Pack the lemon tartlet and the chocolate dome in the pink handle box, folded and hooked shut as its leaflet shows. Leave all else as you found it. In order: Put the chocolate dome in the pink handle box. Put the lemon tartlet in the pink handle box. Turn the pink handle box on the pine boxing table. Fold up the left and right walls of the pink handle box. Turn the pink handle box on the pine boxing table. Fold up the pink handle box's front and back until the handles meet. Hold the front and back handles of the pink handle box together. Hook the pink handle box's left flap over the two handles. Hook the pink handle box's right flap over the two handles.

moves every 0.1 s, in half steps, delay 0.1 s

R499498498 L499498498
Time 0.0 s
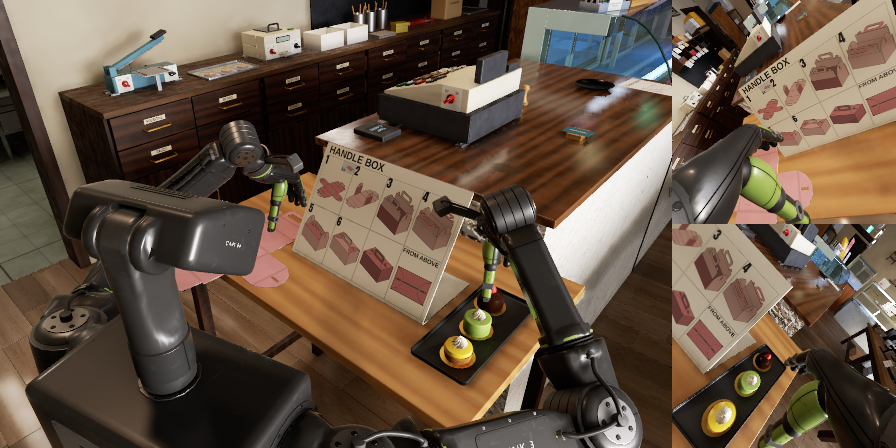C531 R567638433500600500547500588096t515488623i521606624m504606625r487607622l472604602e574633352 L470631482500600500453500412096t515512623i521394624m504394625r487393622l472396602e396628458

hold
Li501500500r500511501l500502501
Li502500500m501500500r500542494l502524507
Li502500500m502500500r502563467l506554496
Lr503550448l507561468
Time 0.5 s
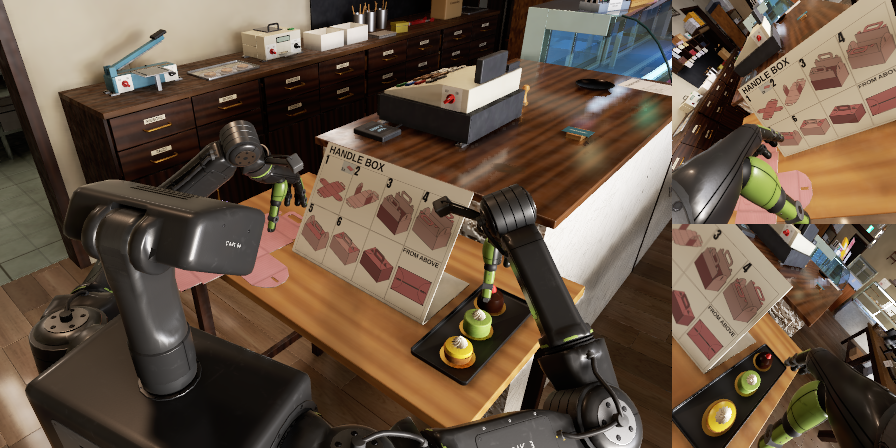C531 R567638433500600500547500588096t515488623i521606624m504606625r487607622l472604602e574633352 L470631482500600500453500412096t515512623i523395624m505394625r487424620l473412608e397628458

Ll505538455
L498498500l501511465
Ll500500486
Lr500500498l501500496
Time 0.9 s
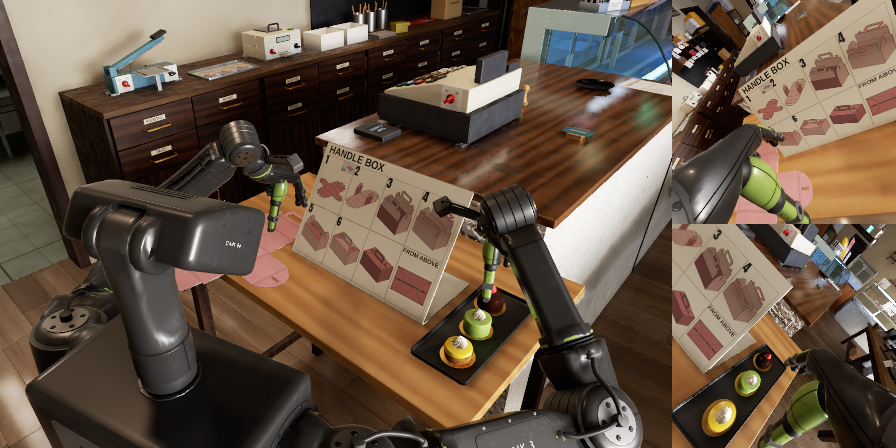C531 R567638433500600500547500588096t515488623i521606624m504606625r487607622l472604602e574633352 L470631482500600500453500412096t515512623i523394624m506394625r490461571l478462564e397628458

Lr500499496l501499497
Ri501500500r500489501l500498501 Lr500500498l501500498
Ri502500500m501500500r500458494l502476507 Lr500500498l500499499
Ri502500500m502500500r502437467l506446496 Lr500500498l500499499
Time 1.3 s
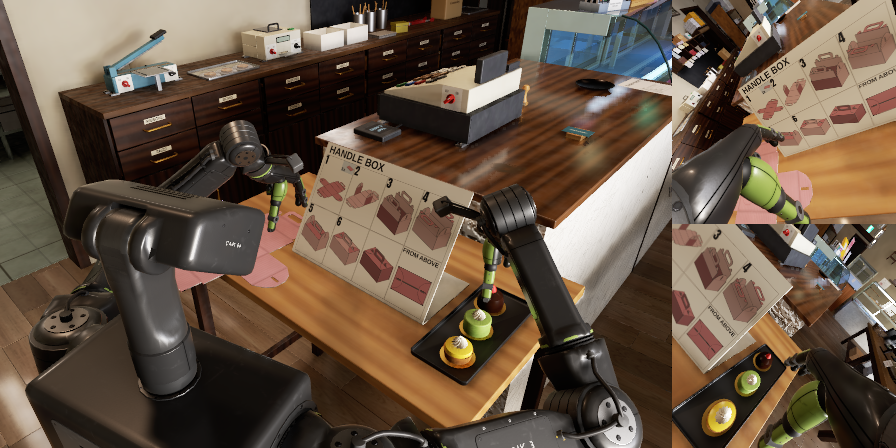C531 R567638433500600500547500588096t515488623i522605624m504606625r487599622l472602603e574633352 L470631482500600500453500412096t515512623i523394624m506394625r490460568l479462560e397628458

Rr503450448l507439468
Rl505462455
Rl501489465
Rl500501487
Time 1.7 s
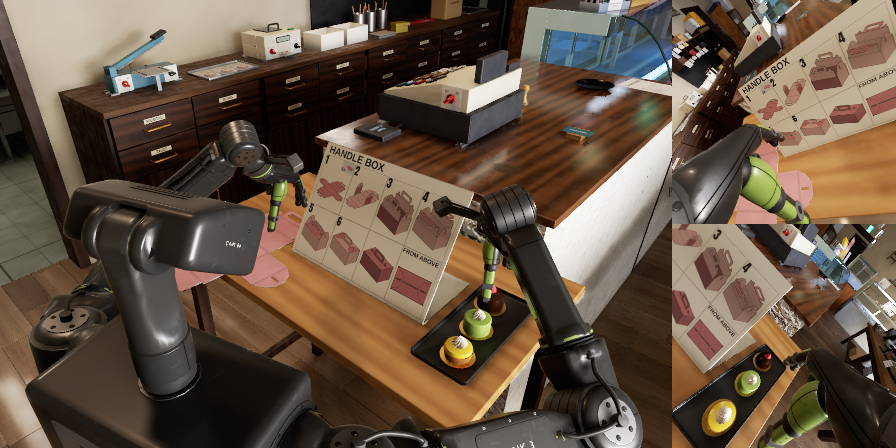C531 R567638433500600500547500588096t515488623i523606624m506606625r490539572l479537570e574633352 L470631482500600500453500412096t515512623i523394624m506394625r490460566l479461559e397628458

Rr500501495l501500495
Rl501501496 B502498494
Rr500500498l501500498 B506492479
Rr500500499l500501499 B511485462
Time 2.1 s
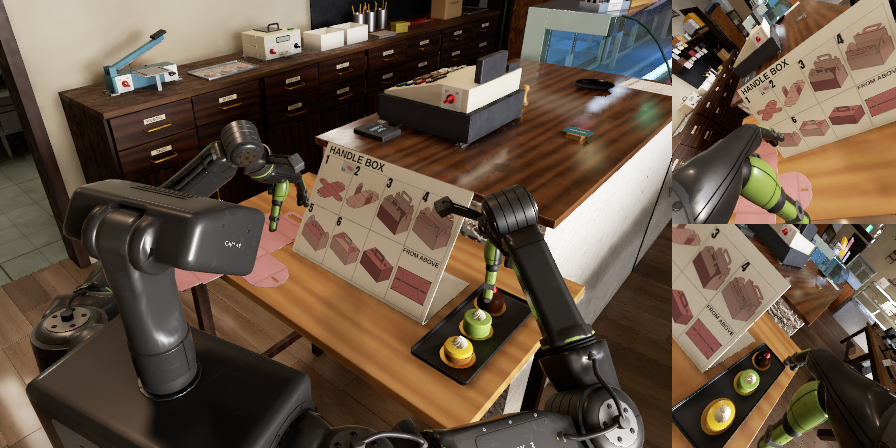C531 R569638431500600500548500587096t515488623i523606624m506606625r490540567l479538560e575633351 L472631482500600500452500412096t515512623i523394624m506394625r490460566l479461559e398628458

B514481452
B514481451
B511485460
B506492478
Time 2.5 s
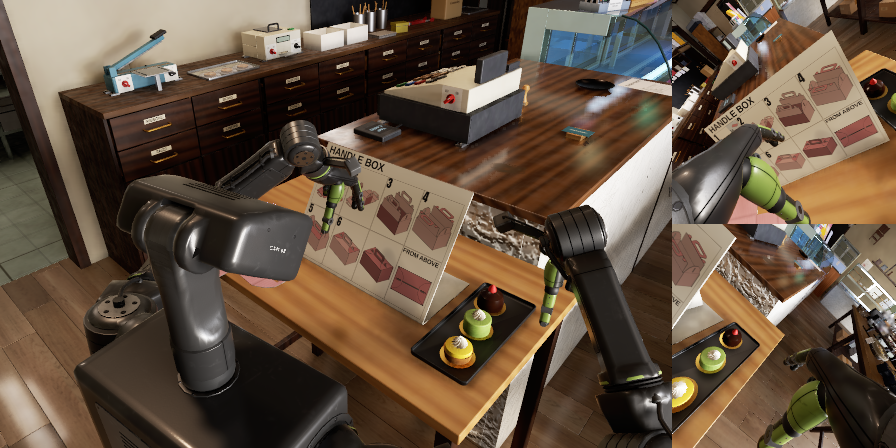C531 R592639414499600500560501580096t515488623i523606624m506606625r490540566l479539560e584633335 L502631478499600500440499420096t515512623i523394624m506394625r490460566l479461559e423628465

hold
R487492503
hold
hold
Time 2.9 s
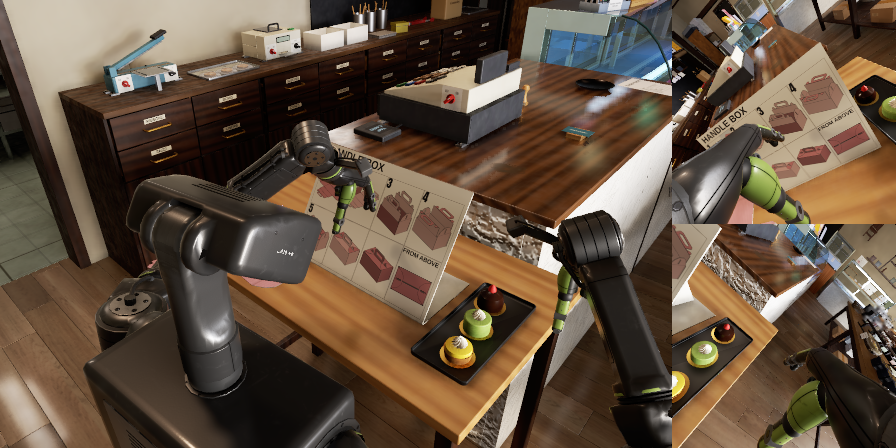C531 R592637411500600500562500578096t515488623i523606624m506606625r490540566l479539560e586633330 L504631477500600500438500421096t515512623i523394624m506394625r490460566l479461559e429628466

hold
hold
hold
hold
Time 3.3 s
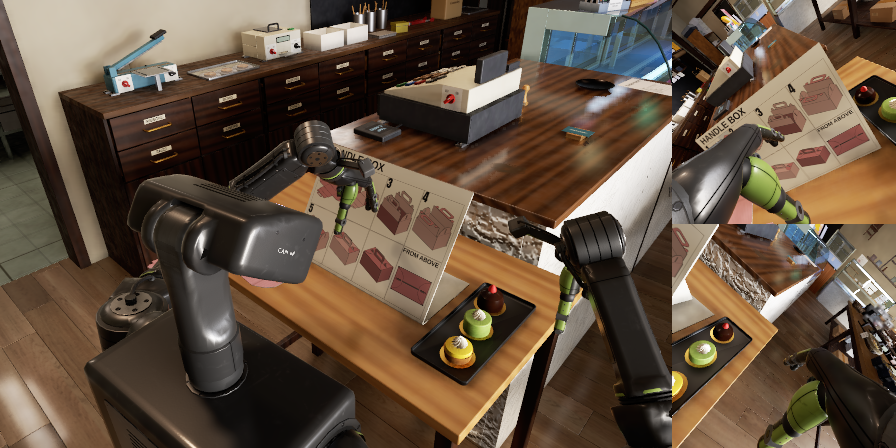C531 R593638411500600500562500578096t515488623i523606624m506606625r490540566l479539560e586633330 L506631477500600500438500422096t515512623i523394624m506394625r490460566l479461559e429628466

hold
hold
hold
R496500501501500502500
R492502506505500505500
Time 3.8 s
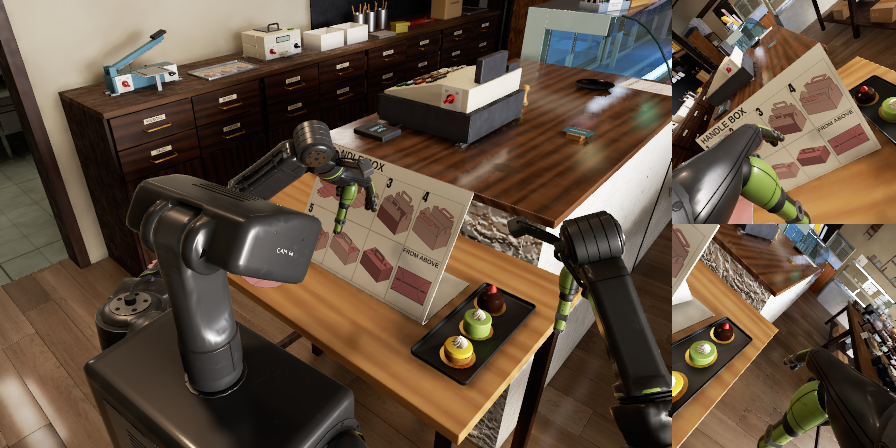C531 R593638411500600500562500578096t515488623i523606624m506606625r490540566l479539560e586633330 L506631477500600500438500422096t515512623i523394624m506394625r490460566l479461559e429628466

R489504510508500508500e500500498
R485506513509502512500e501498494
R482508516512502517500e500504490
R477510521516502520500e500506490
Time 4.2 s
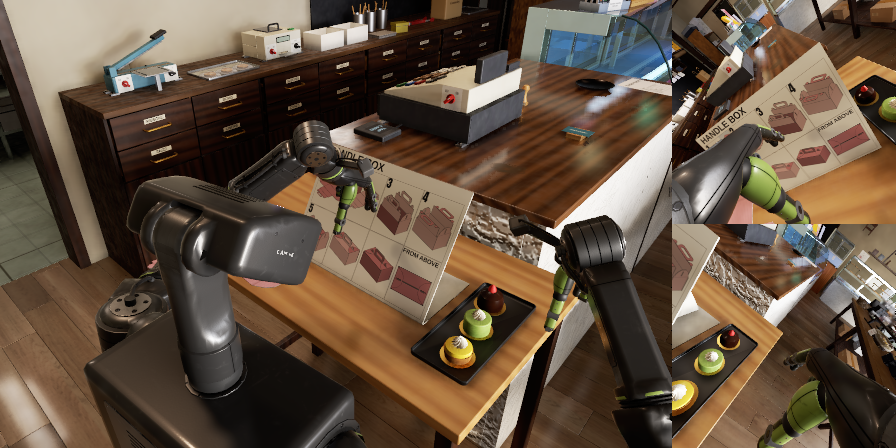C531 R590640415492599506563501578096t515488623i523606624m506606625r490540566l479539560e586634329 L506631477500600500438500422096t515512623i523394624m506394625r490460566l479461559e430628466

R472512524517504524500e501506488
R469512526519504531500e500506490
R467508527520506536500e500510482
R463506528523508542500e500508482
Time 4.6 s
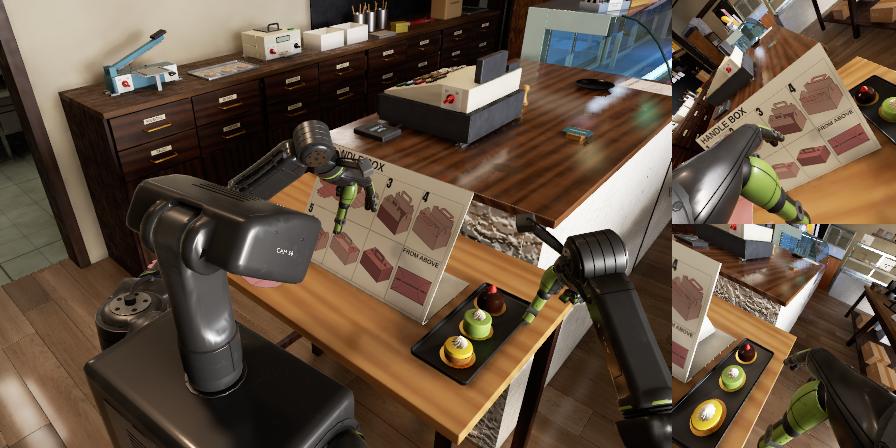C531 R584642421471594520564504576096t515488623i523606624m506606625r490540566l479539560e586635326 L506631477500600500438500422096t515512623i523394624m506394625r490460566l479461559e429628466

R461502528524512549500e500510482
R461498526524514555500e499512477
R464494524523516559500e499512477
R470488524524520565500e500508475
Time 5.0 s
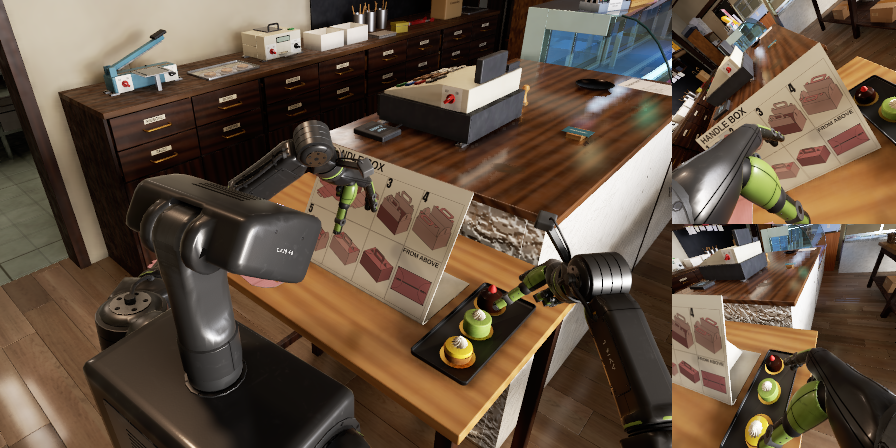C531 R574642428442571539568516572096t515488623i523606624m506606625r490540566l479539560e586637322 L506631477500600500438500422096t515512623i523394624m506394625r490460566l479461559e429628466

R477482521522522573500e500506475
R490474518521526579500e498508473
R505472513521530585500e497510470
R522470511520534589500e497506469
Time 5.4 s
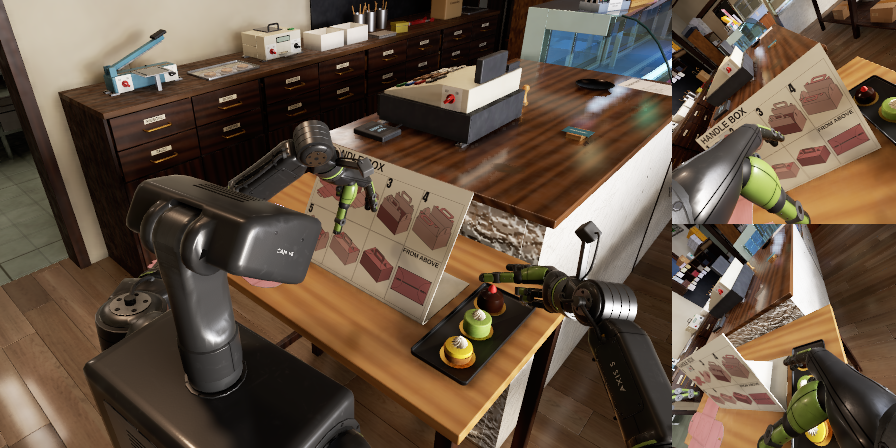C531 R570636434423523560563543564096t515488623i523606624m506606625r490540566l479539560e586638317 L506631477500600500438500422096t515512623i523394624m506394625r490460566l479461559e429628466

R535466510520534593500e497508477
R537450517524532602500e497510493
R528426529530526608500e499510514
R518406537535520613500
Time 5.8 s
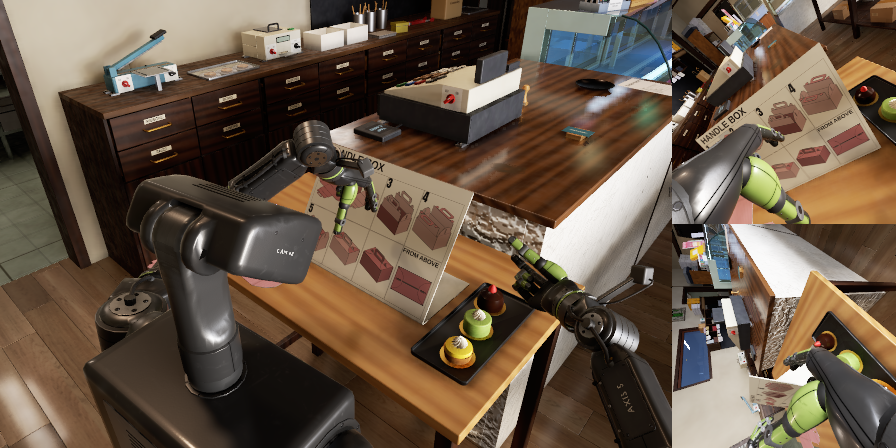C531 R579621439454452575527572563096t515488623i523606624m506606625r490540566l479539560e585641313 L506631477500600500438500422096t515512623i523394624m506394625r490460566l479461559e429628466

R520406538536514617500
R527418533536508621500
R533442526533504625500e495514556
R536466523532502627500e495506556
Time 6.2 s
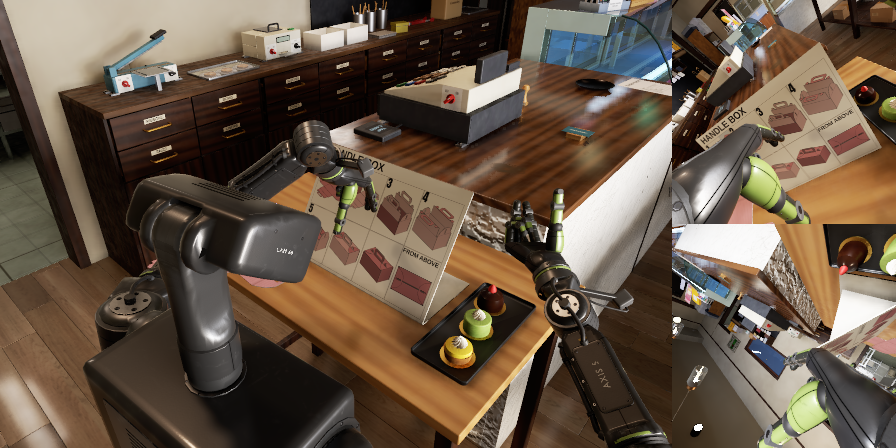C531 R587604445514422561477557579096t515488623i523606624m506606625r490540566l479539560e585642321 L506631477500600500438500422096t515512623i523394624m506394625r490460566l479461559e429628466

R534492522530502626500e493504558
R528516523529504624500e489508557
R517536523527504621500e486508558
R505552522524506618500e484506558
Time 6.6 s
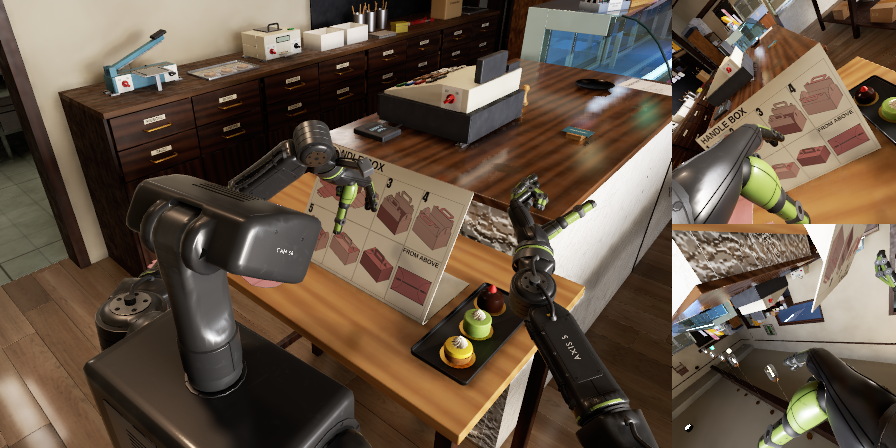C531 R597606450579458545450498587096t515488623i523606624m506606625r490540566l479539560e583644334 L506631477500600500438500422096t515512623i523394624m506394625r490460566l479461559e429628466

R491566521521510612500e483504558
R482574514515516604500e483496554
R487580503506524596500e485492548
R497580485495532583500e487492538
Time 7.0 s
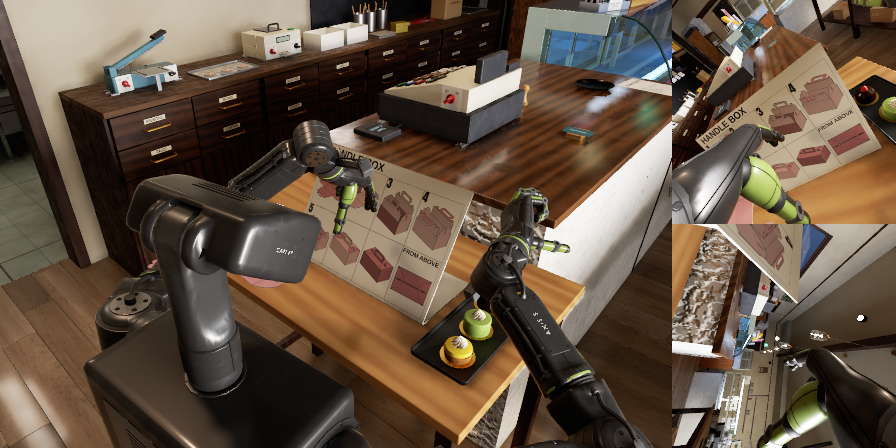C531 R596625454590526534480454587096t515488623i523606624m506606625r490540566l479539560e580644345 L505631477500600500438500422096t515512623i523394624m506394625r490460566l479461559e429628466

R510576467483532572500
R524556458476524560500
R528538459476512552500
R524524460479504544500
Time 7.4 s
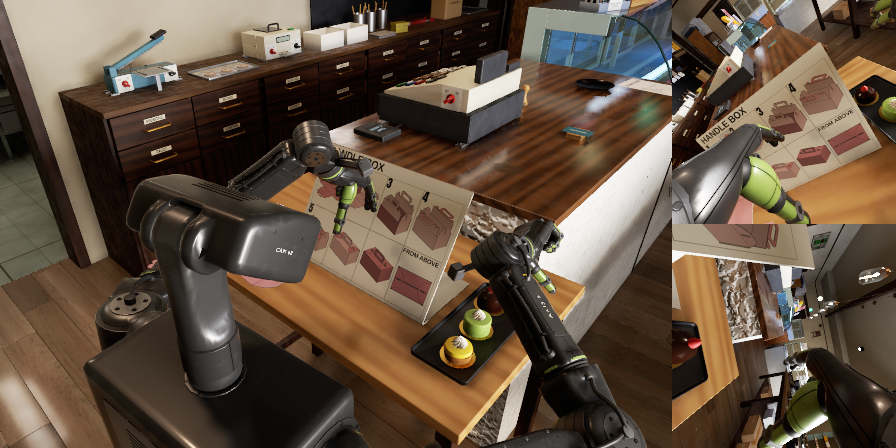C531 R598642447569572511521466592096t515488623i523606624m506606625r490540566l479539560e578643350 L505631477500600500438500422096t515512623i523394624m506394625r490460566l479461559e429628466

R517518463482500543500
R508512465485496540500
R501506467487492538500
R497500470491490537500
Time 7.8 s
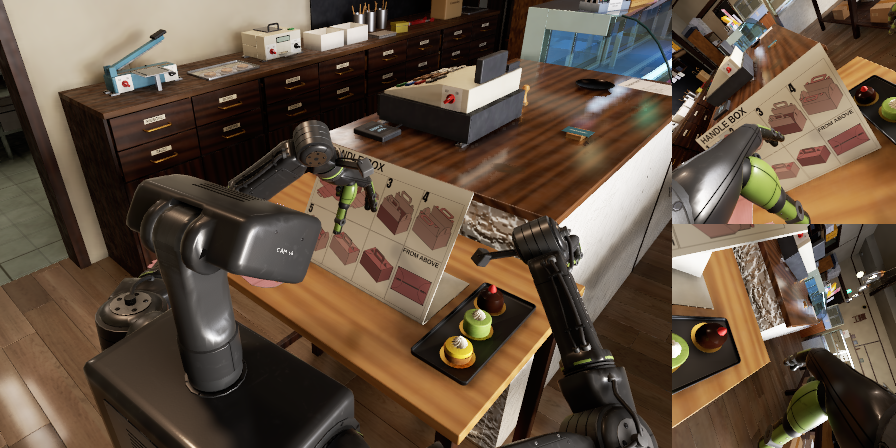C531 R601647438543590500527487595096t515488623i523606624m506606625r490540566l479539560e580640348 L505631477500600500438500422096t515512623i523394624m506394625r490460566l479461559e429628466

R492496473494490534500
R489492477495490530500
R488490479496490526500
R488488481499490522500
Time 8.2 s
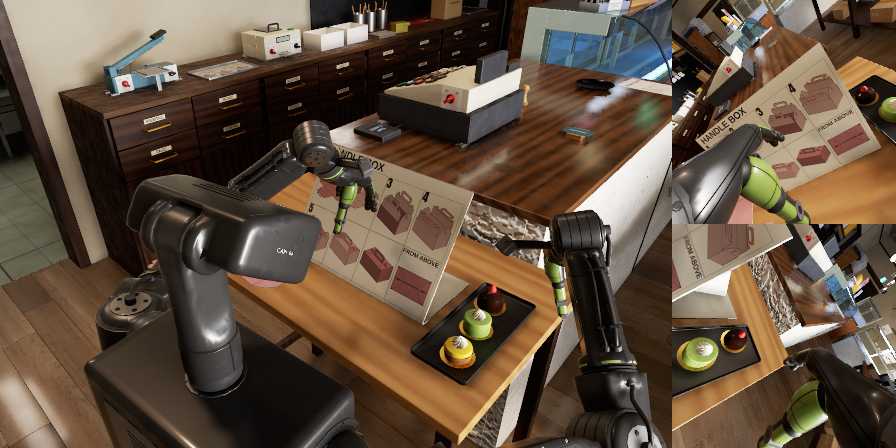C531 R598647433519598499521497598096t515488623i523606624m506606625r490540566l479539560e581639346 L506631477500600500438500422096t515512623i523394624m506394625r490460566l479461559e429628466

R490486483501490521500
R489488485500490516500
R491488488501492513500
R492490490500494510500
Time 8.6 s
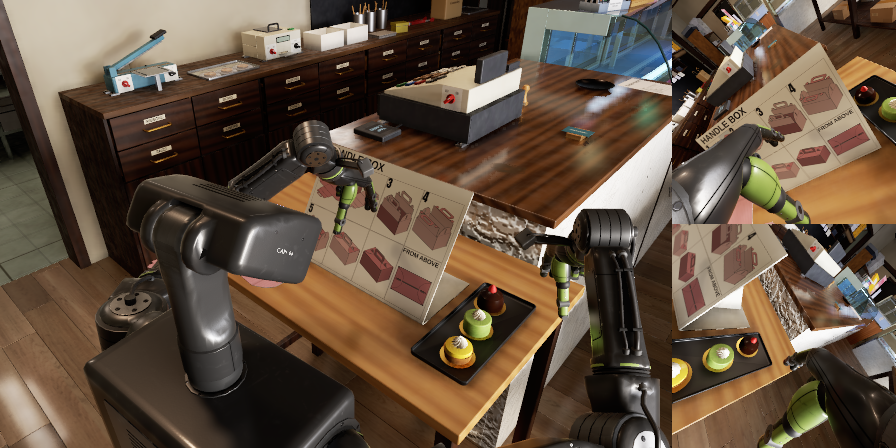C531 R595644430505600500513500599096t515488623i523606624m506606625r490540566l479539560e581638345 L506631477500600500438500422096t515512623i523394624m506394625r490460566l479461559e429628466

R494492492500496508500
R495494497501498504500
hold
hold
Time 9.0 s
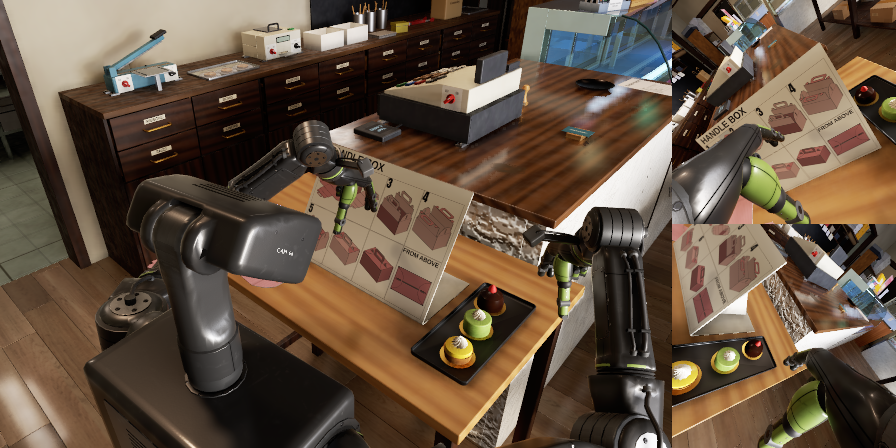C531 R594643429500600500511500599096t515488623i523606624m506606625r490540566l479539560e581638345 L506631477500600500438500422096t515512623i523394624m506394625r490460566l479461559e429628466

hold
hold
R499496498
hold
R497496497
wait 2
R486502536t500504501i500494501m500495500 Lt500496501i500506501m500505500
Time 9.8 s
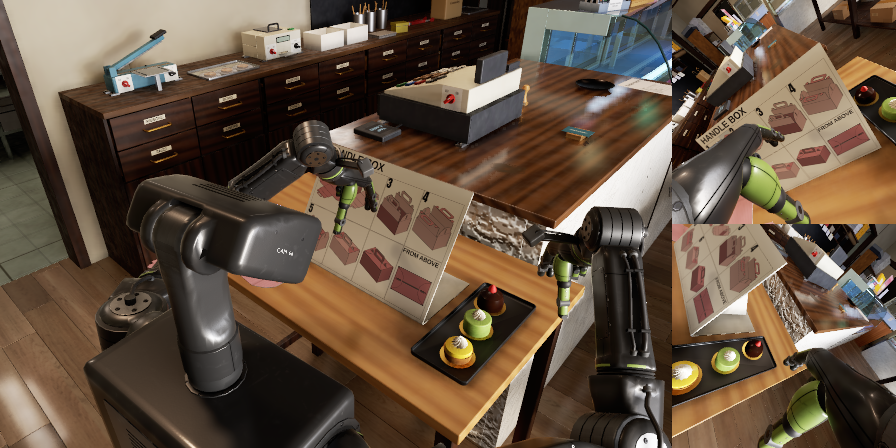C531 R594643429500600500511500599096t515488623i523606624m506606625r490540566l479539560e581638344 L506631477500600500438500422096t515512623i523394624m506394625r490460566l479461559e429628466

R471504573t500512501i500485501m500488500 Lt500488501i500515501m500512500
R463506588i501486501m500488500 Li501514501m500512500
R466506586t500511500i501496500m500489500 Lt500489500i501504500m500511500
R469512579t500505500i500497500m500495500 Lt500495500i500503500m500505500
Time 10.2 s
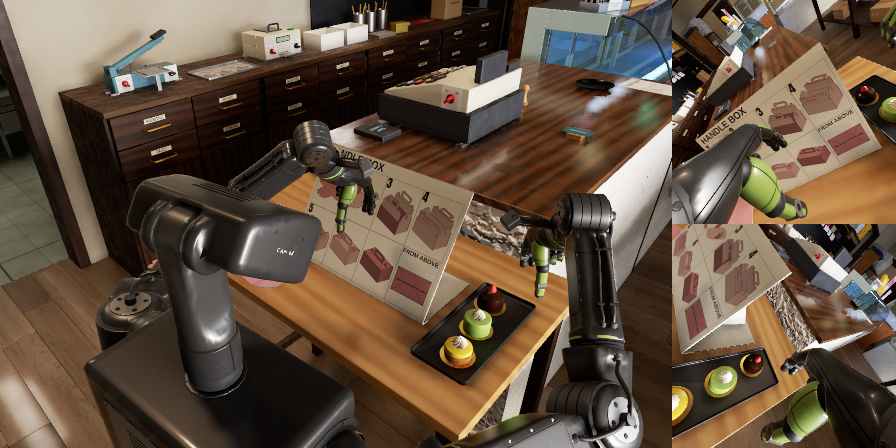C531 R587645446500600499511501599076t515500624i524591626m506593625r490540566l479539560e575635359 L505631477500600500438500422077t515500624i524409626m506407625r490460566l479461559e429628466

R474518570t500505501m500499500 Lt500496501i500502500m500501500
R478528561t500513501i499492500m500495500r500500498l500500498 Lt500487501i499508500m500505500r500499498l500500498
R481536553t500504500i500499500m500498500r500500499l500500499 Lt500495500i500501500m500502500r500499500l500501500
R482546543t500509499i500498500m500495499r500500498l500500498 Lt500490499i500502500m500505499r500500498l500500499
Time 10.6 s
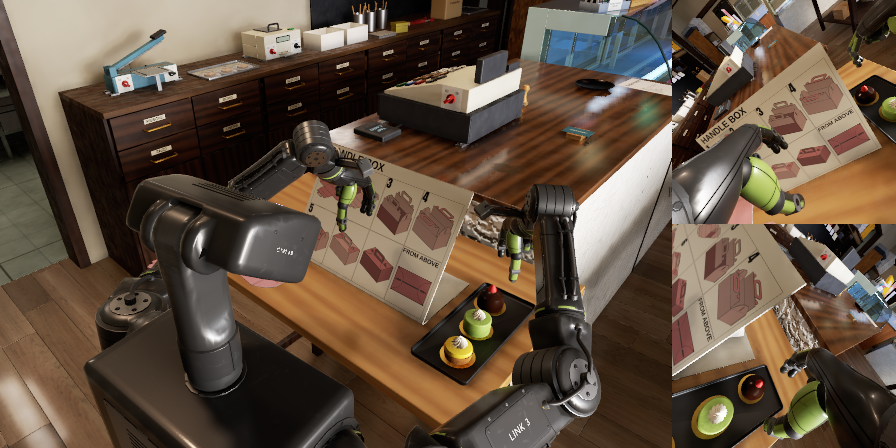C531 R583650459500600499511501599063t515510625i523586626m506589625r490540565l479539559e570634368 L505631477500600500438500422063t515491625i523413626m506411625r490460565l479461558e429628466

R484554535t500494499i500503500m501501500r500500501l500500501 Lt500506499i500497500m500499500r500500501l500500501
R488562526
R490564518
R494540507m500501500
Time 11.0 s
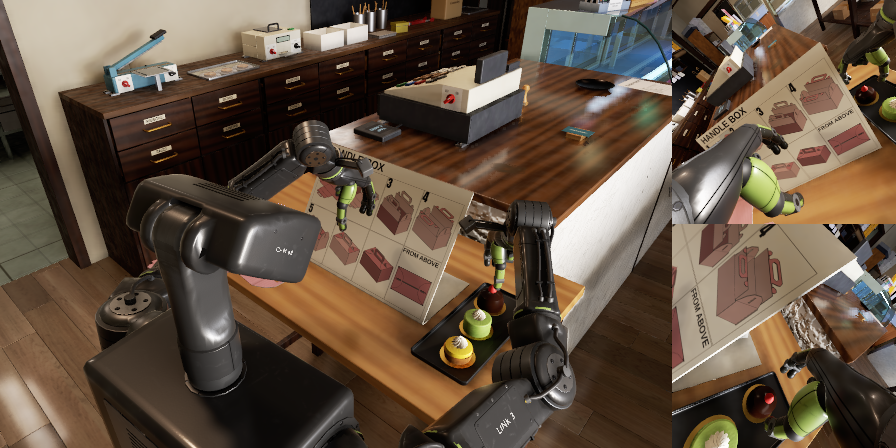C531 R580663467500600499511501599067t515506624i523589626m507589625r490540566l479539559e565638373 L505631477500600500438500422067t515494624i523411626m506411625r490459566l479461559e429628466

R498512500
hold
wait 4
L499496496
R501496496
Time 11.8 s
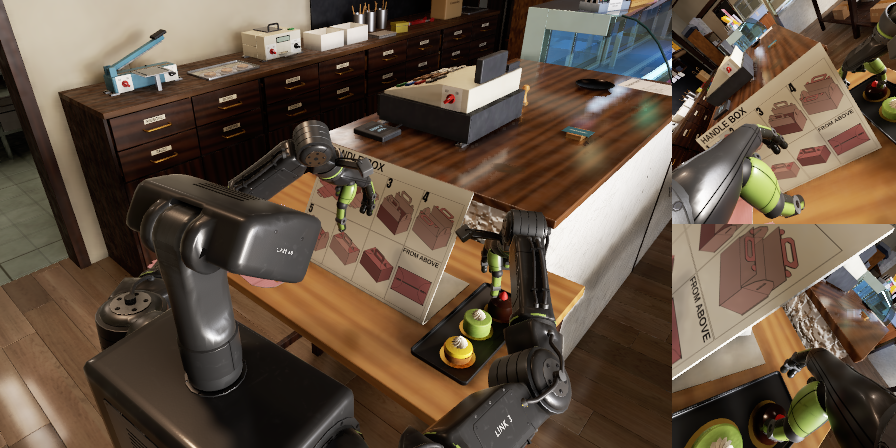C531 R579667468500600500511500599069t515505624i523589626m507589625r490540566l479539560e564640373 L505631477500600500438500422069t515495624i523411626m506411625r490459566l479461559e429628466

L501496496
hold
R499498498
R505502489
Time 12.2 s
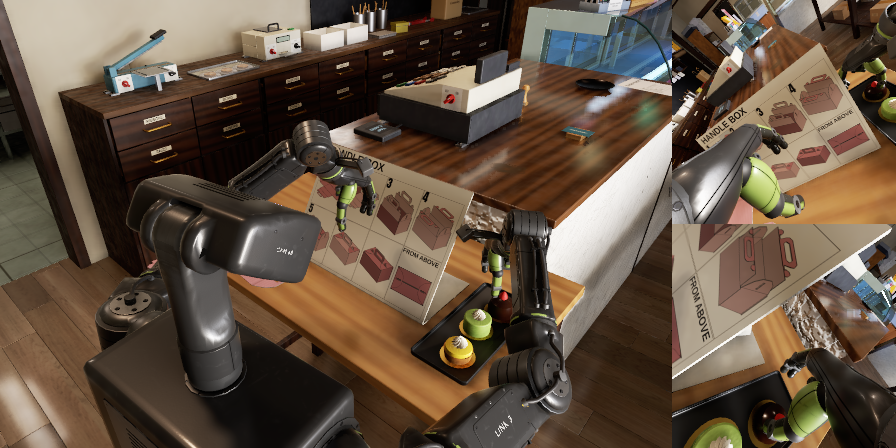C531 R580666468500600500511500599069t515505624i523589626m507589625r490540566l479539560e564640373 L505631477500600500438500422069t515495624i523411626m506411625r490459566l479461559e430628466

R517510473
R520522468
R511532478
R503542488
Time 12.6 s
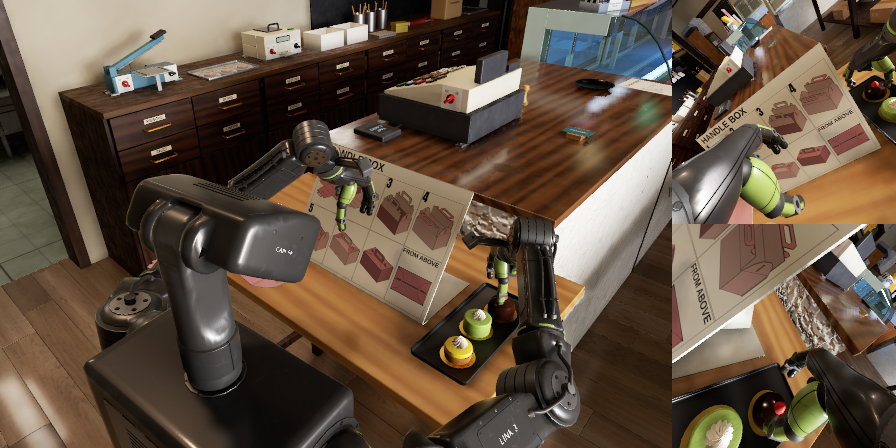C531 R582669464500600500511500599069t515505624i523589626m507589625r490540566l479539560e566644369 L505631477500600500438500422069t515495624i523411626m506411625r490459566l479461559e430628466

R499546494
R501542496
R503528497
R502512499
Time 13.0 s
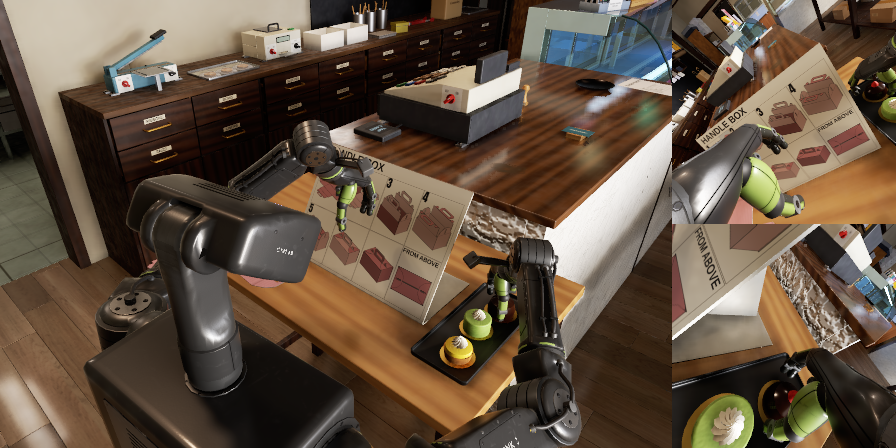C531 R583679462500600500511500599069t515505624i523589626m507589625r490540566l479539560e566649367 L505631477500600500438500422069t515495624i523411626m506411625r490459566l479461559e430628466

hold
hold
hold
R506496491
R513496487
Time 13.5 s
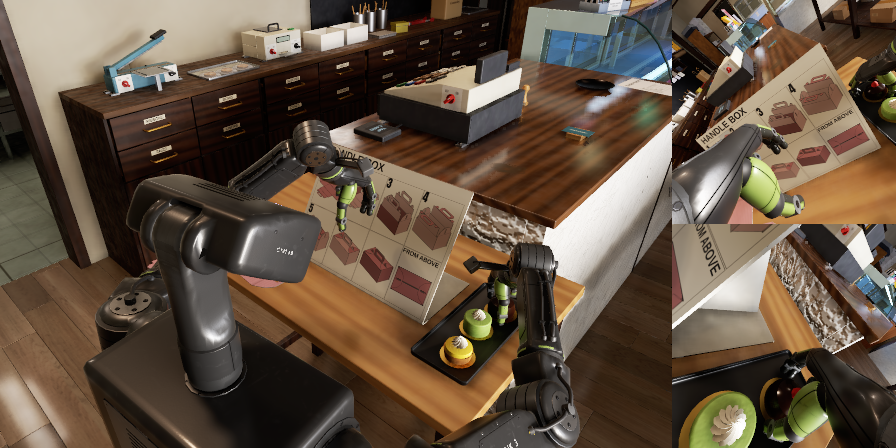C531 R583681462500600500511500599069t515505624i523589626m507589625r490540566l479539560e566650367 L505631477500600500438500422069t515495624i523411626m506411625r490459566l479461559e430628466

R511496490
hold
hold
hold
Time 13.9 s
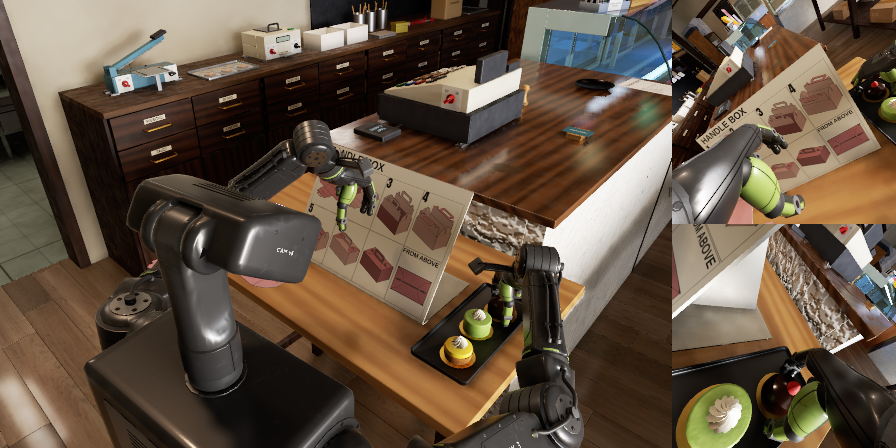C531 R585681461500600500511500599069t515505624i523589626m507589625r490540566l479539560e567650365 L506631477500600500438500422069t515495624i523411626m506411625r490459566l479461559e430628466

hold
R500498498t500507500i500495500m500494500
Rt500513500i500489500m500488500
Rt500513500i500489500m500488500
Rt500510500i500489500m500489500
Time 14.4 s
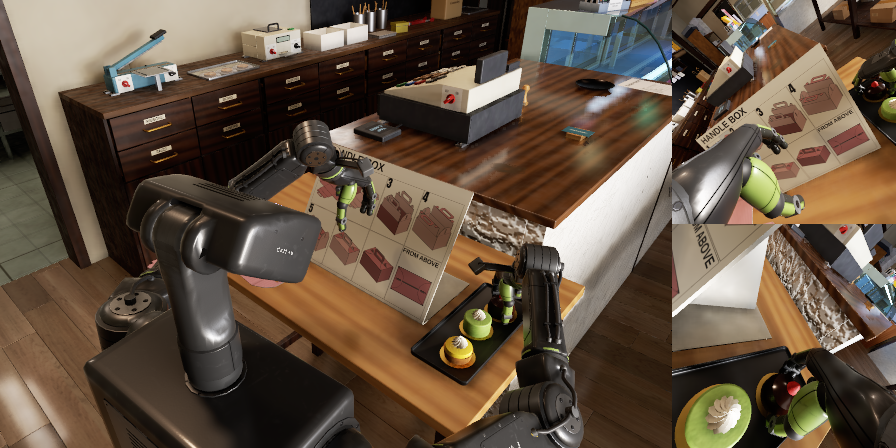C531 R585681461500600500511500599053t515513624i523581626m507582625r490540566l479539560e567650366 L506631477500600500438500422069t515495624i523411626m506411625r490459566l479461559e430628466

Rt500501500i500502500m500498499
Rt500506499i500501499m500497498r500500498l500500498
Rt501512498i500500499m500496498r500500497l501500497
Rt500511499i500497500
Rt500511499i500494500m500491499r500500497l501501497
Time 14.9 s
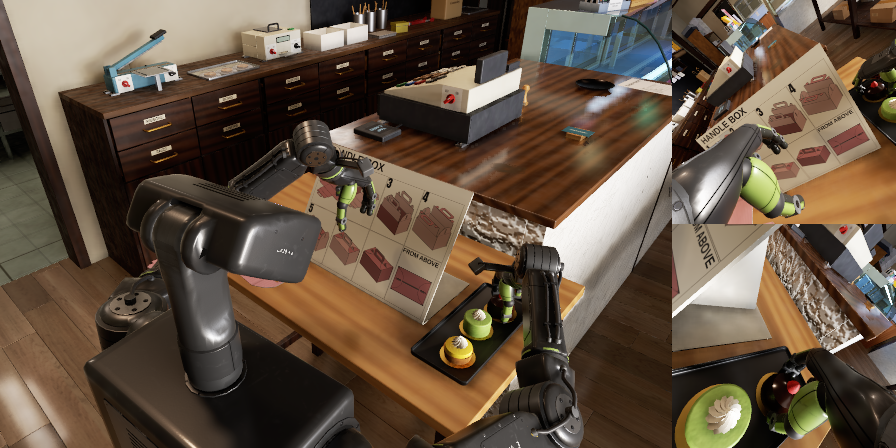C531 R585681461500600500511500599050t516516624i524580625m507581625r490540563l479539557e567650366 L506631477500600500438500422069t515495624i523411626m506411625r490459566l479461559e430628466

Rr500500497
Rm500490498r500500497l500500498
Rr500500497l500500498
hold
R499496498t501511499m499493499r500501497l500501498 L504498493500502500500
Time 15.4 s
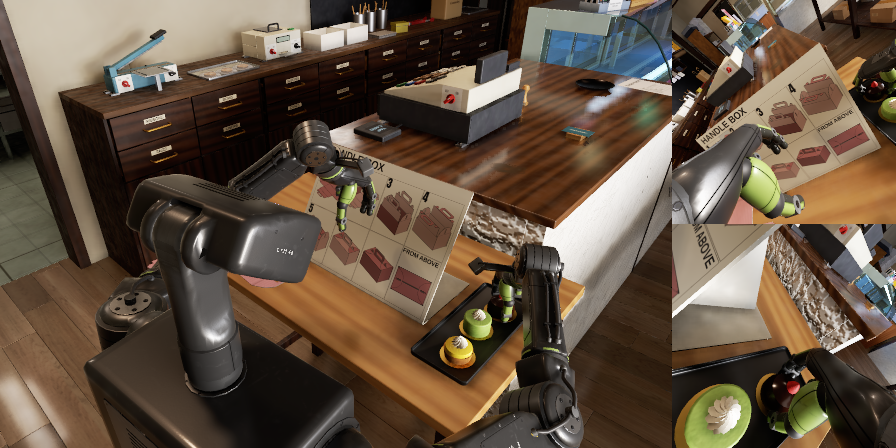C531 R585681461500600500511500599047t515516624i524577625m507579625r491540559l479540554e567650366 L506631477500600500438500422069t515495624i523411626m506411625r490459566l479461559e430628466

R499488498 L530506470500516500500e508488500
R500476498t501512498i499495499m500492498l500501498e503484503 L556512443500530500500e525490498
R503462497i499492499m500494499r499501499e507472506 L567514431500534500500e544502496
R503444495l500501499 L572516428500536500500
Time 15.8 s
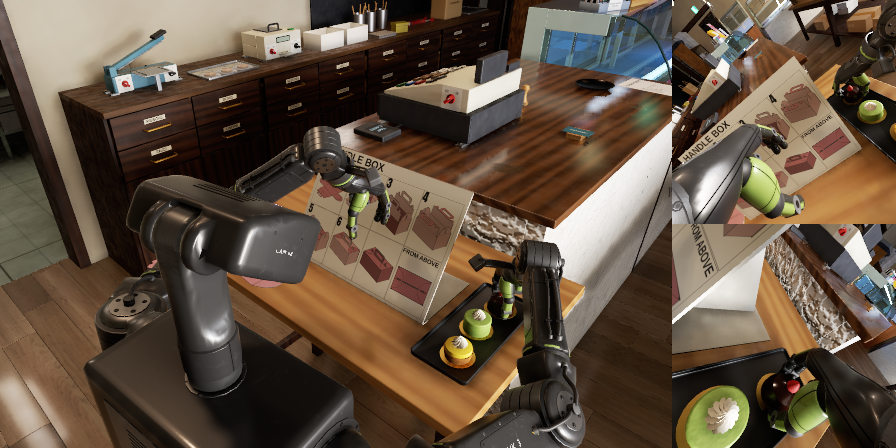C531 R586678461500600500511500599043t516518624i524577625m506576625r491541557l478541552e567649366 L514633469500600500427500432069t515495624i523411626m506411625r490459566l479461559e432626466

R499428487r499501499 L574518429500536500500
R497410479i500494499r500502499 L574518427500536498500
R495406470 L575518425500536498500
R492408465500498500500 L575518425500536498500
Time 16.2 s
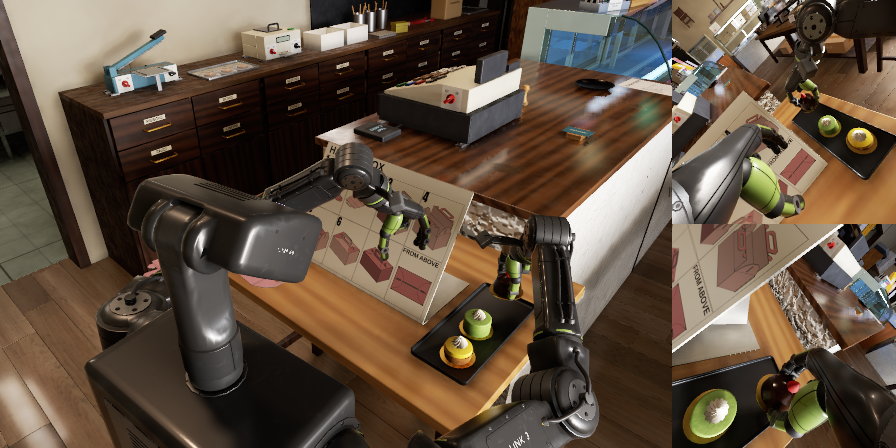C531 R586661458500600500511500599042t516519624i524576625m506575625r490543556l478542551e570642365 L530637453499600500411500454069t515495624i523411626m506411625r490459566l479461559e445628463

R491418459 L572524430500532498500
R491428449 L566532437500530500500
R488444436 L555540447498528500500
R487454425498498501500 L543550455499524498500
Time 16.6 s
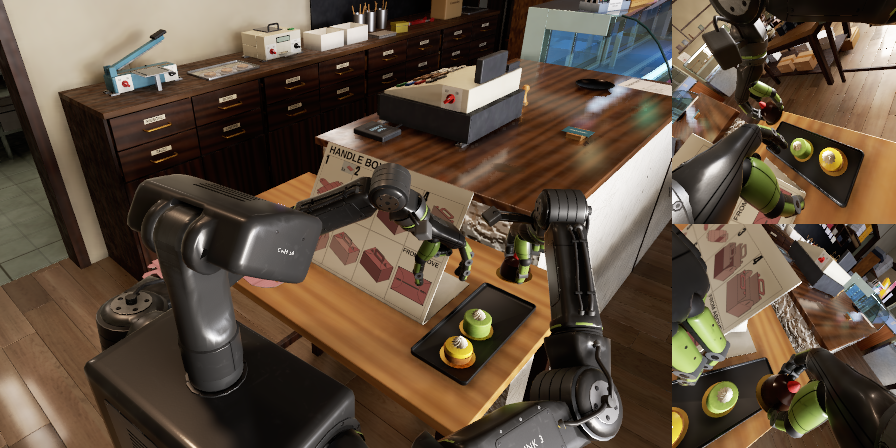C531 R584645448501600501510499599041t516519624i524576625m506575625r490543556l478542551e574636361 L546644439499600500403499478069t515495624i523411626m506411625r490459566l479461559e459631457

R486468417 L531562462500518498500
R484478410500498502500t499511498i499494499m500495499 L523568471500514498500e507536489
R483484406 L519578480500512498500
R481484403498498500500 L517580488500512498500
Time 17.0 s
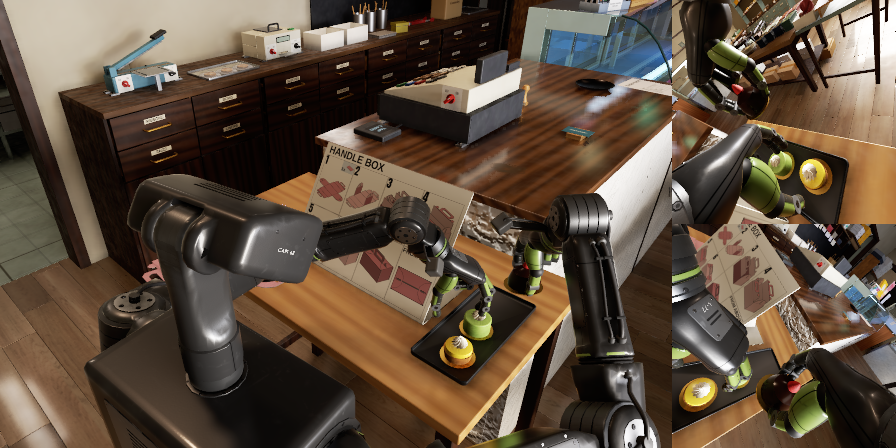C531 R581638426500600501509499600040t515520624i524575625m506574625r490543556l478542551e581639345 L554661431500600500400500492069t515495624i523411626m506411625r490459566l479461559e463641453

R481486405498496500500e520504431 L510550494
R479488405 L500516498
R477486404t502511499e515496419
R477486406498498501500e512486412
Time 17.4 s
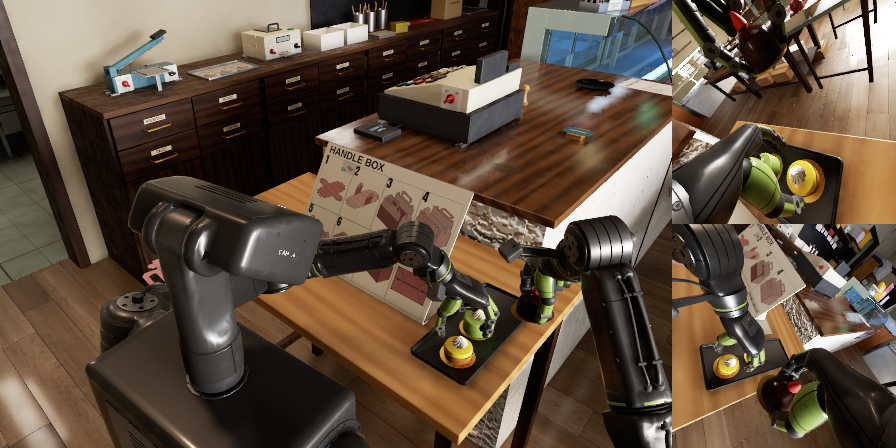C531 R577636408501600501508499600040t514520624i524575625m506574625r490543556l478542551e584640333 L556668430500600500400500495069t515495624i523411626m506411625r490459566l479461559e463645452

R480486407e506486411
R485488414500498502500
R489492448500498502500
R496496483
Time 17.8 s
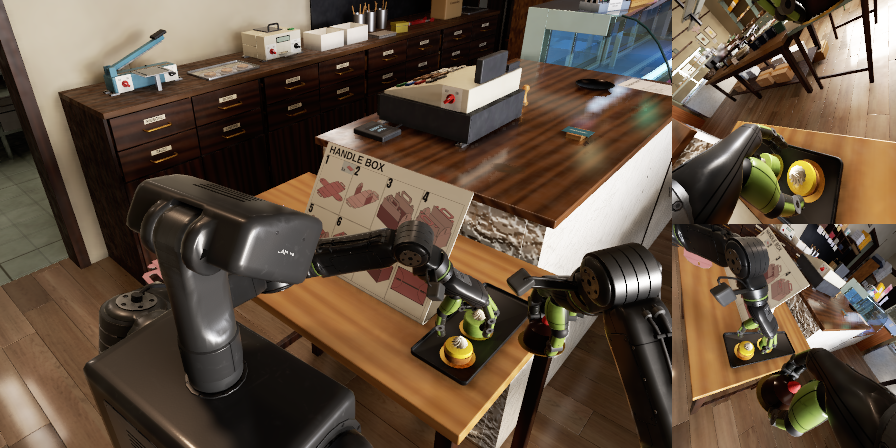C531 R574633389501600501507499600039t515520624i524575625m506574625r490543556l478542551e586637314 L556667430500600500400500495069t515495624i523411626m506411625r490459566l479461559e463644452

hold
R497498503
hold
hold
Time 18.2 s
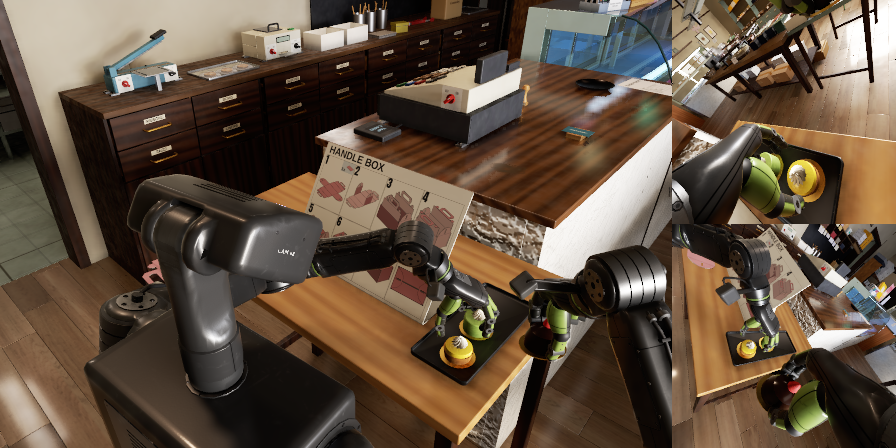C531 R574633388500600500506500600039t515520624i524575625m506574625r490543556l478542551e585637312 L556668430500600500400500495069t515495624i523411626m506411625r490459566l479461559e463645452

R496496499 L496496499
L496496499
R496498501
hold
hold
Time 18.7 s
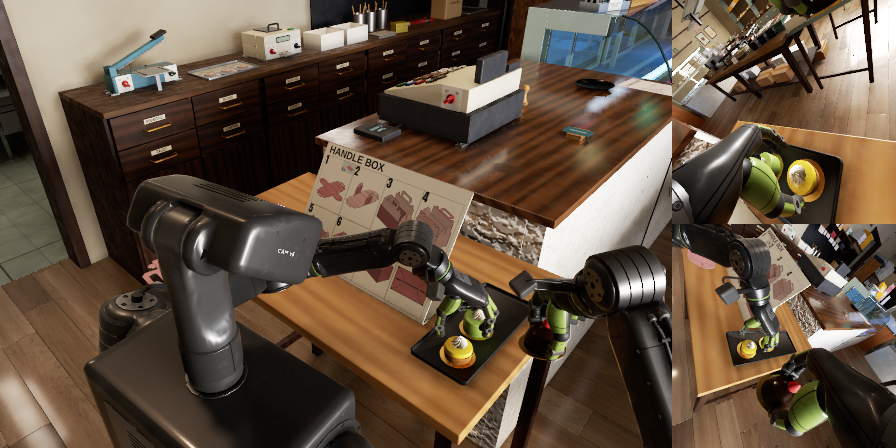C531 R574633388500600500506500600039t516520624i524575625m506574625r490543556l478542551e585637312 L556667430500600500400500495069t515495624i523411626m506411625r490459566l479461559e463644452

R496496499
L494510499
L492532498
L492548498
Rt500510498 L494550499
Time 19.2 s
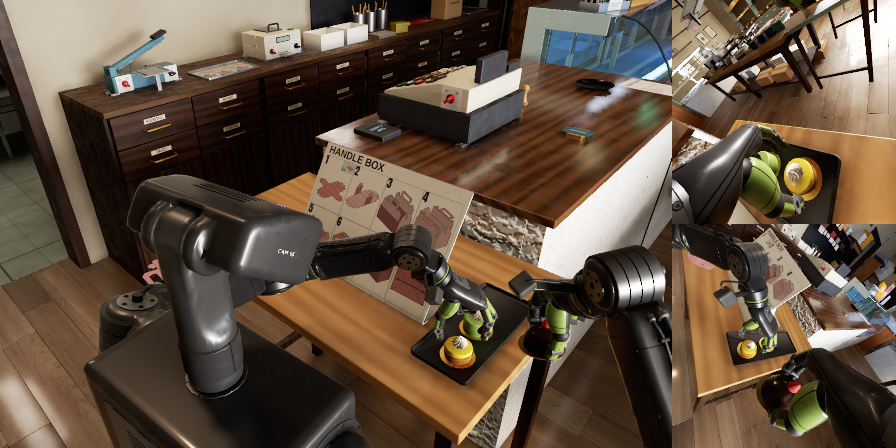C531 R574633388500600500506500600039t516520624i524575625m506574625r490543556l478542551e585637312 L555672430500600500400500495069t515495624i523411626m506411625r490459566l479461559e461648452

L498540500
L498522500500500500500
L498510500
hold
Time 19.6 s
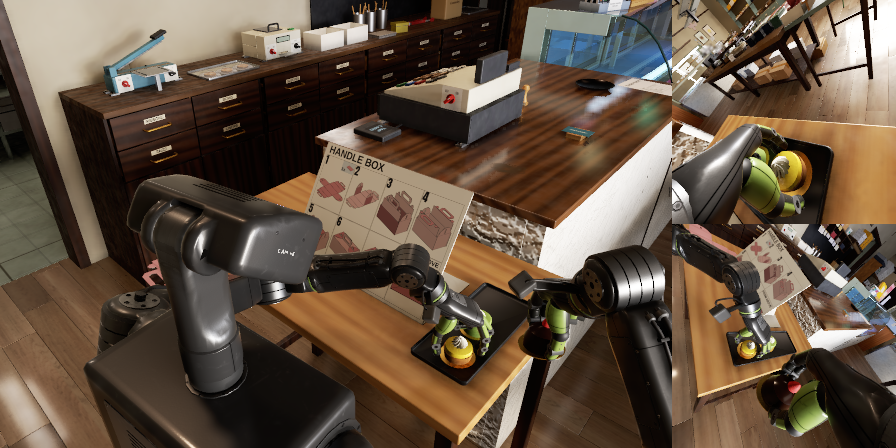C531 R574633388500600500506500600039t515520624i524575625m506574625r490543556l478542551e586637312 L555680429500600500400500495069t515495624i523411626m506411625r490459566l479461559e460651451

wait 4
L498498501
hold
hold
hold
Lt500487500i500510500m500512500
hold
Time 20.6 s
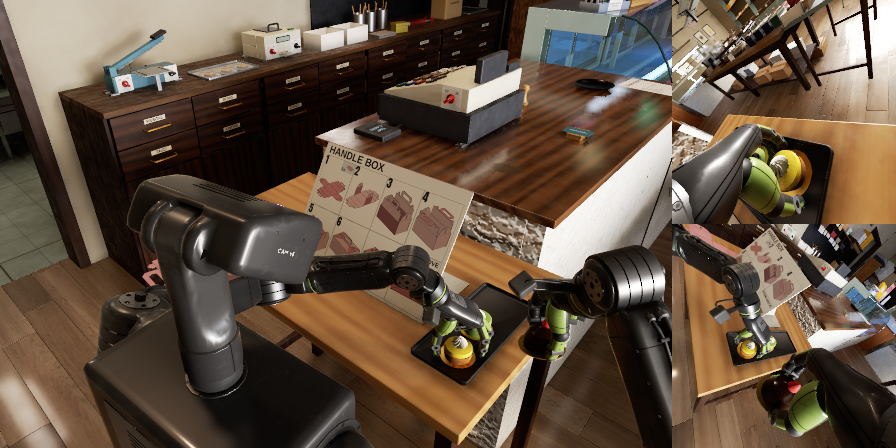C531 R574633388500600500506500600039t515520624i524575625m506574625r490543556l478542551e586637312 L555680430500600500400500495069t515495624i523411626m506411625r490459566l479461559e460652451

Lt500488500i500510500m500512500
Lt500501500i500502500m500501500
Lt500497500m500502499
Lt500492499i500502499m500504498r500500497l500500498
Lt500488499i500504500m500505499l501500497
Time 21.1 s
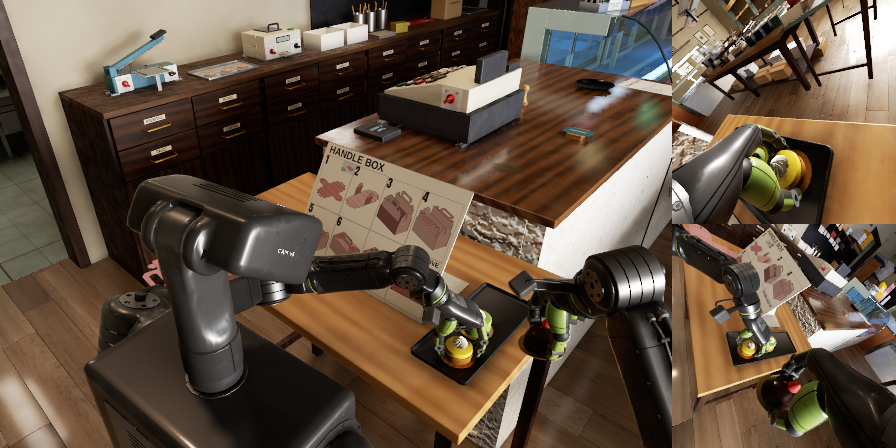C531 R574633388500600500506500600039t515520624i524575625m506574625r490543556l478542551e586637312 L555680430500600500400500495051t515486624i523420626m506421625r490459566l479461559e460652451

Li500504499r500500497
Lt501488499i500506500m500507499r500500497l501499497
Li499506499m500508498
Lr500500497l500500498
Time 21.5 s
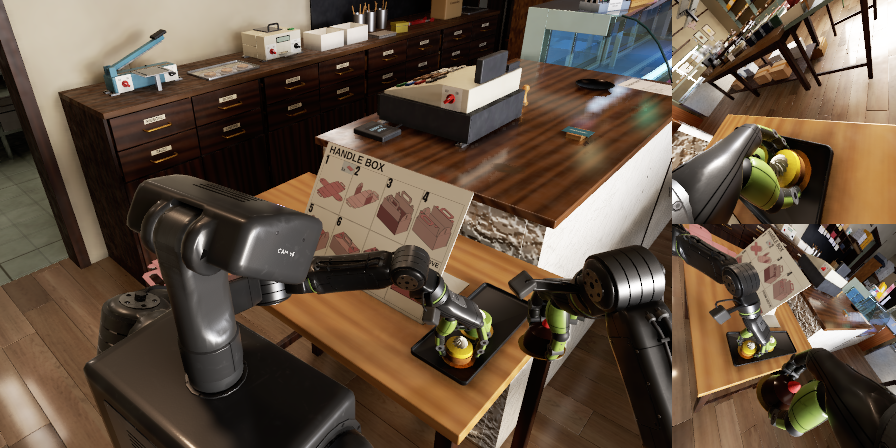C531 R574633388500600500506500600039t515520624i524575625m506574625r490543556l478542551e586637312 L555680430500600500400500495047t515484624i524421625m506422625r490459561l479460555e460652451

Lr500500497l500500498
hold
L496492499t500489498m500506499r499499497l500499498
L494484499
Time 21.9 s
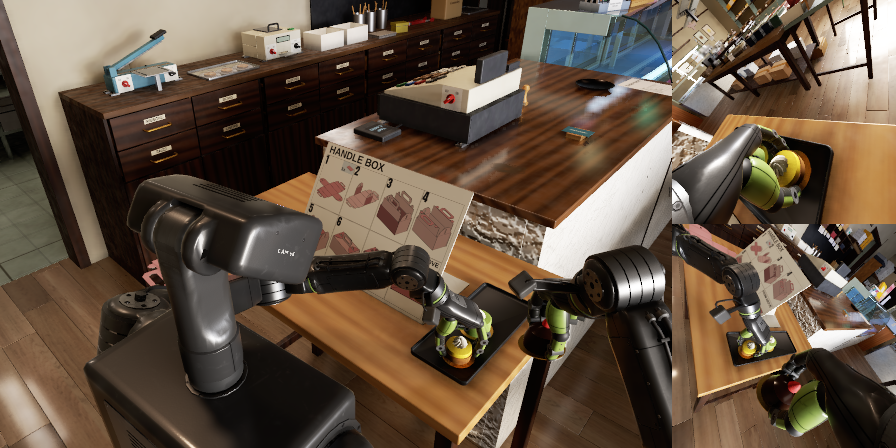C531 R574633388500600500506500600039t515520624i524575625m506574625r490543556l478542551e586637312 L555680430500600500400500495045t515483625i523423625m506423625r491460558l479460553e460652451

L496468501
L500450502r500499499l500499499
L495432503
L482418506500498500500
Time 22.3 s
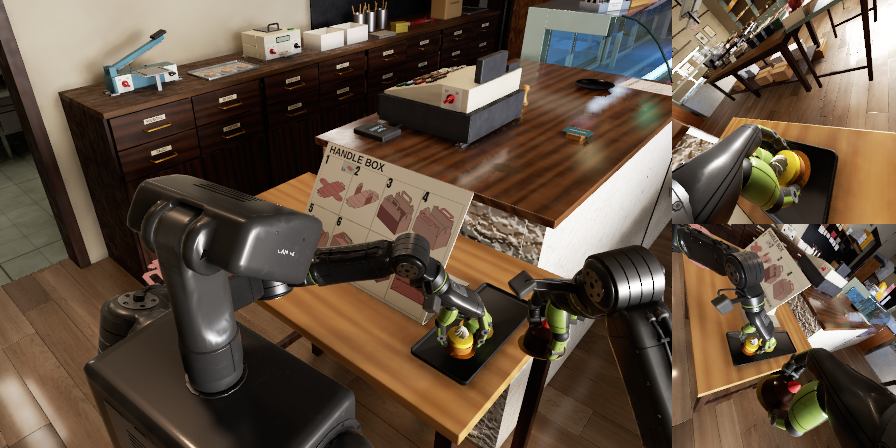C531 R574633388500600500506500600039t515520624i524575625m506574625r490543556l478542551e586637312 L555672430500600500400500495043t515482624i523423625m506423625r490458557l478459551e461649452

L473410510t500490499i500506500m500507499r500499499e496448518
L466410513500498500500
L460414515500496500500
L452426520500496502500
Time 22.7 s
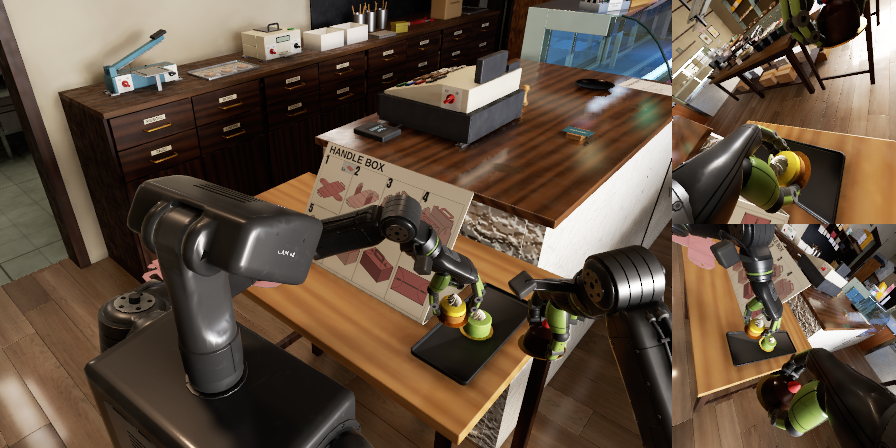C531 R574633388500600500506500600039t515520624i524575625m506574625r490543556l478542551e586637312 L549653432501600500400501493042t515482624i523424625m506425625r490457556l478458551e460639455

L445440524500496502500
L438450529500494500500
L431464531500494500500
L422474535500494500500
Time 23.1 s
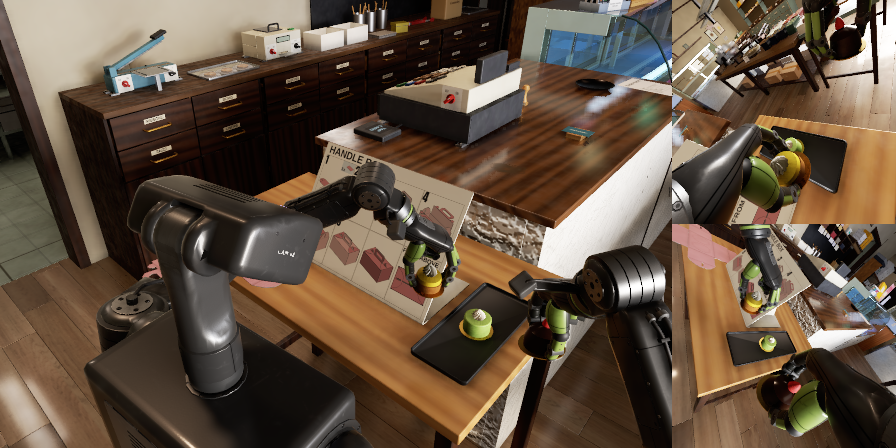C531 R574633388500600500506500600039t515520624i524575625m506574625r490543556l478542551e586637312 L537641438500600500401500489041t515481624i523425626m506425625r490457556l478458551e453633460

L416480536500492500500
L414486535500492502500
L414490535500492502500
L414490535498492500500
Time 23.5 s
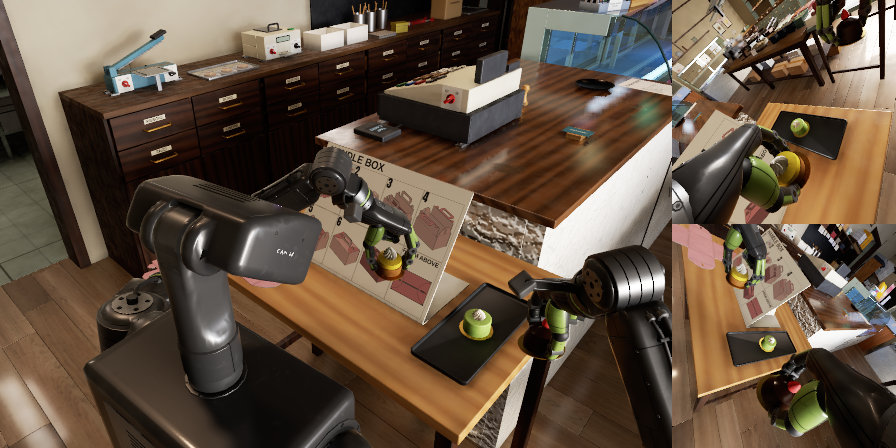C531 R574633388500600500506500600039t515521624i524575625m506574625r490543556l478542551e586637312 L518638446500600500401500484041t515481624i523425626m506425625r490457556l478458551e438633464

L411488537498492500500t500488498i500506499m500507499
L409486538500492502500
L411486539500494502500
L411488539500492502500e409494493
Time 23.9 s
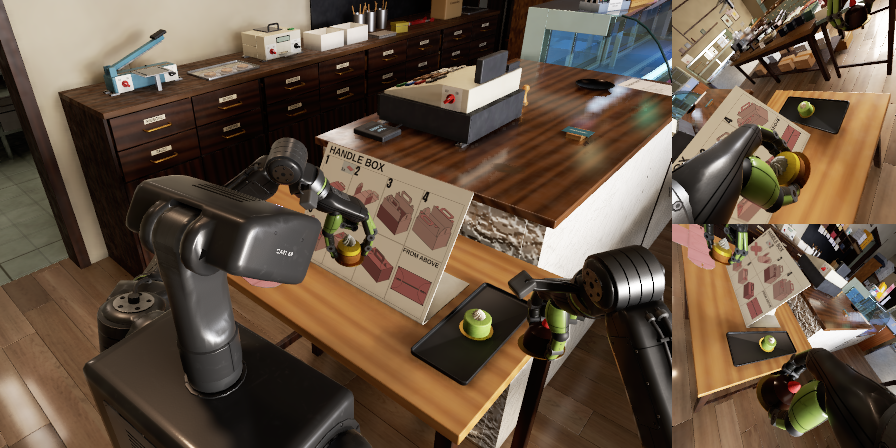C531 R574633388500600500506500600039t515521624i524575625m506574625r490543556l478542551e586637312 L499635455501600500403501477040t515481624i524426625m506426625r490457556l478458551e420634466

L411490537500492502500
L409488536500492500500
L430490527500494500500
L466494513
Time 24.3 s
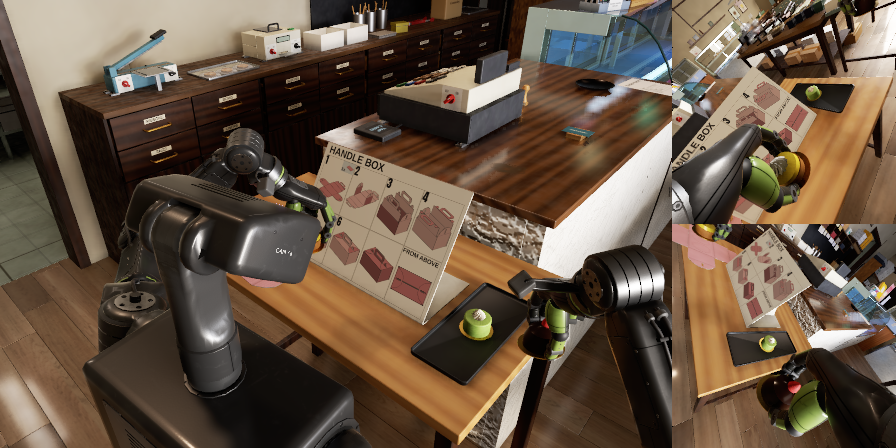C531 R573633388500600500506500600039t515521624i524575625m506574625r490543556l478542551e585637312 L480633463501600500404501471040t515481624i524426625m506426625r490457556l478458551e400633463

hold
hold
hold
hold
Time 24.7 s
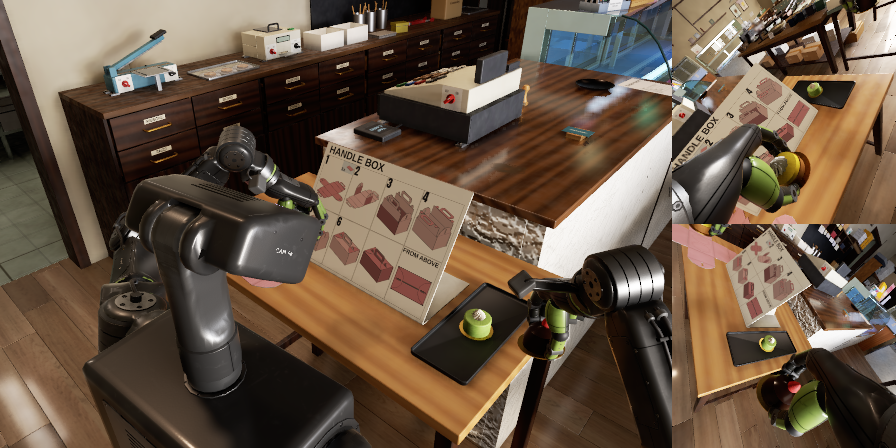C531 R574633388500600500506500600039t515521624i524575625m506574625r490543556l478542551e585637312 L478633464500600500404500471039t515481624i524426625m506426625r490457556l478458551e396633462

hold
B499502499
B498507498
B497512496
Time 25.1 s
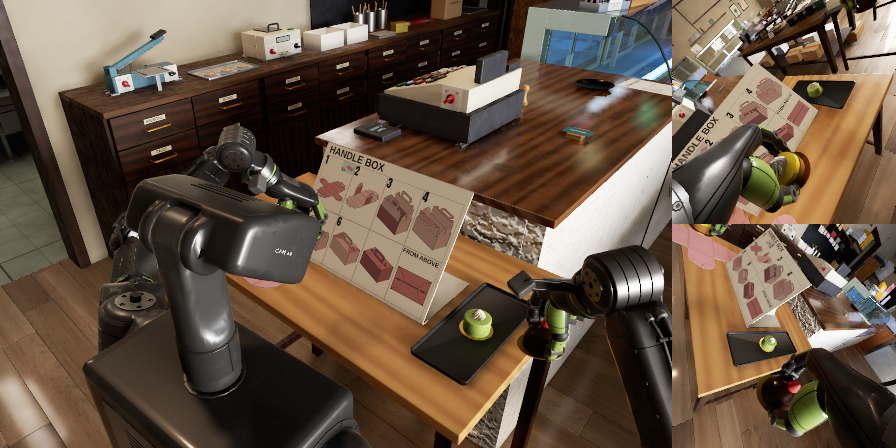C531 R573633388500600500506500600039t515521624i524575625m506574625r490543556l478542551e585637312 L478633464500600500404500471039t515481624i524426625m506426625r490457556l478458551e396633462

B496517495
B495521493
B494526492
B493530490
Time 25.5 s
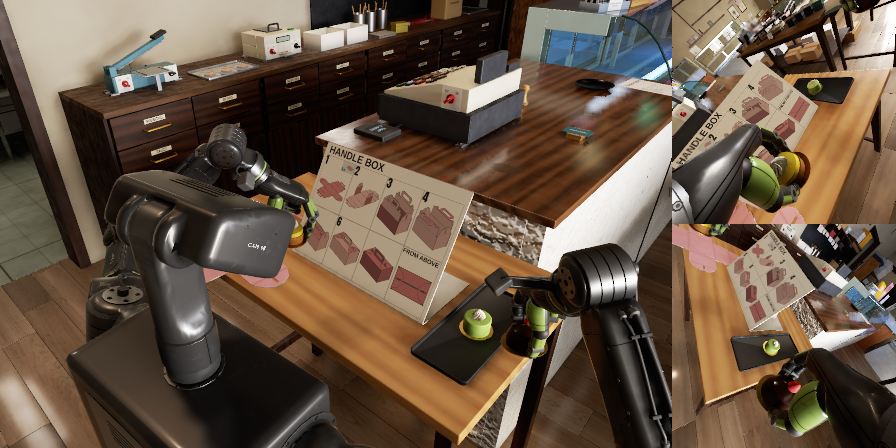C531 R566633390500600500508500600039t515521624i524575625m506574625r490543556l478542551e578637313 L472633467500600500404500473039t515480624i524426625m506426625r490457556l478458551e391633466

Lt502488498i499504499 B492534489
B491539487
B490543486
B489547485
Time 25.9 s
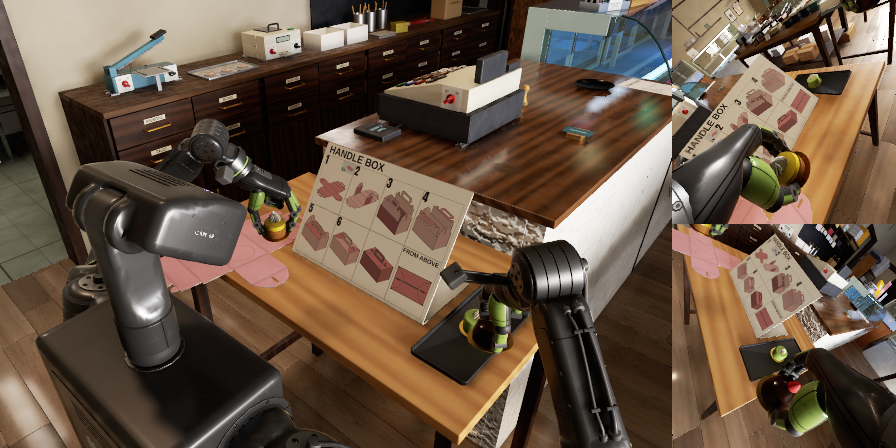C531 R551633393500600500512500599039t515521624i524575625m506574625r490543556l478542551e558637317 L460633475500600500403500477039t516480624i523426625m506426625r490457556l478458551e379633478

B489550484
B488553483
B487556482
B487559481
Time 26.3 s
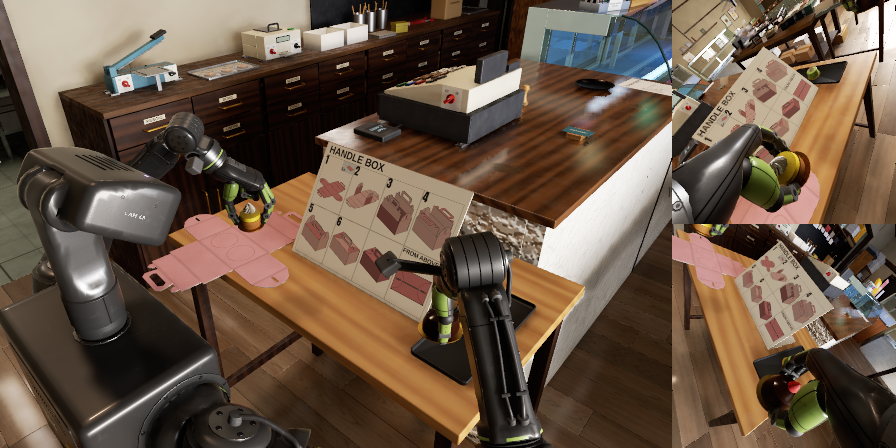C531 R534633398500600500517500599039t515521624i524575625m506574625r490543556l478542551e541637320 L447633484500600500402500481039t516480624i523426625m506426625r490457556l478458551e368633489

Lt499489498 B487562480
L496498501 B486564479
B485566478
B484568478
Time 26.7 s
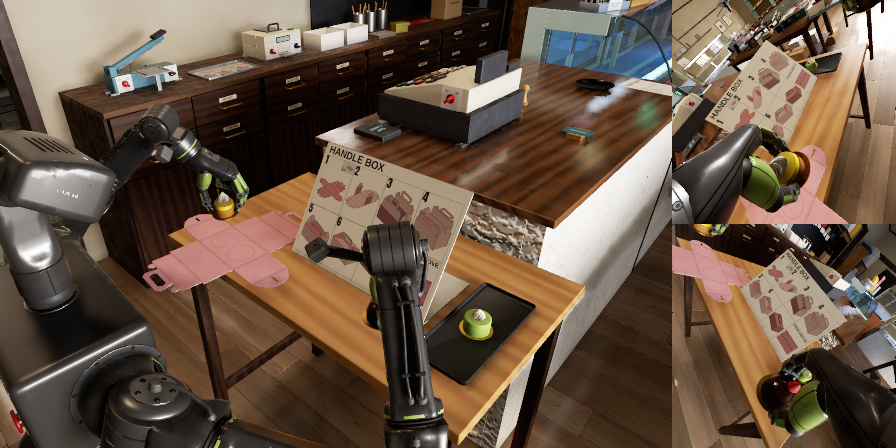C531 R512633406500600500523500597039t515521624i524575625m506574625r490543556l478542551e514637328 L431633497500600500401500488039t515480624i523426625m506426625r490457556l478458551e352633506

B484569478
B484570477
B485571477
B485571477
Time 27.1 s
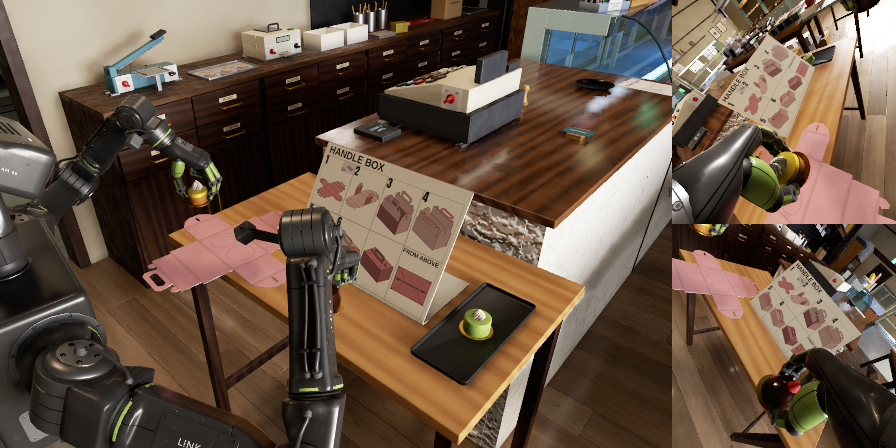C531 R488633416500600500530500596039t515521624i524575625m506574625r490543556l478542551e485637338 L413633512500600500400500495039t515480624i523426625m506426625r490457556l478458551e335633527

B484572477
B484570477
B484569478
B485568478
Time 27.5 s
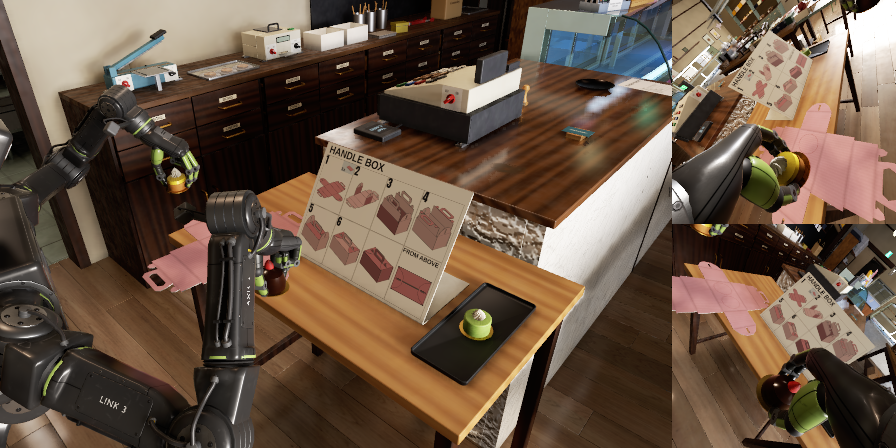C531 R464633429500600500536500593039t515521624i524575625m506574625r490543556l478542551e455637351 L396633530500600500400500502039t515480624i523426625m506426625r490457556l478458551e320633550

B485568478
B485566478
B485565479
B486563480
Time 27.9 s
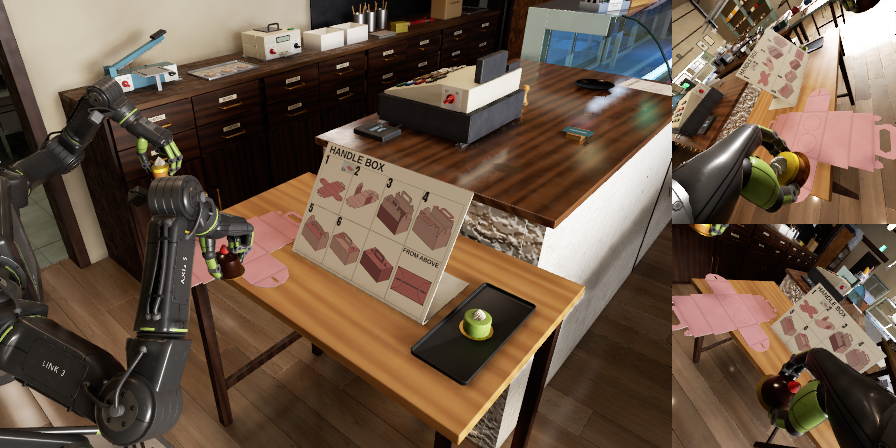C531 R442633442500600500543500590039t515521624i524575625m506574625r490543556l478542551e428637364 L381633547500600500400500509039t515480624i523426625m506426625r490457556l478458551e306633573

B487559481
B487557481
B488554483
B488551484
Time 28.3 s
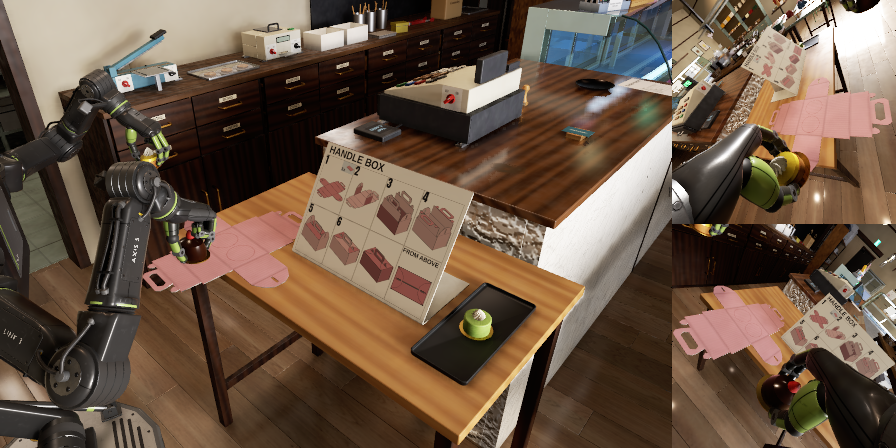C531 R424633454500600500548500588039t515521624i524575625m506574625r490543556l478542551e405637378 L369633563500600500401500515039t515480624i523426625m506426625r490457556l478458551e296633594

B489547485
B490543486
B491539487
B492535488
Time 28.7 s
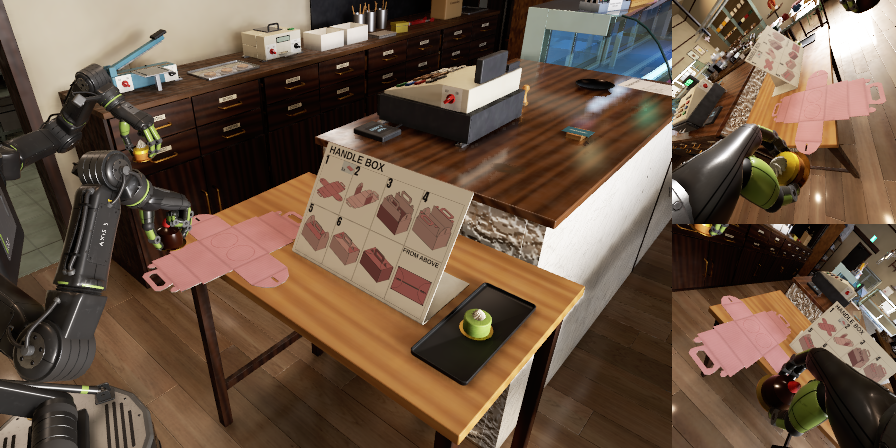C531 R410633465500600500552500586039t515521624i524575625m506574625r490543556l478542551e387637391 L360633577500600499402500519039t515480624i523426625m506426625r490457556l478458551e288633611

B493531490
B494527491
B495522493
B496517495
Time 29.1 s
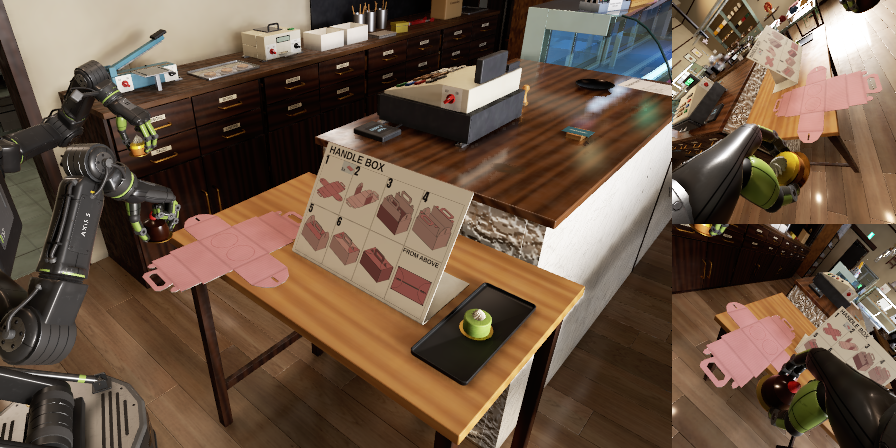C531 R401633472500600500554500584039t515521624i524575625m506574625r490543556l478542551e375637399 L355633585500600499402500522039t515480624i523426625m506426625r490457556l478458551e284633622

B497512496
B498508497
hold
hold
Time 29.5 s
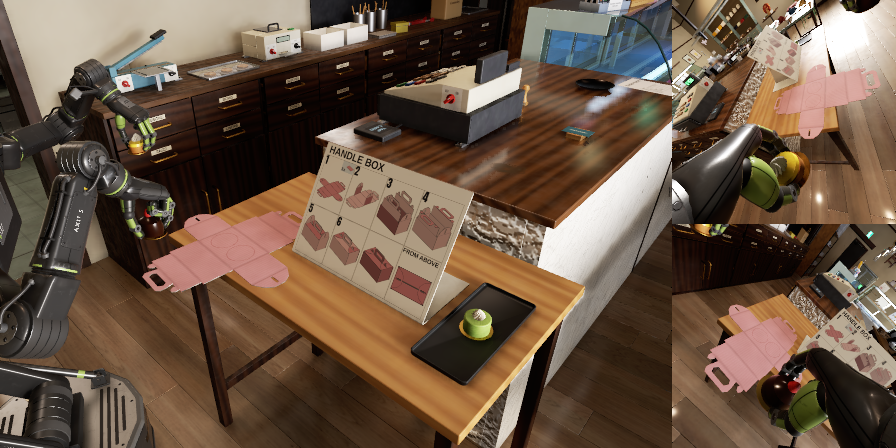C531 R398633475500600500555500583039t515521624i524575625m506574625r490543556l478542551e370637403 L353633588500600500403500523039t515480624i523426625m506426625r490457556l478458551e282633627

hold
L533510473
L565524451
L580528440
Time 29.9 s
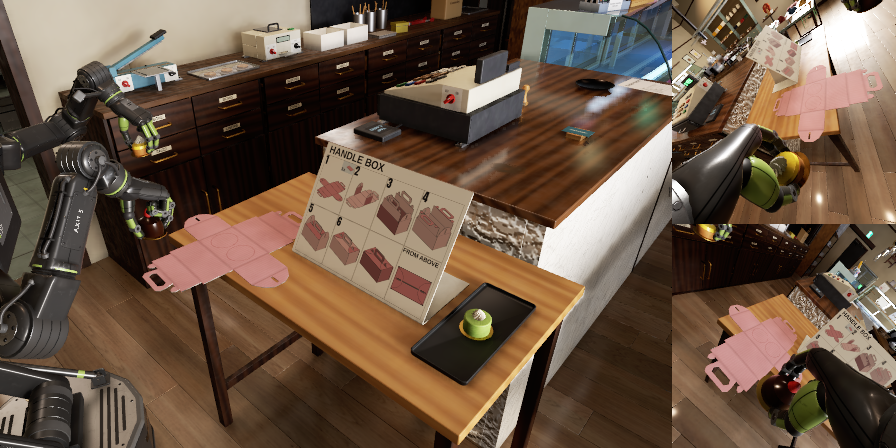C531 R398633475500600500555500583039t515521624i524575625m506574625r490543556l478542551e371637403 L358635584500600499403500523039t515480624i523426625m506426625r490457556l478458551e285633627

L579524442
L580522440t501489498i500504500m500507498
L578522440
L579524442
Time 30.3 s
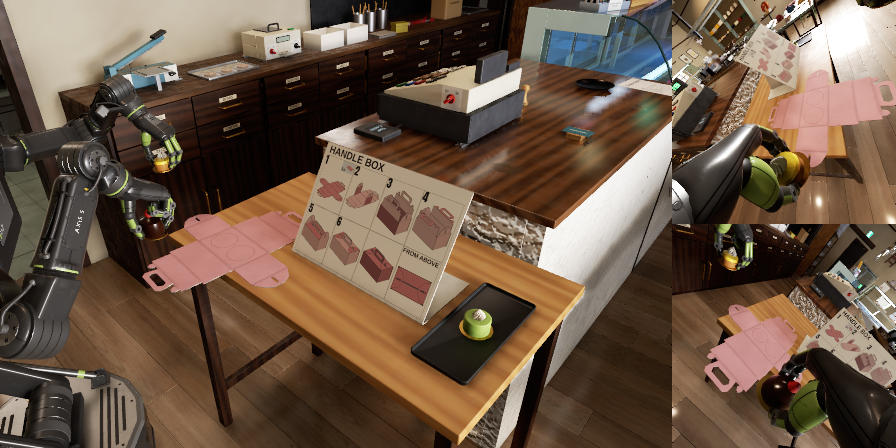C531 R399633475500600500555500583039t515521624i524575625m506574625r490543556l478542551e371637403 L377641572499600500403499523039t515480624i524426625m506426625r490457556l478458551e303636619

L578526448
L576528448
L572528445
L574528439
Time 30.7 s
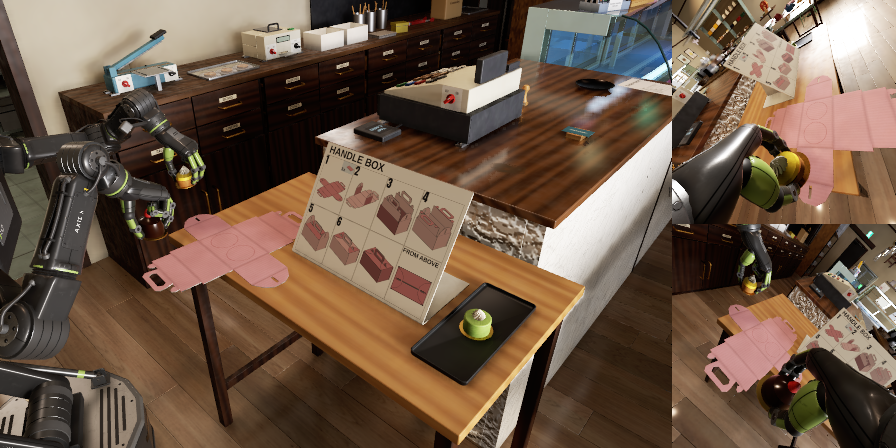C531 R399633475500600500555500583039t515521624i524575625m506574625r490543556l478542551e370637403 L394648560499600500403499523039t516480624i524426625m506426625r490457556l478458551e318637609

L574530439
L568538448
L559548456
L547560466500500498500
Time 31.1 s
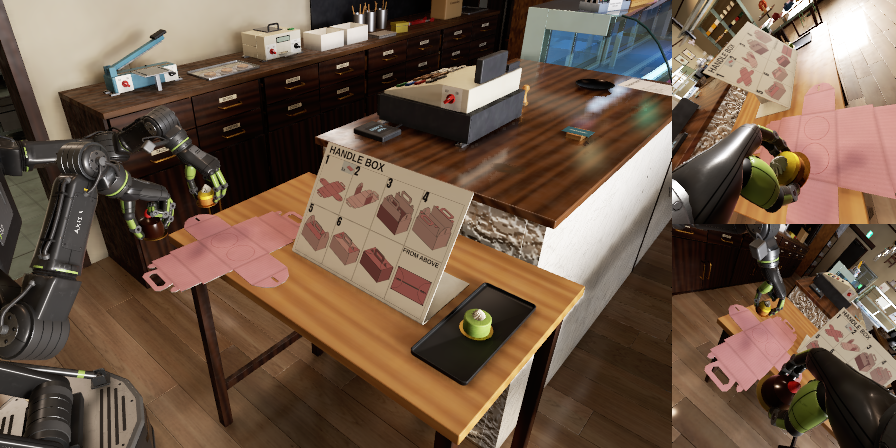C531 R399633474500600500555500583039t515521624i524575625m506574625r490543556l478542551e370637403 L410656547499600500403499523039t516480624i524426625m506426625r490457556l478458551e330638596

L535568473
L523568483e505526481
L513566489
L505558495
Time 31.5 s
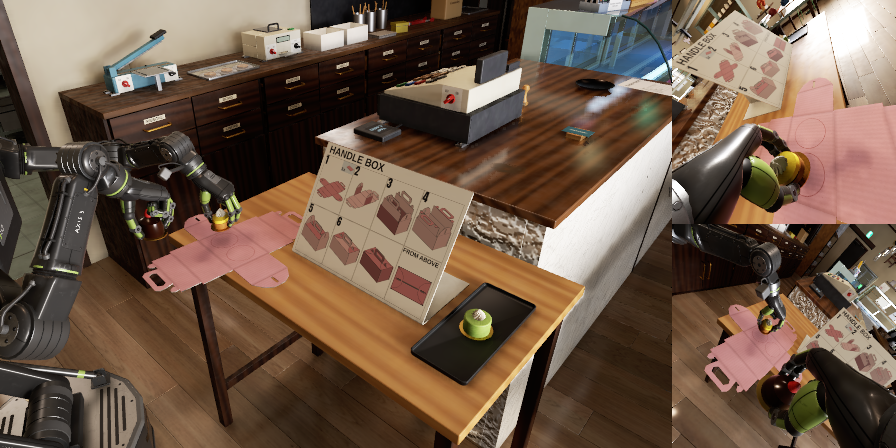C531 R399633475500600500555500583039t515521624i524575625m506574625r490543556l478542551e371637403 L418671542499600500403499523039t516480624i524426625m506426625r490457556l478458551e333643588

L498552500
L495530503
L496512501
hold
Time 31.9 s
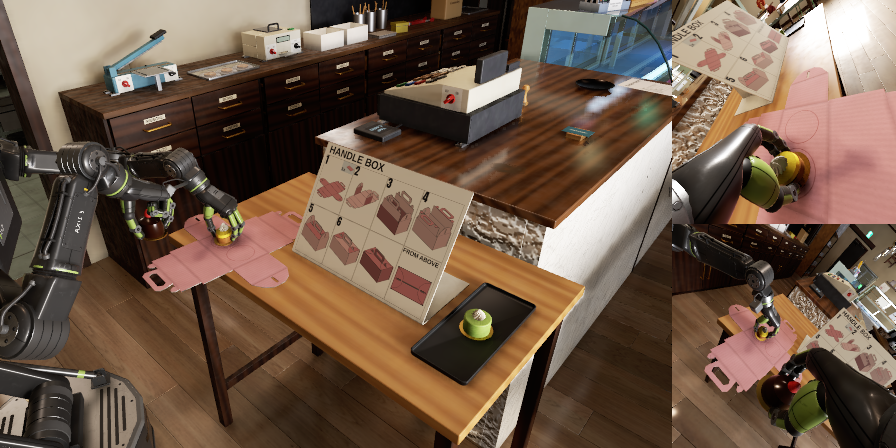C531 R399633475500600500555500583039t515521624i524575625m506574625r490543556l478542551e370637403 L418680541500600500403500523039t516480624i524426625m506426625r490457556l478458551e332649587

L498500500
hold
L498498501
R501500506 Lt500491499i499503500m500505499
R517512533500504500500 Lt500497500i500501500m500502500
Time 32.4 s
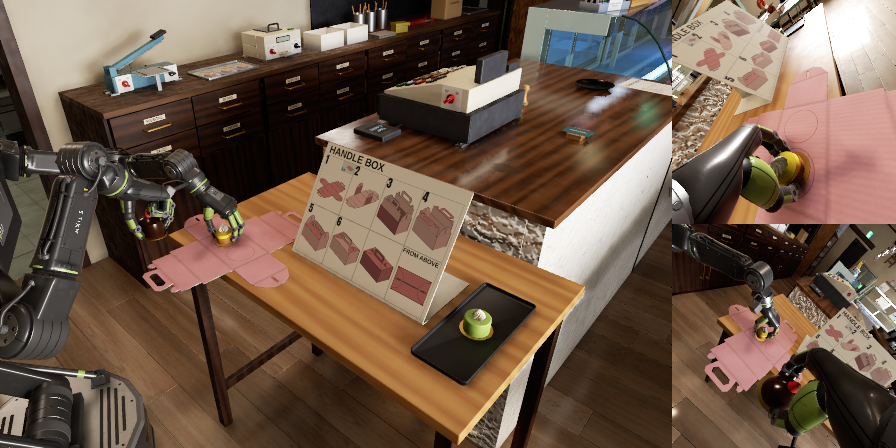C531 R399633475500600500555500583039t515521624i524575625m506574625r490543556l478542551e370637403 L418681541500600500403500523039t516480624i524426625m506426625r490457556l478458551e332649587

R535524562500506500500 L498496501t500501500i500499500m500499500
R544528576500506500500 L498486501t500503500i500497500m500497500
R545530580500508500500 L498468501t500505500i500495500m500495500
R544530576500508498500 L496444501t500517500i500484500m500483500r500500503l500501501
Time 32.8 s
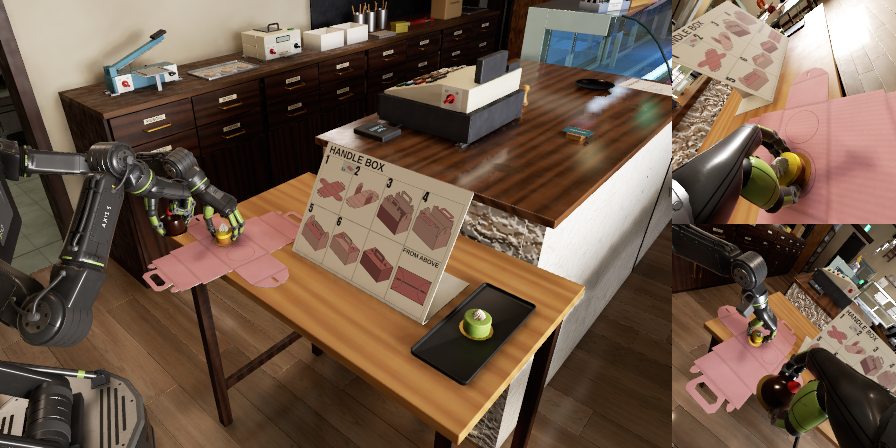C531 R407639488499600500559501581039t515521624i524575625m506574625r490543556l478542551e376639412 L418679541500600500403500523044t516483624i524423626m506424626r490457556l478458551e332649587

R545530572500508498500 L492430500499500498500t500520500i500483500m500482500r500501504l501502505
R545530572500508498500 L479430501493504486500t500513499m500487499r500502507l500501504
R542528575500506498500 L464442506489508475500r500501504l500501503
R542530577500506498500 L449458507486508470500r500500503l500500502
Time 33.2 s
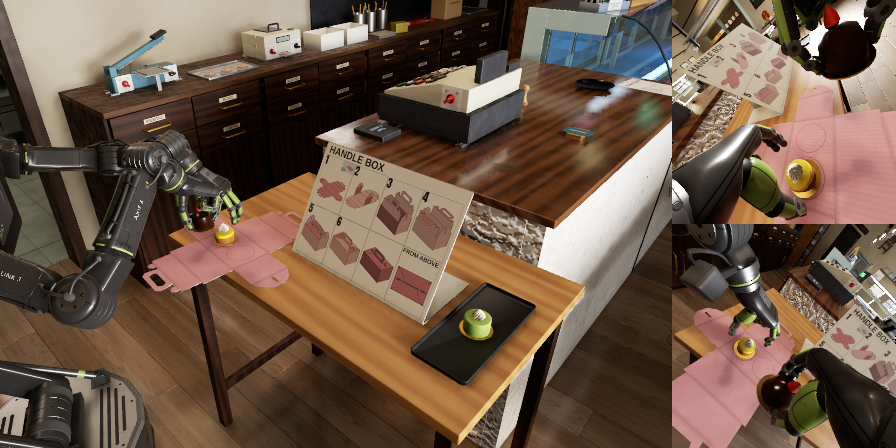C531 R417647504499600499563501577039t515521624i524575625m506574625r490543556l478542551e381642426 L416665541507600497403508525080t516501624i524406626m506406625r490459562l478460555e332645590

R540534575500508498500 L440474502484508470500t499500500r500500502
R537544562500508498500 L428488500482508471500r500500502l500500502e429544557
R533552551 L421498496484510472500r500500502
R530562538502504499500 L417506495484510470500r500500502l500500502
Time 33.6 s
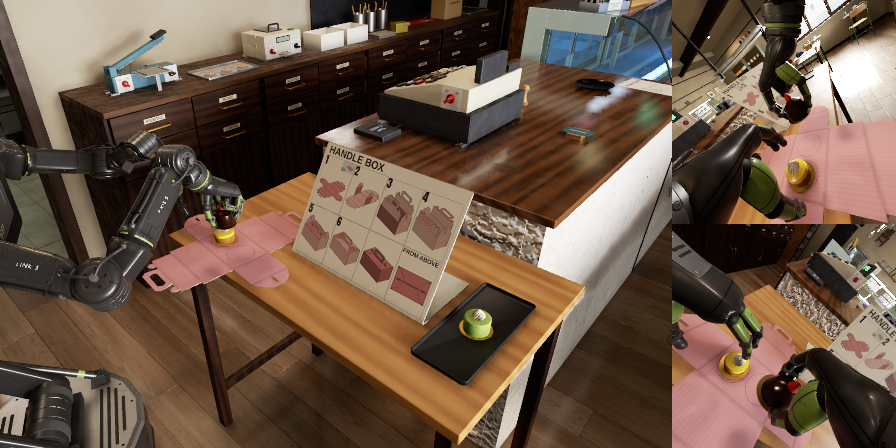C531 R426656519499600499567501574039t515521624i524575625m506574625r490543556l478542551e383644440 L402660541529594484410533528080t515501624i524406626m506405625r490459564l478460557e319653603

R525568526502504499500 L417508493484510470500
R514570518 L418514489484510470500r500501501l501500501
R506564510500502498500 L425516489484508470500
R499558504 L433520489484508470500
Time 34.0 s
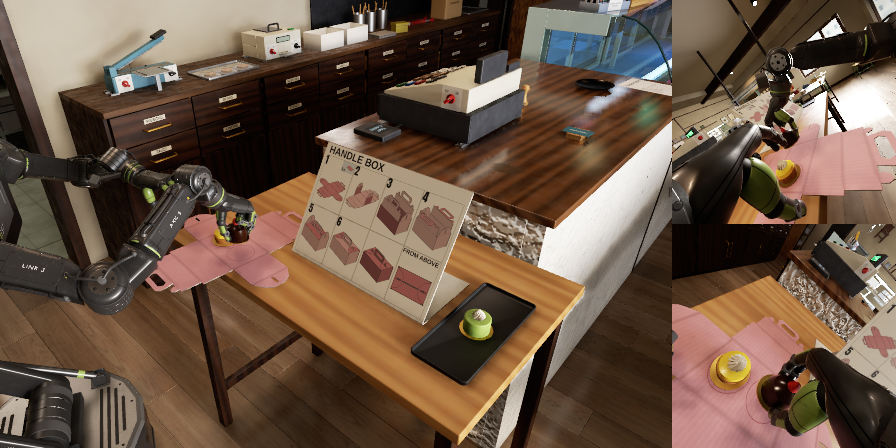C531 R431671525499600499568501573039t515521624i524575625m506574625r490543556l478542551e382650445 L385662539549582471423556529080t515501624i524406626m506405625r490460566l479460559e298665611

R495550503 L441522488484510470500
R498532501 L453524489484510470500
R500514500 L463524489486508472500
R500504498 L478516491491506484500
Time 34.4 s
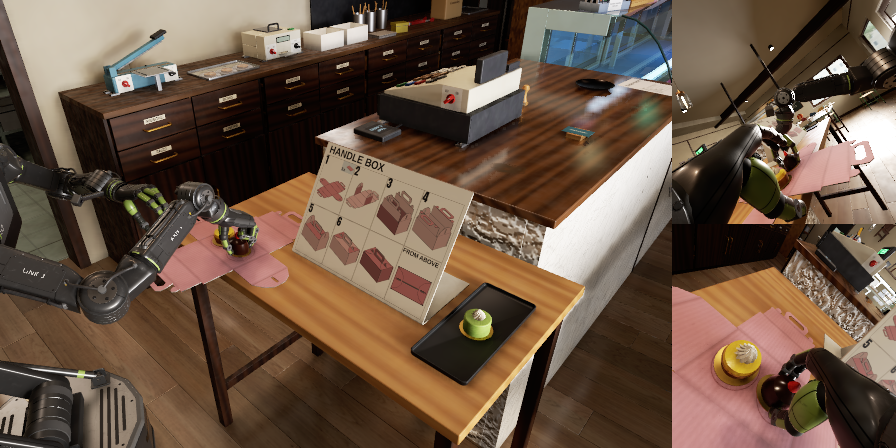C531 R431681526500600500569500573039t515521624i524575625m506574625r490543556l478542551e380655444 L374667536564565459440576526080t515501624i524406626m506405625r490460566l479460559e276675611

L493506496497502495500
hold
hold
hold
hold
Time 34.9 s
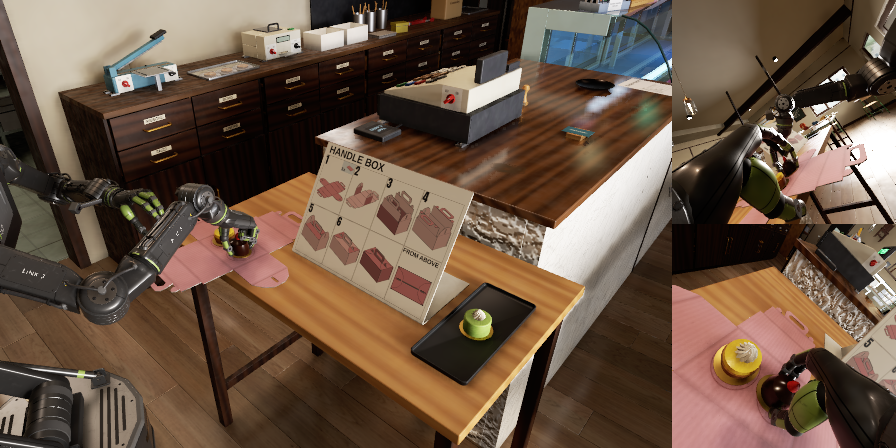C531 R431681525500600500569500573039t515521624i524575625m506574625r490543556l478542551e380656444 L373668536566561456444579525080t515501624i524406626m506405625r490460566l479460559e271678609

L499498498
R500498498
L499498498
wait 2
Rt500505499i499497500m501498500 Lt500487500i500510499m500512500
Rt500501500i500500501m500499500
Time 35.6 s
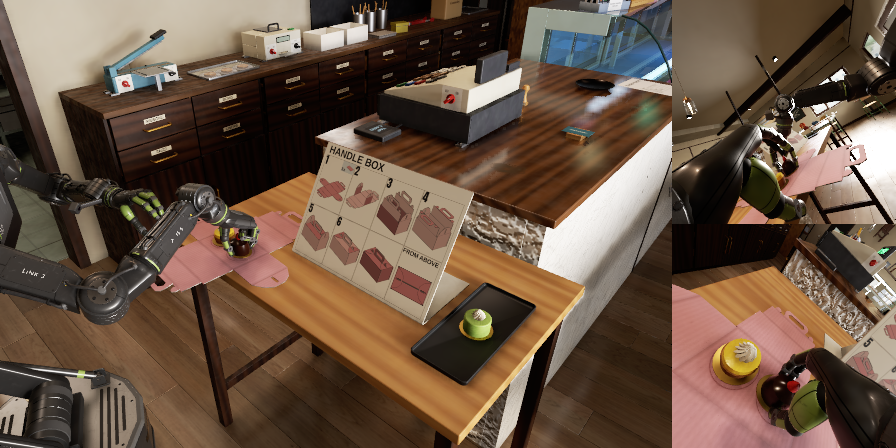C531 R431681525500600500569500573039t515520624i524575625m506574625r490543556l478542551e380656444 L373668535566561456444579525080t515501624i524406626m506406625r490460566l479460559e271678609

Rt500498500i500502500m500502500 Lt500487500i500511500m500512500
Rt500496500i500504500m500504500 Lt500489500i500513500m500512500
Rt500489500i500511500m500511500r500499502l500499501 Lt500490500i500513500m500512500
Rt500485500i500513500m500517500r500497503l500499503 Lt500491500i500511500m500510500
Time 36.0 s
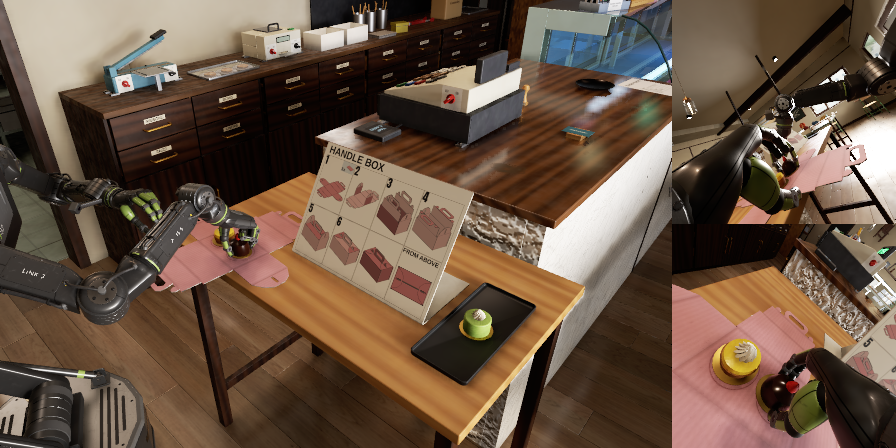C531 R431681525500600500569500573046t515517624i523579625m506577625r490543556l478542551e380656444 L373668535566561456444579525045t515484624i524423625m506423625r490460566l479460559e271678609

Rt500489500i500508500m500516500r500499505l500499503 Lt500498500i500505500m500505500
Rm500505500r500499504l501498506 Lt500498500
Rm500498500 Lt500501500
Rr500500502l500500503 Lt500496500i500503500m500502500r500500499
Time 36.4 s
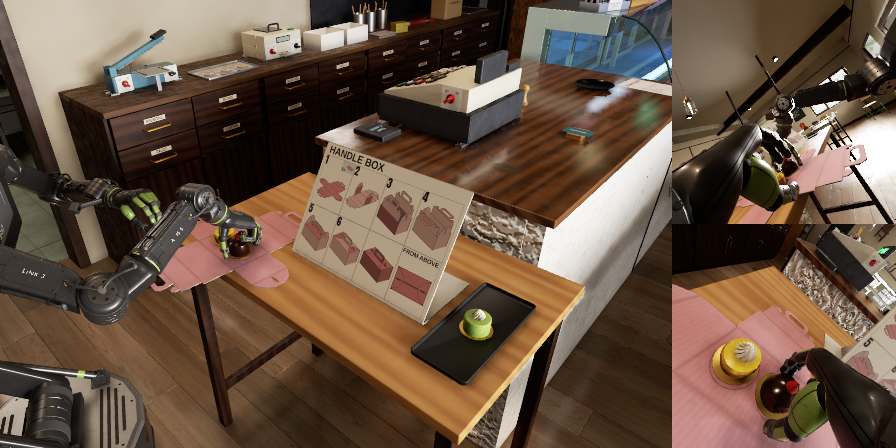C531 R431681525500600500569500573071t515504624i524589626m506591625r490541561l479539557e380656444 L373668535566561456444579525033t515478624i524430625m506430625r490460566l479460559e271678609

Rr500500502l500500502 Lt500497500i500501500m500501500r499500500
Rr500500502 Lt500496500i500502500m500502500r500500499
R499488498r500500502 Lt500499500i500499500m500499500r500500501
R500474498r500500502
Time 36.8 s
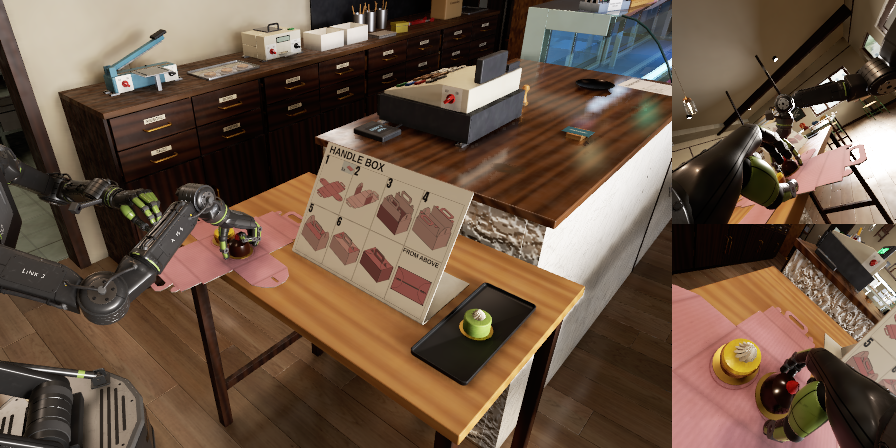C531 R431681525500600500569500573070t515504624i524589626m506590625r490541564l478539559e380656444 L373668535566561456444579525028t515475624i524432625m506432625r490460566l479460559e271678609

R502454499r500500502 Lt500501500
R498432500
R492426490505502495500e509470486
R487432476516504485500
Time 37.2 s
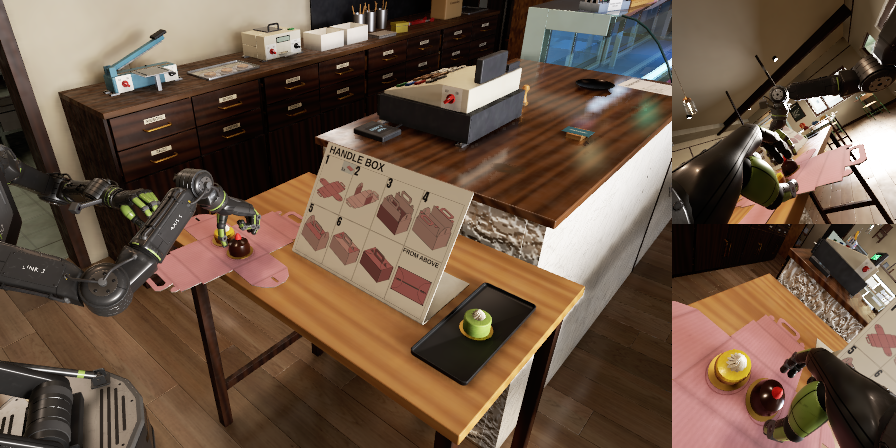C531 R431668525502600501569498572070t515504624i524589626m506590625r490541566l478539559e382650444 L373668535566561456444579525030t515476624i524431625m506430625r490460567l479460559e271678609

R480448461523504479500
R471466446524506475500
R462486434524508475500
R453504428524506475500
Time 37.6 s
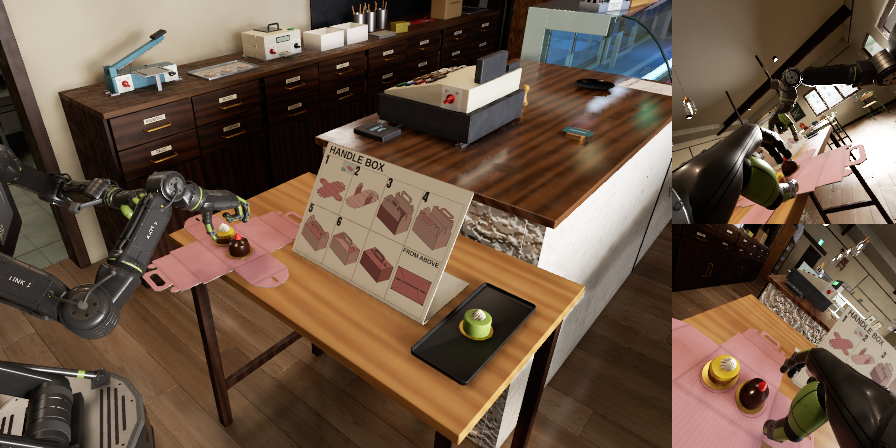C531 R427660516518597516570476567070t515504624i524589626m506590625r490541566l478539559e379653431 L373668535566561456444579525030t515476624i524431625m506430625r490460567l479460559e271678609

R448512424522506474500 L497506495496502493500
R447512426522506476500 L488520489490506479500
R448512431524506477500 L485532486486508472500
R452516433524506475500 L487536487484508470500
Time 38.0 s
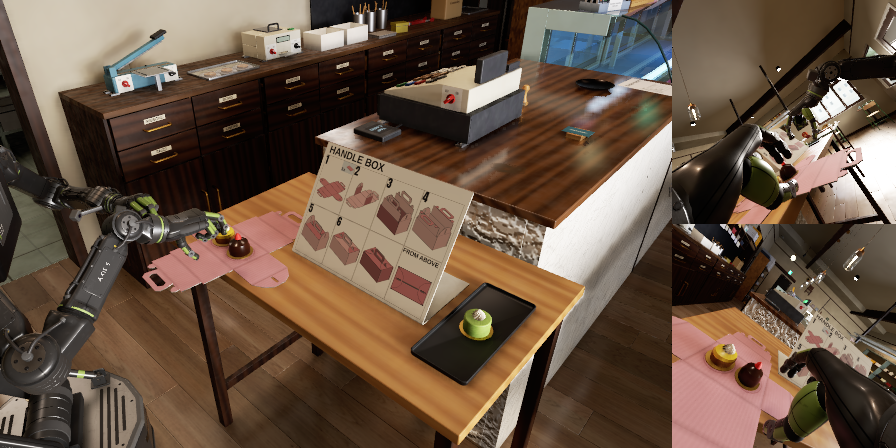C531 R417662500537587532566451557070t515504624i524589626m506590625r490541566l478539559e364660406 L371671533570552451453585523030t515476624i524431625m506430625r490460567l479460559e267681607

R456518443522504476500e408486411 L493536486486508470500
R459516454519502480500e417488433 L495534485488508473500
R465514463517500481500 L497532485487506476500
R468520468519498480500 L497532485487506476500
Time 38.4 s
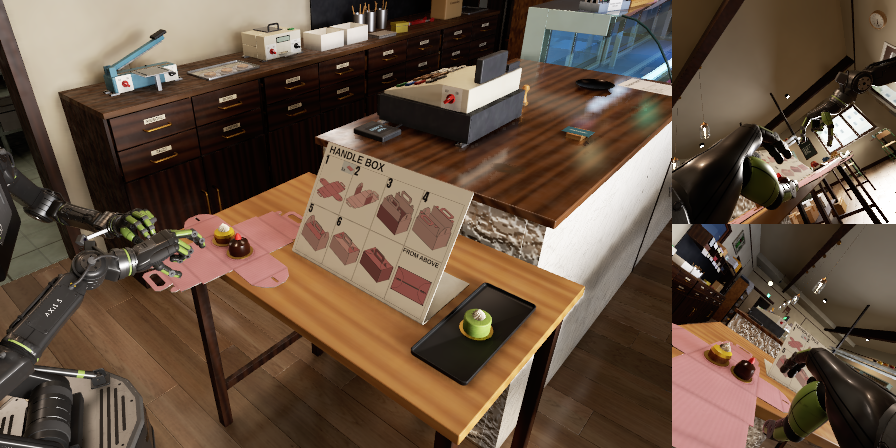C531 R408664489552573544557432546070t515504624i524589626m506590625r490541566l478539559e344659387 L370678530576530443474595515030t515476624i524431625m506430625r490460567l479460559e263687599

R468526470521496478500 L500530484487508474500
R472532471520496478500 L514526476490506481500
R477534476522496476500 L532516466494504490500
R477538482522494476500 L546510459
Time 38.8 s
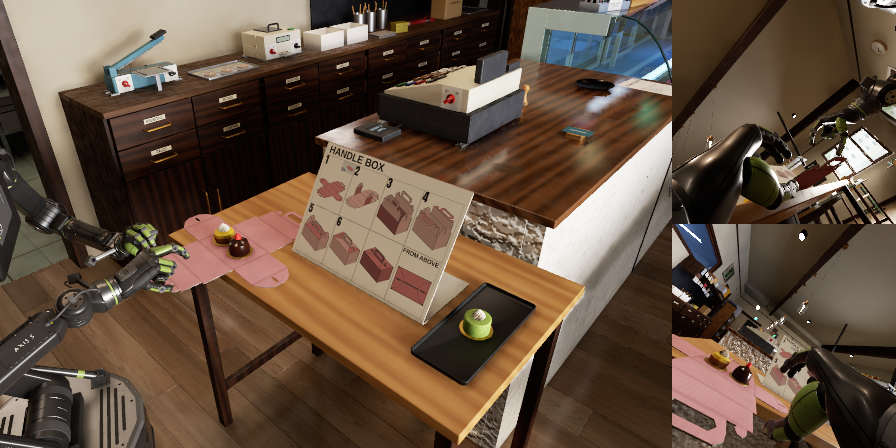C531 R401669483561556556542417536070t515504624i524589626m506590625r490541566l478539559e321671385 L372684525577513438489599508030t515476624i524431625m506430625r490460567l479460559e267693591

R476542488522492476500 L548508460
R478542491522490476500 L533504473500500500500
R481540494524490475500 L512500491
R484538496524490475500
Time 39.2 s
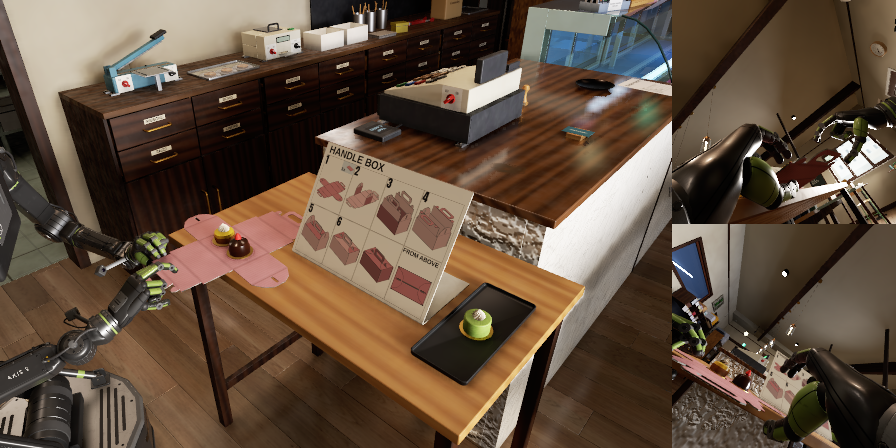C531 R397678480566533568524406523070t515504624i524589626m506590625r490541566l478539559e298688401 L380685517577512437491599508030t515476624i524431625m506430625r490460567l479460559e277696584

R488536499522490476500e483538572
R505526515514494483500
R527516535508496492500
R537508544
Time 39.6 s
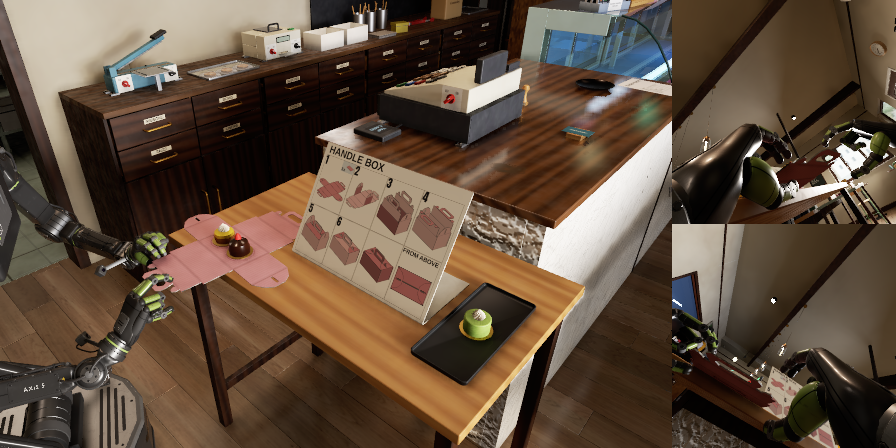C531 R397684483565512575508401509070t515504624i524589626m506590625r490541566l478539559e297698419 L380685517577512437491599508030t515476624i524431625m506430625r490460567l479460559e277696584

R537506544
R524502530
R509500512
hold
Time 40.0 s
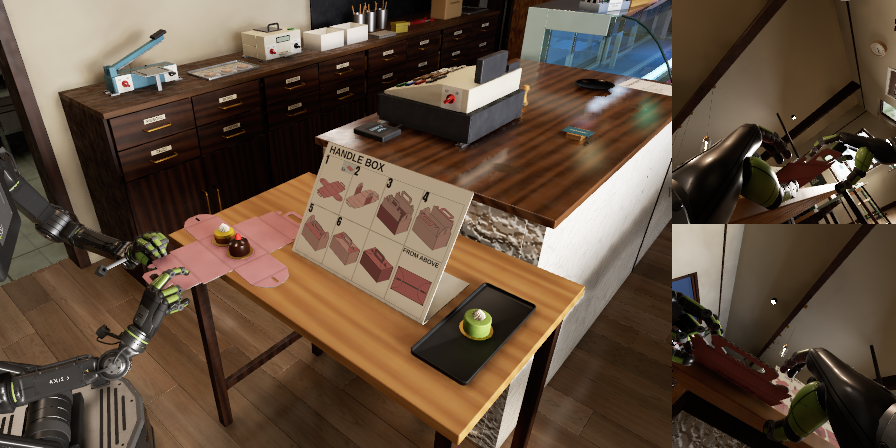C531 R403685490565512575508401509070t515504624i524589626m506590625r490541566l478539559e303700423 L380685518577512437490599508030t515476624i524431625m506430625r490460567l479460559e277696584

hold
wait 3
R501500502 L501500502
hold
hold
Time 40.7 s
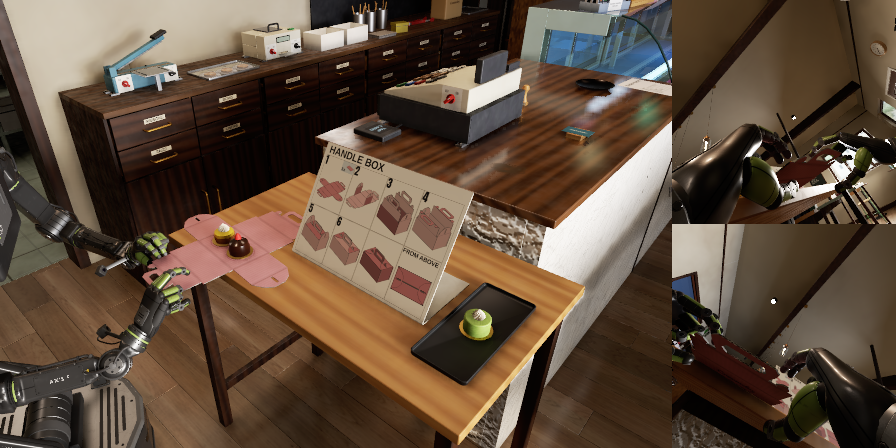C531 R403685490565512575508401509070t515504624i524589626m506590625r490541566l478539559e303700423 L381685518577512437490599508030t515476624i524431625m506430625r490460567l479460559e277696584

hold
Rt500506500i500496500m500495500 Lt500495500i500505500m500504500
hold
Ri500496500m500495500 Lt500495500i500505500m500505500
Rt500505500i500496500m500495500 Lt500496500i500505500m500505500
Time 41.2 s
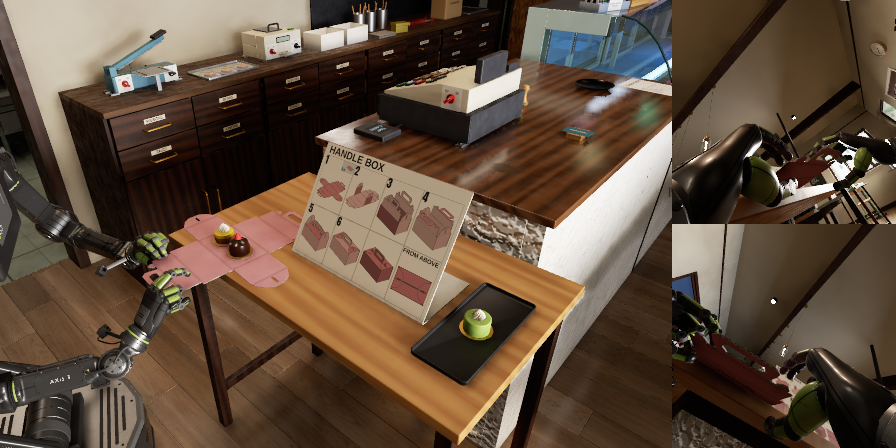C531 R403685490565512575508401509061t515509624i523585626m506585625r490541566l478539559e303700423 L381685518577512437490599508022t515472624i524435625m506434625r490460567l479460559e277696584

Rt500505500i500496500m500495500 Lt500496500i500505500m500505500
Ri500496500m500495500 Lt500496500i500505500m500505500
Rt500504500i500495500m500495500 Lt500496500i500505500m500505500
Rt500504500i500495500m500495500 Lt500496500i500505500m500505500
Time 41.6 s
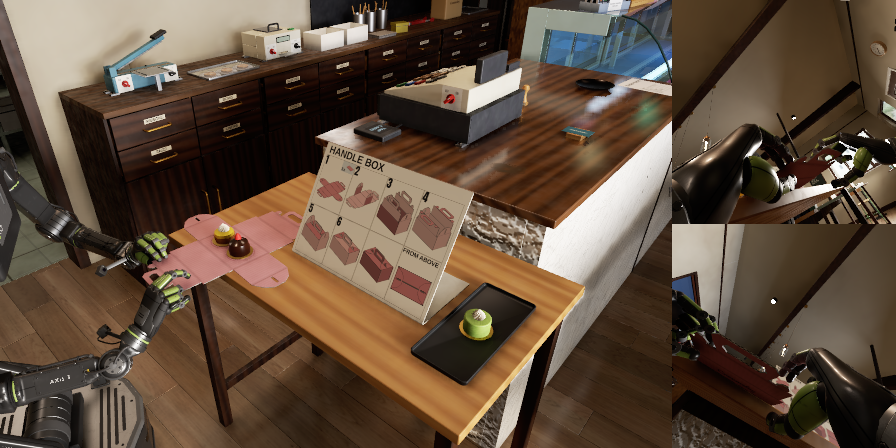C531 R403685490565512575508401509051t515514624i523581626m506579625r490541566l478539559e303700423 L381685518577512437490599508011t515467624i524441625m506440625r490460567l479460559e277696584

Rt500504500i500495500m500495500 Lt500496500i500505500m500505500
Rt500504500i500495500m500495500 Lt500496500i500506500m500505500
Rt500504500i500494500m500495500 Lt500495500m500505500
Rt500504500i500494500m500495500 Lt500495500m500504500
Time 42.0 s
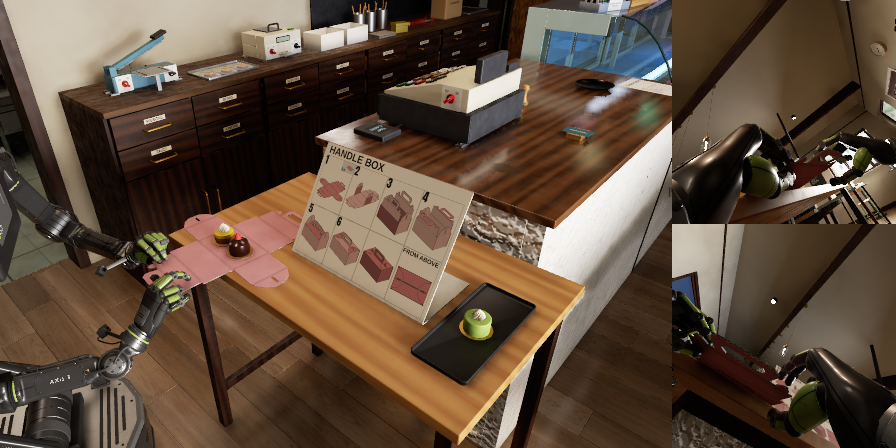C531 R403685490565512575508401509040t515518624i523574626m506573625r490541566l478539559e303700423 L381685518577512437491599508001t515463625i524447626m506446625r490460567l479460559e277696584

Rt500504500i500494500m500495500 Lt501490497i498506498m500504498r500500499
Rt500504500i500494500m500495500 Lt503475488i496513494m499511493r500500497l500500498
Rt500504500i500494500m500495500 Lt505463478i494520490m498517488
Rt500504500i500494500m500495500 Lt506462477i494521489m498518488r500500497l501500497
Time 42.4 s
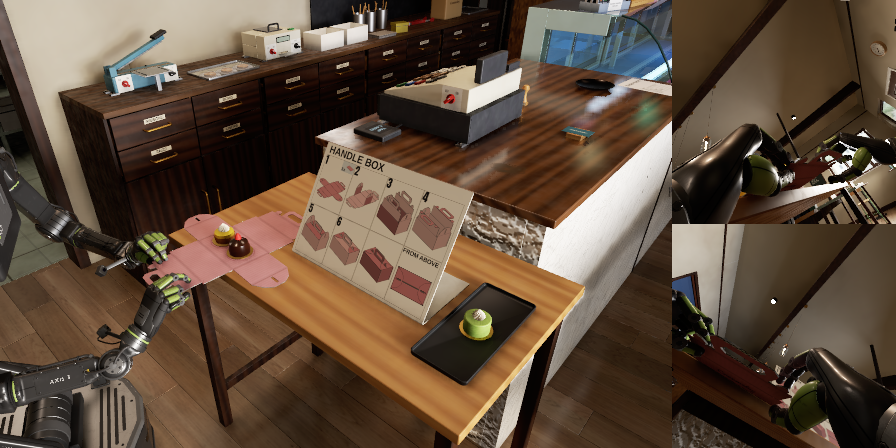C531 R403685490565512575508401509028t515523624i523566626m506566625r490541566l478539559e303700423 L381685518577512437490599508000t515460624i523449626m506448625r490460565l479460558e277696584

Rt500504500i500494500m500495500 Lr500500497
Rt500504500i500494500m500495500 Lr500500497l501499498
Rt500505500i500494500m500495500 Lt505462478r500500497l500500498
Rt500505500i500494500m500495500 Lr500500497l500500498
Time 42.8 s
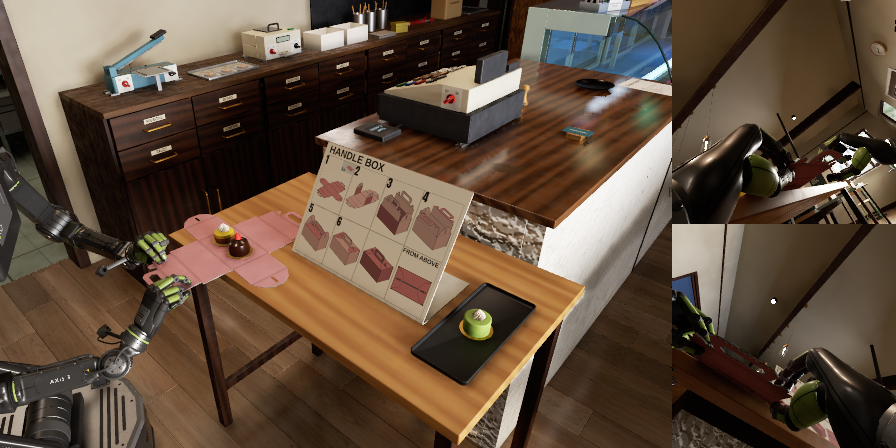C531 R403685490565512575508401509016t515528624i524559626m506560625r490541566l478539559e303700423 L381685518577512437491599507000t516460624i524449625m507449624r490460561l479460555e277696584

Rt500505500i500493500m500495500
Rt500505500i500494499m500495500 Lr500499497l500499498
Rt500505500i500497499m500495500
Rt499505500m500496500
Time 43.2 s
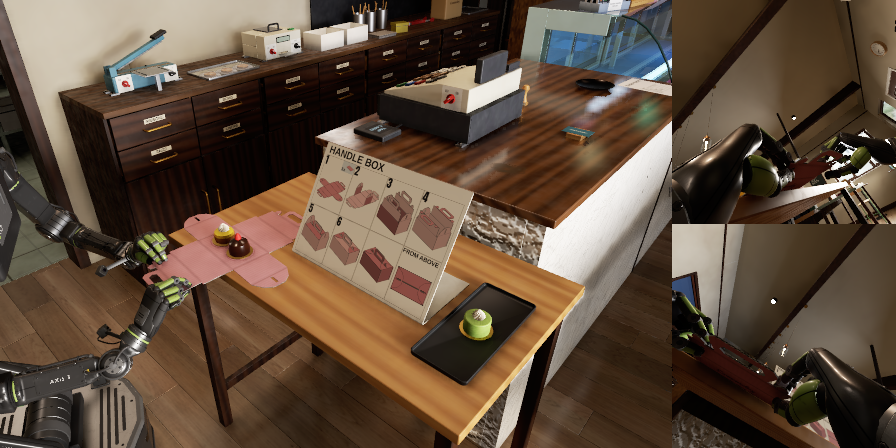C531 R403685490565512575508401509004t516534624i524553626m506554626r490541566l478539559e303700423 L381685518577512437491599507000t515460624i524449625m507449624r490460558l479459553e277696584

Rt499505500 Lr500499499l500499499
Rt500505500m500500499
Rt501510497i498494498m500494497
Rt503524489i496487494m499487492r500500497l501500498 Lm497517490r499499499l500500499
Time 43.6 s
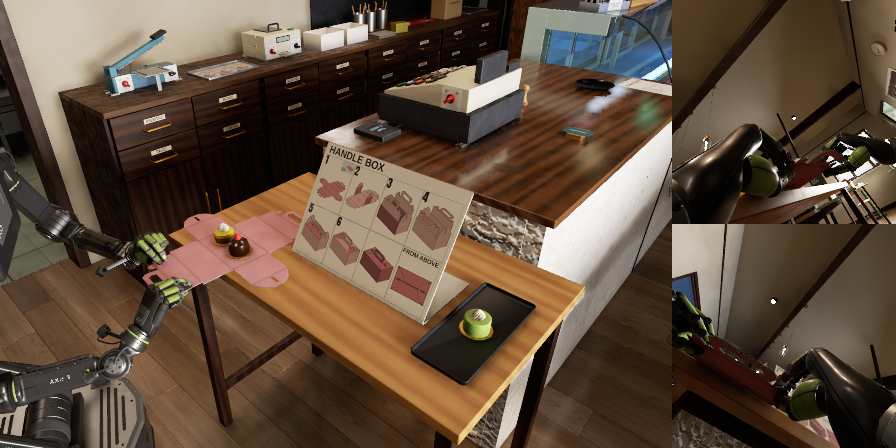C531 R403685490565512575508401509000t515538625i524553626m506553626r490541566l478539559e303700423 L381685518577512437491599507000t515460624i524449625m507449624r490459557l478458552e277696584

Rt505536479i494480490m498480488
Rt505537478i495479489m497480487r500500497l501501497
Rt505537478m496480488r500500497e510490474
Ri494480490l500500498e522482452
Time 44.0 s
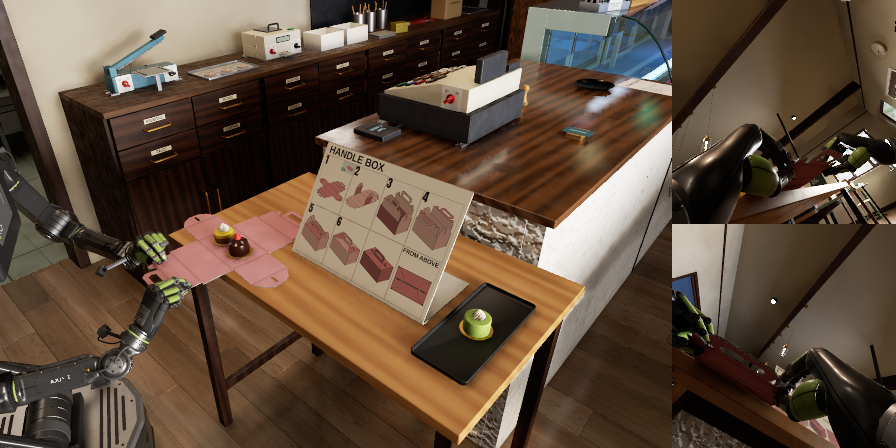C531 R403685490565512575508401509000t515540624i524551625m506551625r490541563l479540556e303700423 L380685518577512437491599507000t516460624i524449625m507449624r490458556l478458551e277696584

Rr500500497l500500498e525478446
Rl500500498e528478451
R500498500r500501497l500501498e529476453
Re531474456
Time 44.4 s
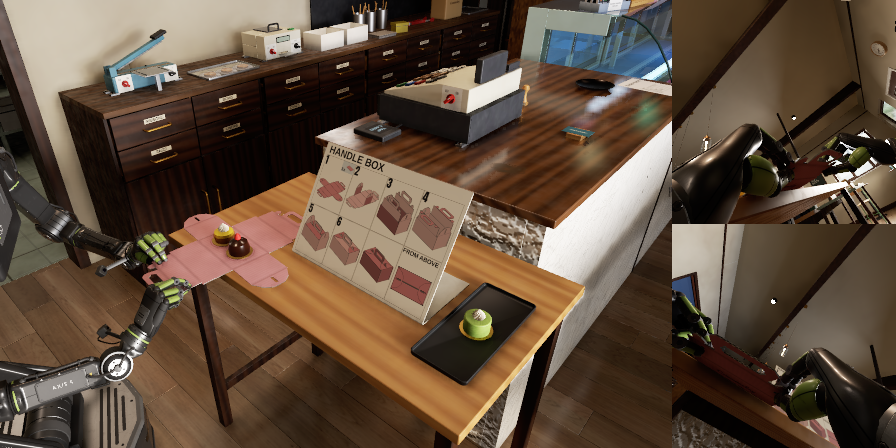C531 R403685490565512575508401509000t515540624i523551625m506551625r490541559l479540554e309696413 L380685518577512437491599507000t516460624i524449625m507449624r490458556l478458551e277696584

Rr500501498l500501498e534472459
Re536470461
Rr499501498e539468464
Re541466464
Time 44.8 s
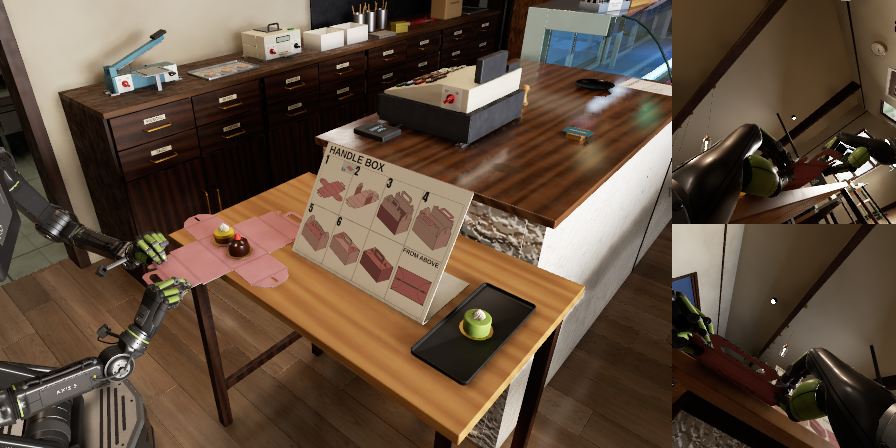C531 R403685490565512575508401509000t515540624i523551625m506551625r490542557l478541552e316690404 L381685518577512437491599507000t516460624i524449625m507449624r490458556l478458551e277696584

Re545464467
Re546462472
R495498503e542464477 L497498505
R480498514500504500500e512490493 L485500519500504500500
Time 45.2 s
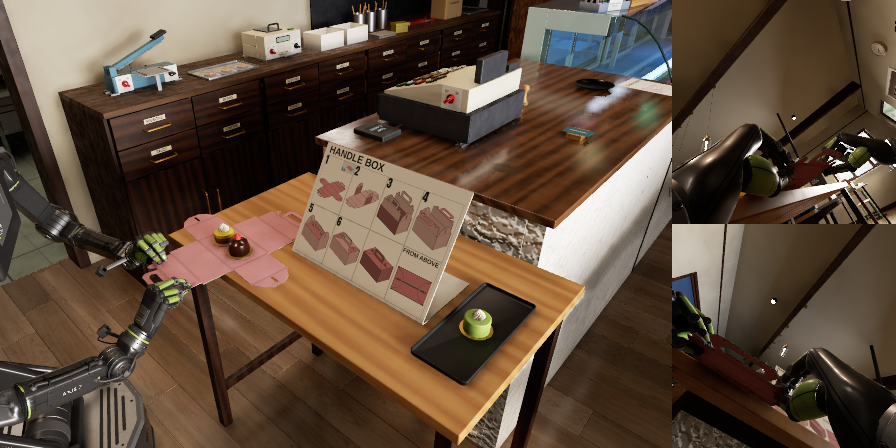C531 R403685490565512575508401509000t515540624i523551625m506551625r490542556l478541551e326682396 L380685518577512437491599507000t516460624i524449625m507449624r490458556l478458551e277696584

R463498526500510500500e477518509 L471502534500510500500
R450496540500514500500 L462502549500514500500
R440496546500516500500 L458500556500516500500
R435496549500516500500 L457500560502518500500
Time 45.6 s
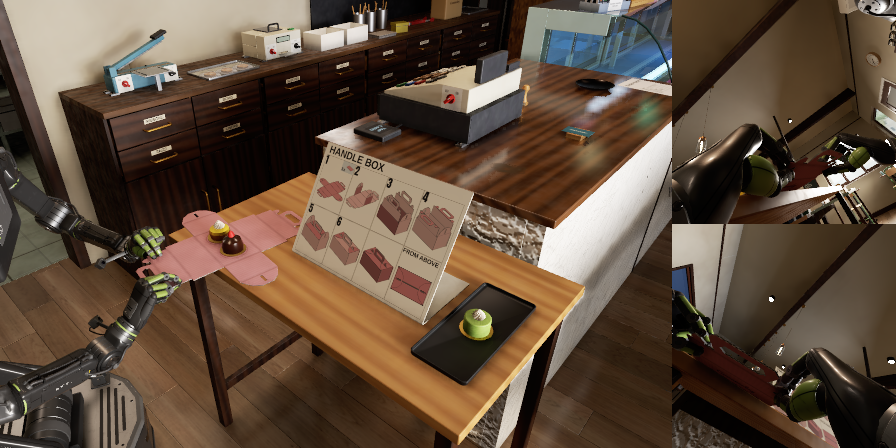C531 R393685497572512568509401508000t515540624i523550625m506550625r490542556l478541551e319687400 L373685527570512430492599508000t516460624i524449625m507449625r490458556l478458551e273691594

R432496554500518500500 L454500565502518500500
R431498558500518500500 L452502567500518500500t506462477r500499500
R431500558500518500500 L453502569500520500500
R436498555500518500500 L458500564500518500500
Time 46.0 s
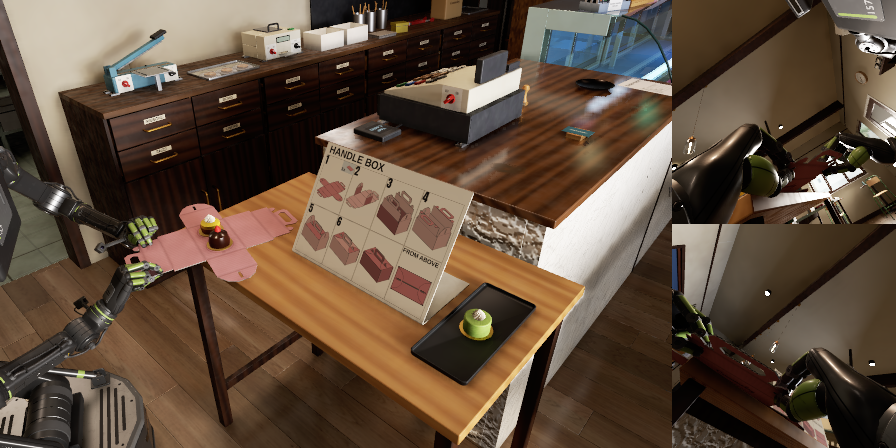C531 R379685507580512559510401507000t515539624i523550625m506550625r490542556l478541551e305694409 L363685539561512422493599509000t516460624i524449625m507449625r490458556l478458551e269684603

R441498552500516500500 L464500559502516500500
R451498544500512500500e453510551 L470500549502516500500
R461498534500510500500e464504539 L476500540500512500500
R479498518e479502522 L487500522500506500500
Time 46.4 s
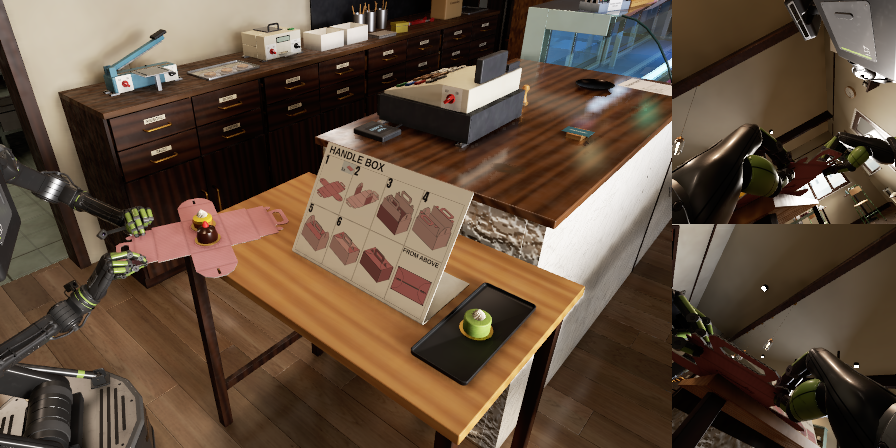C531 R367685518587512549510401506000t515539624i523550625m506550625r490542556l478541551e291699423 L355685552551512415494599510000t516460624i524449626m507449625r490457556l478458551e266676610

R495498505e494502507 L497500505
R502500499500500502500e500500498 L500500498
hold
R500498498500500500500
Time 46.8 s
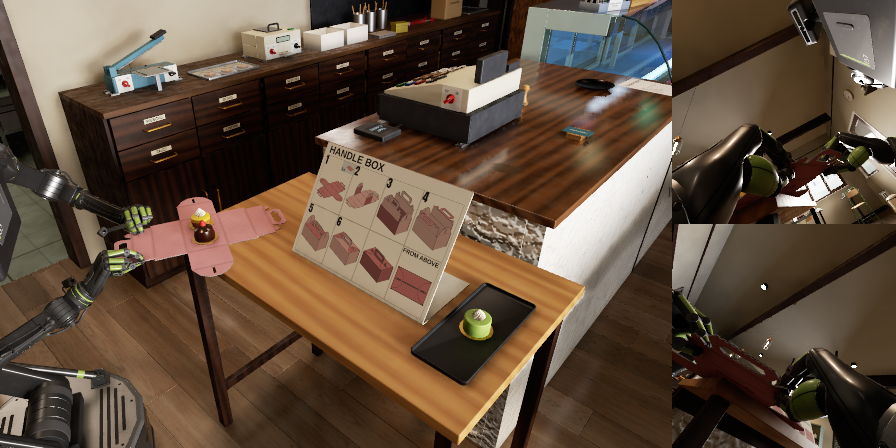C531 R365685519587512547511401506000t515539624i523550625m506550625r490542556l478541551e288699426 L354685553550512414494599510000t516460624i524449626m507449625r490457556l478458551e266675612

hold
Rt504530485i496486493m498486492 Lt504470485i495515493m498513492
Rt501511496i499495498m499495497 Lt501489496i498505498m499505498
Rt500499500i499501500m500501500 Lt500501500i500499500m501499500
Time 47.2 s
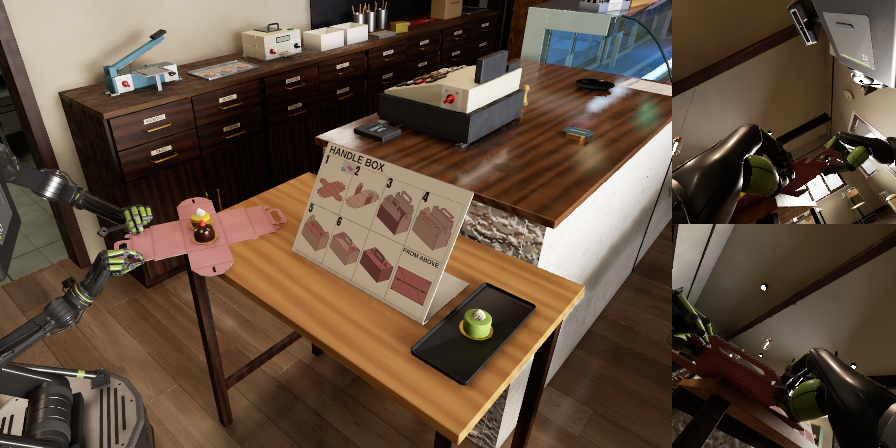C531 R365685519587512547510401506000t516538624i527549625m507550625r490542556l478541551e288699426 L354685553550512414494599510000t516460624i525449626m505449625r490457556l478458551e266675611

Rt499498500i496504500m500504500 Lt500503500i500497500m502497500
Rt500496500i499505500m500505500 Lt500504500i500495500m501495500
R502500499t500485499i500519500m500519500r500500503l500499502 Lt500517500i500483499m501482500r500500503l500501504
Rt500473499i501529500m500524500r500499504l500498505 Lt500527500i499470499m500473500r500501504l500501503
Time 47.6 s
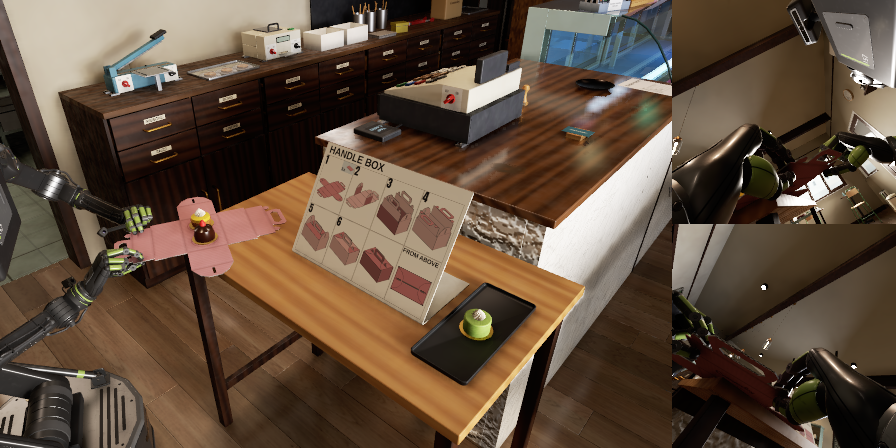C531 R365685519587512547511401506005t515534624i523554625m507555625r490542556l478541552e288699426 L354685553550512414494599510005t515464624i525444626m507444625r490457556l478458551e266675612

Rt500466500i500535501m500533501r500500505l500499504 Lt500534500i500469500m499466500r500503505l501502506
Rt500477500i500526500m500526500r500500504 Li499475500m499476500r500502505l501501503
Rr500500503l501500502 Lm499487500r500500504l500500503
Lt500504500r500499503l500500502
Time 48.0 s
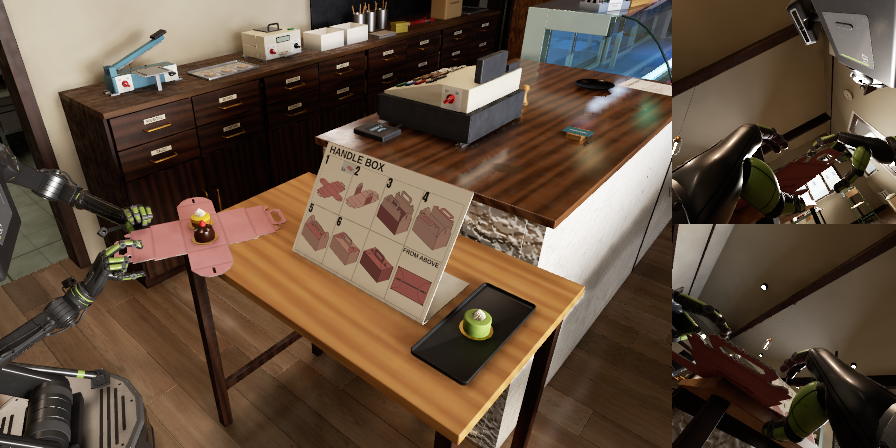C531 R365685519587512547511401506076t515501624i524592626m507591625r490542562l478540556e288699426 L354685553550512414494599510075t515499625i524409626m507408625r490460563l478460556e266675612

Rr500500502l501500502 Lr500500502
Rr500500502l500500502 L499498504r500500502l501500501
L488494526500498500500l501500501
Rr500499501 L478492548500494500500r500500501
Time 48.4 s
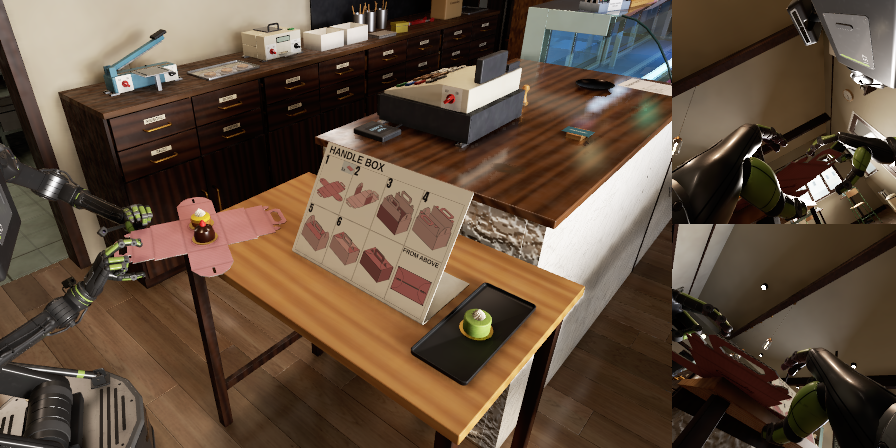C531 R365685519587512547511401506080t515499624i524594625m507594625r490542565l478539559e288699426 L353685554550512414494599510080t515501625i524406625m506406625r490459565l479460558e265675612

Rl501500501 L484492552500486500500
Rr500499501 L498490545498478500500
L509490539499470498500
R499498496 L516492537499466498500
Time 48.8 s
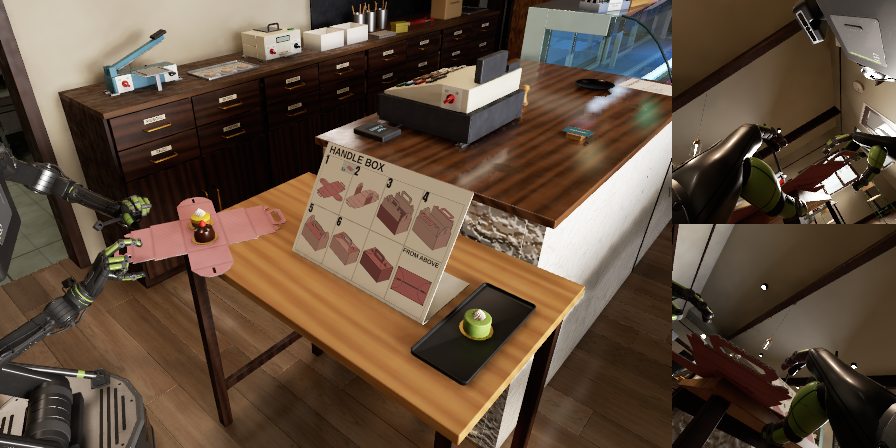C531 R365685519587512547511401506080t515499624i524594625m507594625r490541566l479539560e288699426 L351683566561511422494599509080t515501625i524406625m506406625r490459566l479460559e259671614

R488494483 L517490533497464497500
R479490466 L517488531497464495500
R501486459500498498500 L518488529499464496500
R536484459503496497500 L516492528499464498500
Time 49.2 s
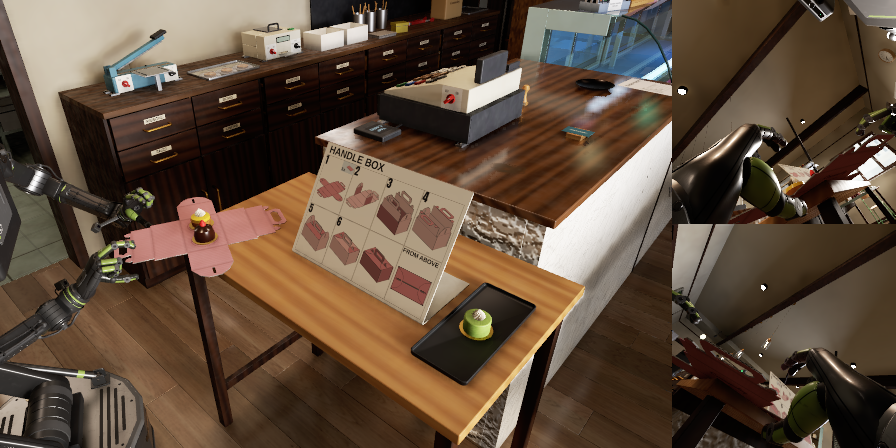C531 R362683515587512548511401506080t515499624i524594625m507594625r490540566l479539560e286697422 L355681574580508441494600506080t515501625i524406625m506406625r490459566l479460559e252671613

R573486461503494495500 L516492530499464498500
R594488464503494495500 L517492533497464497500
R603488464503496495500 L517494531497464497500
R600488466503496495500 L518494529499466498500
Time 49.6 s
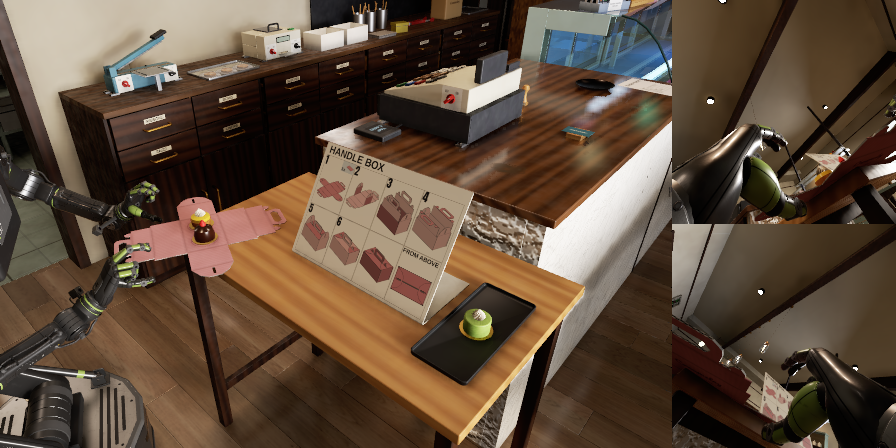C531 R382680505585507552506400504080t515499624i524594625m507594625r490540566l479539560e301697414 L360679583595505468495600502080t515501625i524406625m506406625r490459566l479460559e246675608

R592488474503496497500 L524494530499470498500
R584488483502498499500 L534492530499476498500
R579490496e564498509 L547496527500484500500
R573494511500500500500e561500518 L556498523500490500500
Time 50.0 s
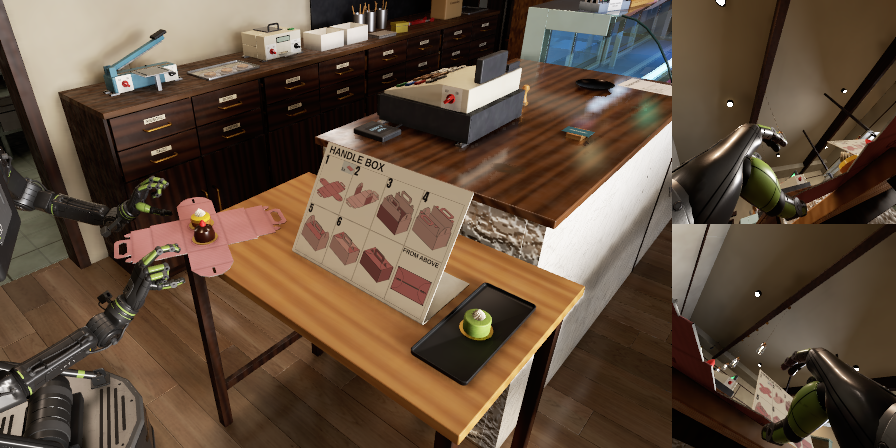C531 R399677502584504554504400502080t515499624i524594625m507594625r490540566l479539560e313696413 L366678590599504485496600501080t515501625i524406625m506406625r490459566l479460559e247680604

R569498520e554504531 L562496523
R562498523500500500500e547504536 L562492523
R538494515e528502523 L540490515
R511486505 L513486505
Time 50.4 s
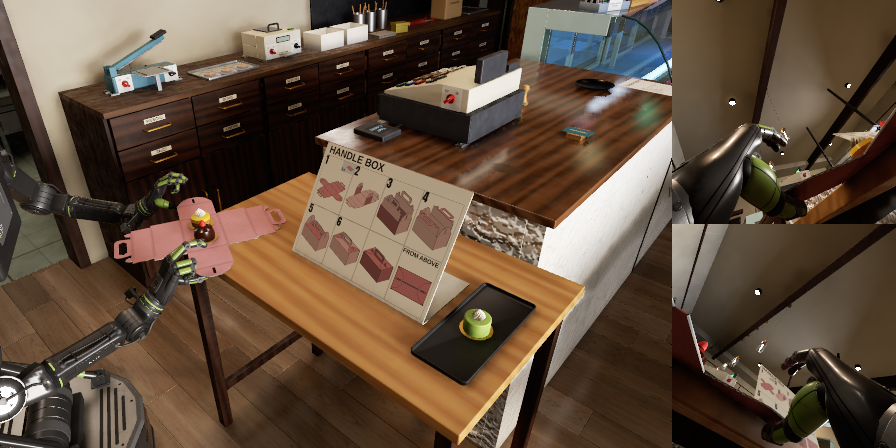C531 R413677506584504554503400502080t515499624i524594625m507594625r490540566l479539560e326696419 L379677595599503488497600500080t515501625i524406625m506406625r490459566l479460559e258683603

R500474498497494505500 L502474499501502506500
R502462499494488509500 L505460497502504511500
R503454503491488510500 L508452492503506513500
R504448509491486512500 L509450488503506515500
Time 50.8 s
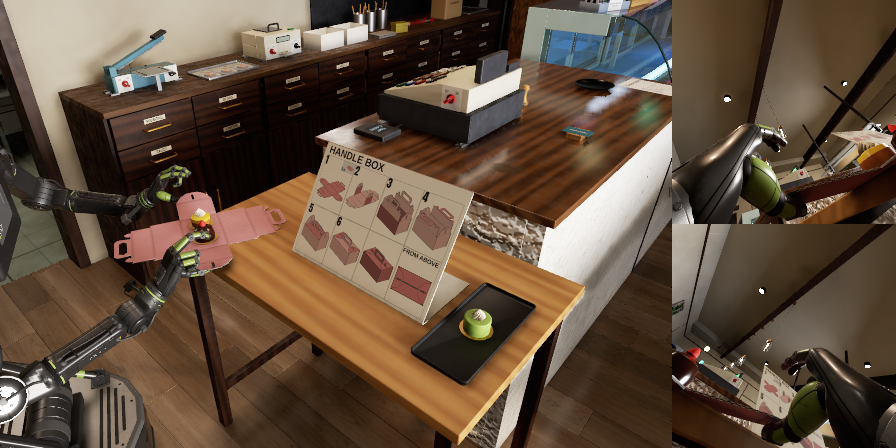C531 R414671507580509559507400505080t515499624i524594625m507594625r490540566l479539560e328695418 L381671595599509486491600501080t515501625i524406625m506406625r490459566l479460559e259681606

R500448516489484514500 L510448484502506517500
R499450522489484514500 L513446480504508517500
R496454528489484512500 L516448477504508517500
R495458532487482511500 L518454475504506517500t499499500
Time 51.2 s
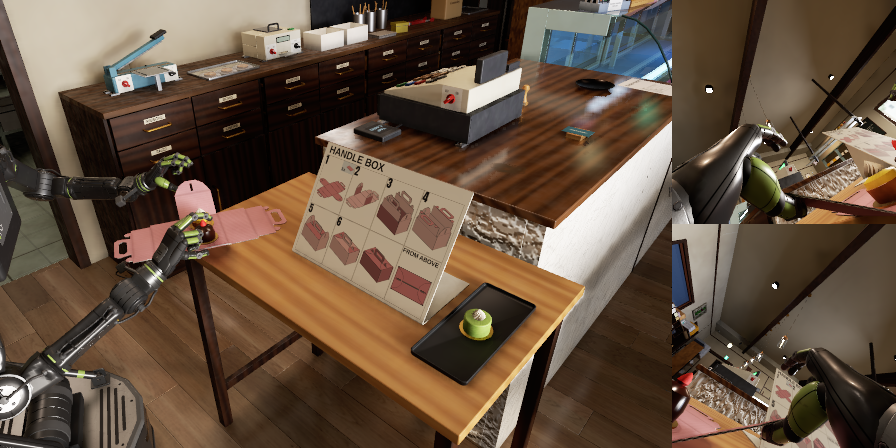C531 R414660511571522566516403515080t515499624i524594625m507594625r490540566l479539560e327697422 L383660591596522481478597505081t515502625i524406625m506406625r490459566l479460559e259675611

R494462536487482511500 L519458470502506517500
R493466537487484513500t500501501e521506570 L520460466504508517500t500498500
R492470541487484513500e538494542 L522468460505508515500
R490474545487484511500e547486525 L523472456505506515500
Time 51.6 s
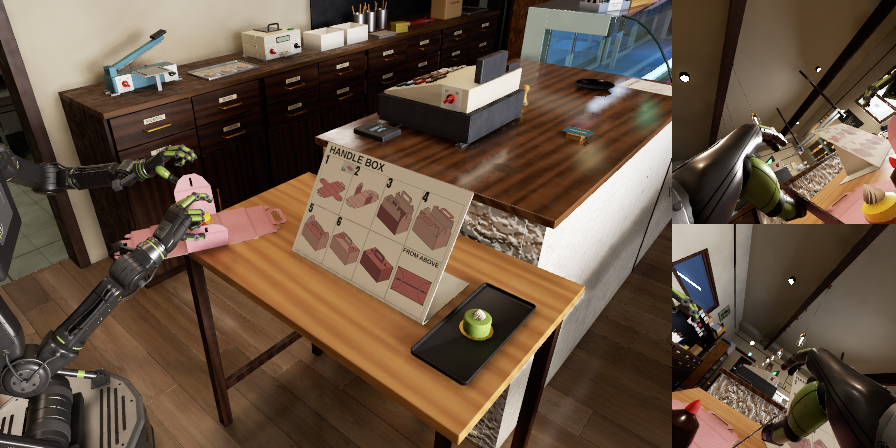C531 R413653520560536572523407527081t515498624i524594625m507594625r490540566l479539560e328701440 L388652584591536477466593509080t514501624i524406625m506406625r490459566l479460559e264672614

R487480546488484509500e550482516 L521480454505506515500
R487486548488484509500t501501500e551480510 L522484452505508515500t501499499
R487490546488486509500e544480512 L521490454505506515500
R487494538488488507500t501501500e539480507 L520494457505506513500
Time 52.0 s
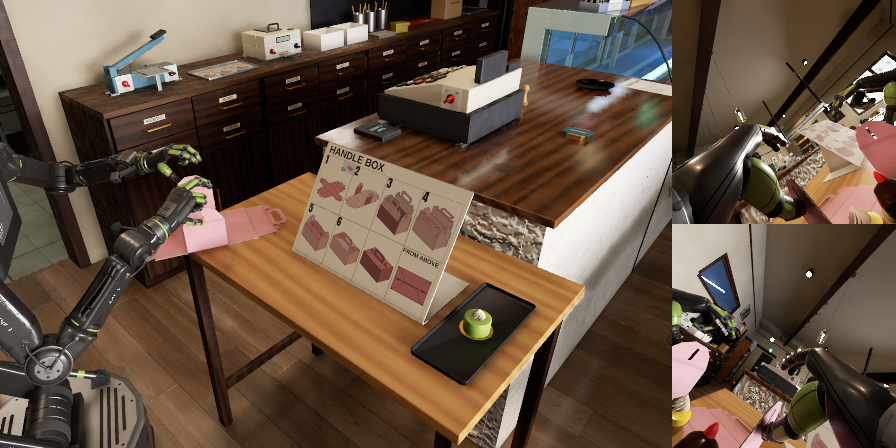C531 R410650531548547574526412540080t515499625i524594625m507594625r490540566l479539560e339697445 L393649574584547474455588514079t515500624i524406625m506406625r490459566l479460559e273671614

R487496530491490504500e531484501 L515498462502504509500
R489498522495494503500e521490499 L511500472501502504500t500500501
R491498512e510494500 L504502482501502502500
L497500495t500501501
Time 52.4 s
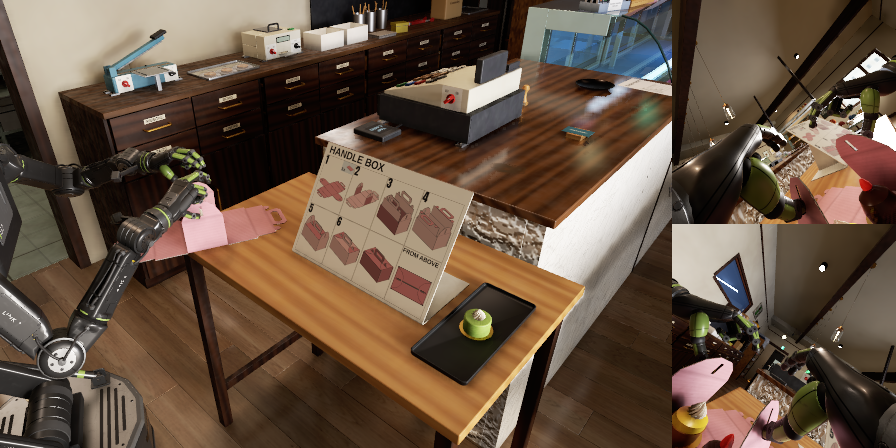C531 R407650538541553574526415546080t515500625i524594625m507594625r490540566l479539560e346694446 L396650567580553472450585517079t515500624i524406625m506406625r490459566l479460559e280673612

R500498482505504497500t501500499 L488498516499498496500
R507498461510508494500 L480498534496496491500
R511502443514514491500 L470502550495494485500
R511506433517520488500t500499500 L464508559495490478500
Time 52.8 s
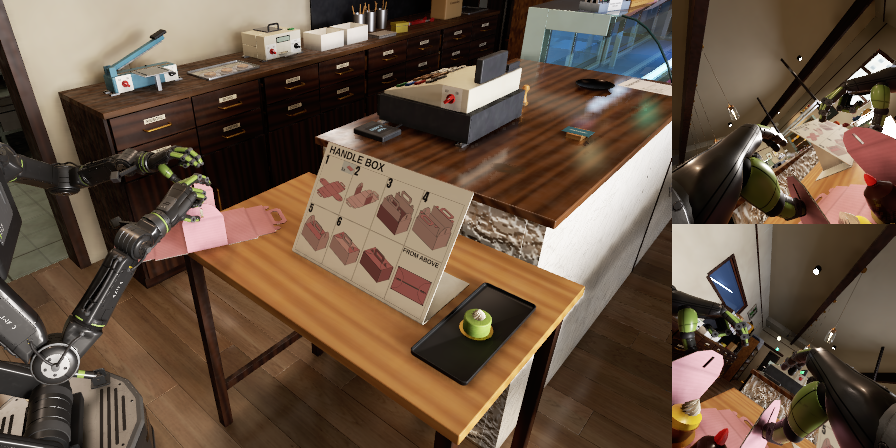C531 R409650532546548574525412541079t515500624i524594625m507594625r490540566l479539560e344695442 L393650572583548473454587515080t515501625i524406625m506406625r490459566l479460559e277672613

R512520429520524486500 L463522563493490476500
R510530429520524484500 L464530559493490476500
R489536425515518487500 L467528552496488483500
R464536424510510492500 L470524540498486491500
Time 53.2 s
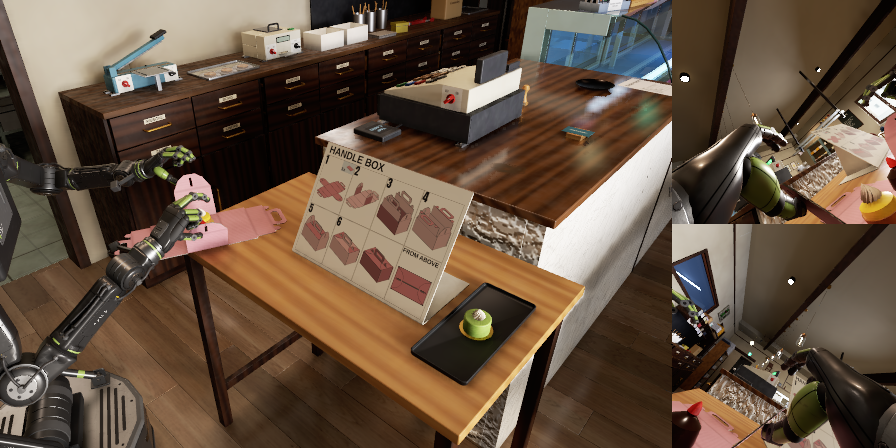C531 R411654516563532571521405524080t515499624i524594625m507594625r490540566l479539560e331699432 L385655586592532478469595507080t515501625i524406625m506406625r490459566l479460559e263672614

R454532424508508494500 L468524534499486496500
R457528428508508494500 L466524533501486496500
R473516457 L466524533500486498500
R491502488500500498500 L470524532499488498500e466502488
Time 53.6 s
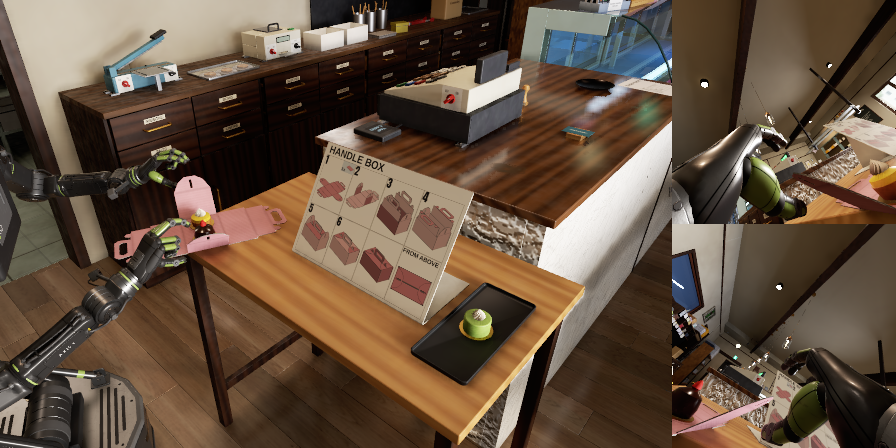C531 R402661501569525568518403517080t515499624i524594625m507594625r490540566l479539560e317695412 L378660595595529488472596504080t515501625i524406625m506406625r490459566l479460559e253675610

L483516521e481498495
R502500500 Le494500499
L502498500
R502500499
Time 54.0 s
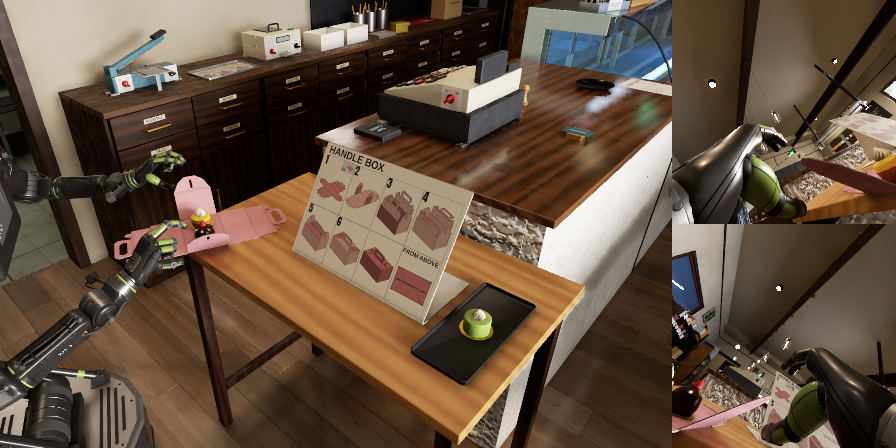C531 R402661500569524569517403517080t515499624i524594625m507594625r490540566l479539560e316694410 L375663599596528491472596502080t515501625i524406625m506406625r490459566l479460559e248676608

hold
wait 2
L503498497
hold
L500500498
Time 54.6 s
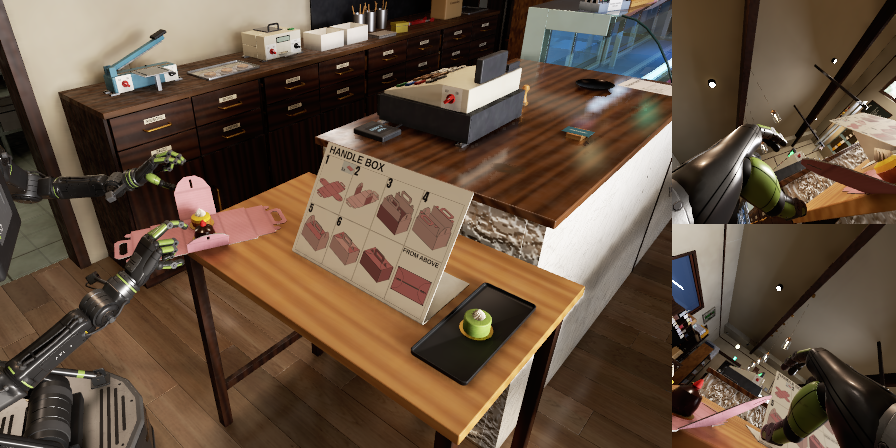C531 R402661500568524569517403517080t515499624i524594625m507594625r490540566l479539560e316694410 L375662598596528491472596502080t515501625i524406625m506406625r490459566l479460559e248676608

hold
hold
R460522503503502497500t500514500i500488500m500488500 L515520499499504494500t500489500i500512500m500512500
R419544504505504495500 L527542498498508489500
R405552501505506495500t500513500i500489500m500488500 L533548501499508487500t500490500i500511500m500512500
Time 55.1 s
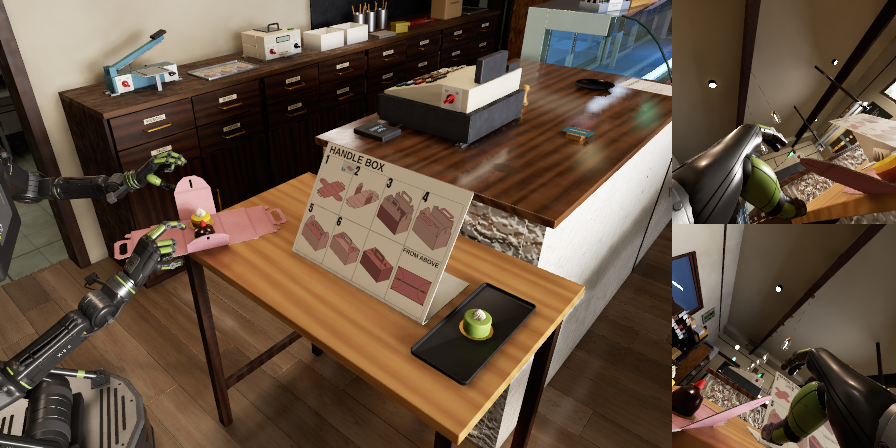C531 R399663500569523568516403517074t515502624i524592626m507591625r490540566l479539560e313694409 L376664598596526490474597502075t515498625i524409626m506409625r490459566l479460559e250676609

R408552497506504493500t500511500i500488500m500488500e433480472 L533548501499508487500t500491500i500512500m500512500
R408554497508504494500t500510500i500488500m500488500e445476471 L533550499498510489500t500491500i500512500m500512500
R412552500506504493500t500509500i500493500m500494500 L533548499498510489500t500491500i500507500m500505500
R416548507505506495500t500502500i500495500m500495500 L535548500499510487500t500491500i500505500m500505500
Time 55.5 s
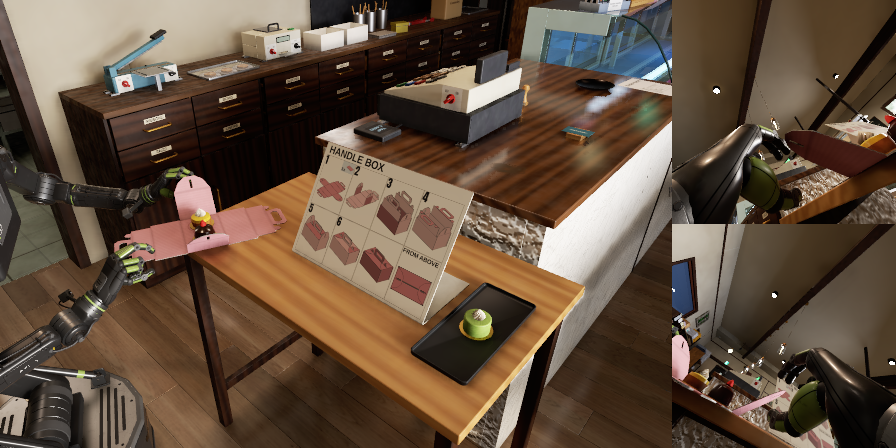C531 R378674500573517567512401511040t515519624i524575626m507574625r490540566l479539560e297690404 L383675598597516483484599502044t515485625i524426626m506426626r490459566l479460559e261678609

R422540519505508497500t500502500 L533546499498508489500t501492498i499506499m500506498r500500499
R428526545503512497500t500502500m500498500 L521530499499504494500t500497500i500502500m500503500r500501500
R442512565500514498500t501512497i499493498m499495498r500500498l500500498 Lt501490498i500505499m500505499r500500499
R479506565500510500500t500503499i499497499m500498499r500499500l500500499 L500500500500500502500t501480494i499510497m499509497r500500497l500500497
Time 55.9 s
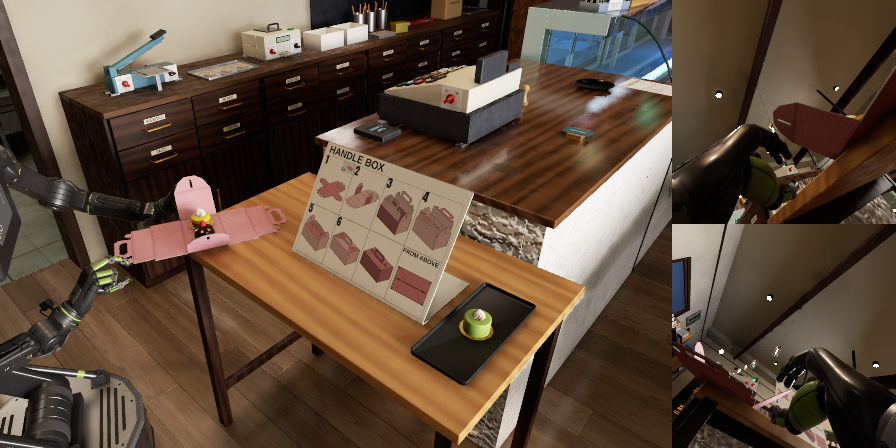C531 R361683505578512562510401507032t515523624i524570626m507570625r490540566l479539560e284690409 L390684598597508477492600502028t516476624i523432625m506432624r490460566l479460559e272682605

R518506554500506500500t499498500i500501500m500501500r500500501l500500501 Lt500501500i500498500m500498500r500500501l500500501
R540508542m500503501r500500501l500500501
R542508532m500502501 L502498499500500500500i501493502r500500502l500500502
R527504517t500499501 L502498499m500498501
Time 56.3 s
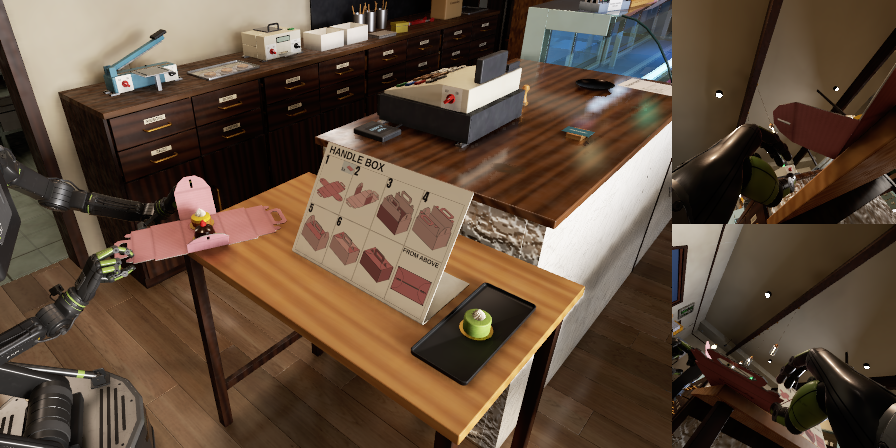C531 R362684517582512557510401507028t515525624i524568625m506569625r490540566l479539560e282696424 L389684598597509477491600502023t516471623i523433625m506433624r490460566l479461559e272682605

R509500504
hold
hold
hold
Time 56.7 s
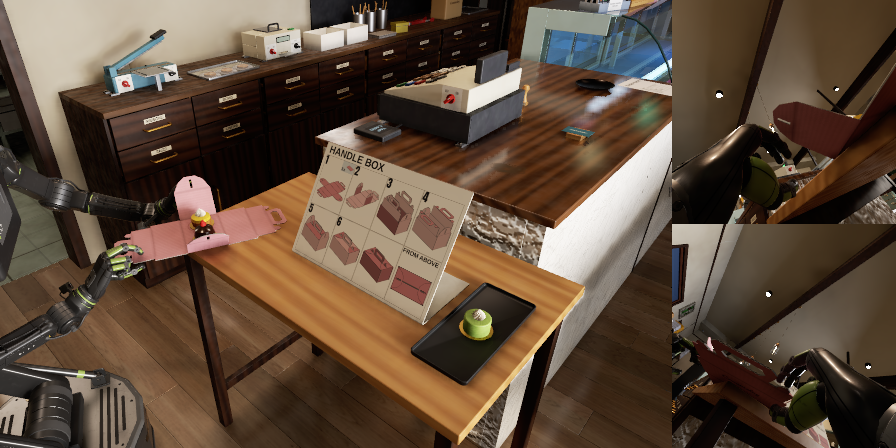C531 R365685520581512557510401507030t515524625i524569625m506570625r490540566l478539560e284698426 L389684598597509477492600502029t515475624i524431625m506431625r490460566l479461560e272682605

hold
hold
R501500496
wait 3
Rt500506500i500496500m500495500
hold
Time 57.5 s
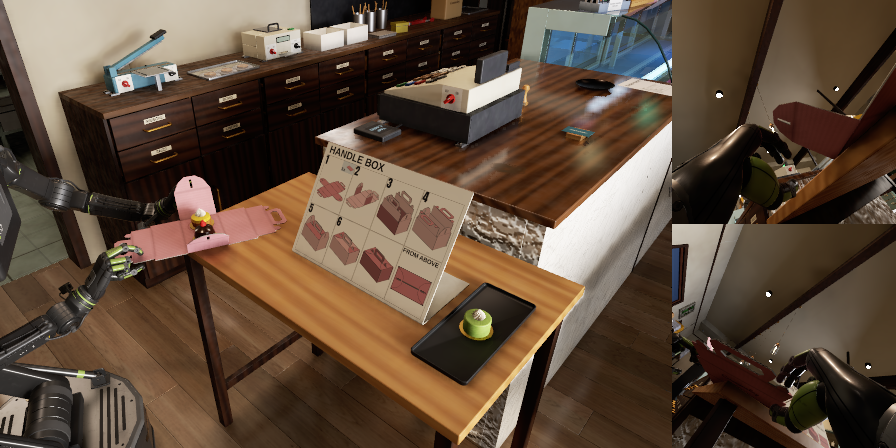C531 R365685520581512557510401507030t515524625i524569625m506569625r490540566l478539560e284698426 L389684598597509477492600502029t515475624i524431625m506431625r490460566l479461560e272682605

Rt500506500i500496500m500495500
Rt500505500i500496500m500495500
Rt500504500i500496500m500495500
Rt500505500i500496500m500495500
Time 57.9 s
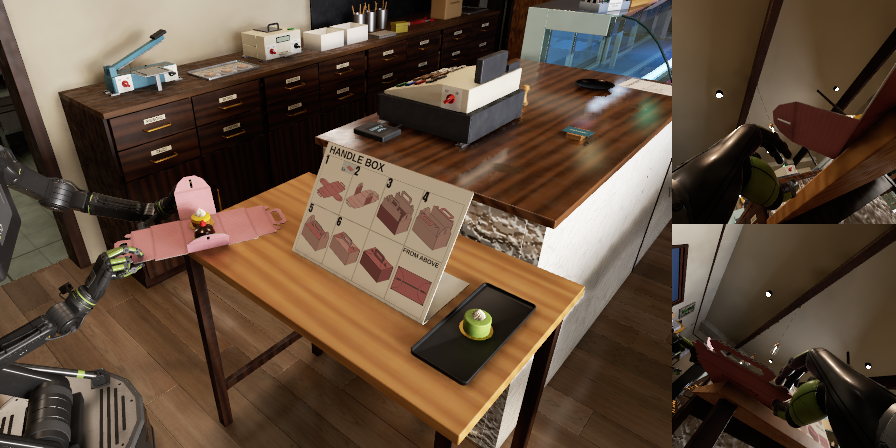C531 R365685520581512557510401507016t515532625i524563625m506562625r490540566l478539560e284698426 L389684598597509477492600502029t515475624i524431625m506431625r490460566l479461560e272682605

Rt500505500i500496500m500495500
Rt500505500i500496500m500495500
Rt500505500i500495500m500495500
Rt500505500i500495500m500495500
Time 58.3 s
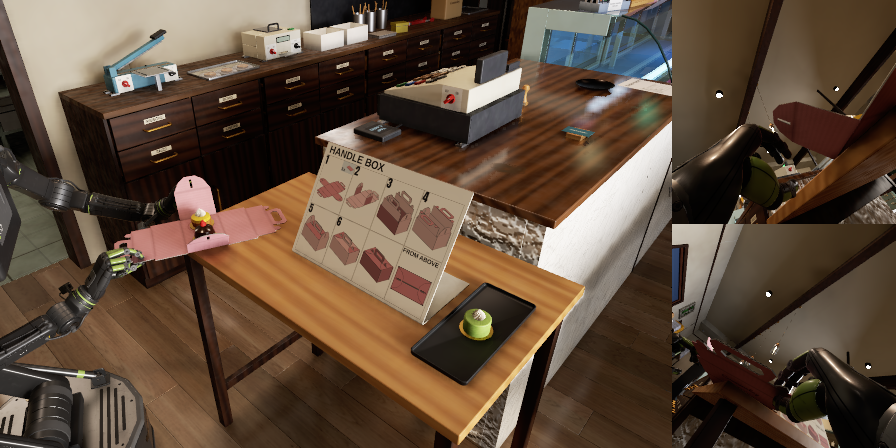C531 R365685520581512557510401507005t515537625i524558625m506556625r490540566l478539560e284698426 L389684598597509477492600502029t515475624i524431625m506431625r490460566l479461560e272682605

Rt500505500i500495500m500495500
Rt500501500i500495500m500500499
Rt501510497i499497499m500496498
Rt503526488i497491495m499489493r500500497l501500498
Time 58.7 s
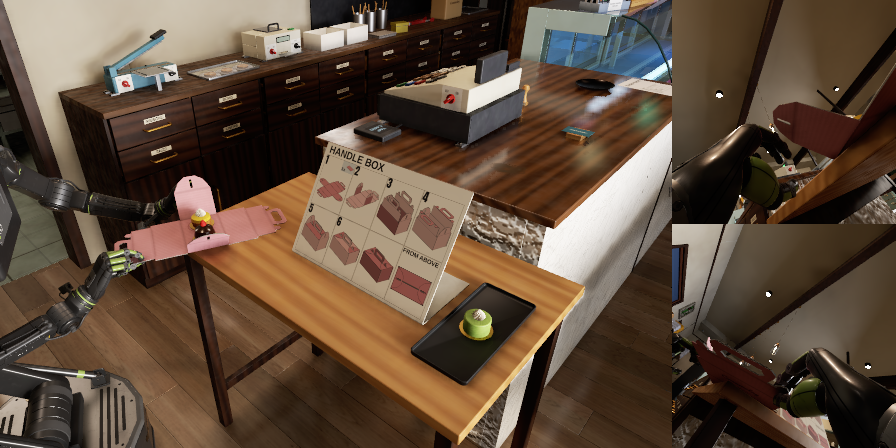C531 R365685519581512557510401507000t515539625i524553626m506554626r490540566l478539560e284698426 L389684598597509477492600502029t515475624i524431625m506431625r490460566l479461560e272682605

R508500492500496500500t505538478i496484491m498482489
R521500478500488500500t506540476i496481490m498480488r500500497l501500497
R532500466500480500500r500500497 L502498499
R542500460500476500500i493483491l501500498 L504498499
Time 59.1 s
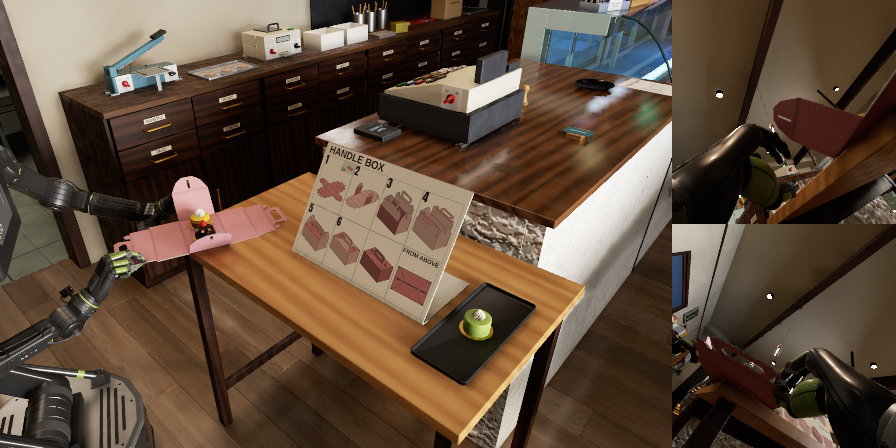C531 R369685516576512564509401508000t515543624i523553625m506553625r490540562l479539557e292697419 L389684598597509477492600502029t515475624i524431625m506431625r490460566l479461560e272682605

R548498460500474500500t506538477i496481491r500500497l500500498
R550498462500472502500l500500498 L502500500
R556500462500470502500i495482491r500501497l500500498 L502500500
R562502461500468500500
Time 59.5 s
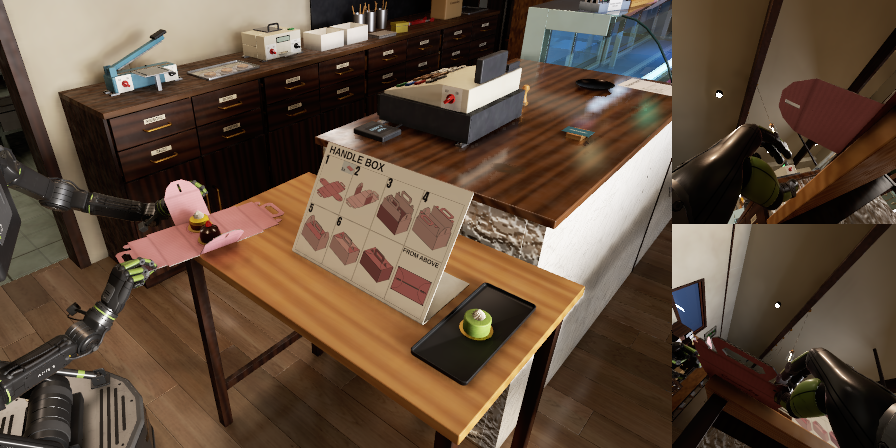C531 R377685509563512577508401509000t515542624i525553625m506553625r490540560l479539554e307693407 L390684598597509477492600502029t515475624i524431625m506431625r490460566l479461560e273681605

R566502464500468500500r500501498l500501498 L502498499
R571502469500466500500 L502500500
R574500474500466500500 L502500500
R575500478500466502500r500501499l500501499
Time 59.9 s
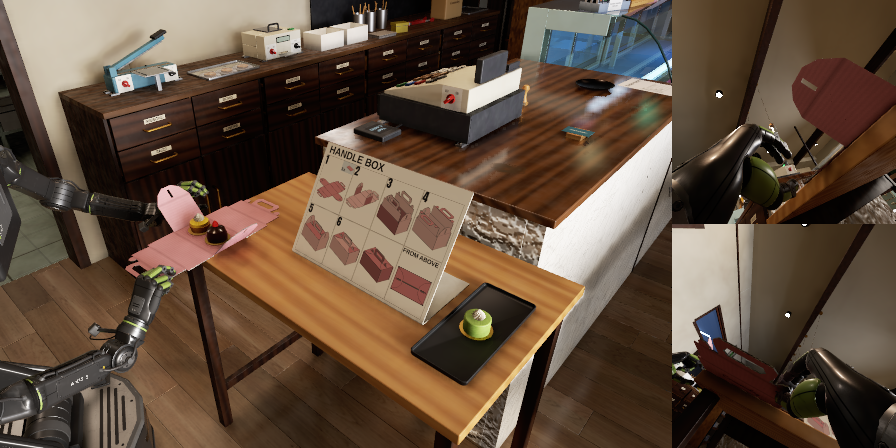C531 R392686502541511590504401511000t514542624i521553625m505553625r490541558l478540552e330682398 L390684598597509477491600502029t515475624i524431625m506431625r490460566l479461560e273681605

R572500484500468502500
R568498491498470501500
R563498496498470501500r499501499l500501499
R560500499500472502500 L500498502
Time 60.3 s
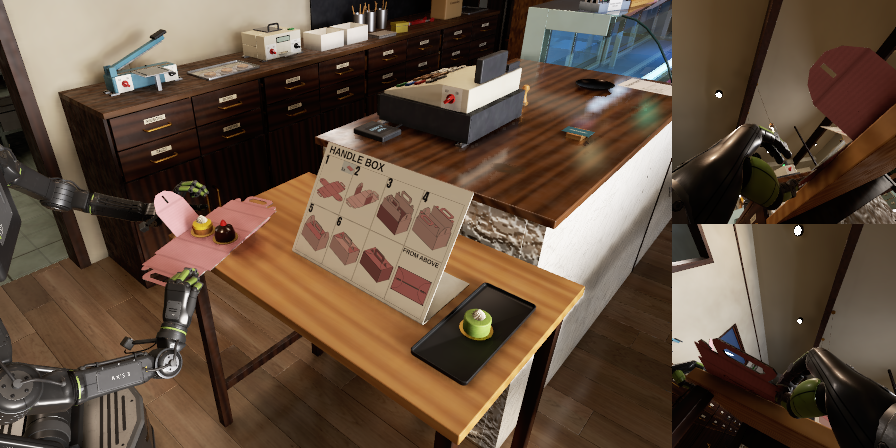C531 R407685499518512598502401512000t514543624i521553625m505553625r490542557l478541551e348675403 L391684598597509477491600502029t515475624i524431625m506431625r490460566l479461560e273682605

R555500502500476502500
R547500503498480500500
R530498503498488500500
R512498501498494501500
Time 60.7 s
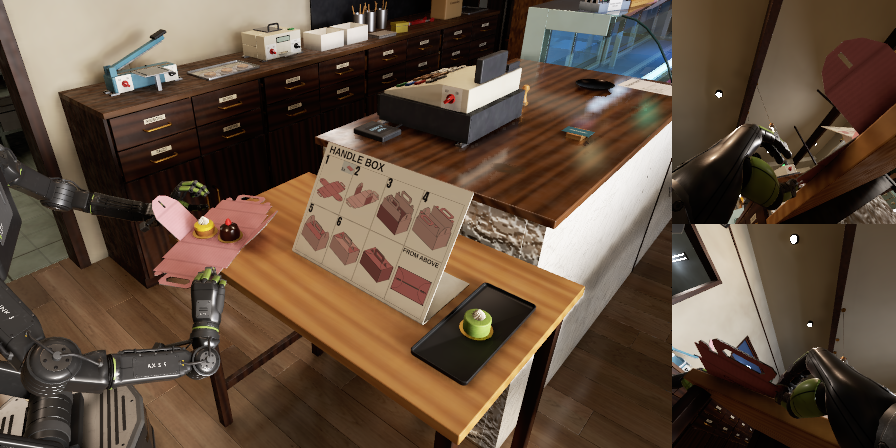C531 R417685500500512599499401512000t514542624i521553625m505553625r490542556l478542551e361674417 L391684598597509477491600502029t515475624i524431625m506431625r490460566l479461560e273681605

hold
hold
R498500500500502500500
hold
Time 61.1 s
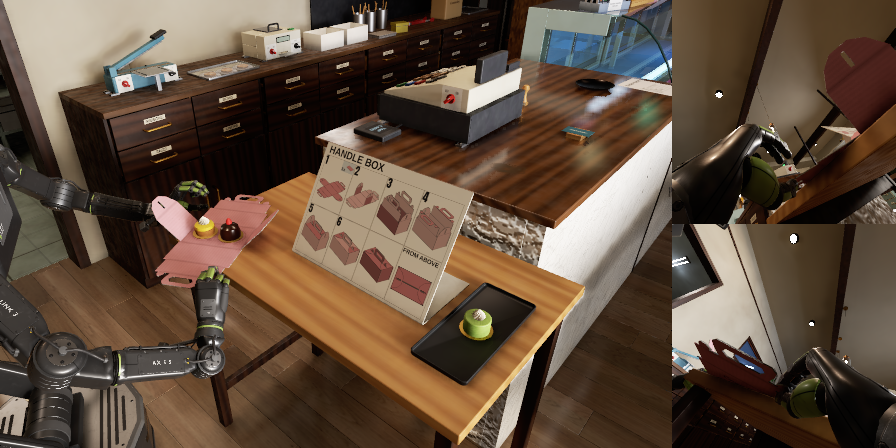C531 R418685500499512599500401512000t514543624i521553625m505553625r490542556l478542551e363673419 L391684598597509477491600502029t515475624i524431625m506431625r490460566l479461560e273681605

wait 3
L498498500
Rt506538477r500501500
hold
hold
Rt502521491i500490496m500490495 L524498495500502500500
Rt501500500i500499500m500499500r500499500 L549500493500504500500
Rt500498500i499502500m500502500 L554500490
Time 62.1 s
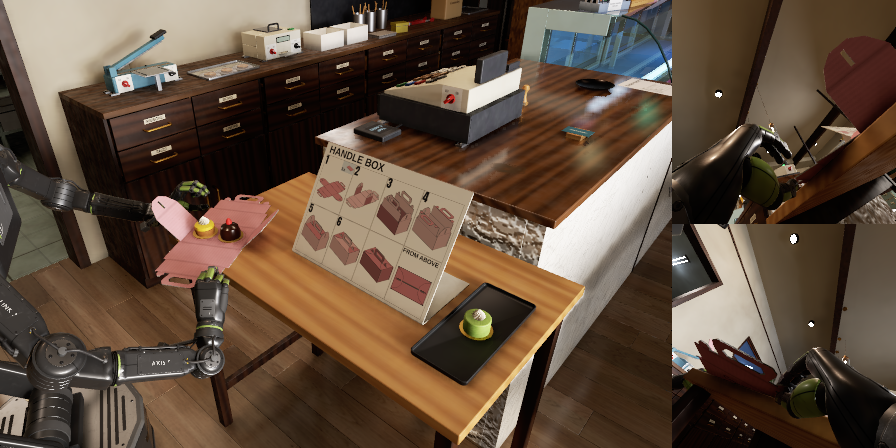C531 R418685500499512599500401512000t514542624i521553625m506553625r490543556l478542551e363673419 L393684598597509476491600502029t515475624i524431625m506431625r490460566l479461560e276682605

Rt500496500i499504500m499504500 L544502488
R498498500t500489500i500511500m500510500r500499502l500499501 L540502489
R494496499t500477499i501520499m500520499l501497503 L537502490
R468486497504502499500t501469500i501527501m500527500r500499506l500499504 L522500495
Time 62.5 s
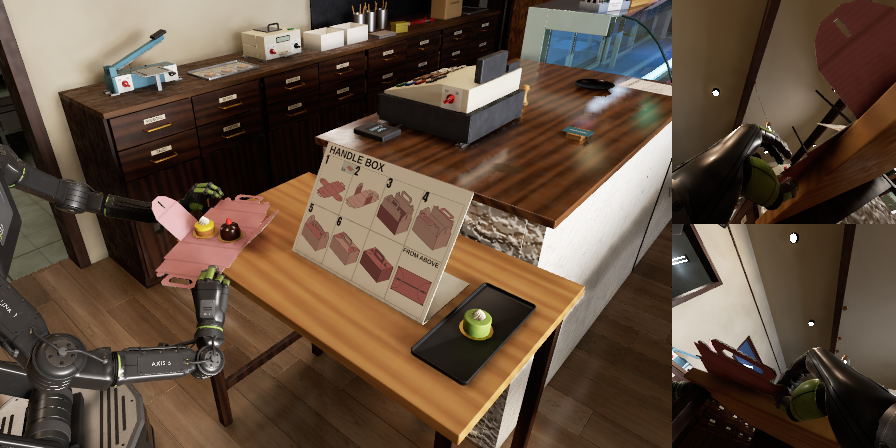C531 R418686500499512599500401512007t514537624i520559625m505559625r490542556l478542551e363673419 L404685596596509475492600502029t515475624i524431625m506431625r490460566l479461560e287682601

R437476496506506499500t501470500i502530500m501528500r500499504l501499503
R425472497508508500500i502519500m501519500l501499505 L496496499
R426474499508508500500r500500502
R431478505508508500500r500500502l500500504e463498456
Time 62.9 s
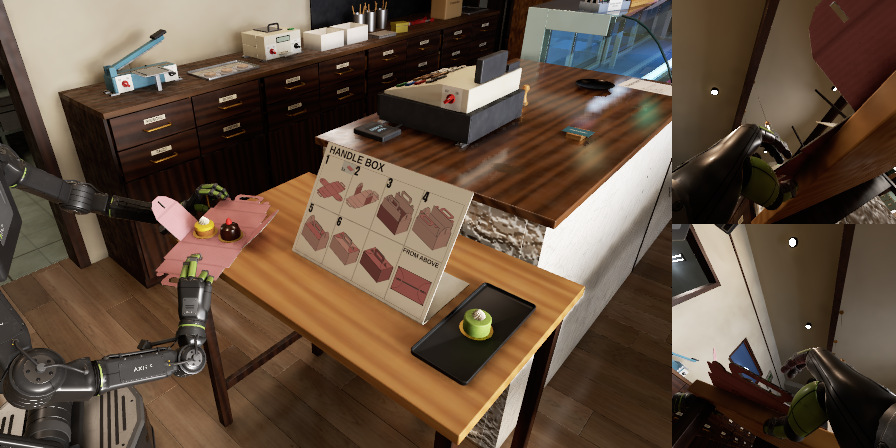C531 R407682499503509600500400509074t515502625i523593626m506591625r490541562l478539556e355674409 L407685595596509475492600502029t515475624i524431625m506431625r490460566l479461560e290682600

R440478509508508500500t500499500r500500502l500500502
R463484508r500500502
Rr500500502
R498498500r500500502
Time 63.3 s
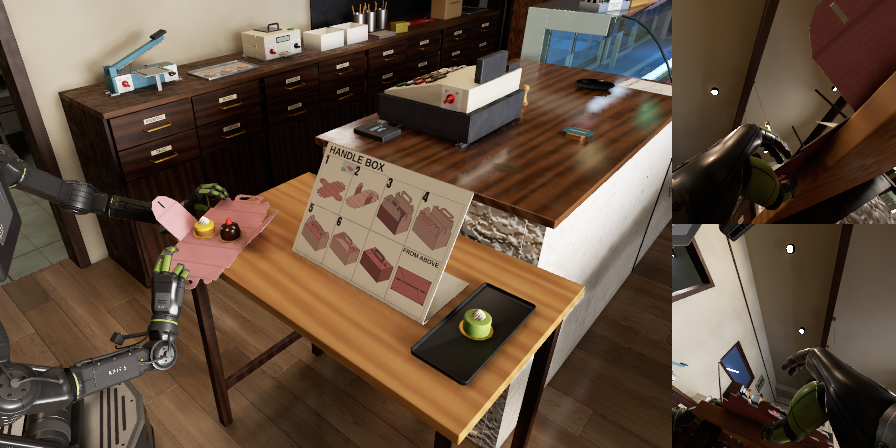C531 R395678501509504600501400504079t515499624i523594625m506594625r490540564l478539559e348674401 L407685595596509475491600502029t515475624i524431625m506431625r490460566l479461560e290682600

hold
hold
hold
R496498501
R496496501
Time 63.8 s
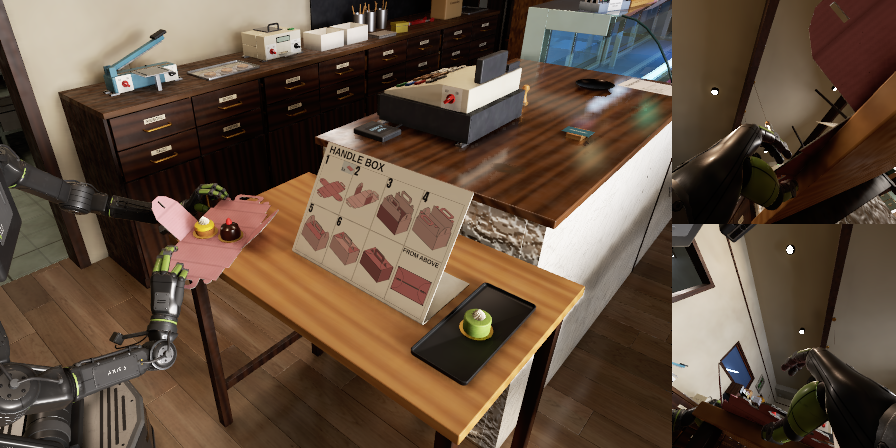C531 R395678501508504600501400504079t515499625i523594625m506594625r490540566l478539559e348674401 L407685595597509475491600502029t515475624i524431625m506431625r490460566l479461560e290682600

hold
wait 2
Lt500496500i500505500m500505500
hold
Lt500496500i500506500m500505500
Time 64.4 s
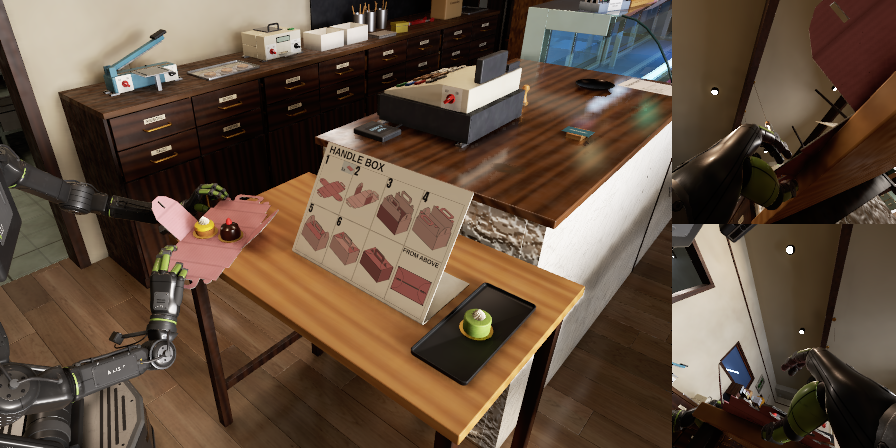C531 R395677501508504600501400504079t515499625i523594625m506594625r490540566l478539559e348674401 L407686595597509475491600502028t515475624i524432626m506432625r490460566l479461560e290682600

Lt500497500i500506500m500505500
Lt500497500i500506500m500505500
Lt499497501i500506500m500505500
Lt499497500i500506500m500505500
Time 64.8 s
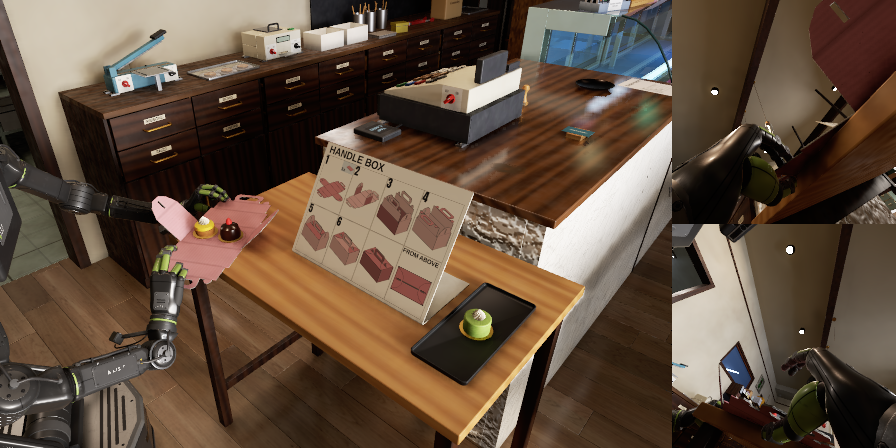C531 R395677501508504600501400504079t515499625i523594625m506594625r490540566l478539559e348674401 L407685595597509475491600502015t516470624i524440626m506439625r490460566l479461560e290682600

Lt500496500i500506500m500505500
Lt500494500i500506500m500505500
Li500502499m500505500
Lt500495500m500505500
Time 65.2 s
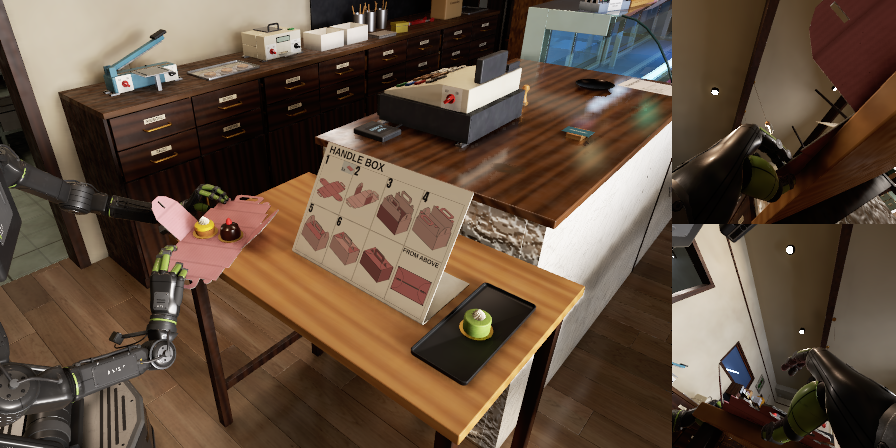C531 R395677501508504600501400504079t515499625i523594625m506594625r490540566l478539559e348674401 L407685595597509475492600502005t515465624i524446626m506445626r490460566l479461560e290682600

R498498501 Lt500495500m500501499
Lt500495500m500500499
Lt501486494i498508497m499509495r500500498l500500499
R498492500500502498500 L498494500504500499500t503472486i496516494m498517491r500500497l500500497
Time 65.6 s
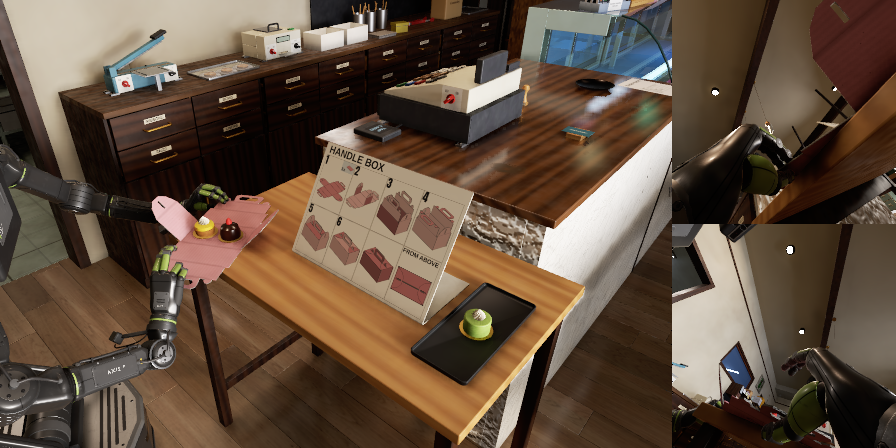C531 R395677501508504600501400504079t515499625i523594625m506594625r490540566l478539559e348674401 L407685595597509475491600502000t515460625i524445625m506445626r490460566l479461560e290682600

R496480499500504498500 L499486498513500497500t506463477i494522489m498523486r500500497l501500497
R496468501498506500500 L496478499520502494500i494519490m497520488r500500497
R495464503496510501500 L494470499527502492500t506462477i494519490r500500497l501499498
R497464503496510501500 L494470499528500492500r500500497l500500498
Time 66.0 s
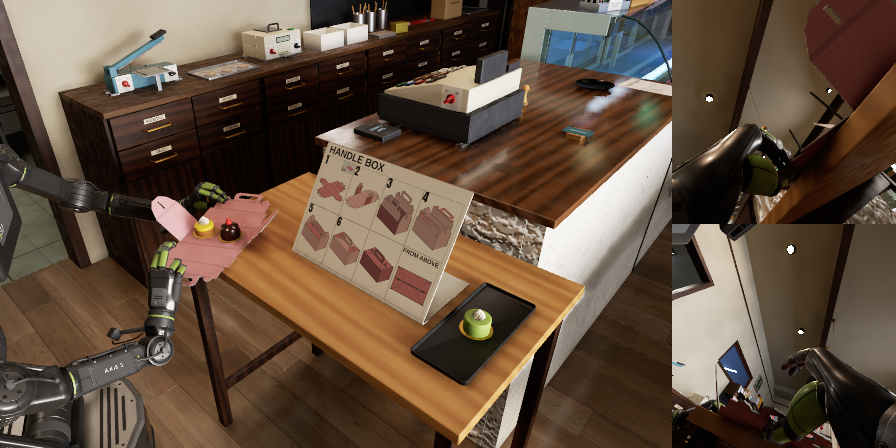C531 R395674501511504599500400504079t515499625i523594625m506594625r490540566l478539559e348672399 L407683595597509476494599511000t515459624i524449625m507449625r490460563l479460557e290680601

R499470504496508501500 L497476497524500493500r500500497l500500498
R501474506496508501500 L497482497520500494500r500500497l500500498
R501476506494508501500 L497482495519500496500
R498476508494508501500 L497480495519500496500m497519489r500499498l500499498
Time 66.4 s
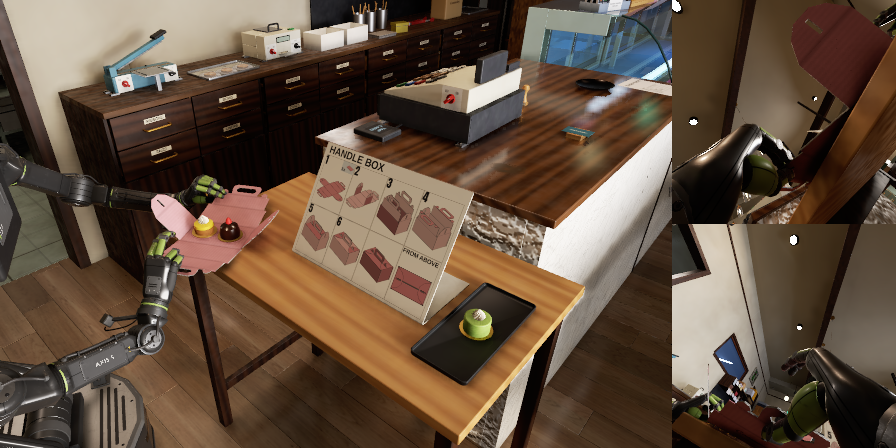C531 R395668502518508598502400508080t515499624i523594625m506594625r490540566l478539559e346670396 L406679595597508477499596529000t515459624i524448625m507449625r490460559l479460554e290677605

R498478510496506501500 L495480495518500494500
R498478510496506501500 L496480493518500494500
R498476508496506501500t500502500 L497482493519500496500r500499499l500499499
R500478508496508501500 L497482493519500496500
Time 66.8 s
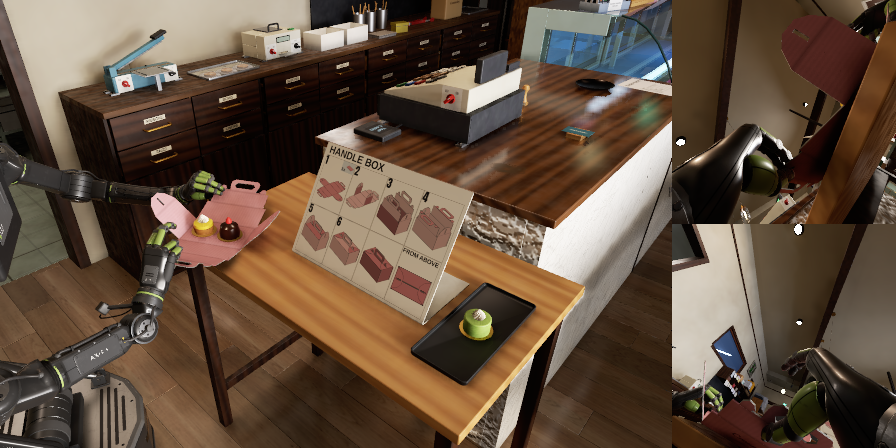C531 R395663504523513596503401513081t515498624i523594625m506594625r490540566l478539559e345668394 L406674593597508479502590544000t515459624i524448625m507449625r490459557l478459552e289674608

R502476511494508501500 L496482491520502494500
R501476513496506501500 L496482489520502494500r499499499l500500499
R502478511496506501500 L496482489518500494500
R501476515493508503500t501502500 L496480489522500495500
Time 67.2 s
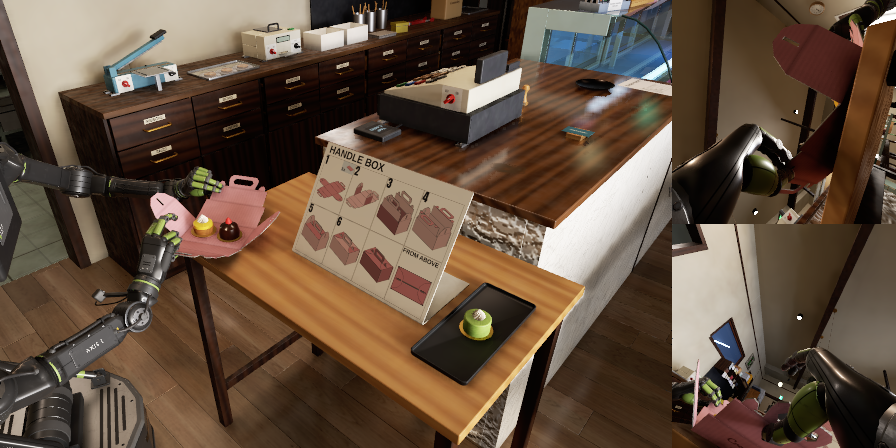C531 R396659506528517595505401516080t515499624i523594625m506594625r490540566l478539559e345668394 L405671592598507479506583555000t515459624i524448625m507449625r490458557l478458551e289672610

R501472521491512502500 L495478485528500492500
R504468526491514502500 L494474480533500491500
R506466528489516504500 L491472477535500492500
R503466530488516506500t500502501 L489472475533500491500
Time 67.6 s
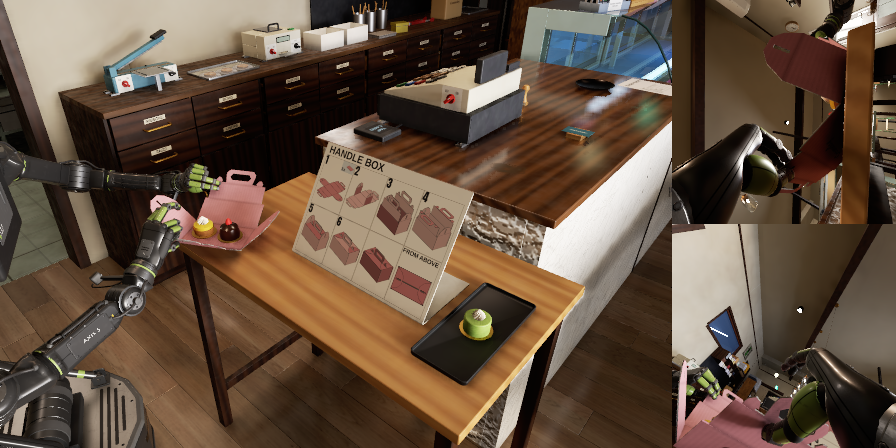C531 R398653511535523591508403522080t515499624i523594625m506594625r490540566l478539559e345671396 L405667588598506481510570571000t516459624i524448625m507449625r490458556l478458551e288669613

R503468533488516506500 L492474473533500491500
R504470536488516506500 L494474474533500491500e495470519
R508472535488516506500 L493478476530500493500
R508474535488516506500t501502500 L492480473530500493500
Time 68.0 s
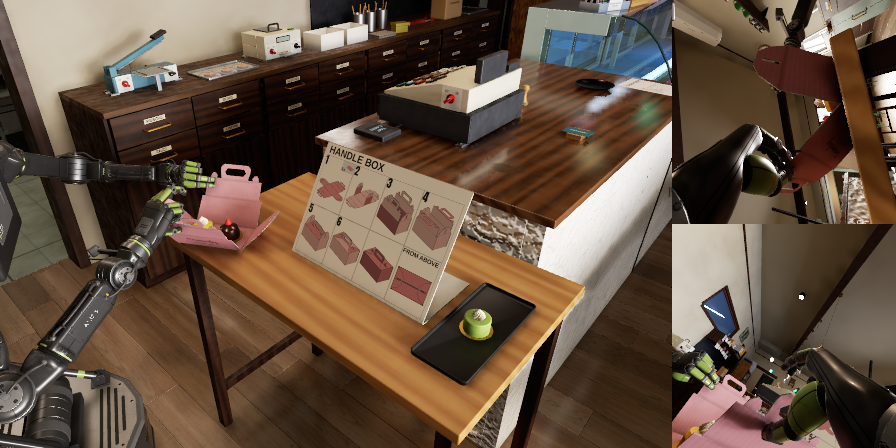C531 R399647518544533583516406529080t515499625i523594625m506594625r490540566l478539559e343683409 L403661583598504482514549586000t516459624i524448625m507449625r490458556l478458551e286663617

R508478535490516506500 L491482469530500493500
R506484526493512504500 L493488476524500495500
L496492489
R498496500500502500500 L499496498502500499500
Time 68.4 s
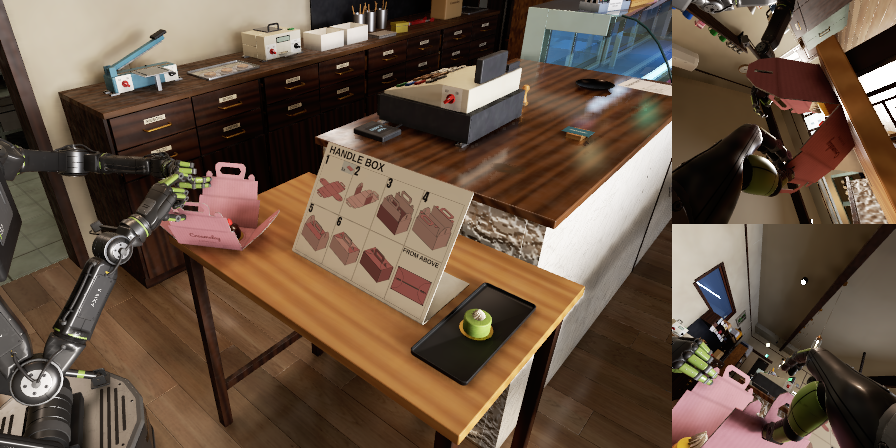C531 R402643525551542575523409534079t515500624i523594625m506594625r490540566l478539559e344691427 L402658578599503483515529594000t516459624i524448625m507449625r490458556l478458551e285658619

R499498498 L499496498t505462477m498517490r500499500
Rt501501500
R502498499500500502500 L497498493502498500500t502479491i497510496m499509495
R511496496498498501500 L496496483506494499500t501500500i500501500m501500500r500501500
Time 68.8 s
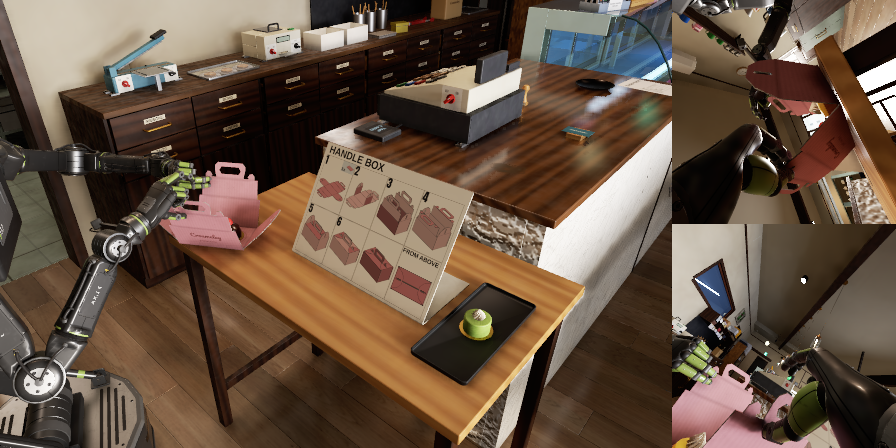C531 R402643525552542575524409534079t515500624i523594625m506594625r490540566l478539559e344692428 L402658577599502483516528595000t516459624i524448625m506449625r490457556l478458551e285658619

R514494501495498503500t501500500 L493494476511494496500t500502500i500498500m501498500
R511492513495504505500 L492492473517496496500t500503500i500496500m500496500
R508488528493510504500 L490492473522498495500t500502500i500496500m500496500
R508488537490510506500 L488490471526500494500i500497500
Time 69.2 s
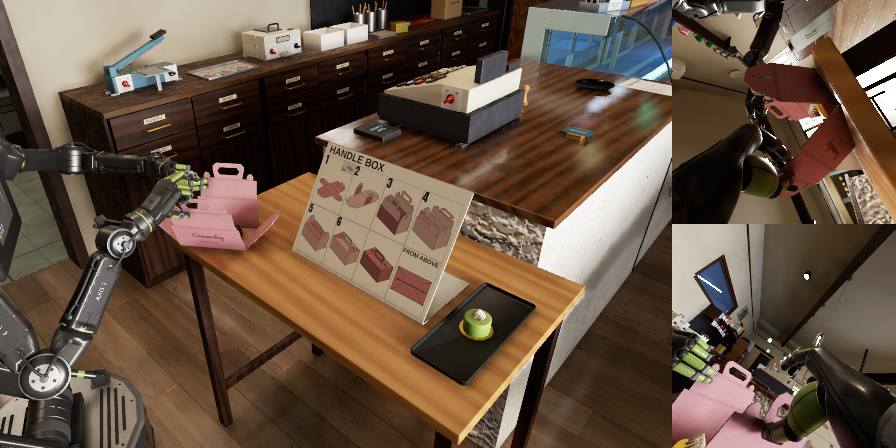C531 R404642526551545573526411537079t515500624i523594625m506594625r490540566l478539559e348690430 L401657573599502487512520597002t516463625i524446625m507447625r490458556l478458551e284657620

R511490540490506508500e520496566 L489490469530502495500t500500499
R512494538490502508500 L489492467530502495500
R512496538490500508500 L492496465530500493500t500499499
R509500539490500508500 L492498465530500493500
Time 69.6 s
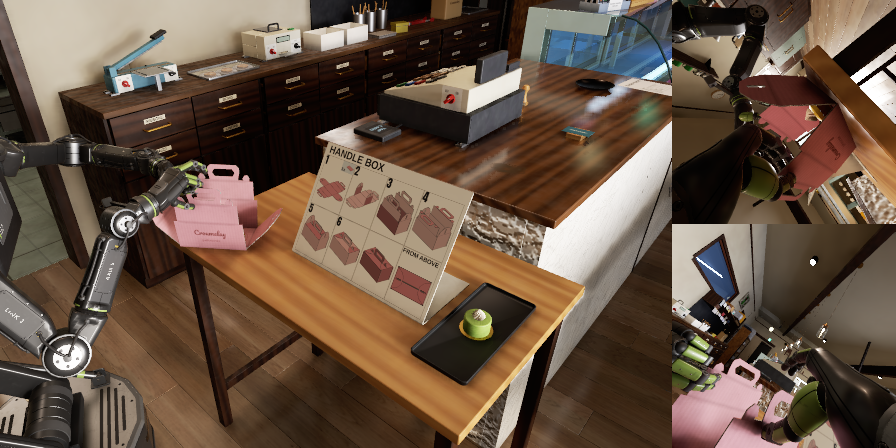C531 R407641535551554567533416543079t515499624i523594625m506594625r490540566l478539559e352689443 L399656567599500487513498599007t516466624i524443625m507444625r490458556l478458551e285650623

R507502539490500506500 L491498467528500494500
R507502532493500504500 L492500472524500495500t501498499
R506502526495500505500t500501500 L494500474521500497500
R505502522495500505500t500501501e517484516 L495500476517500498500t501497499
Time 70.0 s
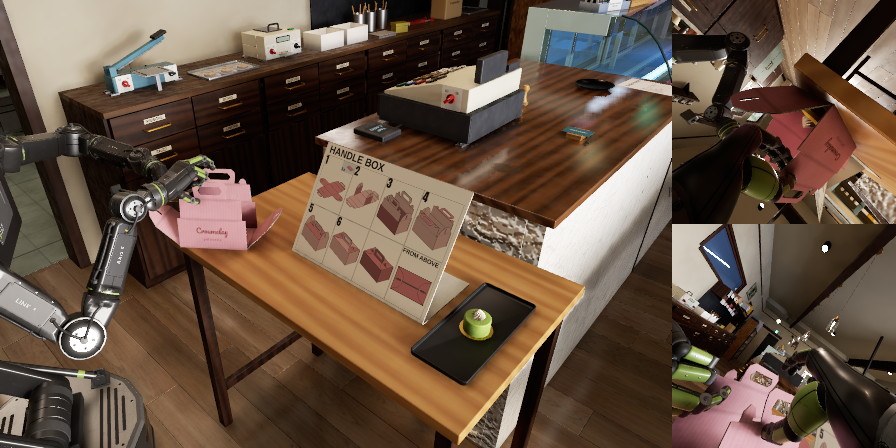C531 R409642543548561563537421549080t515499624i523594625m506594625r490540566l478539559e357686452 L398656560599497487512476596007t515466624i524443625m507444625r490458556l478458551e287642625

R506498520490498508500e536468506 L496500481513502497500
R511494515482496514500e551450504 L497500487
R514494511476494517500 L497498493
R510494511473492518500 Lt500498500
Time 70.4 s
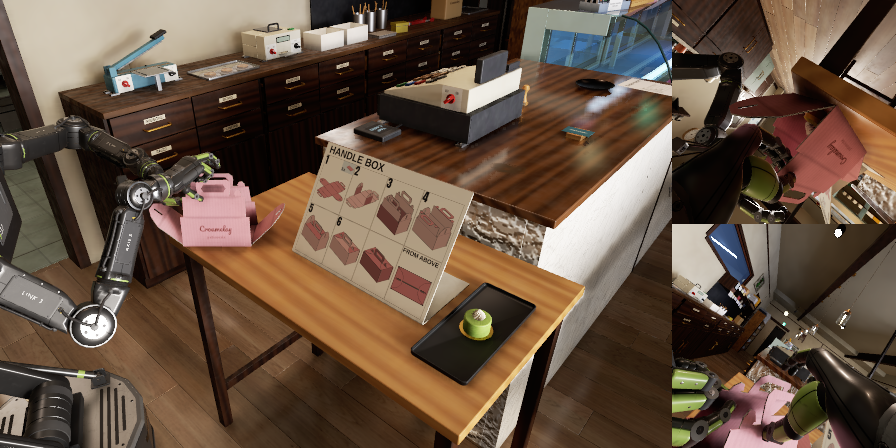C531 R411643548543570557542428556080t514498625i523594625m506594625r490540566l478539559e364679454 L397656557599497486512467594006t516465624i524443625m507444625r490458556l478458551e290636625

R508496510475490519500t502502500
R507498512473486518500 Lt500498500
R506502512474484516500
R506502512474484515500 Lt500498499
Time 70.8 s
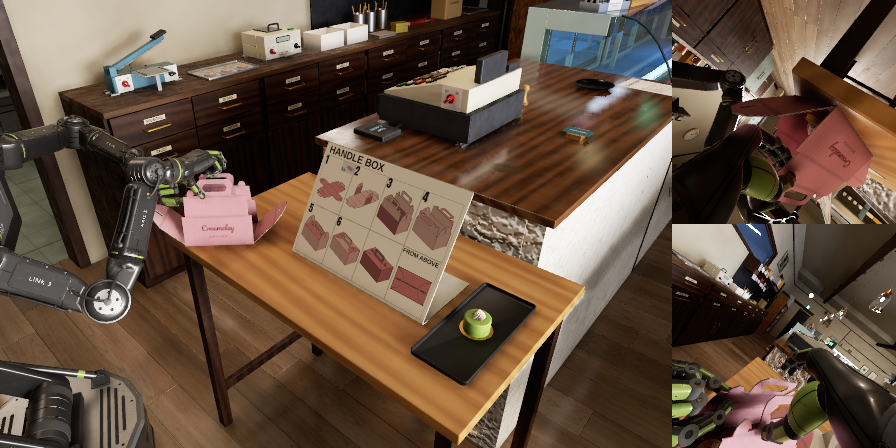C531 R413643550527586544545448573080t515499625i523594625m506594625r490540566l478539559e373666458 L397656556599497486512467594005t516464624i524443625m507444625r490458556l478458551e290636625

R504506511472484514500t501502500e530434511 Lt500498499
R504508509472482514500e531428507
R505508505474482513500e523436507 Lt499498499
R501508504479486510500t500501500e514452511
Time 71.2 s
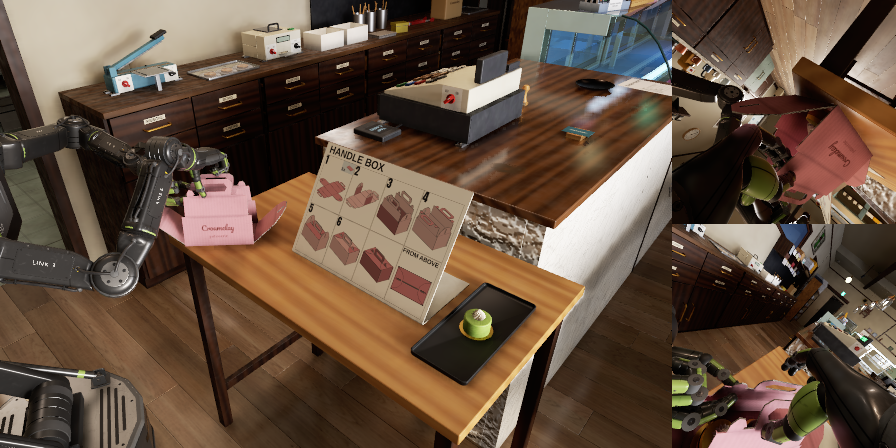C531 R414646552513596527539471587079t516500625i523594625m506594625r490540566l478539559e380652461 L397656557599497486512467594004t516463623i524443625m507444625r490458556l478458551e290636625

R499506504485490505500
R499508504487490505500t499501500 Lt500498500
R500510502487490505500
R498512500485488505500
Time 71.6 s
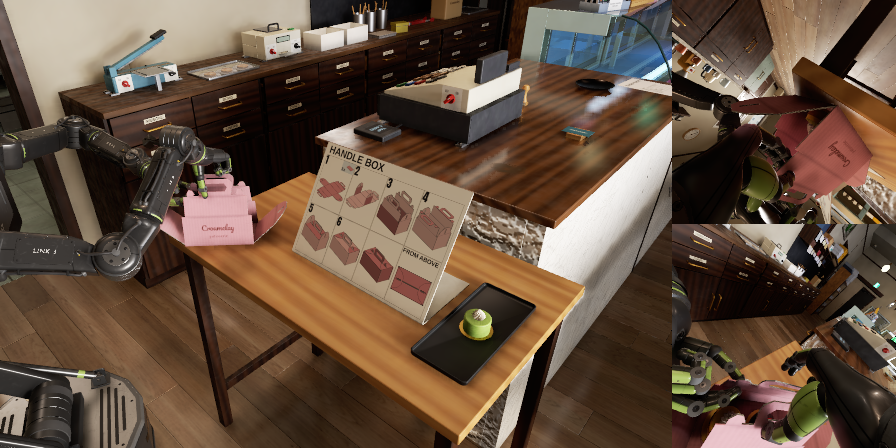C531 R414648553505599514532486594079t516499624i523594625m506594625r490540566l478539559e382644465 L397656557599497486512467594004t516463623i524443625m507444625r490458556l478458551e290636625

R498516501485488505500
R498522501484488507500
R496524501487490505500t499501500r500500502
Rr500500503
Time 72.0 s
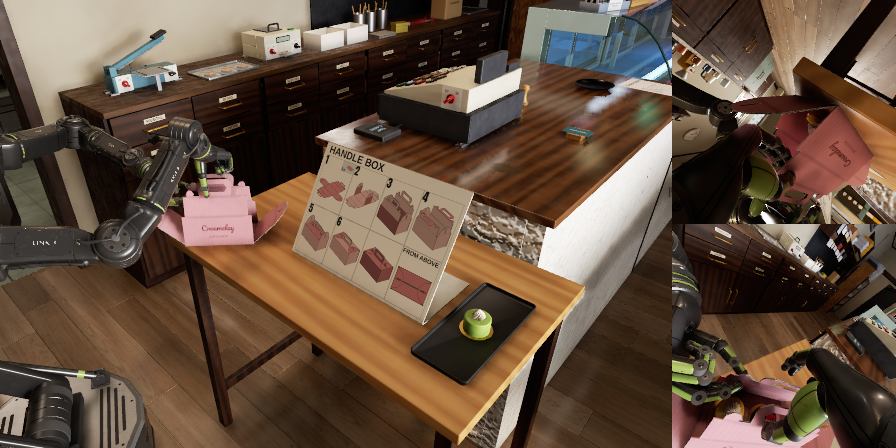C531 R413649553501600502523498597079t515500624i523594625m506594625r490540564l478539559e381639470 L397656556599497486512467594003t516462623i524443625m507444625r490458556l478458551e290636625

Rr500500503 Lt500501501m500497500r500500501l500500501
Rr500500502 Lt500502501
Lm500498499
Lt500501500
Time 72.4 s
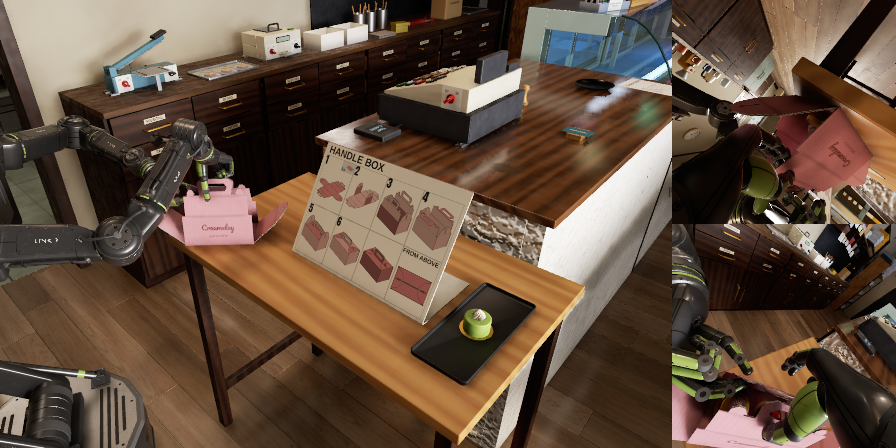C531 R413651553500600500521500598080t514499624i523594625m506594625r490540567l478539559e381639470 L397656557599497486512467594005t516462624i524443625m507442626r490458557l478458551e290636625

Rt501501500 L499498498
R501500496
Rr500500499 L499498496
hold
Rt501501500
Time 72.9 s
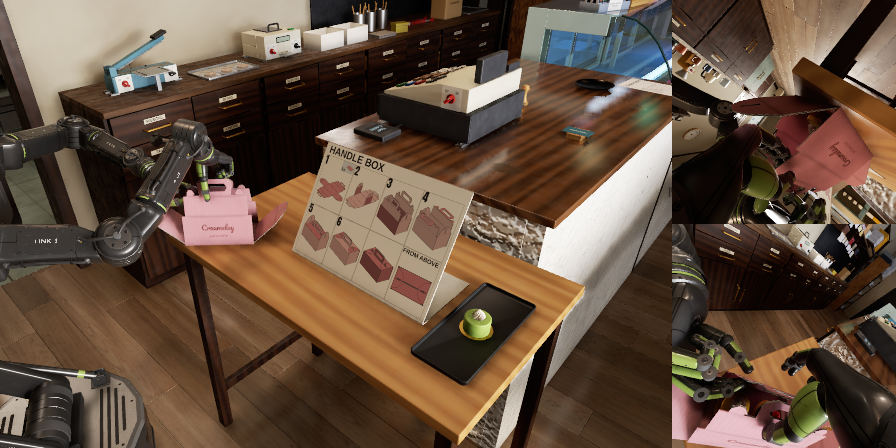C531 R413651553500600500521500598079t515499624i523594625m506594625r490540567l479539559e381639470 L397656556599497486512467594006t516463624i524443625m507441625r490458557l478458552e290636625

Rr499500499
R499498496500500500500t501502500i501494500m500494500r500500499
R499496494500496500500t500502500i501488500m500488500
R499496494500492500500t500501500i500488500m500488500
R500496492500492500500i500488500m500488500
R500498490500490500500i500488500m500488500
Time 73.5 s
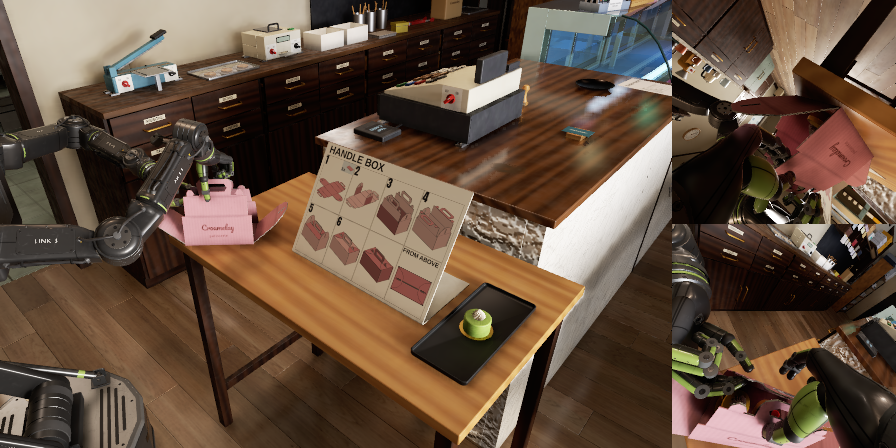C531 R413651552500600500519500598068t515500624i524583625m506583625r490540566l479539559e381639470 L397656556599497486512467594006t516463624i524443625m507441625r490458557l478458552e290636625

R500498490500490500500i500488500m500488500
R500498492502492500500i500488500m500488500
R500498492502490500500i500488500m500488500
R500498492500490500500t500504501i500496500m500498500
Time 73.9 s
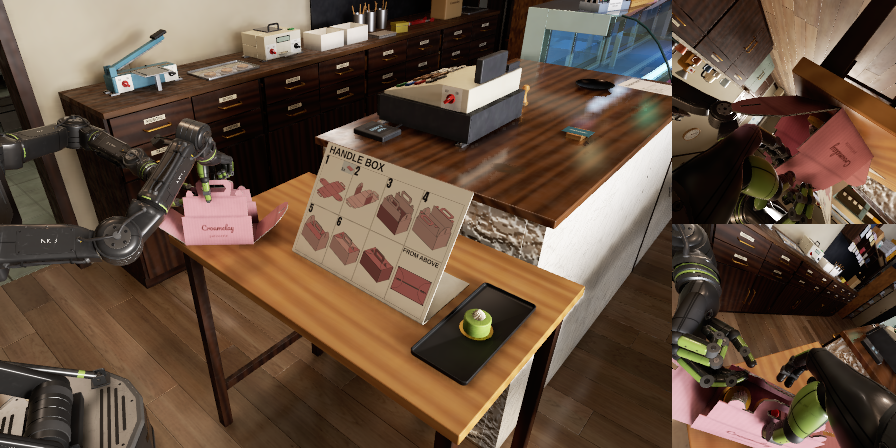C531 R414651551500600500512500599053t515500624i524569625m506569625r490540566l479539559e382639470 L397656556599497486512467594007t516463624i524442625m507441625r490458557l478458552e290636625

R500498492500492500500t500517501i499498499m500498498r500500499l500500499 L499498496i500500499m500501500
R500498492500492500500t501533497i498492496m499493495r500500497l501500498 L499498494
R500498492500494500500t502543491i497483492m499485492l501501497 L499496494
Rt502532492i498482492m499486493r500500497 L499496494i500501500m500501500
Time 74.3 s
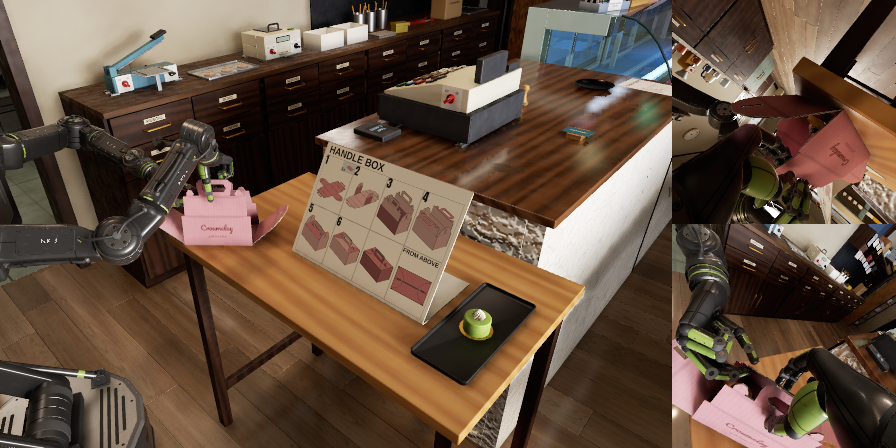C531 R414651550500600500504500600033t516515625i523563625m506563623r490540565l479539558e382638469 L397656556599497486512467594007t516463624i524442625m507441625r490458557l478458552e290636625

Rt502530489i497477492m499481494r500500497l501500497 L497498493
Rt502528489m499482494r500500497l500500498 L497498493
Rt502529488i496480493m498482494r500500497l500500498 L499498494500498500500i500501500m499503499
Rt503527489i496482494m497485495r500500497l500500498 L501496494
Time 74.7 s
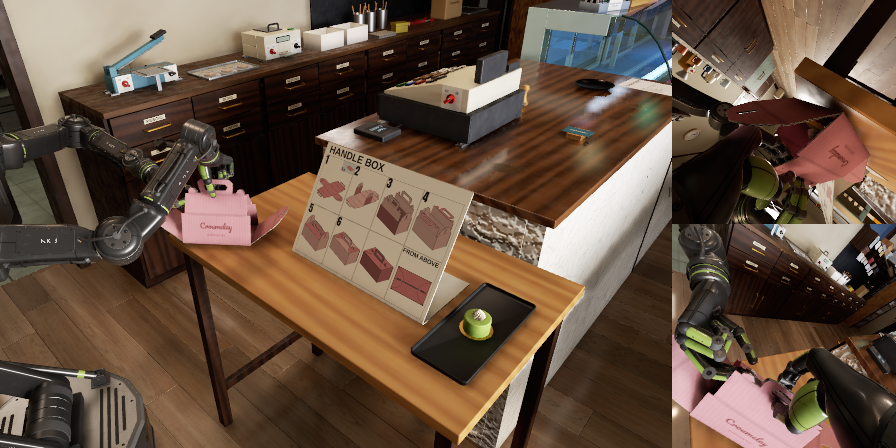C531 R414651550500600500503500600001t515533621i522549621m508549620r490540561l479539555e382638469 L397656555599497486513467594008t516463624i524442625m507439626r490458557l478458552e291635625

Rt503525490m497485495l500501498 L501496494m499505498
Rt503521493i497489497m499490497r500501497l500501498
Rt503515495i499494498m500495498l500501498 L501496496m499506497
Rt502509498i500497499m500498500 L501494496
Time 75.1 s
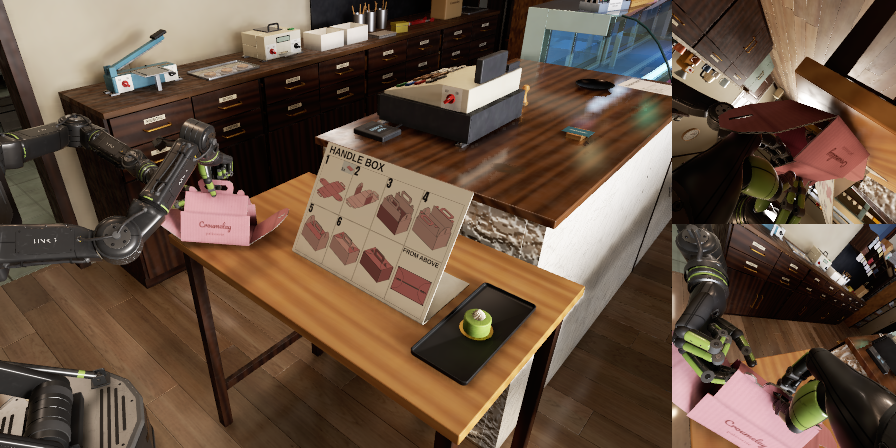C531 R414651550500600500503500600000t514531623i522545623m506544622r490541558l479540552e382638469 L397657554599497486512467594007t516463624i524443625m507439626r490458557l478458552e291635625

Rt501505499i500499500m500500501r499501499l500501499 Lm499507497
Rt501502500i500501501m499501501
Rt501501500i500502501m500502501r499502499
Rt500501499m500502501r500501501l500500501 Lm499506498
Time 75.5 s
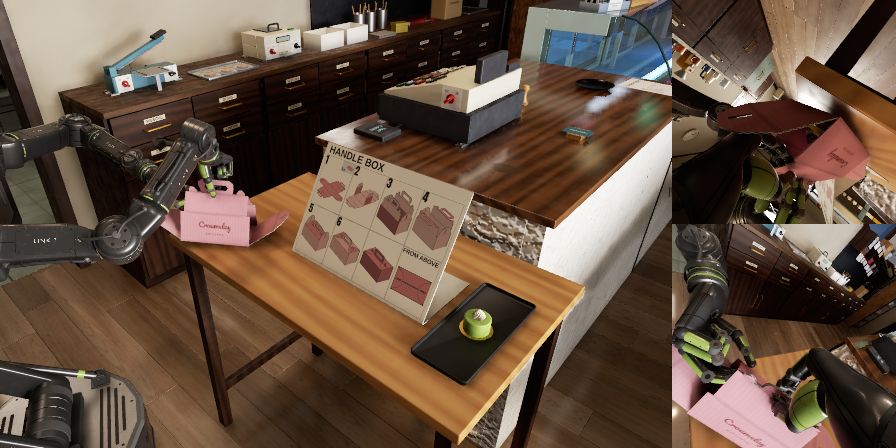C531 R414650550500600500503500600003t514528624i523547625m506546624r490542556l478541551e382638469 L397656554599497486512467594006t516463624i524443625m507441625r490458557l478458552e292635625

Rt500501499i501501500m500502501r500500502l501499502 L499496498
Rt500501500r500499503l501499503
Rr500499503l501499503 Lm500504498
Rt500502500r500499503l500499503
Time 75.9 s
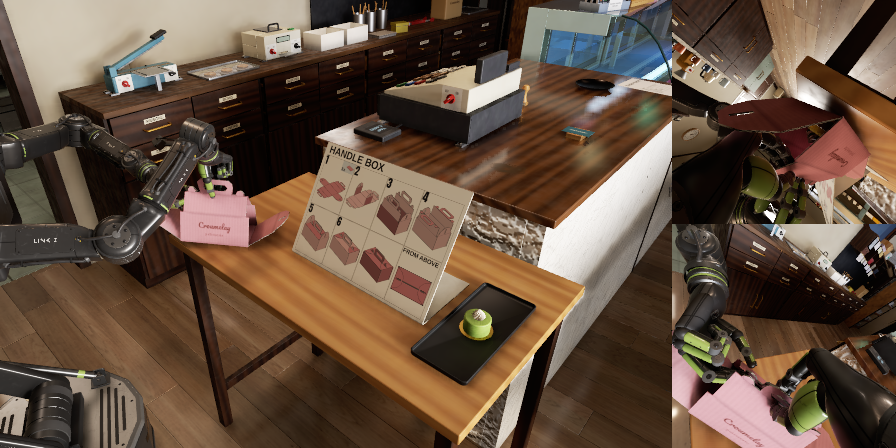C531 R414650550500600500503500600009t515524624i524548625m506548625r490542558l479541553e382638470 L397656554599497486512467594005t516463624i524443625m506443625r490458557l478458552e292634625

Rt500502500r500499503l500499503
Rr500499503
Rt500505499i499498499m500498499 L499496498t500504500i500497500m499500498r500500502l500500501
Rt502518496i497492497m499492496 L490498500t499504500i500496500m499499498r500501504l501502505
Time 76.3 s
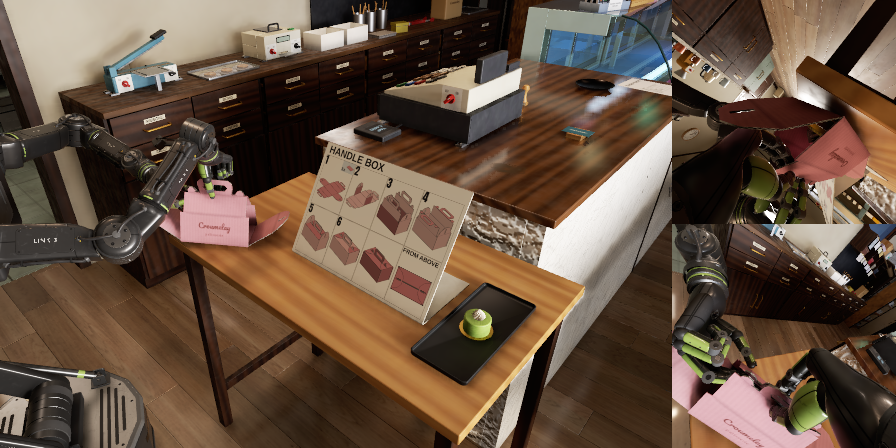C531 R414650550500600500503500600010t515523624i524548625m506549625r490541562l478539556e382638470 L397656554599497486512467594006t516463624i524443625m507443625r490458557l478458552e292634625

Rt503533488i495486493m499486491r500501498l501501498 L482498500m499499499r500501503l501501503
Rt505540483i494483491m498484489r500500497 L469496501r500503504l501503504
Rt504535484i495484491r500500497l501501498 L460492503r500502503l501501503
Rt504535484i493483490m498483490r500501497l500500498 L458490505i499500500r500501503l501501503
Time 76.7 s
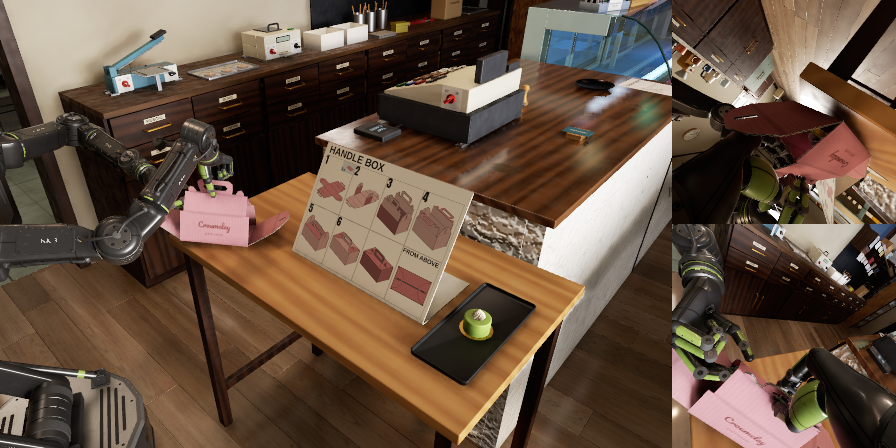C531 R414651550500600500503500600000t515530623i523544624m505544623r490541561l479540555e382638469 L393656554599497486512467594013t515467624i524439625m506439625r490460561l478460556e288634626

Rt504535484r500501497l500500498 L461490501m500500501
Rl500500498 L478492499m500498501r500500502l500500502
Rr500501498l500501498 Lr500499501
Lr500499501
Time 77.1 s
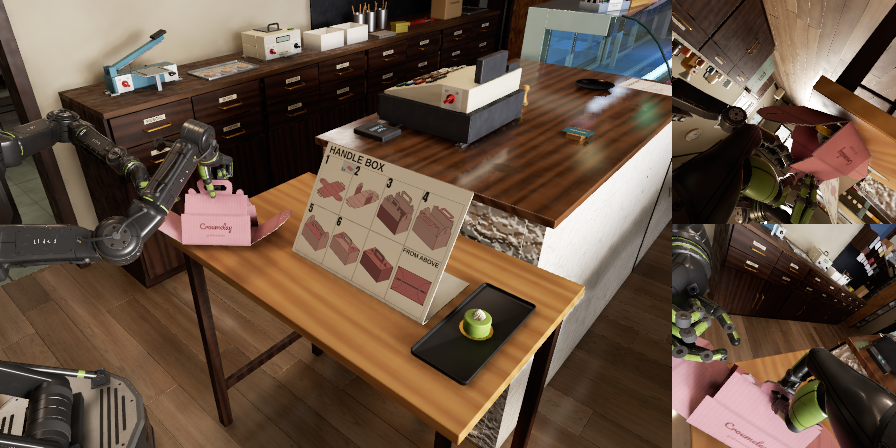C531 R414651550500600500503500600000t515530623i523544623m506543624r490542558l479540553e382638469 L386654555599497487512467594013t515467624i523439625m506440625r490461564l479461559e282632628

Lr500499501
Rt504536483i494485491r500501499
hold
hold
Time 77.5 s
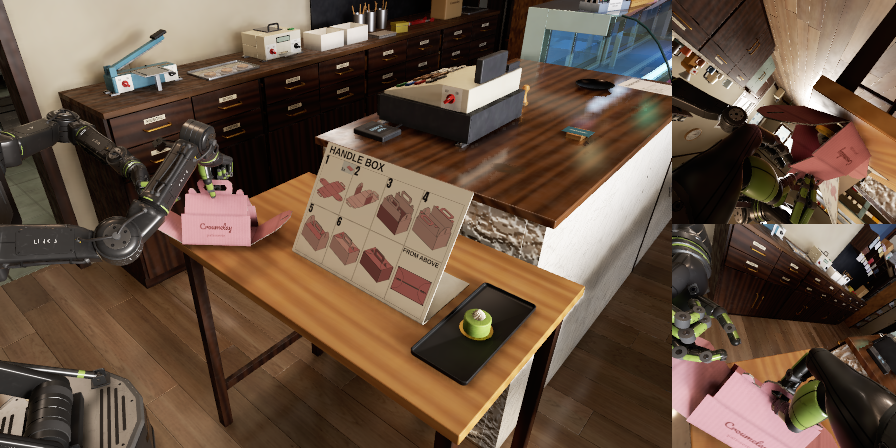C531 R414651550500600500503500600000t515530623i523543623m506543623r490543557l478541551e382638469 L386654555599497487512467594013t515467624i523439625m506439625r490460566l479461560e282632627

hold
L499498498
R499496498 L495496497496498501500t500502500i500498500m500498500
R499492496 L484494496485492503500
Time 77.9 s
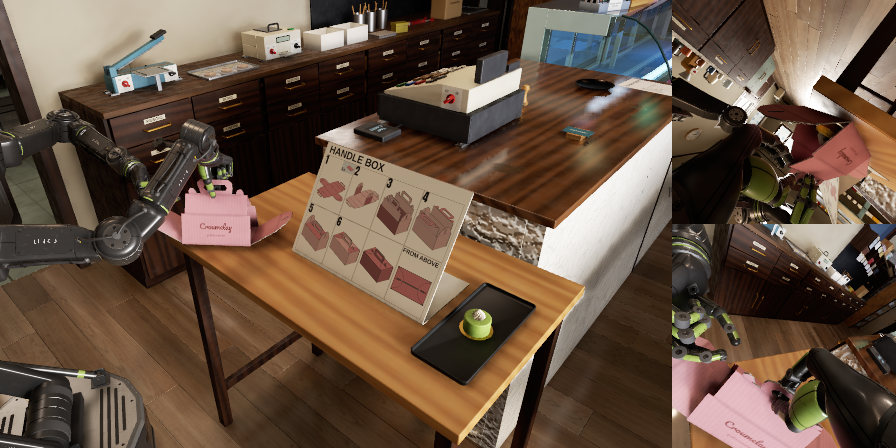C531 R414651550500600500503500600000t515530623i522543623m506543623r490543556l478541551e382638469 L386654555599497486512467594013t515467624i523439625m506439625r490460566l479461560e282632627

R499488496498504500500 L480490497475490502500
R499488496498510500500 L482486506473496502500
R502490499498518501500i494486492m497484488 L485486519472502504500
R506494499498524501500 L489488530472508506500
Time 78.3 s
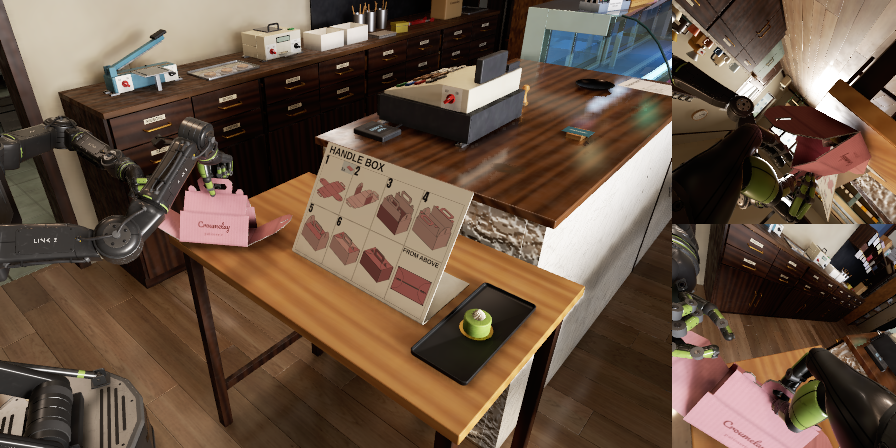C531 R414650549501600499507501600000t515531623i522544623m506543624r490543556l478541551e382638469 L383653556600498491508483598017t515469624i523437625m506437625r490460566l479461560e277639627

R506496501498526500500 L494488534472512506500
R506498499500528500500 L497488538474514506500
R506496499500530500500t503536483i494487493 L500490543473516508500
R508496502500532500500 L508494547475518511500
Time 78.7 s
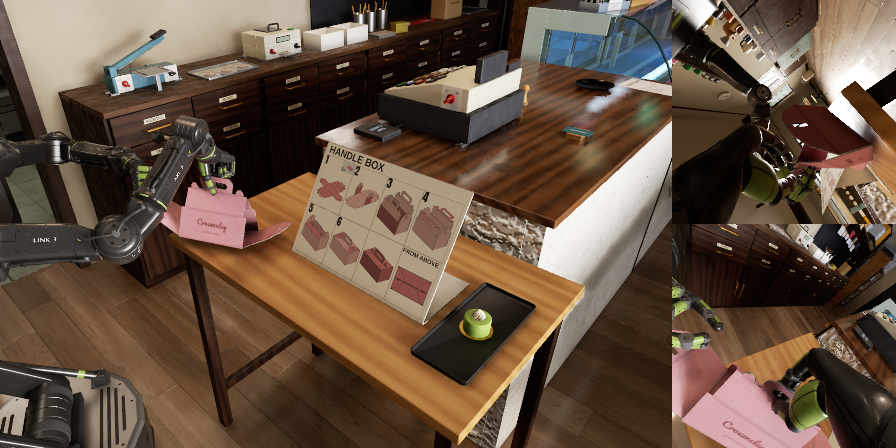C531 R416650550500600498526502596000t515530623i523544623m506543624r490543556l478541551e382638469 L381651564599501484516505599017t515469624i523437625m506437625r490460566l479461560e269651625

R509496504500536500500 L515498549474518513500
R510496502498536500500 L519500550476520515500
R510496500498536500500 L521504550478522515500
R510496500500536500500 L526506549478522515500
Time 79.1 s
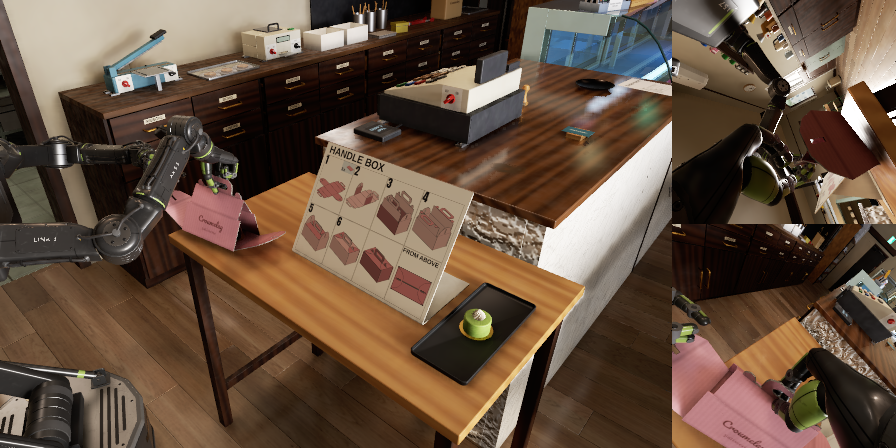C531 R418649551499600497551503586000t515531623i523544624m506543624r490543556l478541551e382637470 L384651575595506469529526592017t515469624i523437625m506437625r490460566l479461560e273654624

R508496500500536500500 L530506548479520520500
R508496502500534500500m497483487 L530508546480520522500
R506496501500534500500 L531508544482518523500
R506496499500532500500 L533508543484516523500
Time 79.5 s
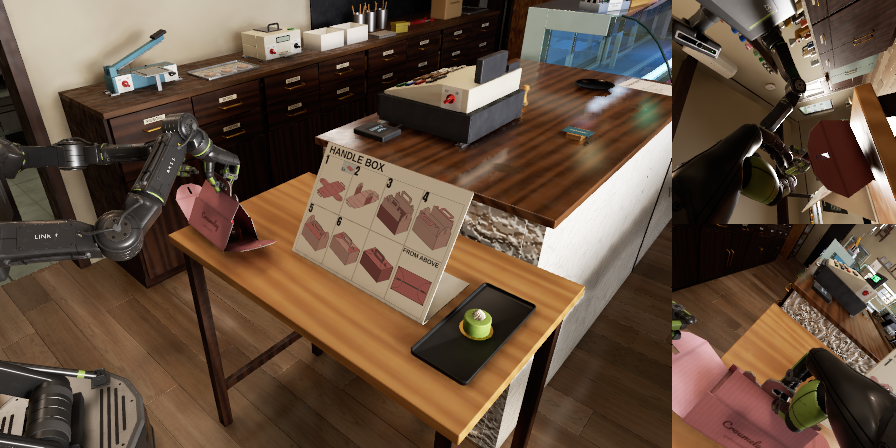C531 R420649552498600498572503569000t515531623i523544624m506543624r490543556l478541551e381636472 L390653586587512452538545580017t515469624i523437625m506437625r490460566l479461560e286654621

R506496499500530500500 L534506539486516524500
R506498499500528500500 L531506534488514524500
R507498497500526500500 L528508529490510526500
R505502497500522500500e498490510 L525510526489506528500
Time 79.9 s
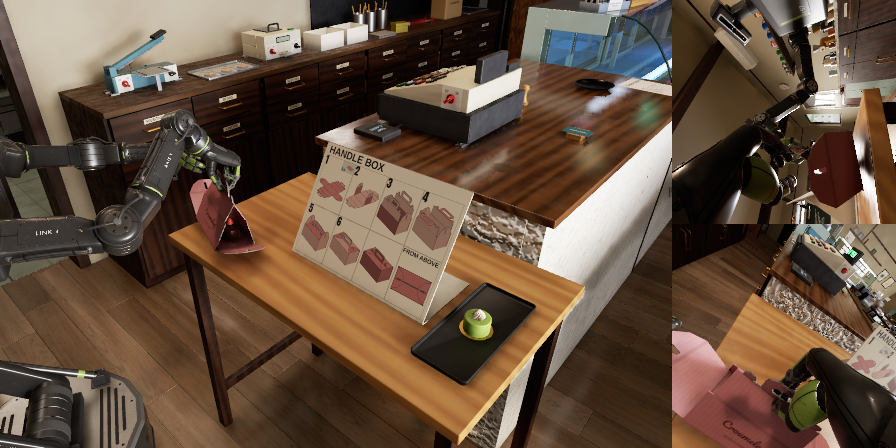C531 R422649552497600499586503550000t515531623i523544624m506543624r490543556l478541551e380635475 L397656594577520440538561569017t515469624i523437625m506437625r490460566l479461560e303652615

R502506499500516498500 L516510520492500527500
R500512498 L499508512492492527500
R496516499500502500500 L488508507492486527500
R496520499 L482510508492484527500
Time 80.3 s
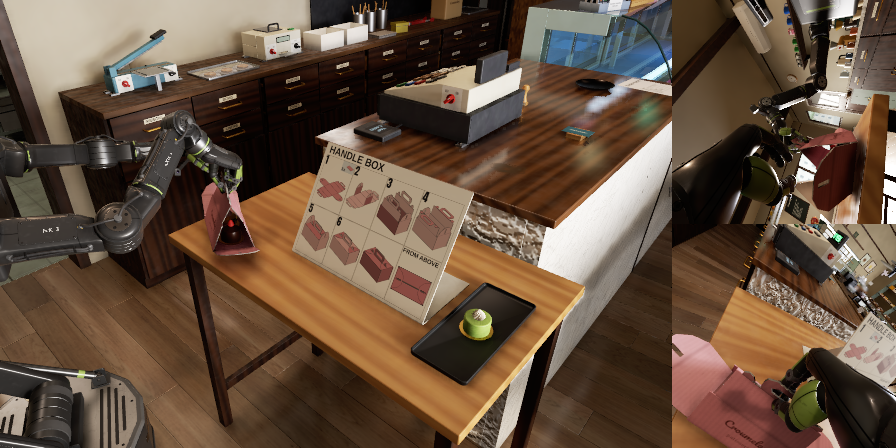C531 R423651552498600499592502539000t515531623i523544623m506543623r490543556l478541551e380635476 L400659599571531437525573564017t515469624i523437625m506437625r490460566l479461560e311649611

R500526498i495488494 L482510508492484527500
R505528495 L486512507492484527500
R504532493 L488512506492484527500
R504540493497500503500t505538482i494485491m498486490 L493514504490486526500
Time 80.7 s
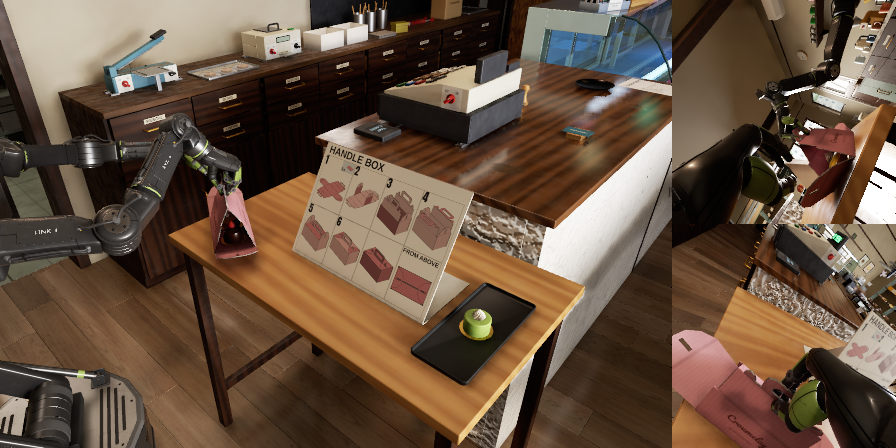C531 R423653553499600500592501539000t515530623i523543623m506542622r490543556l478541551e380636476 L396662601571542443501580560017t515469624i523437625m506437625r490460566l479461560e298651618

R504546493 L495514503491488522500
L500508500
L500502498499498504500
hold
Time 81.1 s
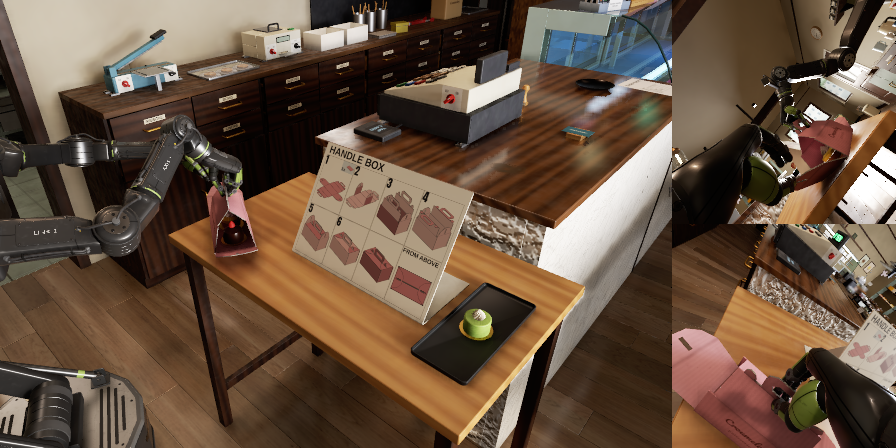C531 R423654553498600500592502539000t516531623i523544624m506543622r490543556l478541551e380637476 L394665602568549446484582555017t515469624i523437625m506437625r490460566l479461560e292651621

Rt503532486i494485492m498487492 L500498498
Rt502527489i495487493m498489493
Rt501522493i496490495m499491495r500500501l500500501
Rt500517495i497492496m499493496r500499502
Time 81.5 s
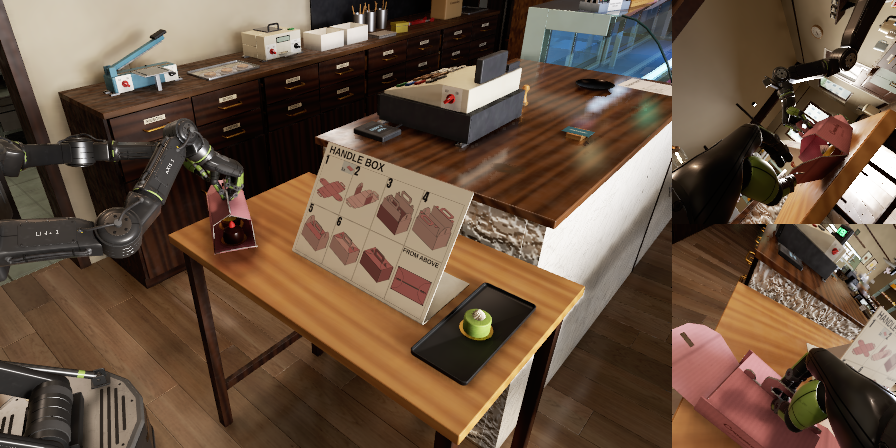C531 R423656553497600499592503539000t516530623i523545624m506544623r490543556l478541551e380638476 L395665603568550446483582555017t515469624i523437625m506437625r490460566l479461560e291651621

Rt500512497i497494497m499496497l501499502
Rt500513496m500495497r500499502l501499502
Rt500515496i496492497m500494497r500499502
Rt500516495m499493496
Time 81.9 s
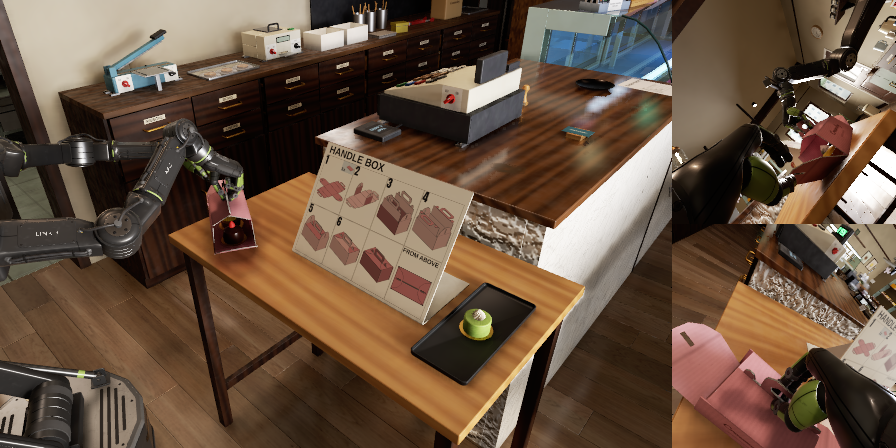C531 R423657553497600499592503539000t517530623i524546624m506544624r490542558l479541553e380638476 L395665602568549446484582555017t515469624i523437625m506437625r490460566l479461560e291651621

Rt500518495i496491496
Rt500519494i496490495m498492495
Rt501520494
Rt501521493i498489495m499491494
Rt501522493
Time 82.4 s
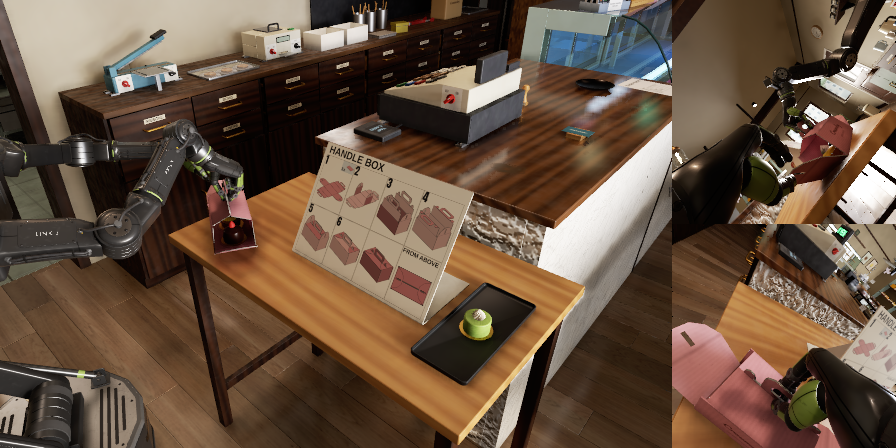C531 R423657553498600499592503539000t516531624i522546624m506544624r490541560l479540554e380638476 L395665603568549446484582555017t515469624i523437625m506437625r490460566l479461560e291651621

R501514494t502523492i497488494m499490494r499501499 L502500499500500502500t500496500i500504500m500504500
R499522494 L510510500497496512500
R499528494t502525491i496488494m499489493l500500499 L521522499495494523500i500504500m500504500
R499532494t501526490 L526526496494494527500t500496499
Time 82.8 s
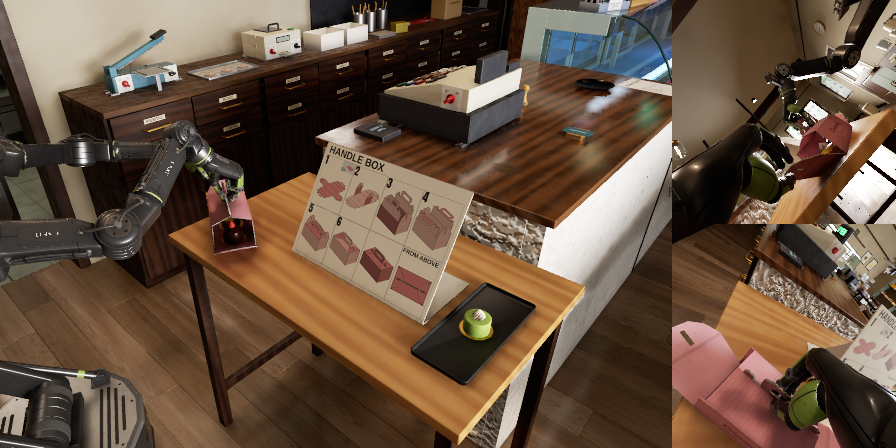C531 R423658552498600499592503539000t517530624i525545624m506544624r490542559l479540554e380639476 L396667603566553447477582553011t515466624i523440625m506440625r490460566l479461560e292651620

R499530494t501528489m498489493r500500499 L527526492492492527500t501487496i499506498m500506497r500500498l500499498
L528524484492492527500t500497499i500502499m500502499r500500499l500500499
Rt501529488i493487493m498488492 L525518479494494525500t501491497i499505498m500505498r500500498l500499498
R499514496t501530488i493486493m498487491l500501499 L514508485496496516500t500503501i500498501m500499501r500500501l501500501
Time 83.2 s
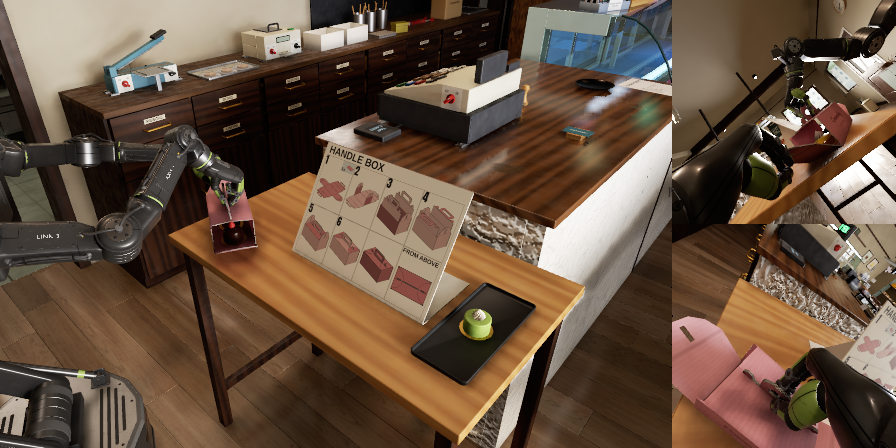C531 R423660552497600499592503539000t517531624i525546624m506544624r490542558l478540553e379641475 L402673600557562446458578546000t515458622i523445624m506444623r490460565l478461559e297650619

Rt501531487 Lt501495499i500502500m500502500r500500499l501500499
Rt502532486i493485492m498486490r500501499 Lt501490496i499505498m500504498r500500497l501500498
Lt499507503i501497501m500497502r500500501l500500501
R501514494500500502500t502534485i493484491m498485489 L499492494
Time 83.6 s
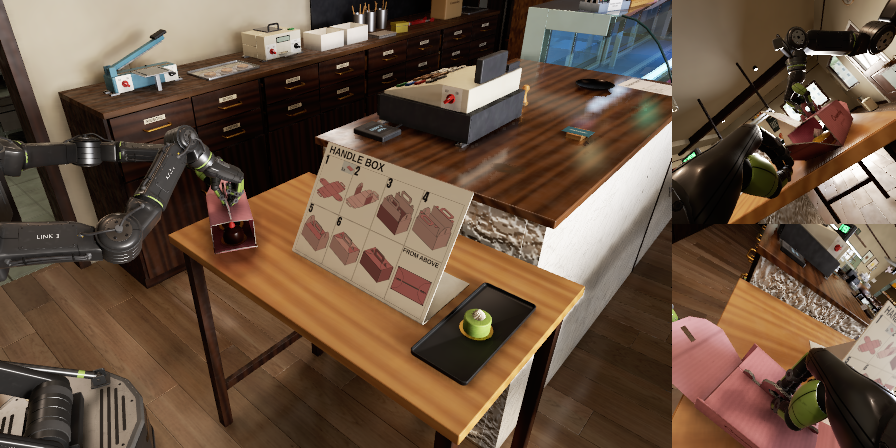C531 R423661552497600499592503539000t517531624i523546624m506544624r490542558l478541552e379641475 L403674599554564446454577545000t516455621i523446624m506447623r490460563l479461557e298650618

R503514497496500509500 L495470476r500500502l500500502
R505514497494500517500t502535483i493483490m498484488r500500499 L495448460r500500501l500500501
R505514497494500519500t503538482l500500499 L500446455
R505514495494500519500t503540480 L509452453
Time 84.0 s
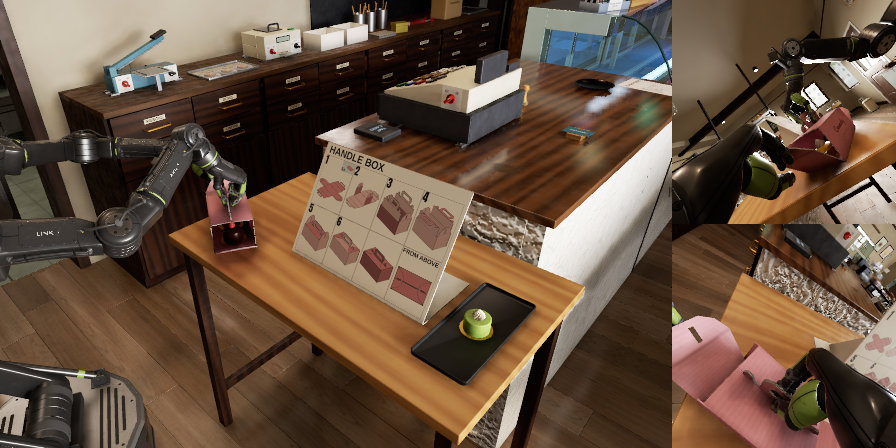C531 R424661553488599497591512539000t516531624i523544623m506542623r490543557l478541552e379639478 L403667594555564446454577545007t515464625i524442625m506442625r490460566l479461559e295647620

L516458448
L517464442
R499510494498500501500 L516470442
L514474442
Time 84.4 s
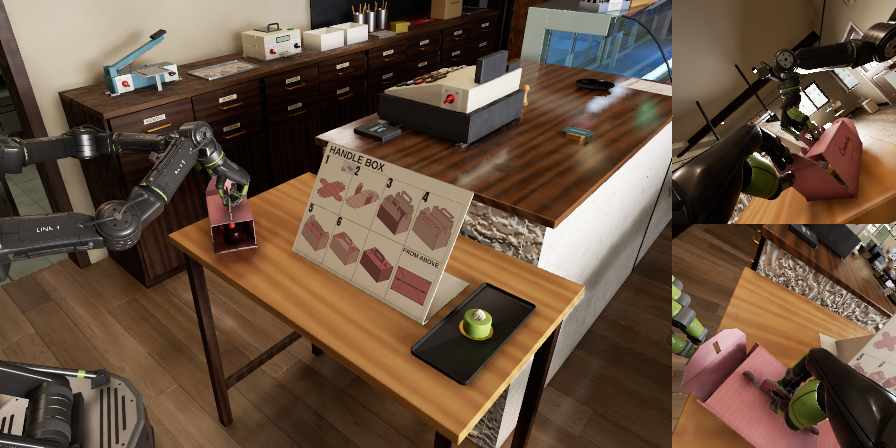C531 R424662553482598495590519538000t516530624i523543623m505542623r490543557l478541551e378636481 L406658581554564446454577545007t515464625i524442625m506442626r490460566l479461560e297643621

Ri494486492r500501499 L512480447
L513486454
R499510494 L511490461
L510492467
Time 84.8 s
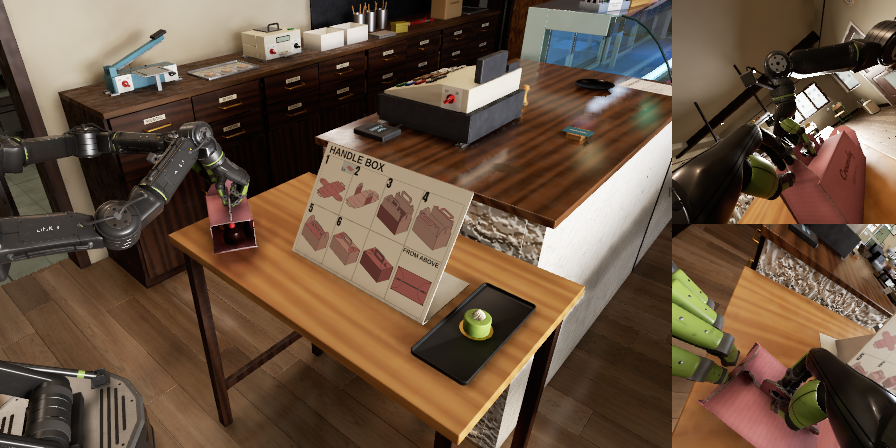C531 R424662553482598495590519538000t516530624i523543623m505542623r490543556l478541551e378636481 L409655572554564446454577545007t515464625i524443625m506442626r490460566l479461560e300642620

L511492463i500498501
L512492458
L511496460
R499510494 L510500465
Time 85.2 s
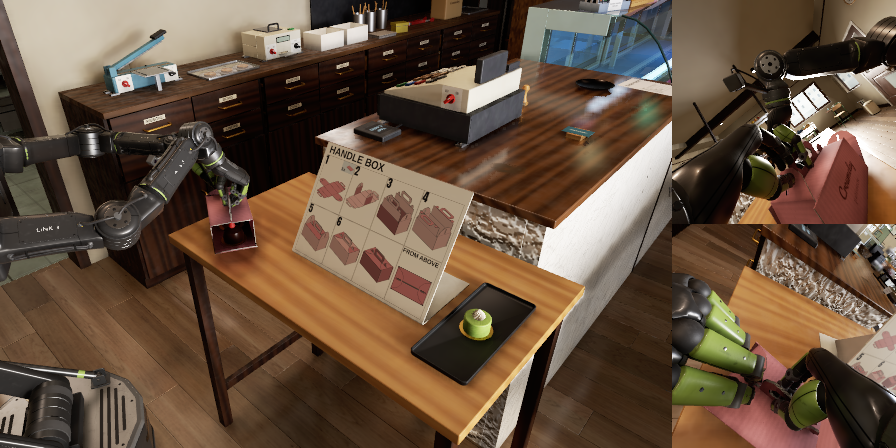C531 R424662553482598495591519538000t516530624i523543623m505542623r490543556l478541551e378636481 L411654565555564446454577545008t513465625i524441626m506442626r490460566l479461560e303642618

L505508477t502500500i500501500
L499514485500500500500t504500500
L498518489t504500500
L498518491t505501500
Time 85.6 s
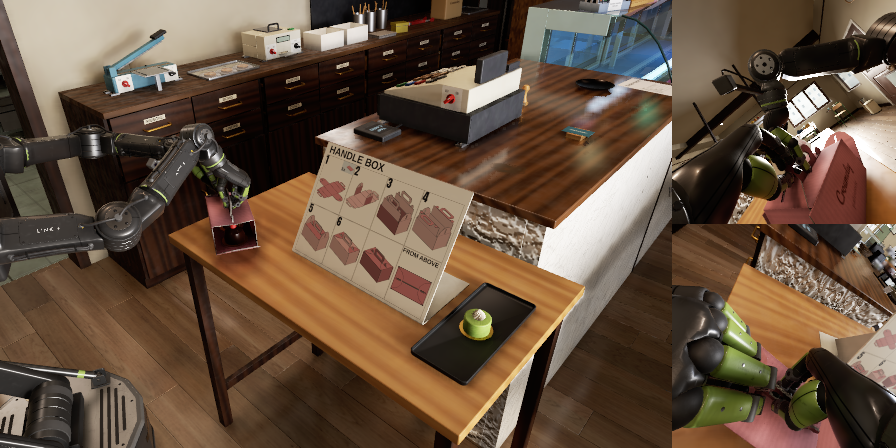C531 R424663552482598495591519538000t516530624i523543623m505542623r490543556l478541551e378636481 L412655562555564447454577545006t512463624i524442626m506442626r490460566l479461560e304642617

Rt504541479i495487493 Lt505503501
Lt505505501
Lt505506502
Lt506507502
Lt506508503
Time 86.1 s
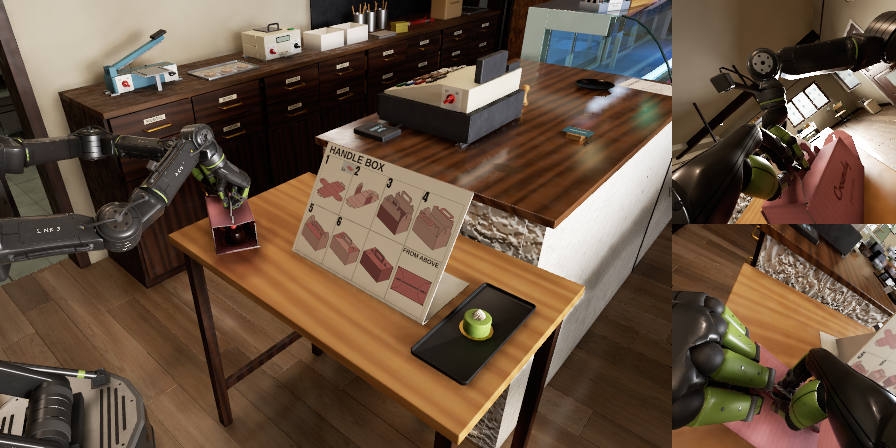C531 R424663552482598494591519538000t515530624i522543623m506542623r490543556l478541551e378637480 L412656562555564447454577545003t513461623i524442626m506442626r490460566l479461560e304643617

Lt506509503
L498508491t507509503
Lt507510503
Lt507510503
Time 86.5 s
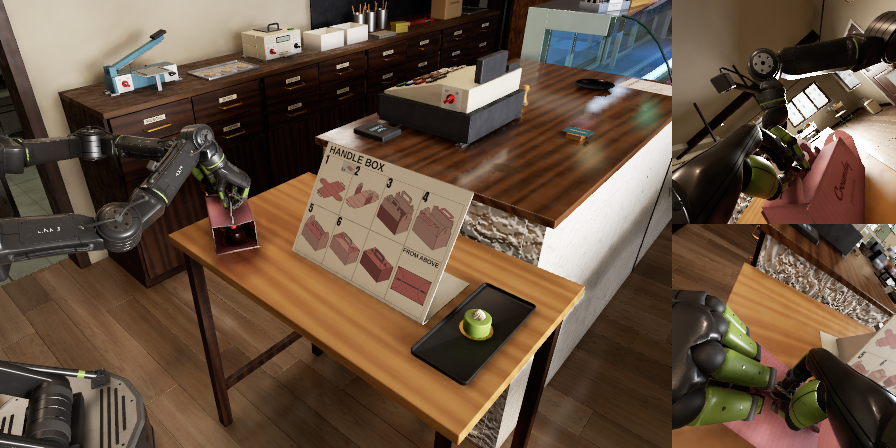C531 R424663552481598494590519538000t515530624i522543623m506542623r490543556l478541551e378637480 L413656562555564447454577545004t514462623i524442626m506442626r490460566l479461560e304643617

Lt507511503
hold
hold
L497500497t507511502
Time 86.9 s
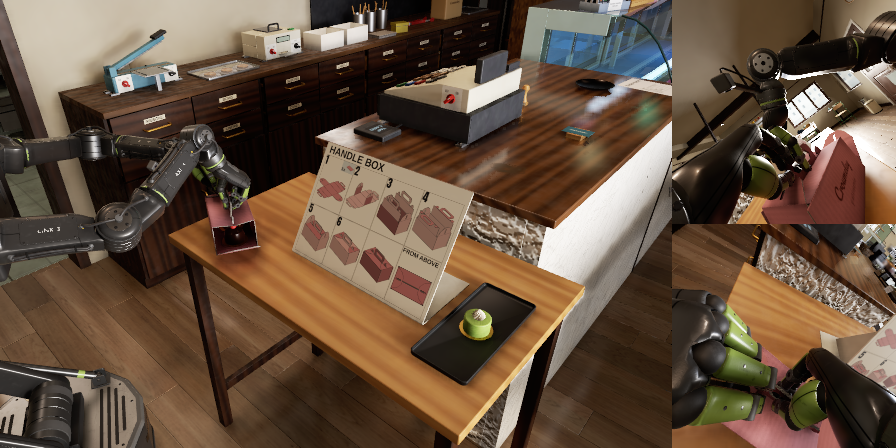C531 R424663552481598494590519538000t515530624i522543623m506542623r490543556l478541551e378637480 L413656562555564447454577545005t515463624i524442626m506442626r490460566l479461560e304643617

Rt506542479i496488494 L493492503t507512502
L494490507
R498500500500498502500 L494494507
R498506500496498509500 L499494504t499503501
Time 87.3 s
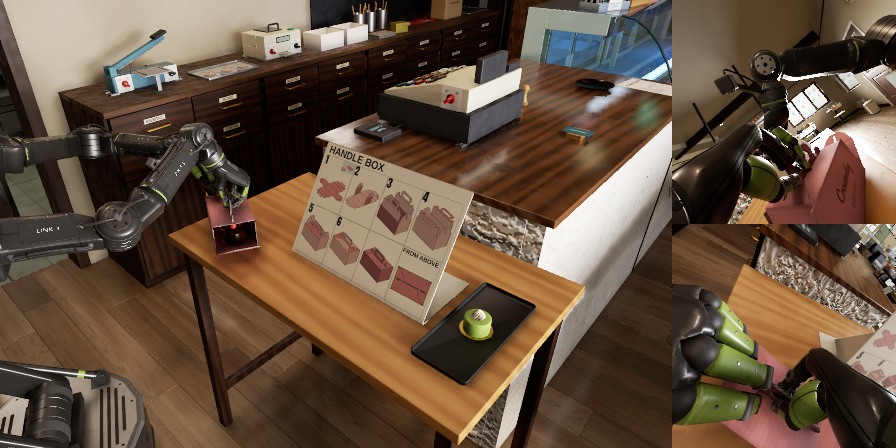C531 R424662552482598495590519538000t515530624i522543623m505542623r490543556l478541551e378636480 L412654562555564446454577545014t521471626i524442626m506442626r490460566l479461560e304642618

R500508500494500515500e493474521 Lt497501501
R500508502494500519500e493466523 L502500499t496498500
R498508500494500515500e491470522 L501500496t496497500e504498499
R496506499500500502500e501492496 Lt497495499
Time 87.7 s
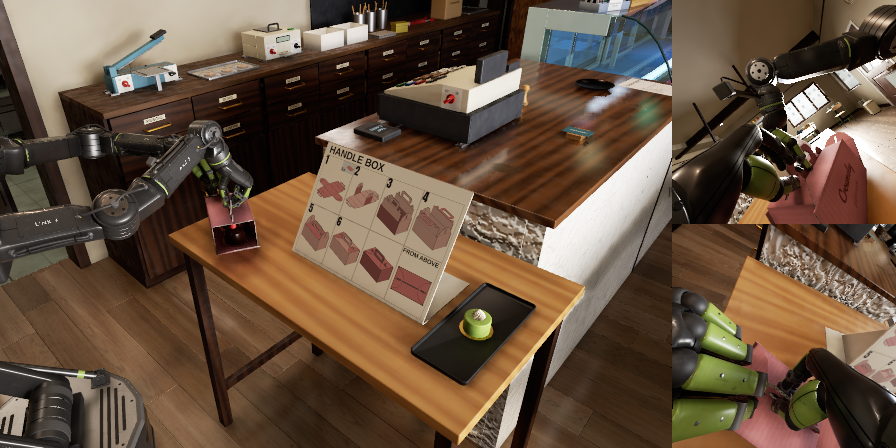C531 R424663552472596492588529537000t515530624i522543623m505542623r490543556l478541551e377631484 L412654563555564446454577545013t518470626i524442626m506442626r490460566l479461560e304642618

R496506499503498488500e511512472 Lt497496499
R495508495504498482500 Lt498496499
R495506495505500479500 Lt499497499
R495504495505500479500
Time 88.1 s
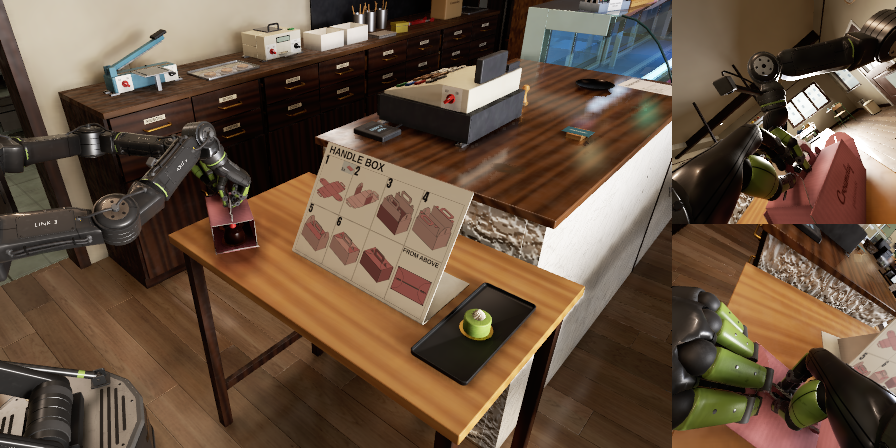C531 R424662553481598494590519538000t515530624i522543623m505542623r490543556l478541551e379632480 L412654563555564446454577545009t515466625i524442626m506442626r490460566l479461560e304641618

R495504495504498482500 L499498496t500498499
R499506496500498498500
R503508497497500514500 L501500494
R502508499494500515500 L503506495
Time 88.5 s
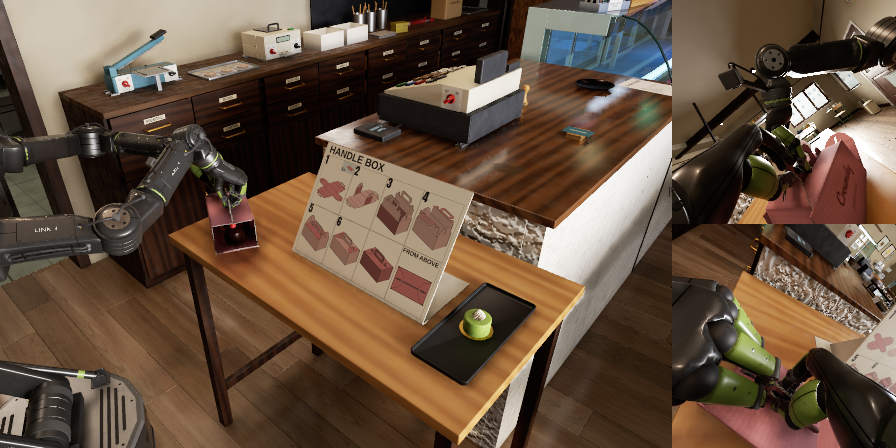C531 R424662552488599496591513539000t516531624i522544624m506543623r490543556l478541551e380635476 L412654562555564446454577545006t515463624i524442626m506442626r490460566l479461560e304641618

R500508498496500509500 L503510495t501501500
R500506498499500506500 L501512494
L500514492t500503501
Lt500505502
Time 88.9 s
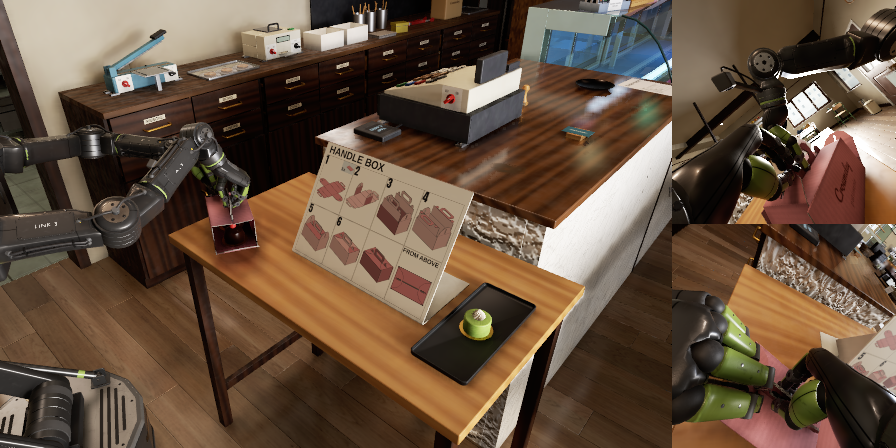C531 R424663553481598495590520538000t516531624i522544623m506543623r490543556l478541551e379633479 L412656562555564446454577545004t515461623i524442626m506442626r490460566l479461560e304642617

Lt501505502
Lt501505502
hold
hold
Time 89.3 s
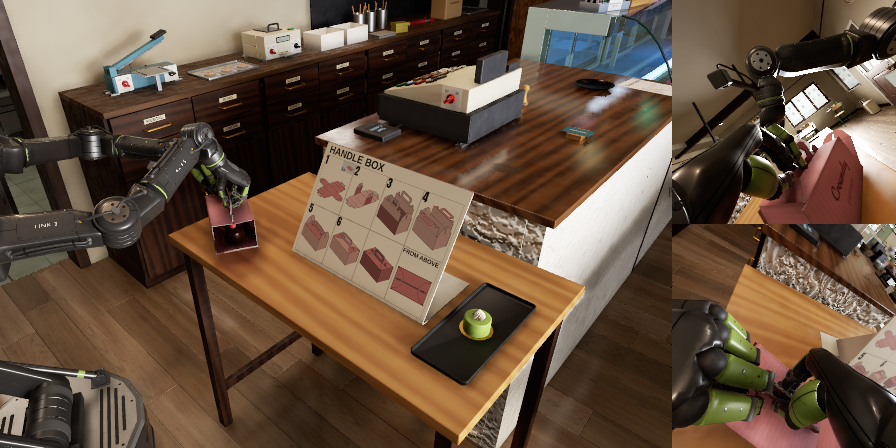C531 R424663553481598495590519538000t516531624i522544623m506543623r490543556l478541551e379633479 L412657561555564446454577545007t515464624i524442626m506442626r490460566l479461560e305643617

Lt501504501
Rt503534485i497491495m498488492 L499500498
Rt501512497i499497499m500496498 L499504496t501504500
Rt500499500i500501500m500501500 L499506496
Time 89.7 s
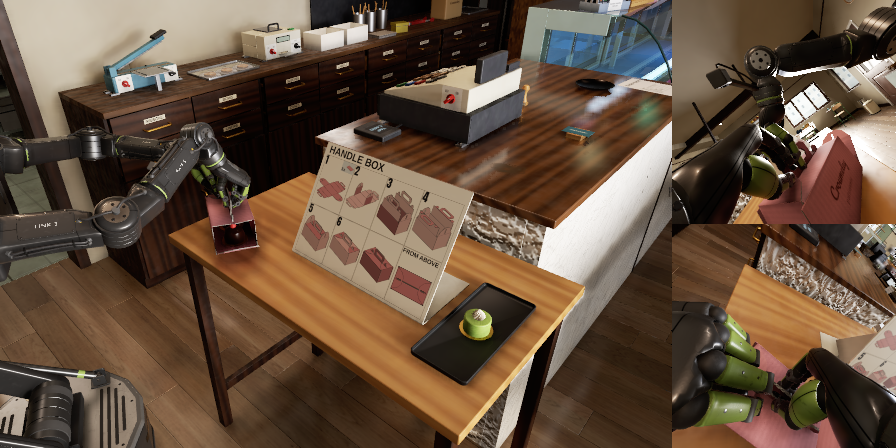C531 R424662553481598495590519538000t516531624i522544623m506543623r490543556l478541551e379633479 L412657561555564446454577545008t515465625i524442626m506442626r490460566l479461560e305643617

Rt500497500i500503501m499503500 L499506496
R497504495t500496499i501508502m499505500 L499504496
R493496494t500492499i502523501m500520501r500498503l500500501 L499504496t500503501
R490484491i503527501m500519502r500499503l501498505
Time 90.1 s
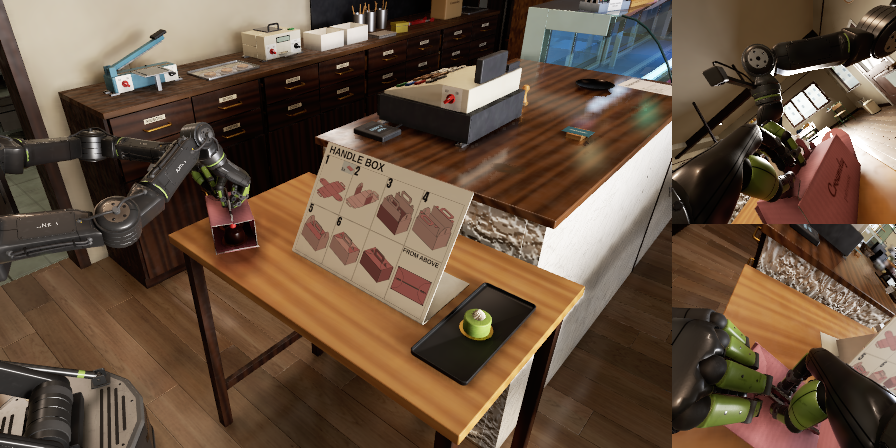C531 R424662553481598494590520538005t516525624i522545624m506547623r490543556l478541551e379633479 L412659561555564446454577545007t515465624i524442626m506442626r490460566l479461560e305644617

R487462493t499500500i502527498r500498506l501499504e503478495
R489440487500498498500t500507501i500520498m500505501r500499503l501498504
R493436461508490492500t500507501i500501501l501498503
R499444432518482486500t500505500i500492502m501501500r500500502l501499503
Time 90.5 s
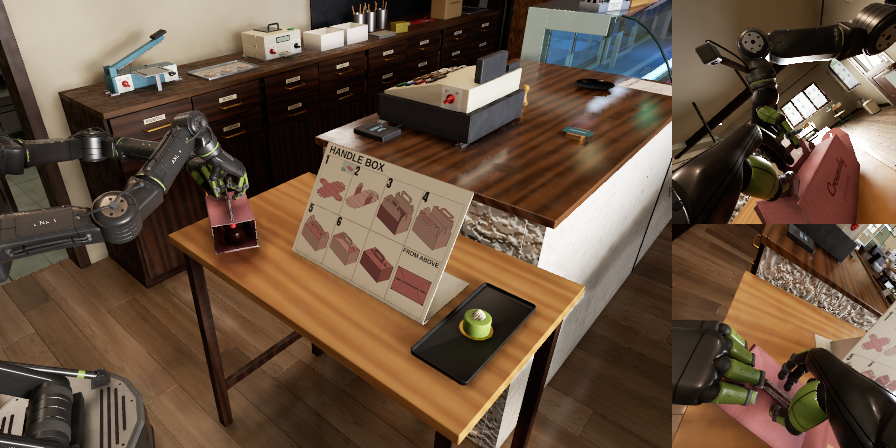C531 R422653551483598495590518540030t515525624i524576623m506564625r490541561l478539556e380629478 L412659561555564446454577545007t515464624i524442626m506442626r490460566l479461560e304644617

R506458419523480483500i500490502
R506470421523478483500r500500502
R505488425521478482500r500500502l500500501 L500500498t500505502
R504500431521478482500i500499500r500500502
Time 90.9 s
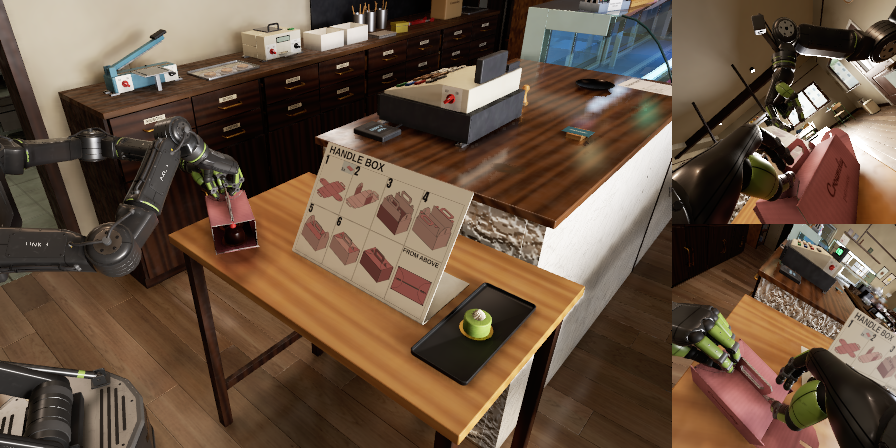C531 R423645534496599510583498555022t515528624i524566625m507565625r490541564l479539558e385635456 L412659561555564446454577545007t515464624i524442626m506442626r490460566l479461560e305644617

R505506435521480482500
R505508435521480482500r500499501l500501501e477542402 Lt499505501
R503510433523478481500r500499501e470538401
R503510433523478481500
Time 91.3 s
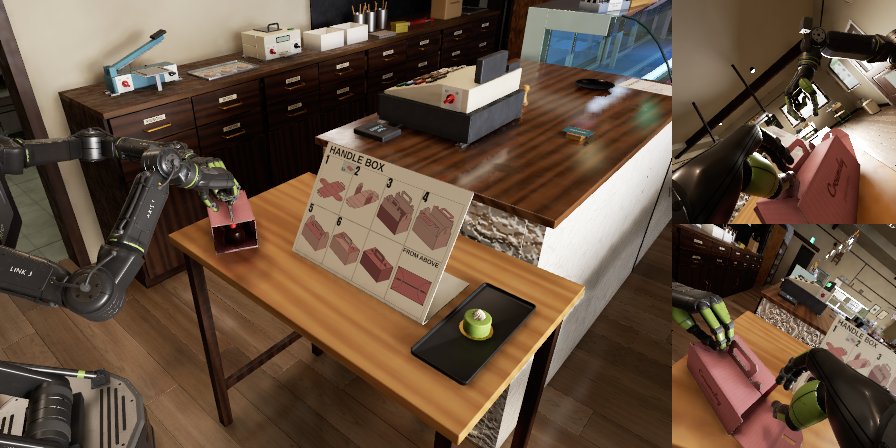C531 R425646521508596526572477566022t515528624i524565625m507565625r490540566l479539560e382645434 L412659561555564446454577545007t516464625i524442626m506442625r490460566l479461560e305644617

R505514433521478482500 Lt499505501
R506518438521478482500
R508526440523478483500
R507534444523478483500
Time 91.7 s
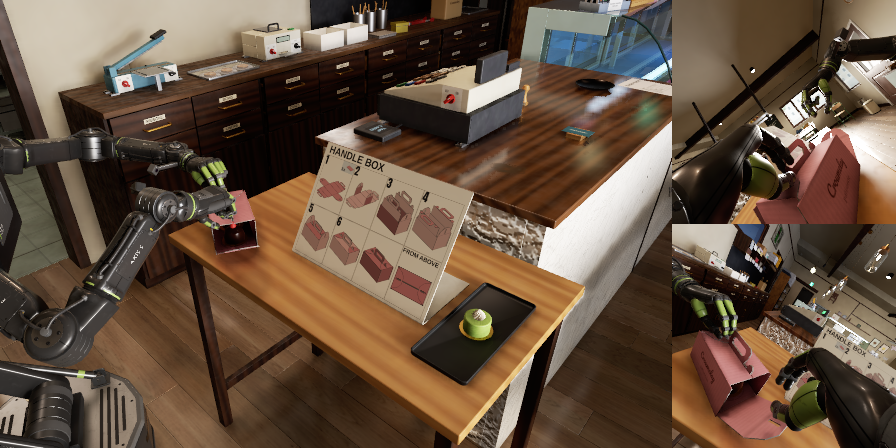C531 R427650507516589543555456571022t515528624i524565625m507565625r490540566l479539560e373652414 L413659561555564446454577545007t515464625i524442626m506442626r490460566l479461560e305644617

R507542442521478482500 Lt499506500
R505546442521480482500
R505550452521482482500
R504552464519482482500 Lt499505501
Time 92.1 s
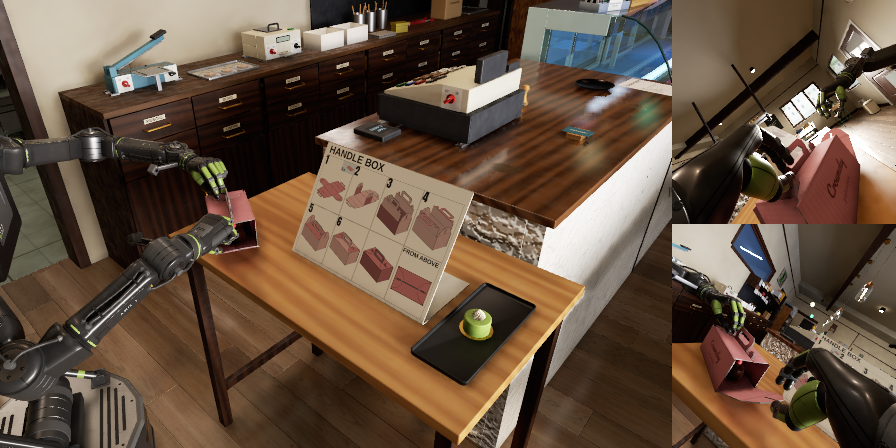C531 R429659495519578560537438569022t515528624i524565625m507565625r490540566l479539560e361659402 L413659560555564446454577545008t515465624i524442626m506442625r490460566l479461560e305644617

R501548486516482483500
R501546504515484487500
R503546521513488489500
R503540530509490490500
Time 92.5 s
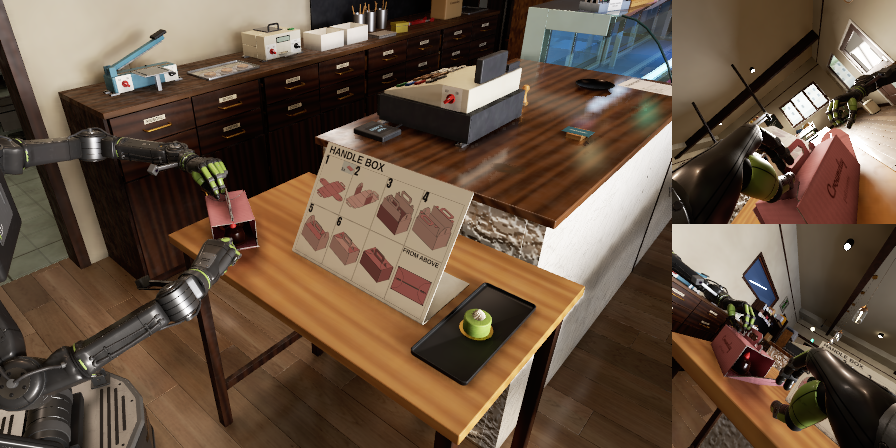C531 R430670493519567572521426564022t515528624i524565625m507565625r490540566l479539560e355672406 L413659560555564446454577545008t515465624i524442626m506442625r490460566l479461560e305644617

R499524522
R498506510500498498500 Lt499505502m500499500
hold
hold
hold
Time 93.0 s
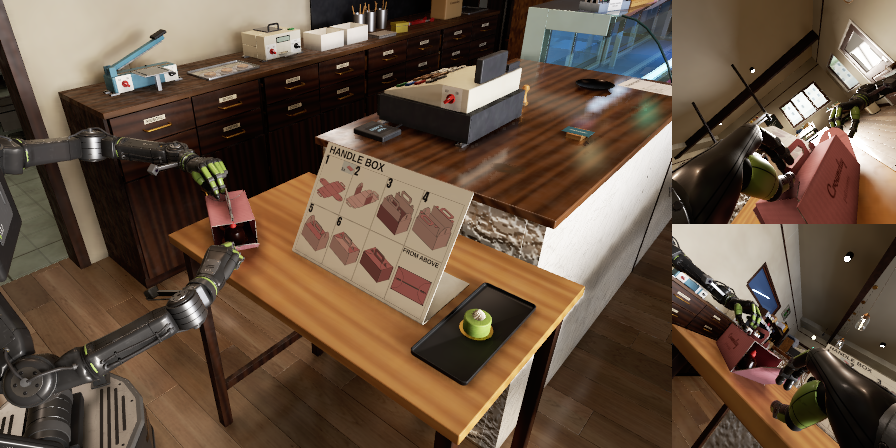C531 R430674497519564574516423562021t515528624i524565625m507565625r490540566l479539560e355677413 L413659561555564446454577545008t515465624i524442626m506442625r490460566l479461560e305644617

Lt499505501
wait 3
R500472518500496500500t500504500i500495500m500496500
R498450534500492500500
R493446539t500504500i500495500m500496500
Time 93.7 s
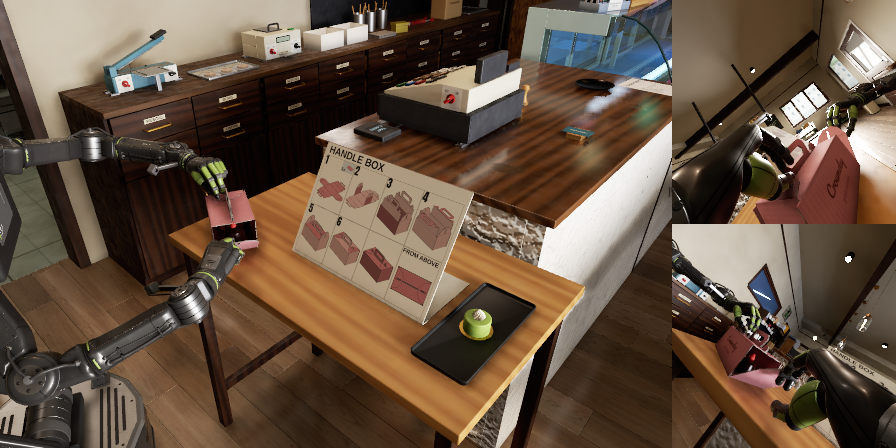C531 R430670500518564575515423562017t515530624i524563625m507563625r490540566l479539560e356676413 L413659561555564446454577545008t515465625i524442626m506441625r490460566l479461560e305644617

R489454540500498500500t500504500i500497500m500496500
R486456544t500502500m500499500
R483462547t501513496i499493498m499494498r500501498l500500498
R481468553t500504499i500497499m500498499r500501500l500500499e518486512
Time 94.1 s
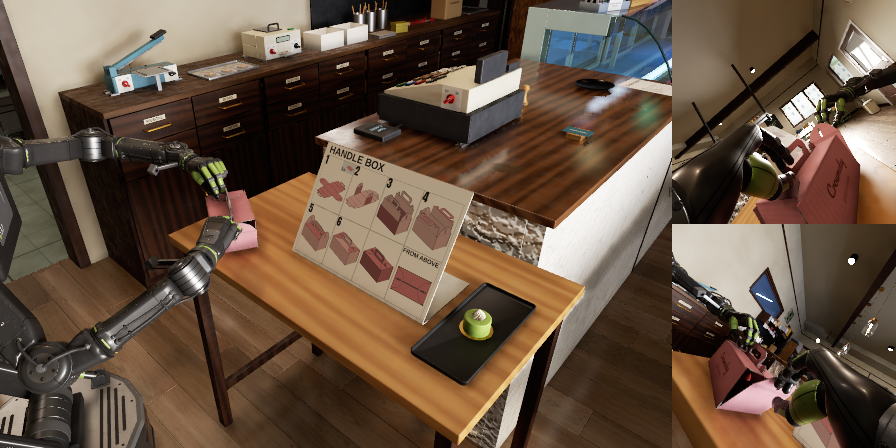C531 R428661509516565575514424563009t515535624i524559625m506559625r490540566l479539560e361673417 L413659561555564446454577545008t515465624i524442626m506441625r490460566l479461560e305644617

R483472556t501510497i499495498m500495498r500500498l501500498 Lm500501500
R482478549t501512495i499494498m500493497r500500497l501500497
R484486543t499494502i501504501m500503501r500500501l500500501
R488492534i501505502m500505503
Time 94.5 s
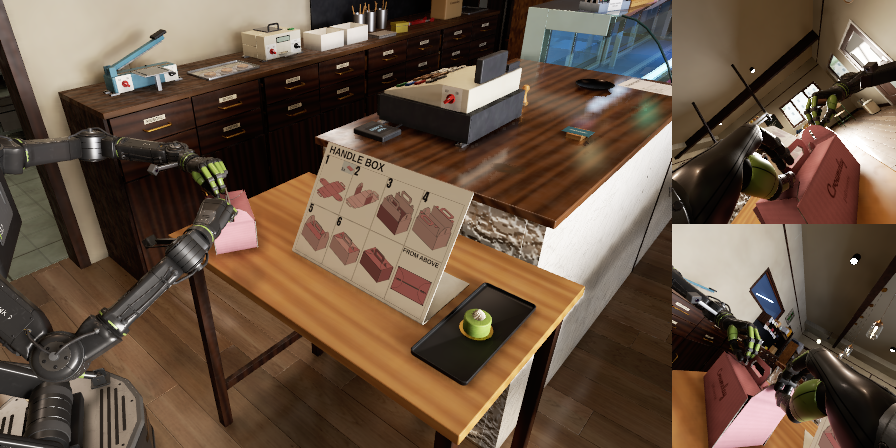C531 R424656522516565575514424563000t516544621i523554624m506553623r490540563l479539557e366670421 L413659561555564446454577545007t515464624i524442626m506442625r490460566l479461560e305644617

R489494530r500500502l500500502 Lm500499500
R488494532r500500501
R485492538
R486494536i500503501
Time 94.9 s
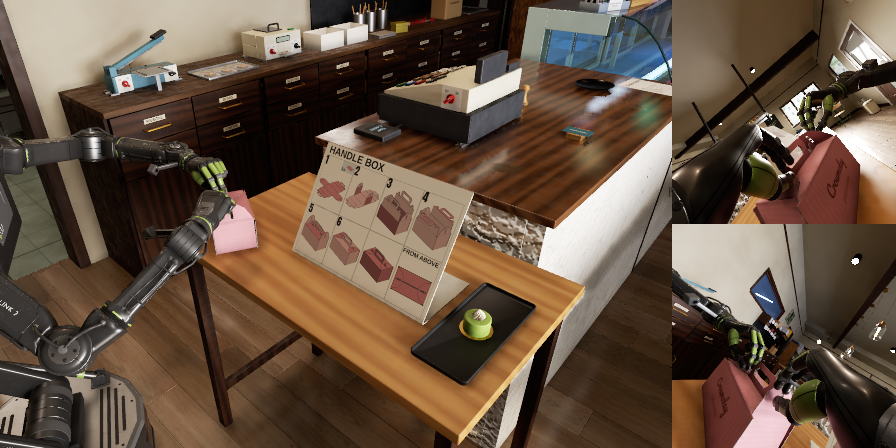C531 R421655529516564575514424563008t514535624i524558625m506558625r490540566l479539559e367670425 L413659561555564446454577545008t515465624i524442626m506441625r490460566l479461560e305644617

R488494532i500501500 Lt499506501
R491502522
R493510511i500499500
R497514505t501501500 Lt500502500
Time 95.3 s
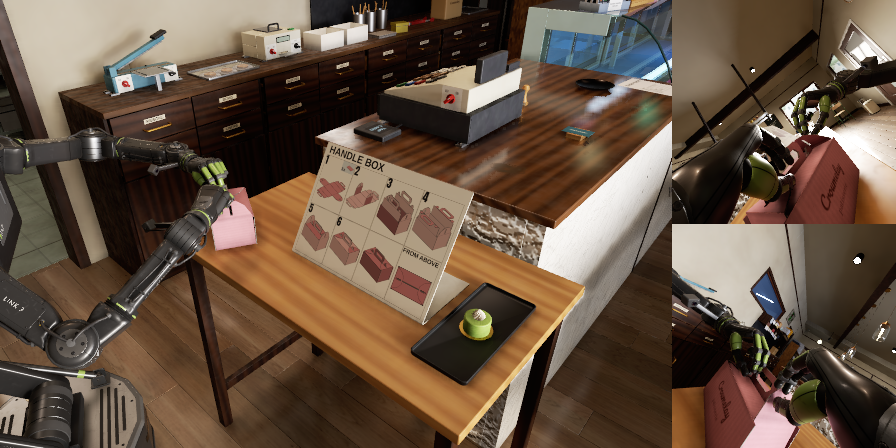C531 R420655534516564575514424563008t514535624i524559625m506558626r490540566l479539559e368670428 L413659561555564446454577545010t514467625i524442626m506441625r490460566l479461560e305644617

R499516506 Lt501501500
R499514504t501498501
R500512502 Lt501500500
R500512502t501496502 Lt501500500
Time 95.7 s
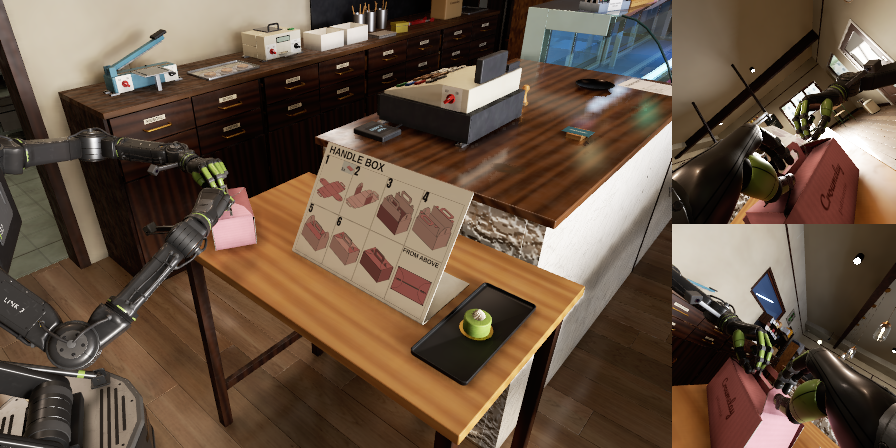C531 R420657535516564575514423563003t515540623i524558626m506558626r490540566l479539559e367672428 L413659561555564446454577545010t514467625i524442626m506441625r490460566l479461560e305644617

R499514504t501494502
Rt500491503 Lt501499500
Rt500488503
Rt500487503 Lt500498500
Rt499485503
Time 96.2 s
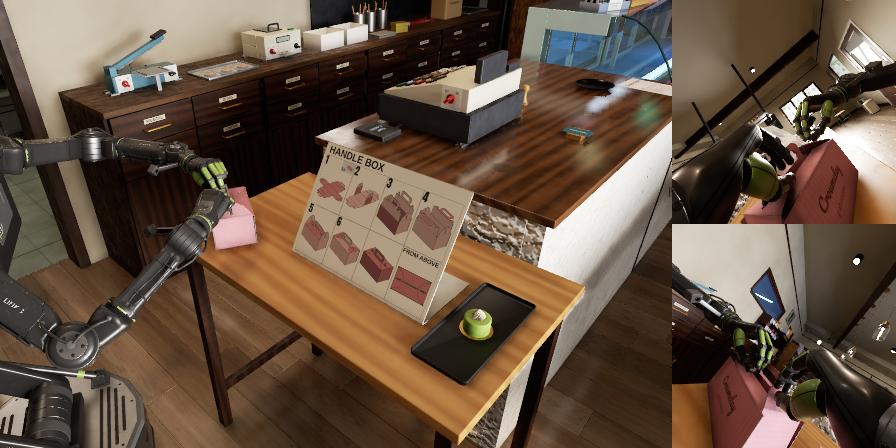C531 R420658535517564575514423562001t516542623i524558626m506558626r490540566l479539559e367672429 L413659561555564446454577545009t515466624i524442626m506441625r490460566l479461560e305645616

Rt499484504
R498510501t499483504
Rt499482504
Rt500485503
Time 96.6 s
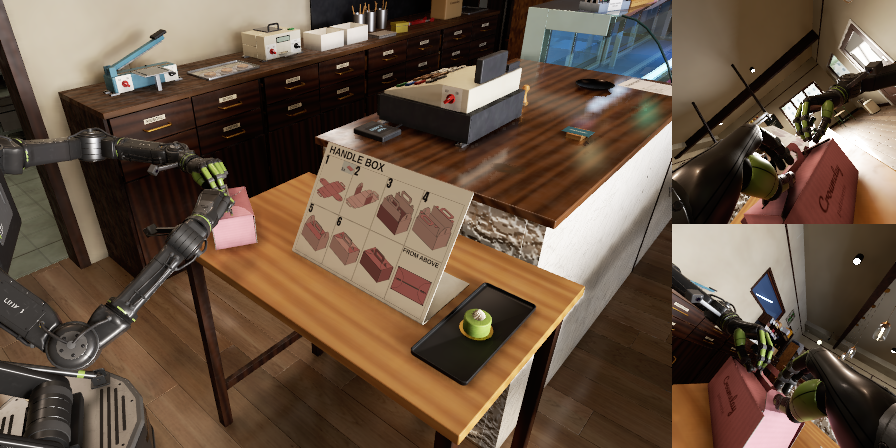C531 R420658535516564575514423563007t515536625i524558626m506558626r490540566l479539559e367672429 L413659561555564446454577545008t515465624i524442626m506441625r490460566l479461560e305645616

Rt500487502
R498504500
R500498500498502500500 L496496499
R501490502498504500500 L495496497
R499490512t500489501
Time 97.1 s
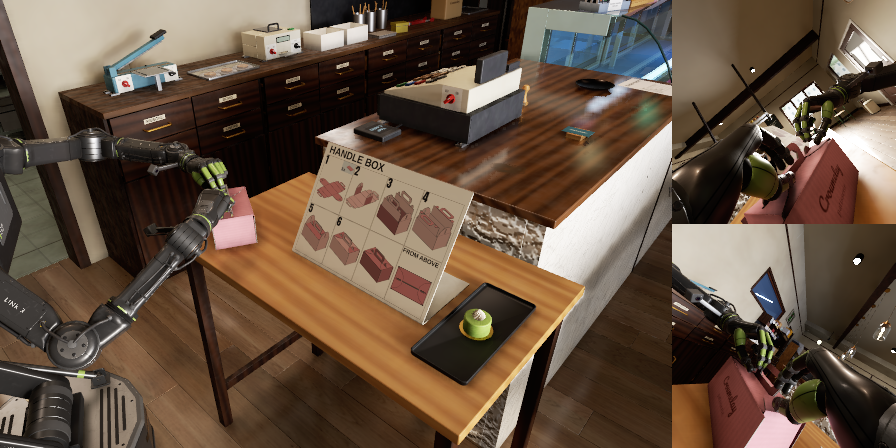C531 R420658536517564575514423563010t515533625i524558626m506558626r490540566l479539559e367672429 L412659561555564446454577545008t515465624i524442626m506441625r490460566l479461560e305644617

R493494521t500493501 L496496499
R491502522t500497500
R492508519t500499500
R495512511t500501500 L500496500
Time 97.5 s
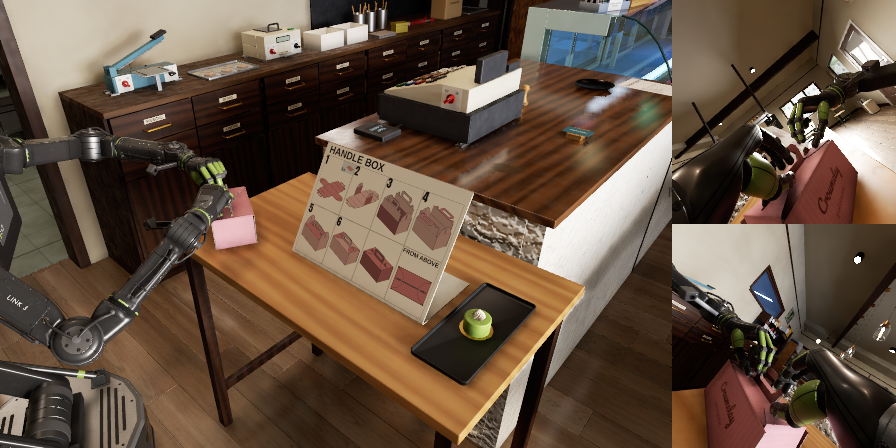C531 R419657539518564574515423563016t515527626i524558626m506558626r490540566l479539559e369671431 L412659560555564446454577545008t515465624i524442626m506441625r490460566l479461560e304644617

R497512505t500501500
R497512503t501500500
R500512502t501499500
hold
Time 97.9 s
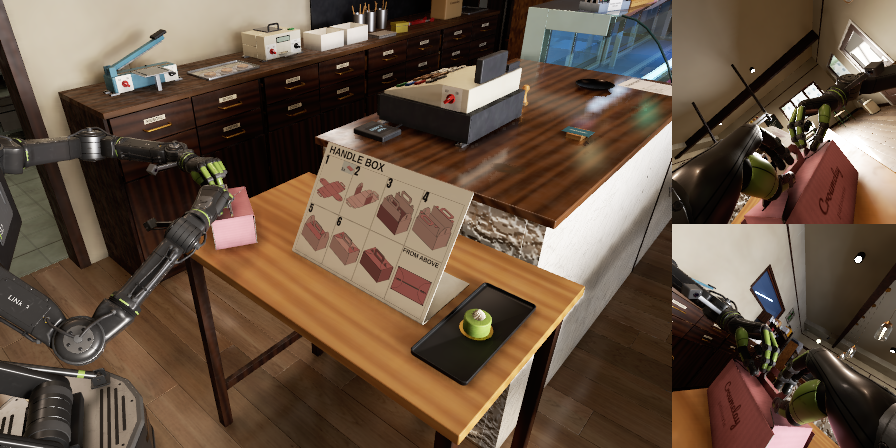C531 R418658541518564574514423563009t515534624i524558626m506558626r490540566l479539559e368672432 L412658560555564446454577545008t515465624i524442626m506441625r490460566l479461560e304644617

hold
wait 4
Rt500495502 L498500501
Rt500494502
hold
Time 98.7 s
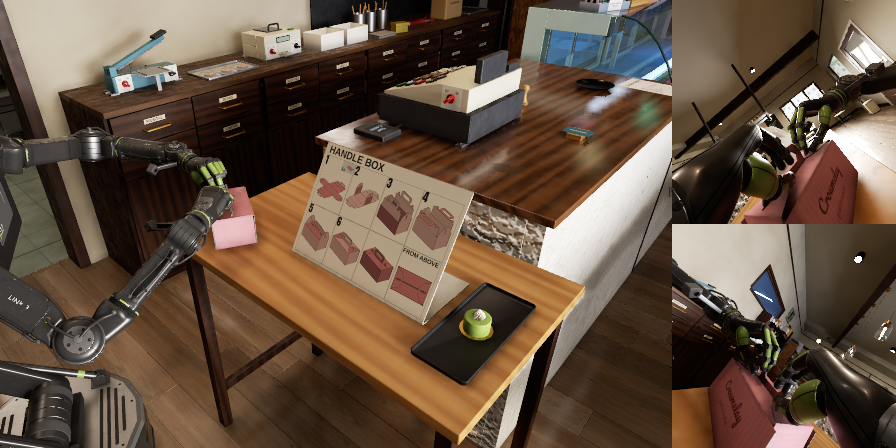C531 R419659541518564574515423563007t515537624i524558626m506558626r490540566l479539559e368673432 L412659561555564446454577545008t515465624i524442626m506441625r490460566l479461560e304644617

hold
R493492496t499489502i500504500m500504500 L492484500t500505500i500495500m500496500
R488476489t499475501i500516500m500516500e506486481 L485470503t500516500i500483500m500484500
R486454472t500468499i500520500m500520500 L474452513t500520500i500480500m500480500
R483440457t500471497 L464442522
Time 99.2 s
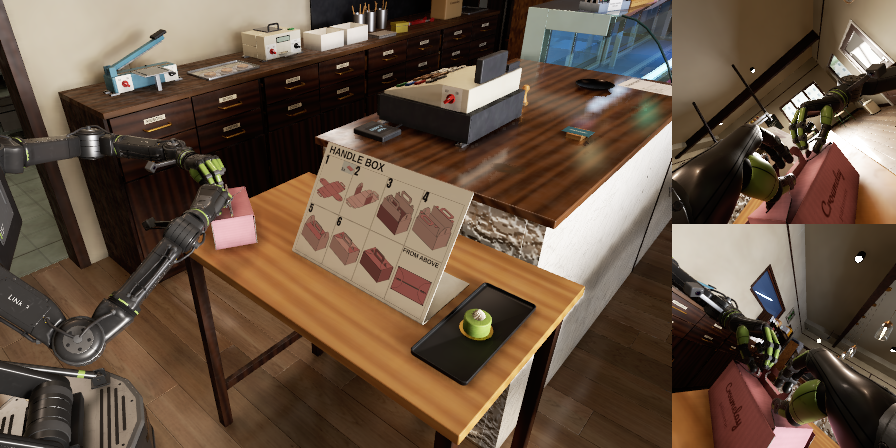C531 R417657540518565574515424563021t515528625i524564626m506564626r490540566l479539559e369671430 L411656561555564446454577545019t515470625i524436626m506436625r490460566l479461560e303642618

R481438448t500491498 L454438528
R483440443t500506500 L451440534
R481444440t500511501 L450440540
R478444435 L447440543
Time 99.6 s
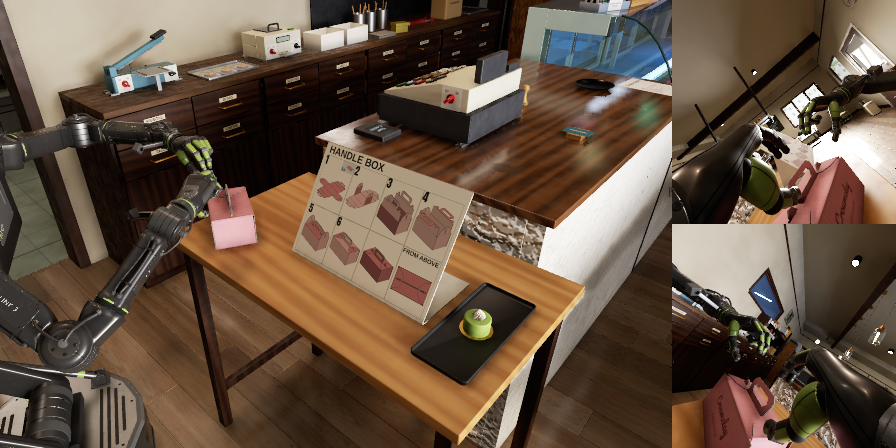C531 R414644529518565574515424563057t515506624i524579626m506579626r490540566l479539559e369665421 L402643568555564447454577545049t515485624i524421626m506421625r490460566l479461560e294634624

R477446433t500504500 L443442542
R478448437 L444448538
R486470464 L464468520
R496490489
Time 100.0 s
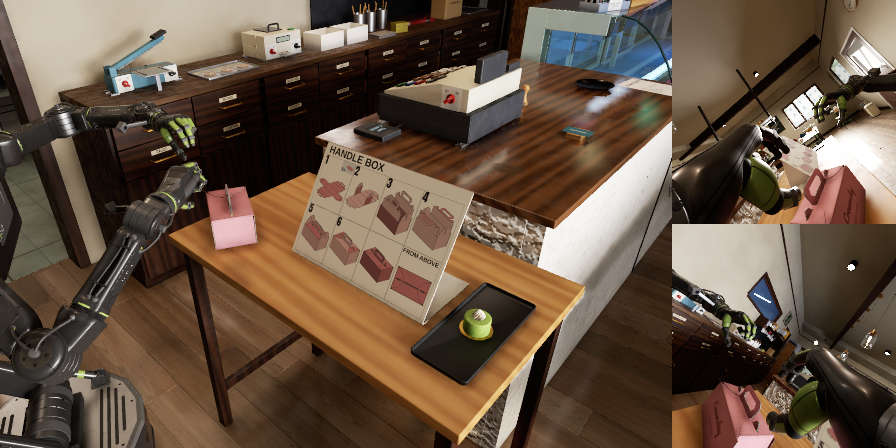C531 R409633515518564574515424563050t515514624i524579626m506579626r490540566l479539559e366659409 L390631577555564446454577545050t515486624i524421626m506420625r490460566l479461560e281628628

hold
R500498500 L502500500
L498498500
hold
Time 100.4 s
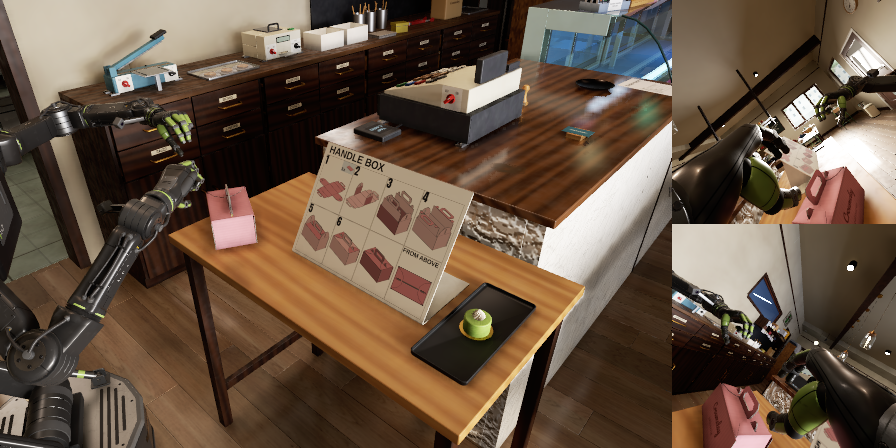C531 R409632514518565574515424563049t515514624i524579626m506579626r490540566l479539559e366659408 L389630578555564446454577545050t515486624i524421626m506420625r490460566l479461560e280627628

hold
hold
hold
hold
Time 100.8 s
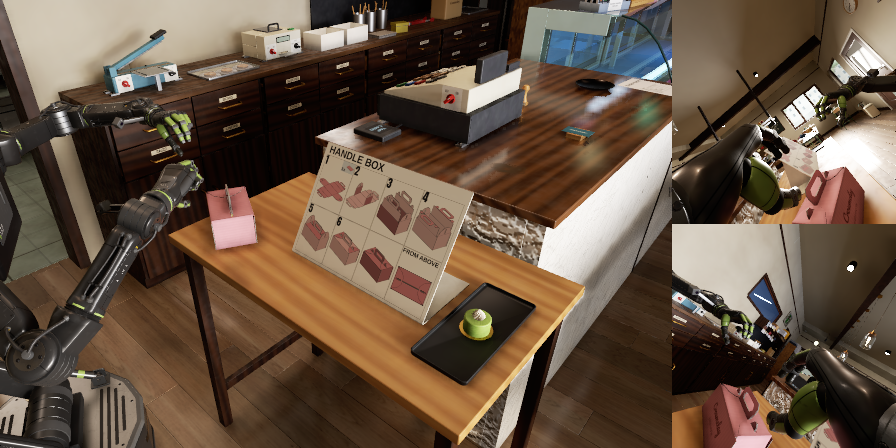C531 R409631514518565574515424563049t515514624i524579626m506579626r490540566l479539559e366659408 L388630578555564446454577545050t515486624i524421626m506420625r490460566l479461560e280627628

hold
hold
hold
hold
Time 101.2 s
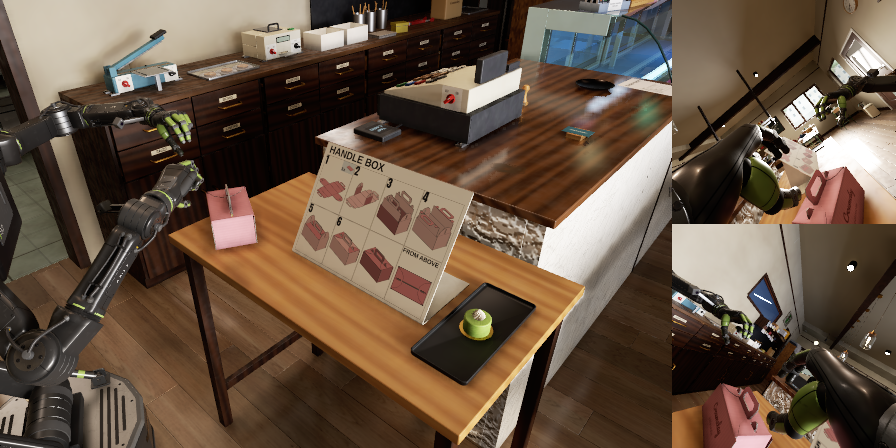C531 R409631514518565574515424563049t515514624i524579626m506579626r490540566l479539559e366659408 L388630578555564446454577545050t515486624i524421626m506420625r490460566l479461560e280627628

hold
hold
hold
hold
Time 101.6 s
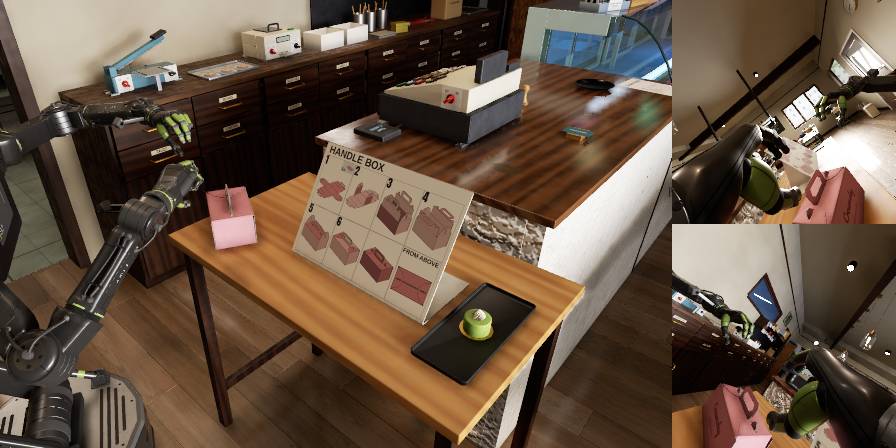C531 R409631514518565574515424563049t515514624i524579626m506579626r490540566l479539559e366659408 L388630578555564446454577545050t515486624i524421626m506420625r490460566l479461560e280627628

done
